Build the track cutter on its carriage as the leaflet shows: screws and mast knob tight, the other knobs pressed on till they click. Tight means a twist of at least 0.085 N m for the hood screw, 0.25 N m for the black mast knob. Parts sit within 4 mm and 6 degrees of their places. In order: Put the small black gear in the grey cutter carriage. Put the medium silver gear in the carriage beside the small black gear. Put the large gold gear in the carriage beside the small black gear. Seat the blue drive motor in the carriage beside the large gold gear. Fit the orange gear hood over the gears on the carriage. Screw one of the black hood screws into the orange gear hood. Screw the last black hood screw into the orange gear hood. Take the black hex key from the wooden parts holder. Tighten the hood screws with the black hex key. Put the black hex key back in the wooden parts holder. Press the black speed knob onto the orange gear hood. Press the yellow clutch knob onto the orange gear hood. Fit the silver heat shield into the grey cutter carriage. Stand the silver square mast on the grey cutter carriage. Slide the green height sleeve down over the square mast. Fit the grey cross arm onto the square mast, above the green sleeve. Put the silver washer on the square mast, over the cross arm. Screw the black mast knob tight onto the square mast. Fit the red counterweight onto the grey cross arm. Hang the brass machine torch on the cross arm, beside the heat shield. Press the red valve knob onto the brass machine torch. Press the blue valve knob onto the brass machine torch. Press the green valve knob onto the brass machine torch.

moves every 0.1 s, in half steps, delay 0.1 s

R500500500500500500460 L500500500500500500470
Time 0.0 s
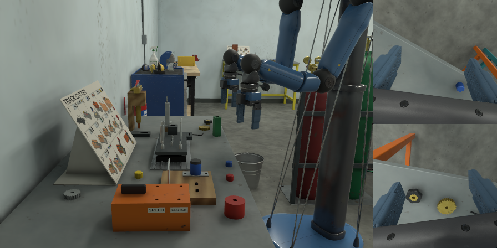C514 R554582669500600500539500408094e625549696 L560582568500600500539500408094e635541588

R480498496499500502460 L488496490
R451494491499502504460 L469492473
R416490486498506508500 L444488451
R386488481496508511469 L422486434
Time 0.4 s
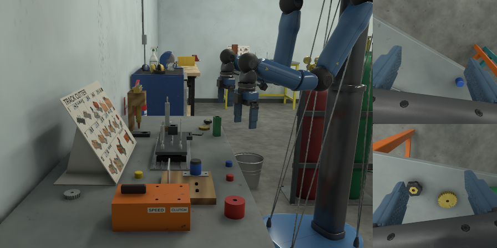C514 R544581667497600499537500407069e617548693 L554580562500600500539500408079e628537585

R369486478496508513500 L413484429
R365484476495510515500 L415482429
R371482478495510517500 L431484440
R378482481495508515500 L451486457
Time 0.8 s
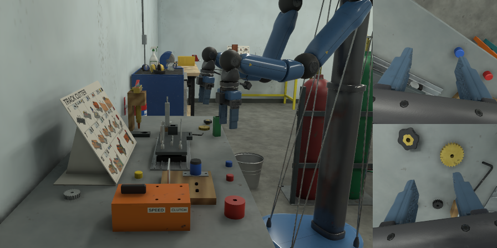C514 R515578662486599496531501405052e597542687 L536577547501600501539500408064e610521575

R399484483496506511500 L472490475
R424488489497504510500
R454492494
R482496497499502504500 L500498500
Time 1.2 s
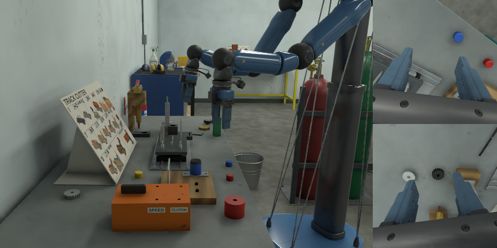C514 R498576660481598495527500404052e585537685 L532576544500600500539500408064e606516573

hold
hold
hold
R500504500 L500506500
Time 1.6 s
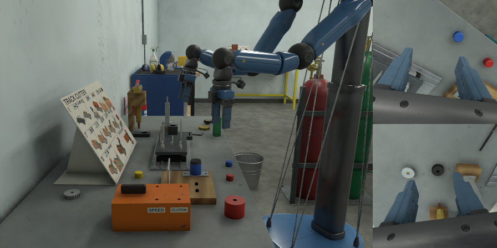C514 R497576659479598495527500404052e584536684 L532576544500600500539500408064e606516573

R500518500e498518499 L500518500e498516499
R502534501e500536500 L500532500e500534500
R502546501e500542500 L500546500e500542500
R500548500e500540500 L500548500e498538499
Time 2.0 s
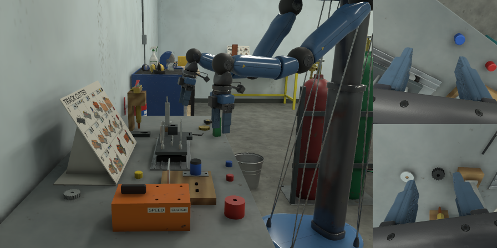C514 R497583659479598495527500404052e584542684 L532583544500600500539500408064e606522573

R500544500e500538500 L500544500e498538499
R500538500e498538499 L501538503e500538500
R500534500e498538499 L501534503e500538500
R502534501e498538499 L502534501e500538500
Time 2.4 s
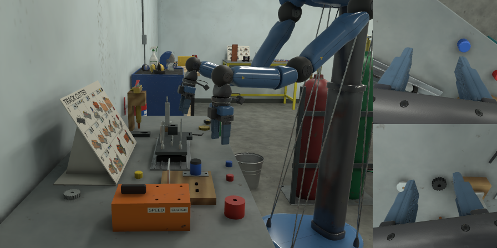C514 R497592659480598495527500404052e584550684 L532593544500600500539500408064e606531573

R500528500e498538499 L500528500e498538499
R500516500e496528499 L500516500e498530499
hold
hold
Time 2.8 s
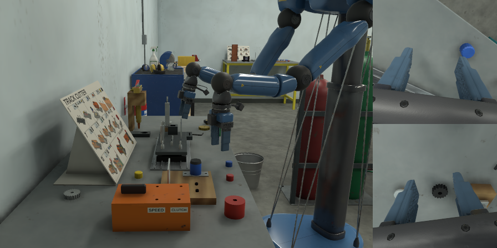C514 R497596659480598495527500404052e584556684 L532597544500600500539500408064e606537573

hold
hold
R482506497
R461512490
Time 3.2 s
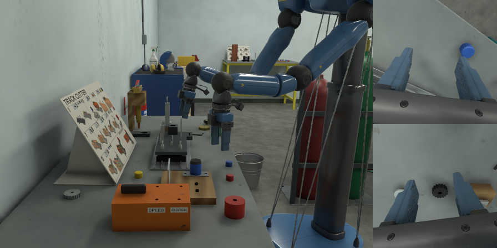C514 R496596659479598495527500404052e583555684 L532596544500600500539500408064e606537573

R442516484
R436518482501500498500
R447514483
R460510487
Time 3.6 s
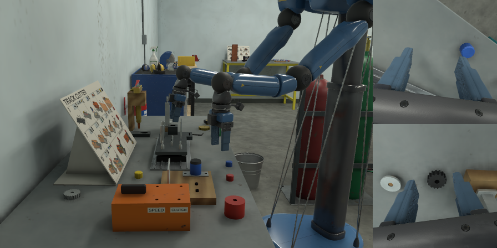C514 R483600655481598495527500404052e571546681 L532597544500600500539500408064e606537573

R479504493
hold
hold
hold
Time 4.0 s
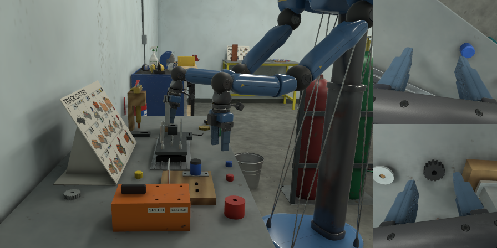C514 R480601654480598495527500404052e569544680 L532597544500600500539500408064e606537573

R500518500
R500534500497498501500
R500534500
R500526500500500500460
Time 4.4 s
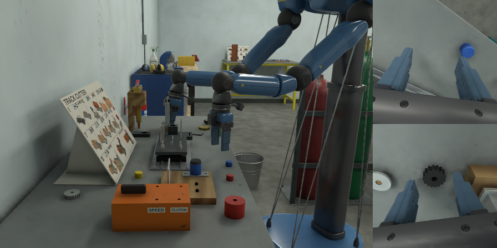C514 R480606654480598494527500404052e569544680 L532597544500600500539500408064e606537573

R501514498500500500460
R501504498500500500460
hold
hold
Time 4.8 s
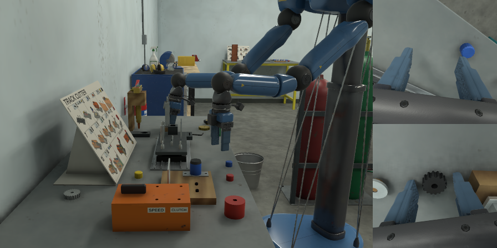C514 R480608654480598494527500404052e568543680 L532597544500600500539500408064e606537573

hold
R501500503500500500462
hold
hold
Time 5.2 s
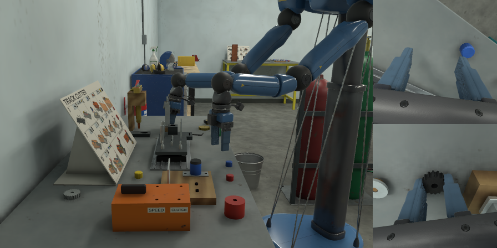C514 R480608654480598494527500404028e568544680 L532597544500600500539500408064e606537573

hold
R503478499499500502500 L509478478500496500500
R511454499499498502500 L520456458500492500500
R537440497499494504500 L526442445500488500500
R562436496498492508500 L528436438500486500500
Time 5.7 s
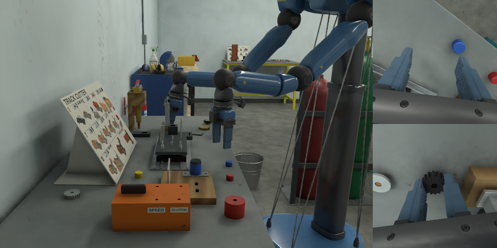C514 R481604654479598494528500404028e570545680 L534592540500600500542500409064e607537571

R580438498497490510500 L527438441500486500500
R595438498494486511500 L523450455501490498500
R604442497494486511500 L513470471501494498500
R603446499497488510500 L504486487
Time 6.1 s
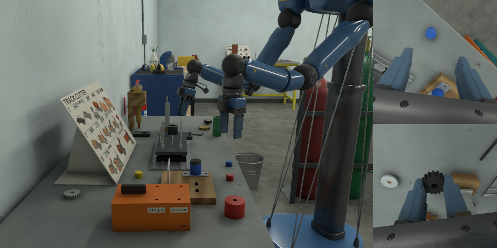C514 R501588654471595488537499407028e591560685 L539579526500600500551500414064e608534564

R589452499498492506500
R568464498
R542478501
R519492500
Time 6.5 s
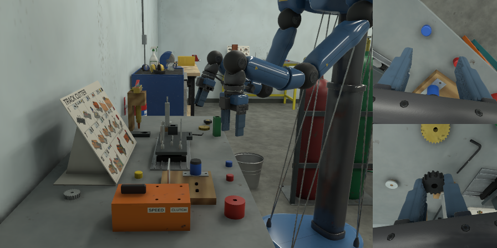C514 R518578653468594485541500409028e601564687 L540578526501600500551500414064e608533563

R503498499
hold
hold
B501501500
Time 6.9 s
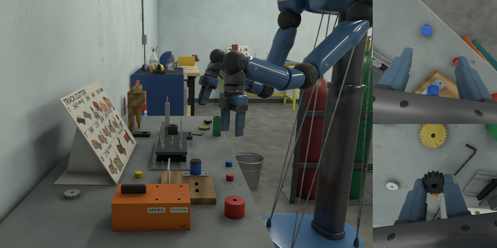C514 R519578653469594485541500409028e601564687 L540578526501600500551500414064e608533563

B502502499
B505505497
B507508496
B510511495
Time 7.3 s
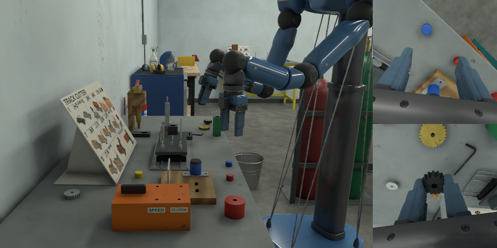C514 R519578653468594485541500409028e601564684 L538577525501600500551500414064e607533561

B513513494
B515516493
B517518491
B519520490
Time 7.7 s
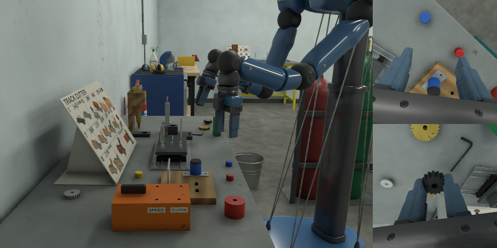C514 R515578647468594486539500408028e598564677 L533578519501600500549500413064e601534554

B522523489
R500500500 B524525488
B526527487
B527528487
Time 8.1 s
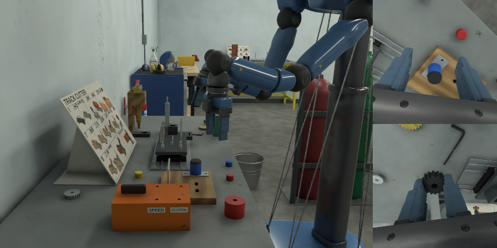C514 R511578641468594487536500407028e595564669 L524577512501600500546500411064e595533546

B528530486
B530532484
B532533483
B533534484
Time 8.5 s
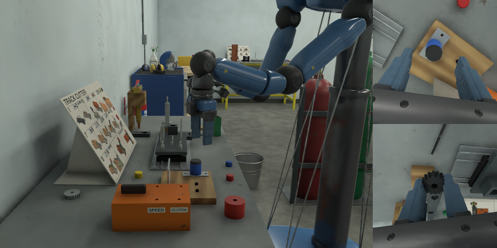C514 R503578629467594489531500405028e587564651 L510578500501600500542500409064e580533528

B534535484
B535536483
B535537482
B535537482
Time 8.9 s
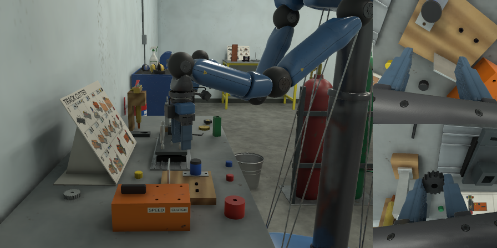C514 R493578617467594491526500403028e579564635 L493578488501600500537500407064e565533512

B536537482
B536537482
L500500500 B536537482
B535536482
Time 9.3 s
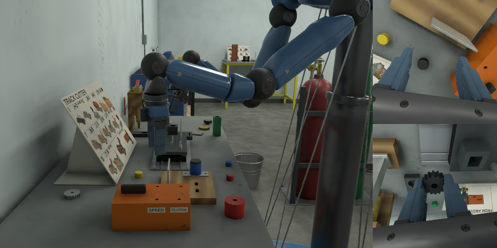C514 R483578606466594493521500402028e570564619 L476578477501600500532500405064e549534497

B535536482
B534535483
B533534484
B531533484
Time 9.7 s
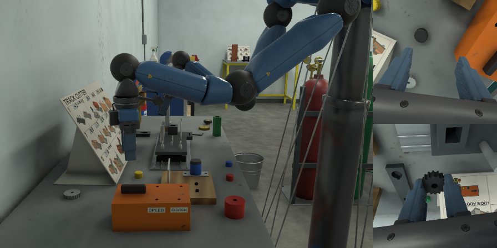C514 R473578595466594494515500401028e560564604 L459578467501600500527500404064e533534484

B530532484
B529531485
B528529487
B526527487
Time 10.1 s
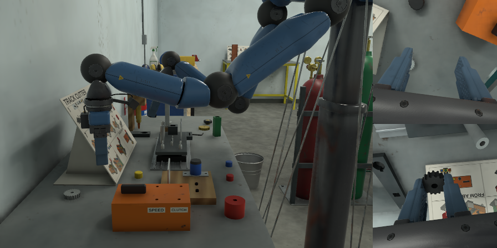C514 R463578587466594496511500401028e551564591 L443578459501600500522500402064e518534472

B524525488
B522523489
B520521490
B517519491
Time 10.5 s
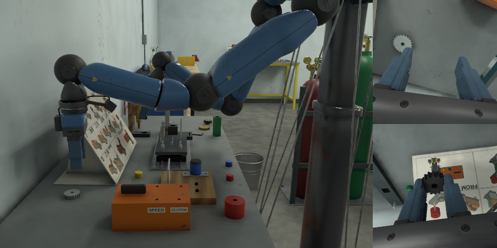C514 R455578580465594497507500400028e543564582 L430578453501600500519500402064e507534464

B515516492
B513513493
B511511495
B508508496
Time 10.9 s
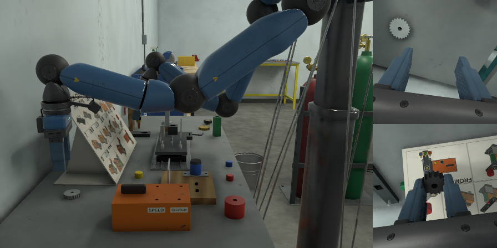C514 R450578576465594498505500400028e539564577 L423578450501600500516500401064e500534460

B505506497
hold
hold
hold
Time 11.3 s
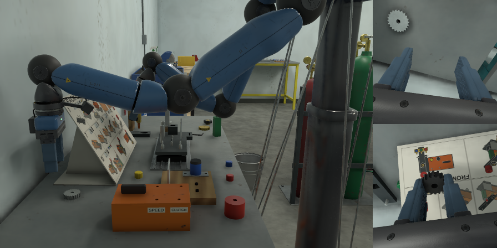C514 R449578575465594498504500400028e538564576 L420578449501600500516500401064e498534459

hold
hold
hold
hold
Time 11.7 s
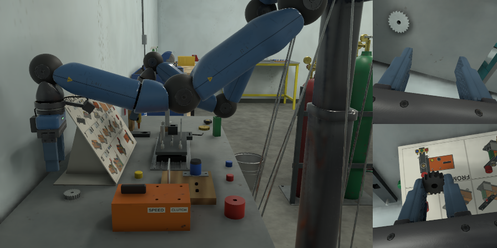C514 R449578576465594498504500400028e538564576 L421578449501600500516500401064e498534459

hold
hold
hold
hold
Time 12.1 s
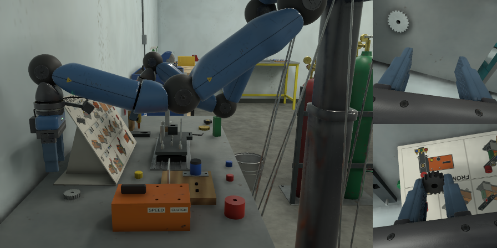C514 R449578575465594498504500400028e538564576 L421578449501600500516500401064e498534459

R524496497500498500500 L500516515500502500500
R550492495500496500500 L498536533500506500500
R577488489501492503500 L498556552500510500500
R596486482503488503500 L497566564499512502500
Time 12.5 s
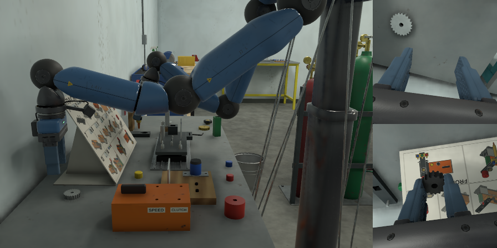C514 R456577574465594498506500400028e546567575 L420583454501600500513500401064e499535462

R603488472502484501500 L498568566499514502500
R599494464500482500500 L498564560500514500500
R585514457501484496500 L498552547500510500500
R566534456501486490500 L496534532
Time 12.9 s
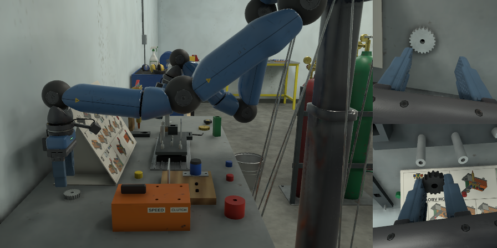C514 R476575569464593495517502401028e560569575 L420597467501600500503500400064e499535467

R542554465501488484500 L497518516
R524566478502490482500
R511556491501494484500
R505536497502496486500 L500498500
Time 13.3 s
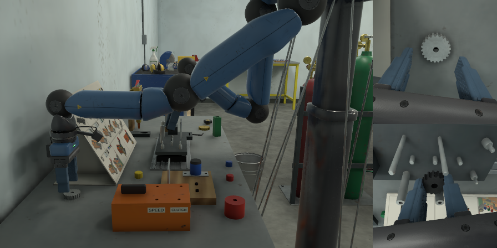C514 R486587561476597494526500403028e570569576 L419602471501600500502500400064e498534469

R502518501
R502504501501500498500
hold
hold
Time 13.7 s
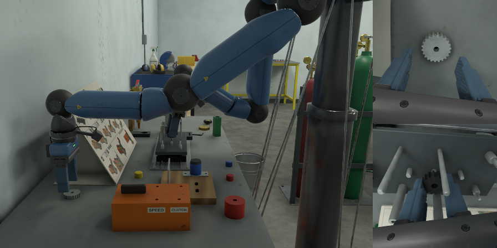C514 R487591561480598494527500404028e569569576 L419602471501600500502500400064e498535469

R500500500
R500502500
R501504498
R501506498
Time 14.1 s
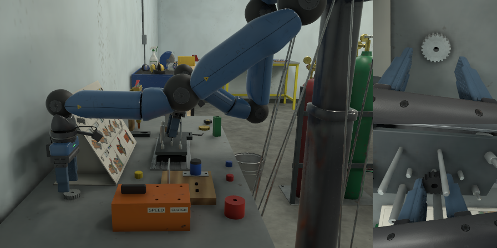C514 R487591561480598494527500404028e569569576 L419602471501600500502500400064e498535469

R500508500
R502508501
R502510501
R500510500
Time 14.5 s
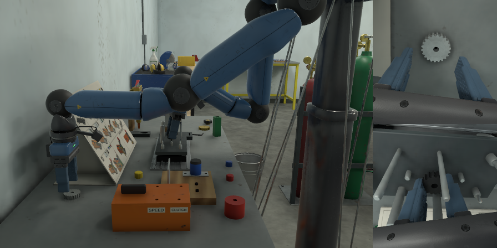C514 R487593561480598494527500404028e570569576 L419601471501600500502500400064e498535469

R500508500
R500508500
R500510500
R500510500
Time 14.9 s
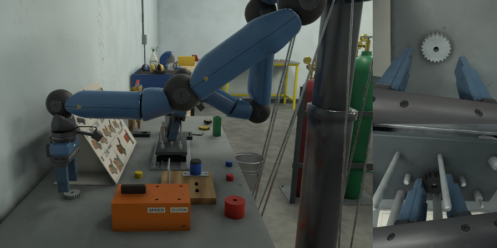C514 R487595561480598494527500404028e571569576 L419601471501600500502500400064e498535469

R502508501
hold
R500500500
hold
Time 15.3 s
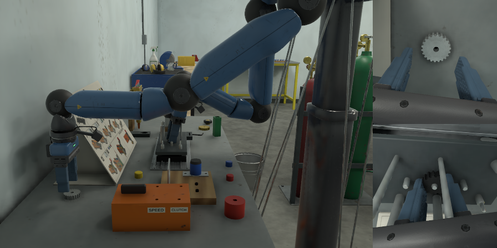C514 R487596561480598494527500404028e572569576 L419601471501600500502500400064e498534469

hold
R500500500500500500510 L502516501502502501500
R500500500499500502506 L504534499
L503534499
L500524500499500502460
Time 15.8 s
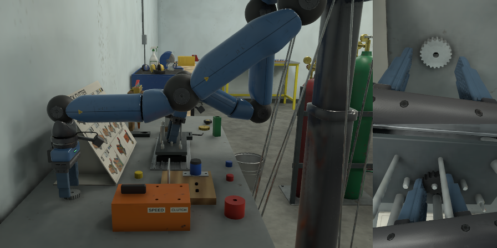C514 R487596561479598494527500404038e572569576 L420607471501600501501501400064e498534469

L500514500499500502460
L500506500500500500460
L500500500
hold
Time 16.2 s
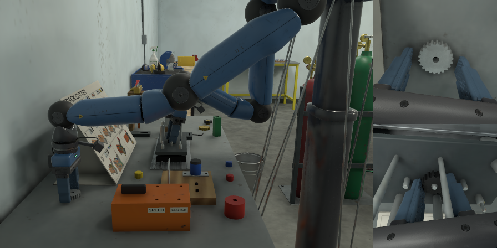C514 R487596561479598494527500404034e572569576 L420609471500600500501500400053e498534469

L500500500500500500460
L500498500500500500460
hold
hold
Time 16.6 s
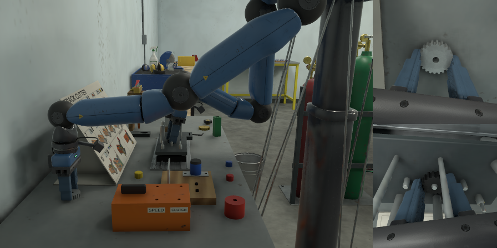C514 R487597561479598494527500404034e572569576 L420609471500600500501500400040e498534469

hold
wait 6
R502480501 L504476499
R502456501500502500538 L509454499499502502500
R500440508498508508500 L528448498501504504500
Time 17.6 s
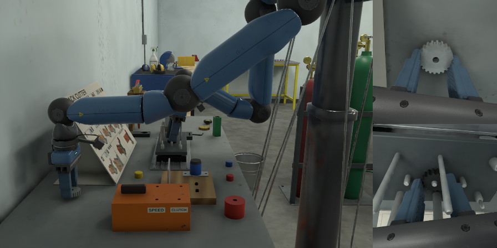C514 R487592561479598494527500404034e570569576 L420604471499600500500500400041e500537469

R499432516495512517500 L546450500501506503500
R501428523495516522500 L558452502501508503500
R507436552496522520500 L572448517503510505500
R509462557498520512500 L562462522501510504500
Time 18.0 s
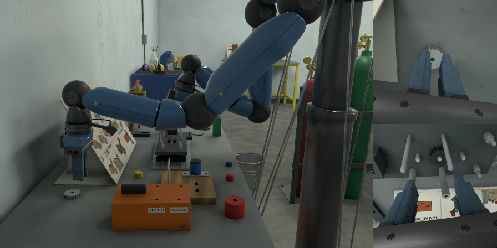C514 R487577568465594494514499401068e572569576 L432593472495600502495502400002e514550469

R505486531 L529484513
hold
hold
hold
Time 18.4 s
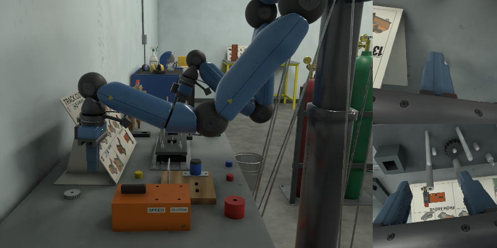C514 R488575572463593496510499401072e573569575 L436591474494600501492501400000e517552470

hold
hold
R502480501 L485508489500498500540
R500472500 L469518480500496500540
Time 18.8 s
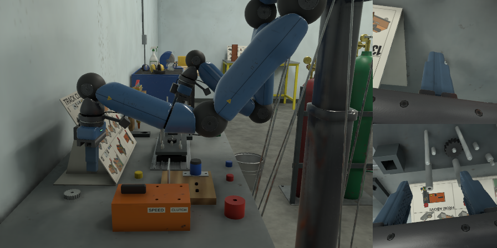C514 R488575572463593496510500401072e573569575 L436591473494600502492501400000e517552470

R498484499 L476514484500496500540
R498496499500500500500 L491504495500498500540
L500500500500500500540
L504498501500500500535
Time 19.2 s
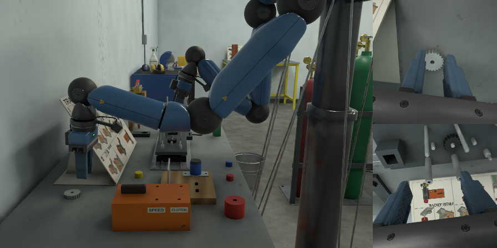C514 R487572572463593496510500401072e570569575 L431593471495600502494501400036e513549468

hold
hold
hold
hold
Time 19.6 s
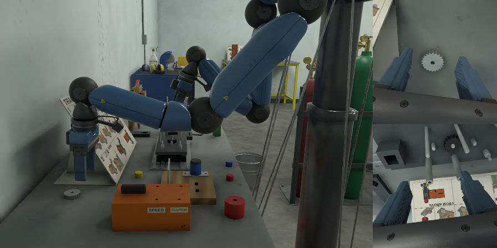C514 R488572572463593496510500401072e570569575 L432593471495600502494501400064e513549469

hold
L475514500499496497500
L449530501497490495500
L443534501498490493500
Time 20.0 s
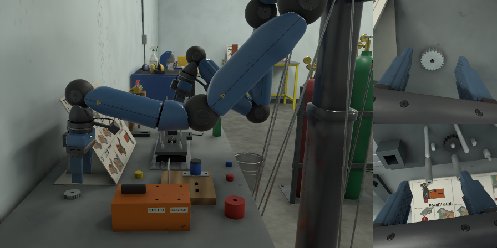C514 R488572572463593496510500401072e570569575 L426597471497600500498500400064e508544469

L451530501499492496500
L470516501501496498500
hold
hold
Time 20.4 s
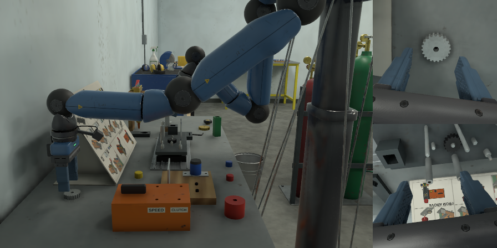C514 R487572572463593496510500401072e570569575 L419601471500600500502500400064e499536469

hold
L502512501
L502526501
L501528498
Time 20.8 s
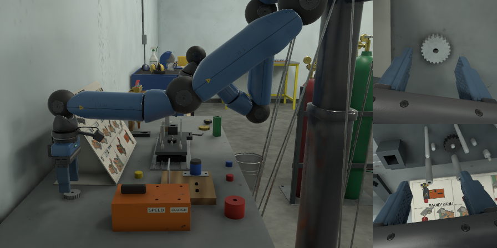C514 R488572572463593496510500401072e570569575 L420603471500600500502500400064e500536469

L501524498
L502518501
L502514501500498500460
L500508500500498500460
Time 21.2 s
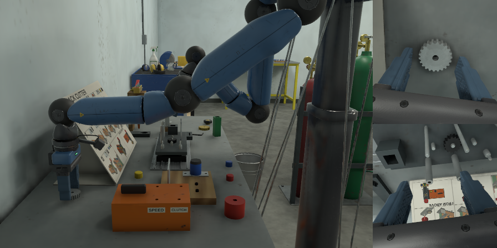C514 R488572572463593496510500401072e570569575 L420608471500600500502500400064e499535469

R500500500 L498504499499500502460
L500502500500500500460
L502500501500500500460
hold
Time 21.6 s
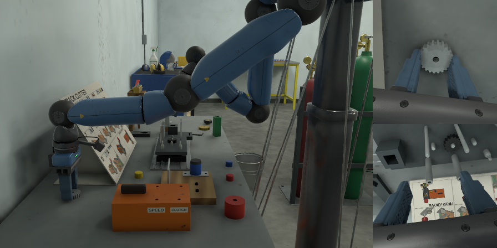C514 R488572572463593496510500401072e570569575 L420609471499600500502500400040e499535469

hold
hold
L500500500
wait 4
L500502500
hold
hold
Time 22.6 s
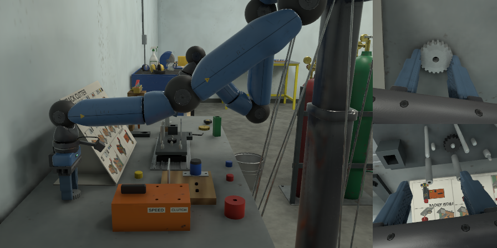C514 R488572572463593496510500401072e570569575 L420609471499600500502500400040e499535469

R499508529497508501500 L503480499500502500500
R500514559496516501500 L509460499499504502500
R501516576496524501500 L525450500501508504500
R502518580495528503500 L546450500501512504500
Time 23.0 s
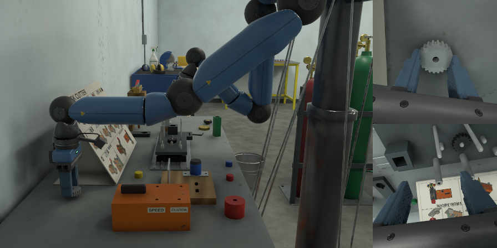C514 R487574580462593497502497400072e572569575 L421603471498600500500500400040e504541469

R501520582492532504500 L558450502500514506500
R500520592492536504500 L572450518502518507500
R500522601491538503500 L584450539502526507500
R500522592493532502500 L580456567501530509500
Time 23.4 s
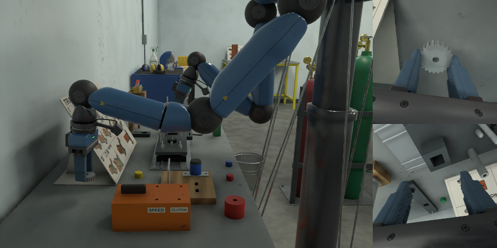C514 R488578600460592501477491403072e572569573 L435592473492600502487501401040e520554470

R501516571497522501500 L565462592500530508500
R500508540499510502500 L542472606500528506500
R500502515 L520480609501524504500
L504486594501518504500
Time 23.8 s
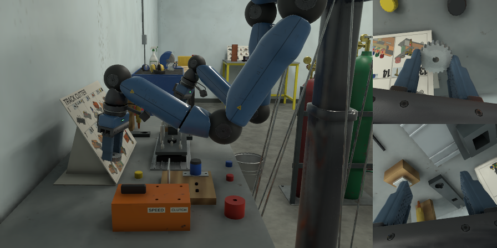C514 R488581612459591503465487407072e570569574 L448585493487599504466499406040e527558477

L495492570501510503500
R501500498 L496496541
hold
hold
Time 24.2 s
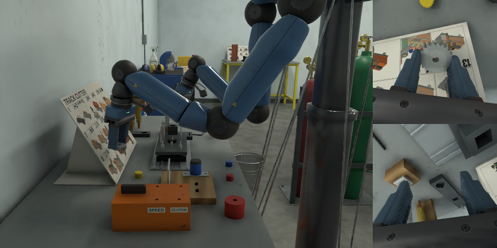C514 R487581612459591504465488407072e570569574 L447584506486599505460499408040e526557481

hold
hold
B493500500
B479500499
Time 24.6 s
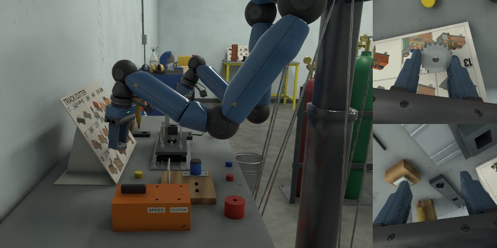C514 R488581612459591504465488407072e571569574 L447584506486599506460499408040e527557481

B464499499
B454499499
B449499499
L508494500499500502500 B453499499
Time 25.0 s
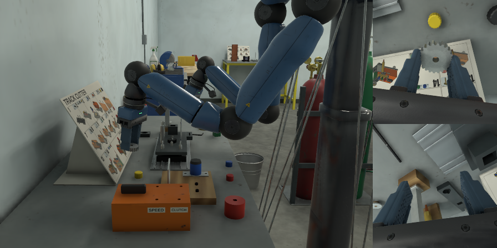C514 R504582613459591504464488407072e590569575 L464584507486599506460499408040e546557482

B464499499
B479500499
hold
hold
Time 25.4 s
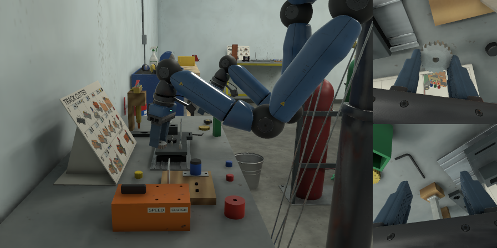C514 R520581614458591504464487407072e601569575 L479583508484599505460499409040e556557483

hold
hold
hold
hold
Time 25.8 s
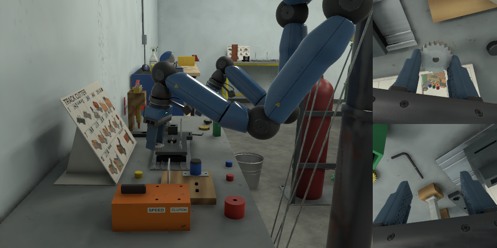C514 R517582614459591504464488407072e600569575 L477584508486599505460499409040e556557482

hold
hold
hold
hold
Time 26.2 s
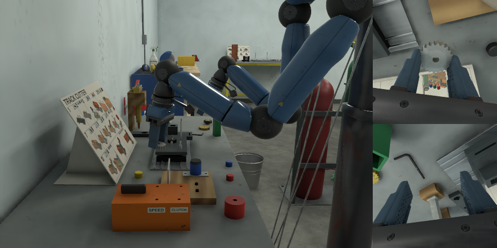C514 R518581614459591504464488407072e600569575 L477584508485599505460499409040e556557482

L497490529500504500500
L492480558498508499500
L491474589496512499500
L492472611498518499500
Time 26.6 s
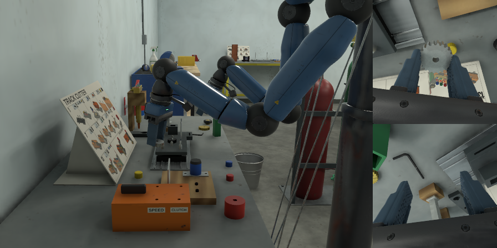C514 R518581614459591504464488407072e600569575 L476581516486599505456498410040e552553488

L498472619498524499500
L508474622499526497500
L518478621497526497500
L525486619497528495500
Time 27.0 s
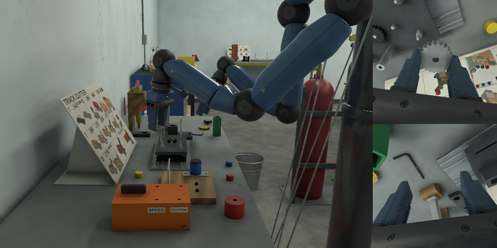C514 R518582614459591504464488407072e600569575 L476576543489599505441497420040e547544503

L532506617498526493500
L537526608498524493500
L533550582496520492500
L526566552496516492500
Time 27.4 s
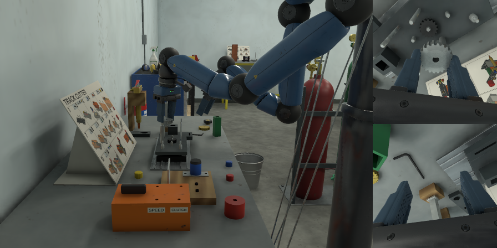C514 R518581614459591504464488407072e600569575 L484579567495600503426498433040e546535515

L516558524496510492500
L507540504497506495500
L503520499
L501506498
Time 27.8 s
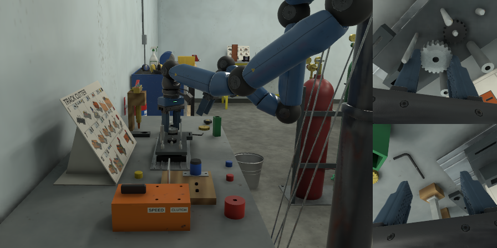C514 R518581614459591504464488407072e600569575 L487591572500600500421500438040e546533518

hold
hold
hold
L501502498
L500504500
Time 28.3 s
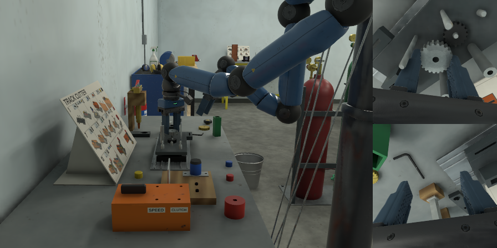C514 R518581614459591504464488407072e600569575 L487591572500600501422500438040e546533518

L502506501
L502506501
L500508500
L500508500
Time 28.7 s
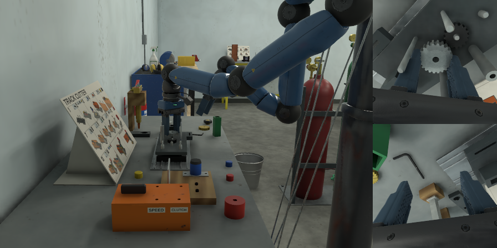C514 R518581614459591504464488407072e600569575 L487593572500600501422500438040e546533518

L500508500
L501508498
L501508498
L500508500
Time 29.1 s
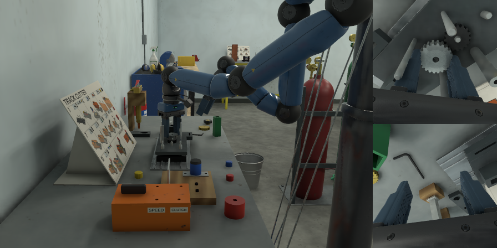C514 R518581614459591504464488407072e600569575 L487595572500600501422500438040e546533518

L500508500
L500508500
hold
hold
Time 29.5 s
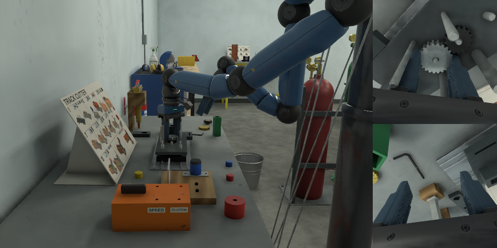C514 R518581614459591504464488407072e600569575 L487597572500600501422500438040e546532518

L500502500500500500514
hold
hold
hold
hold
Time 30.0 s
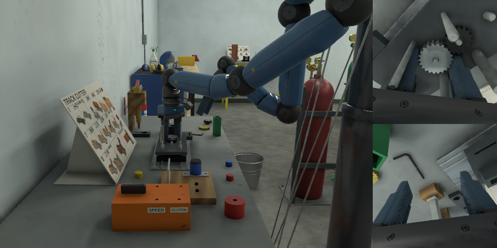C514 R518581614459591504464488407072e600569575 L487597572500600501422500438053e546532518

hold
L502496501
L503478499
L501456498501500503500
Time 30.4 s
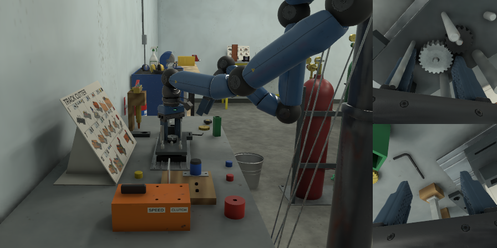C514 R518581614459591504464488407072e600569575 L487595572500600501422500438054e546533518

L492430493508496509500
L485414483514490515500
L478422457514486517500
L470446428508484513500
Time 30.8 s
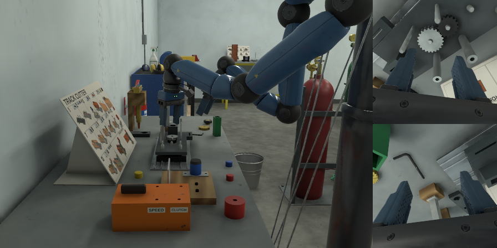C514 R518581614459591504464488407072e600569575 L484579568489599509426498433054e549540512

L468480402505480510500
L474510389502478507500
L484528384501478503500
L494536385500478500500
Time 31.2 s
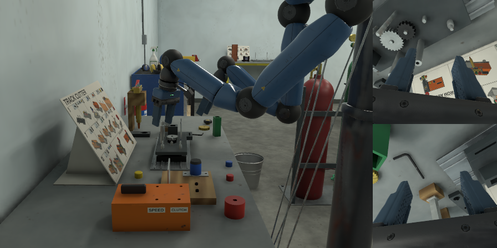C514 R518581614459591504464488407072e600569575 L478579545483598510437497422054e552549499

L507540385499478497500
L516542388497480495500
L525540395497484495500
L531534403499486496500
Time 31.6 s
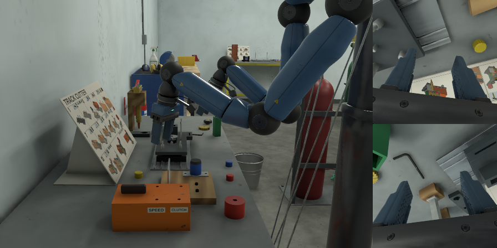C514 R518581614459591504464488407072e600569575 L481588520484599507449498414054e559558486

L530524424
L527516448
L515508473498500499500
hold
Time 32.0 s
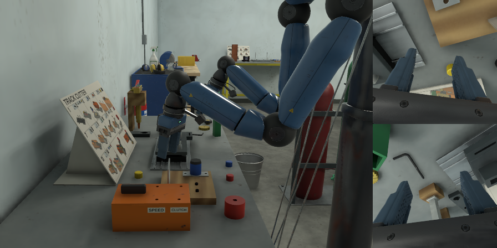C514 R518581614459591504464488407072e600569575 L487592507485599506452498412054e566562480

L500500500
hold
hold
R501492498e500494500 L500492500e497492501
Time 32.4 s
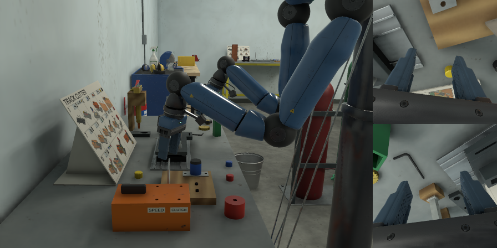C514 R518581614459591504464488407072e600569575 L487592507485599506452498412054e566562480

R500480500e500480500 L500480500e497480501
R500466500e500466500 L500466500e500466500
R502454501e497460501 L502454501e497458501
R502448501e495458503 L502448501e496458501
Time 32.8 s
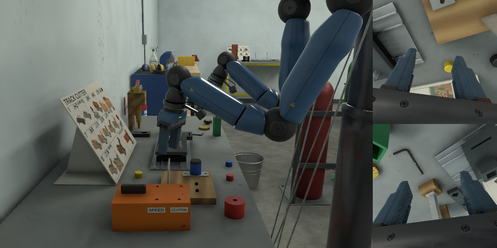C514 R518574614459591504464488407072e600563575 L487584507485599506452498412054e566556480

R500452500e495460503 L500452500e497458501
R500458500e497460501 L500458500e497460501
R500460500e500460500 L500460500e500460500
R500462500e503460499 L500462500e500460500
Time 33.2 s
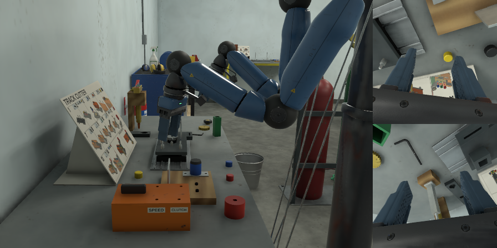C514 R518565614459591504464488407072e599556576 L487576508485599506452498412054e566549480

R500462500e500460500 L500460500e500460500
R500460500e500460500 L500460500e500460500
R500458500e500460500 L500460500e500460500
R500462500e503460499 L500462500e500460500
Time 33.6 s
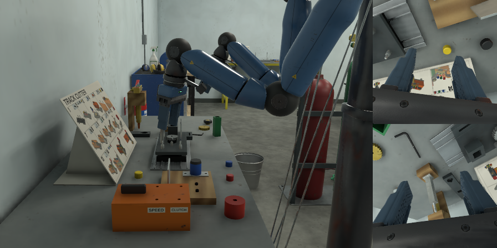C514 R518555614459591504464488407072e599545576 L487566508485599506452498412054e566538480

R500470500e506460495 L500470500e503462499
R500484500e508472496 L500484500e504474499
hold
hold
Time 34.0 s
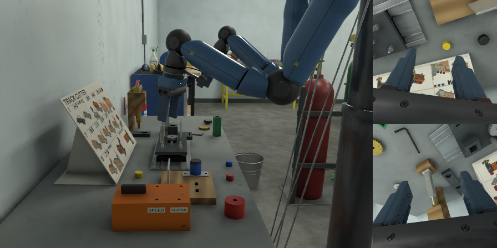C514 R518552614459591504464488407072e600539575 L487562508485599506452498412054e566532480

hold
R500498500 L500498500
hold
R503512509499502497500 L511512497501494498500
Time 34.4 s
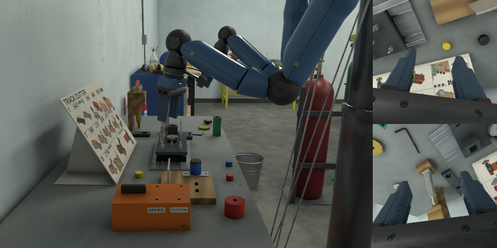C514 R518552614459591504464488407072e600539575 L487562508485599506452498412054e566532480

R504532526497504495500 L526530491499486496500
R505556545495510490500 L545554485500474492500
R506578561493516483500 L561574479500458485500
R509590572493518477500 L568582477499450483500
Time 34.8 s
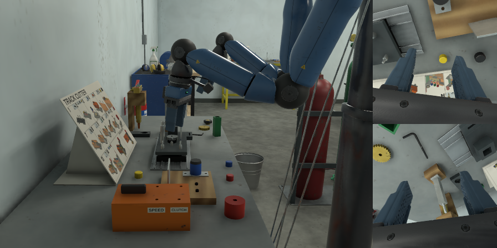C514 R519564623467594503457487411072e597539577 L496573504491600503471501404054e574535477

R510592574493522475500 L565580479498452485500
R510592574494524473500 L555566484497462489500
R510592574496524474500 L540548487498476493500
R511588571497522476500 L524528491499488496500
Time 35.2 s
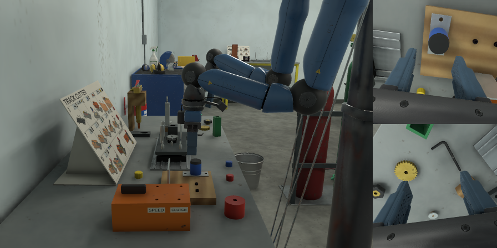C514 R521584640486599501440493420072e588538586 L508588501499600500500500400054e583538474

R510582568498520479500 L509510497
R507568557499516483500
R505550544499510489500
R502528526
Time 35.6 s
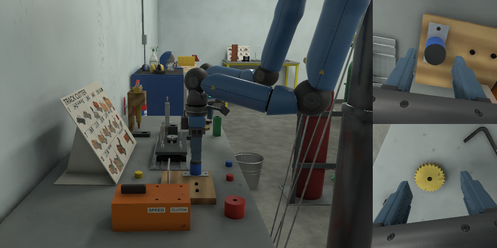C514 R523600652499600500431499428072e580535595 L509589500500600500502500400054e584538474

R501508509 L501500498
hold
R501498498
hold
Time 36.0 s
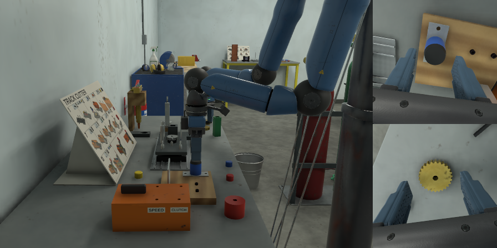C514 R524601653500600500431500428072e579535596 L509589500500600500502500400054e584538474

hold
hold
L501498503
hold
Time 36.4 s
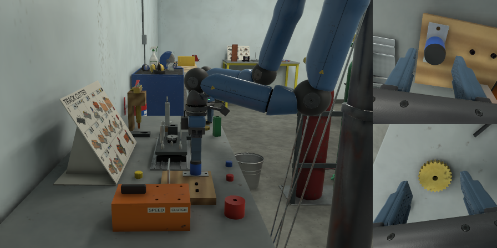C514 R523601653500600500431500428072e579535596 L509589500500600500502500400054e584538474

hold
R500502500
R500516500501502498500
R498532499
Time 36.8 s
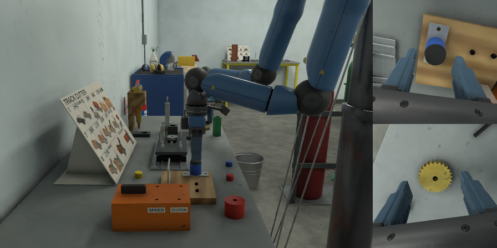C514 R524603653500600500430500428072e579535596 L509589500500600500502500400054e584538474

R497534501
R499526502500500500460
R502514501500500500460
R501504498500500500460
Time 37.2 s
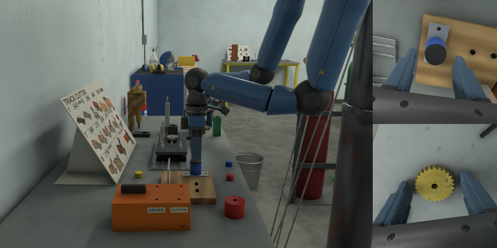C514 R523609653501600500430501429072e578535597 L509589500500600500502500400054e584538474

R501500498
R501500498500500500460
R500500500500500500460
R500500500499500502490
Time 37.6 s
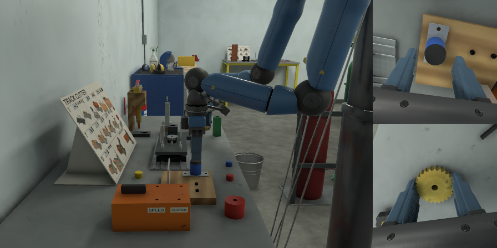C514 R523609653501600500430501429048e578535597 L509589500500600500502500400054e584538474

R500500500500500500490
R500500500500500500490
hold
hold
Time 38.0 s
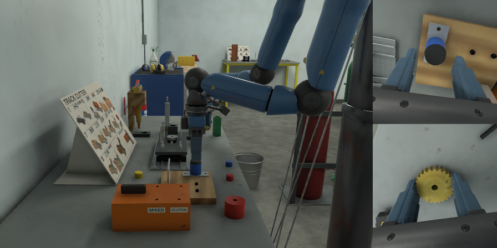C514 R523609653500600500430500429048e578535597 L509589500500600500502500400054e584538474

R499480496502496501500
R497460489502492501500
R485444460501478503500
R475438427501462503500
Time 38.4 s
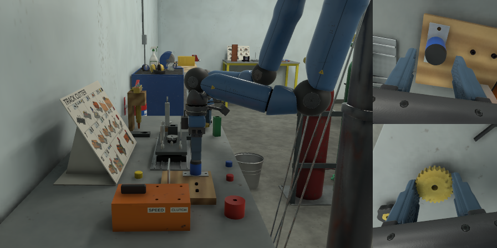C514 R522603651500600501434501425048e579535595 L509589500500600500502500400054e584538474

R468440402503448503500
R463444390501440503500
R463450390500432500500
R463454392500428500500
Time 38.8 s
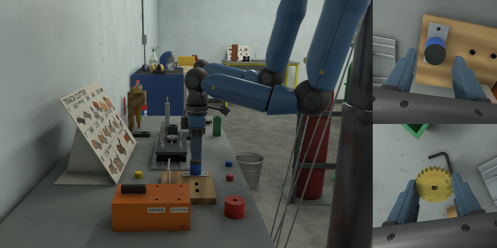C514 R514589626497600503476502403048e584538585 L509589500500600500502500400054e584538474

R463456396500426500500
R467460399500426500500
R466462401500426500500
R466462401501426498500
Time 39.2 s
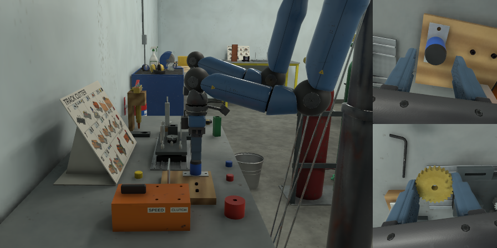C514 R507581607496600502524503403048e584538582 L509589500500600500502500400054e584538474

R467464399501424498500
R465466399499424497500
R463468396499426497500
R462472394501426498500
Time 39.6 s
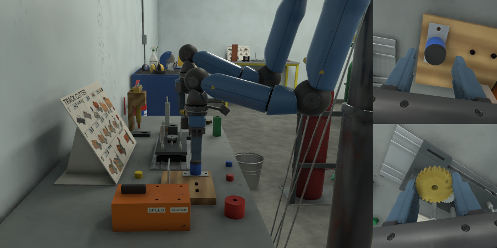C514 R499573582498600500577502437048e577537578 L509589500500600500502500400054e584538474

R462480387501426498500
R461492385499430497500
R465524397498438499500
R472554416500446500500
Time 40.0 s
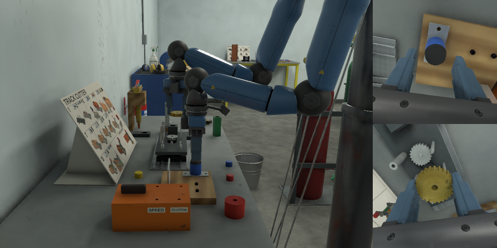C514 R491573558499600500599501484048e568534571 L509589500500600500502500400054e584538474

R481574448500460500500
R491578476498472499500
R496560492497484501500
R498536499
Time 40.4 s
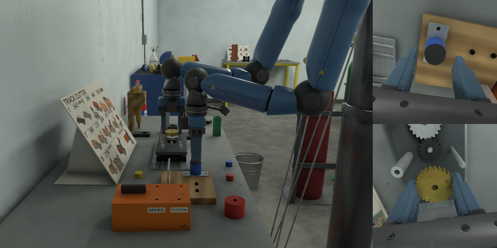C514 R488588551500600500600500507048e566533569 L509589500500600500502500400054e584538474

R500516500
hold
hold
hold
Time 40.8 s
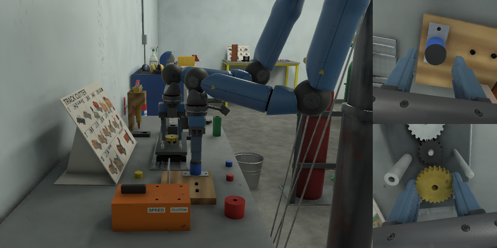C514 R488591551499600499600501507048e566533569 L509589500500600500502500400054e584538474

R500500500
hold
R500502500503500499500
R500506500
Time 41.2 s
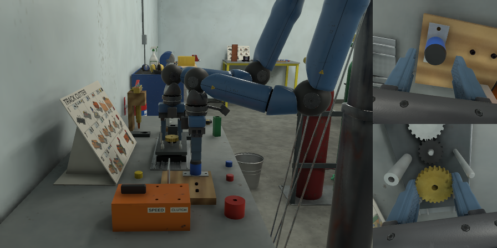C514 R488591551500600500600500507048e566533569 L509589500500600500502500400054e584538474

R500508500500500500500
R500506500
R502508501
R502508501
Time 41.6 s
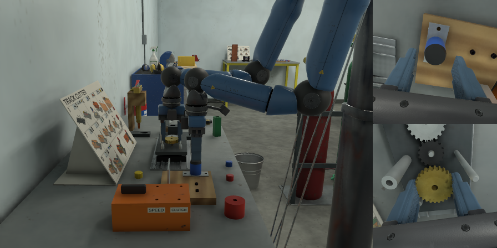C514 R488594551500600500600500507048e566533569 L509589500500600500502500400054e584538474

R500508500
R500508500
R500508500
R500508500
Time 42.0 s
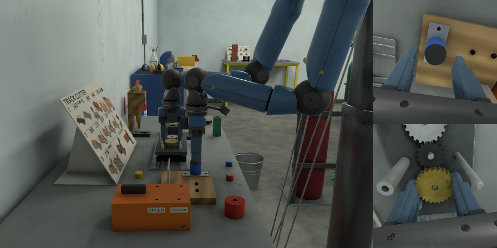C514 R488596551500600500600500507048e566533569 L509589500500600500502500400054e584538474

R500508500
hold
hold
hold
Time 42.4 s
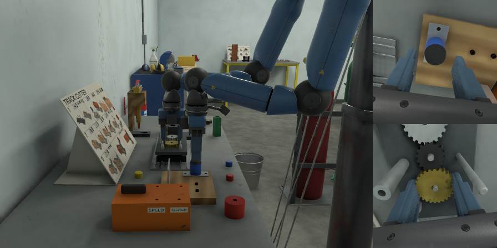C514 R488597551500600500600500507048e566533569 L509589500500600500502500400054e584538474

R502502501500500500514 L500516500
L498532499
L501534498499500502500
L500530500
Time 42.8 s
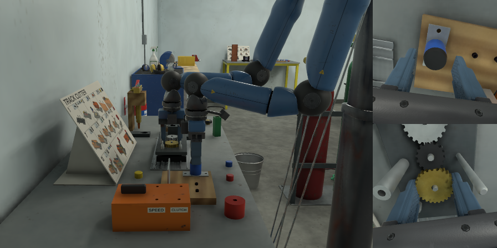C514 R488597551500600500600500507061e566533569 L509595500500600500502500400054e585538474

L500524500
L500518500500500500460
L500510500500500500460
L500504500500500500460
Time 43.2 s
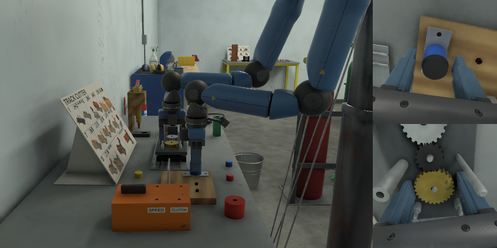C514 R488597551500600500600500507062e566533569 L509599500500600500502500400049e584538474

L500500500500500500460
L500500500500500500464
hold
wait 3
R500478500
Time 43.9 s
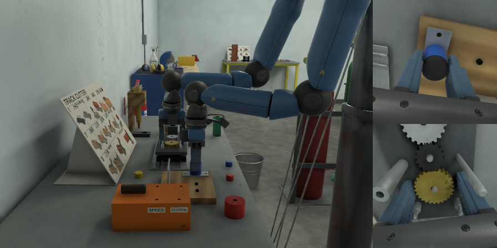C514 R488597551500600500600500507062e566533569 L509599500500600500502500400036e584538474

R503458499500500500465
R518452491499504504500
R538456487498510508500 L500496500
R568470490498526508500 L502480501
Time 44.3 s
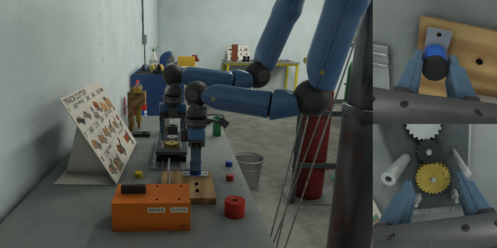C514 R491589550497600499600503505062e572535570 L509599500500600500502500400036e584538474

R595484498496542505500 L499458504
R605500518496554501500 L491442522
R601512540497562497500 L477432545
R588522559497564495500 L463436572
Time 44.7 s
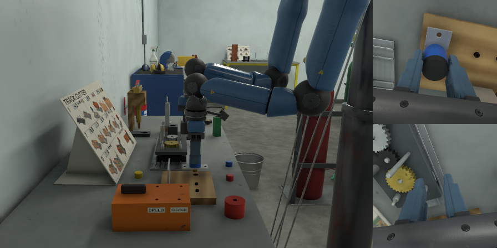C514 R511586551494600499596505471027e593539575 L507589503500600500502500400036e581537476

R576528572500562494500 L452446594
R561528578500556492500 L446460605
R547526578500546494500 L446470605
R533520563501530496500 L451486602
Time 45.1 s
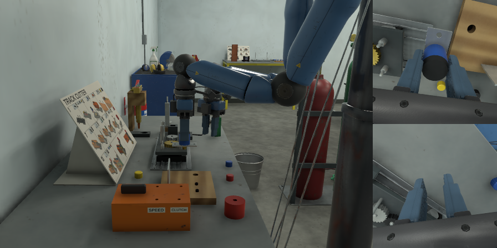C514 R526592567498600500574501433027e608539577 L497579524500600499502499400036e565530488

R522514545501518498500 L457500591
R512506523501508498500 L471516564
R504502508 L484524537
L493518515
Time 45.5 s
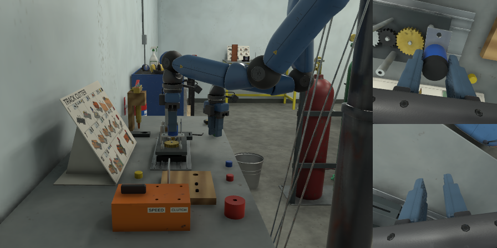C514 R530594576500600499565500424027e610538577 L489581541500600499502499400036e555522498

hold
L501500498
hold
hold
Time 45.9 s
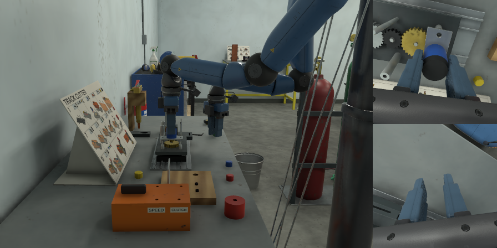C514 R530594576500600500565500424027e610538577 L488582542500600500502500400036e555522498

hold
hold
L500500500
L500504500
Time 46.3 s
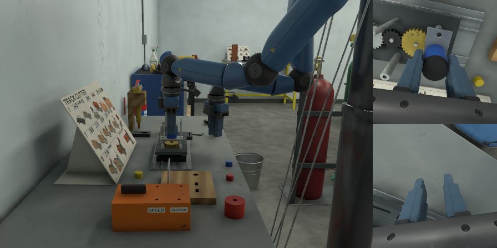C514 R530594576500600500565500424027e610538577 L488583542500600500502500400036e555522498

L500506500
L501506498
L501508498
L500508500
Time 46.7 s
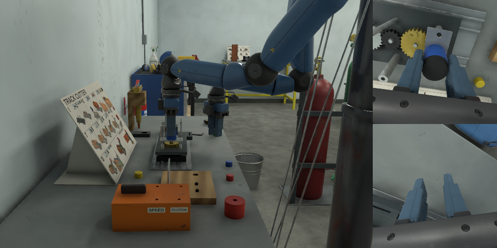C514 R530594576500600500565500424027e610538577 L488584542500600500502500400036e555522498

L500506500
L502506501
L502508501
L502508501
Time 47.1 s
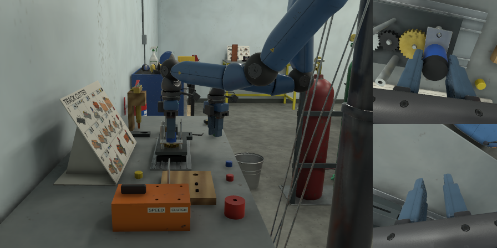C514 R530594576500600500565500424027e610538577 L488586542500600500502500400036e555522498

L500506500
L500504500
hold
hold
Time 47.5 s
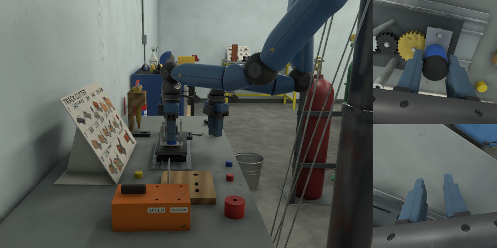C514 R530594576500600500565500424027e610538577 L488588542500600500502500400036e555522498

L501502498500500500512
hold
hold
hold
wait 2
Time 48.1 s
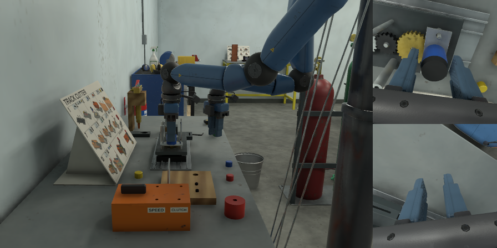C514 R530594576500600500565500424027e610538577 L488588542500600500502500400048e555522498

L502492501
L502480501
L500468500
L500460500
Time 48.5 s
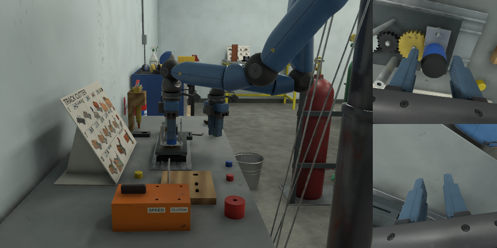C514 R530594576500600500565500424027e610538577 L488584542500600500502500400048e555522498

L497456489500500500484
L494458467
L489462436
L486470403
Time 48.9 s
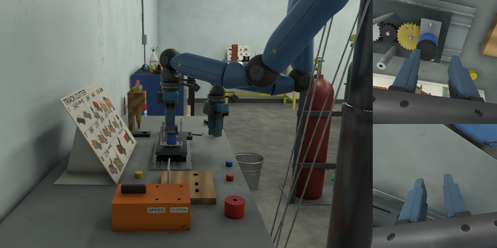C514 R530594576500600500565500424027e610538577 L487575535500600500502500400031e556524494

L484476386
L483484379500498500500
L483490379
L483494379
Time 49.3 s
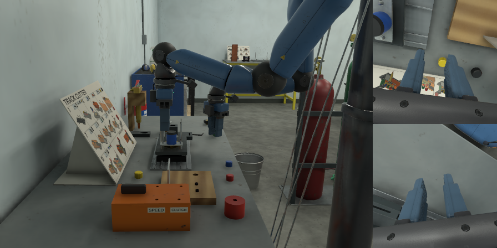C514 R530594575500600500565500424027e610538577 L483571509499600501503501400032e558528483

L483500379
L482504379
L483508379498498499500
L483512379
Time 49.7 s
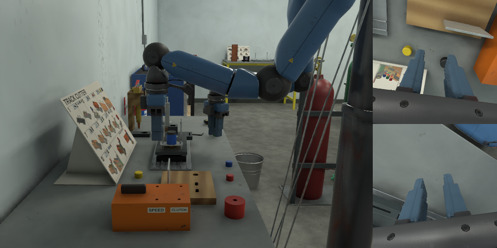C514 R530594576500600500565500424027e610538577 L480572485500600501503501400032e558529476

L483516379
L483520381
L484526386
L486532393
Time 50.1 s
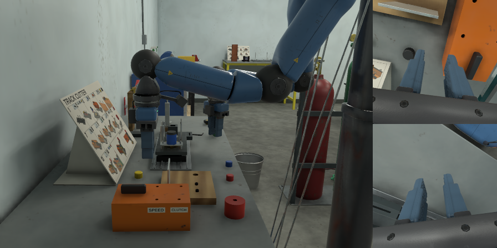C514 R530594576500600500565500424027e610538577 L476577456500600501503501400032e555527464

L488534410
L491528434
L496520461
hold
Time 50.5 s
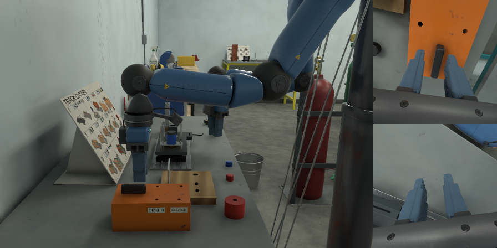C514 R530594575500600500565500424027e610538577 L474583441500600501503501400032e552525458

hold
L499498502500498500500
L500500500
hold
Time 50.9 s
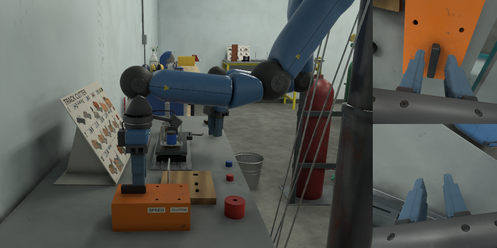C514 R530594576500600500565500424027e610538577 L474583440500600500504500400032e552525458

L500510500
L500526500
L502532501
L502528501
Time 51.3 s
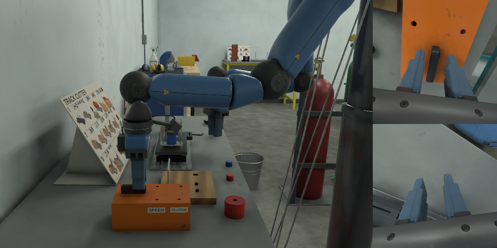C514 R530594576500600500565500424027e610538577 L474588440500600501504501400032e551525458

L500518500497500501468
L500508500
L499504502500500500500
hold
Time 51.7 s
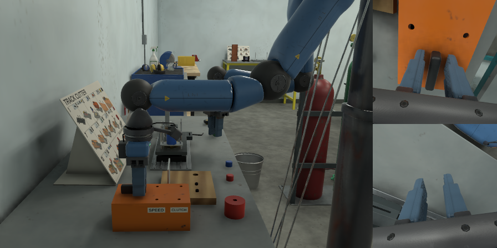C514 R530594576500600500565500424027e610538577 L474591440500600500504500400032e551525458

hold
hold
hold
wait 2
L502474501
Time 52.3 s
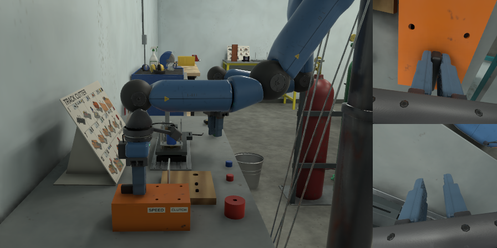C514 R530594576500600500565500424027e610538577 L473591440500600500504500400014e551525458

L501446503
L498410512499500504500
L500384525498500506500
L504380547499500510500
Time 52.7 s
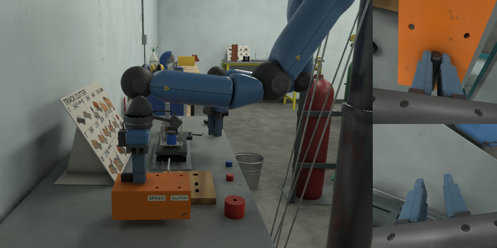C514 R530594575500600500565500424027e610538577 L474577442498600499504500400014e553526459

L506390569500498513500
L507408590502484515500
L507422605505468516500
L510440616509458518500
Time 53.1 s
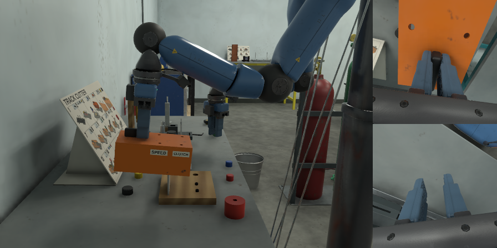C514 R530594576500600500565500424027e610538577 L475555458487599499513501401014e556528466

L512452621514450517500
L513466626520442515500
L514476630524438512500
L515484631527436507500
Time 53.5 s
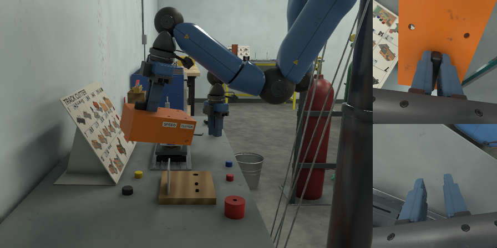C514 R530594576500600500565500424027e610538577 L477547485475597503551516415014e561530475

L515492631529436501500
L517500631529436494500
L519506632526438489500
L520512628520440483500
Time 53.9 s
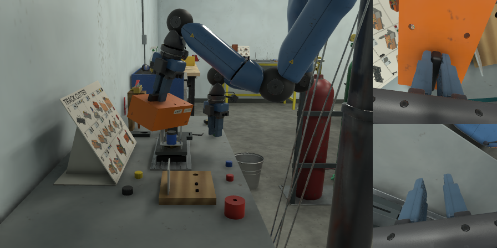C514 R530594576500600500565500424027e610538577 L481547513473596509584528454014e562529484

L521516626514444477500
L523522620503452471500
L523526608495460469500
L518524581493474475500
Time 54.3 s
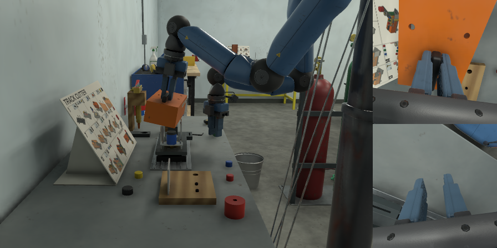C514 R530594576500600500565500424027e610538577 L485551537486599507598515489014e557524495

L512520554493486483500
L509508526495494490500
L505498506
hold
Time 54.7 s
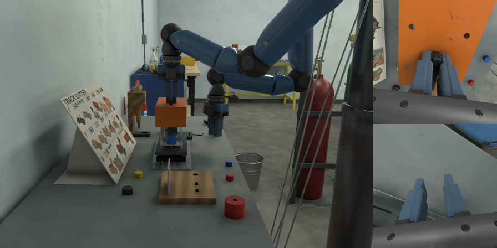C514 R530595576500600500565500424027e610538577 L488557550500600499600500502014e551517504

hold
hold
L499496502
L499504502
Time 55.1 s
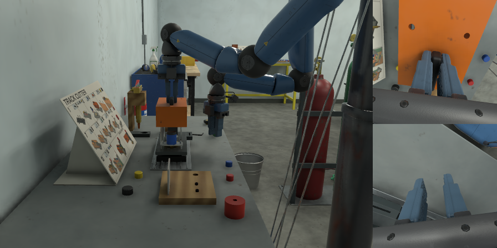C514 R530594576500600500565500424027e610538577 L488557549500600499600500502014e551517504

L501518503502500501500
L501528503
L502530501
L500532500
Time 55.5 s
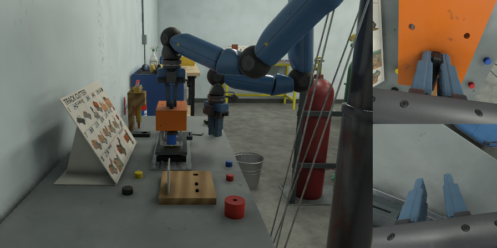C514 R530594576500600500565500424027e610538577 L488562550500600500600500502014e552517504

L500534500
L502532501
L503528499
L502522501
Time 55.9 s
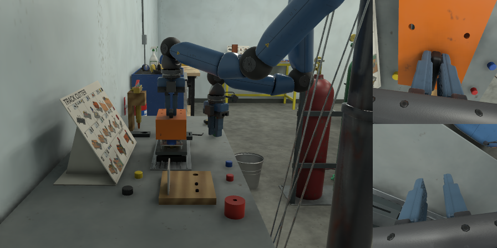C514 R530594576500600500565500424027e610538577 L488569550500600500600500502014e552518503

L502516501
L500510500
hold
hold
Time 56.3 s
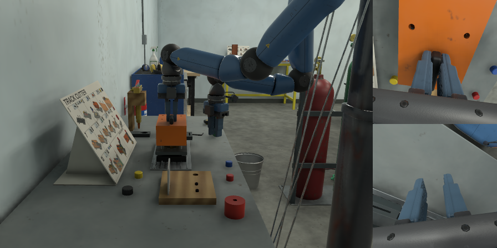C514 R530594576500600500565500424027e610538577 L488574550500600500600500502014e553518503

hold
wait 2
L503494499
hold
hold
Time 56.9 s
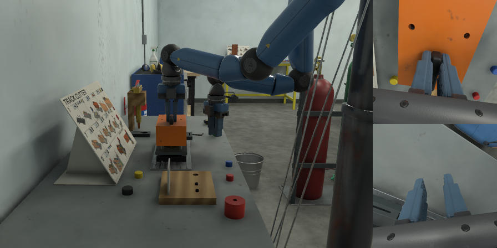C514 R530594576500600500565500424027e610538577 L488574550500600500600500502014e553519503

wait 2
L502498501
L502502501500502500500
L502504501
L500504500
L500506500
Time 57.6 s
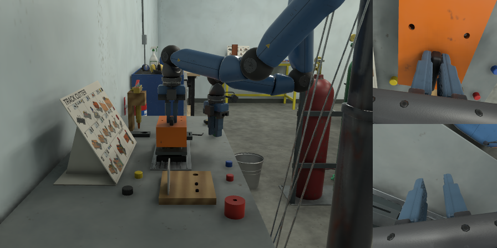C514 R530594576500600500565500424027e610538577 L488575550500600499600500501014e553518503

L500508500
L502506501
L502506501
L503506499
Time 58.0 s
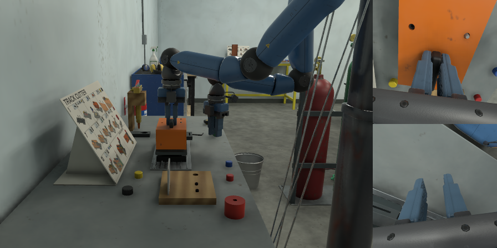C514 R530594576500600500565500424027e610538577 L488577550500600499600500501014e553518503

L501504498
L500500500
hold
hold
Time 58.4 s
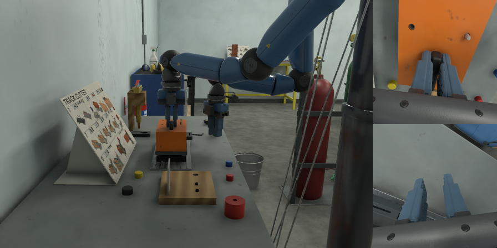C514 R530594576500600500565500424027e610538577 L488579550500600500600500501014e553518503

hold
L502500501498500499511
hold
hold
hold
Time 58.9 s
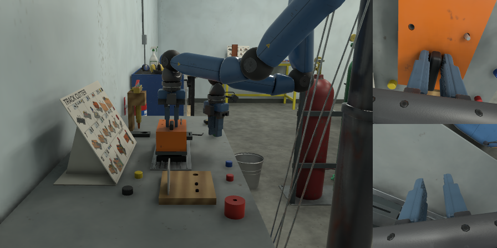C514 R530594576500600500565500424027e610538577 L488579550500600499600500501025e553518503

L500496500
L501478498
L502460494500500500503
L504458474
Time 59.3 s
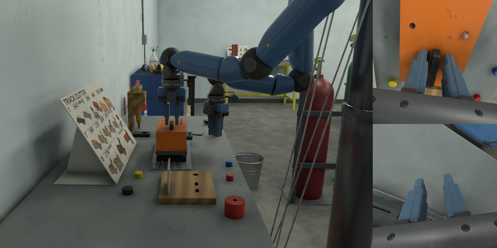C514 R530594576500600500565500424027e610538577 L488574549500600499600500501028e553519503

L508466448
L514480414
R501498498 L519492386501502498500
L521502373501512498500
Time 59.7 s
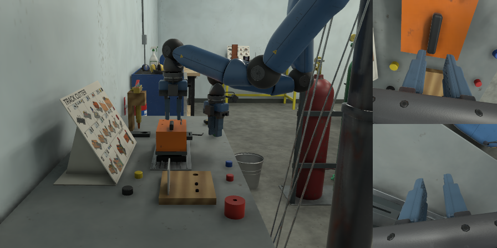C514 R530594576500600500565500424027e610538577 L491569536500600499600500501028e556523496

R500500494 L523510373500524500500
R494500471 L523516373498536499500
R487500441 L523518375498544499500
R480502412500498500500 L523522375498550499500
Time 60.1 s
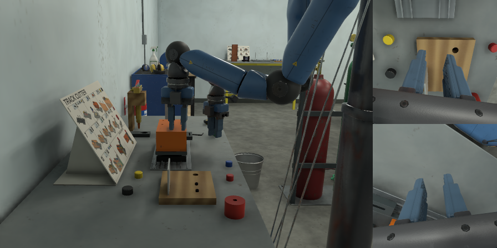C514 R529594571500600500565500424027e609539577 L495571508500600500598500480028e566532482

R476504390500496500500 L523524375498554499500
R474502376 L523526375498558499500
R473502374498496499500 L523530375498558499500
R473502374498496499500 L524532376500556500500
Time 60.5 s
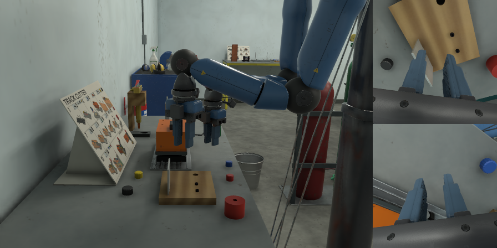C514 R523595543500600501567501426027e596539576 L501577477500600500578500438028e578537471

R472502376498496499500 L524532378500554500500
R472502376497496501500 L524534378498550499500
R472502376497496501500 L523536379498542499500
R473502374498496499500 L524538384498530499500
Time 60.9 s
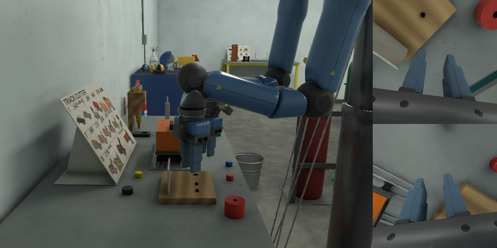C514 R517596516499600500570501428027e581537564 L506585451500600500551500414028e583538466

R472502376 L522536391498520499500
R473500380498498499500 L517530413
R474500389497496501500 L512522437
R480500412 L508512467
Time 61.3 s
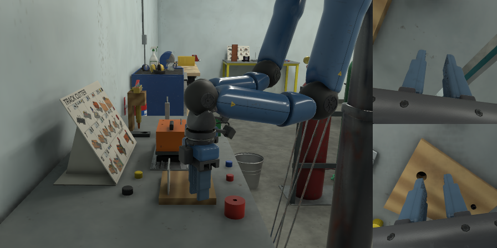C514 R511597490500600500571500430027e567528546 L510591431500600500543500410028e583538462

R486500439 L503504490
R493498468
hold
R500500500500500500500
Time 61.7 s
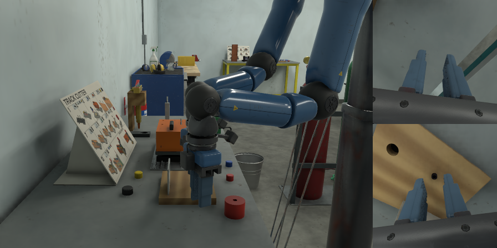C514 R509597481500600500572500430027e563523539 L510592430500600500543500410028e583537462

R499500502
hold
hold
R500500500
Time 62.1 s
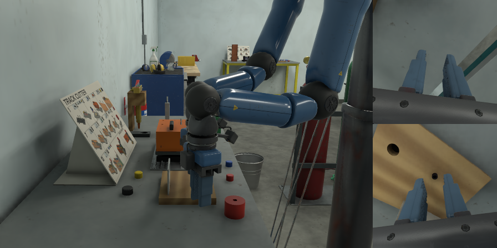C514 R509597481500600500572500430027e563523539 L510592430500600500543500410028e583537462

R500510500
R500526500
R500532500
R500528500
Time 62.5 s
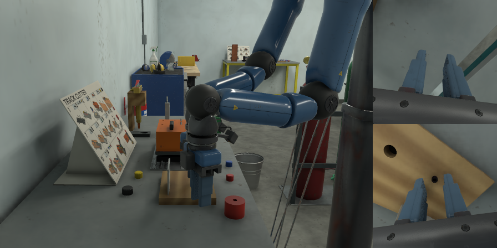C514 R509602481500600500572500430027e562522538 L510592430500600500543500410028e583537462

R498518499498500499473
R500510500
hold
R500500500
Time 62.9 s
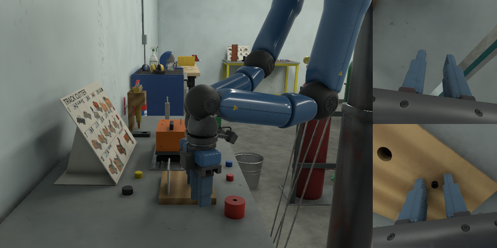C514 R509604481500600499572499430027e561522537 L510592430500600500543500410028e583537462

hold
hold
hold
hold
hold
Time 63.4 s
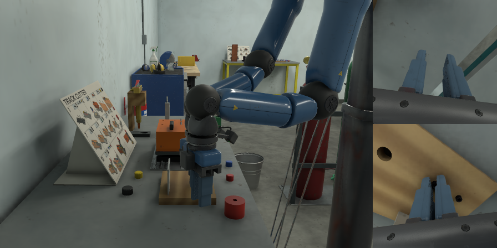C514 R509604481500600499572500430009e561521537 L510592430500600500543500410028e583537462

hold
hold
R502498501
hold
R502500501
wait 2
R500478500
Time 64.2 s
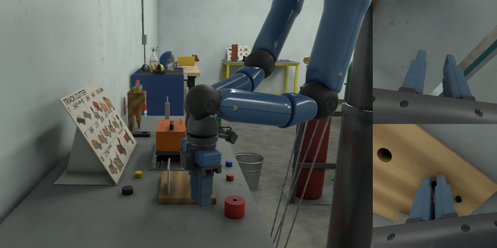C514 R509604481500600499572500430009e561522537 L510592430500600500543500410028e583537462

R499454504500496500500
R488440517499484502500
R477436535499470502500
R464434556500452500500
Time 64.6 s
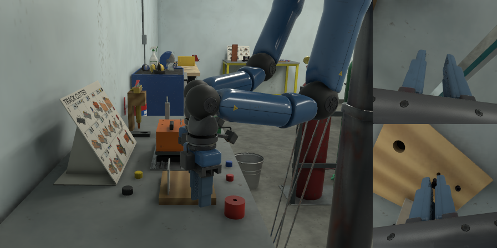C514 R507592485499600498579500439009e564525542 L510592430500600500543500410028e583537462

R456436572502438501500
R455444576501434503500
R459454577501432503500
R462460574501430503500
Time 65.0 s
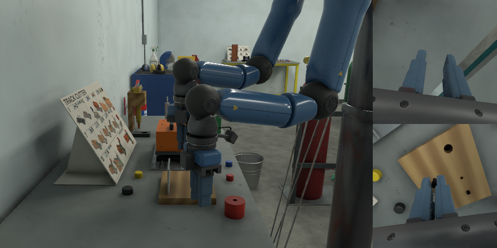C514 R497580501498600498599501484009e562527550 L510592430500600500543500410028e583537462

R466464573502432501500
R468468574504432501500
R469472572504432501500
R470474575502432501500
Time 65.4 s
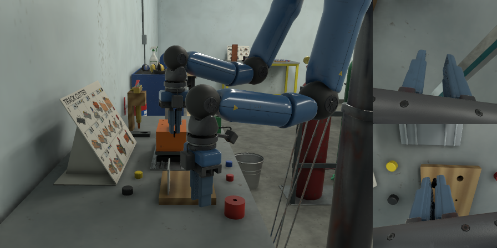C514 R490573517498600499594502535009e560528556 L510592430500600500543500410028e583537462

R472478577502432501500
R473480580502432501500
R474484584502432501500
R474488590502432501500
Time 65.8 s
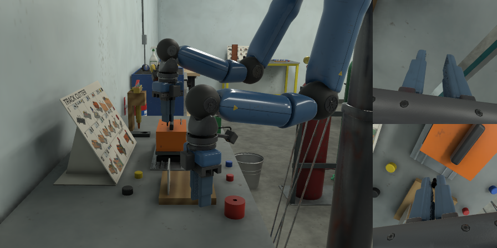C514 R484568535499600499564502577009e558528562 L510592430500600500543500410028e583537462

R476496597503434499500
R480508596503440499500
R485518588502450501500
R492528560500464500500
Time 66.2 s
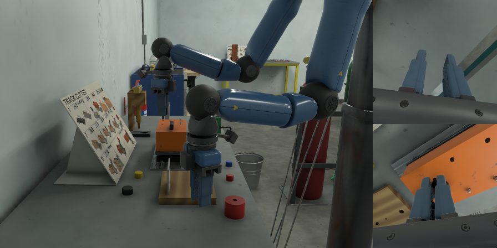C514 R480569553500600499528501596009e556528567 L510592430500600500543500410028e583537462

R497530530500478500500
R499518510502490501500
R501506503
hold
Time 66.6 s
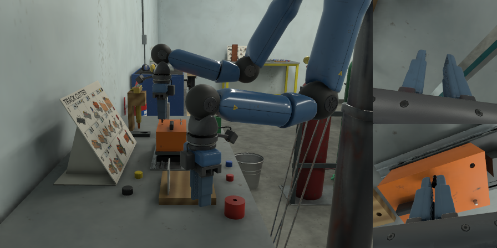C514 R479574560500600500514500599008e557529571 L510592430500600500543500410028e583537462

hold
hold
R500500500
R499502497
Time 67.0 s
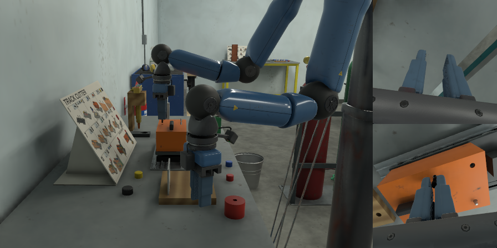C514 R479574560500600500514500599008e557529571 L510592430500600500543500410028e583537462

R499506497
R500508500
R500508500
R500508500
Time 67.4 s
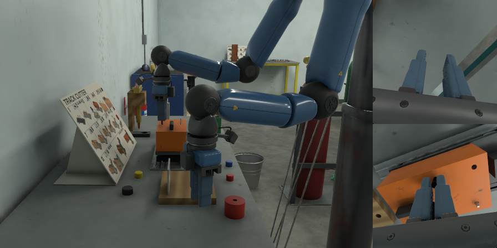C514 R479576559500600500514500599008e557529571 L510592430500600500543500410028e583537462

R502508501
R502508501
R500508500
R500508500
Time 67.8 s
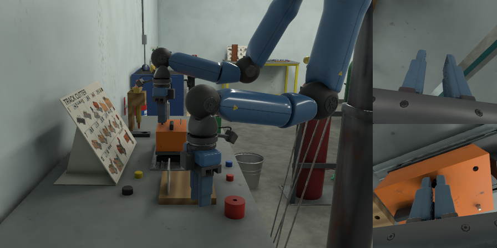C514 R479578559500600500514500599008e557529571 L510592430500600500543500410028e583537462

hold
hold
R501502498500546500500
R499502497500592500500
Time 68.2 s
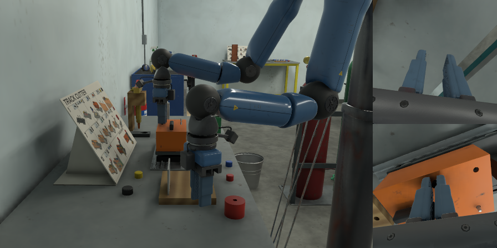C514 R479578560500600500528500596008e557529571 L510592430500600500543500410028e583537462

R499502497500606500500
R499502497500608500500
R499502497500608500500
R498502499500608500500
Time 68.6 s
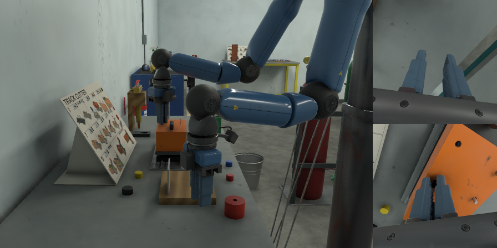C514 R479578559500600500589500546008e557529571 L510592430500600500543500410028e583537462

R498502499500608500500
R498502499500608500500
R498502499499610502500
R498502499499610502500
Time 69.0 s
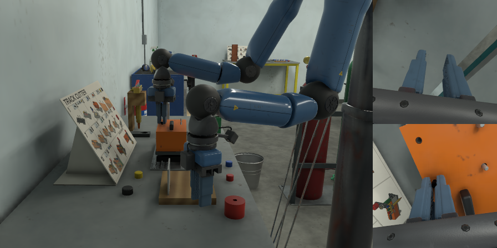C514 R479578559499600500594501467008e557529571 L510592430500600500543500410028e583537462

R498502499500608500500
R498502499498608499500
R498502499499608502500
R498502499500608500500
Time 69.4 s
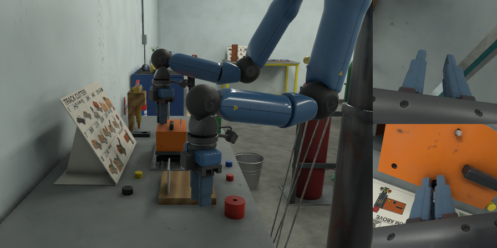C514 R479578560499600501540501408008e557529571 L510592430500600500543500410028e583537462

R498502499500608500500
R500502500499608502500
R500502500499608502500
R500502500498610499500
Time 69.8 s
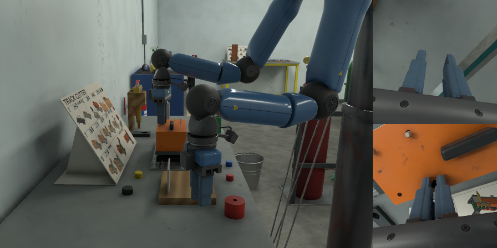C514 R479578560499600501461501408008e557529571 L510592430500600500543500410028e583537462

R500502500498610499500
R500502500500608500500
R500502500500608500500
R500502500499608502500
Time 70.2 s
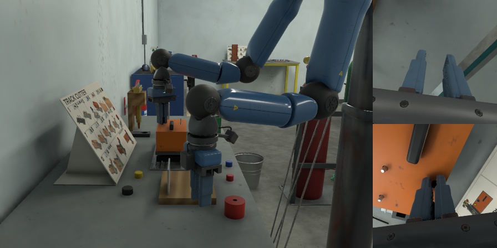C514 R479578560500600501406501467008e557529571 L510592430500600500543500410028e583537462

R500502500499608502500
R501502498500608500500
R501502498500608500500
R501502498500608500500
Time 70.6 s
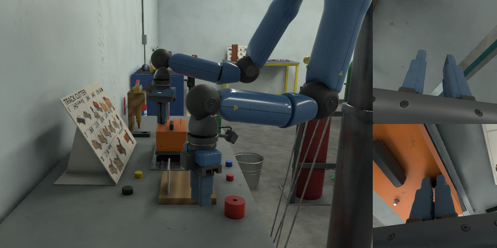C514 R479578560500600501411500546008e557529571 L510592430500600500543500410028e583537462

R501502498500608500500
R501504498500602500510
R501502498500564500509
hold
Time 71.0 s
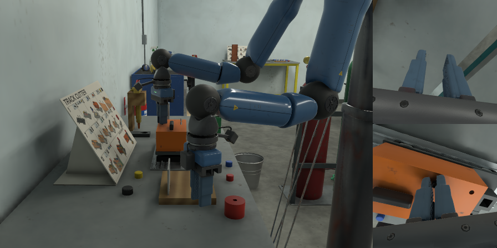C514 R479578560501600500460500592016e557529571 L510592430500600500543500410028e583537462

hold
R500500500500492500500
R500500500500456500500
R500500500500414500500
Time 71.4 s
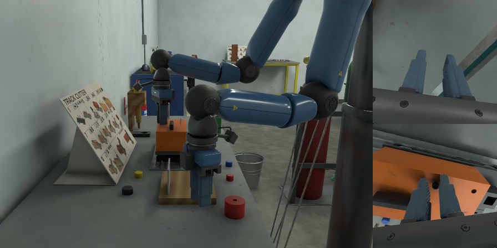C514 R479579559501600500448500585017e557529571 L510592430500600500543500410028e583537462

R500500500500396500500
R500500500500394500500
R500500500500394500500
R500498500500392500500
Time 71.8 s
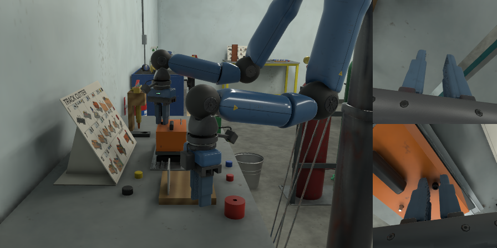C514 R479579559500600501402500522017e557529570 L510592430500600500543500410028e583537462

R499498502500392500500
R501500503500394500500
R502500501500394500500
R500500500500394500500
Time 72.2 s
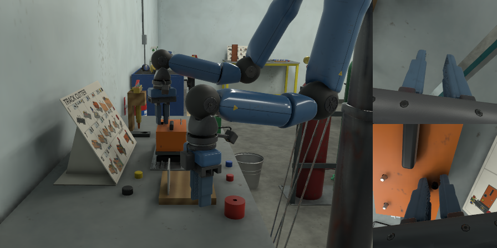C514 R479579560500600501417500444017e558530571 L510592430500600500543500410028e583537462

R498500499500392500500
R498500499500392500500
R500498500500394500500
R500498500500394500500
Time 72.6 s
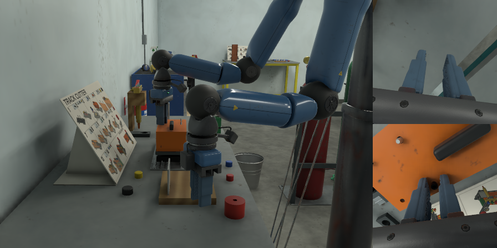C514 R479579560499600500484500401017e558530571 L510592430500600500543500410028e583537462

R500500500500394500500
R500500500500392500500
R500500500502392501500
R501500498502394501500
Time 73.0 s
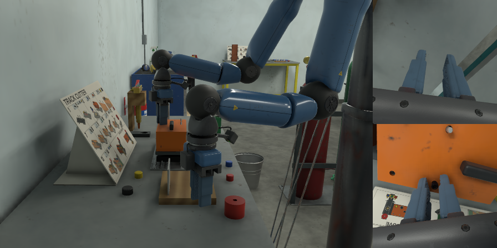C514 R479579560499600500561501421017e558530571 L510592430500600500543500410028e583537462

R501500498500394500500
R502498501501392498500
R502498501500394500500
R500500500500394500500
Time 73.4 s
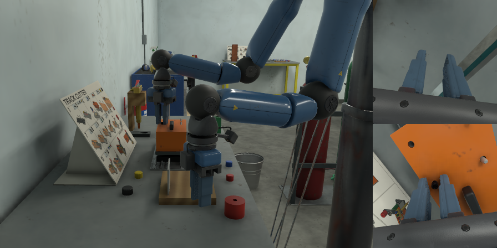C514 R479579559500600499600500491017e558529571 L510592430500600500543500410028e583537462

R500500500500392500500
R500498500500392500500
R502500501500394500500
R502500501500394500500
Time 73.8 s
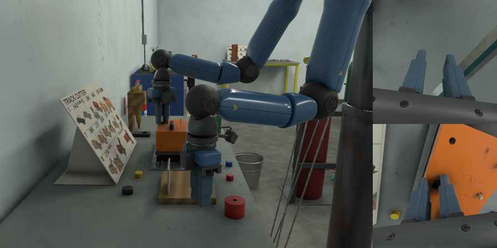C514 R479579559500600499575500566017e557529571 L510592430500600500543500410028e583537462

R500500500500394500500
R500500500500400500483
R500500500500434500500
R502500501500472500500
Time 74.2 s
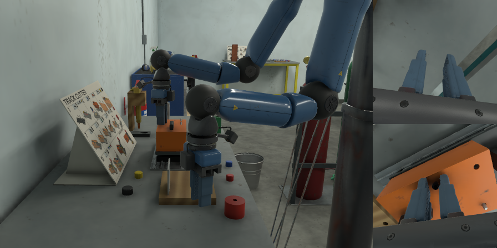C514 R479579559501600500516500599012e557529571 L510592430500600500543500410028e583537462

hold
hold
hold
hold
R501498498500546500500
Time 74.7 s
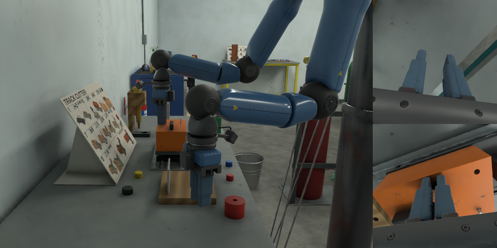C514 R479579560501600500513500599009e557529571 L510592430500600500543500410028e583537462

R501498498500592500500
R501498498500606500500
R501498498500606500500
R501498498499606502500
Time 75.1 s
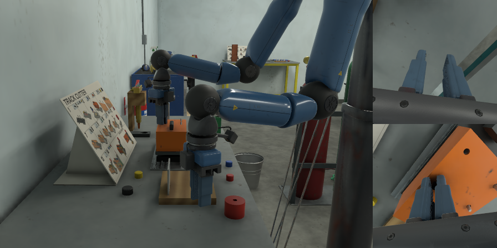C514 R479579560500600500577500564009e557529571 L510592430500600500543500410028e583537462

R501498498500608500500
R501498498500608500500
R501498498500608500500
R501498498500608500500
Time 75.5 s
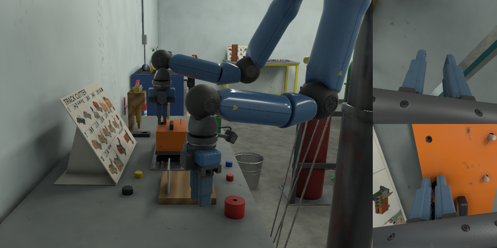C514 R479579560500600500600500497009e558530571 L510592430500600500543500410028e583537462

R501498498500608500500
R501498498500608500500
R501498498500606500500
R501498498499606502500
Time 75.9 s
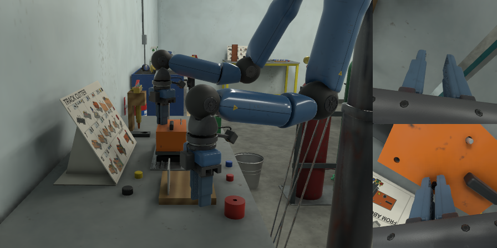C514 R479579560500600500558501418009e558529571 L510592430500600500543500410028e583537462

R501498498499608502500
R500498500500608500500
R500498500500606500500
R500498500499608502500
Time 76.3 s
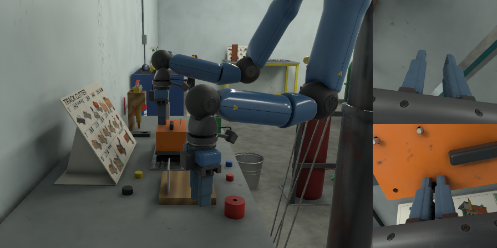C514 R479579560500600501490501400009e558530571 L510592430500600500543500410028e583537462

R501498498499608502500
R500498500500608500500
R500498500498608499500
R500498500499608502500
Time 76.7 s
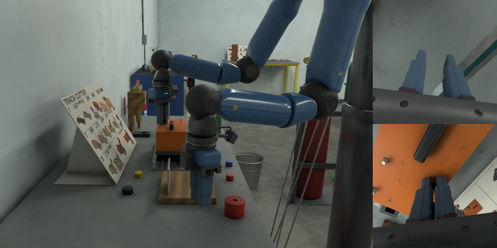C514 R479579560500600501420501440009e557529570 L510592430500600500543500410028e583537462

R500498500500608500500
R501498498500606500500
R501498498500606500500
R501498498499608502500
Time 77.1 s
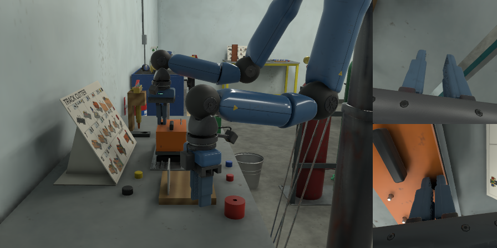C514 R479579560501600501404500527009e557529571 L510592430500600500543500410028e583537462

R500498500499608502500
R500498500500608500500
R501498498500600500510
R501498498500562500508
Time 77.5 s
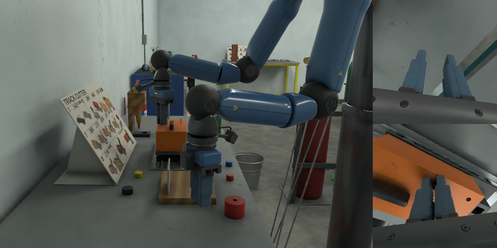C514 R479579560500600500453500588009e557529571 L510592430500600500543500410028e583537462

hold
hold
hold
hold
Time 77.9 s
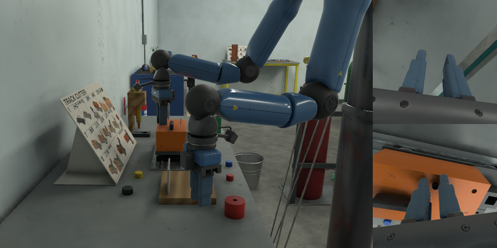C514 R479579559500600500461500592017e557529571 L510592430500600500543500410028e583537462

R502500501500492500500
R501500503500456500500
R499500502500414500500
R500500500500396500500
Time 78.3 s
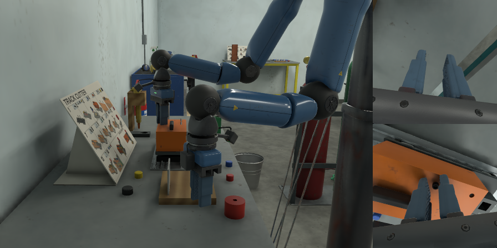C514 R479579559500600500433500574017e557529571 L510592430500600500543500410028e583537462

R500500500500394500500
R500500500500394500500
R500500500500394500500
R500500500500392500500
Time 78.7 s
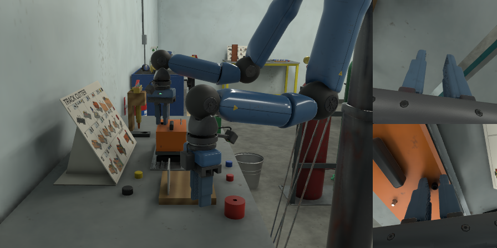C514 R479579559500600500401500512017e557529571 L510592430500600500543500410028e583537462

R502500501500392500500
R502498501500394500500
R500498500500394500500
R500500500500392500500
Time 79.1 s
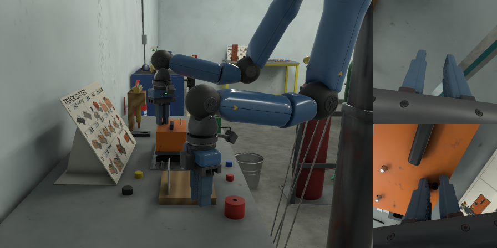C514 R479579559500600500430500428017e558529571 L510592430500600500543500410028e583537462

R500500500500392500500
R500498500500394500500
R500498500500394500500
R500500500500394500500
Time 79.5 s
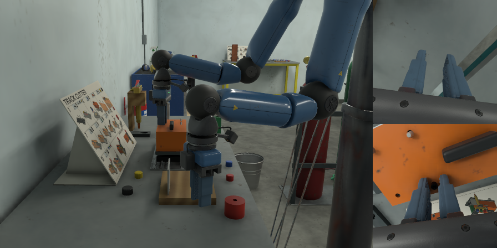C514 R479579559499600500494500400017e558530571 L510592430500600500543500410028e583537462

R500500500500392500500
R500500500502392501500
R500498500502394501500
R500498500500394500500
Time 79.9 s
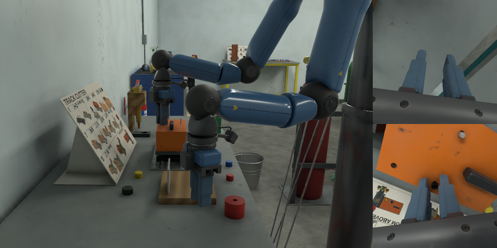C514 R479579559499600500576501435017e558530571 L510592430500600500543500410028e583537462

R500500500500392500500
R500500500500392500500
R500500500500394500500
R500500500500394500500
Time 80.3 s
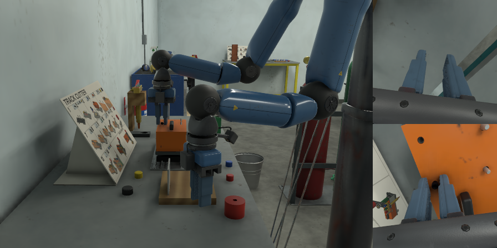C514 R479579559500600500599500511017e557529571 L510592430500600500543500410028e583537462

R502500501500392500500
R502498501500394500500
R502498501500394500500
R500500500500392500500
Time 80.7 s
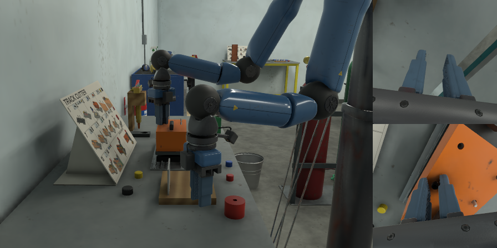C514 R479579560500600499560500580017e557529571 L510592430500600500543500410028e583537462

R500500500500400500483
R500500500500436500500
R501500498500474500500
R501498498500492500500
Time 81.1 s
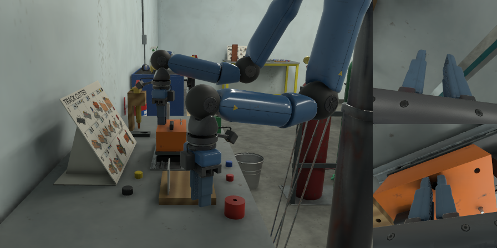C514 R479579560501600500515500599009e557529571 L510592430500600500543500410028e583537462

hold
hold
hold
hold
R501498498500546500500
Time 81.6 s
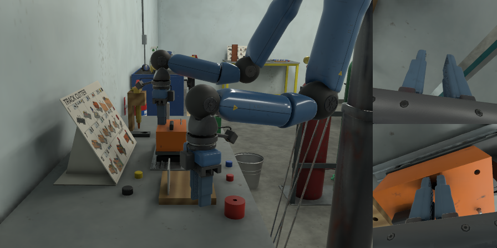C514 R479579560501600500513500599009e557529571 L510592430500600500543500410028e583537462

R501498498500592500500
R501498498499608502500
R501498498500608500500
R501498498500608500500
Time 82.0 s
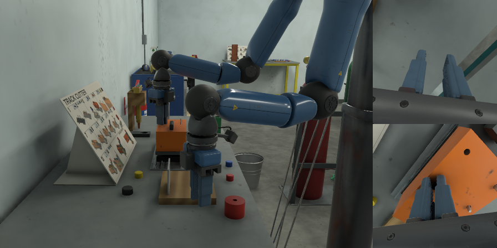C514 R479579560500600500577500564009e557529571 L510592430500600500543500410028e583537462

R501498498500610500500
R501498498500608500500
R501498498500608500500
R501498498500608500500
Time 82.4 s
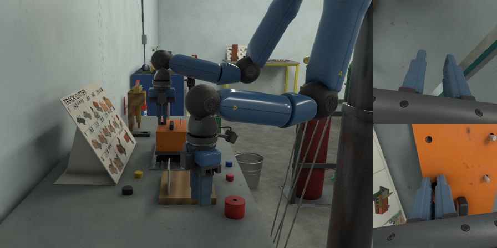C514 R479579560500600500599500487009e558529571 L510592430500600500543500410028e583537462

R501498498500608500500
R501498498500606500500
R501498498499606502500
R501498498499608502500
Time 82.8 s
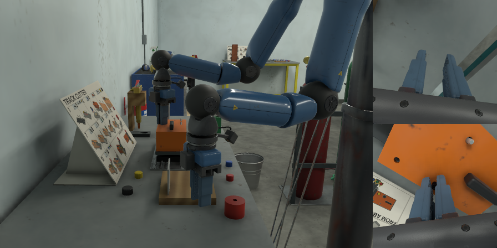C514 R479579560499600500558501418009e558530571 L510592430500600500543500410028e583537462

R501498498500608500500
R501498498500608500500
R500498500500608500500
R500498500499606502500
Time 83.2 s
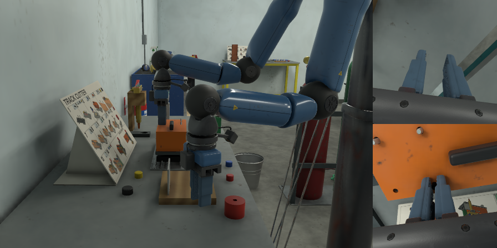C514 R479579560500600501479501402009e557529570 L510592430500600500543500410028e583537462

R500498500499608502500
R500498500500608500500
R500498500498608499500
R500498500499606502500
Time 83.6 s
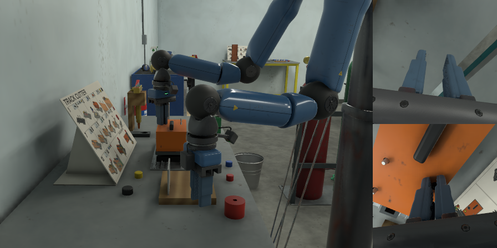C514 R479579560500600501414501448009e557529571 L510592430500600500543500410028e583537462

R500498500499608502500
R500498500500608500500
R500498500500608500500
R500498500500606500500
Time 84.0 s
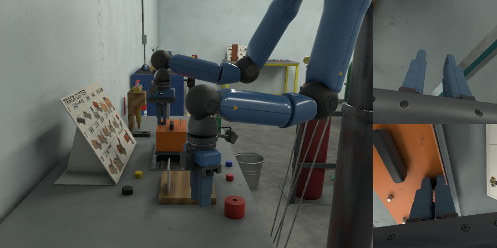C514 R479579560500600500404500528009e557529571 L510592430500600500543500410028e583537462

R500498500500606500500
R500498500500608500500
R501498498500600500510
R501498498500562500508
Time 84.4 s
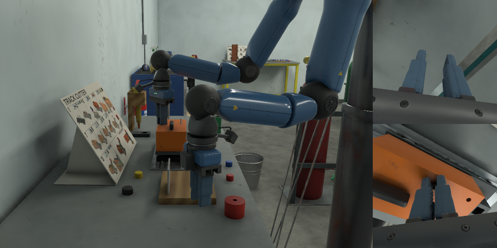C514 R479579560501600500453500588009e557529571 L510592430500600500543500410028e583537462

hold
hold
R502500501502492501500
R502500501502456501500
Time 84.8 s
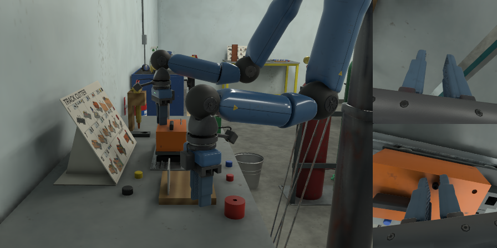C514 R479579559500600500459500591017e557529571 L510592430500600500543500410028e583537462

R502500501500414500500
R499500502500396500500
R499500502500394500500
R500500500500394500500
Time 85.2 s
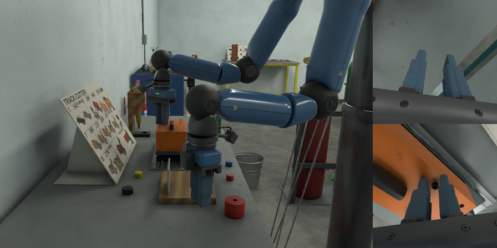C514 R479579560500600501409500541017e557529571 L510592430500600500543500410028e583537462

R500500500500392500500
R500500500501392498500
R500500500501394498500
R500498500500394500500
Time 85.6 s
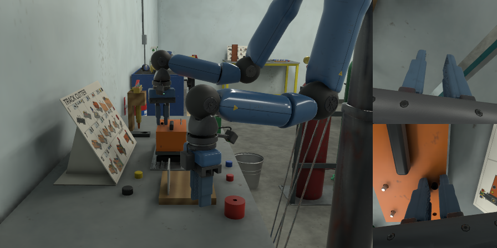C514 R479579559500600501408500462017e557529570 L510592430500600500543500410028e583537462

R502498501500394500500
R502500501500392500500
R500500500500392500500
R500500500500394500500
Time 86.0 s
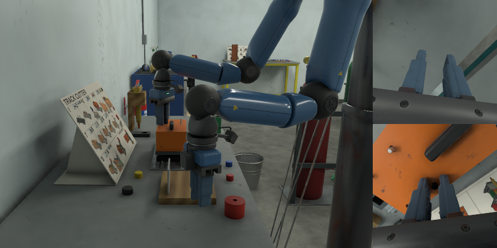C514 R479579560499600501465500406017e558530571 L510592430500600500543500410028e583537462

R500498500500394500500
R500498500500394500500
R500500500500392500500
R500500500500392500500
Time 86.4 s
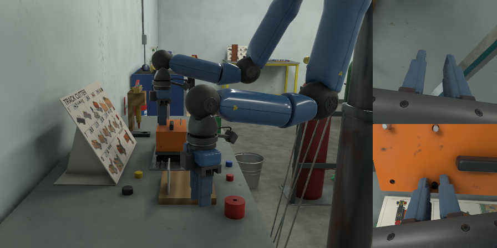C514 R479579559499600500544500410017e558530571 L510592430500600500543500410028e583537462

R500500500500394500500
R500498500502394501500
R500498500502394501500
R501500498501394498500
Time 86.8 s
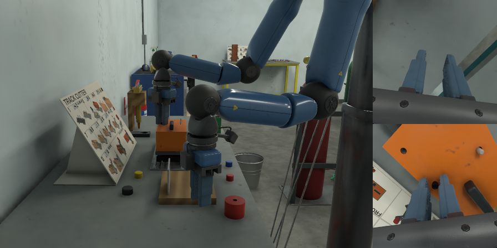C514 R479579560499600500596501471017e558530571 L510592430500600500543500410028e583537462

R501500498500392500500
R500500500500392500500
R502500501500394500500
R502498501500394500500
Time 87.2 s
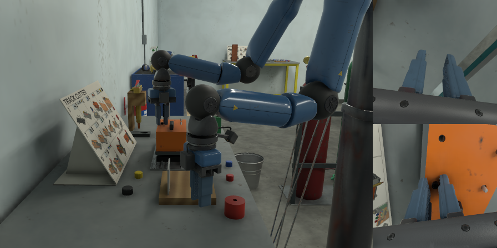C514 R479579559500600500587500550017e557529571 L510592430500600500543500410028e583537462

R502500501500394500500
R500500500500392500500
R500500500500400500483
R500498500500436500500
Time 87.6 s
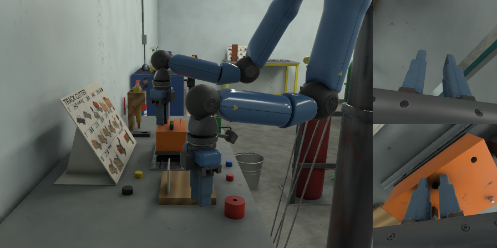C514 R479579559500600500525500597017e557529571 L510592430500600500543500410028e583537462

R500498500500472500500
hold
hold
hold
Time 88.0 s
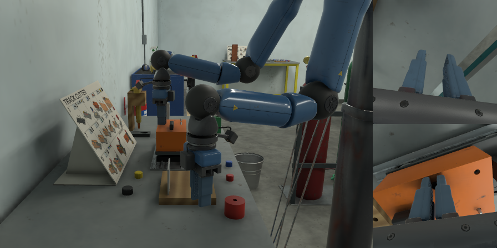C514 R479579560500600500513500599009e557529571 L510592430500600500543500410028e583537462

hold
hold
R501500498500546500500
R501500498500592500500
R501500498500606500500
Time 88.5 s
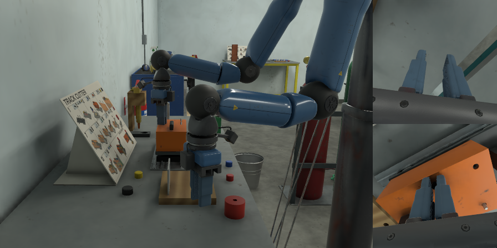C514 R479579560500600500545500589009e557529571 L510592430500600500543500410028e583537462

R501500498499608502500
R501500498499608502500
R501500498500608500500
R501500498500606500500
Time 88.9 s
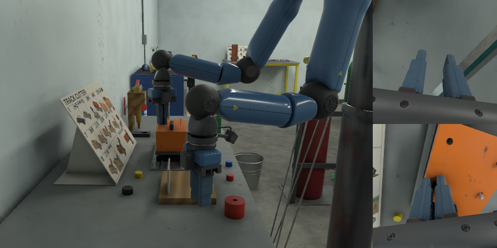C514 R479579560499600500596500527009e558530571 L510592430500600500543500410028e583537462

R501500498498606499500
R501500498498608499500
R501500498500608500500
R501500498500608500500
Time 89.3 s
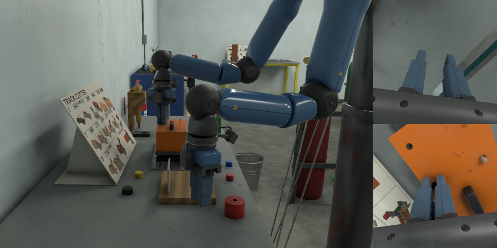C514 R479579560500600500586501448009e558530571 L510592430500600500543500410028e583537462

R501500498500608500500
R501500498500606500500
R501500498499608502500
R500500500499608502500
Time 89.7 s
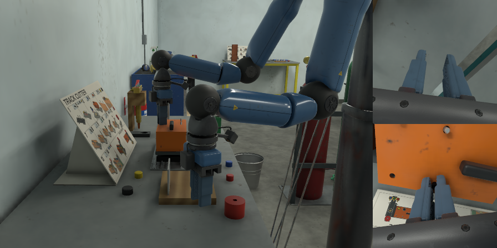C514 R479579560499600501520501402009e558530571 L510592430500600500543500410028e583537462

R500500500498608499500
R500500500498608499500
R500500500500608500500
R500500500500606500500
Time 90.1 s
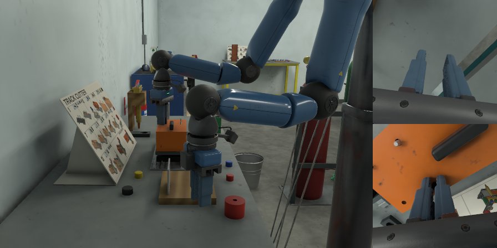C514 R479579560500600501442501419009e557529571 L510592430500600500543500410028e583537462

R500500500500606500500
R500500500500608500500
R500500500500608500500
R500500500500606500500
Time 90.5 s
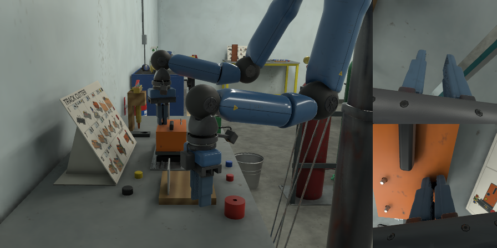C514 R479579560500600500401500487009e557529571 L510592430500600500543500410028e583537462

R500500500500608500500
R500500500502608501500
R500500500502606501500
R501500498500606500500
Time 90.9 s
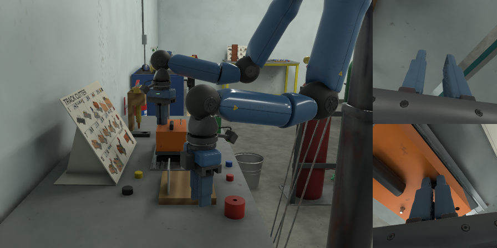C514 R479579560501600501423500563009e557529571 L510592430500600500543500410028e583537462

R501500498499600502510
R501500498499562502508
R500500500500522500500
hold
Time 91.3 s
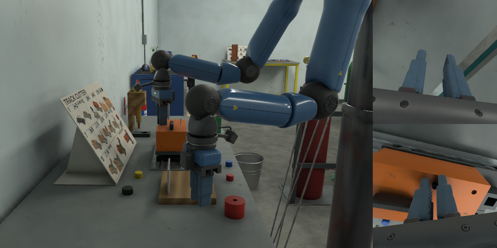C514 R479579559500600500461500592018e557529571 L510592430500600500543500410028e583537462

R500500500500492500500
R500500500500452500500
R502500501500412500500
R502500501500394500500
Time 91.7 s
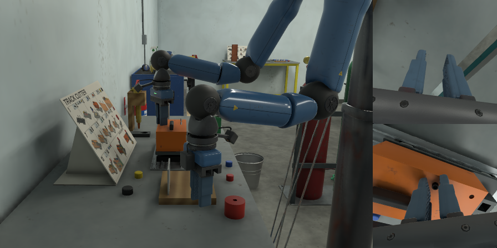C514 R479579559500600500432500573017e557529571 L510592430500600500543500410028e583537462

R500500500500390500500
R500500500500390500500
R500500500500390500500
R500500500500390500500
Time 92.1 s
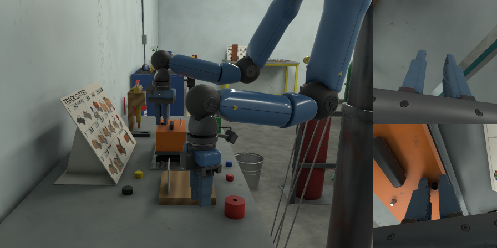C514 R479579559500600500400500498017e557529571 L510592430500600500543500410028e583537462

R500500500500390500500
R502500501501390498500
R499500502500390500500
R500500500500390500500
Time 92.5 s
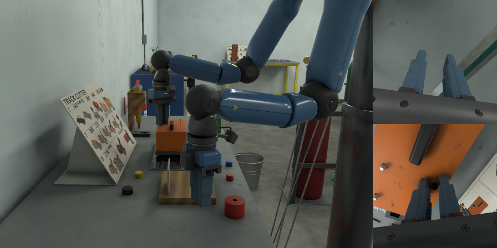C514 R479579559500600500434500424017e557529571 L510592430500600500543500410028e583537462

R500500500500390500500
R500500500500390500500
R500500500500390500500
R500500500502390501500
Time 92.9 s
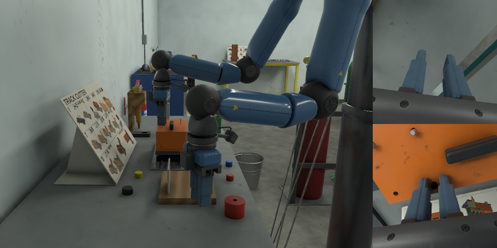C514 R479579559500600500512500401017e558529571 L510592430500600500543500410028e583537462

R500500500502390501500
R500500500500390500500
R502500501500396500483
R502500501500434500500
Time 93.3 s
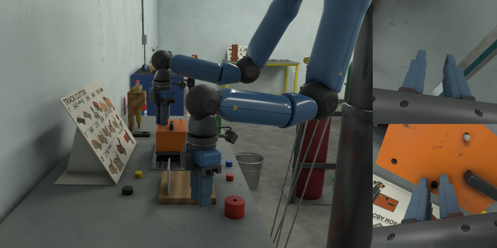C514 R479579559499600500581501442017e558530571 L510592430500600500543500410028e583537462

R500500500500474500500
R499500502500492500500
hold
hold
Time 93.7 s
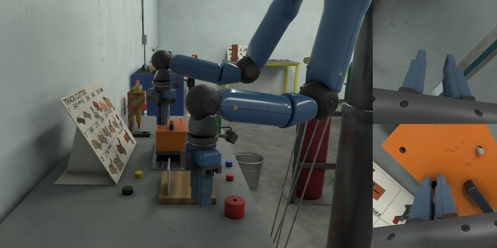C514 R479579559499600500588500452009e558530571 L510592430500600500543500410028e583537462

hold
hold
R502500501500548500500
R501500503500594500500
R502500501500610500500
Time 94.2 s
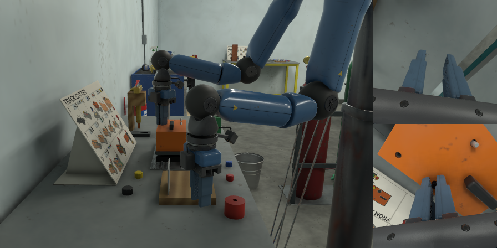C514 R479579559499600500566501425009e558530571 L510592430500600500543500410028e583537462

R502500501500612500500
R502500501500610500500
R502500501500610500500
R502500501500612500500
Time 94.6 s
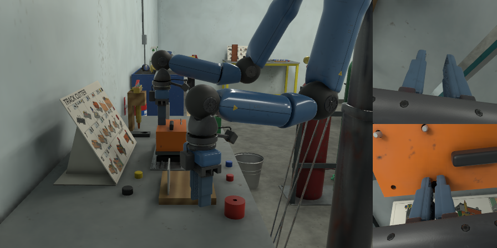C514 R478579560499600501488501401009e558530571 L510592430500600500543500410028e583537462

R503500499500612500500
R503500499498610499500
R503500499498610499500
R503500499500610500500
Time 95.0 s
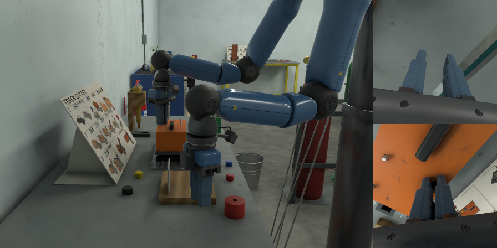C514 R479579560500600501417500444009e557529571 L510592430500600500543500410028e583537462

R503500499500610500500
R501500498500612500500
R501500498500612500500
R500500500499610502500
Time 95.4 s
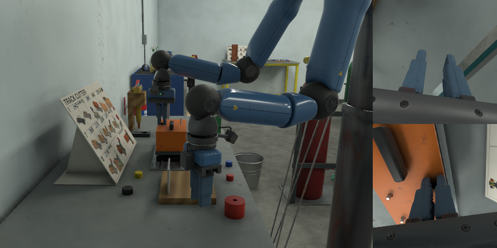C514 R479579559500600501403500525009e557529571 L510592430500600500543500410028e583537462

R500500500499610502500
R500500500500612500500
R502500501500604500500
R502500501500564500500
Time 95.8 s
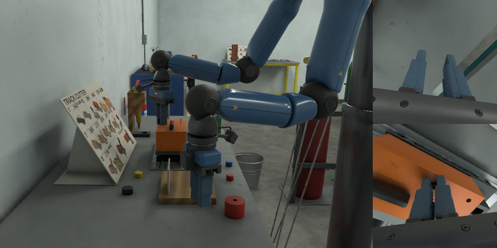C514 R479579560500600500444500583009e557529571 L510592430500600500543500410028e583537462

R500500500500524500500
hold
R500500500500500500500
R500500500500500500513
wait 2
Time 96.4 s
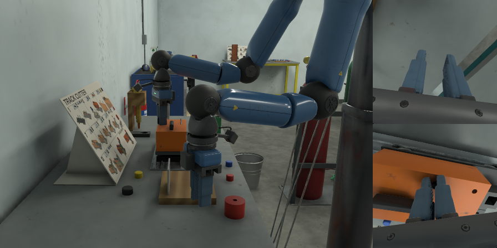C514 R479579560500600500461500592009e557529571 L510592430500600500543500410028e583537462

hold
hold
hold
R500498500 L501500504500502500500
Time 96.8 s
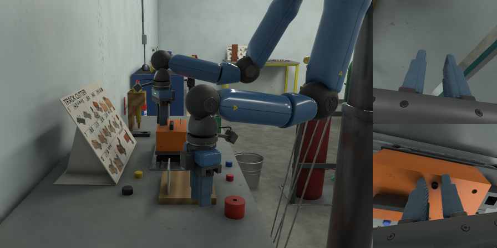C514 R479579560500600500461500592022e557529571 L510592430500600500543500410028e583537462

R500486500500498500500 L499504529500508500500
R500474500500492500500 L498506560500516500500
R499474502499478502500 L498510592500526500500
R500480506499462502500 L500512613499538502500
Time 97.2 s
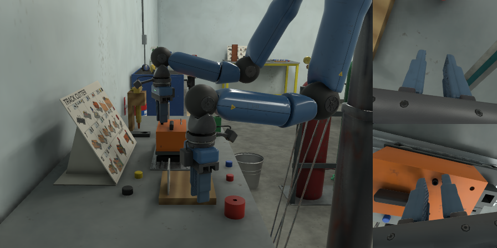C514 R478575560499600500454499589022e557529571 L510593442500600499532499405028e586538465

R501484511501446503500 L500514620501542503500
R499484510501434504500 L498514613502538501500
R497486510501430504500 L497510589500526500500
R494486511503430505500 L499508563502516501500
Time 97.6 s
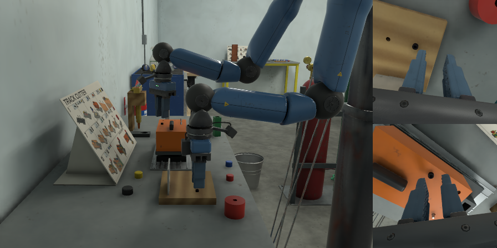C514 R478572562497600500423498563022e558530571 L510596464500600499506499400028e590539468

R496488511505430506500 L501504532503508499500
R498488512505430506500 L500502508
R498490512505430506500
R496490511505428504500
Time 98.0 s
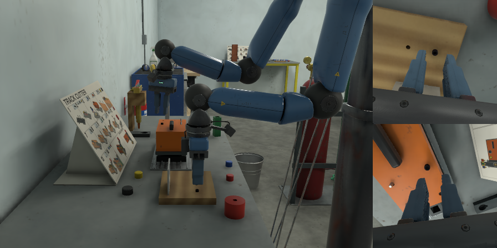C514 R477569564492600500401492508022e559530572 L509597470500600500501500400028e589539469

R498492514505428504500
R498490514507430504500
R498492514507430504500
R495490515507430504500
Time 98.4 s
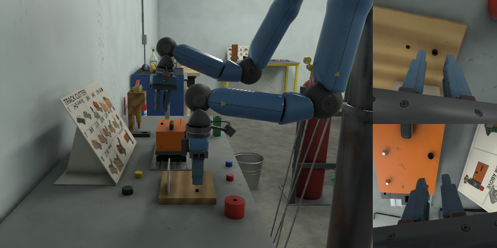C514 R477568567489599500411490455022e560531574 L509597470500600500501500400028e589539469

R495490515508432507500
R497490516509438505500
R499494516508452502500
R498494512504466501500
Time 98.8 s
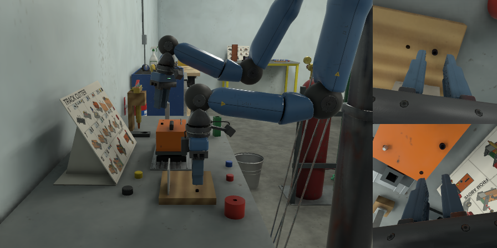C514 R476566571486599500441491420022e561531575 L509597470500600500502500400028e589539469

R498496506502482501500
hold
hold
hold
L502516501
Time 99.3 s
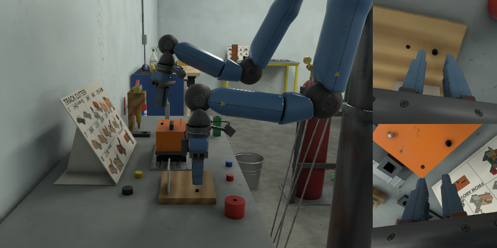C514 R476565572485599500447492415022e561531575 L509597470500600500502500400028e589539469

L502532501
L500532500
L500524500499500502472
L500514500
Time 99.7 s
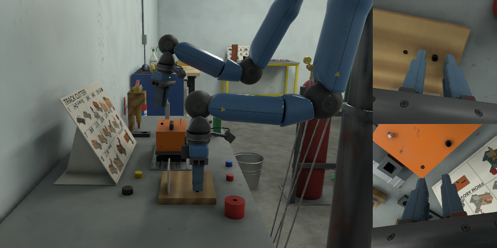C514 R476565572485599500447492415022e561531575 L509603470500600500502500400028e589539469

L500506500
L500502500
hold
hold
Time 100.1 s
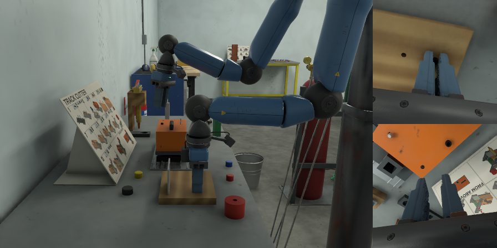C514 R476565572485599500447492415022e561531575 L509604470499600500502500400008e589539469

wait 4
L500502500
hold
hold
R500500500 L500480500
L500458500500496500500
L492444506502476501500
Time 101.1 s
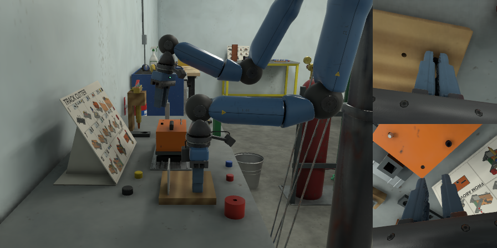C514 R476565572485599500447492415022e561531575 L509603470499600500502500400008e590539469

L484440512503456499500
L475444519501442498500
L469454524500434500500
L467462525500432500500
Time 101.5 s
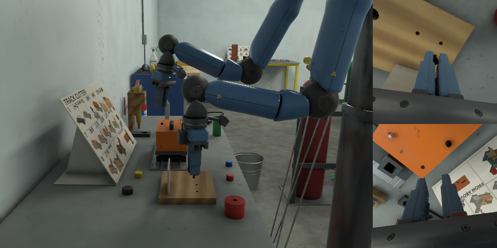C514 R476565572485599500447492415022e561531575 L505589473499600500537500407008e584538470

L466466523500432500500
L466470523502432501500
L466474523502434501500
L467476523502434501500
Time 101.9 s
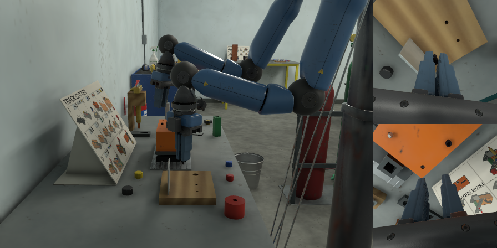C514 R476565572485599500447492415022e561531575 L498582478499600500578501438008e575536471

L467478523500432500500
L466478523500432500500
L464478522502432501500
L463480524502432501500
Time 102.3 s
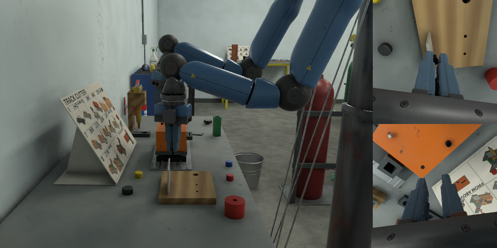C514 R476565572485599500447492415022e561531575 L491578483500600500598500478008e569534473

L463482524500432500500
L461480525500432500500
L456480526500432500500
L453482529500436500500
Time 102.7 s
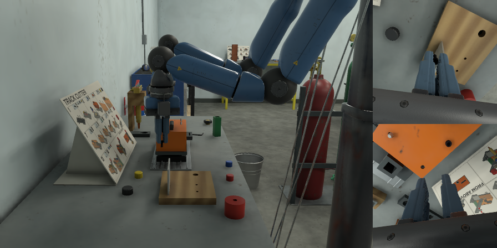C514 R476565572485599500447492415022e561531575 L481573489500600500593500536008e557528476

L453482529500440500500
L459484525501452503500
L466488521501468503500
L482494511500484500500
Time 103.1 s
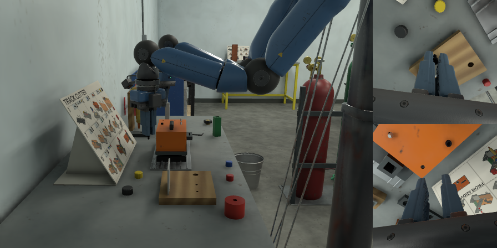C514 R476565572485599500447492415022e561531575 L472570494500600500573500568008e550524479

hold
hold
hold
hold
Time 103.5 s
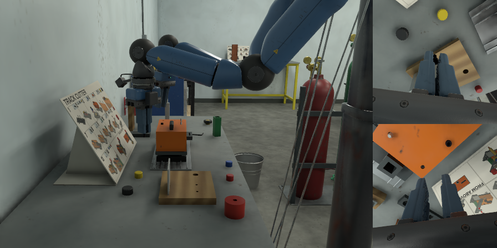C514 R476565572485599500447492415022e561531575 L470569496500600500568500573008e548522480

B500500496
B500500484
B500500469
B500500454
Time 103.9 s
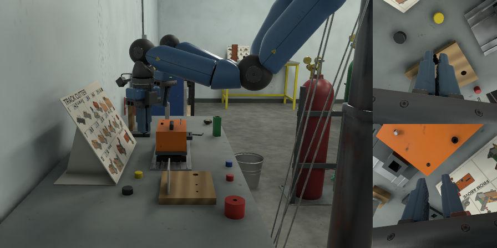C514 R478565578486599501443492418022e563531578 L469569503500600500572500569008e546522483

R501500504499498502500 B500500443
B500500436
R502500501500500500500 B500500433
B500500435
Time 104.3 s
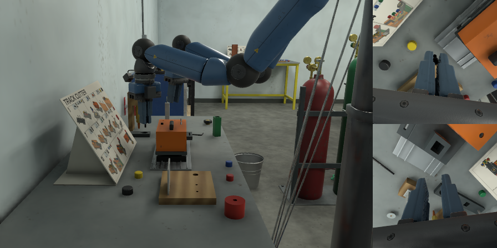C514 R491565605485599503429492430022e575531587 L468569532500600500584500555008e539522498

B501500441
R501498498 B501500451
B500500466
B500500482
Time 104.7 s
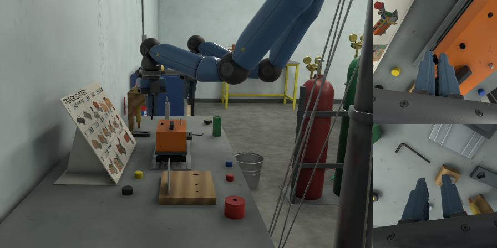C514 R505565623486599505419492441022e585531593 L471569555500600500591500542008e536522510

hold
hold
hold
hold
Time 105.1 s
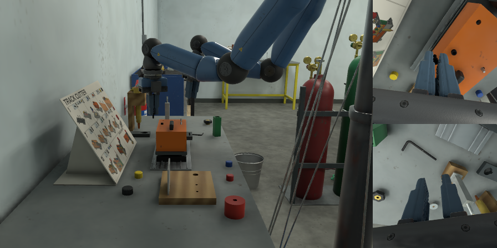C514 R506565623486599506419492442022e585531594 L471569556500600500591500541008e536522511

hold
R501504503500498500500 L503500505
R503528503501488498500 L510500522500496500500
R505558506502474494500 L518502543500492500500
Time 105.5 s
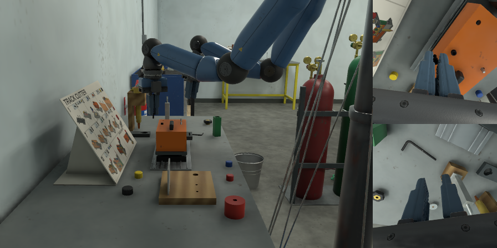C514 R506566624486599505420492441022e585531594 L471569557500600500591500541008e536522511

R505582510502454488500 L526508565500488500500
R507596513500438485500 L529516574500486500500
R507600513500434487500 L524520564500488500500
R507596511499438489500 L517518545502492501500
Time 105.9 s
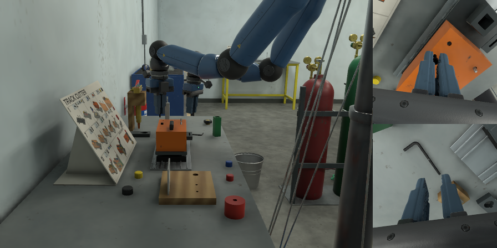C514 R507588626495600502453499412022e584530595 L477572572500600499587500550008e537519519

R506578508499452491500 L510510522
R505556506500470494500
R502528501501486498500
R501508498500496500500 L501498498
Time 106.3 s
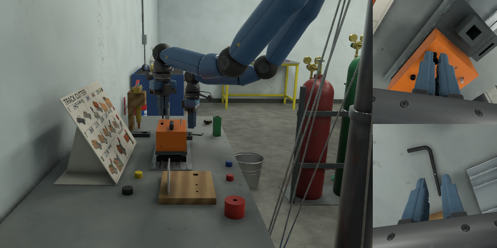C514 R508602628500600500477500403022e581528597 L478574575500600500586500551008e537518520

hold
hold
R502498501
hold
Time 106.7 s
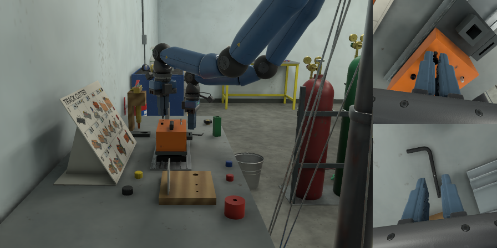C514 R508602628500600500477500403022e581529597 L479574575500600500586500551008e537518520

L500498500
hold
hold
L499500502
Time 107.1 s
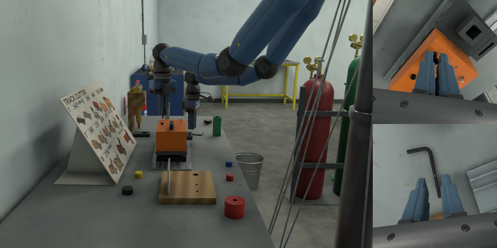C514 R508602627500600500477500403022e581529597 L478574575500600500586500551008e537518520

hold
hold
L501500498
L501502496499500497500
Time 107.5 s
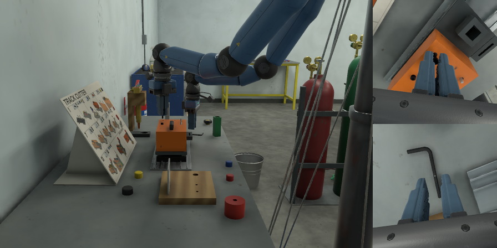C514 R508602628500600500477500403022e581529597 L478574575500600500586500551008e537518520

L503504497
L503506499
L500510500
L500510500
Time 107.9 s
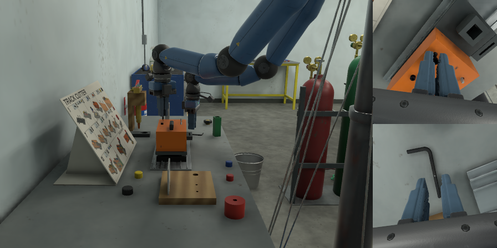C514 R508602627500600500477500403022e581529597 L479575575501600500586499551008e537518520

L500508500
L500508500
L500508500
L500508500
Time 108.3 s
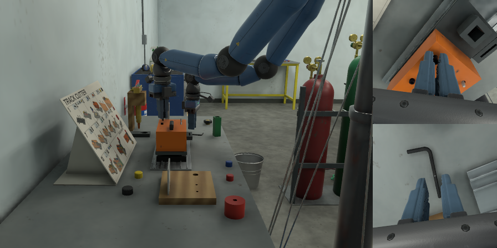C514 R508602627500600500477500403022e581529597 L479577575501600500586500551008e537518521

L500506500
hold
hold
L500500500499546502500
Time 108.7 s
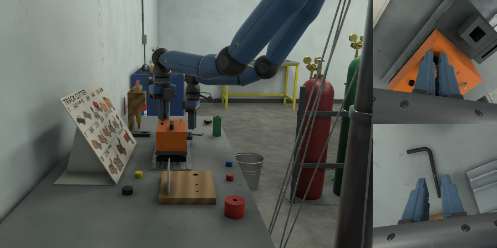C514 R508602627500600500477500403022e581529597 L479578575501600500586499551008e537518520

L500500500499592502500
L500500500500606500500
L500500500500606500500
L500500500500606500500
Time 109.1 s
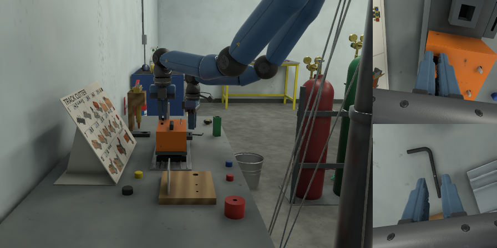C514 R508602627500600500477500403022e581529597 L479578575500600499598500479008e537518520

L500500500500608500500
L500500500500608500500
L500500500500606500500
L500500500500608500500
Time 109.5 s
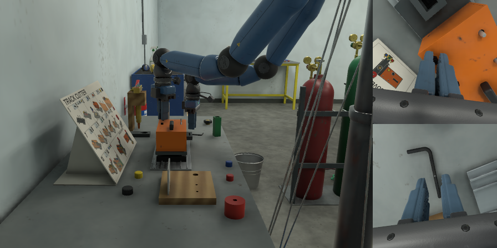C514 R508602627500600500477500403022e581529597 L479578575499600500552500414008e537518520

L500500500500608500500
L500500500500608500500
L500500500500606500500
L500500500500606500500
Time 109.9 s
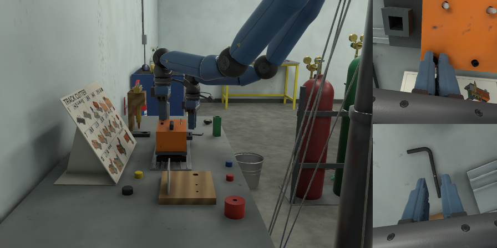C514 R508602627500600500477500403022e581529597 L479578575499600500473500404008e537518520

L500500500500608500500
L499500502500608500500
L499500502500606500500
L499500502500606500500
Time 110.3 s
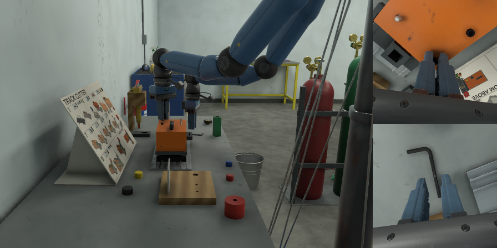C514 R508601627500600500477500403022e581529597 L479578575500600500411500454008e537518520

L499500502500608500500
L499502502500608500500
L499502502502608501500
L499502502502608501500
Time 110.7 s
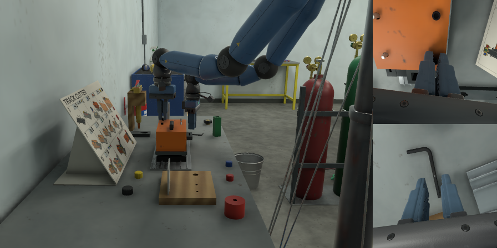C514 R508601627500600500477500403022e581529597 L479578575500600500406500534008e537518520

L499502502500606500500
L499502502499606502500
L499502502502608501500
L499502502502608501500
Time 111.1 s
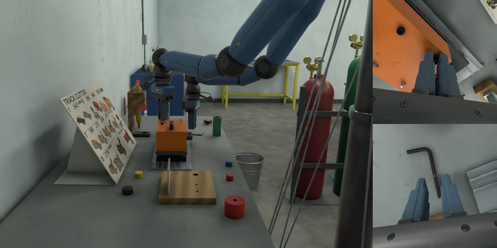C514 R508601627500600500477500403022e581529597 L479578575501600500461500592008e537518520

L499502502500608500500
L499502502500608500500
L499502502502600501510
L499502502502562501509
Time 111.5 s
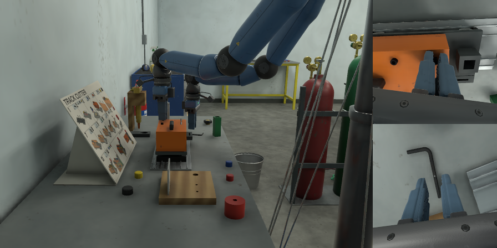C514 R508601627500600500477500403022e581529597 L479578575501600500539500592008e537518520

hold
hold
hold
hold
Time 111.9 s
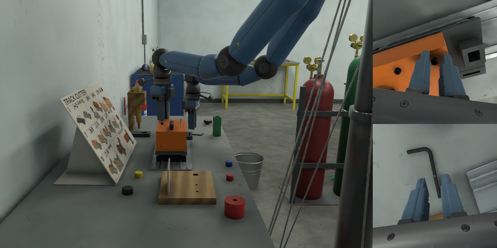C514 R508602628500600500477500403022e581529597 L478579575501600500547500588017e537518520

L503500499500492500500
L503498499500454500500
L501498498500414500500
L500498500500396500500
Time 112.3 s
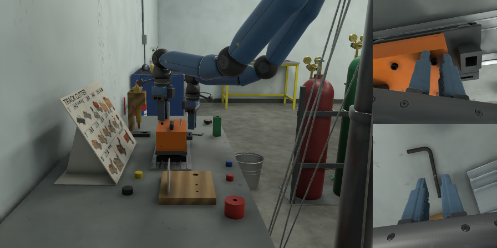C514 R508602627500600500477500403022e581529597 L478578575501600500515500599017e537518520

L500500500500394500500
L500500500500394500500
L500500500500394500500
L500500500500394500500
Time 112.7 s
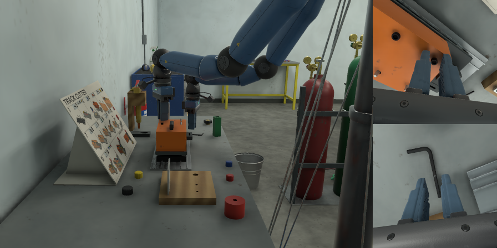C514 R508602628500600500477500403022e581529597 L478579575500600501438500579017e537518520

L503500499500392500500
L503498499500392500500
L500498500501394498500
L500498500501394498500
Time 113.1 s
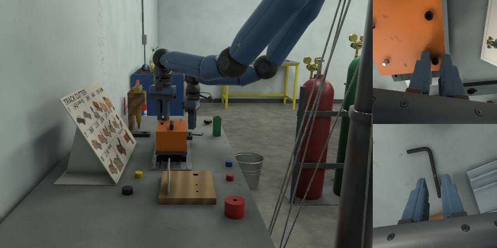C514 R508602627500600500477500403022e581529597 L479579575500600501400500509017e537518520

L500500500500392500500
L500500500500394500500
L500500500500394500500
L500498500500392500500
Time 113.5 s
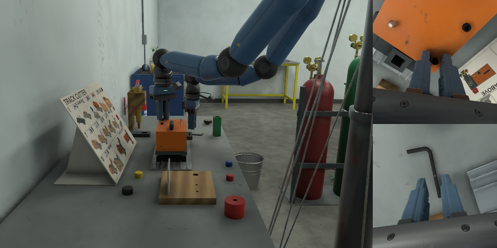C514 R508602627500600500477500403022e581529597 L478579575500600500425500434017e537518520

L502498501500392500500
L500498500500394500500
L500500500500394500500
L500500500500392500500
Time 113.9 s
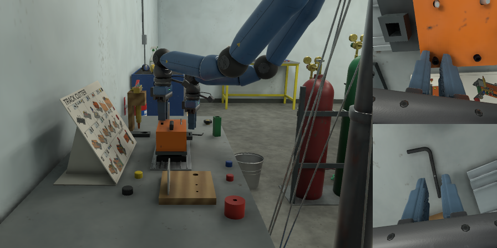C514 R508602627500600500477500403022e581529597 L478578575499600500497500400017e537518520

L500500500500392500500
L500500500500394500500
L501500498500394500500
L501500498502394501500
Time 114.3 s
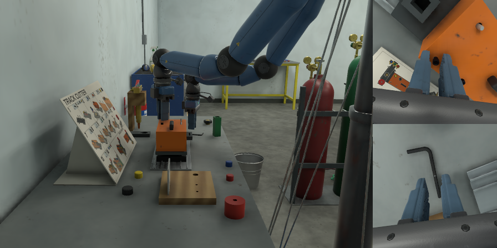C514 R508602627500600500477500403022e581529597 L478579575500600499571500430017e537518521

L500500500502394501500
L502498501500392500500
L502498501500392500500
L500500500500394500500
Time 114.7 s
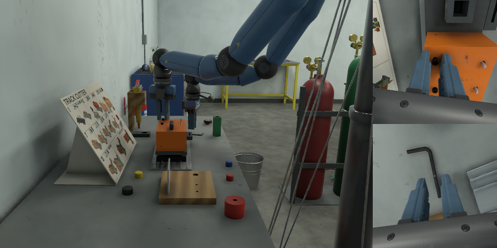C514 R508602627500600500477500403022e581529597 L479578575500600500600500504017e537518521

L500500500500400500483
L500498500500434500500
L501500498500474500500
L501500498500494500500
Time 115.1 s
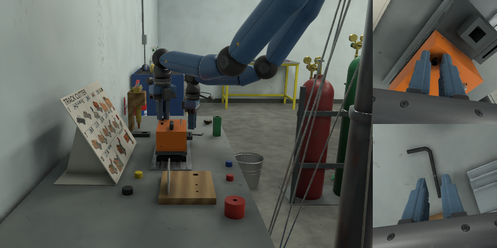C514 R508602628500600500477500403022e581529597 L478578575500600500586500551017e537518521

hold
hold
hold
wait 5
L503498499500544500500
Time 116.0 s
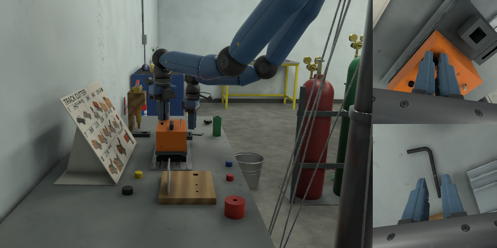C514 R508602628500600500477500403022e581529597 L478579575500600500585500552009e537518520

L503498499500590500500
L501498498500606500500
L501498498500608500500
L501498498500608500500
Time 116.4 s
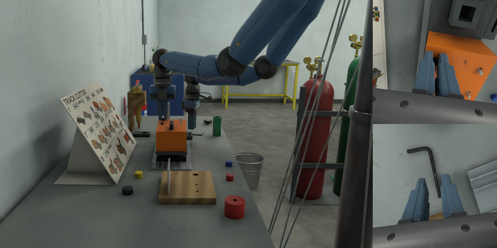C514 R508602628500600500477500403022e581529597 L479579575500600500598500480009e537518520

L501498498500608500500
L501498498500606500500
L500498500500606500500
L500498500500608500500
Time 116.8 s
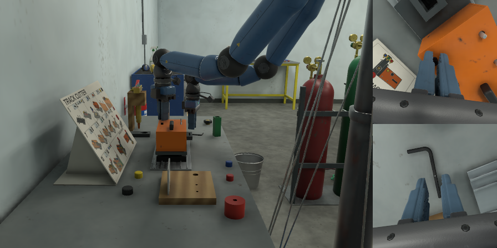C514 R508602628500600500477500403022e581529597 L479579575500600500553500415009e537518520

L500498500500608500500
L500498500500608500500
L500498500500608500500
L500498500500606500500
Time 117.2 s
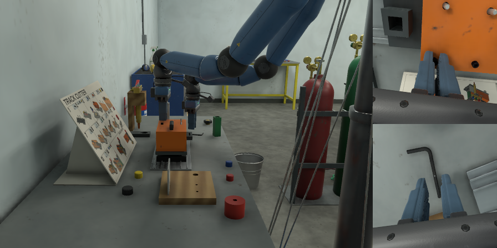C514 R508602627500600500477500403022e581529597 L479579575500600500473500404009e537518520

L500498500500608500500
L500498500500608500500
L500498500502606501500
L500500500502608501500
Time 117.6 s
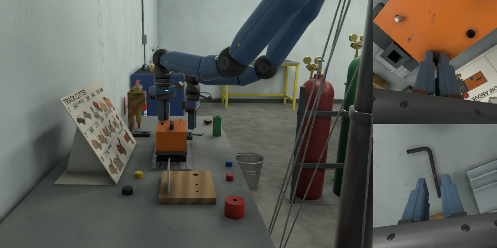C514 R508602627500600500477500403022e581529597 L479579574500600500411500454009e537518520

L500500500499608502500
L500500500499606502500
L500500500500608500500
L502500501500608500500
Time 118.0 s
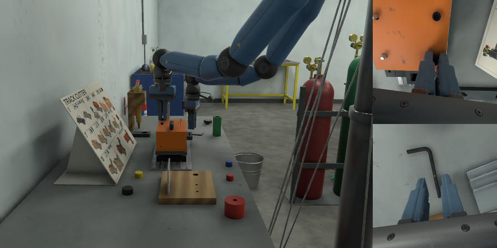C514 R508602627500600500477500403022e581529597 L478579574500600501406500534009e537518520

L502500501500606500500
L502500501500608500500
L502500501500608500500
L502500501500608500500
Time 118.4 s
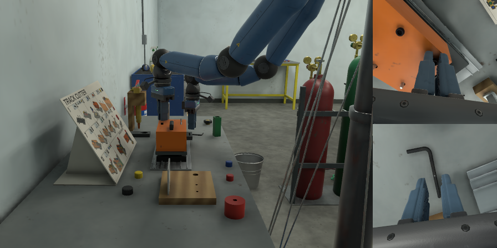C514 R508602627500600500477500403022e581529597 L478579575500600500461500592009e537518520

L502500501500608500500
L502500501500606500500
L503500499500600500510
L503500499500562500508
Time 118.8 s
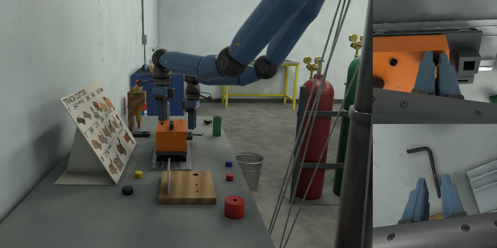C514 R508602627500600500477500403022e581529597 L478579575500600500538500592009e537518520

L503500499500522500500
hold
hold
hold
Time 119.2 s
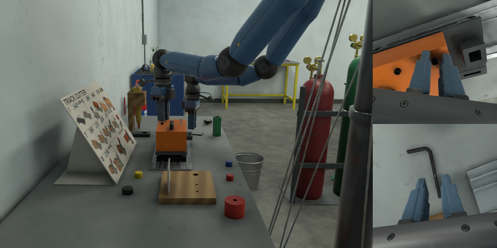C514 R508602627500600500477500403022e581529597 L479579574500600500547500588017e537518520

L498498499500492500500
L498498499500454500500
L500500500500414500500
L502500501500396500500
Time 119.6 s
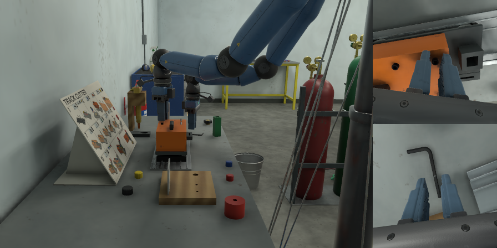C514 R508602628500600500477500403022e581529597 L479579574500600500515500599017e537518520

L502498501500392500500
L500498500500394500500
L500500500500394500500
L500500500500392500500
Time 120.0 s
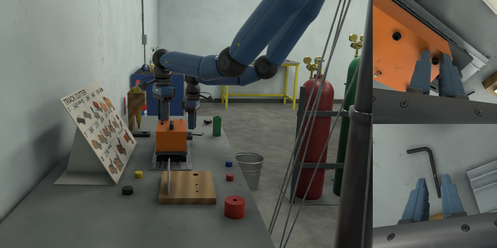C514 R508602627500600500477500403022e581529597 L479579575500600500447500585017e537518520

L500500500500392500500
L500498500500394500500
L501498498500394500500
L503500499500394500500
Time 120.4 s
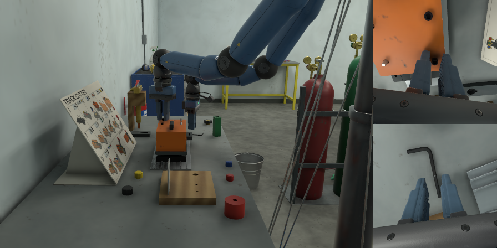C514 R508602627500600500477500403022e581529597 L479579575500600500400500509017e537518520

L502500501500392500500
L500498500500392500500
L500498500500394500500
L500500500500394500500
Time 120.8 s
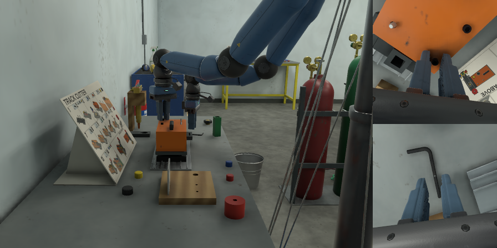C514 R508602627500600500477500403022e581529597 L479579574500600500419500441017e538518520

L500500500502394501500
L500498500502394501500
L500500500500392500500
L500500500500392500500
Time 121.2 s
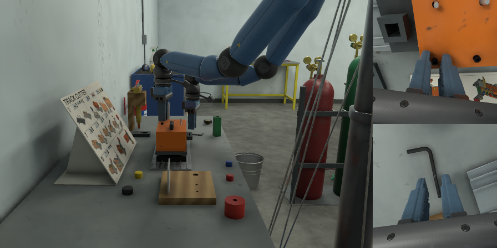C514 R508602627500600500477500403022e581529597 L479579575499600500498500400017e537518520

L500498500500394500500
L500498500501394498500
L500500500500394500500
L501500498500392500500
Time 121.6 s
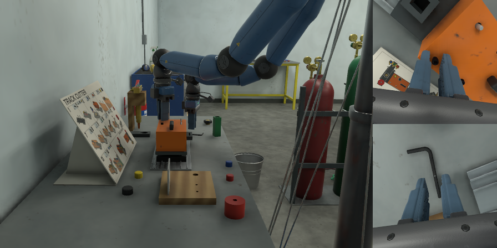C514 R508602628500600500477500403022e581529597 L478579575500600499571500430017e537518520

L503500499500392500500
L500500500500394500500
L500500500500394500500
L500500500500392500500
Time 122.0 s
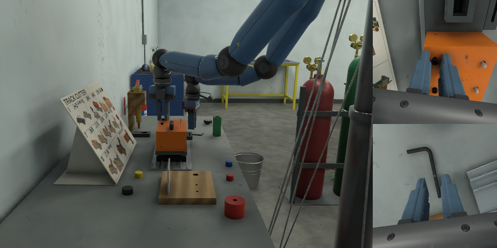C514 R508602627500600500477500403022e581529597 L478579575500600500600500504017e537518520

L502500501500400500483
L500498500500436500500
L501498498500474500500
hold
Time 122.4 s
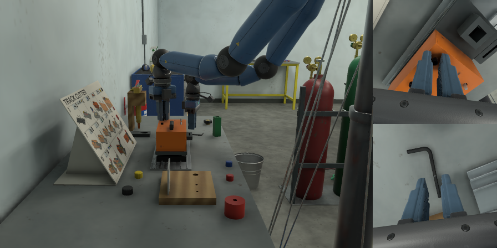C514 R508602628500600500477500403022e581529597 L479579575501600500586499552009e537518520

L500500500500498500500
hold
hold
hold
hold
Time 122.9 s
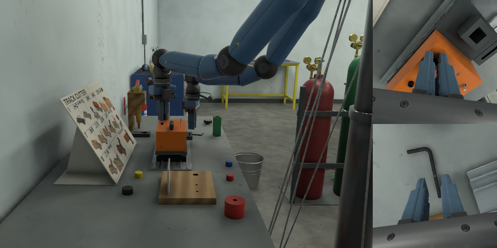C514 R508602627500600500477500403022e581529597 L479579575501600500585499553008e537518520

L501500498500546500500
L501500498500592500500
L501500498500606500500
L501500498500606500500
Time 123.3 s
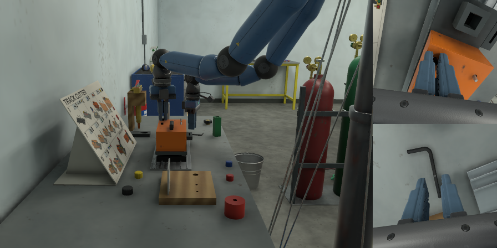C514 R508602628500600500477500403022e581529597 L479579575501600500600499501008e537518520

L500500500500608500500
L500500500500608500500
L500500500502608501500
L500500500502608501500
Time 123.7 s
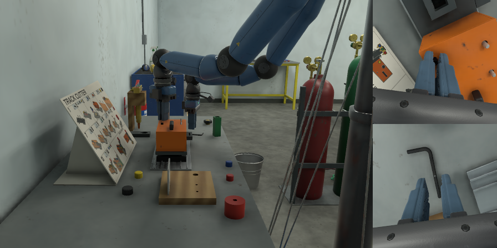C514 R508602627500600500477500403022e581529597 L479579575500600500568500427008e537518520

L500500500500608500500
L501500498500606500500
L500500500500606500500
L500500500499608502500
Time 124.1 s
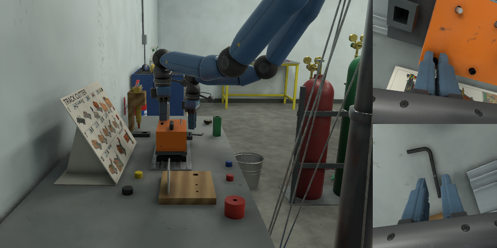C514 R508602628500600500477500403022e581529597 L479579575500600500494500400008e537518520

L500500500499608502500
L500500500500608500500
L500500500500608500500
L500500500500606500500
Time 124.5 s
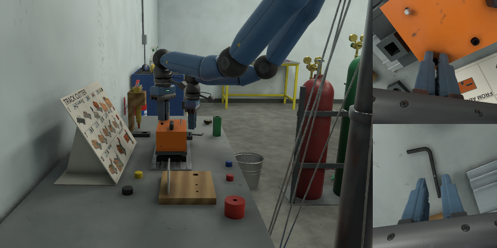C514 R508602627500600500477500403022e581529597 L479579574500600501422500437008e537518520

L500500500500606500500
L500500500500608500500
L500500500500608500500
L500500500500608500500
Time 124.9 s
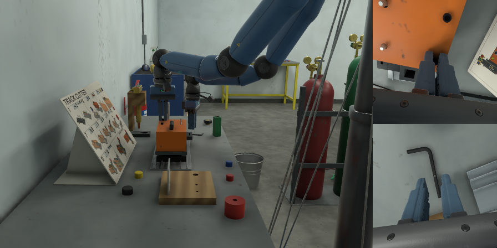C514 R508602627500600500477500403022e581529597 L479579574500600501400500504008e537518520

L500500500500608500500
L500500500499606502500
L502500501500606500500
L502500501500608500500
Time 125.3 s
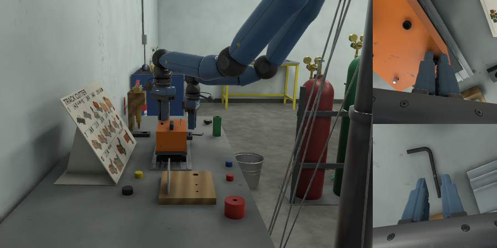C514 R508602627500600500477500403022e581529597 L478579575500600500434500575008e537518520

L502500501500608500500
L502500501500608500500
L502500501500608500500
L502500501500600500510
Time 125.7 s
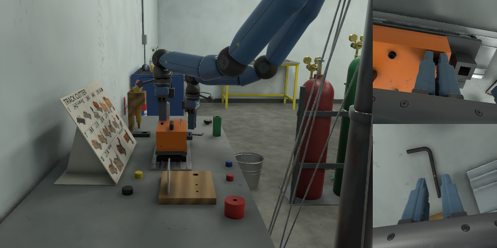C514 R508602627500600500477500403022e581529597 L478579575500600500521500598008e537518520

L501500498500562500509
hold
hold
L500498500500492500500
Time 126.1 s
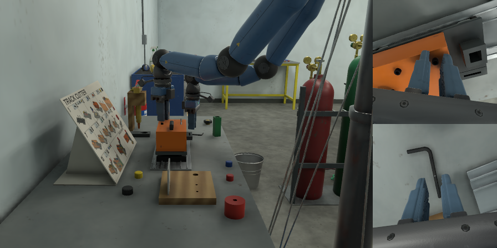C514 R508602628500600500477500403022e581529597 L479579574500600500547500588018e537518520

L500500500500454500500
L500500500502414501500
L500500500502396501500
L500498500500394500500
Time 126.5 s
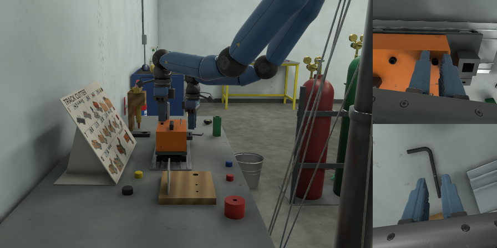C514 R508602628500600500477500403022e581529597 L479579574500600501495499600017e537518520

L502498501500394500500
L502498501500394500500
L500500500501392498500
L500498500501392498500
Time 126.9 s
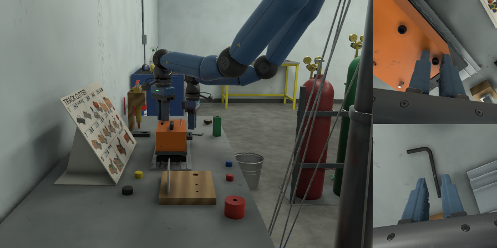C514 R508602627500600500477500403022e581529597 L479579575500600501424500564017e537518520

L500500500500394500500
L500500500500394500500
L501500498500392500500
L501498498500392500500
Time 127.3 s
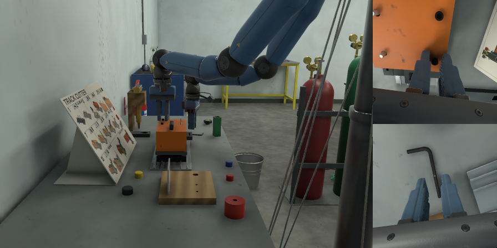C514 R508602627500600500477500403022e581529597 L479579574500600501401500488017e537519520

L502498501500394500500
L502500501500394500500
L500500500500394500500
L500500500500394500500
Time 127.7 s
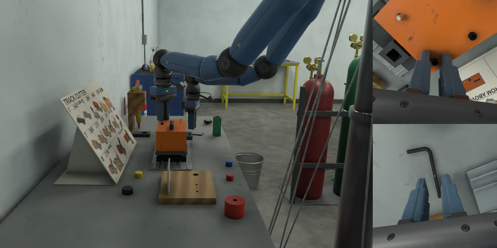C514 R508602627500600500477500403022e581529597 L479579574499600500433500426017e538519520

L500498500500392500500
L500498500500392500500
L500500500500394500500
L500500500500394500500
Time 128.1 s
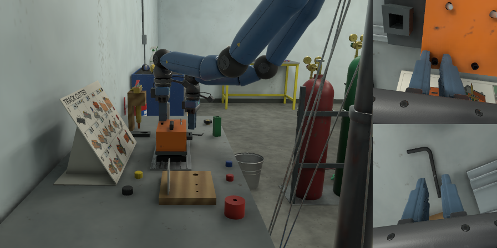C514 R508602627500600500477500403022e581529597 L479579575500600499518499402017e537518520

L500500500502392501500
L500500500502394501500
L501500498500394500500
L501498498500394500500
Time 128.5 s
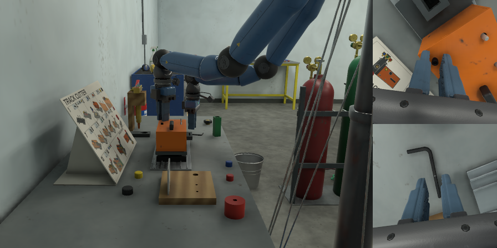C514 R508602627500600500477500403022e581529597 L479579575500600500578500437017e537518520

L502498501500392500500
L502500501500392500500
L500500500500394500500
L500500500500400500483
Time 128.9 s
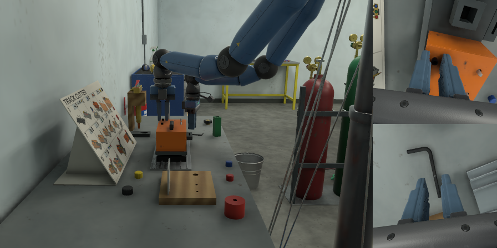C514 R508602627500600500477500403022e581529597 L479579575500600499597500524017e537518520

L500498500502434501500
L500500500502474501500
L501500498500494500500
hold
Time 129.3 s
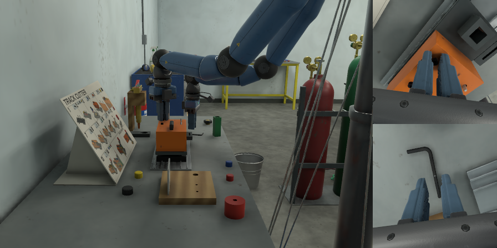C514 R508602627500600500477500403022e581529597 L479579575500600500585500552009e537518520

hold
hold
hold
L500498500500546500500
L500498500500590500500
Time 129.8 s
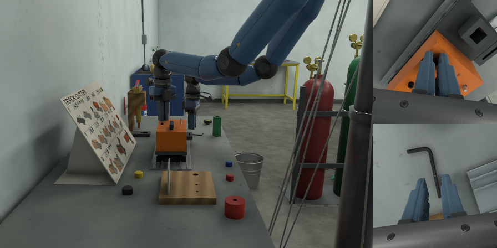C514 R508602628500600500477500403022e581529597 L479579575500600500592500540009e537518520

L500498500500606500500
L500498500500606500500
L500498500500606500500
L500498500500608500500
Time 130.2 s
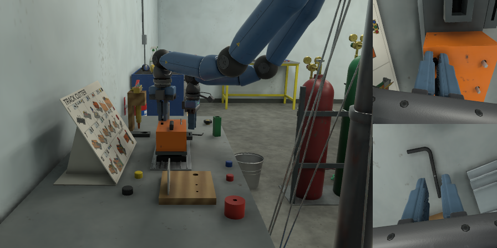C514 R508602627500600500477500403022e581529597 L479579575500600500592500461009e537518520

L500498500500608500500
L500498500500608500500
L500498500500608500500
L500498500500608500500
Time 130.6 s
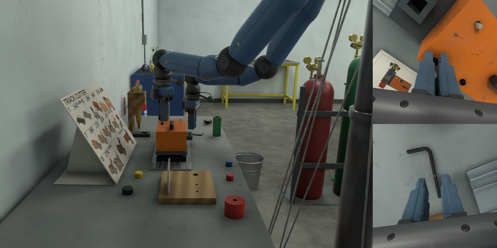C514 R508602627500600500477500403022e581529597 L479579575500600500533500406009e537518520

L500498500500606500500
L500498500500606500500
L500498500502608501500
L500498500502608501500
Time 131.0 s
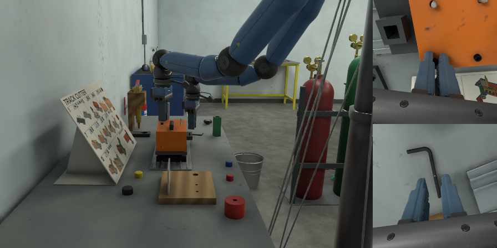C514 R508602627500600500477500403022e581529597 L479579575500600500454500411009e537518520

L500498500499608502500
L500498500499608502500
L500498500500606500500
L500498500500606500500
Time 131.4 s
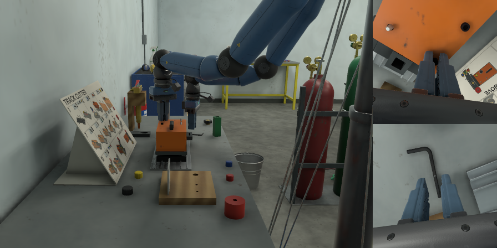C514 R508602627500600500477500403022e581529597 L479579575500600501404500473009e537518520

L500498500500608500500
L500498500500608500500
L500498500500608500500
L500498500500608500500
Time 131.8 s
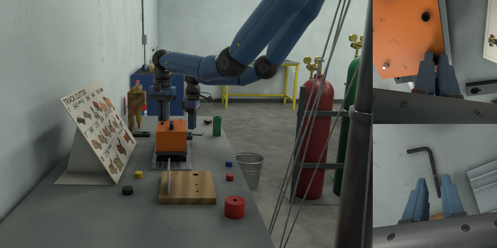C514 R508602627500600500477500403022e581529597 L479579575500600500415500552009e537518520

L500498500500608500500
L500498500502608501500
L500498500502608501500
L500498500499606502500
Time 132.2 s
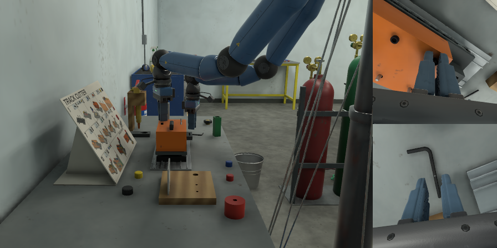C514 R508602627500600500477500403022e581529597 L479579575501600501481500598009e537518520

L500498500499606502500
L500498500500600500510
L500498500500562500508
L500498500500522500500
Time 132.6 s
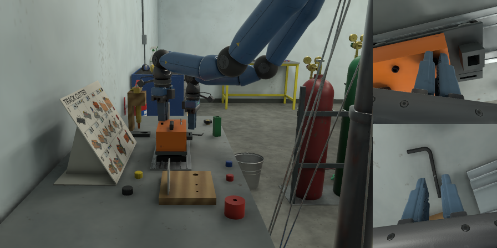C514 R508602628500600500477500403022e581529597 L479579575501600500545500589009e537518520

hold
hold
hold
L503500499500492500500
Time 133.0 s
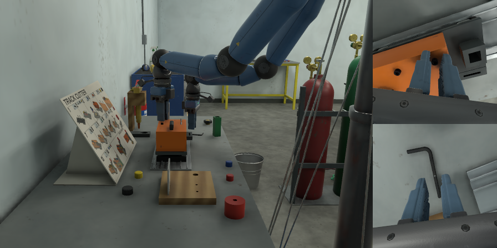C514 R508602627500600500477500403022e581529597 L478579575500600500547500588017e537518520

L503500499500452500500
L500500500500412500500
L500500500500394500500
L500500500500390500500
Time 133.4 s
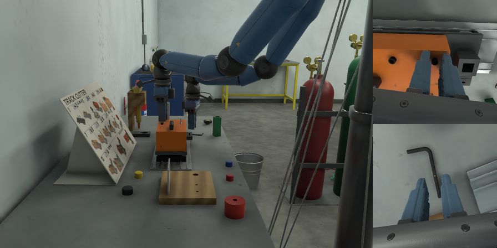C514 R508602627500600500477500403022e581529597 L479579575501600500493500600017e537518520

L501500498500390500500
L501500498500390500500
L502500501500390500500
L502498501500390500500
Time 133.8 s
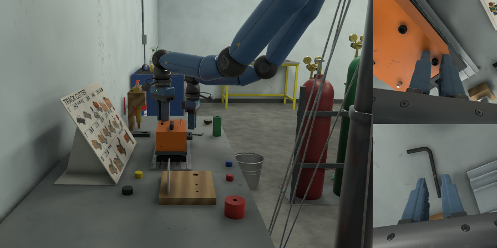C514 R508602627500600500477500403022e581529597 L479579574500600500421500562017e537518520

L500498500500390500500
L500500500500390500500
L500500500500390500500
L500498500500390500500
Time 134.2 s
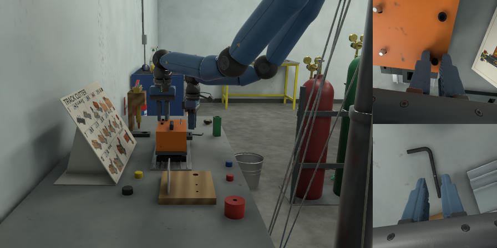C514 R508602627500600500477500403022e581529597 L479579574500600500400500493017e537518520

L500498500500390500500
L500498500500390500500
L502500501500390500500
L502500501500390500500
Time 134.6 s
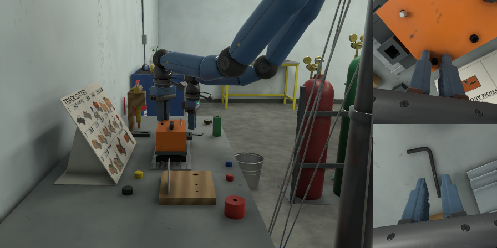C514 R508602627500600500477500403022e581529597 L479579575500600500448500415017e537518520

L500500500500390500500
L500498500500398500483
L501500498500434500500
L501500498500472500500
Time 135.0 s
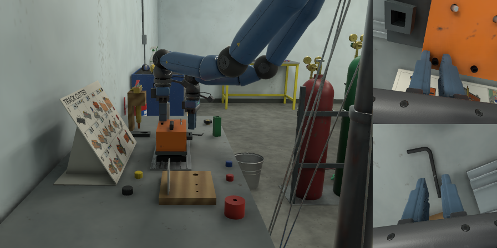C514 R508602627500600500477500403022e581529597 L479579575500600499515500401017e537518520

hold
hold
L500500500500500500500
hold
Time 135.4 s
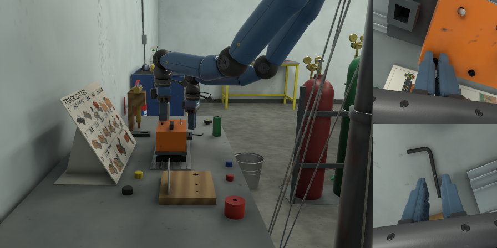C514 R508602627500600500477500403022e581529597 L479579575500600500518500402009e537518520

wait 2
L500498500500546500500
L500498500500594500500
L500498500500610500500
L500498500500610500500
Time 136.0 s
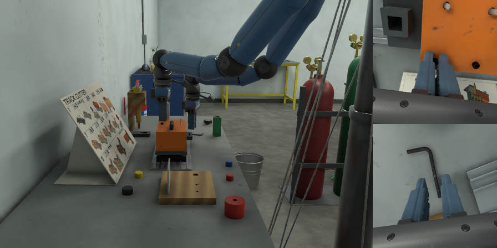C514 R508602627500600500477500403022e581529597 L479579575500600500473500404009e537518520

L500498500502610501500
L500498500502612501500
L500498500500612500500
L500498500499610502500
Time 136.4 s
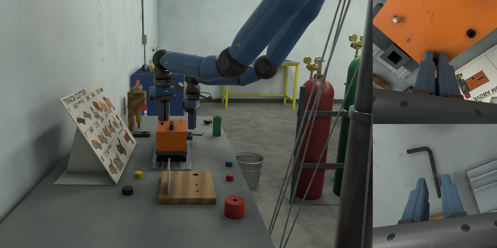C514 R508602627500600500477500403022e581529597 L479579575500600501410500457009e537518520

L500498500499610502500
L500498500500612500500
L500498500500612500500
L500498500500610500500
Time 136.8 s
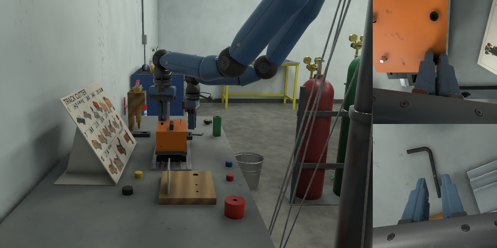C514 R508602627500600500477500403022e581529597 L479579575500600501408500539008e537518520

L500498500500610500500
L500498500500610500500
L500498500502612501500
L500498500502612501500
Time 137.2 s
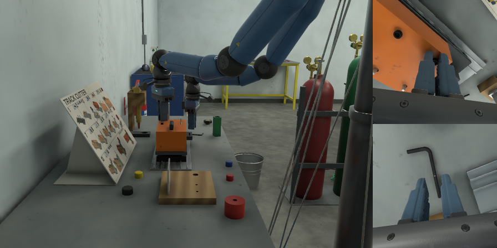C514 R508602627500600500477500403022e581529597 L478579575501600500467500594009e537518520

L500498500500612500500
L502498501499604502500
L503498499500564500500
L503500499500522500500
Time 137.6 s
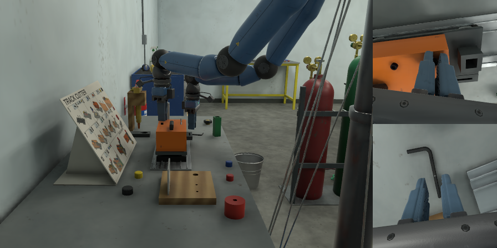C514 R508602628500600500477500403022e581529597 L478579575500600500538500593009e537518520

hold
hold
R498516499 L501500498500500500513
R498534499
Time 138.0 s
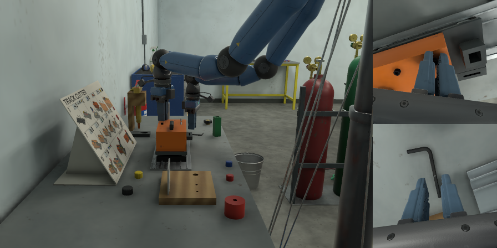C514 R508602628500600500477500403022e580528597 L478579575500600500547500588009e537518520

R500534500
R500524500500500500478
R500514500
L500498500
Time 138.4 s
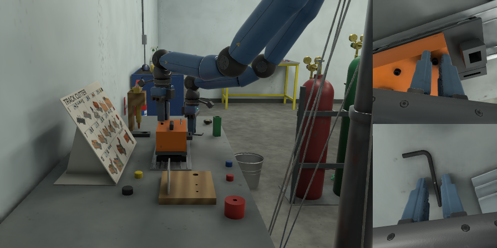C514 R508609628500600500477500403022e578527598 L479579574500600500547500588022e537518520

R500500500
hold
hold
hold
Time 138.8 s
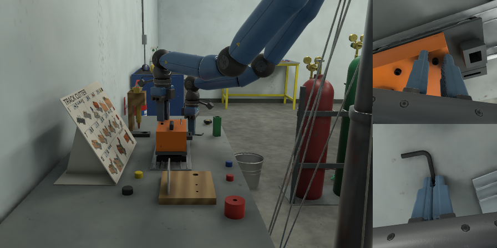C514 R508609628500600500477500403005e578527598 L478579574500600500547500588022e537518520

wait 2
R499482497 L502484501503500499503
R496460492497498501500 L504468501509496499500
R482442469487498502500 L507462498524488497500
R467432444475496505500 L514460496540482494500
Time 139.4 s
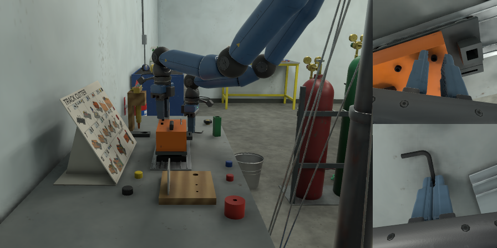C514 R507603626499600498478498403005e579528597 L479575575501600505545495589025e538521517

R454428425467494506500 L519460493552476487500
R449430415458494506500 L521460492560472483500
R445430409453494508500 L524460491560474481500
R445430407450492507500 L526460491557478480500
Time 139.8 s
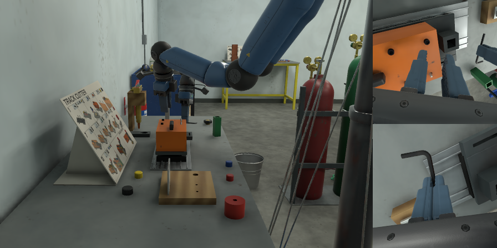C514 R497588609495596472482471406005e573524598 L483566573506589544526456586025e546530502

R448430406450492507500 L524464491545482483500
R447430408453494508500 L519472491532488485500
R452436414460496508500 L511486493518494491500
R456440421467496506500 L503496497
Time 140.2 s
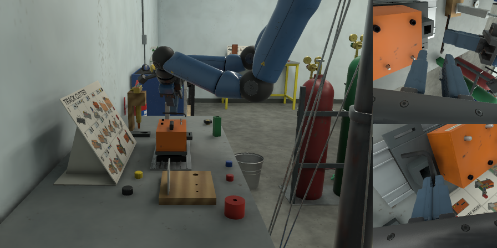C514 R485573589492580440489440421005e564517599 L488559571509571569509430571025e552534494

R465454437478498504500
R478468457
R490482478496500501500
hold
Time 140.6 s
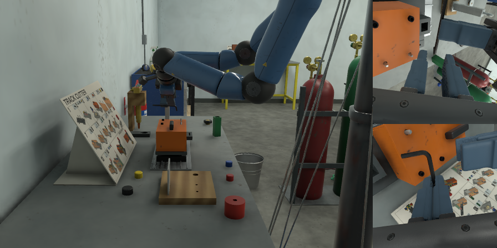C514 R478564577491571430492430429005e560515597 L488559571509571570509429570025e553534494

hold
hold
hold
hold
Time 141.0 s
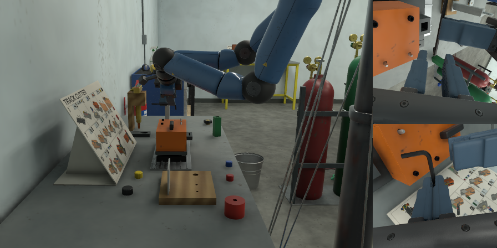C514 R478564577491571430492429430005e560515597 L488559571509571570509429570025e553534494

hold
R499500497
hold
hold
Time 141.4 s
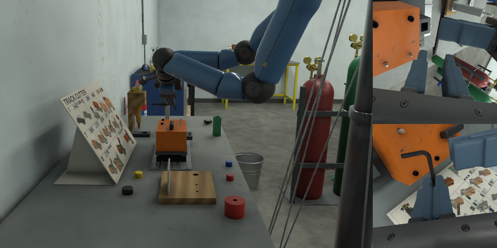C514 R478564577491571430492429430005e560514597 L488559571509571570509429570025e553534494

hold
L500512513
L503526524
L504528526
L504524522500500500475
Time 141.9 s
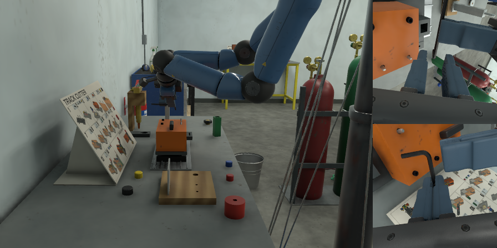C514 R478564577491571430492429430005e560514597 L488563574509571570509429570025e552534496

L502514513
L501504504
L500500500
hold
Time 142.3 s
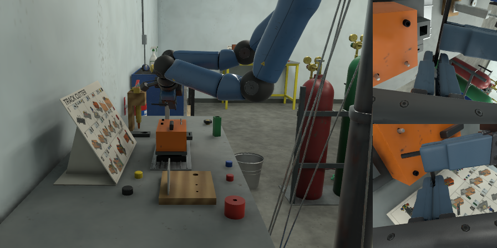C514 R478564577491571430492429430005e560514597 L488565577509571570509429570005e552533496

hold
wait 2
R502500501500500500519
hold
hold
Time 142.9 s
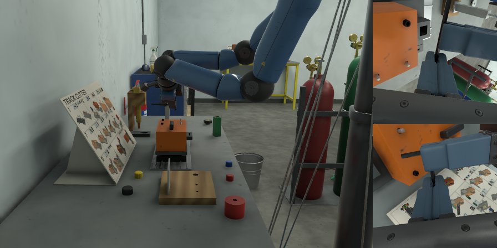C514 R478564577491571430492429430005e560515597 L489565577509571570509429570004e552533496

hold
R500498500
hold
R501490509 L499498497495494494500
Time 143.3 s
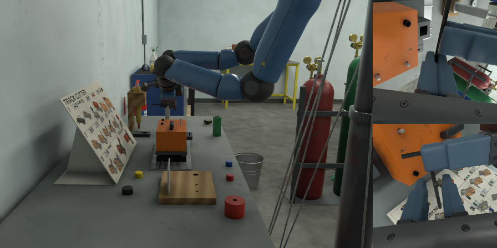C514 R478564577491571430492429430024e560514597 L488565577509571570509429570004e552533496

R504476522 L496496492490482484500
R506468533504500499500 L493494487483468474500
R513466540511502497500 L493496483477456466500
R526476556525506495500 L491498481474450462500
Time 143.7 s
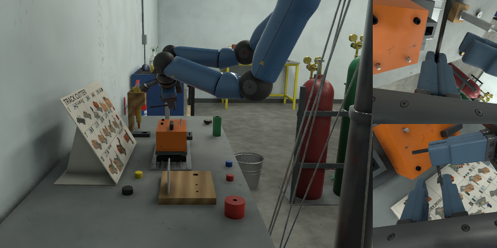C514 R480558584491574433491432427024e561515599 L487565574507577563479439577004e551533497

R540492586540508492500 L491498481472446462500
R549508610552510489500 L493500481472444464500
R552518621561514488500 L493500483472442468500
R552524621562514488500 L493502483474440471500
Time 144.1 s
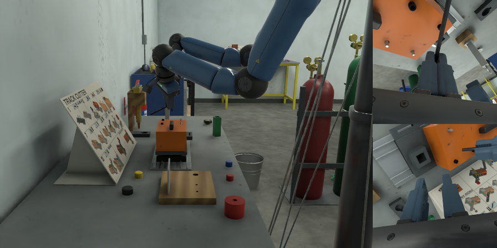C514 R490559606493593465480464409024e567520600 L485565570506587548434467568004e548531500

R547526616556512488500 L493504483475438473500
R541524597545510489500 L493504483474436475500
R532518571530506493500 L493504483474436477500
R520512544516502495500 L493506481475434480500
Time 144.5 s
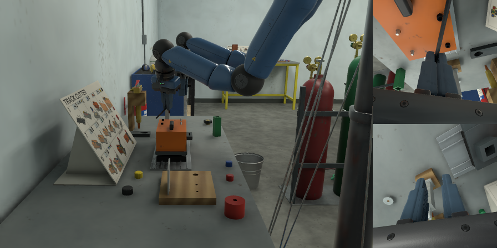C514 R499564627498600497472497404024e572523600 L483566566504594533406493532004e546529504

R509506519 L493506483476434484500
R503502505503500499500 L493506483475434486500
L493508481476432488500
L493508481477434493500
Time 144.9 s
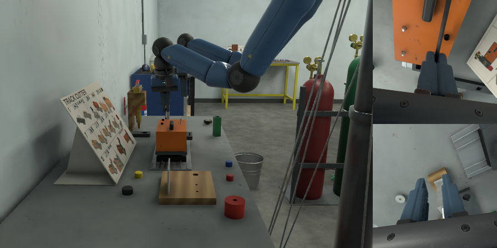C514 R500564629500600500471500404024e572523600 L482567563502598518401504488004e544528506

L493510481478436495500
L493508483482444498500
L494508486485458500500
L497506491489474501500
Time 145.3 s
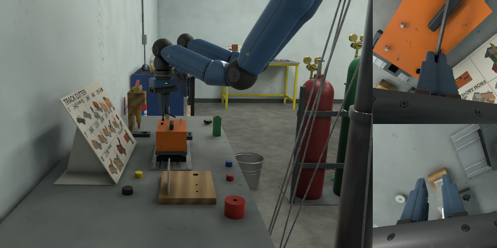C514 R500565629500600500471500404024e572523600 L480570559500600502418501442004e542526509

L499504496496488501500
hold
hold
hold
L500498500499500497500
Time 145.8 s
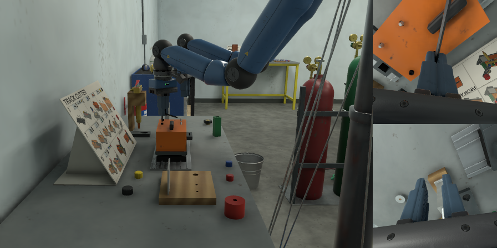C514 R500565629500600500471500404024e572523600 L480570558500600500421500438004e542526510

L500498500497500497500
L500502500497500497500
L500506500
L500506500
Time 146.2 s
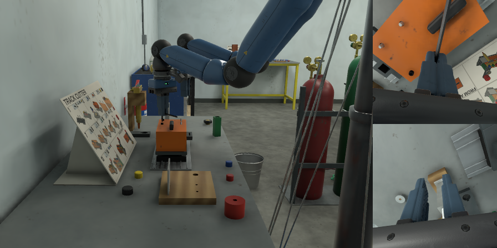C514 R500565629500600500471500404024e572523600 L480570558502600498421500438004e541525511

L501508498
hold
L500502500
hold
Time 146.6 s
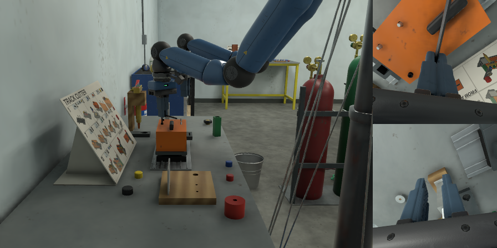C514 R500564629500600500471500404024e572523600 L480572558502600499421500438004e541525511

hold
L501502498498506499500
L501504498498518499500
L501504498500524500500
L501504498500526500500
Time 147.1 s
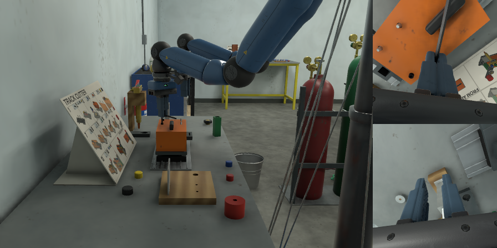C514 R500565629500600500471500404024e572523600 L480572558502600498416500445004e541525511

L499504497499526497500
L499504497499526497500
L499506497500524500500
L501504498500526500500
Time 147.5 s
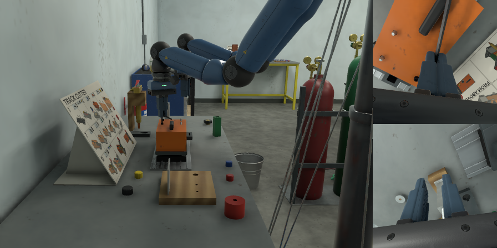C514 R500564629500600500471500404024e572523600 L479572558502600498408501460004e541525511

L499502497500526500500
L499502497498526499500
L499502497498524499500
L499504497499524502500
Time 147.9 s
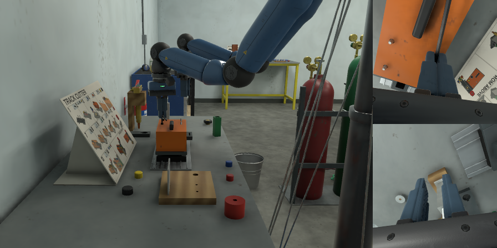C514 R500564629500600500471500404024e572523600 L479572558501600498402501481004e541525511

L499506497500526500500
L499506497498528499500
L499506497498526499500
R498500499 L499504497498526499500
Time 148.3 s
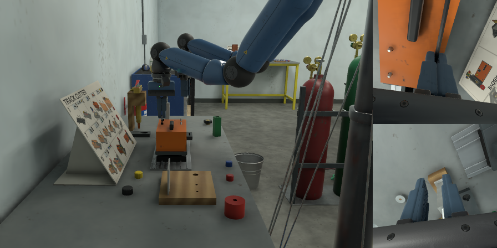C514 R500564629500600500471500404024e572523600 L479572558500600498400500500004e541525511

L499506497498524499500
L499506497498516499500
L499506497498512499500
L499506497498510499500
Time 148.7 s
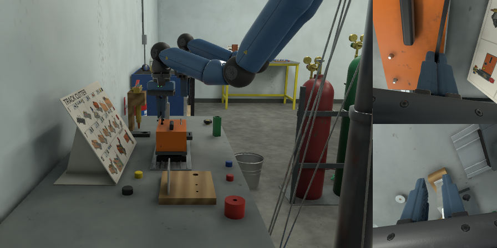C514 R500564629500600500471500404024e572523600 L478573558500600498401500513005e541525511

L498500499500498500500
hold
hold
hold
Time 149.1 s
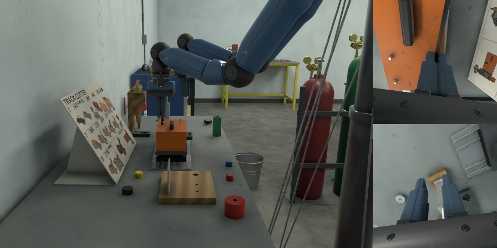C514 R500564629500600500471500404024e572523600 L478573558500600498401501514004e541525511

hold
L498500499500508500500
L498500499500518500500
L498500499500524500500
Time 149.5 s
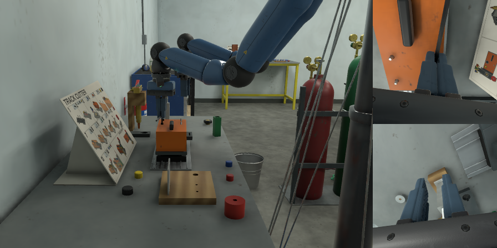C514 R500564629500600500471500404024e572523600 L478573558500600498402501519004e541525511

L498500499500524500500
L498500499500520500500
L500500500500498500500
hold
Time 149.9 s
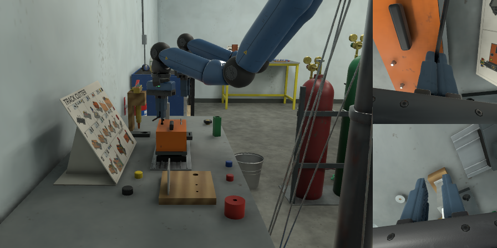C514 R500564629500600500471500404024e572523600 L478573558500600498404500528005e541525511

hold
hold
hold
L500500500500494500500
L500498500500488500500
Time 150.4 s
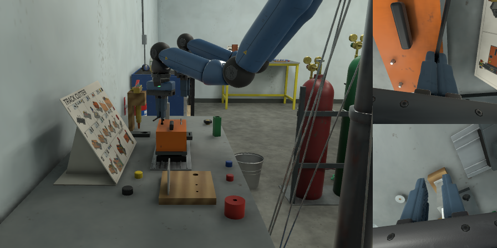C514 R500564629500600500471500404024e572523600 L478573558500600498404501526004e541525511

L500484500500488500500
L500470506500486500500
L502470521500470500500
L504478539500452500500
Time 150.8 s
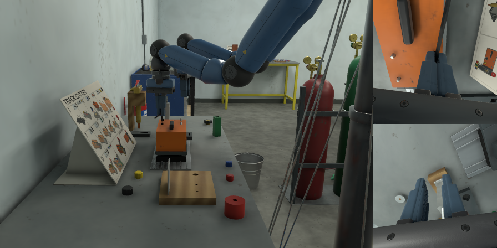C514 R500564629500600500471500404024e572523600 L478569558500600498401501517004e540524511

L503492549497442501500
L503506551498440499500
L503514545500450500500
L502516534502466501500
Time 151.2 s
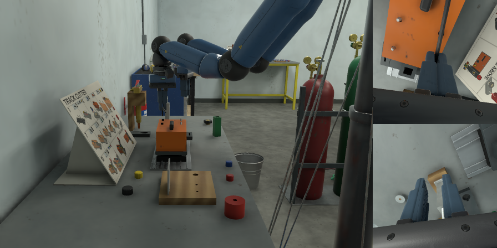C514 R500564629500600500471500404024e572523600 L479568570501600497404501472004e537519519

L503510518500482500500
hold
hold
hold
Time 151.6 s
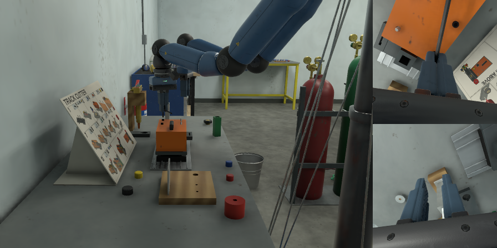C514 R500564629500600500471500404024e572523600 L479570573502600497408500461004e537518520

hold
hold
L500502500497500501500
L501506498
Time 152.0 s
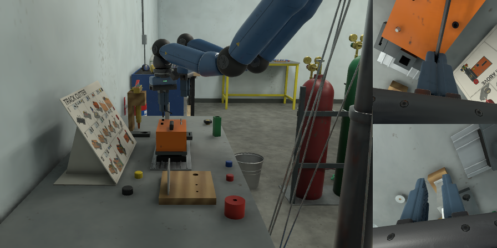C514 R500565629500600500471500404024e572523600 L479570573501600496408500461004e537518521

L501508498498502499500
L500508500
L500506500500500500500
hold
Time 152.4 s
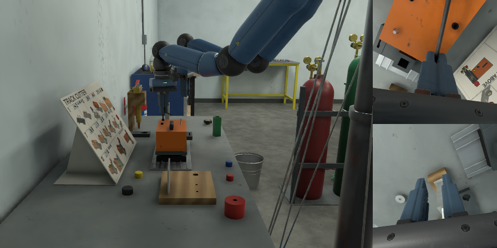C514 R500564629500600500471500404024e572523600 L479572573502600496408500461004e537517521

hold
L500504500500506500500
L500504500500516500500
L501504498500524500500
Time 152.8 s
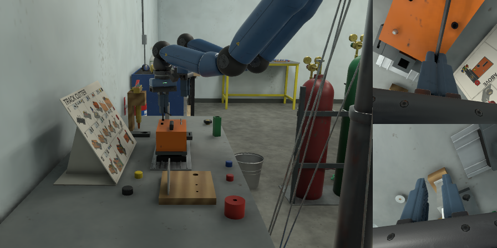C514 R500564629500600500471500404024e572523600 L479572573501600496406500466004e537518521

L499504497498526499500
L499504497498524499500
L499504497498524499500
L499502496500526500500
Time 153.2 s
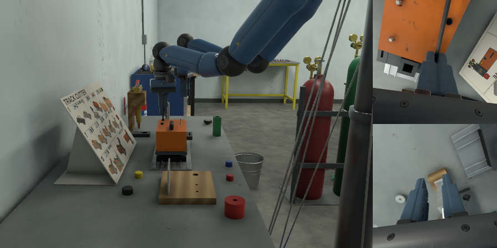C514 R500565629500600500471500404024e572523600 L479572573500600495401500485004e537518521

L499502496500526500500
L499504497498526499500
L499504497498526499500
L499506497498526499500
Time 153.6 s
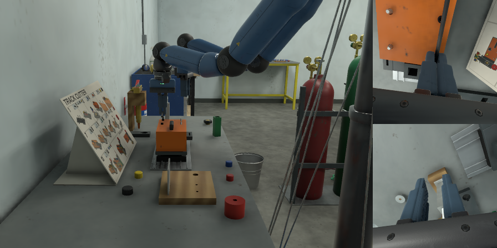C514 R500564629500600500471500404024e572523600 L478572573499600496400500504004e537518521

L499506497498526499500
L499506497498528499500
L499506497498528499500
L499506497498524499500
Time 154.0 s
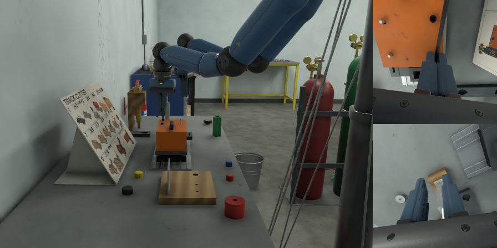C514 R500564629500600500471500404024e572523600 L478572573499600496403500523005e537518521

L499506496498518499500
L500500500500500500500
hold
hold
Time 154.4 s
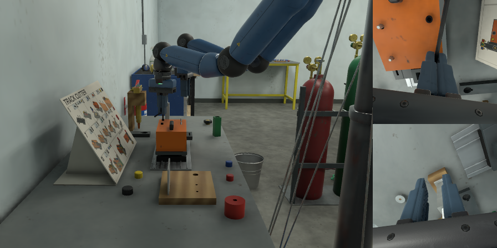C514 R500565629500600500471500404024e572523600 L478572573499600496404500526004e537518520

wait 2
L498500499500502500500
L498500499500510500500
L498500499500518500500
L497500501500524500500
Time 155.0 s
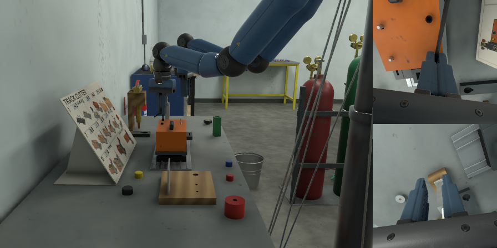C514 R500564629500600500471500404024e572523600 L478572573499600496405500530005e537518520

L500500500500494500500
hold
hold
hold
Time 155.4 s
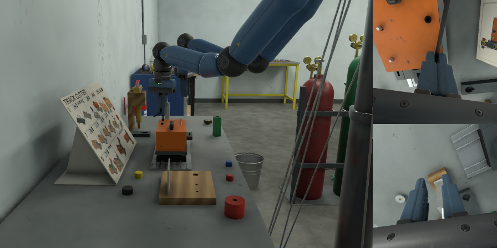C514 R500564629500600500471500404024e572523600 L478572573499600496404500530004e537518521

hold
L500500500500494500500
L500498500500490500500
L500490500502494501500
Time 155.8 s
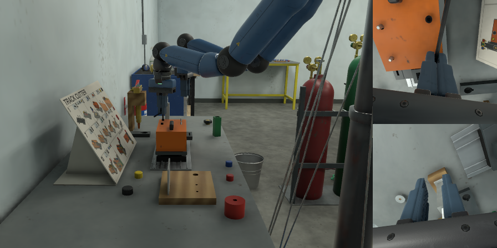C514 R500564629500600500471500404024e572523600 L478572573499600496403500526004e537518521

L500480500506502502500
L501480503513516504500
L505484504521532507500
L509486505529546509500
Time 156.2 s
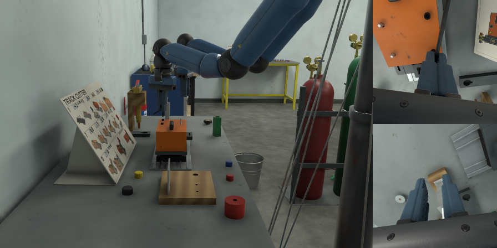C514 R500565629500600500471500404024e572523600 L478569574496600506407494537004e539521517

L513488506534556511500
L515490507534558513500
R497498495 L513492506533558515500
R486496477491498501500 L515492507532560518500
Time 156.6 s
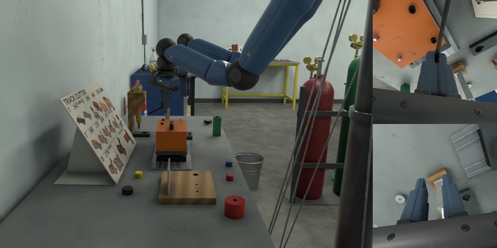C514 R500564629500600500471500404024e572523600 L481566575495595530428476566004e544527510

R473492454480496504500 L515494505533558521500
R458486426467492506500 L515496505534556525500
R449482402451490510500 L517496505533554527500
R449482390442488511500 L518496503531552529500
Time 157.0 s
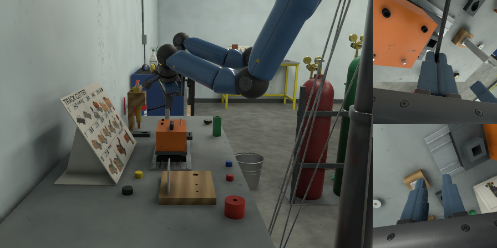C514 R492562616497598481476480405024e569521600 L484565576498584554468448579004e550531501

R451484388438486512500 L518496503528546530500
R456484392441488513500 L516498503522536524500
R464486401450492512500 L514500502515526517500
R475492421463494509500 L508500500508514509500
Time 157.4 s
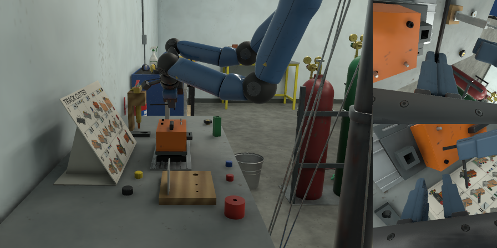C514 R481559590493578437488437423024e561515601 L488565577503571570507430571004e554534496

R484496445479498508500
R493500470491500503500 L501500498500500500500
hold
hold
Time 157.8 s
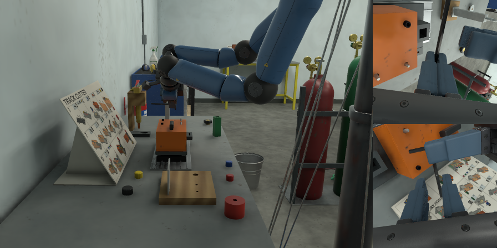C514 R479559582491571430491429430024e560514599 L488565577503571571509429570004e555534495

R502500501
R501502498
R498508487
R498516474500498500500
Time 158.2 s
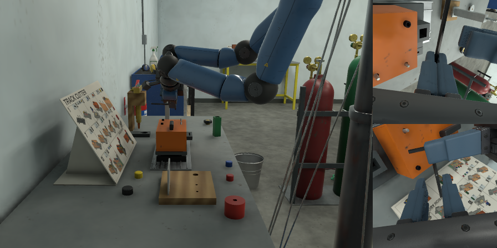C514 R479559581491571430491429430024e560514599 L488565577503571571509429570004e555534495

R498522472502496501500 L500498500
R497520476501498503476
R498512487
R499504496500500500500
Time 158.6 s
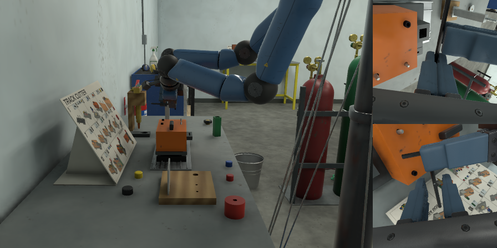C514 R478564576492571430493430429016e560515597 L488565577503571571509429570004e555534495

R500500500
hold
hold
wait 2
L502500501500500500520
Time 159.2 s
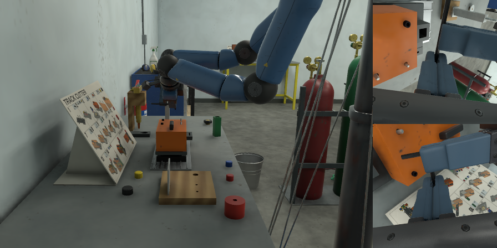C514 R478564576492571430493430429005e560515597 L488565577504571571509429570004e554534495

hold
hold
hold
hold
hold
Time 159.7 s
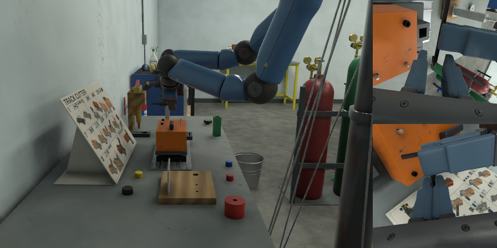C514 R478564576492571430493430429005e560515597 L488565577504571571509429570024e555534495

L499490489
L499476477
R507508511504500499500 L497468463501494498525
R520526529509502499500 L495466456499484491500
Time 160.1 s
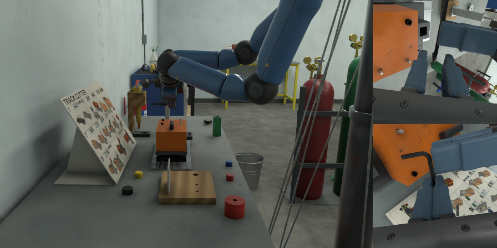C514 R479565577492572431493431428005e560515597 L488561572503571571507429570024e556535494

R533548554518502497500 L490474440498470480500
R545566577531504495500 L485490415495454469500
R553576590542506492500 L480506404492444464500
R556580595547508492500 L479516407492440464500
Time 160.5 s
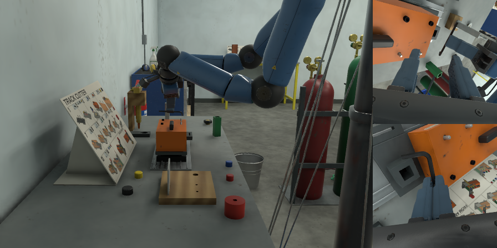C514 R486576590493583444489444418005e565519598 L485558558497573569476433570049e558536490

R555580597549508490500 L478522416495438463500
R555578599551508491500 L477526421495436463500
R553574597549508492500 L477526426494436465500
R553572592542506492500 L478528430496434467500
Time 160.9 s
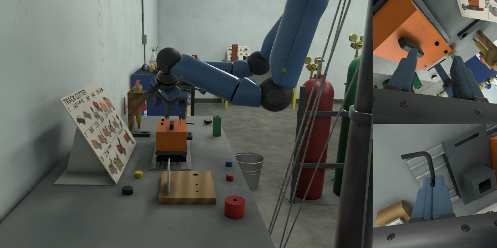C514 R500595614497598482480481404005e576526597 L480563537485579560425452545049e563538484

R544562579533504496500 L479528433495434469500
R534546559522504496500 L481528435496434472500
R520526536513502498500 L480530437496434472500
R508510513 L478532436498434472500
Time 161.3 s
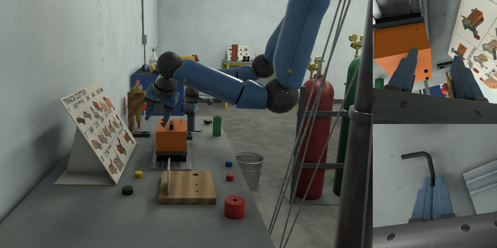C514 R508606627500600499477499403005e579528598 L475570523477584548404472501049e566538483

R501502503 L478532436498432474500
L481534435497432476500
L480534437496432478500
L479536439496430478500
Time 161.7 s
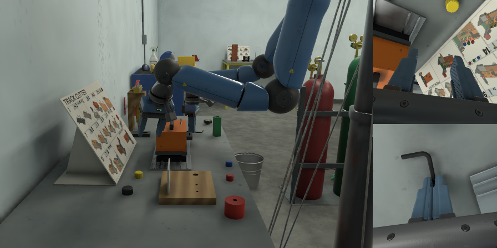C514 R508606627500600500477500403005e579528598 L470577509472590533413490452049e565538482

L479538439498430479500
L478540436496430478500
L477542432495430477500
L479546433495432475500
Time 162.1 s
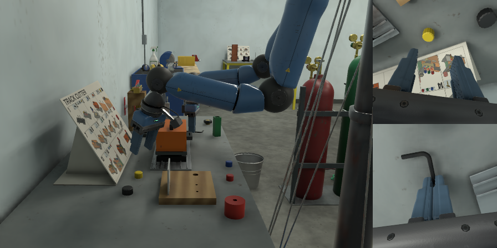C514 R508606627500600500477500403005e579528598 L465586495475595516449501414049e560537481

L477550432494436473500
L477552434491440470500
L481548441490450472500
L487538456493464475500
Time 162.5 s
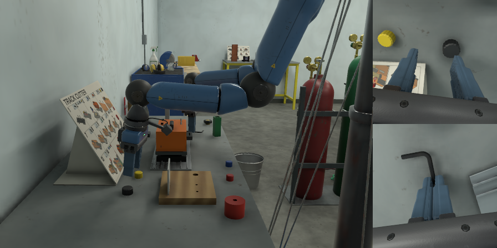C514 R508606627500600500477500403005e579528598 L461598480492600502492502400049e545532480

L492524472495478482500
L498508487
hold
hold
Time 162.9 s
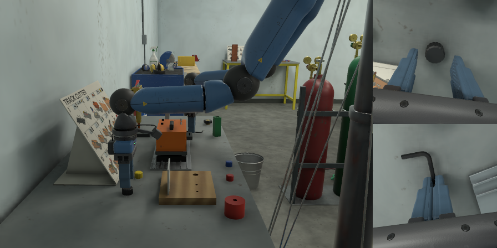C514 R508606627500600500477500403005e579528598 L459601477500600500502500400049e538529479

hold
hold
hold
R500504500
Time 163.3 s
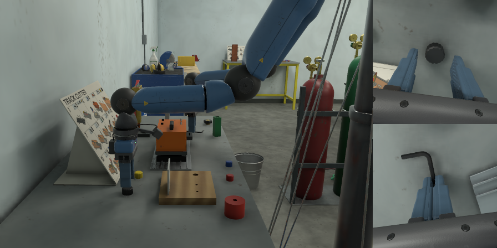C514 R508606627500600500477500403005e579528598 L460601477500600500501500400049e538529479

R500510500502500501500
R502510501
R503510499
R500508500
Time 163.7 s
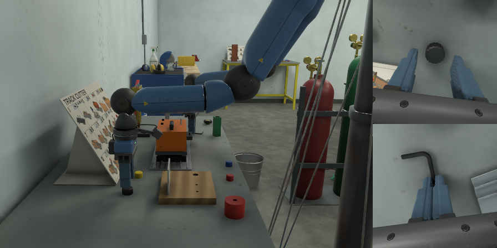C514 R508608627500600501477500403005e579528598 L460601477500600500501500400049e538529479

R500506500
hold
hold
R500500500
hold
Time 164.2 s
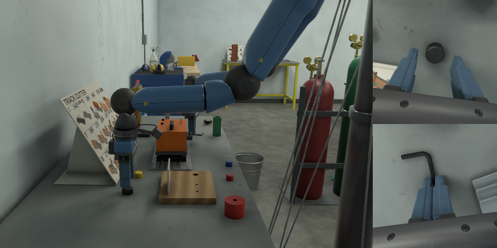C514 R508609627500600501477501403005e579527598 L460601477500600500501500400049e538529479

R500500500500500500513 L500502500
L500516500
L498530499
L498532499
L500526500500500500460
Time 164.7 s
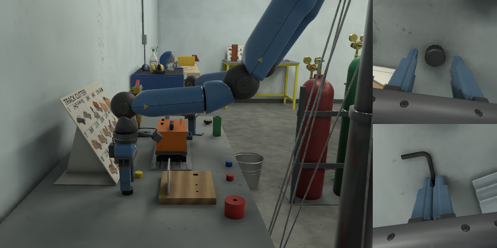C514 R508609627500600501477501403018e579527598 L459606477500600500501500400049e537528479

L500514500500500500460
L500504500500500500460
L500500500499500502460
L502500501500500500470
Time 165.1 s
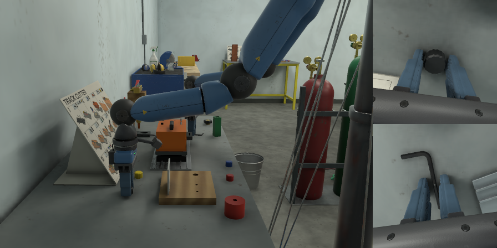C514 R508609627500600501477501403018e579527598 L459609477500600500501500400030e536528479

hold
hold
hold
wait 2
R500480500500500500520 L501480503
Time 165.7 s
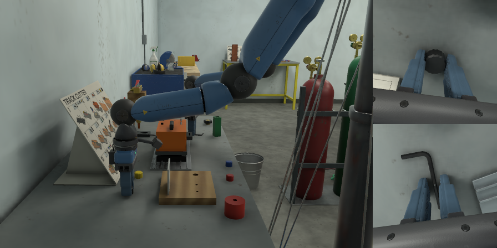C514 R508609627500600501477501403018e579527598 L459609477500600500501500400030e536528479

R497456501501498503500 L504460508501502503500
R487430507500496506500 L517440526501508503500
R475412513501492509500 L531428549500514500500
R463402518501488511500 L537424568500520500500
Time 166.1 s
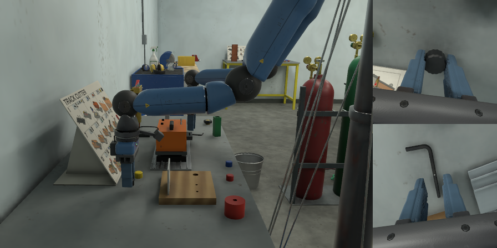C514 R506598628496600501480500402038e581529597 L462599481499600500497500400030e543532481

R454400519501484511500 L542430580500524500500
R443400520501482511500 L544436587500526500500
R436406518501482511500 L545440592500528500500
R433418514501484511500 L546446594502530501500
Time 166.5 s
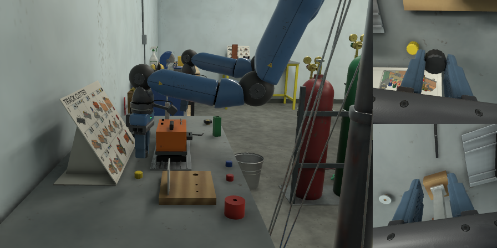C514 R495576633487599501492500400038e574524601 L471583499498600500479499402030e551534486

R432432510500486508500 L545452598502530501500
R442454505499490504500 L546458600502530501500
R455474503 L545462602502532501500
R475490500 L544468606500532500500
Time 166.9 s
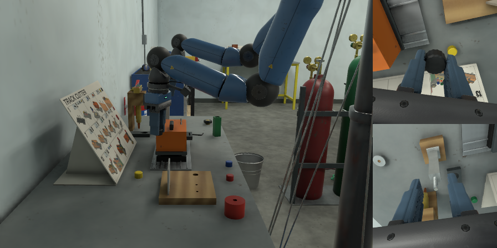C514 R481563634483599499501499400038e563515604 L481573520496600501457500410030e555535491

R494496500501500503500 L544474608500530500500
R502500501 L543482610501526498500
L544492608501524496500
L538506600499522496500
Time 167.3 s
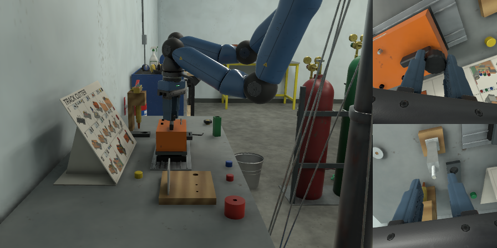C514 R479562635482598500501500400038e563515604 L490568544497600502439499421030e554533500

L531520587499516497500
L519528559499510497500
L511530531499506497500
L505518512
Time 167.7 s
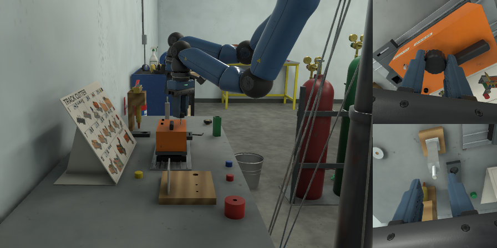C514 R479562635482598500501500400038e563515604 L496573560499600500431500428030e553531506

hold
hold
hold
L500500500
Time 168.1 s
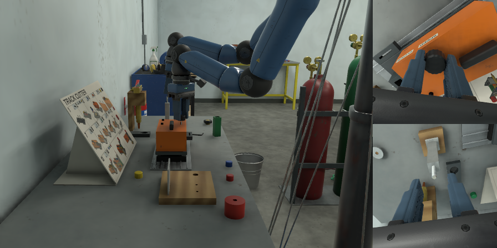C514 R479562635482598500501500400038e563515604 L496574560500600500430500428030e553531506

L500502500
L500504500
L500506500
L500510500501500498500
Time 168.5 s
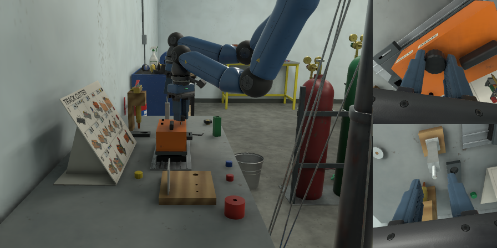C514 R479562635482598500501500400038e563515604 L496575561500600500430500428030e553531506

L501510498
L500510500
L500510500
L500510500
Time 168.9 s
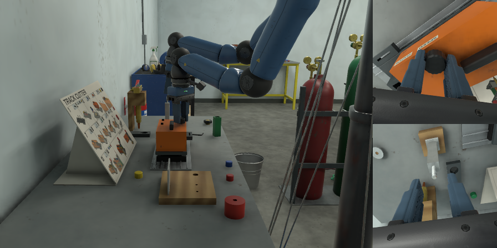C514 R479562635482598500501500400038e563515604 L496578560501600500430501428030e553531506

L500510500
L500512500
L500514500
hold
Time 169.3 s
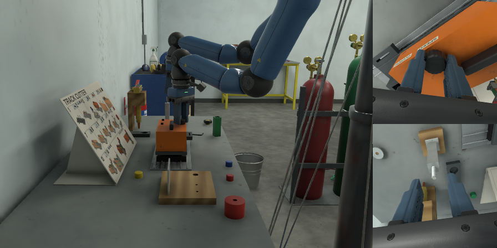C514 R479562634482598500501500400038e563515604 L496578560500600500430500428030e553531506

hold
L497502501500500500500
hold
hold
hold
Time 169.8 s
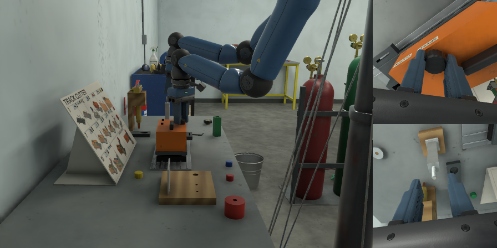C514 R479562635482598500501500400038e563515604 L496578560500600500430500428030e553531506

L500500500
hold
hold
hold
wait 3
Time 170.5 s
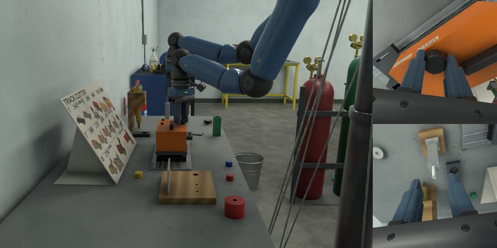C514 R479562635482598500501500400038e563515604 L496578560500600500430500428030e553532506

hold
L500500500500500500513
hold
hold
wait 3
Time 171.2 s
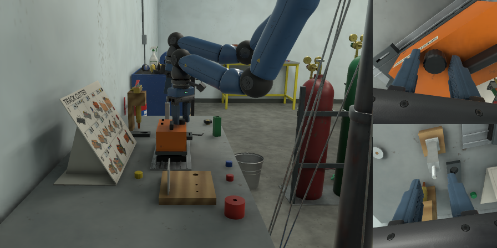C514 R479562635482598500501500400038e563515604 L496578560500600500430500428043e553532506

L501496498
L501486498
L499472497
L486462483500496500500
L472458462500492500500
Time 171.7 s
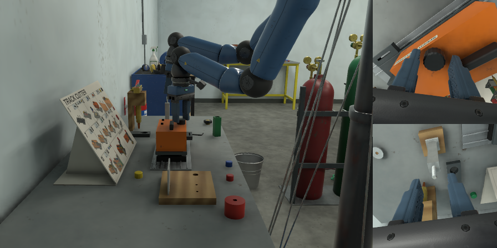C514 R479562635482598500501500400038e563515604 L496574560500600500431500428043e552531506

L456470434500486500500
L440488410500482500500
L435508400500478500500
L435522400500474500500
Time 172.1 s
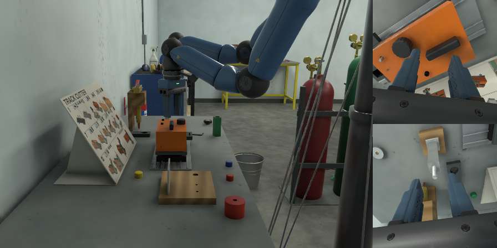C514 R479562635482598500501500400038e563515604 L485569544500600501439500420043e549531500

L439538401499472502500
L443552407499472502500
L450566413499474502500
L454576419499474502500
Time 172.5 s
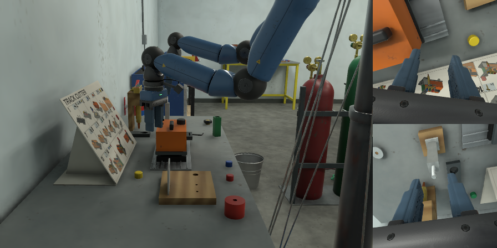C514 R479562635482598500501500400038e563515604 L472579523500600501457501410043e545531493

L464584428498476499500
L472588441498480499500
L482574459499486502500
L489554474499492502500
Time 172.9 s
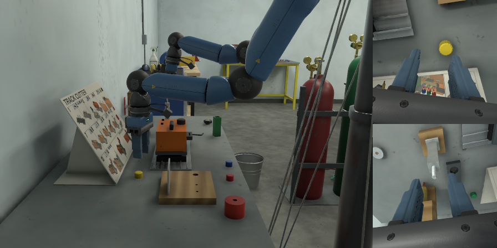C514 R479562635482598500501500400038e563515604 L464597508501600500473501404043e541530489

L497530489
L501510498
hold
hold
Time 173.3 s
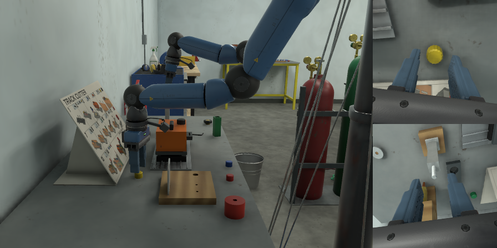C514 R479562635482598500501500400038e563515604 L463603505500600500475500403043e540530489

hold
hold
hold
L497500501
hold
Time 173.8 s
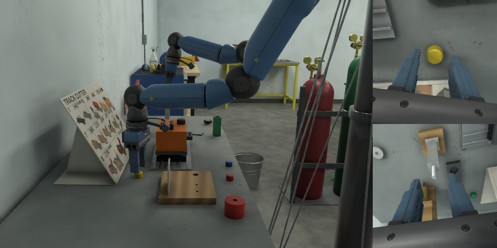C514 R479562635482598500501500400038e563515604 L463603506500600500475500403043e540530489

L500498500
hold
hold
L503512499
L503526499
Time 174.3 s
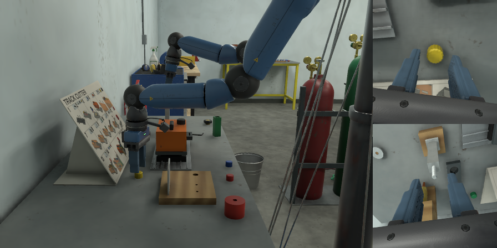C514 R479562635482598500501500400038e563515604 L463603506500600500475500403043e540530489

L502526501
L500518500500498500460
L500512500500498500460
L500506500500500500460
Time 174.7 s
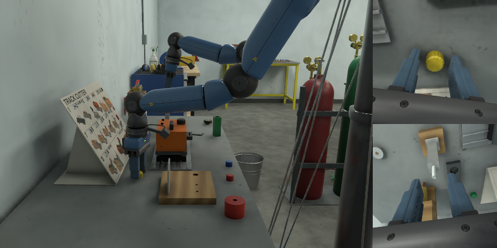C514 R479562635482598500501500400038e563515604 L463608505500600500476500403041e539529489

L502500501500500500460
hold
hold
hold
hold
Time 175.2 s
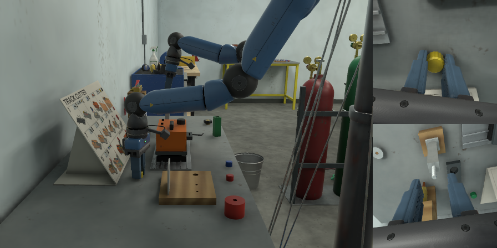C514 R479562635482598500501500400038e563515604 L463609506500600500476500403024e539529489

hold
L500480500500502500500
L503458505500504500500
L510432522500510500500
L517414539500518500500
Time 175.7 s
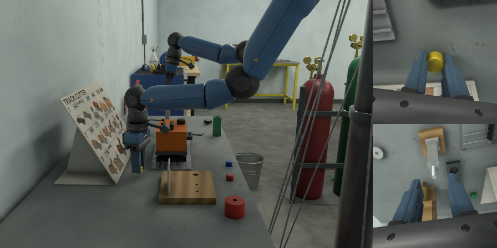C514 R479562635482598500501500400038e563515604 L464602507500600500474500404024e540530489

L523408553500524500500
L528410565500528500500
L533416575500534500500
L537424583501536498500
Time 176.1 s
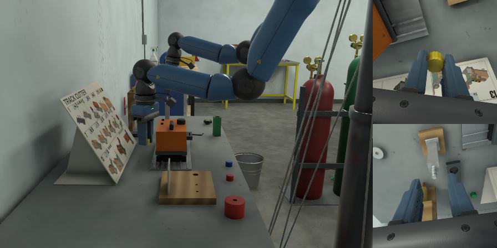C514 R479562635482598500501500400038e563515604 L470580521499600500452500412024e545531493

L539434588499536497500
L544444594499538497500
L547456599501538498500
L550470602500534500500
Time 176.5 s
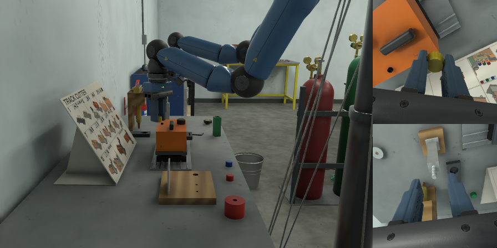C514 R479562635482598500501500400038e563515604 L480568542500600500430500429024e546530501

L552488602500532500500
L552502602501530498500
L550520595503522499500
L543532583502516501500
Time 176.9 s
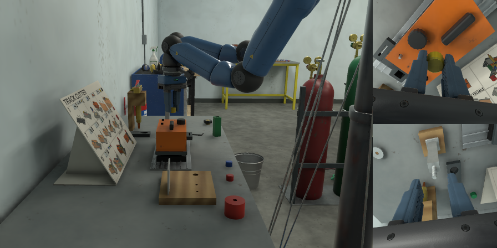C514 R479562635482598500501500400038e563515604 L491568564500600499416500446024e548528511

L533534561500510500500
L523530539
L511518518
hold
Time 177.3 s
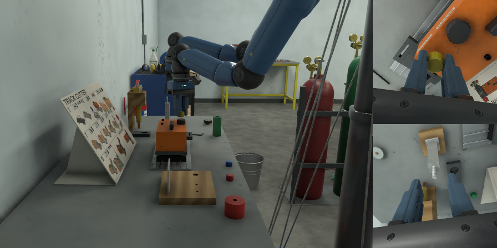C514 R479562635482598500501500400038e563515604 L496575573500600499414499449024e549527515

hold
hold
hold
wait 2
L500502500503500499500
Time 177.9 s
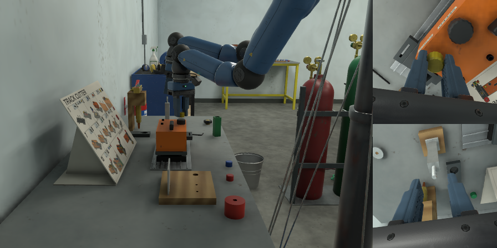C514 R479562635482598500501500400038e563515604 L496574573500600499414500449024e549527515

L500506500
L500508500
L500508500
L502510501
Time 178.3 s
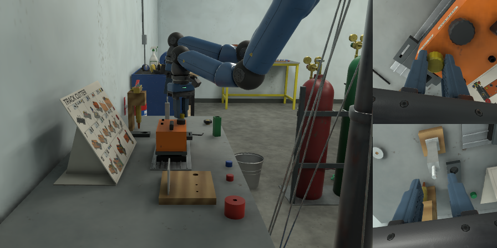C514 R479562635482598500501500400038e563515604 L496576573501600500414501449024e549527514

L502510501
L500510500
L500510500
L500510500
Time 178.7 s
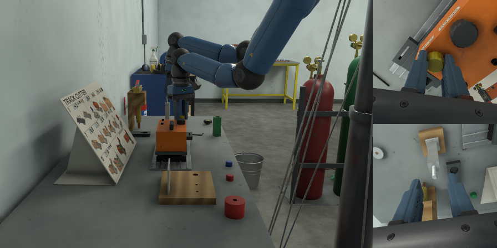C514 R479562635482598500501500400038e563515604 L496578574501600500414501449024e549527514

L501512498
hold
hold
L497500501500500500500
hold
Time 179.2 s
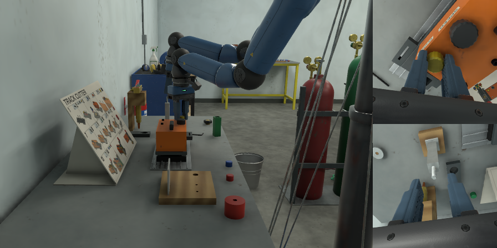C514 R479562635482598500501500400038e563515604 L496578573500600500414500449024e549527514

hold
hold
L500500500
hold
hold
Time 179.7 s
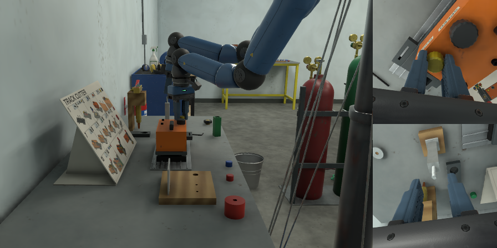C514 R479562635482598500501500400038e563515604 L496578573500600500414500449024e549527514

hold
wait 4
L500500500500500500513
hold
hold
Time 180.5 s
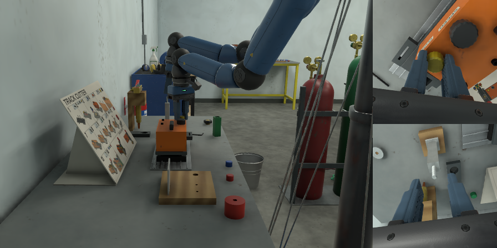C514 R479562635482598500501500400038e563515604 L496578573500600500414500449031e550527514

hold
L500496500
L500484500
L501470496500498500485
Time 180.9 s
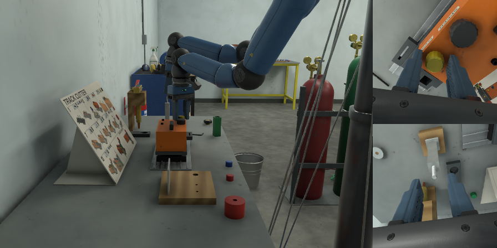C514 R479562635482598500501500400038e563515604 L496577573500600500414500449037e549527514

L498462479503486503500
L495462455505472506500
L494470425506454508500
L493480403506438508500
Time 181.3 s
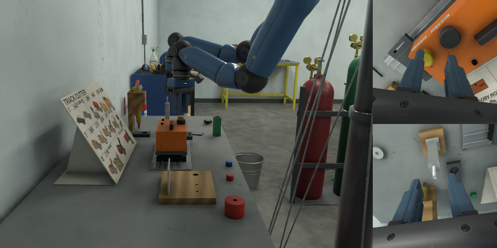C514 R479562635482598500501500400038e563515604 L495569564496600503426499432022e553531507

L492490399502432507500
L493496403501430504500
L494500412499428504500
L493504416497428503500
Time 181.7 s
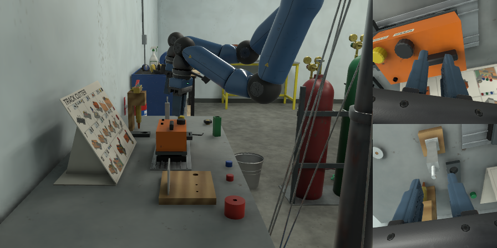C514 R479562634482598500501500400038e563515604 L493568543490599501471498404022e559535496

L494506418497430503500
L494506420499430504500
L496508421497430503500
L496510421497430503500
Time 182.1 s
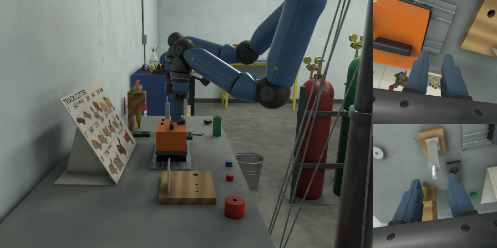C514 R479562635482598500501500400038e563515604 L492569525489599494525497403022e564537490

L496512421496430505500
L496514421494430505500
L496514421494430505500
L497516417494430506500
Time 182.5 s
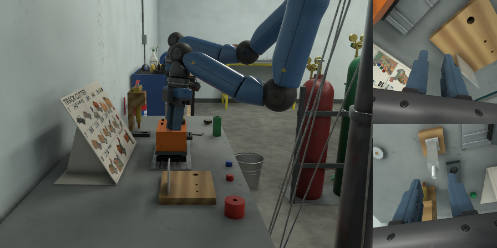C514 R479562635482598500501500400038e563515604 L491572508491599486571496430022e566538486

L496520413494430506500
L495524408494430506500
L496530406494434506500
L496532406494440506500
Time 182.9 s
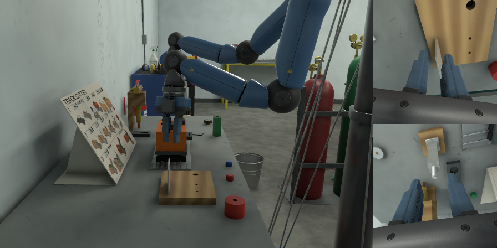C514 R479562635482598500501500400038e563515604 L490578488497598478597498476022e568538483

L498530420494454505500
L499524443495470503500
L499514470496486501500
L499504491497496501500
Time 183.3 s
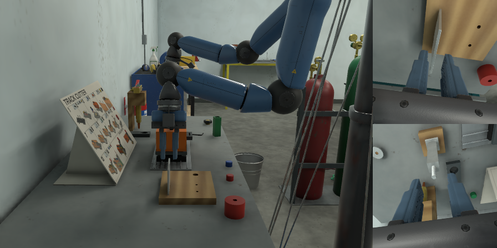C514 R479562635482598500501500400038e563515604 L489583474501597475600500502022e568538482

hold
L502498501
L502500501
L500516500
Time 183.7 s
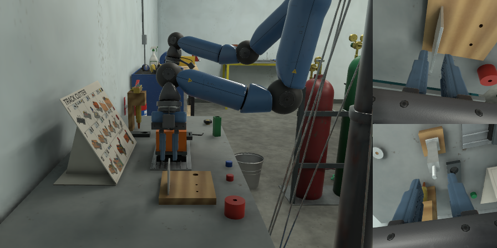C514 R479562635482598500501500400038e563515604 L489583474500597474600500502022e568538482

L500532500
L500534500
L500526500500500500478
L500516500
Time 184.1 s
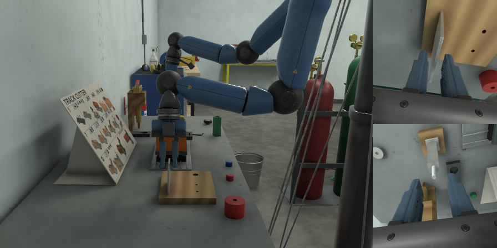C514 R479562635482598500501500400038e563515604 L489590474500597474600500502022e569539482

hold
hold
hold
hold
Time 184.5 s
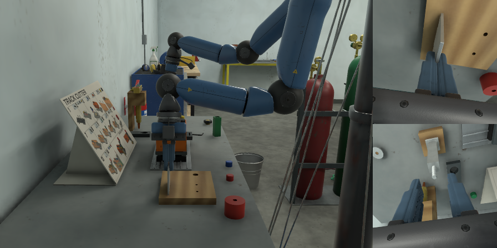C514 R479562635482598500501500400038e563515604 L489591474500597474600500502004e569539482

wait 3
L503498499
hold
hold
L500476500
L503452503500502500500
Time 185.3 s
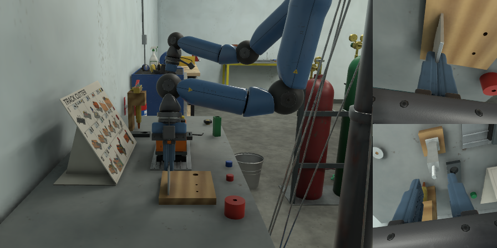C514 R479562635482598500501500400038e563515604 L489589474500597474600500501004e569539482

L515446519502514501500
L530450539504528501500
L545452562506546502500
L556456583508560500500
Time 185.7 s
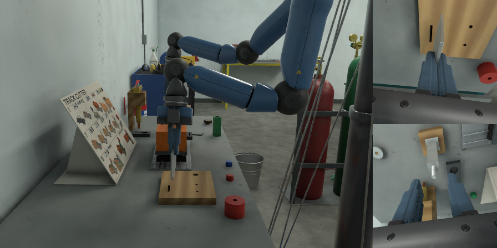C514 R479562635482598500501500400038e563515604 L495578482494597478598502480004e575539481

L558464589510568501500
L551472590511570499500
L542478587511572499500
L536482585511572499500
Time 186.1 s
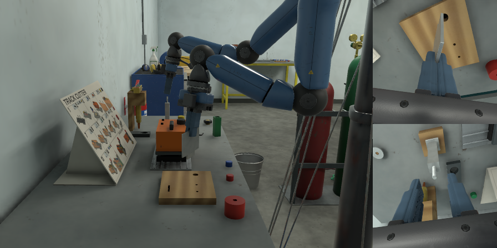C514 R479562635482598500501500400038e563515604 L506571500486598488579504439004e584539479

L532486584508570500500
L530488583508570502500
L528490584508572502500
L526490584509572505500
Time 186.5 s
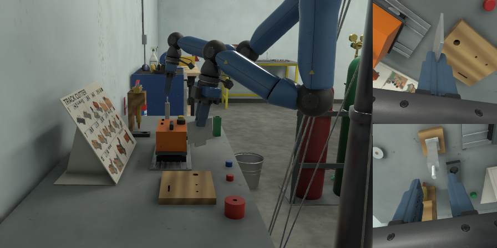C514 R479562635482598500501500400038e563515604 L513568520482598505530510405004e586539476

L522492584508572507500
L517494585506572506500
L511496585504572508500
L508500587505570510500
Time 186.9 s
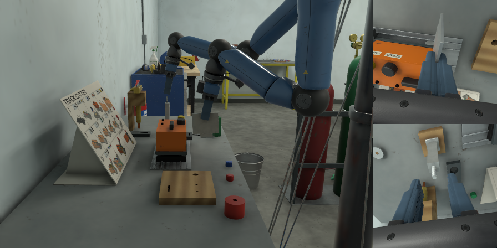C514 R479562635482598500501500400038e563515604 L517567538483597518476514404004e583539478

L505502590505570512500
L501502590502570513500
L494506592500572513500
L489510595500572513500
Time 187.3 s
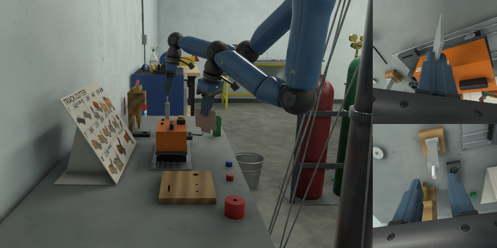C514 R479562635482598500501500400038e563515604 L518568558487595528429511431004e575539486

L480514598500570515500
L471520600496568513500
L461524597493564510500
L455526591494558506500
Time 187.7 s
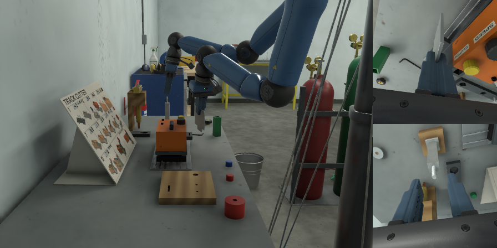C514 R479562635482598500501500400038e563515604 L512573579494595529403501475004e564535501

L459524569493544502500
L467518544493528502500
L481508521497514501500
hold
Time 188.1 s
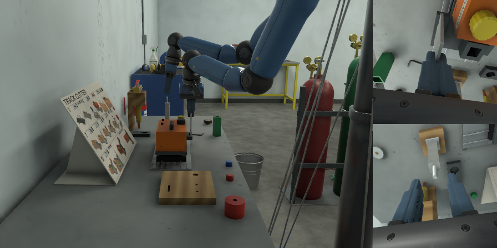C514 R479563635482598500501500400038e563515604 L505578591500597526400500499004e555530513

hold
hold
hold
L499500502498498499500
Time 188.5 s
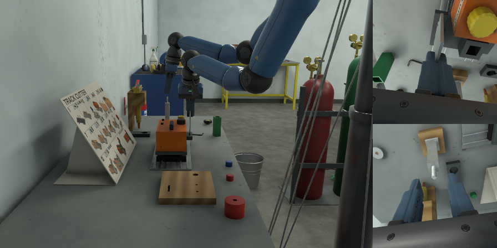C514 R479562635482598500501500400038e563515604 L505578590499597526400500499004e555530512

L497504501
L498506499
L501506498
L503506499
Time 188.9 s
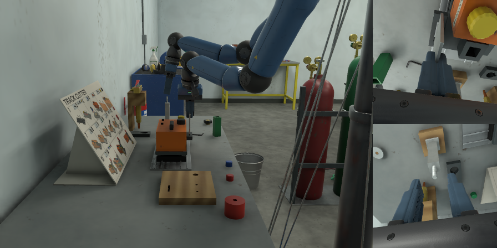C514 R479562635482598500501500400038e563515604 L505579590500597525400500498004e554529513

L502508501
L500508500
L500508500
L500508500
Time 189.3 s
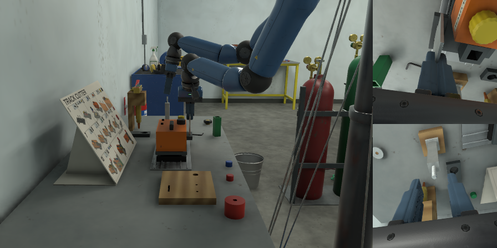C514 R479562635482598500501500400038e563515604 L505581590500597525400500498004e554529513

L500508500
L501508498
L501506498
hold
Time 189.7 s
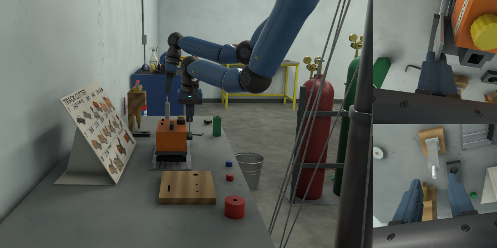C514 R479562635482598500501500400038e563515604 L505584590500597525400500498004e554529513

hold
hold
hold
R500520500 L500502500498500499512
R500540500
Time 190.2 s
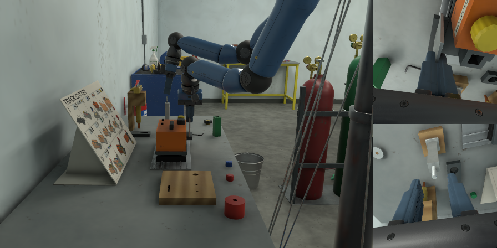C514 R479564635482598500501500400038e563515604 L505584590500597525400500498004e554529513

R500550500
R498548499
R498542499
R500532500
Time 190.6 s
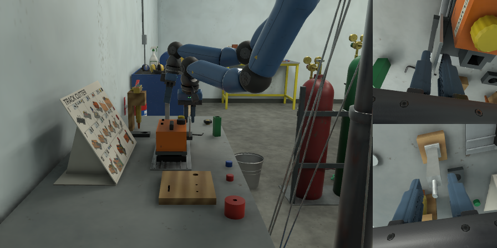C514 R479575635482598500501500400038e563515604 L505584590500597525400500498016e554529513

R502524501500500500500 L503498499
R503518499500500500462
R501510498
R500504500
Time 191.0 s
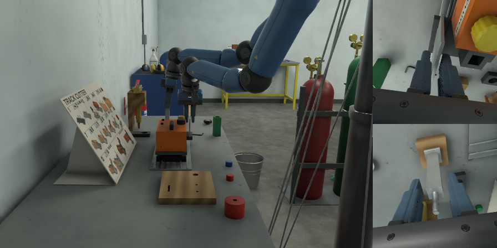C514 R479579635482598500501500400036e563515604 L505584590500597525400500498016e554529513

hold
R500500500
hold
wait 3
R500484500 L500470500
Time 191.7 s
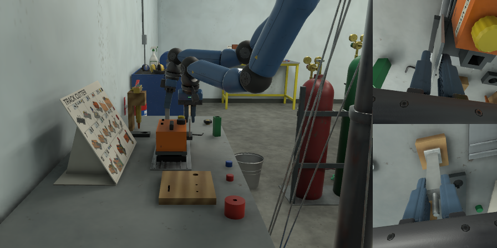C514 R479579635482598500501500400020e563515604 L505584590500597525400500498016e554529513

R500468500 L501442496500500500531
R500452500 L502436480500498500500
R501444496 L506446456500496500500
R505432478 L509456425501492498500
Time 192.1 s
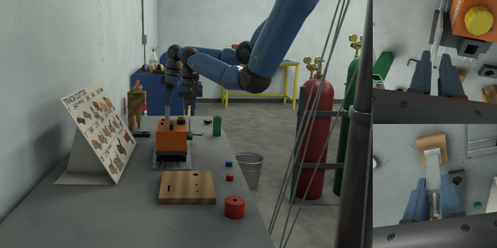C514 R479573635483598500501500400020e563515604 L505573587499597525400500497016e555531510

R508426454 L510468401501488496500
R515434427 L510478394501488496500
R519444405 L508486402499490497500
R521458393 L506492422499494497500
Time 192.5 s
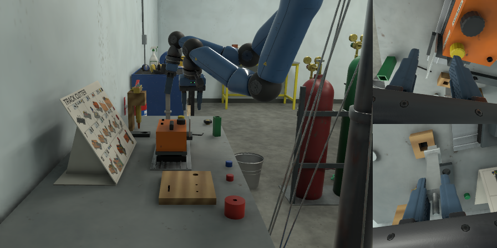C514 R481559623482598500501500400020e566519597 L507566567499597526401502489047e562536498

R522472391 L506494447499496497500
R520490397 L504498474
R519502407 L502500492
R515510427
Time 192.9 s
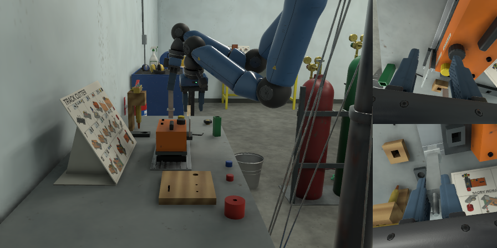C514 R485554600482598500501500400020e570524587 L507565557500597525401503486047e564537494

R509512451
R506508475
R503500490500498500500
hold
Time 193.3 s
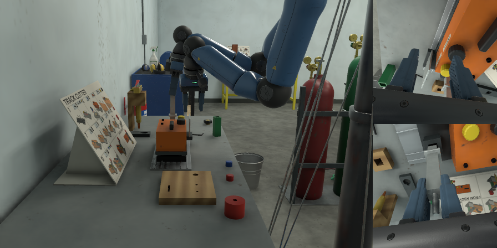C514 R487557591483598500501500400020e572526585 L507565557500597525401503487047e564537494

hold
R502496501
R502498501500502500500
R502500501
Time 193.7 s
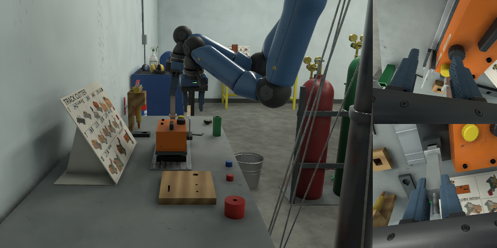C514 R487557591483598500502500400020e572526585 L507565558500597525401503487047e564537494

R502504501
R502506501
R503506499
R503506499
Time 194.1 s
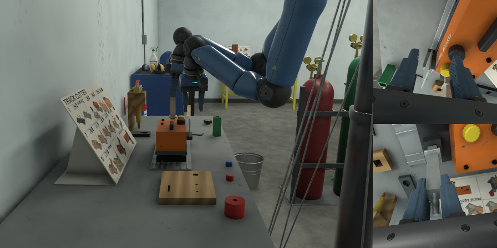C514 R487559591483598500501500400020e573526585 L507565558500597525401503487047e564537494

R502508501
R502508501
R502508501
R503506499
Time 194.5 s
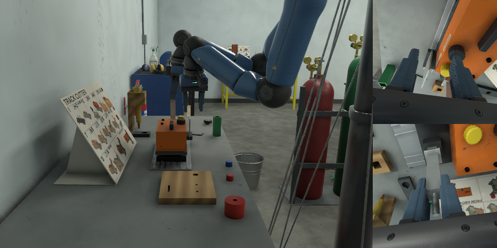C514 R487561591483598499501500400020e574526585 L507565557500597525401503486047e564537494

R503506499
R500508500
R500508500
R502506501
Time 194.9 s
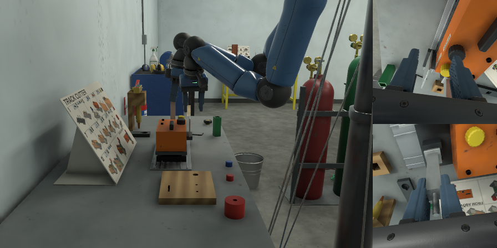C514 R487564591483598500501500400020e574527585 L507565558500597525401503487047e564537494

R503506499
R503506499
R502506501
R502506501
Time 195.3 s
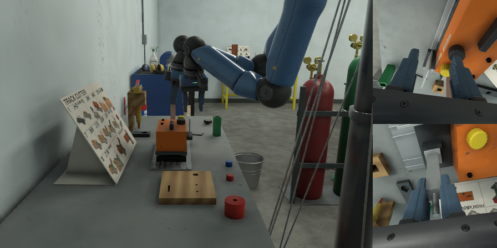C514 R487566591483598500501500400020e575527584 L507565558500597525401503487047e564537494

hold
R502496501
hold
hold
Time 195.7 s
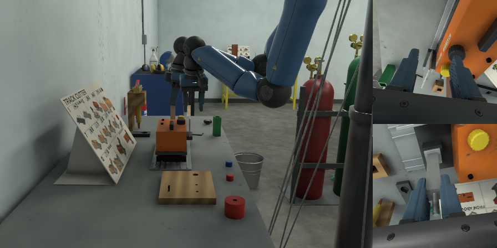C514 R487567591482598500501500400020e575527584 L507565557500597525401503486047e564537494

hold
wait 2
R501496498501500498512
R500498500
hold
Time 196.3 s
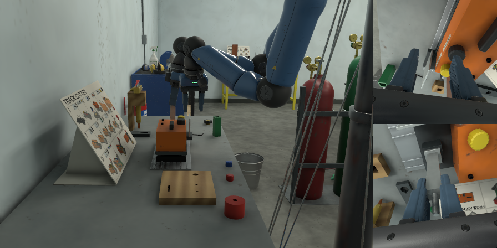C514 R487567591483599499501500400020e575527584 L507565558500597525401503487047e564537494

hold
R503500499
hold
hold
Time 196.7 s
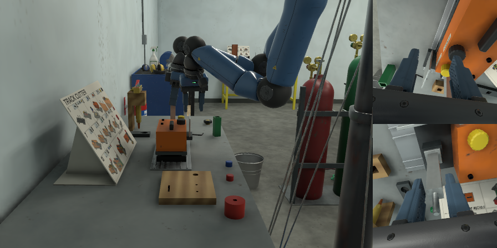C514 R487567591483599500501500400032e575527584 L508565557500597525401503487047e564537494

R500484500
R500462500
R500440500
R502424501500500500530
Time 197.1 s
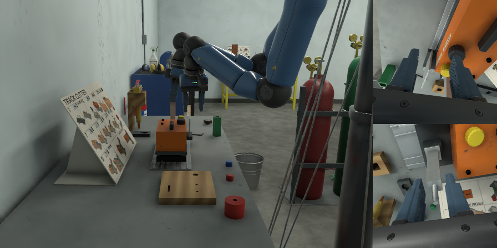C514 R487559591483599500501500400032e573526585 L507565557500597525401503487047e564537494

R507430511499502502500
R519450527501506504500
R536472551501514504500 L508504515
R552484575500522506500 L517510539500498500500
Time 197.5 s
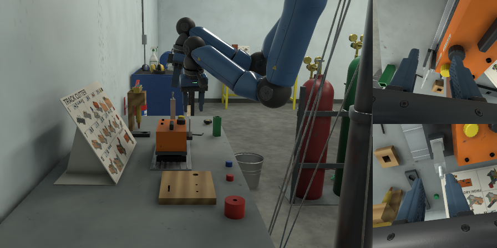C514 R491548597480598501496500400043e574526587 L508566558500597525401503486047e564537494

R562492591498528508500 L529516568502496501500
R567500594498530506500 L539522590501496503500
R567504594498534506500 L543524602501494503500
R565506594498536506500 L544526606503492503500
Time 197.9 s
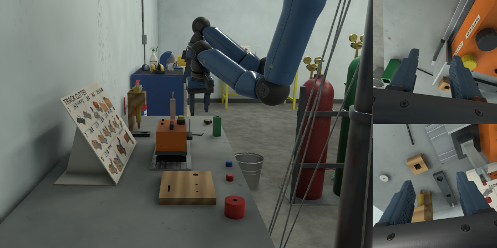C514 R506547617476597505473498404062e585531593 L516570577498597525401502483047e564535501

R565510592497536503500 L544526606505492504500
R567512592497536501500 L544526606506494502500
R567512592497534501500 L544526606504494501500
R568514591497532503500 L544526606504492501500
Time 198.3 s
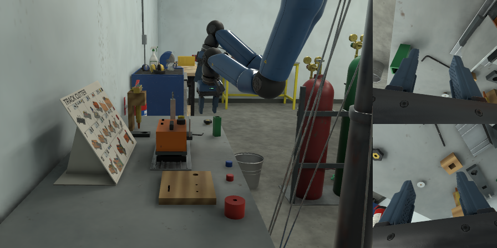C514 R520549638475596509448494415062e593534597 L525577600495596527403501478047e564532513

R565516587496528501500 L543526604503492503500
R562514582496524501500 L540524599503494503500
R552512567498516499500 L535518582504496501500
R539510548499506497500 L525512560
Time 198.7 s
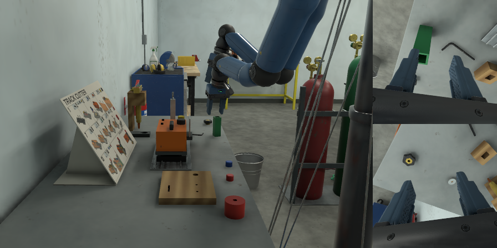C514 R533552654475596510435491425062e598534600 L534582619492596528404500474047e564526525

R521506526 L514508534
R508502509
L500498500
hold
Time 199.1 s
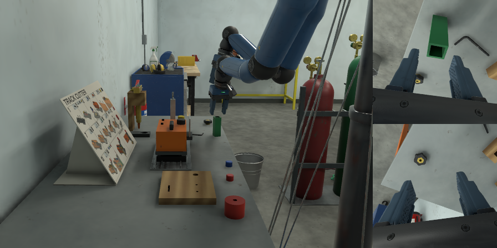C514 R537554659476597509434491426062e599534602 L536583626492595529404500473047e564521532

R501498498500502500500
R500498500
hold
L499502502
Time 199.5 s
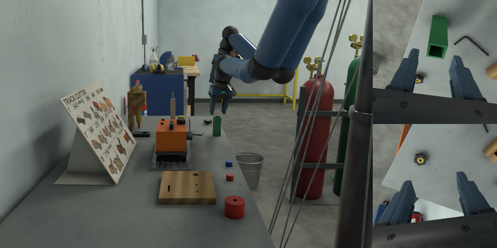C514 R537553659476597510433491426062e599534602 L536583626492595529404500473047e564522532

hold
hold
L501502498
L501514498502498501500
L499526497
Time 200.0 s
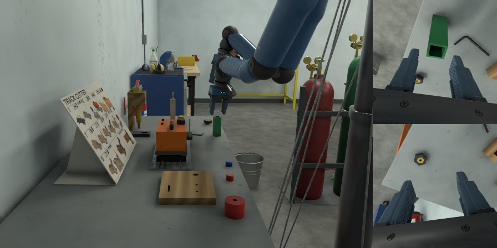C514 R537553659476597510433491426062e599534602 L536584626492595530404500473047e564522532

L499528497
L500524500
L500520500
L500516500500500500460
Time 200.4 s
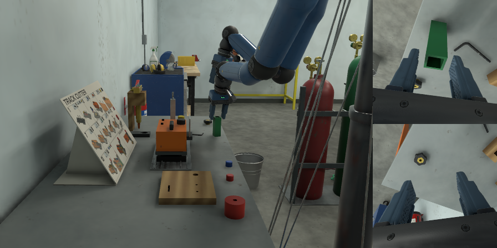C514 R537553659476597510433491426062e599534602 L536590626491595530404500472047e564521533

L500510500500500500460
L500504500500500500460
hold
L500498500500500500460
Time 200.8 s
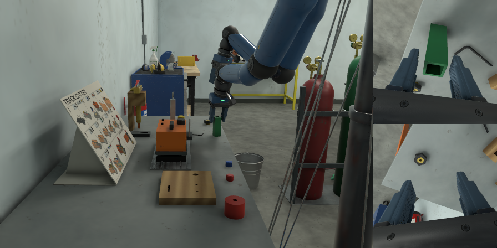C514 R537553659476597510433491426062e599534602 L536592626491595530404500472037e564521533

L500498500500500500470
hold
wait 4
L501498498
hold
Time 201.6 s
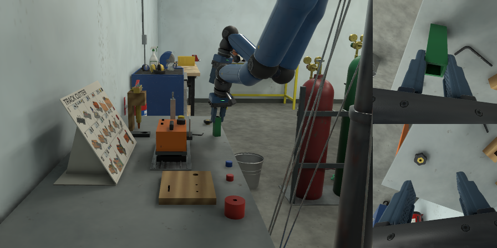C514 R537553659476597510433491426062e599534602 L536592626492595530404500472029e564521533

hold
L499476497
L495450494500502500500
L481424486500504500500
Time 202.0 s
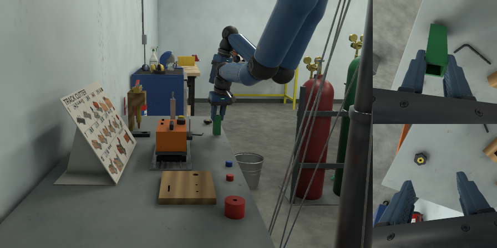C514 R537554659476597510433491426062e599534602 L536587625492595530404500473029e564522531

L464404474500508500500
L452396466500510500500
L443398461500510500500
L438400457500512500500
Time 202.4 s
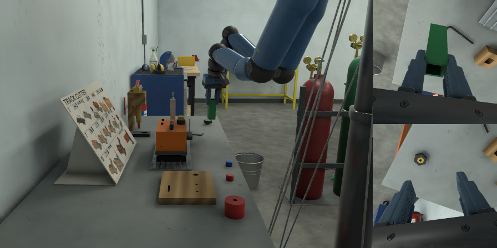C514 R537553659476597510433491426062e599534602 L528568619494595530402500478029e562523528

L435402454500514500500
L433406454499514502500
L430410451499512502500
L424416447500512500500
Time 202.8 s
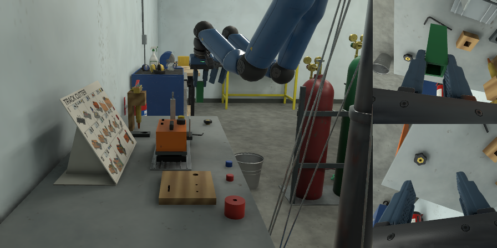C514 R537554659476597510433491426062e599534602 L511545608496595531401500489029e552521527

L419422443500512500500
L416436442500510500500
L419454443500508500500
L437486455500506500500
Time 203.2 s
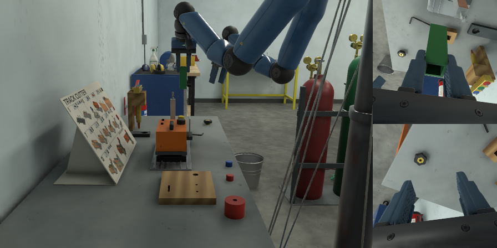C514 R537553659476597510433491426062e599534602 L496533597499595531400500496029e543517526

L457514470
L481530486499502502500
L495534494
L503532499
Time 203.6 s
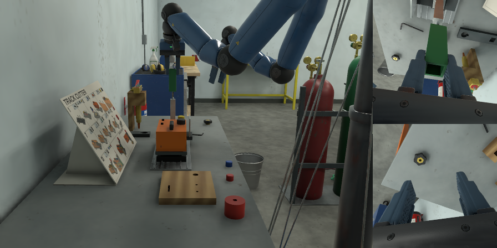C514 R536553659476597510433491426062e599534602 L487538591499595531400500499029e538517522

L502526501
L500516500
hold
L501498498
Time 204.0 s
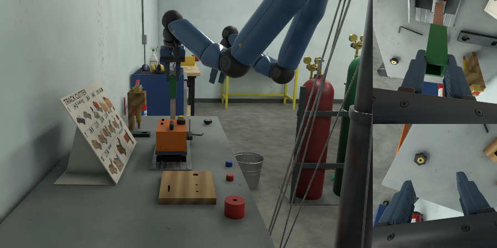C514 R537553659476597510433491426062e599534602 L487542592499595531400500499029e539519521

hold
hold
hold
L502498501
L502500501501500498500
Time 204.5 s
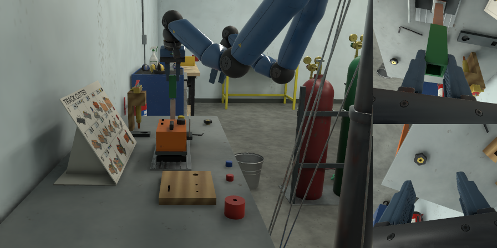C514 R537553659476597510433491426062e599534602 L488542591499595531400500499029e539519521

L502502501
L501504498
L501506498
L500508500
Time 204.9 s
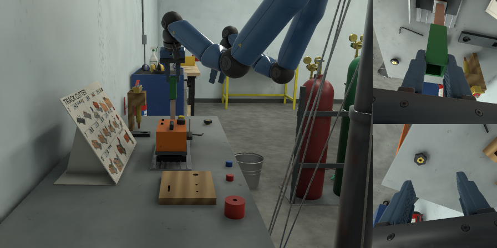C514 R537554659476597510433491426062e599534602 L488543591500595531400501499029e539519521

L502508501
L503508499
L501506498
hold
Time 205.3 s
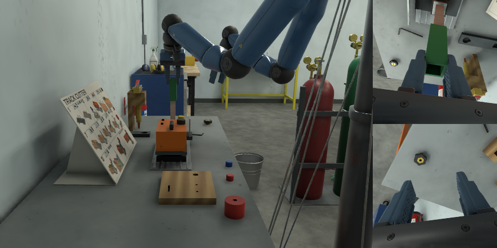C514 R537554659476597510433491426062e599534602 L488545592500595531400500499029e540520521

hold
hold
L503514499
L503530499
L500540500
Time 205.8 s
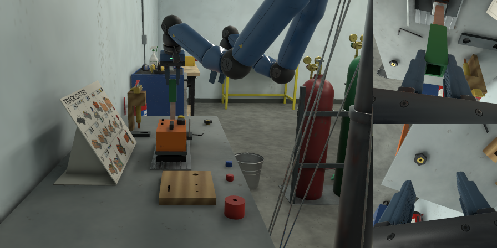C514 R537554659476597510433491426062e599534602 L488548592500595531400500499029e541520520

L500540500
L501542498
L503540499
L503540499
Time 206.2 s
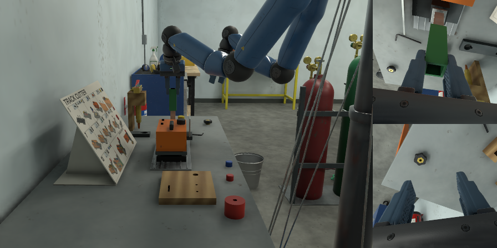C514 R537553659476597510433491426062e599534602 L488558592500595531400501499029e542522518

L501538498
L501534498
L501528498
L500522500
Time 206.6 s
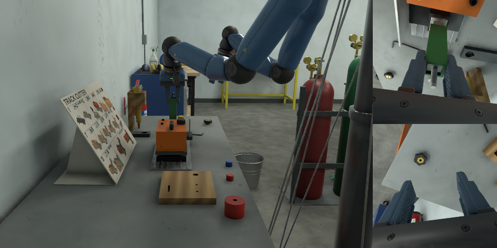C514 R537553659476597510433491426062e599534602 L488566592500595531400500499029e543523517

L503516499
L503506499
hold
hold
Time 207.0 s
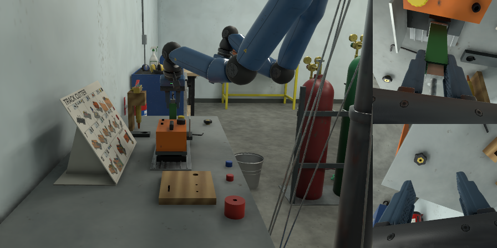C514 R537553659476597510433491426062e599534602 L488569591500595531400500499029e544523517

L500500500500500500512
hold
hold
hold
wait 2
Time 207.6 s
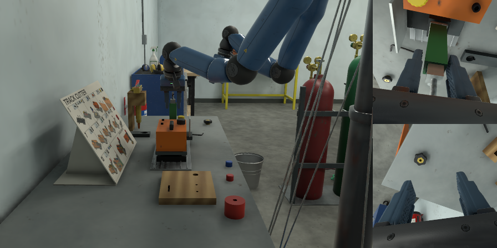C514 R537553659476597510433491426062e599534602 L488570592500595531400500499041e544523517

L500490500
L501476498
L503456499
L502436501
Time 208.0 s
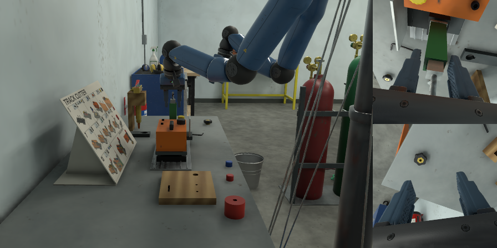C514 R537553659476597510433491426062e599534602 L488566591500595531400500499041e543523517

L500430500
L500438500
L497452489502496501529
L496472467502492501500
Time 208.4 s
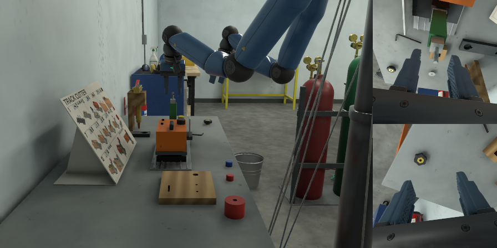C514 R537553659476597510433491426062e599534602 L488553591500595531400500499041e542521519

L491492434501486503500
L486504405503478503500
L484514386501472503500
L483518379499468502500
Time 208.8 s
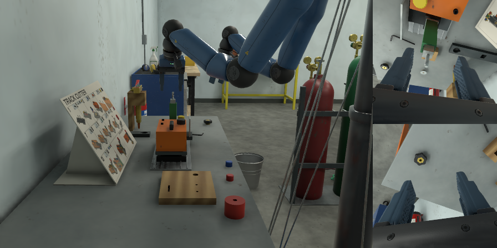C514 R537554659476597509433491426062e599534602 L486550578494594533401498488068e545527511

L482520379498464499500
L482524379496462499500
L482526379496458499500
L482526377496456499500
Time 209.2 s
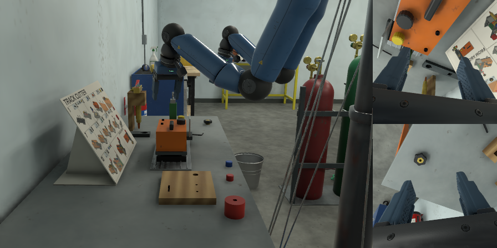C514 R537553659476597510433491426062e599534602 L481555548485595529409498458070e554534494

L483526375494454498500
L485526376494452498500
L482526377494450498500
L482526377494448498500
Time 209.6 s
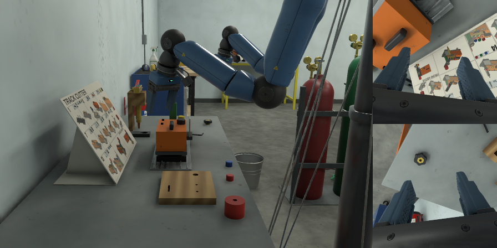C514 R537553659476597510433491426062e599534602 L478561521477596519429498429070e561537486

L482528377494448498500
L483528375494448500500
L485528376494448500500
L485528376496448501500
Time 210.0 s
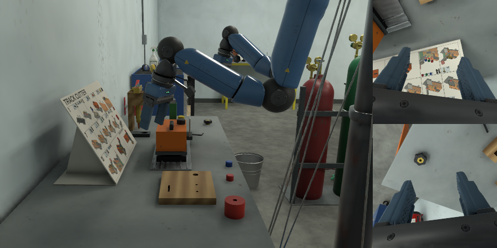C514 R537553659476597510433491426062e599534602 L474567494473596506462495408070e564538482

L482528377497450503500
L485530376497450503500
L485528376497450503500
L484528378499452504500
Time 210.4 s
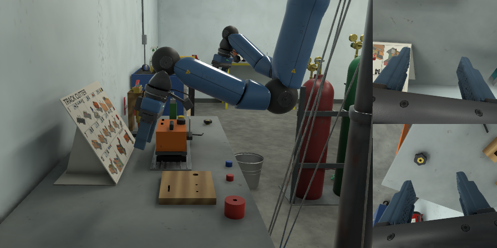C514 R537553659476597510433491426062e599534602 L471573467472596494499494400070e563538478

L482528377501454504500
L484528378501456504500
L484526378500460506500
L484528378500462506500
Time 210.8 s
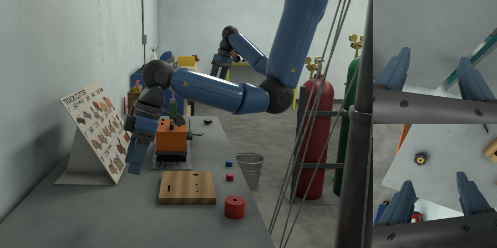C514 R537553659476597510433491426062e599534602 L467579440473595486533496406070e557536472

L484528378500466506500
L484526378500470506500
L483526381500474506500
L484526386501480504500
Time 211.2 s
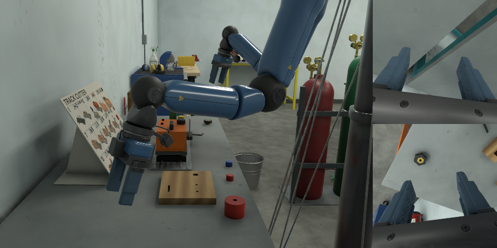C514 R537553659476597510433491426062e599534602 L464585417473594481553498415070e551533465

L487522402499488502500
L490514426
L493508456500498500500
L497502482
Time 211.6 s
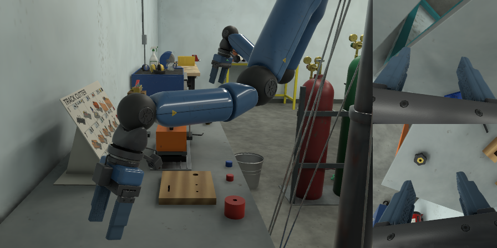C514 R537553659476597510433491426062e599534602 L461590394473594479562500421070e541526453

hold
hold
hold
hold
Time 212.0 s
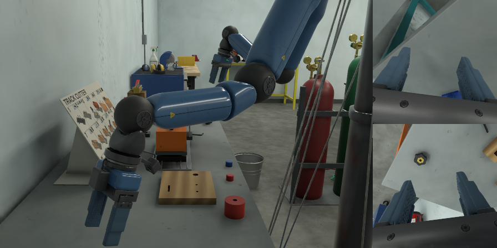C514 R537553659476597510433491426062e599534602 L461590393473594479562500422070e541526452

L498502499
hold
hold
hold
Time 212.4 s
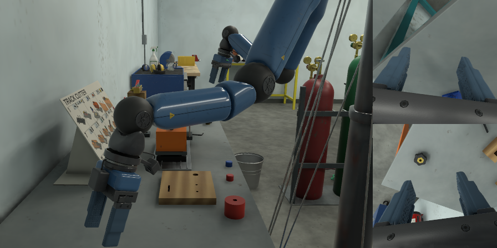C514 R537553659476597510433491426062e599534602 L461591393473594479562500422070e541526452

B502498502
B506494509
B512488518
B519482527
B525477535
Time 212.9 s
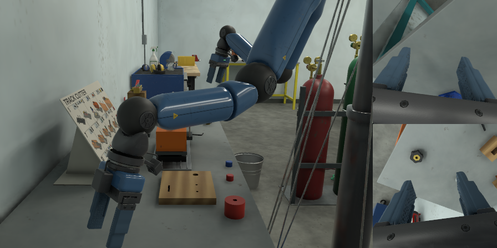C514 R530553660476597509436491424062e592534608 L465591391474594478565500424070e542526455

B529473542
B533470547
B535468550
B535468551
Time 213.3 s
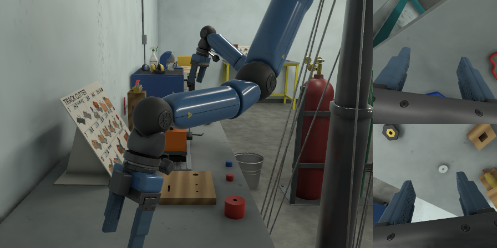C514 R504553664475597505447491416062e572534620 L475590389477594474575500433070e543526462

B535468550
B533470547
B529473542
B524478535
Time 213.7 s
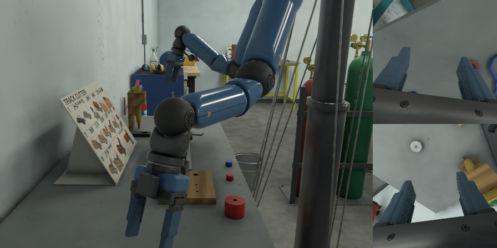C514 R474554663475597502460491409062e550534630 L487590387481594471584500445070e544526469

B519482528
B513488519
B506494509
hold
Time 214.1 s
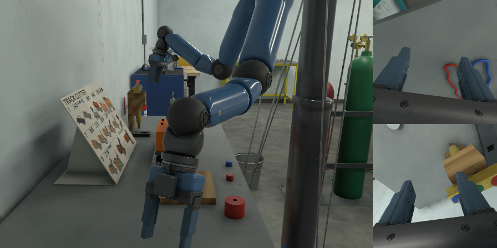C514 R459554662475597500467491406062e540534633 L492590387484594470587500452070e544526472

hold
hold
hold
hold
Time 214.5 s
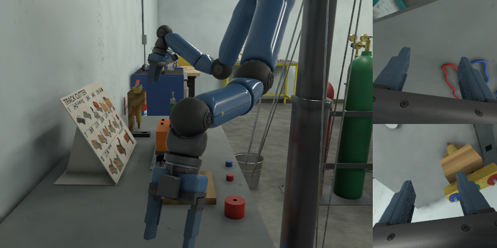C514 R460553661474597500467491406062e540534633 L494591386483594470588500452070e544526472

hold
hold
hold
hold
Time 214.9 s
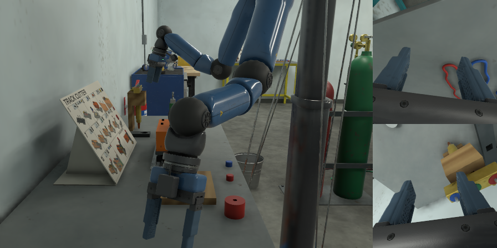C514 R460554661475597500467491406062e540534633 L493591387484594470588500452070e544526472

R505508477500498500500
R509520451502496501500
R509532425502492501500
R506542408502490501500
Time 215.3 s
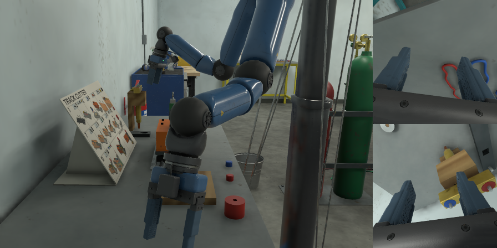C514 R461556654474597500469492405062e545536629 L493590387484594470588500452070e544526472

R500550401504488501500
R490554405504486501500
R476560411504484501500
R461564418504482501500
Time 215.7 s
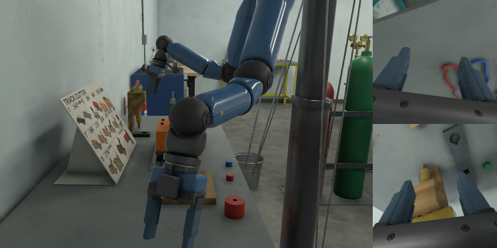C514 R461566635474597500477494403062e550537624 L493591387484594470588500452070e544526472

R446568433502482501500
R431568447502484501500
R417564465504484501500
R407558483504484501500
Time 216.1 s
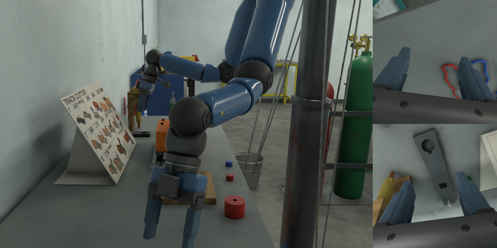C514 R447583619474597500491498400062e539535620 L493591387484594470588500452070e544526472

R407550502502488501500
R414542515502490501500
R431530520
R452516520499496502500
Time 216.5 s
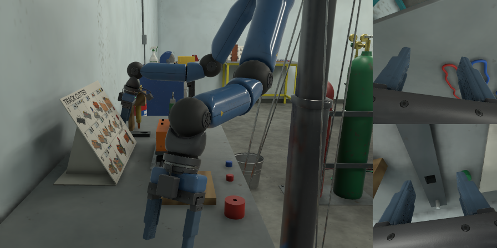C514 R428594619475597500500500400062e520526620 L493591387484594470588500452070e544526472

R475504513
hold
R499498502
hold
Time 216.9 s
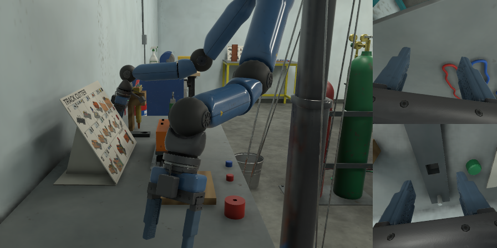C514 R423596621474597499501500400062e517524621 L493591387484594470588500452070e544526472

R499502502
R497520503
R497538503
R499542502
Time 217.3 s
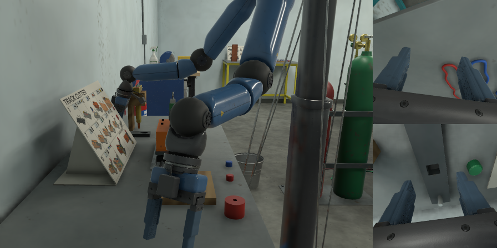C514 R423598621474597499501500400062e516523621 L493591387483594470588500452070e544526472

R500538500
R500528500502500501500
R502522501502500501460
R500512500500500500460
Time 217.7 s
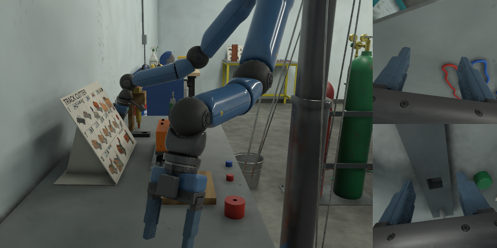C514 R423607622474597500501500400062e512521621 L493591387484594470588500452070e544526472

R500504500500500500460
R500500500500500500460
R502502501500500500460
R502502501500500500490
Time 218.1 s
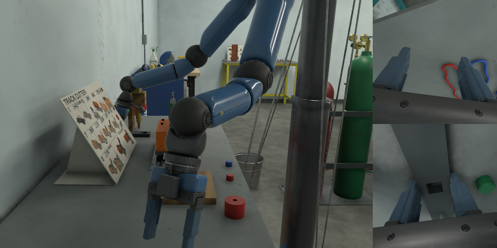C514 R423608621474597500501500400044e512520621 L493591387484594470588500452070e544526472

R502502501500500500490
R502502501500500500490
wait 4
R500480500500500506500
R501458498500500513500
R502438494499502523500
R509426490499502531500
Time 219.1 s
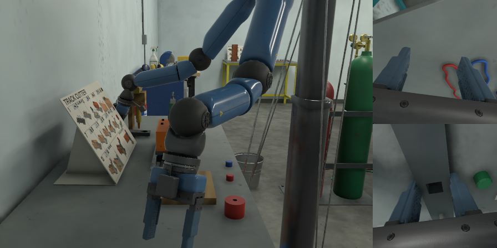C514 R422602621467595500501500400044e521527621 L493591387484594470588500452070e544526472

R517418486497500535500
R524406478497502537500
R532396466495502536500
R538394453494502532500
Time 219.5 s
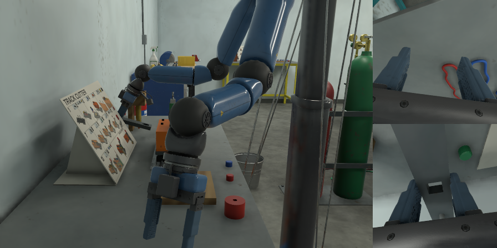C514 R427584617444583499499498400044e543536620 L493591387484594470588500452070e544526472

R542398446492502525500
R543406438489500515500
R544412428487500507500
R542420419488500498500
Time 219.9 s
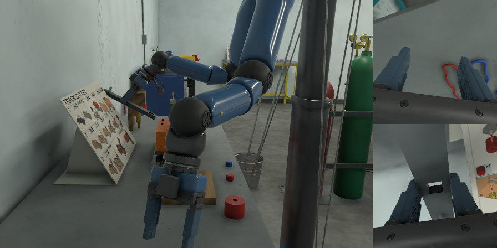C514 R437563605432573494499491400044e554538619 L493591387484594470588500452070e544526472

R539430410490500491500
R534440399491500482500
R529450394493500477500
R522460390499502470500
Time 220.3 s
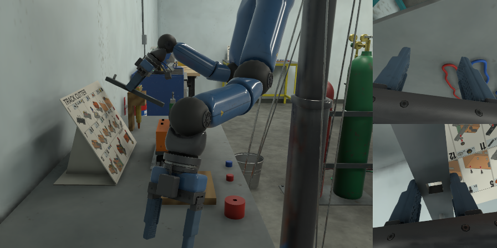C514 R445550587437577490498485401044e551538616 L493590387484594470588500452070e544526472

R517472386503502465500
R508484387507502464500
R501492396511504464500
R498498420512504470500
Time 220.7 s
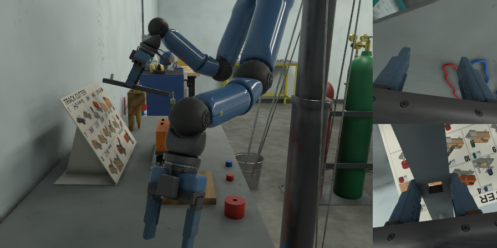C514 R449545563458590492492488401044e534531602 L493591387484594470588500452070e544526472

R498500445509502478500
R500498473506500489500
hold
hold
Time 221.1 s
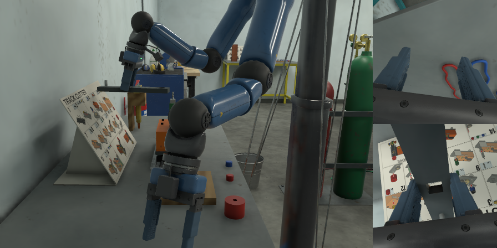C514 R448545550474596500489497401044e524522591 L493591386484594470588500452070e544526472

R501496503
hold
B498496500
B493489500
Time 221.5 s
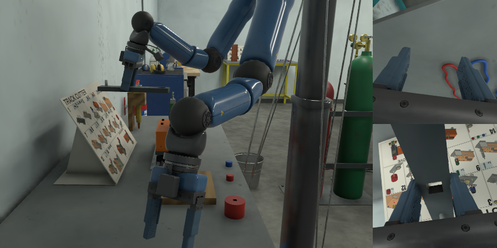C514 R448545551473596500489497401044e524522592 L493591387484594470588500452070e544526473

B487481500
B482474500
R509492511498500499500 B478467500
B475461500
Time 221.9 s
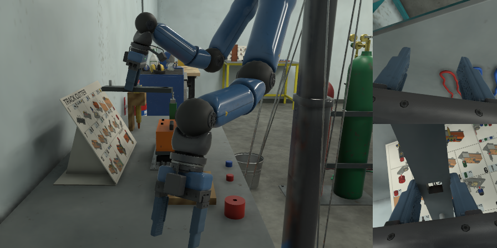C514 R453546559474597500489498401044e531522603 L499591395484594470588500452070e552526484

R505494506 B472457501
B470455501
B469454500
B470454500
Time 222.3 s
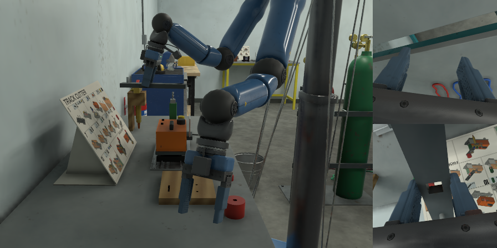C514 R465545577474597500489497401044e540522617 L510591413484594470588500452070e561526498

B470455501
B471457500
B474461500
B478466500
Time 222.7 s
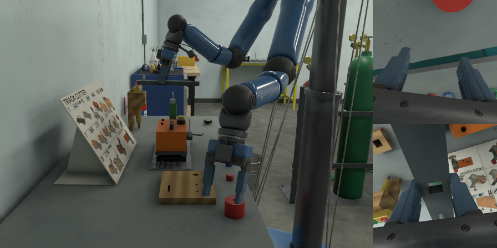C514 R479545599474597500489497401044e556522642 L525590435483594470588500452070e577526523

B482472500
B486479500
B491486501
hold
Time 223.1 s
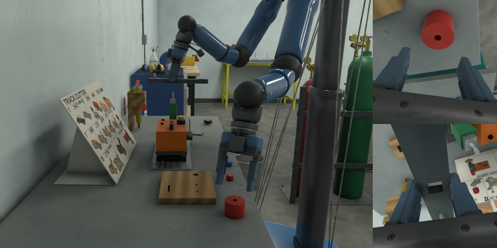C514 R487545611474597499489497401044e562522652 L532590447483594470588500452070e583526533

hold
hold
hold
hold
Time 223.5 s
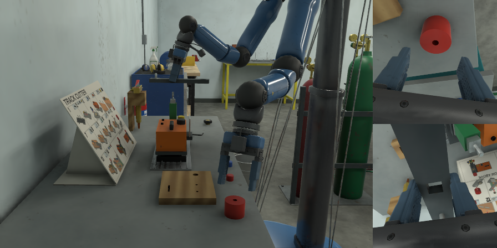C514 R487545610474597500490497401044e562522651 L532591447484594470588500452070e583526533

hold
R505492483500498500500
R503492457502494501500
R503498432504488501500
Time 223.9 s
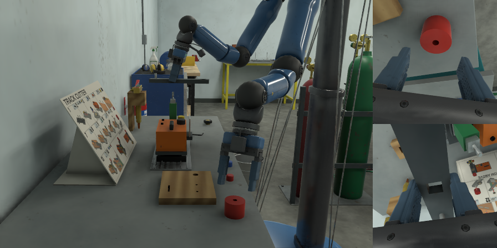C514 R487545608474597500491497400044e561520649 L533590447484594470588500452070e583526533

R502506419504486499500
R504518434503488499500
R503528457500490500500
R503532482
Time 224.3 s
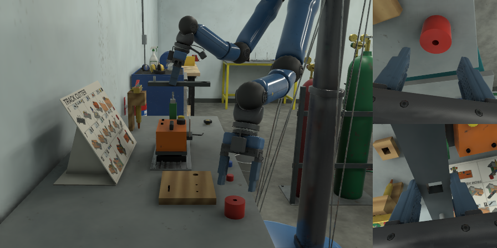C514 R487548593474597500500500400044e560516642 L532591447484594470588500452070e583526533

R503532499
R503532505500500500500
R501528503
R501514498
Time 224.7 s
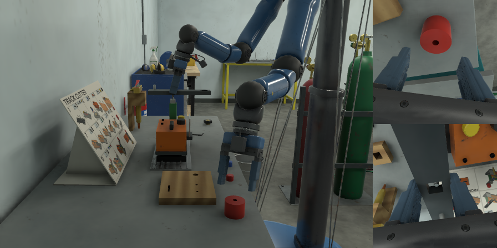C514 R487556592474597500501500400044e562518643 L532590447484594470588500452070e583526533

hold
R502496501
hold
hold
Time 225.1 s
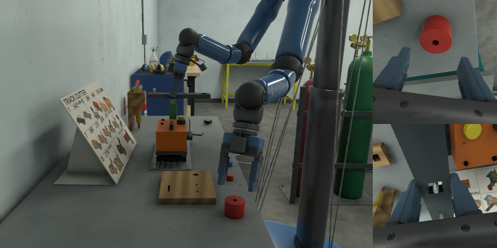C514 R487558591474597500501500400044e562518643 L532591447484594470588500452070e583526533

hold
hold
R502496501
hold
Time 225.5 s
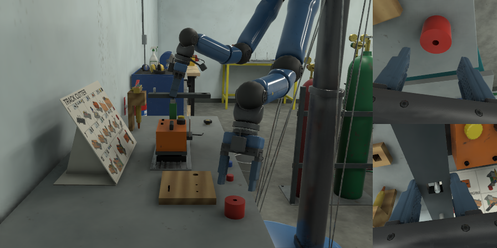C514 R487557592474597500501500400044e562518643 L532591447484594470588500452070e583526533

hold
hold
hold
R500498500
R499500497
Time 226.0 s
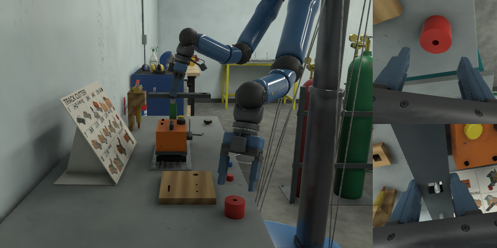C514 R487558592474597500501500400044e562518643 L532591447484594470588500452070e583526533

R501502498
R503504499
R502506501
R502506501
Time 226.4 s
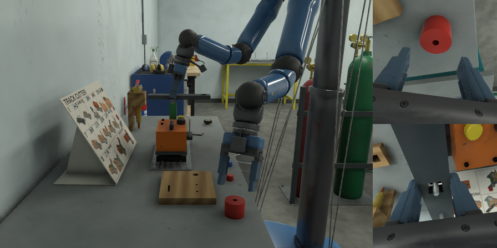C514 R487559591474597500501500400044e562518643 L532591447484594470588500452070e583526533

R502506501
R502508501
R502496501
hold
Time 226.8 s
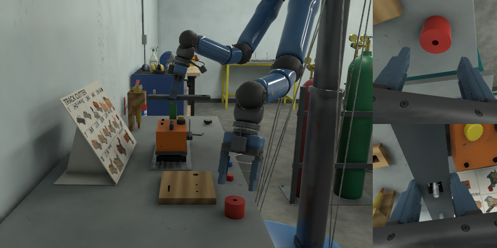C514 R487559591474596499501500400044e562518643 L533590447484594470588500452070e583526533

hold
hold
hold
hold
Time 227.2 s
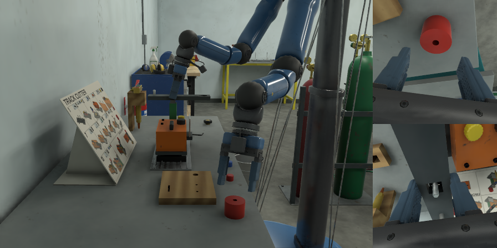C514 R487559591474597500501500400044e562518643 L532591447484594470588500452070e583526533

hold
R500492500
R500490500
hold
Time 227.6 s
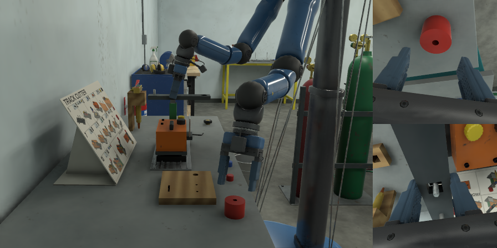C514 R487559591474597500501500400044e562518643 L532591447484594470588500452070e583526533

R503496499
R503502499
R502506501
R502508501
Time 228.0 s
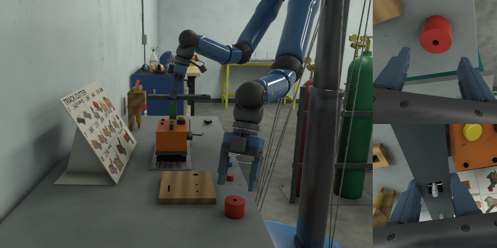C514 R487559591474597500501500400044e562518643 L532591447484594470588500452070e583526533

R502510501
R502508501
R502506501
R502506501
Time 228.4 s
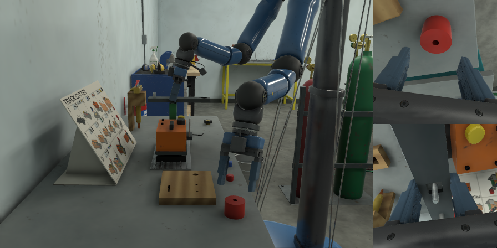C514 R487562591474597500501500400044e562518643 L532591447484594470588500452070e583526533

R502506501
hold
hold
R502498501501496498500
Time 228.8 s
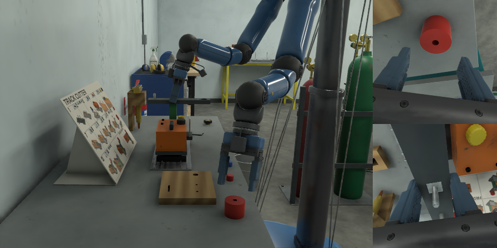C514 R487563591474596500501500400044e562518643 L533591447484594470588500452070e583526533

R500496500501492498500
R502496501500490500500
R502496501500492500500
R502496501500494500500
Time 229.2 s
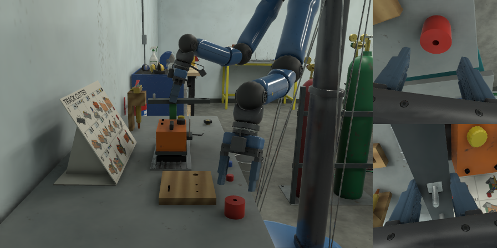C514 R487563591474597498508500400044e562518644 L532591447484594470588500452070e583526533

hold
hold
R502500501500500500512
hold
hold
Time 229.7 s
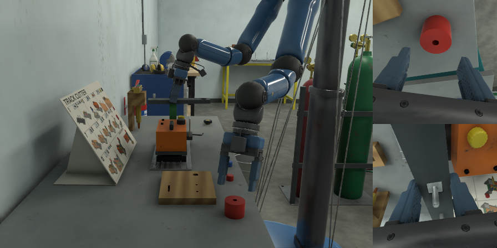C514 R487563591474596498509500400044e562519644 L533591447484594470588500452070e583526533

hold
hold
hold
R500496500
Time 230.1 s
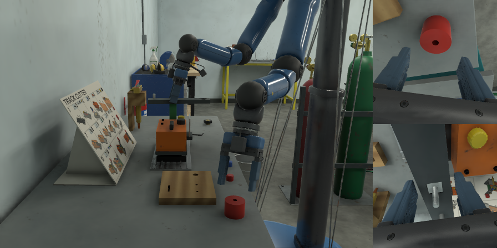C514 R487563591474596498509500400056e562519644 L533591447484594470588500452070e583526533

R500482500
R500464500
R500446500
R501438504500500500496
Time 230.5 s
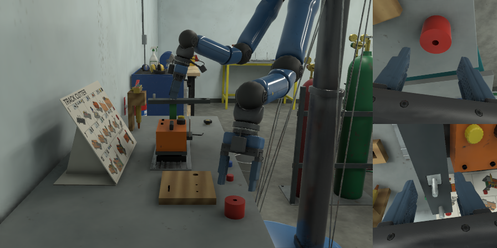C514 R487556591474596498509500400056e562518643 L533591447484594470588500452070e583526533

R500448521501500498500
R495468542
R492496573500502494500
R490518599501504490500
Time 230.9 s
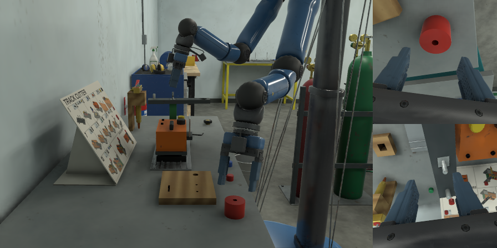C514 R487548597475597498509500400052e561518644 L533591447484594470588500452070e583526533

R488536612502504488500
R490546610500504487500
R492552606500504485500
R491556602501504484500
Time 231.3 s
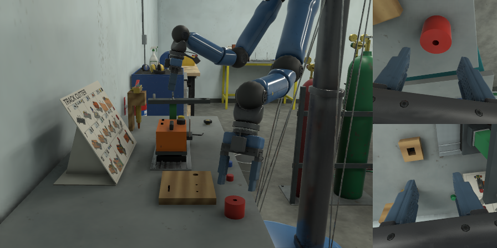C514 R484557621484599498506499400052e561523656 L532591447484594470588500452070e583526533

R492562600501506484500
R492564598502506486500
R493568596502504488500
R491570594501502490500
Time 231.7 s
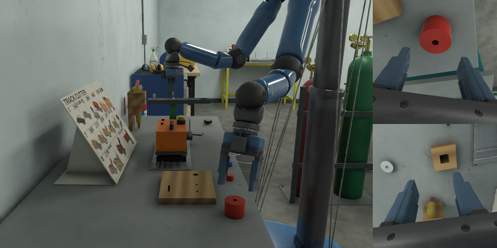C514 R482573646497600500502500400052e560525668 L533591447484594470588500452070e583526533

R490574591
R489574589
R491574583
R492570573
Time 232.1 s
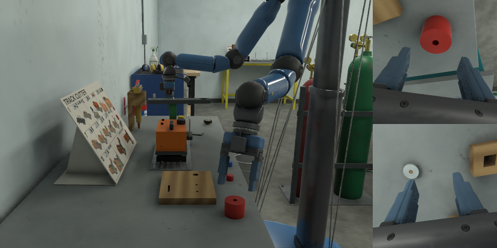C514 R480587664500600500502500400052e560526674 L533591447484594470588500452070e583526533

R493556556502500501500
R494540538
R497520518
hold
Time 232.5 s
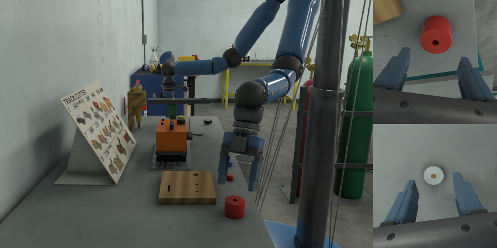C514 R479599675500600500502500400052e557525679 L532591447484594470588500452070e583526533

R502500501
R502500501
R500502500
R498516499
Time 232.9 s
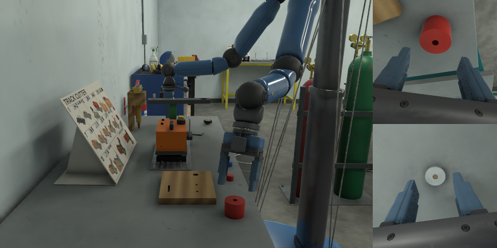C514 R479599675500600500502500400052e557525679 L533591447484594470588500452070e583526533

R500532500498502499500
R500532500
R500524500500500500460
R500514500500500500460
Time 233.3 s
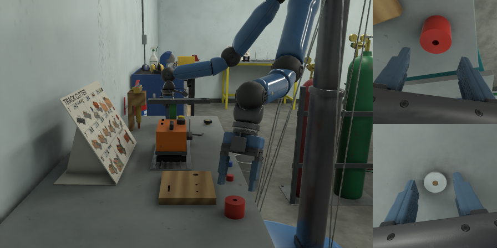C514 R479605675500600500501500400052e556524679 L532591447484594470588500452070e583526533

R500506500500500500460
R500500500499500502460
R501500498500500500466
R502500501
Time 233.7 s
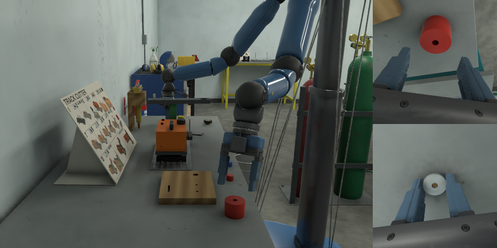C514 R479607675500600500501500400033e555523679 L533591447484594470588500452070e583526533

hold
hold
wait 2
R501478496
R502454488500498500500
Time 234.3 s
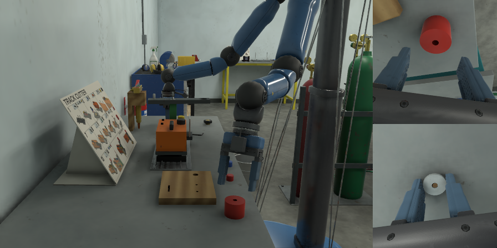C514 R479606675500600500501500400033e555524679 L533591447484594470588500452070e583526533

R504434466500494500500
R506418441500490500500
R509412419500484500500
R510410409500482500500
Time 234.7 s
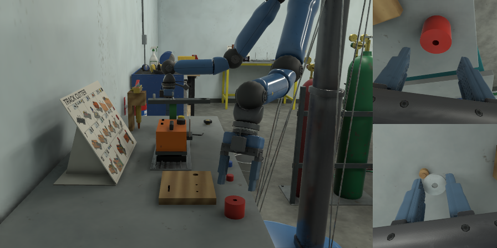C514 R480591665500600500507500400033e559526675 L533590447484594470588500452070e583526533

R510414402501480498500
R510416401501478498500
R511418399498478499500
R512422397498478499500
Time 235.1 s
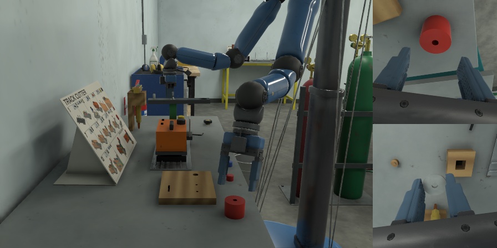C514 R482572644500600500522500402033e558524666 L533591447484594470588500452070e583526533

R511426392500478500500
R511430390500478500500
R513436387499478497500
R513444385499480497500
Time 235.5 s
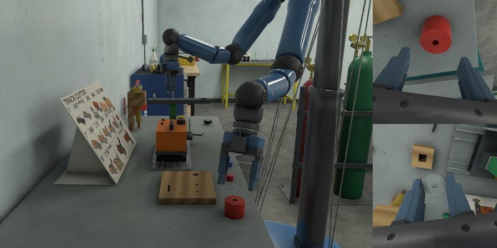C514 R485556620500600500538500408033e553516653 L533591447484594470588500452070e583526533

R513460387500482500500
R511478392499486502500
R509502417497490501500
R506518447498494499500
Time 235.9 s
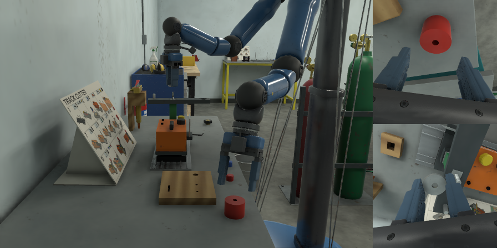C514 R487549596500600500549500413033e550507640 L533591447484594470588500452070e583526533

R503516476
hold
R499502502
hold
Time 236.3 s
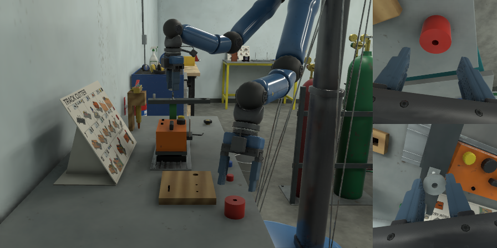C514 R488551591500600500551500414033e550506639 L533591447484594470588500452070e583526533

hold
R499500502
R499504504500498500500
R499506502
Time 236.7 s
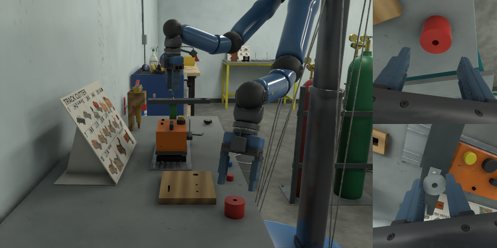C514 R487552591500600500551500414033e550506639 L533591447484594470588500452070e583526533

R501508503
R502508501
R500510500
R500510500
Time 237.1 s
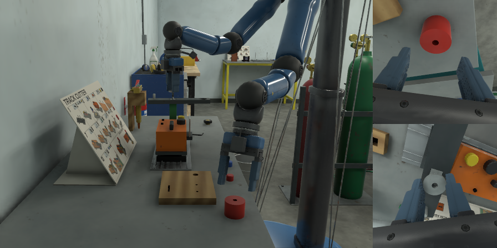C514 R487554591500600500552499414033e550506639 L533591447484594470588500452070e583526533

R500510500
R500508500
R500508500
R502508501
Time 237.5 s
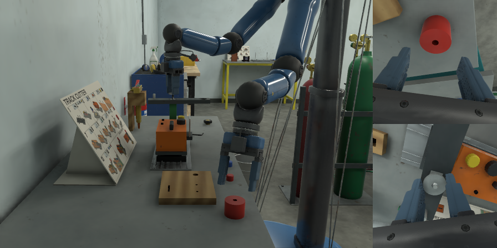C514 R487556591500600500552499414033e551507639 L533591447484594470588500452070e583526533

R502510501
R500510500
R500508500
R500508500
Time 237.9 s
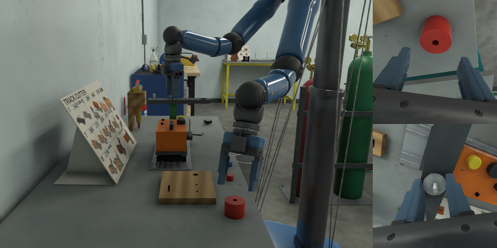C514 R487558591500600500552500414033e551507639 L533591447484594470588500452070e583526533

R499508502
R499508502
R500508500
R500506500
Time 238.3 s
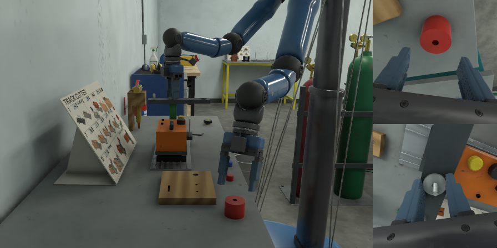C514 R487560591500600500552499414033e551507640 L533591447484594470588500452070e583526533

hold
hold
R502500501500500500513
hold
hold
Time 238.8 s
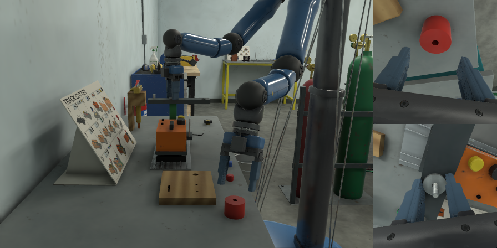C514 R487561591500600499552499414033e551507640 L533591447484594470588500452070e583526533

hold
hold
R500500500
R500494500
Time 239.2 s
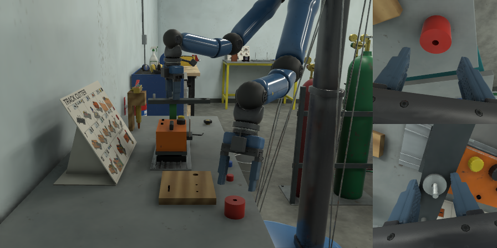C514 R488561591500600499552499414046e551507640 L533591447484594470588500452070e583526533

R500480500
R499468502
R499456502
R505458512499500502508
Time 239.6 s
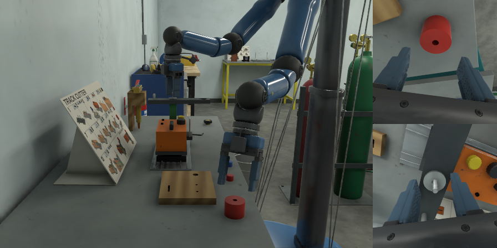C514 R487557591500600499552499414046e551507640 L533591447484594470588500452070e583526533

R512468529499502502500
R524492556499502502500
R538518585499504504500
R545538604497504503500
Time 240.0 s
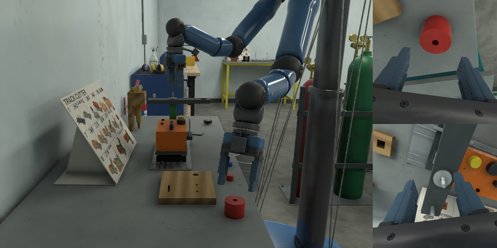C514 R491551600498600499551500414054e557517647 L532591447484594470588500452070e583526533

R547548609499504502500
R550554608500506500500
R550558606500508500500
R548562601502506501500
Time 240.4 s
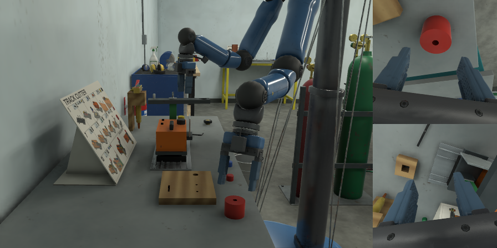C514 R502562624496600497547499412054e572531664 L533590447484594470588500452070e583526533

R548564601503506499500
R548564601503508497500
R550564600503506497500
R549566597503506497500
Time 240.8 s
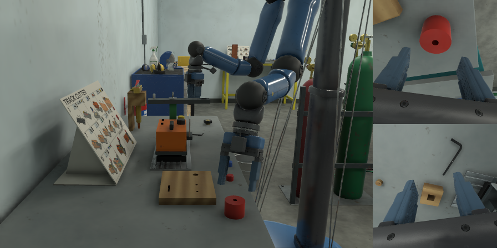C514 R511574643497600498543500410054e585536673 L533591447484594470588500452070e583526533

R550570595503506497500
R548568593503504499500
R548566588503504499500
R542558574
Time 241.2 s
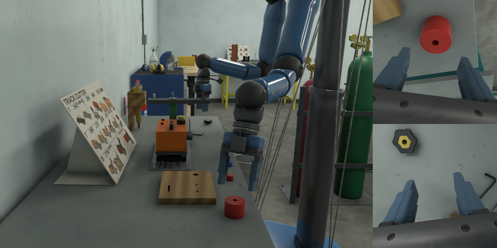C514 R523591667499600500539500408054e604539681 L533591447484594470588500452070e583526533

R531546556
R519530533
R508512513
hold
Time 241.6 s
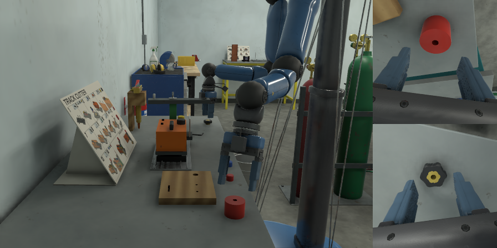C514 R529600677499600500538500408054e609539682 L533590447484594470588500452070e583526533

hold
hold
hold
hold
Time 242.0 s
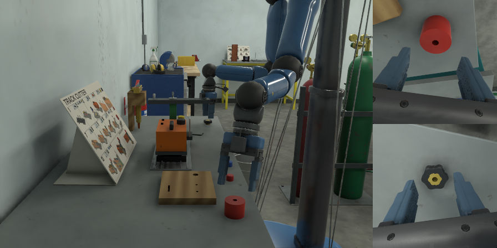C514 R529600677499600501538501408054e609539682 L533591447484594470588500452070e583526533

R498500499
hold
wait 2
R502516501498500499500
R502532501
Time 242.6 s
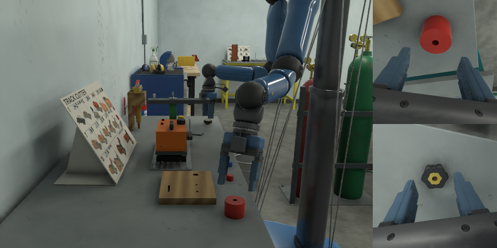C514 R529600677499600500538501408054e609539682 L533591447484594470588500452070e583526533

R500534500
R500526500500500500460
R500514500500500500460
R500504500500500500460
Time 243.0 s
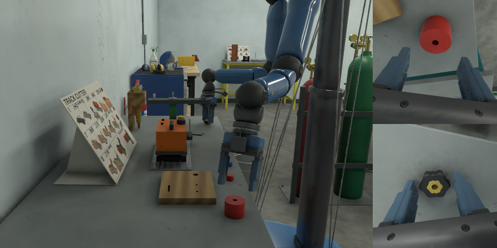C514 R529607677500600500538500408054e608539682 L533591447484594470588500452070e583526533

R500500500
R500500500500500500461
hold
hold
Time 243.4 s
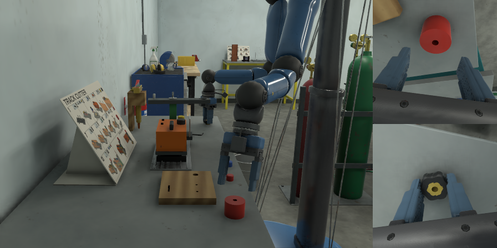C514 R529607677500600500538500408036e608539682 L533591447484594470588500452070e583526533

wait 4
R501478498500496500500
R496452492500488500500
R484430472500466500500
R472418449499446502500
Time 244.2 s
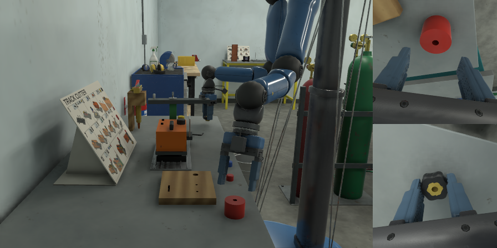C514 R528598674500600500550500413036e607539682 L533590447484594470588500452070e583526533

R466418435501434504500
R465428432501428504500
R464438434499426504500
R465444437498428506500
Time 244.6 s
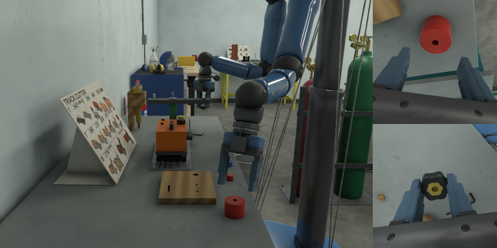C514 R520582660496600499587503451036e598539680 L533591447484594470588500452070e583526533

R469448438500428506500
R471452438502428507500
R471456440502428507500
R471458440502426507500
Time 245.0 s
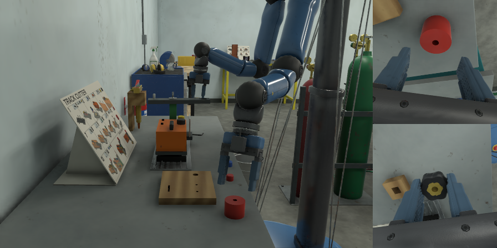C514 R513571646492600497600508504036e589537675 L533591447484594470588500452070e583526533

R471460440502426507500
R471460440505428506500
R473460439505428506500
R471460438505428506500
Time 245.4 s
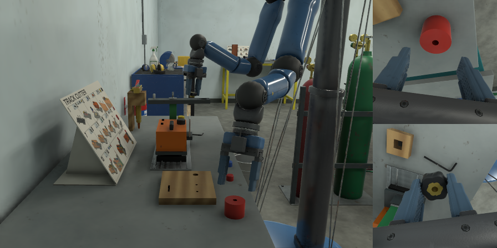C514 R507563635490599496585511551036e581535670 L533591447484594470588500452070e583526533

R472462437505428506500
R470462434505428506500
R469464432505428504500
R468464429508428502500
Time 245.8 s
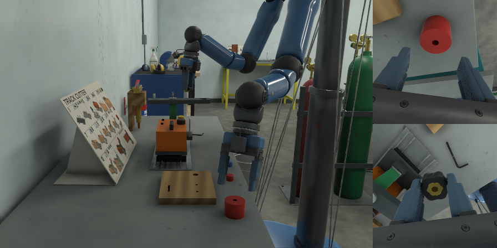C514 R500554618490599494539510592036e569528659 L533591447484594470588500452070e583526533

R465464424508428500500
R463466417509428499500
R462474413508434494500
R466484416509442492500
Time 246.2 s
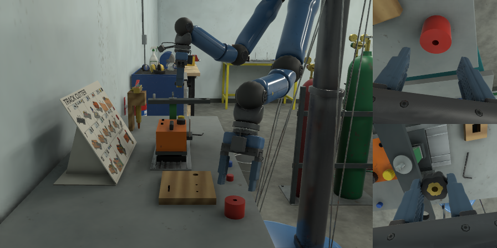C514 R492548600495600497486502599036e556515646 L533591447484594470588500452070e583526533

R477502440506458494500
R487518467504474495500
R495516488501488496500
R498504499
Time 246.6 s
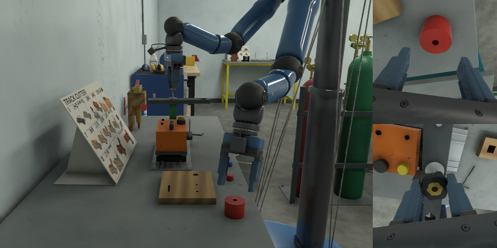C514 R488550591500600500464500593036e550506639 L532591447484594470588500452070e583526533

hold
hold
hold
R500502500
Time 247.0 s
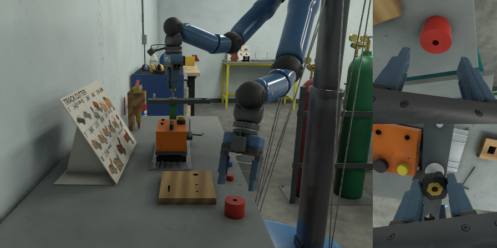C514 R488550591500600500464500593036e550506639 L533591447484594470588500452070e583526533

R500504500
R500506500
R500508500
R500508500
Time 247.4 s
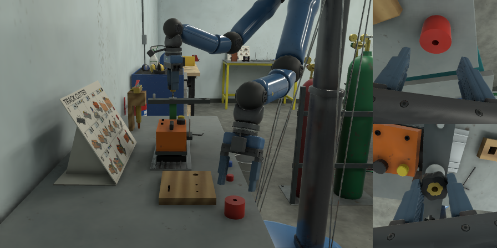C514 R488551591500600500464500593036e550506639 L533591447484594470588500452070e583526533

R500508500
R502508501
R502508501
R500508500
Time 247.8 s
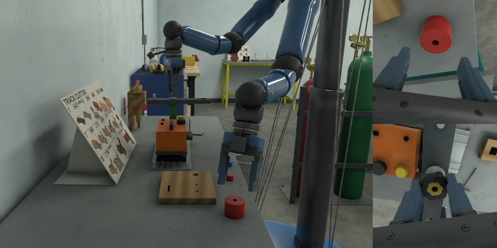C514 R488553591500600500464500593036e551506639 L533591447484594470588500452070e583526533

R499510502
R499508502
R500508500
R502508501
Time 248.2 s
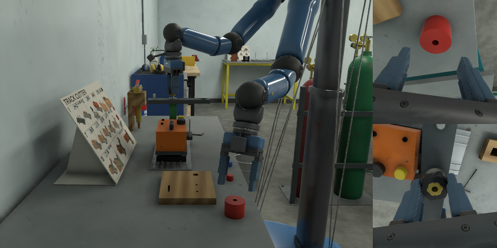C514 R488556591500600500464500593036e551507639 L533591447484594470588500452070e583526533

R502508501
hold
hold
R502504501500546500500
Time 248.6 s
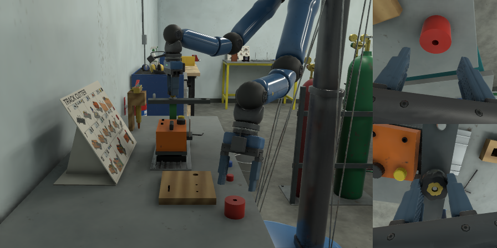C514 R488556591500600500464500593036e551507639 L533591447484594470588500452070e583526533

R500504500500590500500
R500504500500606500500
R500504500500608500500
R500504500500608500500
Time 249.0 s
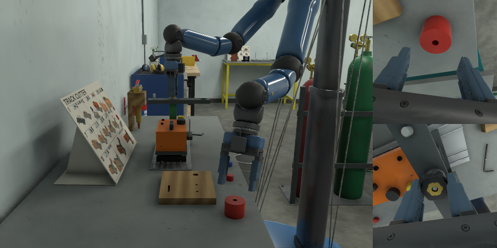C514 R488556591500600500537500593036e551507639 L533591447484594470588500452070e583526533

R500504500500608500500
R500504500500610500500
R500504500500610500500
R499504502500608500500
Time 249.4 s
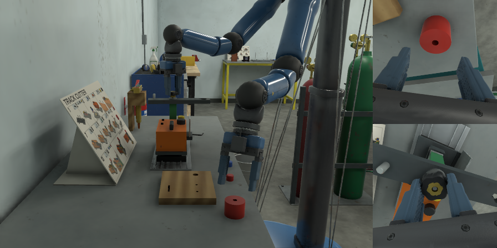C514 R488557591500600500589500546036e551507639 L533591447484594470588500452070e583526533

R499504502501608498500
R499504502501610498500
R499504502500610500500
R499504502500608500500
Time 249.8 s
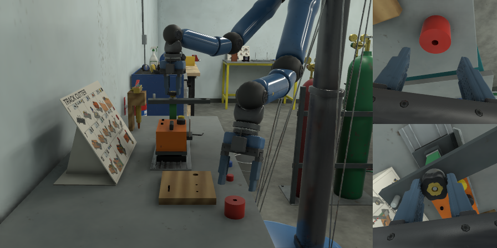C514 R488557591500600500590500457036e551507639 L533591447484594470588500452070e583526533

R499504502501608498500
R499504502500608500500
R499504502500610500500
R499504502498610499500
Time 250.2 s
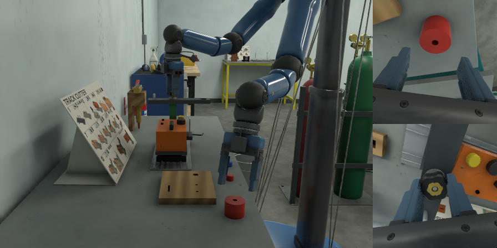C514 R487557591500600500530500405036e551507639 L533591447484594470588500452070e583526533

R499504502498608499500
R499504502500608500500
R499504502500608500500
R499504502500610500500
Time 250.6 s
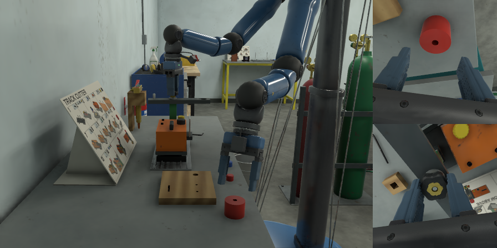C514 R487557591500600500451500413036e551507639 L533591447484594470588500452070e583526533

R499504502500610500500
R499504502500608500500
R501504503500608500500
R501504503500610500500
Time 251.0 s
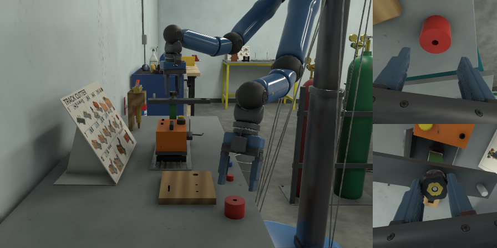C514 R488557591500600500403500476036e551507639 L533591447484594470588500452070e583526533

R501504503500608500500
R501504503500608500500
R502504501500602500514
R502504501500564500500
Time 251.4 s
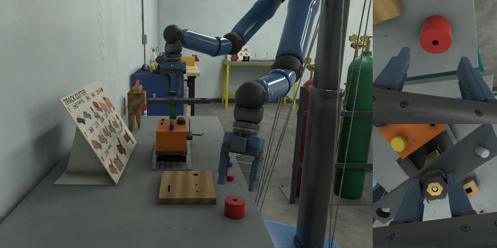C514 R488557591500600500415500553036e551507639 L533591447484594470588500452070e583526533

R501504503500522500500
R499504502500504500500
R498500499500494500500
R500498500500452500500
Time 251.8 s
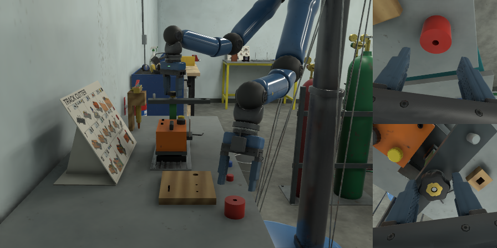C514 R487557591500600500420500559050e551507639 L532591447484594470588500452070e583526533

R502498501500408500500
R500498500500390500500
R500500500500388500500
R500500500500388500500
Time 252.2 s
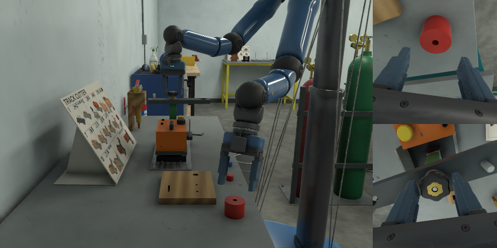C514 R488557591500600500401500487050e551507639 L533591447484594470588500452070e583526533

R500500500500386500500
R500498500498386499500
R500498500498386499500
R500500500500386500500
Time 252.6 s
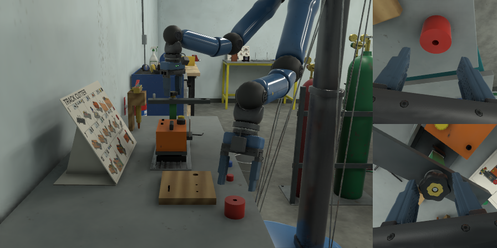C514 R487557591500600499446499416050e551507640 L533591447484594470588500452070e583526533

R500500500500386500500
R500498500500386500500
R500498500499388502500
R500500500499388502500
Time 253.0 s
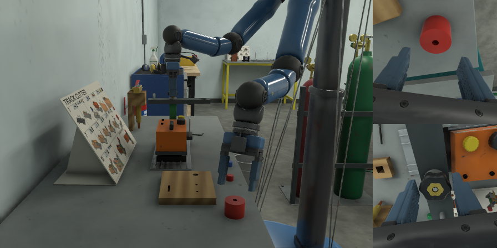C514 R487557591500600499519499402050e551507639 L533591447484594470588500452070e583526533

R502500501500386500500
R502498501500386500500
R500500500500386500500
R500500500500386500500
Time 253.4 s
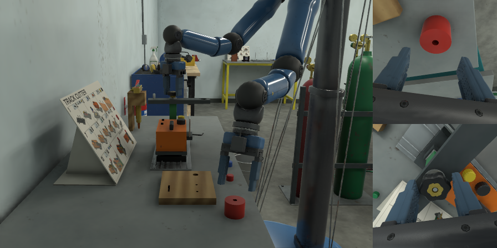C514 R487557591501600499592499461050e551507639 L533591447484594470588500452070e583526533

R500498500500386500500
R502498501499386502500
R502500501499388502500
R502500501502388501500
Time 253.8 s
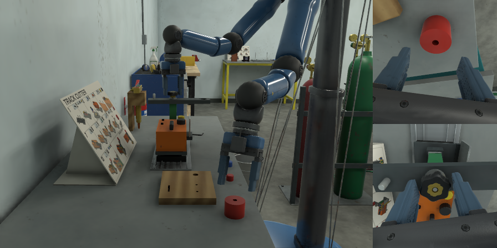C514 R488557591500600500589500545050e551507639 L533591447484594470588500452070e583526533

R500500500502386501500
R500500500500386500500
R499500502498394499460
R499498502500432500460
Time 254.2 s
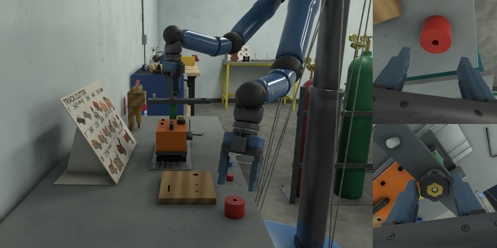C514 R488557591500600500526500597050e551507639 L533591447484594470588500452070e583526533

R500498500500472500460
R502500501500492500460
R502500501500498500490
R502500501500500500490
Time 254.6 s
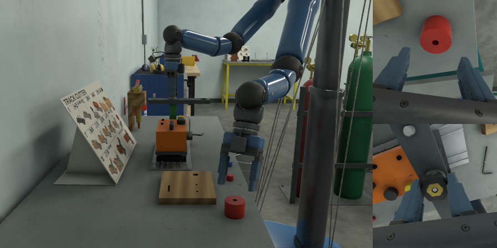C514 R488557591500600500513500599036e551507639 L533591447484594470588500452070e583526533

R502500501500502500490
hold
R499500502500500500500
hold
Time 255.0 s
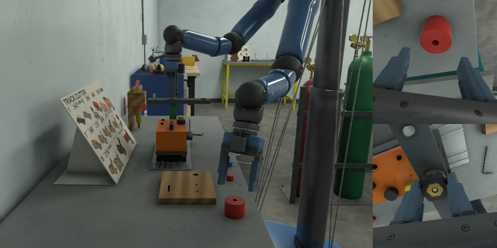C514 R488557591500600500513500599036e551507639 L533591447484594470588500452070e583526533

hold
hold
R502500501500548500500
R502500501500596500500
R500500500500614500500
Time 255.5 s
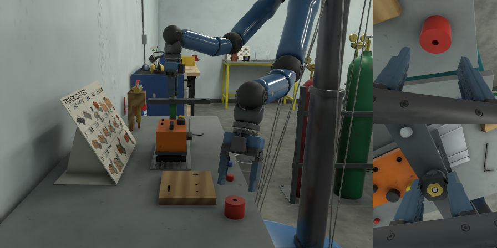C514 R488557591500600500538500593036e551507639 L533591447484594470588500452070e583526533

R500500500500614500500
R500500500500614500500
R500500500500614500500
R500500500500614500500
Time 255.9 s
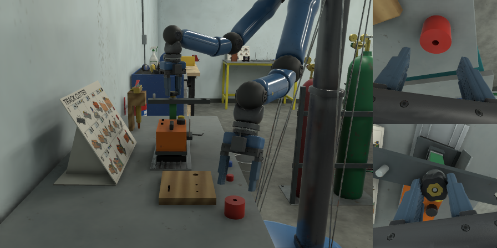C514 R488557591500600500595500531036e551507639 L533591447484594470588500452070e583526533

R500500500500616500500
R500500500500614500500
R499500502500614500500
R499500502500614500500
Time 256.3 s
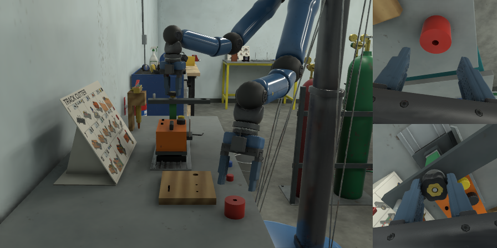C514 R488557591500600500590500457036e551507639 L533591447484594470588500452070e583526533

R499500502500614500500
R499500502500614500500
R499500502500616500500
R499500502500616500500
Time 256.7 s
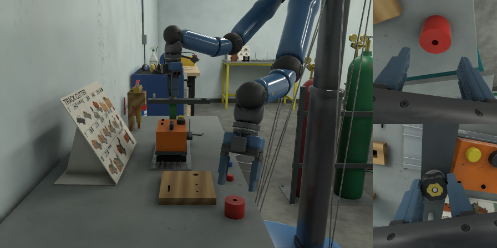C514 R488557591500600500525500403036e551507640 L533591447484594470588500452070e583526533

R499500502500614500500
R499500502500614500500
R499500502500614500500
R499500502500614500500
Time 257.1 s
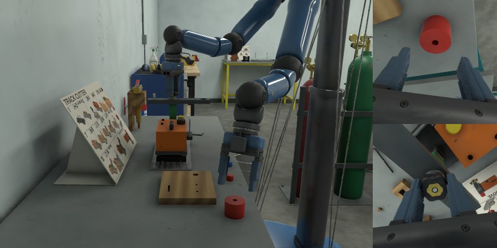C514 R488557591500600500433499426036e551507640 L533591447484594470588500452070e583526533

R499500502500614500500
R499500502500614500500
R499500502500614500500
R502500501500614500500
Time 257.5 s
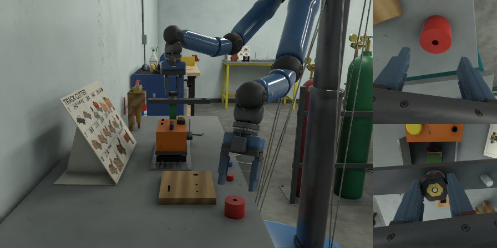C514 R487557591500600500400500503036e551507640 L533591447484594470588500452070e583526533

R502500501500606500514
R500500500500566500500
R499500502500524500500
hold
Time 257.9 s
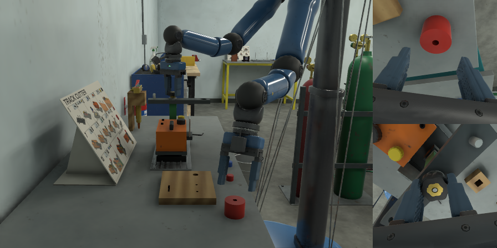C514 R487557591500600500421500561049e551507640 L532591447484594470588500452070e583526533

R502498501500492500500
R503498499500450500500
R501500498500408500500
R500500500500390500500
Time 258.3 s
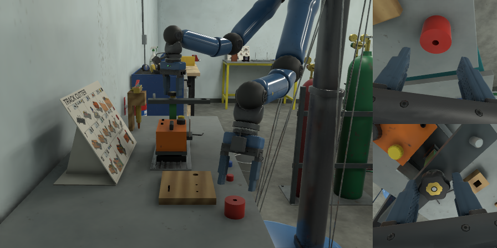C514 R488557591500600500408500539050e551507639 L533591447484594470588500452070e583526533

R499498502500388500500
R499500502500388500500
R500500500500386500500
R500498500500386500500
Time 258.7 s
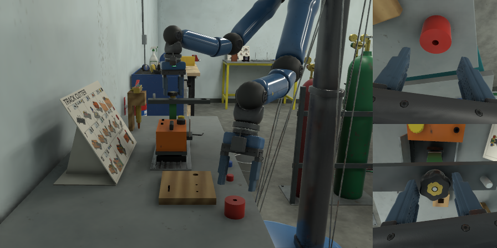C514 R487558591500600500410500456050e551507640 L533591447484594470588500452070e583526533

R500498500500386500500
R500500500500386500500
R500500500500386500500
R500500500500386500500
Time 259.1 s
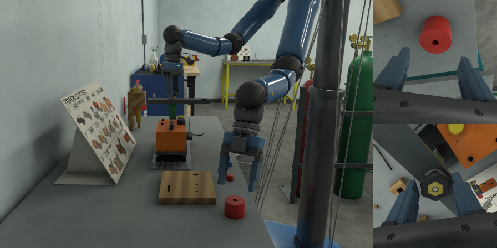C514 R487557591500600500476500403050e551507639 L533591447484594470588500452070e583526533

R500498500500388500500
R502498501500388500500
R502500501500386500500
R502500501500386500500
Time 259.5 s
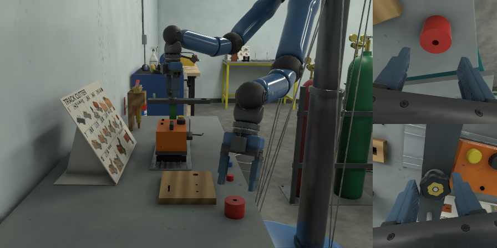C514 R487557591500600500558500419050e551507639 L533591447484594470588500452070e583526533

R500498500500386500500
R500498500500388500500
R500500500500388500500
R500500500500386500500
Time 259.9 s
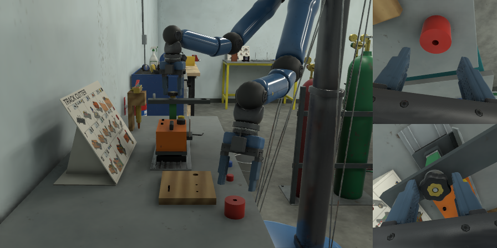C514 R487557591501600500600499492050e551507639 L533591447484594470588500452070e583526533

R500500500500386500500
R502500501499386502500
R502500501499386502500
R502498501500388500500
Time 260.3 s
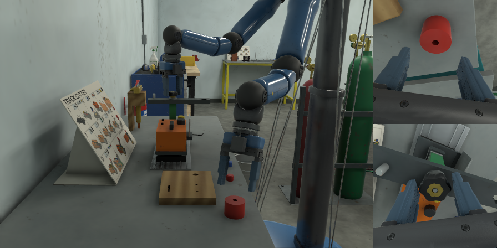C514 R488557591500600500570500571050e551507639 L533591447484594470588500452070e583526533

R500498500500394500460
R500500500500432500460
R500500500500472500460
R500498500500492500500
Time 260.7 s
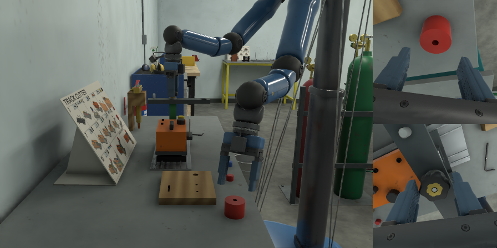C514 R488557591500600500515500599050e551507639 L533591447484594470588500452070e583526533

R500498500500498500460
R502500501500500500490
R501500503500500500490
R499500502500500500490
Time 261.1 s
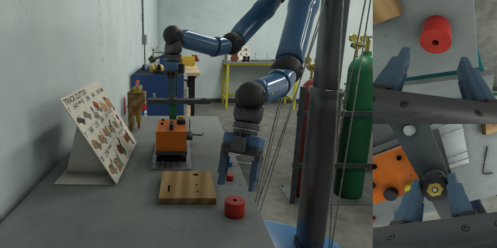C514 R488557591500600500513500599036e551507639 L533591447484594470588500452070e583526533

R500500500500500500490
hold
hold
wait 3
R501500503500550500500
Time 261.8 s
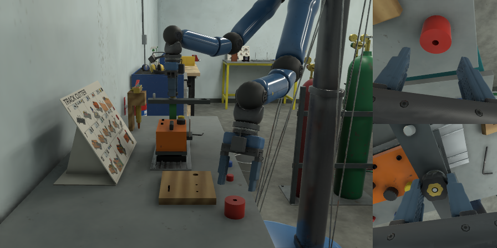C514 R488557591500600500513500599036e551507639 L533591447484594470588500452070e583526533

R499498502500598500500
R500498500500614500500
R500498500500614500500
R500498500500614500500
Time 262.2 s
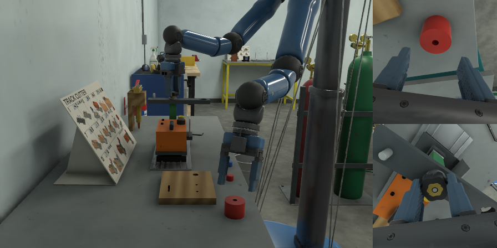C514 R487557591500600500580500559036e551507639 L533591447484594470588500452070e583526533

R500498500500614500500
R500498500500614500500
R500498500500614500500
R499498502500614500500
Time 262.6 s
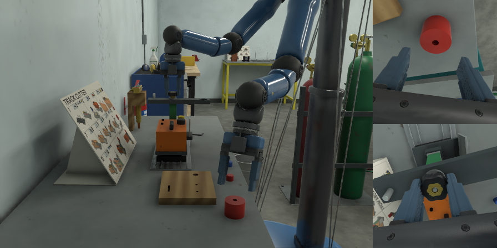C514 R487557591500600500597500477036e551507639 L533591447484594470588500452070e583526533

R499498502500614500500
R499498502500616500500
R499498502500616500500
R499498502500614500500
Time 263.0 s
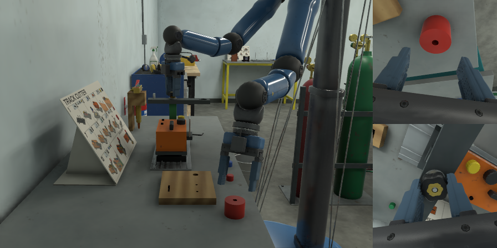C514 R487557591500600500545500410036e551507639 L533591447484594470588500452070e583526533

R499498502500614500500
R501498503500614500500
R501498503500614500500
R501498503500614500500
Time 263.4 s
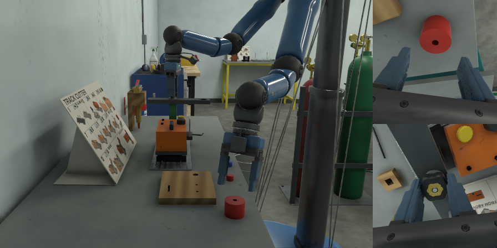C514 R487558591500600499460499408036e551507640 L533591447484594470588500452070e583526533

R502500501500614500500
R502500501500614500500
R502500501500614500500
R501500503500614500500
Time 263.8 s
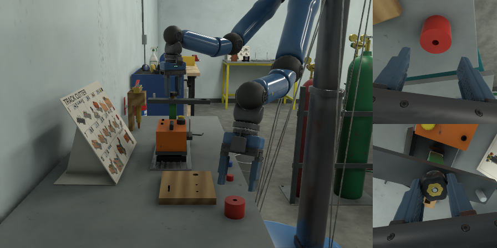C514 R487558591499600500404499471036e551507640 L533591447484594470588500452070e583526533

R501500503500614500500
R502500501500616500500
R502500501500608500514
R502500501500566500500
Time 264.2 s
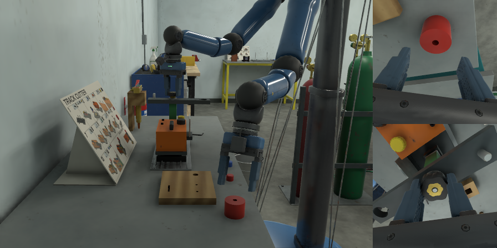C514 R487558591500600500415500553036e551507640 L532591447484594470588500452070e583526533

hold
R500498500
R500498500500492500500
R500498500500452500500
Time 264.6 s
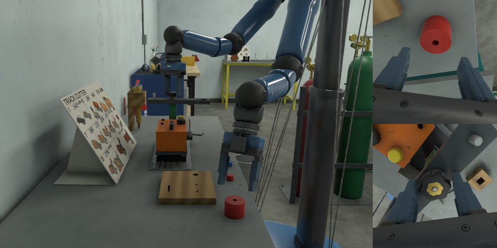C514 R488558591500600500420500559050e551507639 L533591447484594470588500452070e583526533

R500500500500408500500
R499500502500390500500
R499500502500388500500
R500498500500386500500
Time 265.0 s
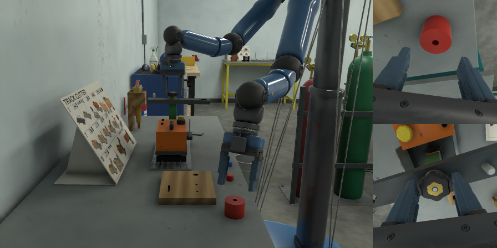C514 R487558591500600500401500487050e551507640 L533591447484594470588500452070e583526533

R500498500500386500500
R500498500500386500500
R500500500500386500500
R500500500500386500500
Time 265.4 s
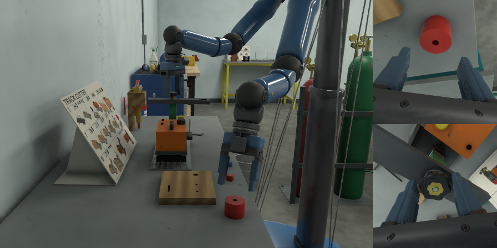C514 R487558591500600500446500416050e551507640 L533591447484594470588500452070e583526533

R500500500500386500500
R500498500500388500500
R500498500500388500500
R502500501500386500500
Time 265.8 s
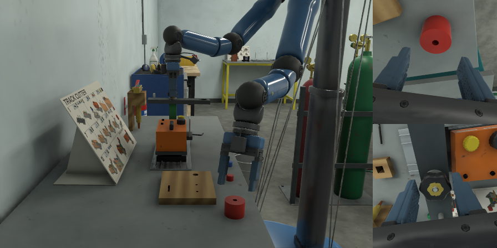C514 R487557591500600500529500404050e551507639 L533591447484594470588500452070e583526533

R502500501500386500500
R500500500500386500500
R500498500500386500500
R500498500500388500500
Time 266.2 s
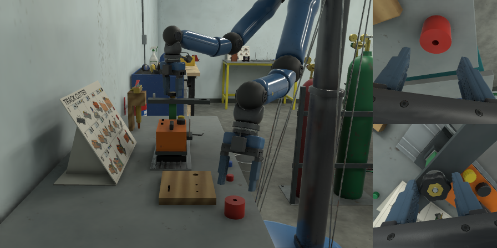C514 R487558591501600500592499461050e551507639 L533591447484594470588500452070e583526533

R500500500499388502500
R502500501499386502500
R502500501500386500500
R500498500500386500500
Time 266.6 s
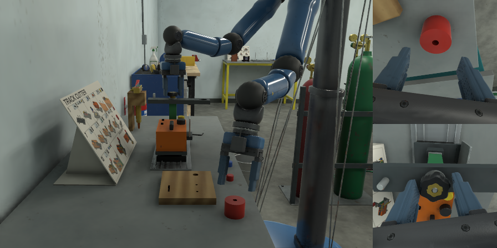C514 R488558591500600500590500545050e551507639 L533591447484594470588500452070e583526533

R500498500500386500500
R502500501500388500500
R502500501500394500460
R500500500499430502460
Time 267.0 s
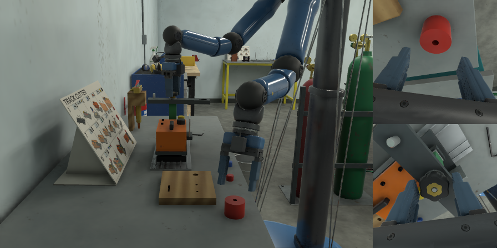C514 R488558591501600500526500597050e551507639 L533591447484594470588500452070e583526533

R500498500499472502460
hold
R500500500500498500500
R500500500500500500461
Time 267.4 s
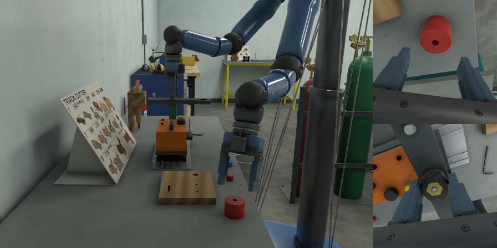C514 R488557591500600500513500599036e551507639 L533591447484594470588500452070e583526533

hold
hold
hold
R499500502501548498500
R499500502501596498500
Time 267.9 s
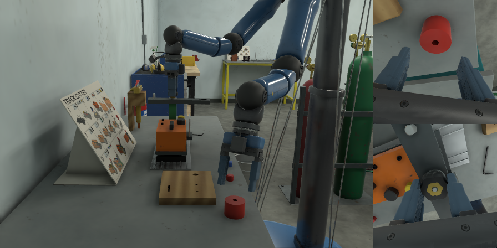C514 R488557591500600500518500598036e551507639 L533591447484594470588500452070e583526533

R500500500501612498500
R502500501501614498500
R501500503500614500500
R499500502501616498500
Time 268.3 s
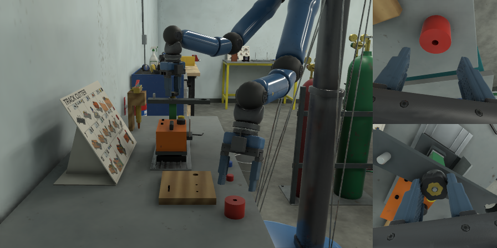C514 R487557591500600500586500551036e551507639 L533591447484594470588500452070e583526533

R499500502499616497500
R502500501500614500500
R502500501500614500500
R499500502499614497500
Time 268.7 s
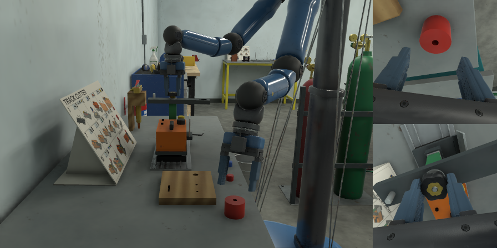C514 R487557591500600500594500466036e551507639 L533591447484594470588500452070e583526533

R499500502498614499500
R500500500500614500500
R500500500500614500500
R499500502500614500500
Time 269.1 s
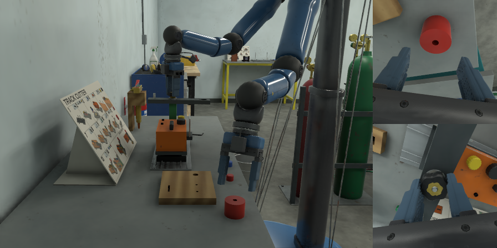C514 R487558591500600500535500406036e551507639 L533591447484594470588500452070e583526533

R501500503500614500500
R501500503500614500500
R501500503500614500500
R502500501500616500500
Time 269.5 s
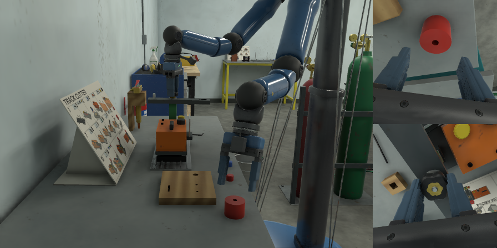C514 R487558591500600500451500413036e551507640 L533591447484594470588500452070e583526533

R502500501500616500500
R502500501500614500500
R502500501500614500500
R500500500500614500500
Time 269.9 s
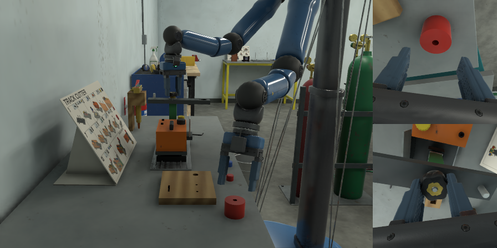C514 R487558591500600500404500471036e551507640 L533591447484594470588500452070e583526533

R499500502500614500500
R501500503500606500514
R501500503500566500500
R500500500502524501500
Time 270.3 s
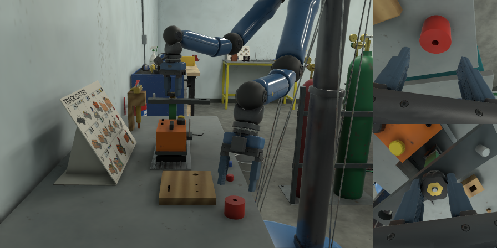C514 R488558591500600500418500558036e551507640 L533591447484594470588500452070e583526533

hold
hold
hold
R500498500500492500500
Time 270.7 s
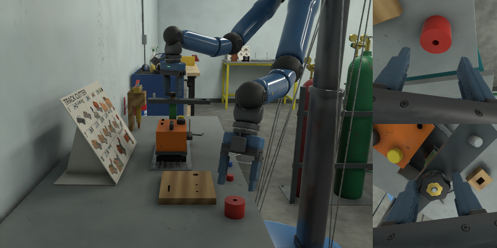C514 R487558591500600500421500561050e551507639 L533591447484594470588500452070e583526533

R500498500500452500500
R499500502500408500500
R499500502500390500500
R500500500500386500500
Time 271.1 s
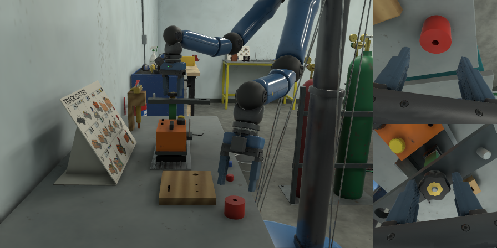C514 R487558591500600500402500519050e551507639 L533591447484594470588500452070e583526533

R502500501500386500500
R502500501500386500500
R500498500500386500500
R500498500500386500500
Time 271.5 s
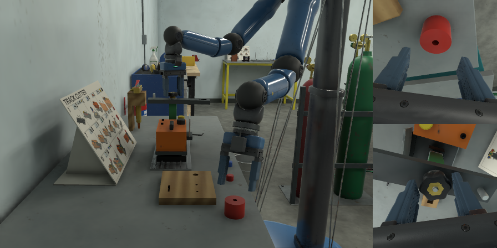C514 R487558591499600500422499437050e551507640 L533591447484594470588500452070e583526533

R500500500500386500500
R500500500500386500500
R500500500500388500500
R500500500500388500500
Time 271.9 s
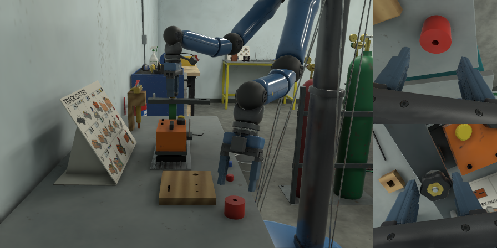C514 R487558591499600499498499400050e551507640 L533591447484594470588500452070e583526533

R502498501500386500500
R502498501500386500500
R500500500500386500500
R500500500500386500500
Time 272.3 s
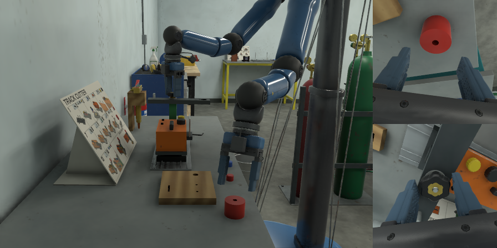C514 R487558591500600499567499426050e551507640 L533591447484594470588500452070e583526533

R500498500500388500500
R500498500499388502500
R500500500499386502500
R502500501502386501500
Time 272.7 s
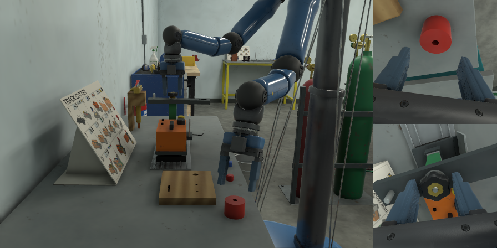C514 R487558591500600499600500503050e551507640 L533591447484594470588500452070e583526533

R502498501500386500500
R502498501500386500500
R500500500499388502500
R500500500500394500460
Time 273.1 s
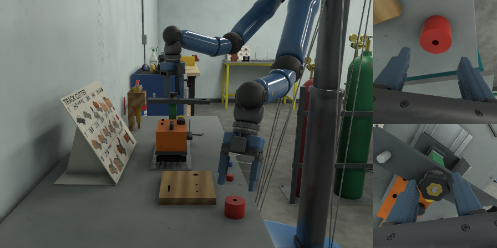C514 R488558591501600500562500578050e551507639 L533591447484594470588500452070e583526533

R500500500500430500460
R500498500500472500460
hold
R502500501500498500500
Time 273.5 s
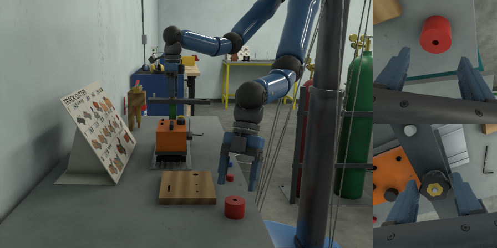C514 R487558591500600500514500599046e551506639 L533591447484594470588500452070e583526533

R502500501500500500461
hold
hold
hold
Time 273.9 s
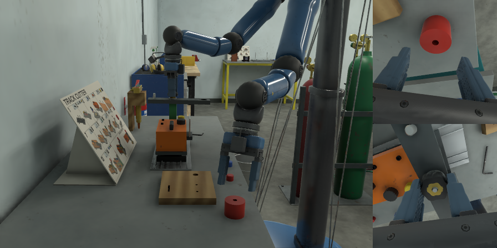C514 R488558591500600500513500599036e551507639 L532591447484594470588500452070e583526533

R499500502500544500500
R499500502500588500500
R500500500500602500500
R500500500500602500500
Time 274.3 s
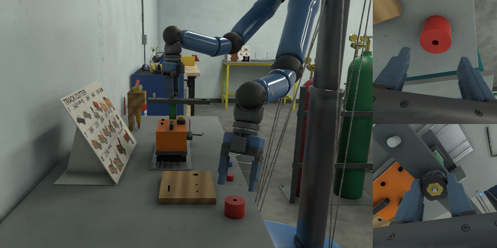C514 R487558591500600500553500585036e551507639 L533591447484594470588500452070e583526533

R500500500500602500500
R499500502500604500500
R499500502500604500500
R499500502500602500500
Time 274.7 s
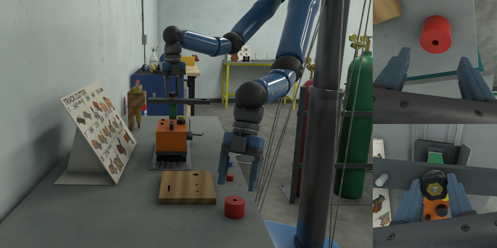C514 R487558591500600500598500522036e551507639 L533591447484594470588500452070e583526533

R500500500500604500500
R499500502500604500500
R499500502500604500500
R499500502500602500500
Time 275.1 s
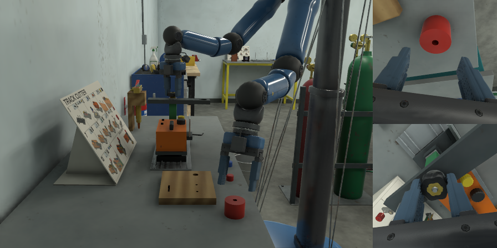C514 R487558591500600499579499438036e551507640 L533591447484594470588500452070e583526533

R499500502500602500500
R499500502500604500500
R499500502501604498500
R499500502501596498500
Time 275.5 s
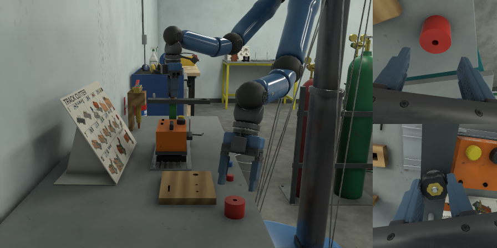C514 R487558591500600499512499401036e551507640 L533591447484594470588500452070e583526533

R501500503500560500500
hold
hold
hold
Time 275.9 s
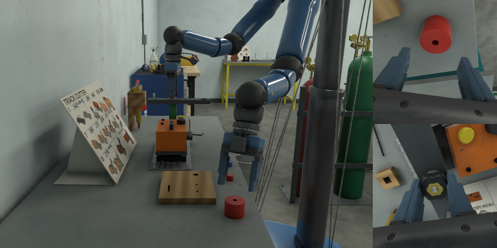C514 R487558591499600499485499401036e551507640 L533591447484594470588500452070e583526533

R500500500501522498500
R500500500501544498500
R501500503500552500500
R501500503500552500500
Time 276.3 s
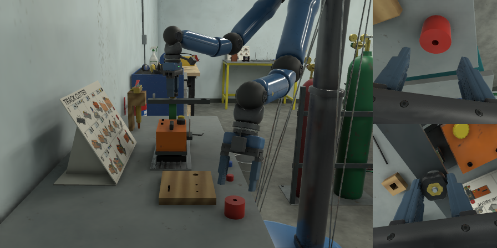C514 R487558591499600499460499408036e551507640 L533591447484594470588500452070e583526533

R499500502501552498500
R502500501501552498500
R501500503500552500500
R501500503500552500500
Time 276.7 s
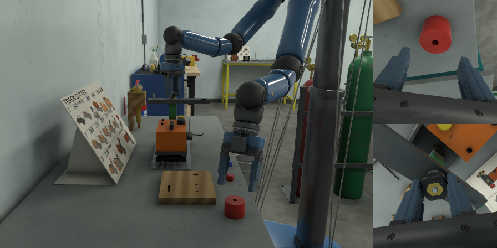C514 R487558591499600500431499428036e551507640 L533591447484594470588500452070e583526533

R501500503501552498500
R502500501501552498500
R502500501501552498500
R501500503501554498500
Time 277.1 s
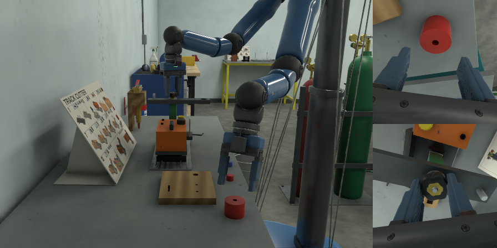C514 R487558591499600500408499460036e551507640 L533591447484594470588500452070e583526533

R501500503500554500500
R501500503500552500500
R499500502500552500500
R499500502500554500500
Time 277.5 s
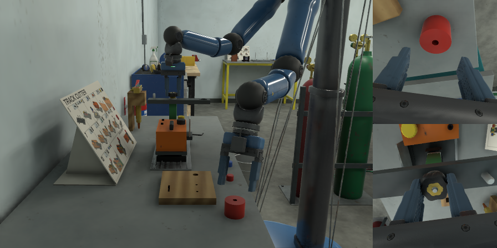C514 R487558591499600500400499503036e551507639 L533591447484594470588500452070e583526533

R501500503500554500500
R501500503498554499500
R499500502498554499500
R500500500500550500500
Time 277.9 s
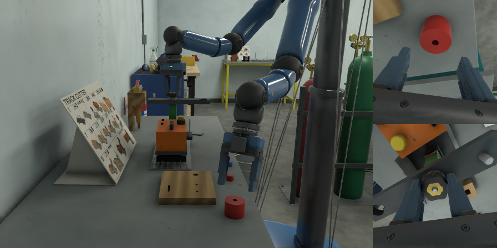C514 R487558591500600500407500537036e551507639 L533591447484594470588500452070e583526533

R502500501500532500500
R501500503498514499500
hold
hold
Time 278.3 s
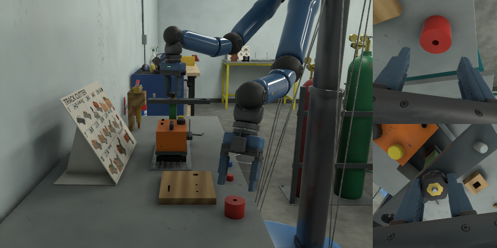C514 R487558591500600500416500553036e551507639 L532591447484594470588500452070e583526533

R501500503498502499512 L501516503
L499532504500502500500
L499538504
L499534502
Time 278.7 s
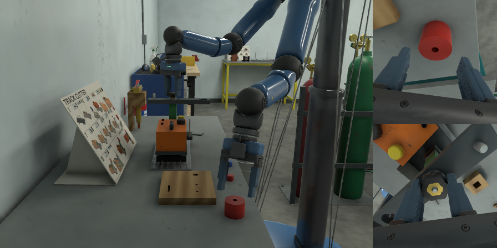C514 R488558591500600500416500554038e551507639 L532597447483594470587500451070e583525532

L501530503
R500498500 L501526503
L501522503
L500516500500500500460
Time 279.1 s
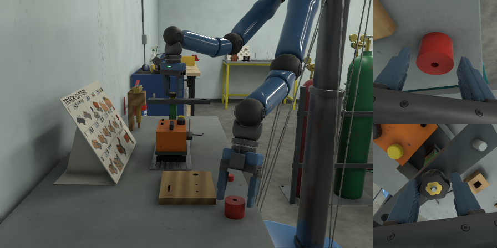C514 R488558592500600500416500554048e551507640 L532603448483594470587500451070e582524531

L498510499500500500460
L500504500500500500460
L502500501500500500460
L502498501500500500460
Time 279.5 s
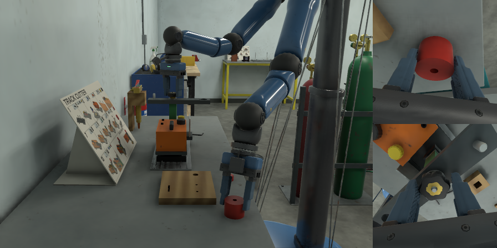C514 R488558591500600500416500554048e551507640 L532604448483594470587500451050e581523530

L502498501500500500490
L500498500500500500490
L500498500500500500490
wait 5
L502498501
hold
hold
R500474500 L501480504
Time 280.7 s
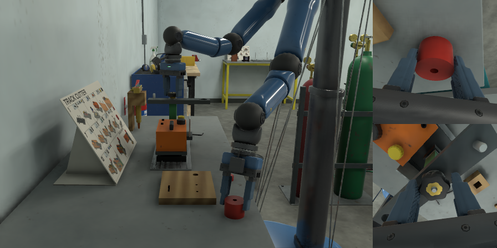C514 R487558591500600500416500554048e551507640 L532604448484594470587500451050e581523530

R503452503500498500493 L498460512
R509450518496486505500 L485442533
R520464538493472510500 L474432561
R533482561489456513500 L465428585497504501500
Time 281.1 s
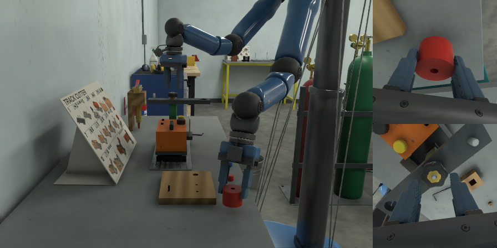C514 R489549594496600497411498545041e554512643 L529594455484594471587500451050e584528538

R541498576491442514500 L459430598497510501500
R542510578494434513500 L457434602500518500500
R541514570496430511500 L456436601500522500500
R539516563500430513500 L453442603500526500500
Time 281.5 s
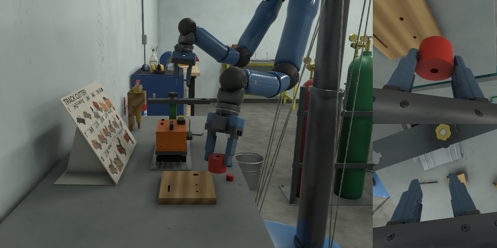C514 R497549608490599488401491506041e563523653 L522582474481594472582499443050e586533548

R538518558503432511500 L453446603501530498500
R538518558503432509500 L452444605500532500500
R536518559503432509500 L454446607502534501500
R536520558501432511500 L453446609502536501500
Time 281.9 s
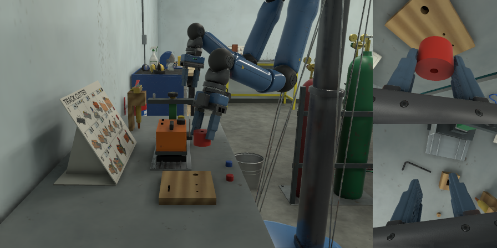C514 R506553623489598483416482449041e576532666 L510569499475594478565499424050e587535558

R536520558503432511500 L453448611499538502500
R538522558503432509500 L451450610499538502500
R538522558503432509500 L451454610501540503500
R540524559503432511500 L448454612501540504500
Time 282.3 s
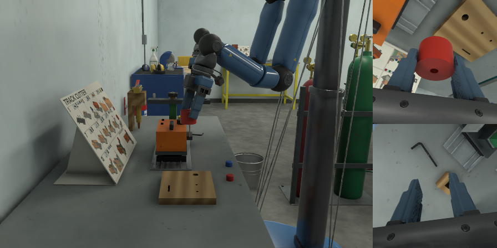C514 R513558634490597480448478417041e584536672 L501561520470594485544499410050e586536562

R543528562503432511500 L450456612501540504500
R549530566501434511500 L449458614501538504500
R548532568501440511500 L449460614501538504500
R541528555501456509500 L449462614499536502500
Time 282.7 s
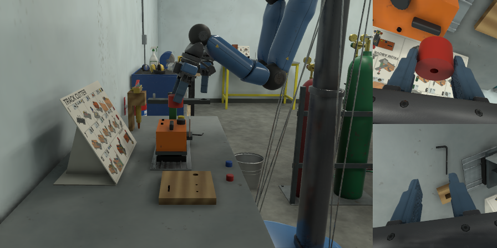C514 R524565649493597476502476403041e600539680 L489552548464593496513500401050e579534567

R532522539500470506500 L449466614499534502500
R519512521 L447472613501532503500
R506502506500496500500 L447480613501530503500
R500500500 L449486610500526500500
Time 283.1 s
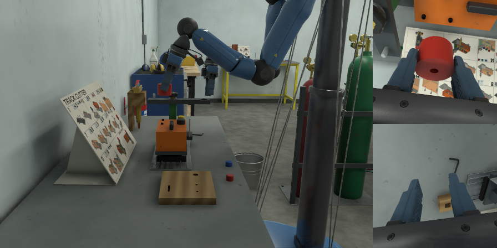C514 R529568655494597475516476404041e606539682 L478547573464593504488500401050e569530573

L454494601499522497500
L463502578501516498500
L475506553500510500500
L489502528
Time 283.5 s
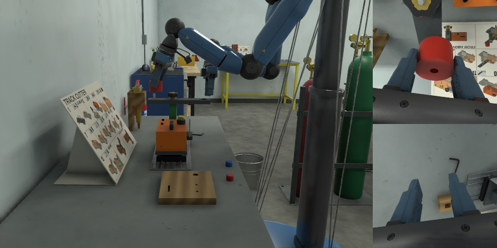C514 R528568655494597475516476404041e606539681 L469548590467594508476500403050e561526578

hold
hold
hold
hold
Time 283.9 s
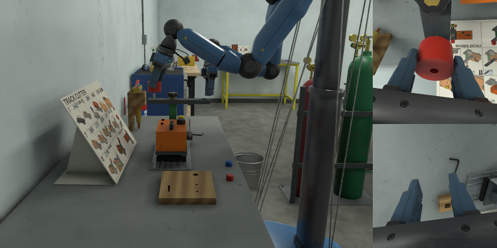C514 R528568655494597475516476404041e606539681 L469548591466594508476500403050e561526579

hold
hold
R503500503
hold
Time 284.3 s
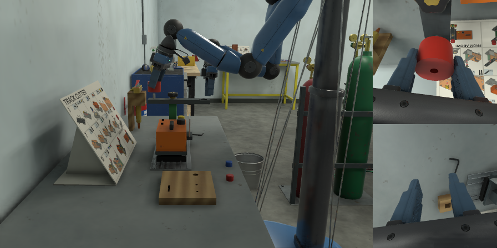C514 R528568655494597475516476404041e606539682 L469548591466594508476500403050e561526579

hold
hold
L500496500
L498498499
L500500500
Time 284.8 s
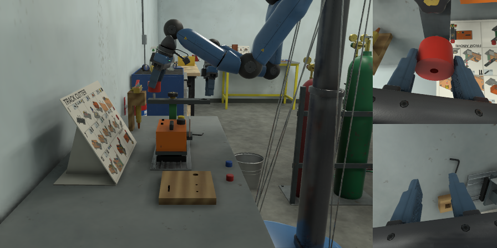C514 R528568655494597475516476404041e606539682 L468548591466594508476500403050e561526579

L502504501
L502506501
L503506499
L503506499
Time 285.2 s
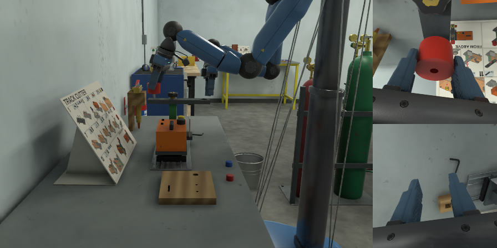C514 R528568655494597475516476404041e606539682 L468550591466594508476500403050e561526579

L502506501500500500500
L502506501
L502506501
L502506501
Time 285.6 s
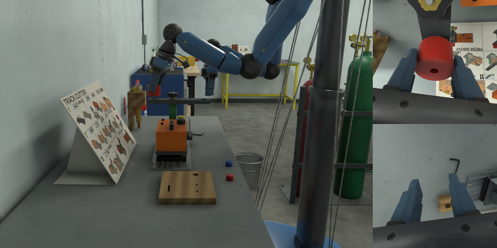C514 R528568655494597475516476404041e606539682 L468553591467594508476500403050e562527579

L502504501
L502504501
L502506501
L502504501
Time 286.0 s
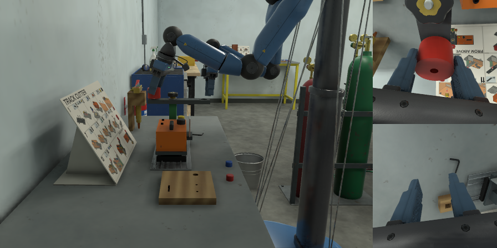C514 R528568655494597475516476404041e606539682 L468555591467594508476500403050e563527579

hold
hold
L502500501500500500514
hold
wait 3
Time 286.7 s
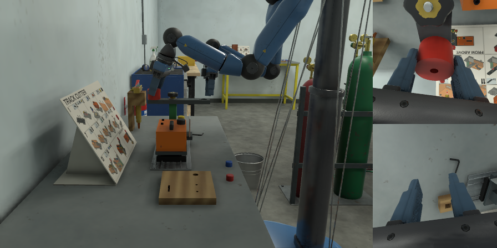C514 R528568655494597475516476404041e606539682 L468556591467594508476500403062e563527578

hold
L500494500
L500484500
L500472500
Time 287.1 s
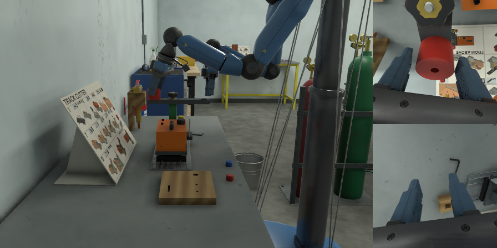C514 R529568655494597475516476404041e606539682 L468554591467594508476500403064e563527579

L500460500
L498452514499508502497
L494448538499524504497
L492456567499542504500
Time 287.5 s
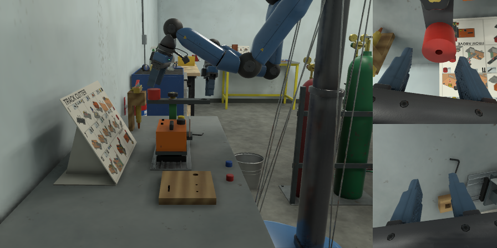C514 R529568655494597475516476404041e606539682 L468544595466593510468499405064e559525580

L488472593499560502500
L486488605500570500500
L488496603502572501500
L490502599504572501500
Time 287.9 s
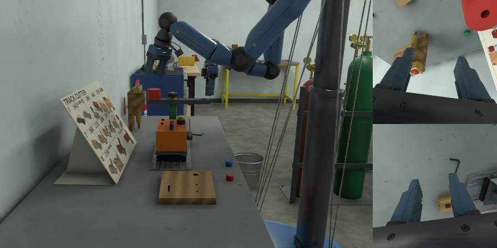C514 R529568655494597475516476404041e606539682 L465541614473593523431498428061e553520584

L490506598504572501500
L492508598506570502500
L491512602508566500500
L492512592508554500500
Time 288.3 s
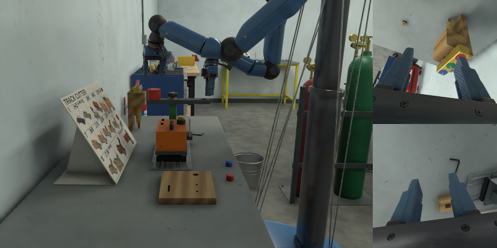C514 R529568655494597475516476404041e606539682 L463543638492592539402500480061e542508594

L494510573506538500500
L496508545504522499500
L498502518
hold
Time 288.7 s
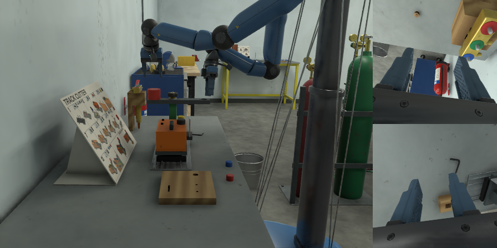C514 R528568655494597475516476404041e606539682 L462545650500591542400500499061e537500598

hold
hold
hold
L500502500
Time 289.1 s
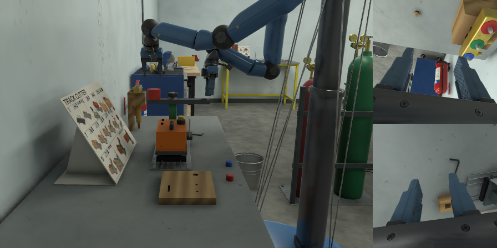C514 R529568655494597475516476404041e606539682 L462544649500590543400500499061e537500598

L500502500
hold
L500500500
hold
hold
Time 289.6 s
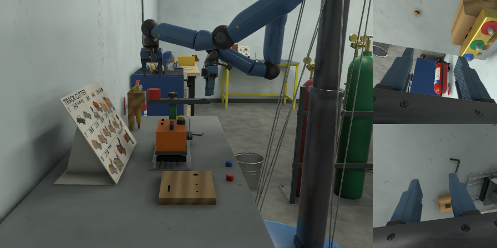C514 R529568655494597475516476404041e606539682 L462545649500590543400500498061e537500598

hold
B504500500
B511500500
R498500499 B519500500
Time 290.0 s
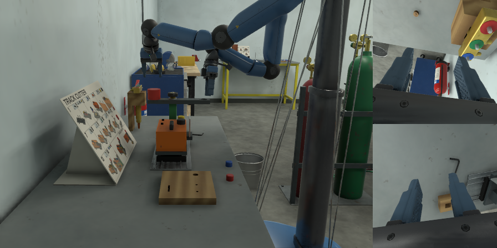C514 R527568655494597475516476404041e604539682 L461544650499590543400500498061e535500598

B525500499
B528500499
B528500500
B525500500
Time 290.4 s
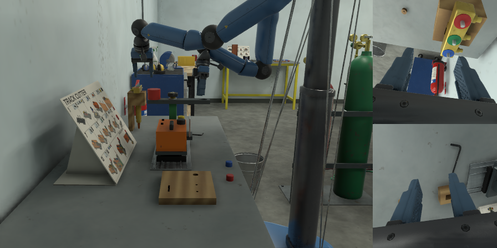C514 R514568655494597475516476404041e592539681 L448545649500591543400500499061e524500598

B520500499
B513500499
B506500500
hold
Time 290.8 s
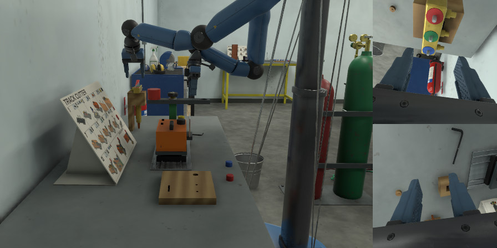C514 R508568655494597475516476404041e586539681 L441545650500590543400501499061e517500598

hold
hold
hold
hold
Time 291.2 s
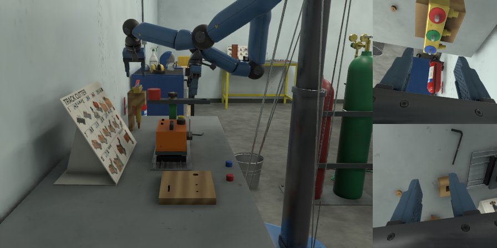C514 R509568655494597475516476404041e586539681 L442545650500590543400500499061e517500598

L498520499
L500540500
L502548501
L500544500
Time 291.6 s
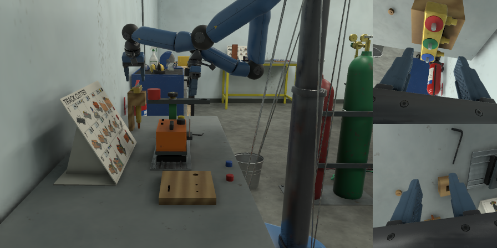C514 R509568655494597475516476404041e586539681 L442552650500590543400500499061e517500598

L500538500
L500532500
L500526500
L500520500500500500460
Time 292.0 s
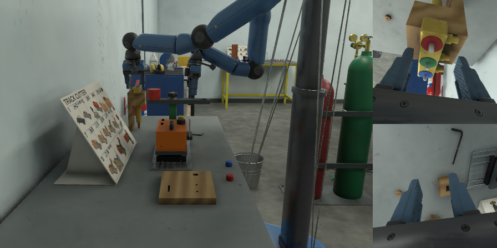C514 R509568655494597475516476404041e586539681 L442559650500590543400500499061e517500598

L500510500500500500460
L500504500499500502460
hold
L503500499500500500460
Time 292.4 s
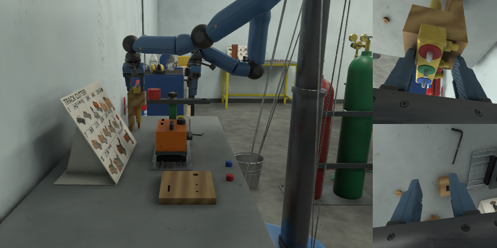C514 R509568655494597475516476404041e586539681 L442561650499591542400500499044e517500598

L498500499500500500460
L498500499500500500490
L500500500500500500490
L500500500500500500490
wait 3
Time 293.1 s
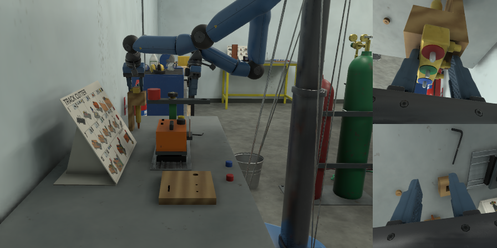C514 R509568655494597475516476404041e586539681 L442561650500591542400500499044e517500599

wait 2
R487478515502500507539 L498480499
R473454531506500514500 L498458499
R460432546511498526500 L497434501
R450416558513498538500 L499426502
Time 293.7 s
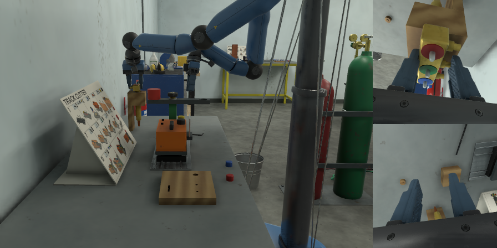C514 R503559661483596479519482403041e584539681 L442555650500591541400501499044e518500598

R448410559515500540500 L500420500
R453416556515500538500 L500420500
R463434545512498529500 L500426500
R473454531507500517500 L500428500
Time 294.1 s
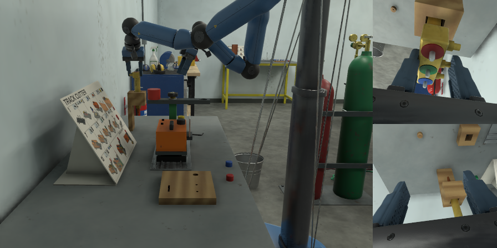C514 R492542673458590488523497403080e579539681 L442540650500591541400500499044e517499599

R487476515 L500430500
L500430500
L503428499
L503428499
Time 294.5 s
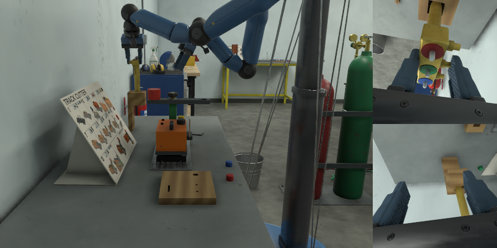C514 R490539675455589489522499403080e577539681 L441526650500591541400500499044e514495600

L502430501
L503432503
L512434514503498503500
L524438531506496506500
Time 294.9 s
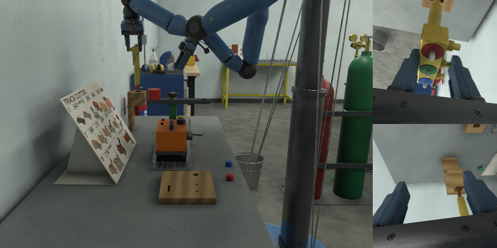C514 R490539675455589489522499403080e577539681 L442512651499591542400499498044e512491601

R502498501 L541448555508494507500
L555456572510492507500
L558464575510492507500
L552472569508494507500
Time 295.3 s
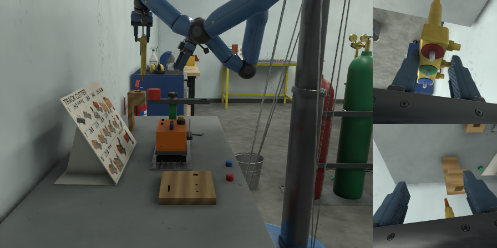C514 R490539675455589489522499403080e577539681 L451504663492588547400494493044e516494606

L540480552505496504500
L527486534504498501500
L514488515
hold
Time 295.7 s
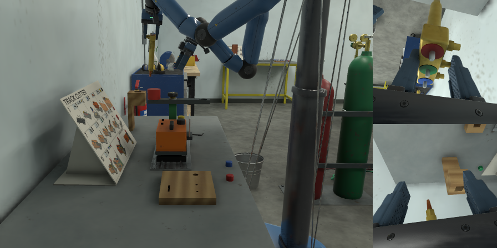C514 R490539676455589489522499403080e577539681 L458502674488586549401492490044e522498612

hold
hold
hold
L504494499502500501500
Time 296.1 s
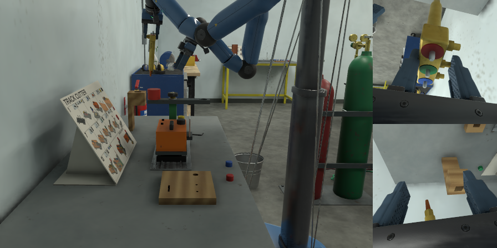C514 R490539675455589489522499403080e577539681 L458501674488586549401492490044e522497612

R504498499 L503494499
R505498497
hold
hold
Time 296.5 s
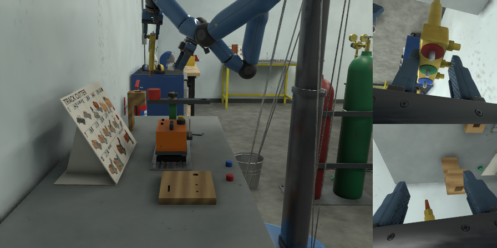C514 R491539675455589489522499403080e577539681 L458502674488586550401492490044e522498612

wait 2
B499501500
B497505500
B494511500
B490517500
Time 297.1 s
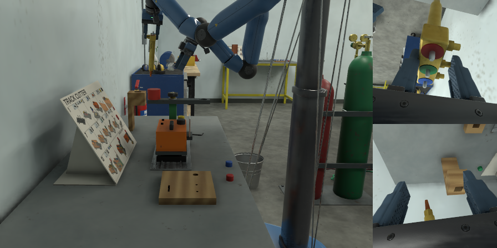C514 R491539675456589489522499403080e579539679 L459502673488586549401492490044e523498610

B487523500
B485528500
B482532500
B479536500
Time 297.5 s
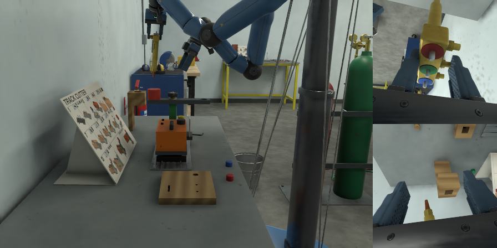C514 R498539663455589489522499403080e586539667 L465502662488586550401492490044e530498598

B477540500
B476542500
B475545500
B474547500
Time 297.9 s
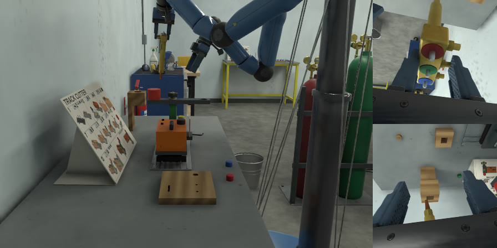C514 R508539646455589489522499403080e596539649 L476502644488586550401492490044e541498579

B473548500
B472549500
B473549500
L504492499 B473547500
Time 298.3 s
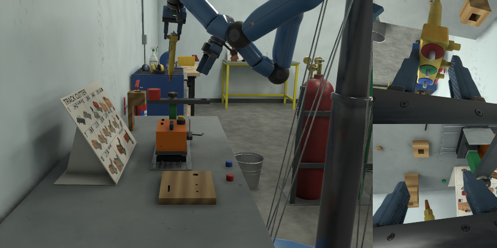C514 R521539624455589489522499403080e609539627 L488502622488586550401492490044e553498558

B474545500
B475543500
B478540500
B480537500
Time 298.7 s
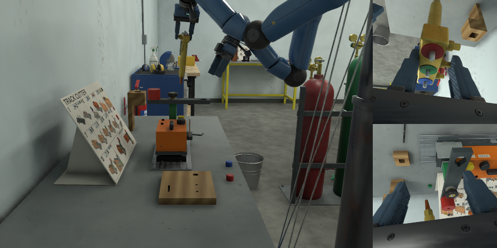C514 R531538606455589489522499403080e618539613 L499501605488586550401492490044e562498543

B482533500
B484528500
B487523500
B490518500
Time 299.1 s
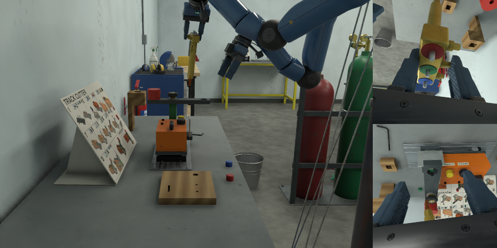C514 R539538591455589489522500403080e626539598 L507501590488586550401492490044e570498529

B493512500
B496506500
hold
hold
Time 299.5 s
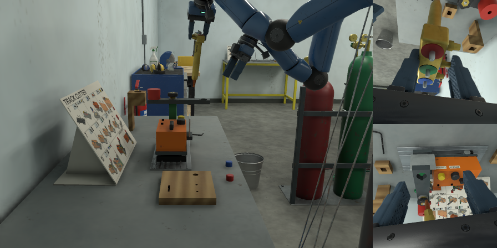C514 R543538586455589489522500403080e629539592 L511501584488586550401492490044e574498523

hold
hold
hold
hold
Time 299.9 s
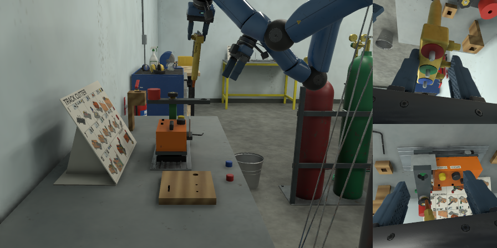C514 R542539587455589489522499403080e629539592 L510502585488586550401492490044e574498523

R504496495 L518514510495504494500
R501496496501500503500 L532538525490510491500
L534544532489510488500
R502498501 L529534528490508491500
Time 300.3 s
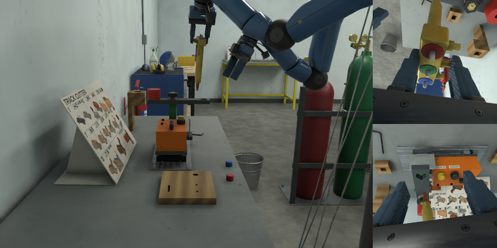C514 R543538586455589490522500403080e629539592 L513506587493588547400495494044e575498525

L519516514495506494500
hold
hold
hold
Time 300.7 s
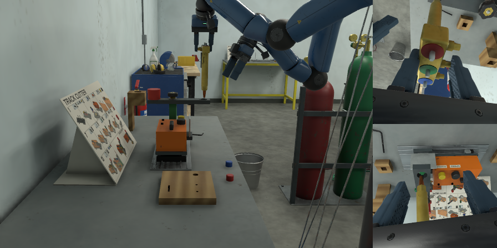C514 R543538586455588490522500403080e630539592 L517512591499591542400500498044e576497527

L503492497500500500500
hold
R501500503
hold
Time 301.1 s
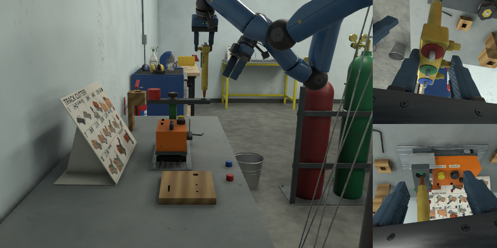C514 R542538586455588490522500403080e630539592 L517512591499591542400500498044e576497527

hold
hold
hold
L500506500
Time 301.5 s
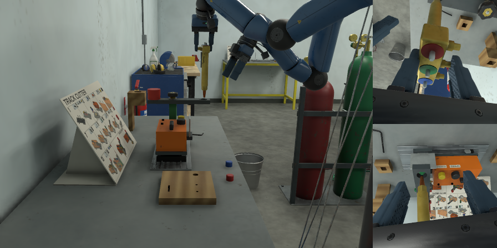C514 R542538586455588490522500403080e630539592 L517512591499591542400500498044e576497527

L499520504500500500500
R502498501 L501528503
L502526501
L503524499498500499500
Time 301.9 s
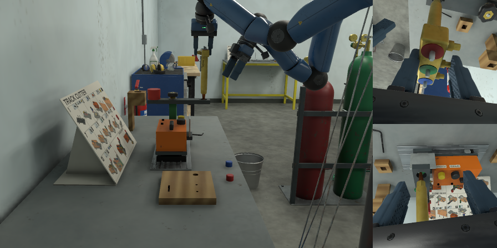C514 R542538586455588490522500403080e629539592 L517518592499591542400500498044e577499527

L503520497
L503516497
L503510497
L503502499
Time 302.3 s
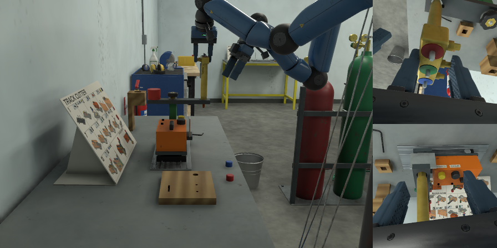C514 R542538586455588490522500403080e629539592 L517524592499591541400500498044e579501526

hold
hold
hold
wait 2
L505490497
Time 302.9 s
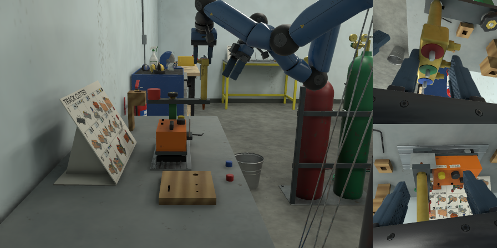C514 R542538586455588490522500403080e629539592 L517524592499591541400500498044e579501526

hold
hold
L504492499
hold
hold
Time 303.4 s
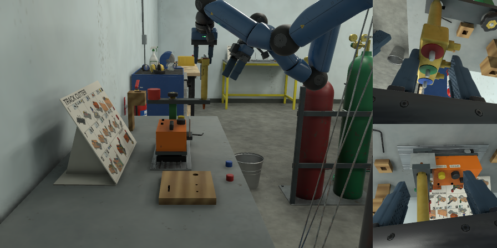C514 R542538586455588490522500403080e629539592 L517524592499591541400500498044e579501526

L501494498500502500500
L500496500
L500498500
L503502499500500500500
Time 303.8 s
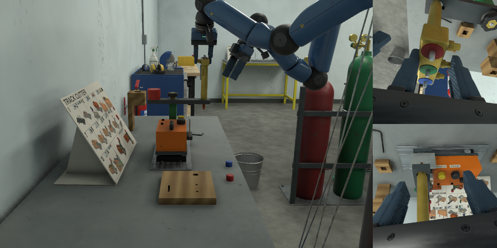C514 R542538586455588490522500403080e629539592 L517524592499591540400500499044e579501526

L503504497
L503504499
L503504499
L503504499
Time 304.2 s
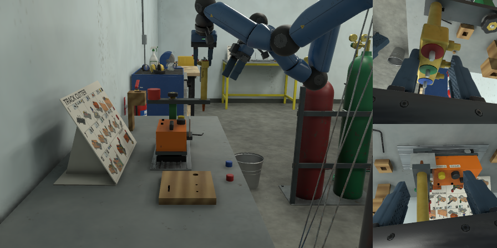C514 R542538586455588490522500403080e629539592 L517527592499592540400500499044e579502526

hold
L503494499
hold
hold
L503512499
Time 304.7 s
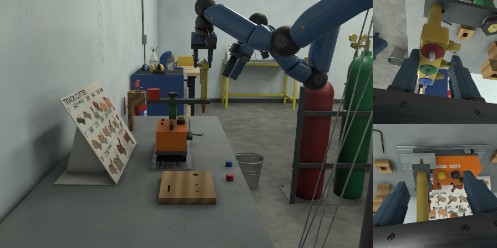C514 R542538586455588490522500403080e629539592 L517528592499592540400500499044e579502526

L503532499
L503542497
L503542497
L503544497
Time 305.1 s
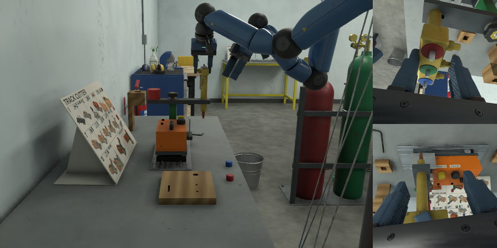C514 R542538586455588490522500403080e629539592 L517537592499592540400500499044e581505525

L503542499
L503536499
L503530499
L503522499
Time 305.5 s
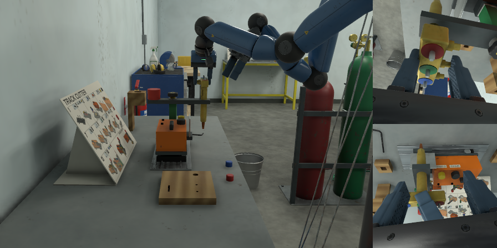C514 R542538586455588490522500403080e629539592 L517547592499592540400500499044e583507524

L503514497
L503504497
hold
hold
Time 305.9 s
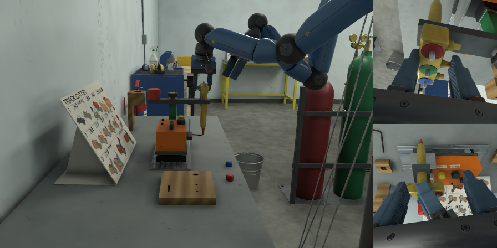C514 R542538586455588490522500403080e629539592 L517551592499592540400500499044e583508523

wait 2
L501492498
L501494498
L501498498
L503502499
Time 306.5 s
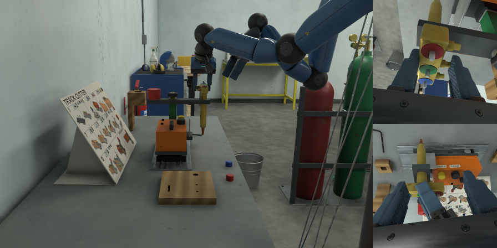C514 R542538586455588490522500403080e629539592 L517551592499592540400500499044e583508523

L503504499
L503504499
L503504499
L503504499
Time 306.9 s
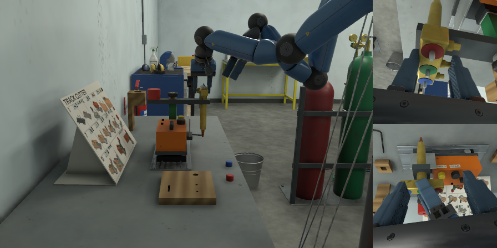C514 R542538586455588490522500403080e629539592 L517554592499592540400500499044e583508523

L503502499
L503502499
L503504499
L503504499
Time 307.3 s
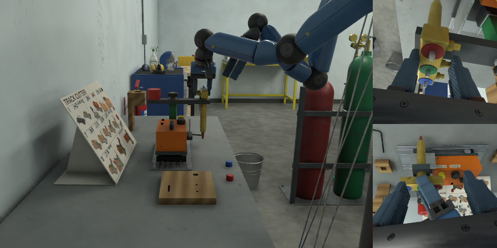C514 R542538586455588490522500403080e629539592 L517556592499592540400500499044e583508523

L501502498
L501502498
L503502499
L503500499
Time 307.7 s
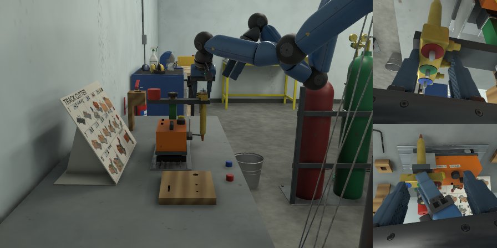C514 R542538586455588490522500403080e629539592 L517559592499592540400500499044e583508523

L503496499
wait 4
L501496498
hold
hold
L500500500500500500512
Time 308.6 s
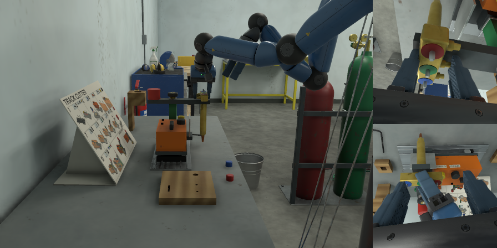C514 R542538586454588490522500403080e629539592 L517559592499591540400500499044e583508523

hold
hold
hold
hold
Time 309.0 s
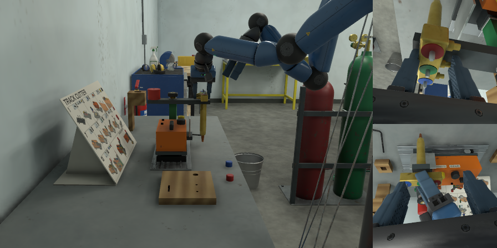C514 R543538586454588490522500403080e629539592 L517559592499591541400500499053e583508523

L503502499
L503494499
L503478499
L500462500
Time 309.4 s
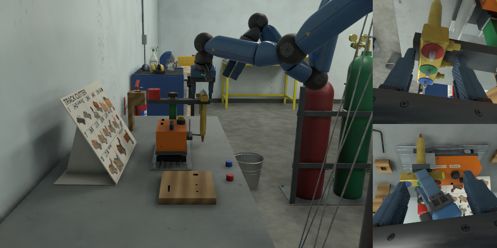C514 R543538586454588490522500403080e629539592 L517558592499591541400500499056e583508523

L500450500
L502448488500500500486
L502460467
L507478437
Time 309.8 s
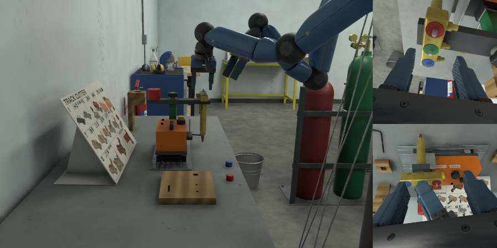C514 R543538586454588490522500403080e629539592 L517548590499591541400499499056e583509522

L517494407
L529510388499492497500
L537520384497480497500
L542526387495470494500
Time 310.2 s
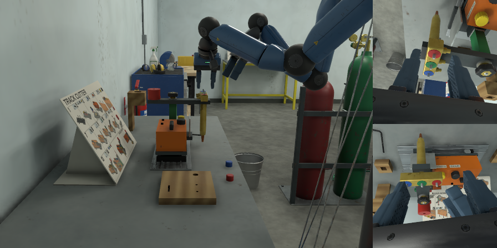C514 R542538586455588490522500403080e629539592 L521547569498592540400500494042e591521509

L547530391495462494500
R499508489501498498461 L552532395494454494500
R498524468503492499500 L558534397494450492500
R495542442503486497500 L562536398496446492500
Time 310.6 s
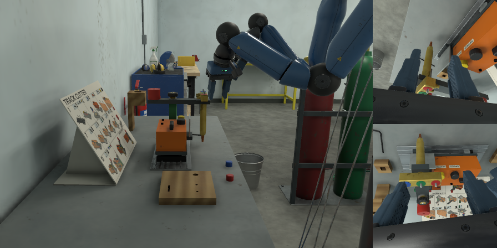C514 R542540584455589489524500403080e630539592 L532553545490593535407503464042e608533497

R494558418504478495500 L563538398497442495500
R494566406506470494500 L567538401499442496500
R495568402506464494500 L572538405499444496500
R493570401506460494500 L574538410499446497500
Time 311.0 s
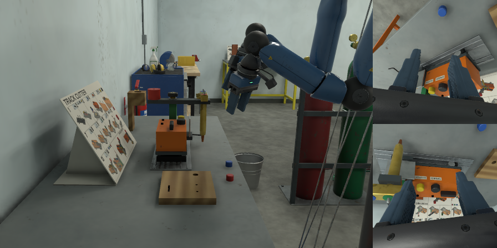C514 R541551569461591486538503408053e631539591 L544560526481594529427506432042e625538489

R493570401504458493500 L577538415501448498500
R495570402502456492500 L580536420503454499500
R493570401502454494500 L578534424503460499500
R493570401501454496500 L570530438503470499500
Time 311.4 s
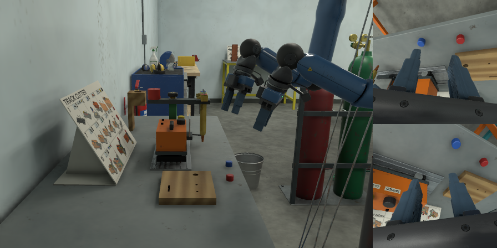C514 R539569544473594479568503427041e624538586 L563569505472594520462508408042e658537482

R494568400499456496500 L554524456501480498500
R493568401499458497500 L533514475500488500500
R491568403499458497500 L512506489
R492566405496462499500
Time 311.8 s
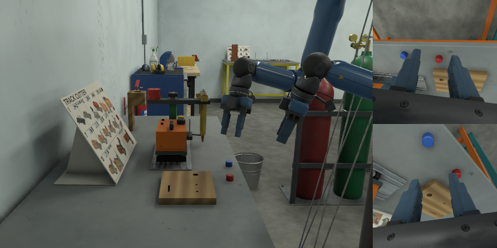C514 R538585522484595472588502453041e615535578 L573574496470594517475509404042e669534484

R493564408496470499500
R493554422496478499500
R493538441496484501500
R497522463497490501500 L502498501
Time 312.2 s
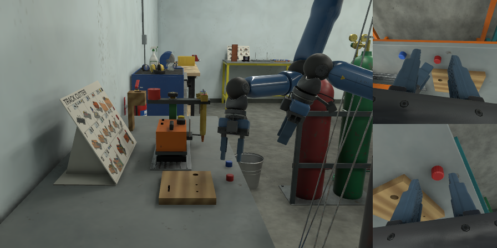C514 R537597506491594468596500472041e607531570 L573574496470594517475509404042e669534484

hold
hold
R499498502
hold
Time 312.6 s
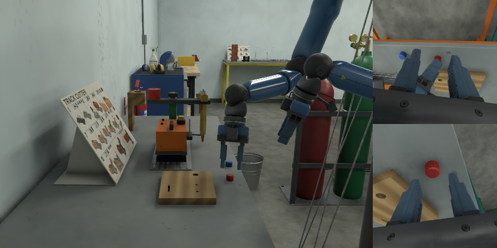C514 R536600501492594467597500476041e604529567 L573574496470594517475509404042e669534484

hold
R499500497
R497500497 L498502499
hold
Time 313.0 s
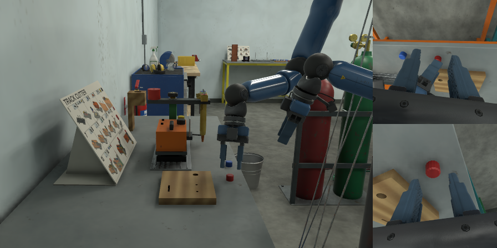C514 R536600501492594467597500476041e604529567 L573574496470594517475509404042e669534484

L498500499
hold
hold
R501518503
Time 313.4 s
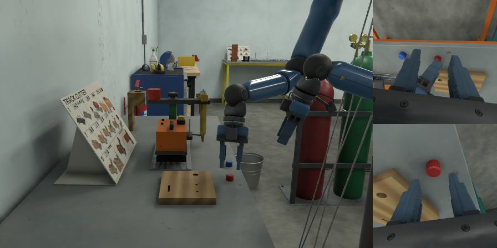C514 R536600501492594467597500476041e604528567 L573574496470594517475509404042e669535484

R501536503
R499534502
R499524502500502500460
R502516501
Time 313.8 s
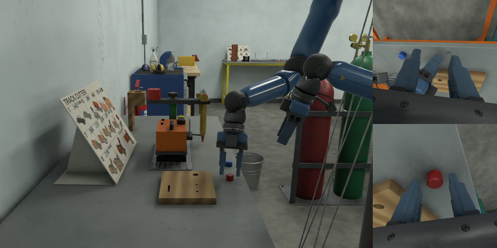C514 R536607501492594467597500475041e602527566 L573574496470594517475509404042e669535484

hold
R500500500
hold
hold
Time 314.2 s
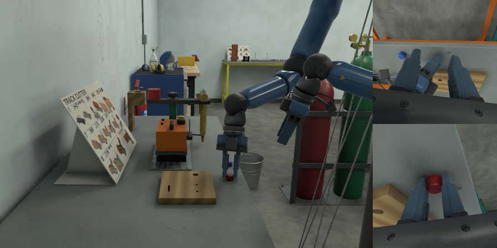C514 R536608501492594467597500475023e602527566 L573574496470594517475509404042e669535484

hold
hold
R501480503
R501456511
R497434535500504500500
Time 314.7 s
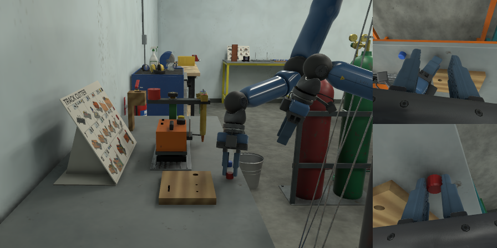C514 R536603502491594467597500475022e604529567 L573574496470594517475509404042e669535484

R494418559501510498500
R494412578504526495500
R491412587506542495500
R490416593508552496500
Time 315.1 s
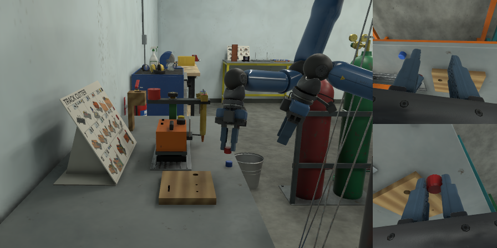C514 R535586515488595469592499461022e609532574 L573574496470594517475509404042e669535484

R486418596508560496500
R483420600506566495500
R482420603504570499500
R480424605504570501500
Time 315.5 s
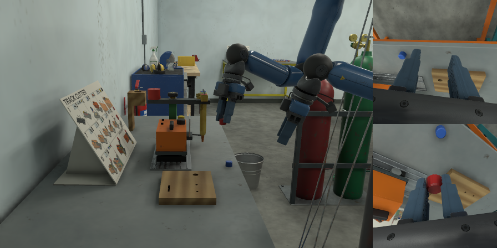C514 R531566539477596483560500420022e614535581 L573574496470594517475509404042e669535484

R479428607501568504500
R474432609500564506500
R471440612500558506500
R467452611498544506500
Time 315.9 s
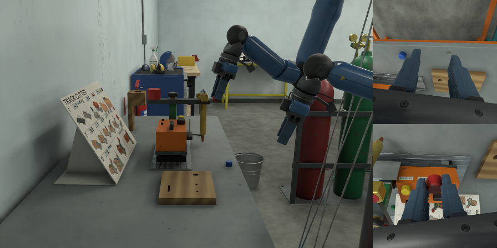C514 R526551563468595495516501401022e612535585 L573574496470594517475509404042e669535484

R463466604498530506500
R465488579499518502500
R471506552
R481508526
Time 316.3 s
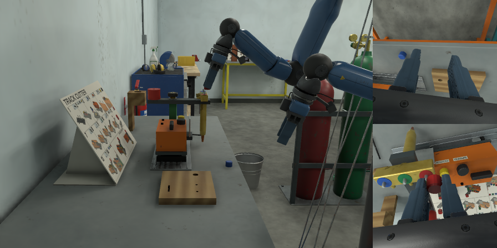C514 R519548581466594499502499400022e607534589 L573574496470594517475509404042e669535484

R494502506501500503500
hold
hold
hold
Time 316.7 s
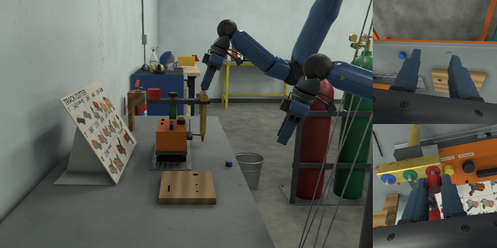C514 R518548582465594499501500400022e607534589 L573574496470594517475509404042e669535484

hold
R499502502
hold
R501504503
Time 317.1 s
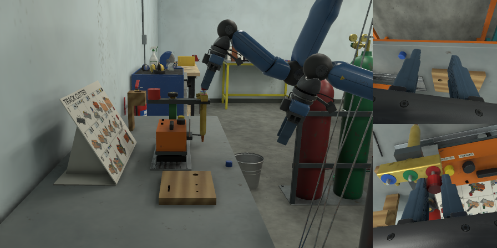C514 R518548582465594499502500400022e607534589 L573574496470594517475509404042e669535484

R502508501
R500508500
R500508500
R500508500
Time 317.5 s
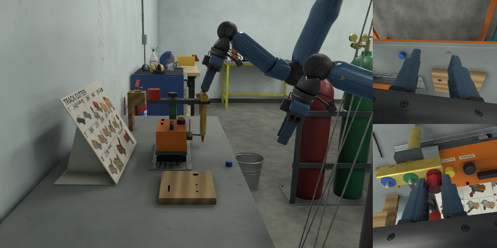C514 R518550582465594499502500400022e608534589 L573574496470594517475509404042e669535484

R500510500
R500508500
R500508500
R500510500
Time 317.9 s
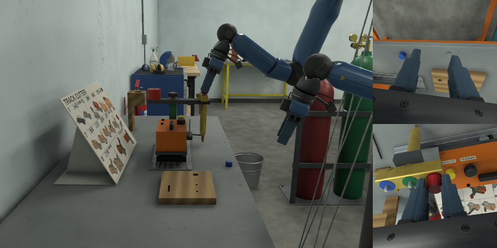C514 R518552582465594499502500400022e609534589 L573574496470594517475509404042e669534484

R500512500
R500514500
hold
hold
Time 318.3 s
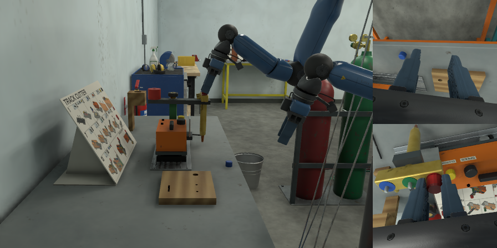C514 R519552582464593500501500400022e610534589 L573574496470594517475509404042e669534484

R497502501500500500500
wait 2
R498502499
R500500500
hold
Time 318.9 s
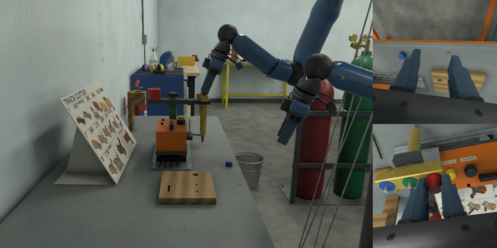C514 R519552582464593500501500400022e610535589 L573574496470594517475509404042e669535484

hold
hold
R500500500500500500513
hold
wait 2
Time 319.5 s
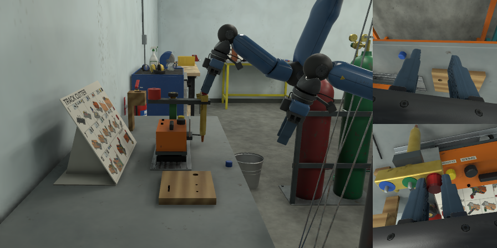C514 R519552582465594499501500400022e610535589 L573574496470594517475509404042e669535484

hold
hold
hold
R500490500
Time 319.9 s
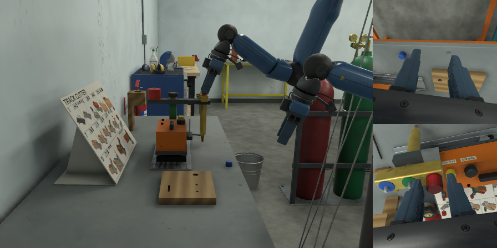C514 R519552582465594500501500400035e610535589 L573574496470594517475509404042e669535484

R500476500500500500506
R507466513498500499500
R518466531
R532486558497498497500
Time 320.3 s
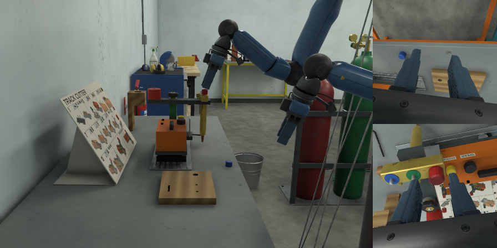C514 R520546585465594499502499400041e608534590 L573574496470594517475509404042e669535484

R546514586493496496500
R555538599491494495500
R557552600491494495500
R553560592493496496500
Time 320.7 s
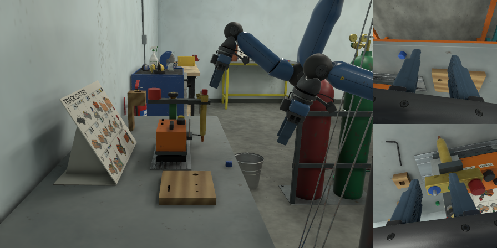C514 R532553605468594491506493400041e618537596 L573574496470594517475509404042e669535484

R549566585493496496500
R540560567
R527548548
R516530528501500498500
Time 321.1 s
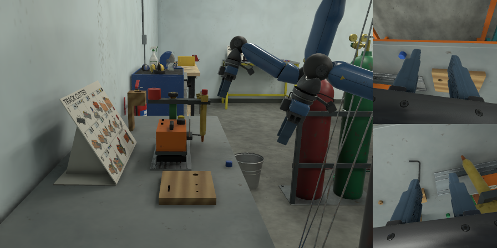C514 R540566621470595487507489401041e626538598 L573574496470594517475509404042e669535484

R507512511
hold
hold
hold
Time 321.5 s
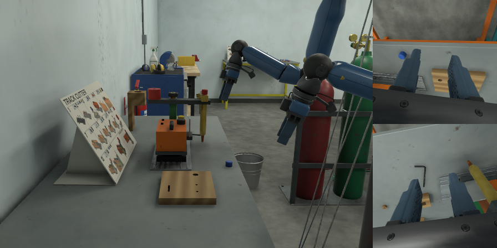C514 R541567622471595487507489401041e627538598 L573574496470594517475509404042e669535484

R500504500 L500504500
R500518500e500518500 L500518500e498518499
R500534500e500536500 L502536501e498536499
R500546500e500544500 L502546501e500544500
R497548501e503542499 L500548500e500542500
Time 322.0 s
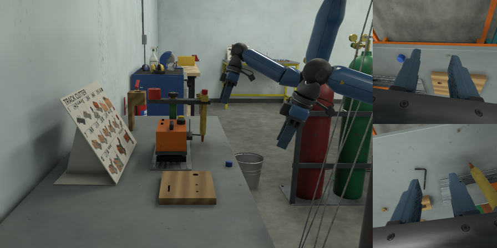C514 R541573622471595487507489401041e627545598 L573580496470594517475509404042e669541484

R500546500e503540499 L500546500e500540500
R500536500e500540500 L500536500e498540499
R500520500e497534501 L500518500e496536501
R500504500 L500504500
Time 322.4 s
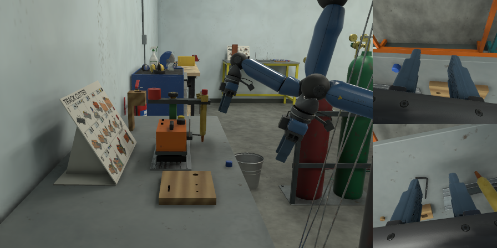C514 R541582622471595487507489401041e627553598 L573589496470594517475509404042e669549484

R500498500
hold
hold
L497502501
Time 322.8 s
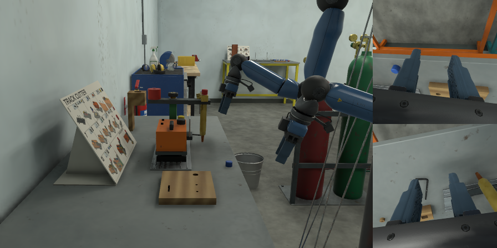C514 R541582622471595487507489401041e627553598 L573589496470594517475509404042e669550484

L482506517498504499500
L463512539498506499500
L443518560497510501500
L428522576495516503500
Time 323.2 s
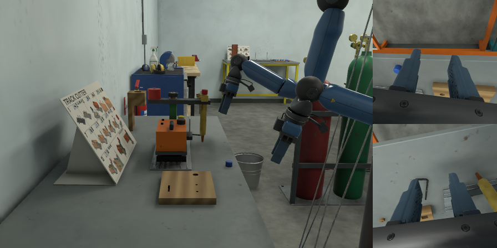C514 R541582622471595487507489401041e627553598 L567591502470594517472508404042e660552481

L421524584492520504500
L419524584494522505500
L424524581495520503500
L430522575495516503500
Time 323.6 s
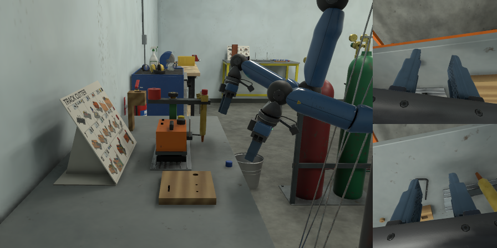C514 R541582622471595487507489401041e627553598 L552596518470594516459503409042e644554483

L444516558497510503500
L463510539499506502500
L481504519
hold
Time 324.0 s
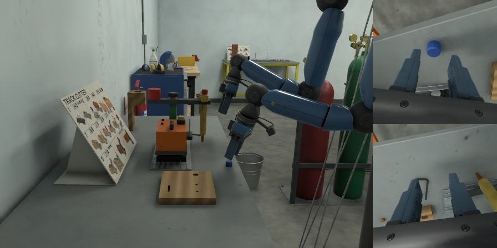C514 R541582622471595487507489401041e627553598 L539600531471594516452500413042e629554490

L500500500
hold
L500502500500502500500
L500518500
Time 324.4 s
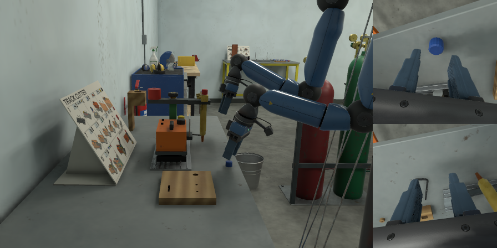C514 R541582622471595487507489401041e627553598 L539600532470594516451500413042e629554490

L500532500
L501534498
L501526498502500501460
L500514500502500501460
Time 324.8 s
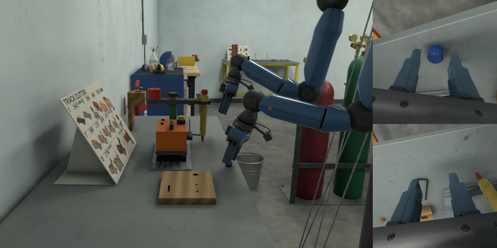C514 R541582622471595487507489401041e627553598 L539606532471594517451500413042e629554489

L500506500500500500460
L500500500
L500498500500500500470
hold
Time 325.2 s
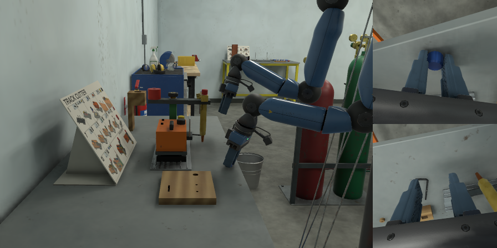C514 R541582622471595487507489401041e627553598 L539608531471594517451500413023e629554489

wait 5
L502500501
hold
hold
hold
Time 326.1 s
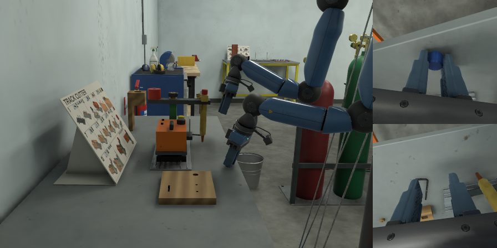C514 R541582622471595487507489401041e627553598 L539608532471594517451500413022e629554489

L501478503
L501454511500504500500
L503430530498510499500
L505414550498516499500
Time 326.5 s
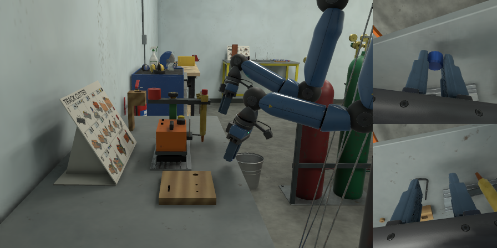C514 R541582622471595487507489401041e627553598 L539598535471594518448500415022e628553490

L506404567499522497500
L503402576499526497500
L499404582499530497500
L499408584499532497500
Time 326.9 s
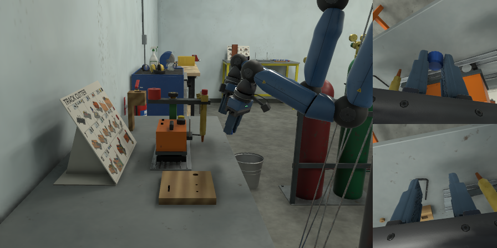C514 R541582622471595487507489401041e627553598 L540577551476595522432499426022e618550498

L494412586500532500500
L491414589500534500500
L486418592500534500500
L476424595502532501500
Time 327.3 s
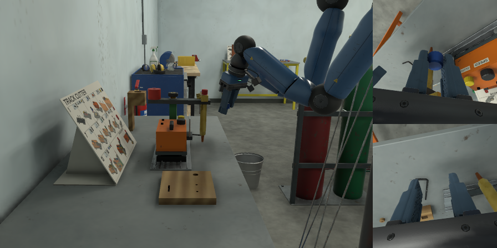C514 R541582622471595487507489401041e627553598 L538558570482595526416499446022e604542512

L467434599504530501500
L459444598504528501500
L446464592504526501500
L439484581503520503500
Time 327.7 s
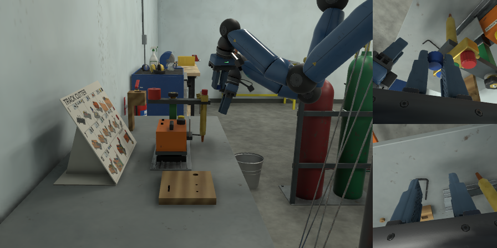C514 R541582622471595487507489401041e627553598 L529547592488594531406500466022e590527527

L444502558503514503500
L456514532501508503500
L475512513
hold
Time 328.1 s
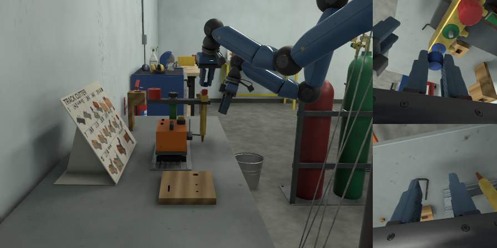C514 R541582622471595487507489401041e627553598 L519548601490594533404499473022e584517532

L499502497
hold
hold
L498502499
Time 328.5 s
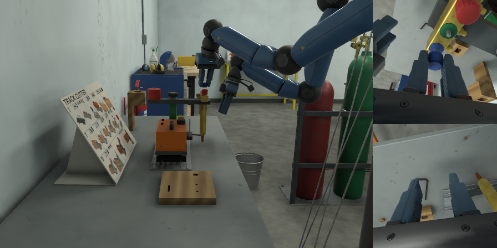C514 R541582622471595487507489401041e627553598 L519548601489594533404499472022e584517532

L497504501
L500506500500502500500
L500508500
L500508500
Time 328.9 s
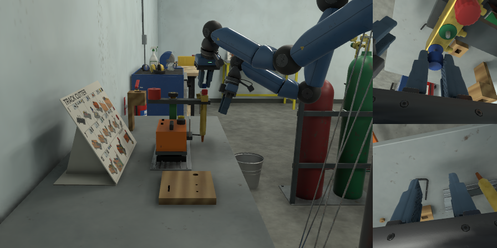C514 R541582622471595487507489401041e627553598 L519550601490594533404499473022e584517532

L500508500
L501510498
L501510498
L501510498
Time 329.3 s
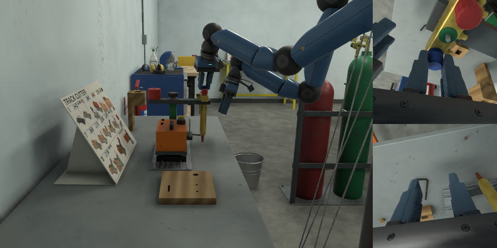C514 R541582622471595487507489401041e627553598 L519552601489594533404499473022e584518532

L501510498
L501512498
L501514498
L499514497
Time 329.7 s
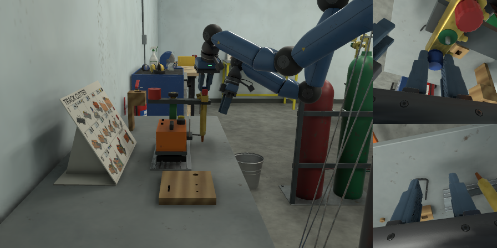C514 R541582622471595487507489401041e627553598 L519552601489593534404498473022e584518531

L499514497
hold
hold
L498500499500500500500
hold
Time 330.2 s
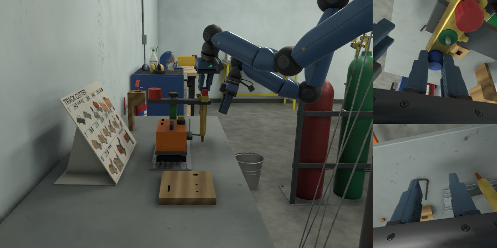C514 R541582622471595487507489401041e627553598 L519553601489593534404499473022e584518531

hold
hold
L500500500500500500500
hold
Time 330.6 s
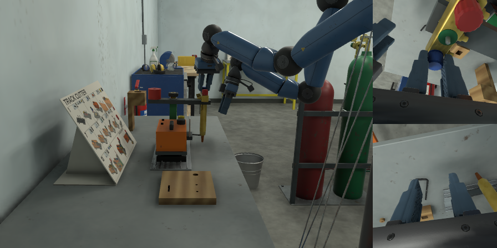C514 R541582622471595487507489401041e626553598 L519553601489593534404499473022e584518531

hold
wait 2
L501500498500500500513
hold
hold
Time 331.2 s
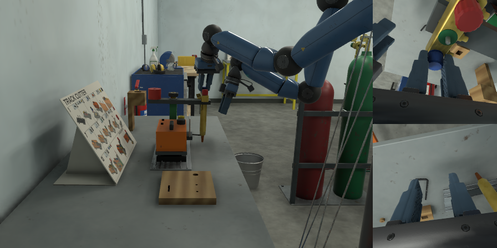C514 R541582622471595487507489401041e627553598 L519553601490594534404499473024e584518531

L500498500
L500490500
L501476498498500499500
L501460498
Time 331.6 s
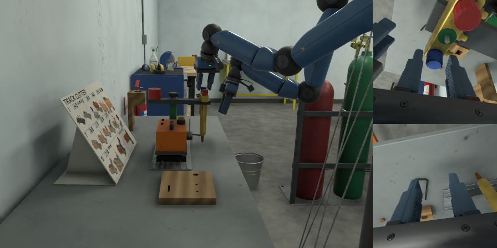C514 R541582622471595487507489401041e627553598 L519550601490594533404499473035e584517532

L501444498
L500442500
L500454500
L502470501
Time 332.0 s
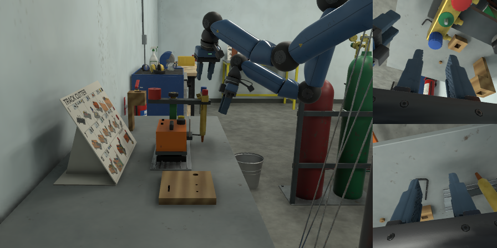C514 R541582622471595487507489401041e627553598 L519539601490594533404499473035e582513533

L502488501
hold
hold
hold
L501498498 B502499500
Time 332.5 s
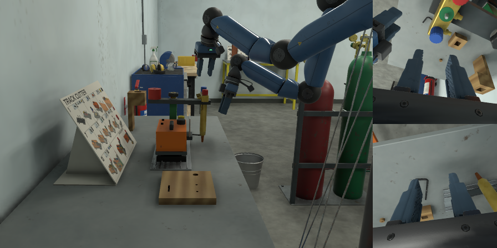C514 R541582622471595487507489401041e627553598 L519538601490594533404499473035e582513534

B506498500
B510496500
B514494500
L495504503500500500500 B517492500
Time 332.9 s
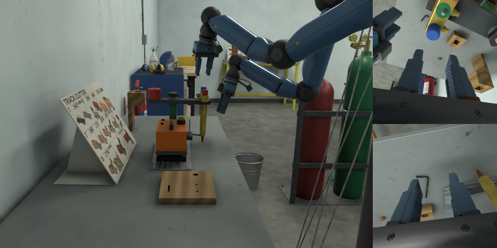C514 R537582623471595487507489401041e623553599 L516537602490594533404499473035e577513535

B521491500
B524490500
B527489500
B529488500
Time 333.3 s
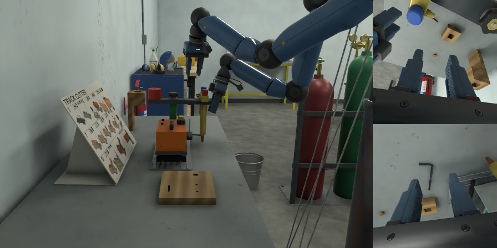C514 R527582628471595487507489401041e612553604 L505537607490594533404499473035e567513540

B532487500
B534486500
B535485500
B535485500
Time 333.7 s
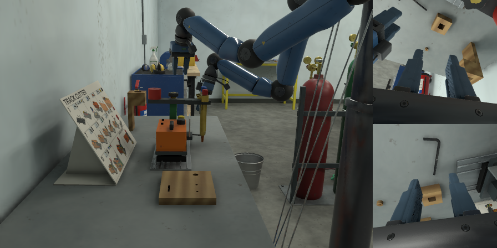C514 R512582634471595487507489401041e597553610 L490538612490594533404499473035e552513545

B536485500
B536485500
B536485500
B535485500
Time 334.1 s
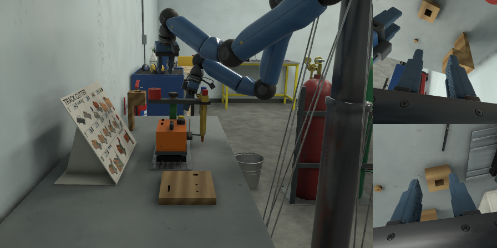C514 R498582640471595487507489401041e585553614 L476538618490594533404499473035e540513550

B534486500
B531487500
B529488500
B527488500
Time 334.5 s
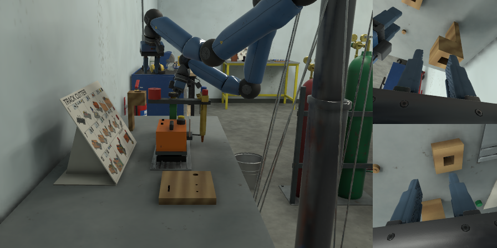C514 R481583646471595487507489401041e567553622 L459538625490594533404499473035e522513558

B524490500
B521491500
B517493500
B513494500
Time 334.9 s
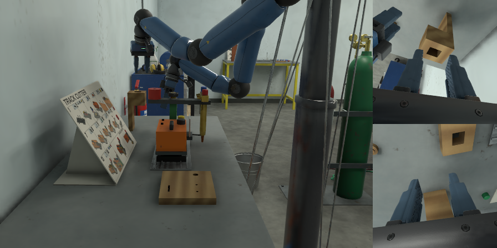C514 R472583650471595487507489401041e557553626 L450538629490594533404499473035e513513562

B510496500
B506498500
hold
hold
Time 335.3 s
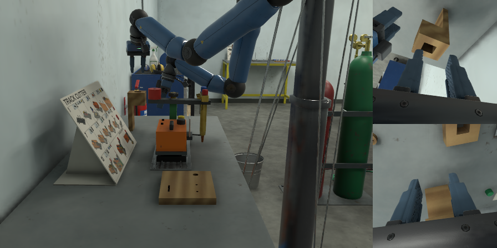C514 R469583651471595487507489401041e555553627 L447538630490594533404499473035e510513563

hold
hold
hold
hold
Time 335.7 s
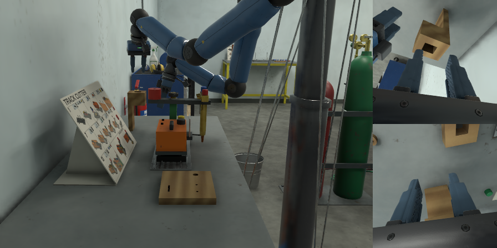C514 R469582651471595487507489401041e555553627 L447537630490594533404499473035e510513563

R495508475501496504500 L505502472499496502500
R490514446503490509500 L513502439501492504500
R477520421506482514500 L521508408500488506500
R459526405507474517500 L525512386500482508500
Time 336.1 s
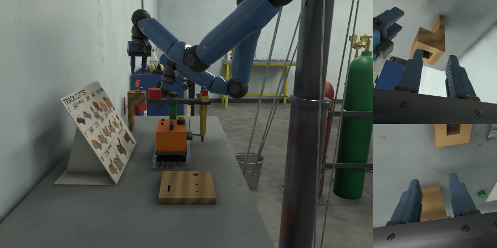C514 R467585644467594487513491401041e557554625 L449538621486593533405497469035e512519559

R443530402507468517500 L528518379500478508500
R428528410506464514500 L526522378498476508500
R415528419505462512500 L523526379495474509500
R410528426505460510500 L525526382495472509500
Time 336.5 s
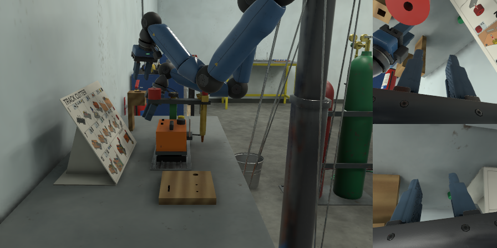C514 R454591623461590483538499407041e556554623 L455542595475592529412490454035e521535545

R405526435507460504500 L527526381495470509500
R403522440508462500500 L528528377497468510500
R405520449506468495500 L527528374497468510500
R410518459506474489500 L527530374495470509500
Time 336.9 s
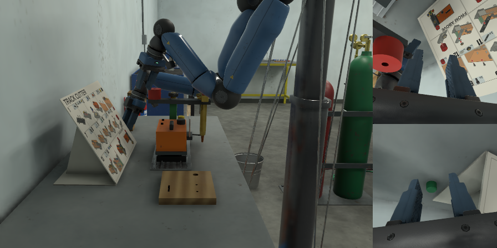C514 R430598608466591476565504424041e530547621 L461549565461590518428482433035e539548528

R427512473504482487500 L528530379495472509500
R448506484502490488500 L529532381498472508500
R475502494 L529532381496472505500
L532532380496474505500
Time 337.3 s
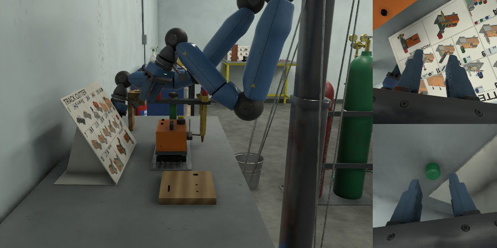C514 R418600603476594475572500430041e512536620 L467556539454588508444477420035e555553517

L532532384497480503500
L531530394497482501500
L523526415498486499500
R497500501 L514520442498492499500
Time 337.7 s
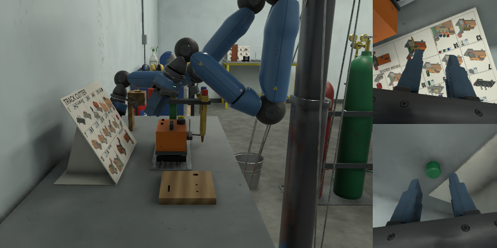C514 R419600603476594475572500430041e512536620 L474562516452588501455476414035e569554513

L507510471
L503504490
L501500498
hold
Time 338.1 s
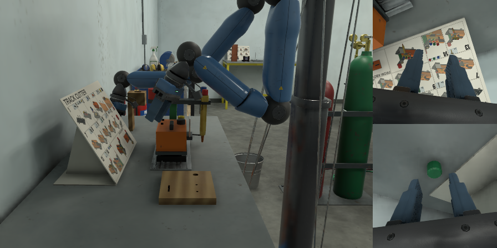C514 R418600603476594475571500430041e512536620 L475564512452588499456476413035e571554513

hold
hold
hold
R503500499
hold
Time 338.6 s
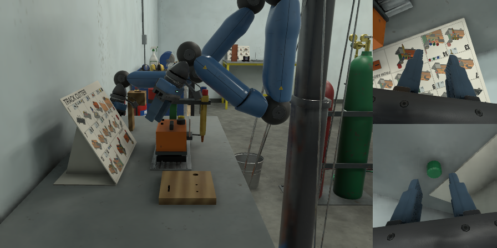C514 R418600603476594475571500430041e512536620 L475564512452588499456475413035e571554513

hold
R500498500
hold
R500508500
R500526500
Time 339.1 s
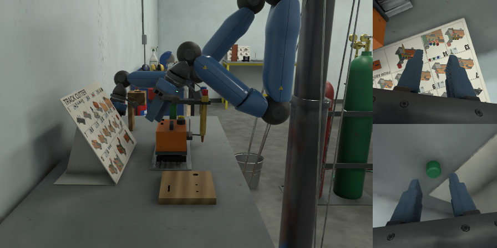C514 R419600603476594475571500430041e512536620 L475564512452588499456475413035e571554513

R500534500
R502528501
R500518500500498500460
R499510502
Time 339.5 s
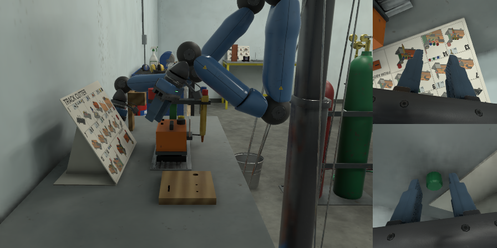C514 R419607603476594475572500430041e511536620 L475564512452588499456475413035e571554513

hold
hold
hold
hold
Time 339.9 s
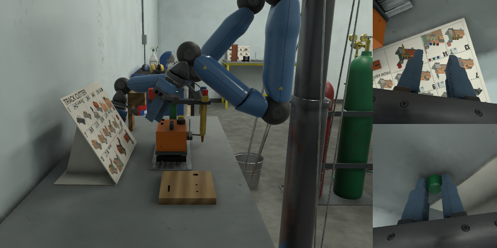C514 R419608603476594475572500431022e511535620 L475564512452588499456475413035e571554513

hold
hold
R502480501
R505458504
R521436513501496498500
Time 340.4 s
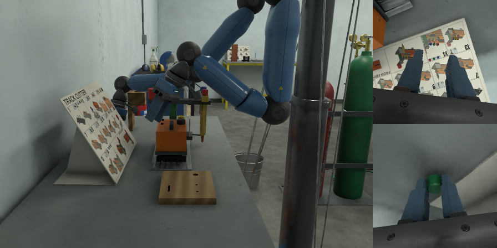C514 R419605603476594475572500431022e511536620 L475564512452588499456475413035e571554513

R539420523501492498500
R555412524501490498500
R569412520499490496500
R572418512499490496500
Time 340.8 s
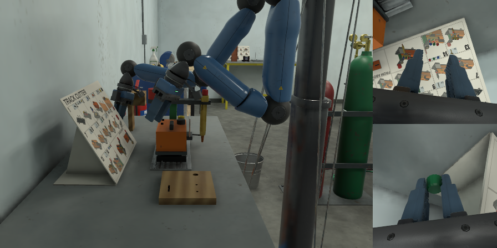C514 R428587608478594475576500435022e519541622 L475564512452588499456475413035e571554513

R567426506499490496500
R554442500501492496500
R540460500501494498500
R520480498
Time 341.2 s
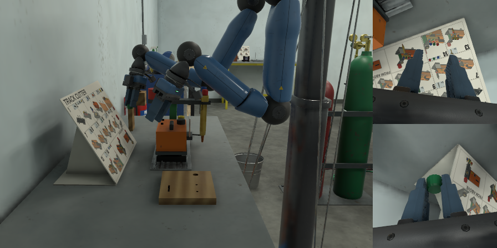C514 R442571609481595474580499440022e528546622 L475564512452588499456475413035e571554513

hold
R500500500
hold
hold
hold
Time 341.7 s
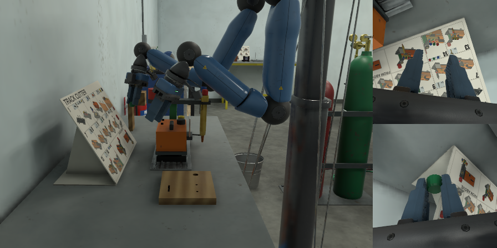C514 R443571609482595473580498440022e528546623 L475564512452588499456475413035e571554513

B499499500
B495496500
B489491500
B484487500
B479483500
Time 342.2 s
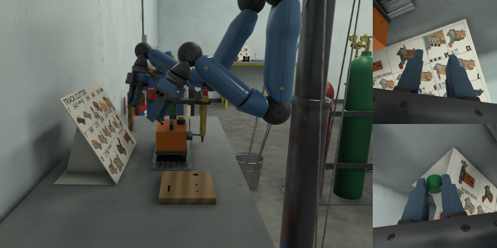C514 R446571611482595474580498440022e532546626 L477564514452588500456476413035e575554517

B474478500
B470474501
B467472501
B463470500
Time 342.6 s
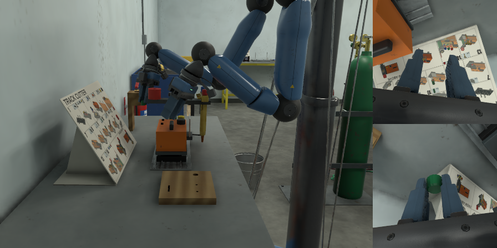C514 R458571622482595473580498440022e544546637 L490564525452588499456476413035e588554528

B461467500
B459466501
B458465501
B457465500
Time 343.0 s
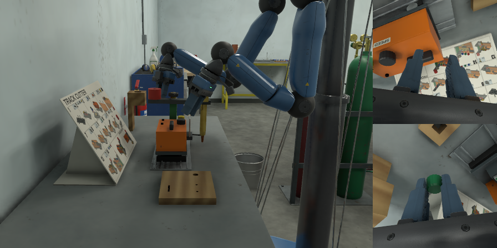C514 R473571634482595473580498440022e557546648 L505564538452588499457475413035e601554539

B459465500
B460466500
B461467501
B463470501
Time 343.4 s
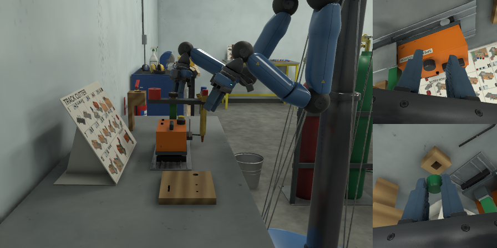C514 R491571650482595473580499440022e576546664 L523563554452588499457475413035e619554555

B467473500
B471476500
B475479500
B480482500
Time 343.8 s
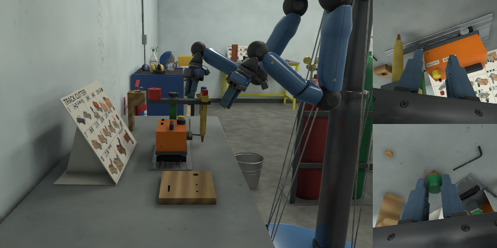C514 R508570664482595473580499440022e593546679 L540563567452588499457475413035e637554570

B485487500
B490492501
hold
hold
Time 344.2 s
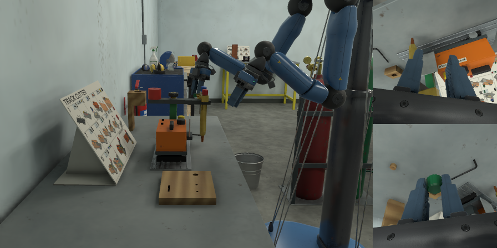C514 R513571669482594473580498440022e597546683 L545563573452588499457475413035e641554574

hold
hold
hold
hold
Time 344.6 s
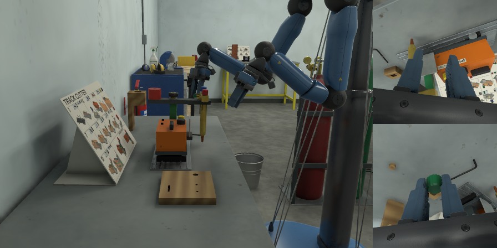C514 R512571668482595473580498440022e597546682 L545564571452588499457476413035e641554574

hold
hold
hold
R501486475500498500500
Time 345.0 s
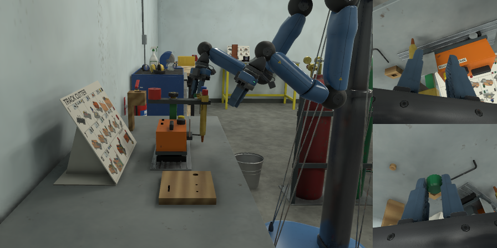C514 R513571669482595473580498440022e597546683 L545564572452588499457475413035e641554574

R503470451499494502500
R507456425501488504500
R509448406500482506500
R508444396498476508500
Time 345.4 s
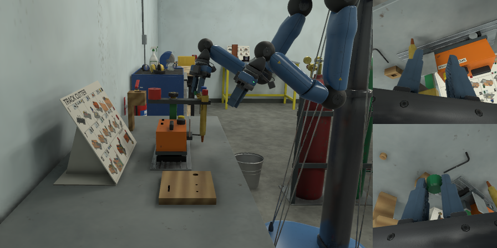C514 R514564656481594472584501446022e595544677 L545564572452588499457475413035e641554574

R509444392498472508500
R507448391498470508500
R507452391497470510500
R508456389498470508500
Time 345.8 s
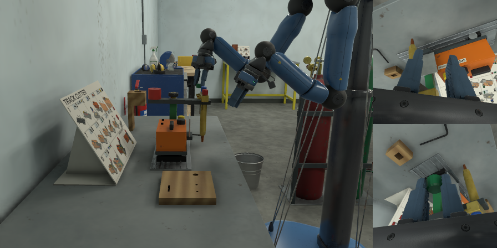C514 R515552632482593467593506465022e590540668 L545564572452588499457475413035e641554574

R510458388496468505500
R511466386497468501500
R511476386501472498500
R512492397504476495500
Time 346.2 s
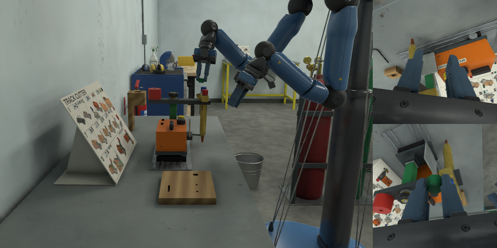C514 R517544607488592463599508488022e584533655 L545564572452588499457475413035e641554574

R510510415505480491500
R507524445505488491500
R503530476504494495500
R501520496501496498500
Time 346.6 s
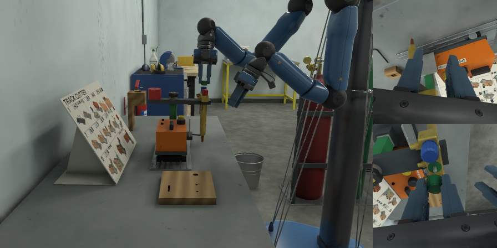C514 R519546591498594465600503500022e581528648 L545564572452588499457475413035e641554574

hold
hold
hold
hold
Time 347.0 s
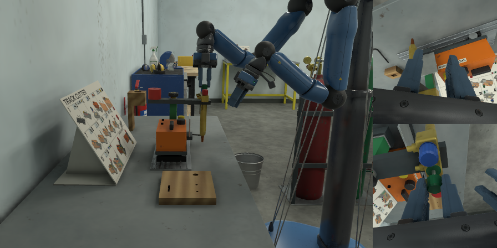C514 R519548591499594466600502502022e581528648 L545564572452588499457475413035e641554574

R500502500501502498500
R501504503
R501506504
R499506502
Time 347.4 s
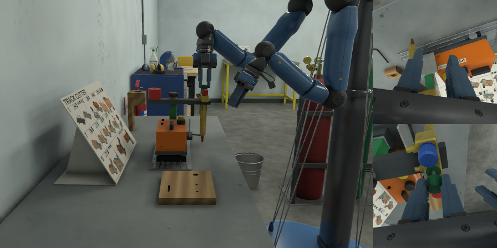C514 R519549591500594466600501501022e582528649 L545564572452588499457475413035e641554574

R500508500
R500508500
R500508500
R500508500
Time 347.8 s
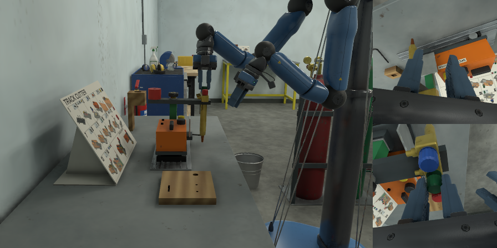C514 R519551591499594466600501501022e582529649 L545564572452588499457475413035e641554574

R502510501
R502510501
R500512500
R500514500
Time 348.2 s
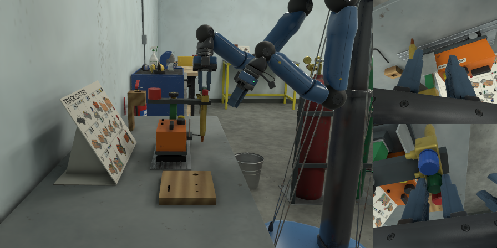C514 R519552591499594466600501501022e582529649 L545564572452588499457475413035e641554574

hold
hold
R494504498502502494500
R490498497500504492500
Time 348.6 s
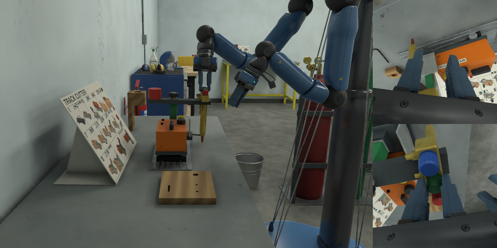C514 R519553592499594466600501501022e582529649 L545564572452588499457475413035e641554574

R492496493
R493498489
R497502491
R500504494
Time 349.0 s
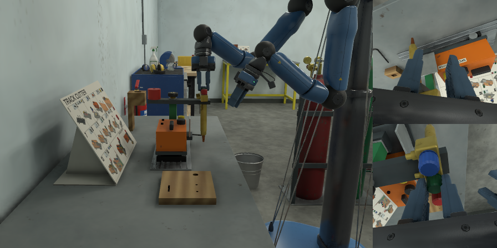C514 R518552591502594466600498500022e580527648 L545564572452588499457475413035e641554574

hold
hold
R499500497500500500500
hold
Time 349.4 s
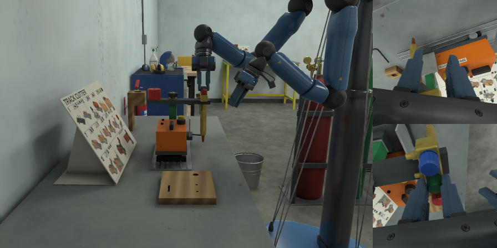C514 R518552590502594466600498500022e581527648 L545563572452588499457475413035e641554574

hold
hold
R500500500
hold
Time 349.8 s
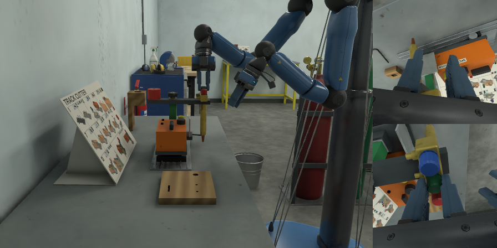C514 R518552590501594466600498500022e581527648 L545564572452588499457475413035e641554574

hold
hold
R501500498500500500513
hold
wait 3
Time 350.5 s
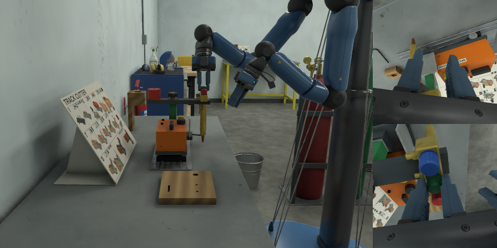C514 R518552590501594466600499500031e581528648 L545564572452588499457475413035e641554574

hold
hold
R500486500501500498500
R501468498501500498535
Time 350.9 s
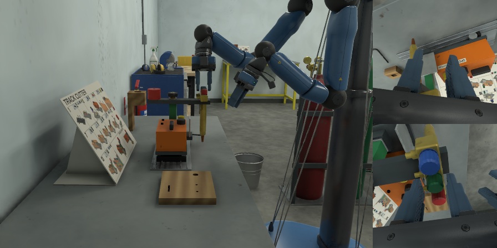C514 R519552590501594466600498500035e580527648 L545564572452588499457475413035e641554574

R492458506
R479456519
R462468540
R443484562
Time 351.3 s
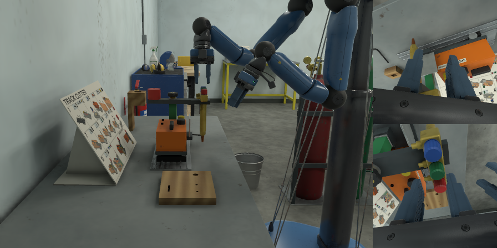C514 R515543593502594466600498500043e576523649 L545564572452588499457475413035e641554574

R434498578
R434504584
R440508584
R448508580
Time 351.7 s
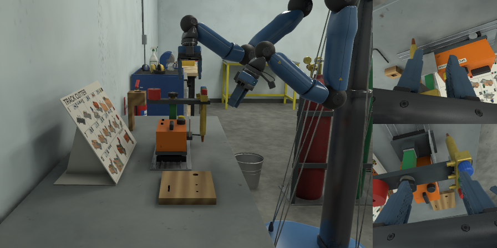C514 R503543608502594466600497500070e570519655 L545564572452588499457475413035e641554574

R461508565
R472504548
R484502531
hold
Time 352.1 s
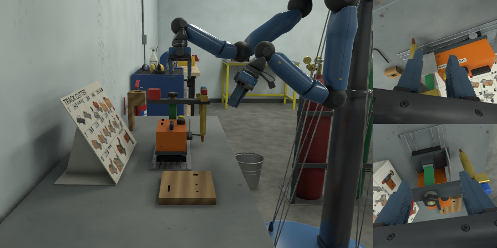C514 R493544623502594466600498500070e564516663 L545564572452588499457475413035e641554574

hold
hold
hold
hold
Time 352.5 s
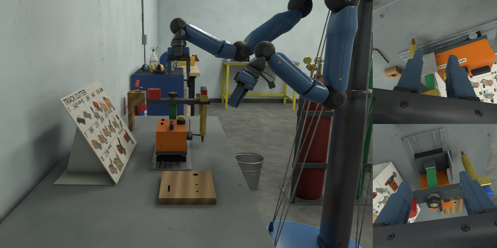C514 R493544624502594466600498500070e564516663 L545564572452588499457475413035e641554574

hold
hold
hold
hold
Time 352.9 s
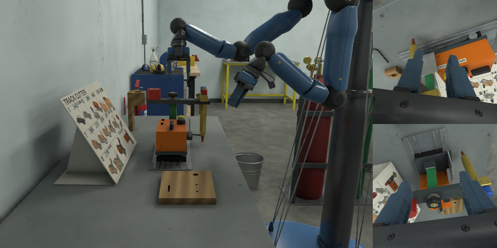C514 R493544624502594466600498500070e564516663 L545564572452588499457475413035e641554574

hold
hold
hold
hold
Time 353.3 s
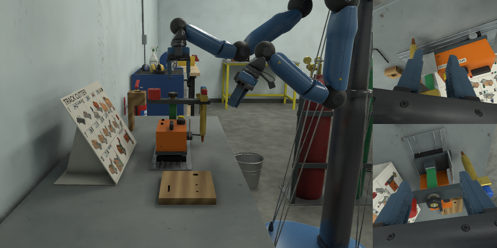C514 R493544624502594466600498500070e564516663 L545564572452588499457475413035e641554574

done
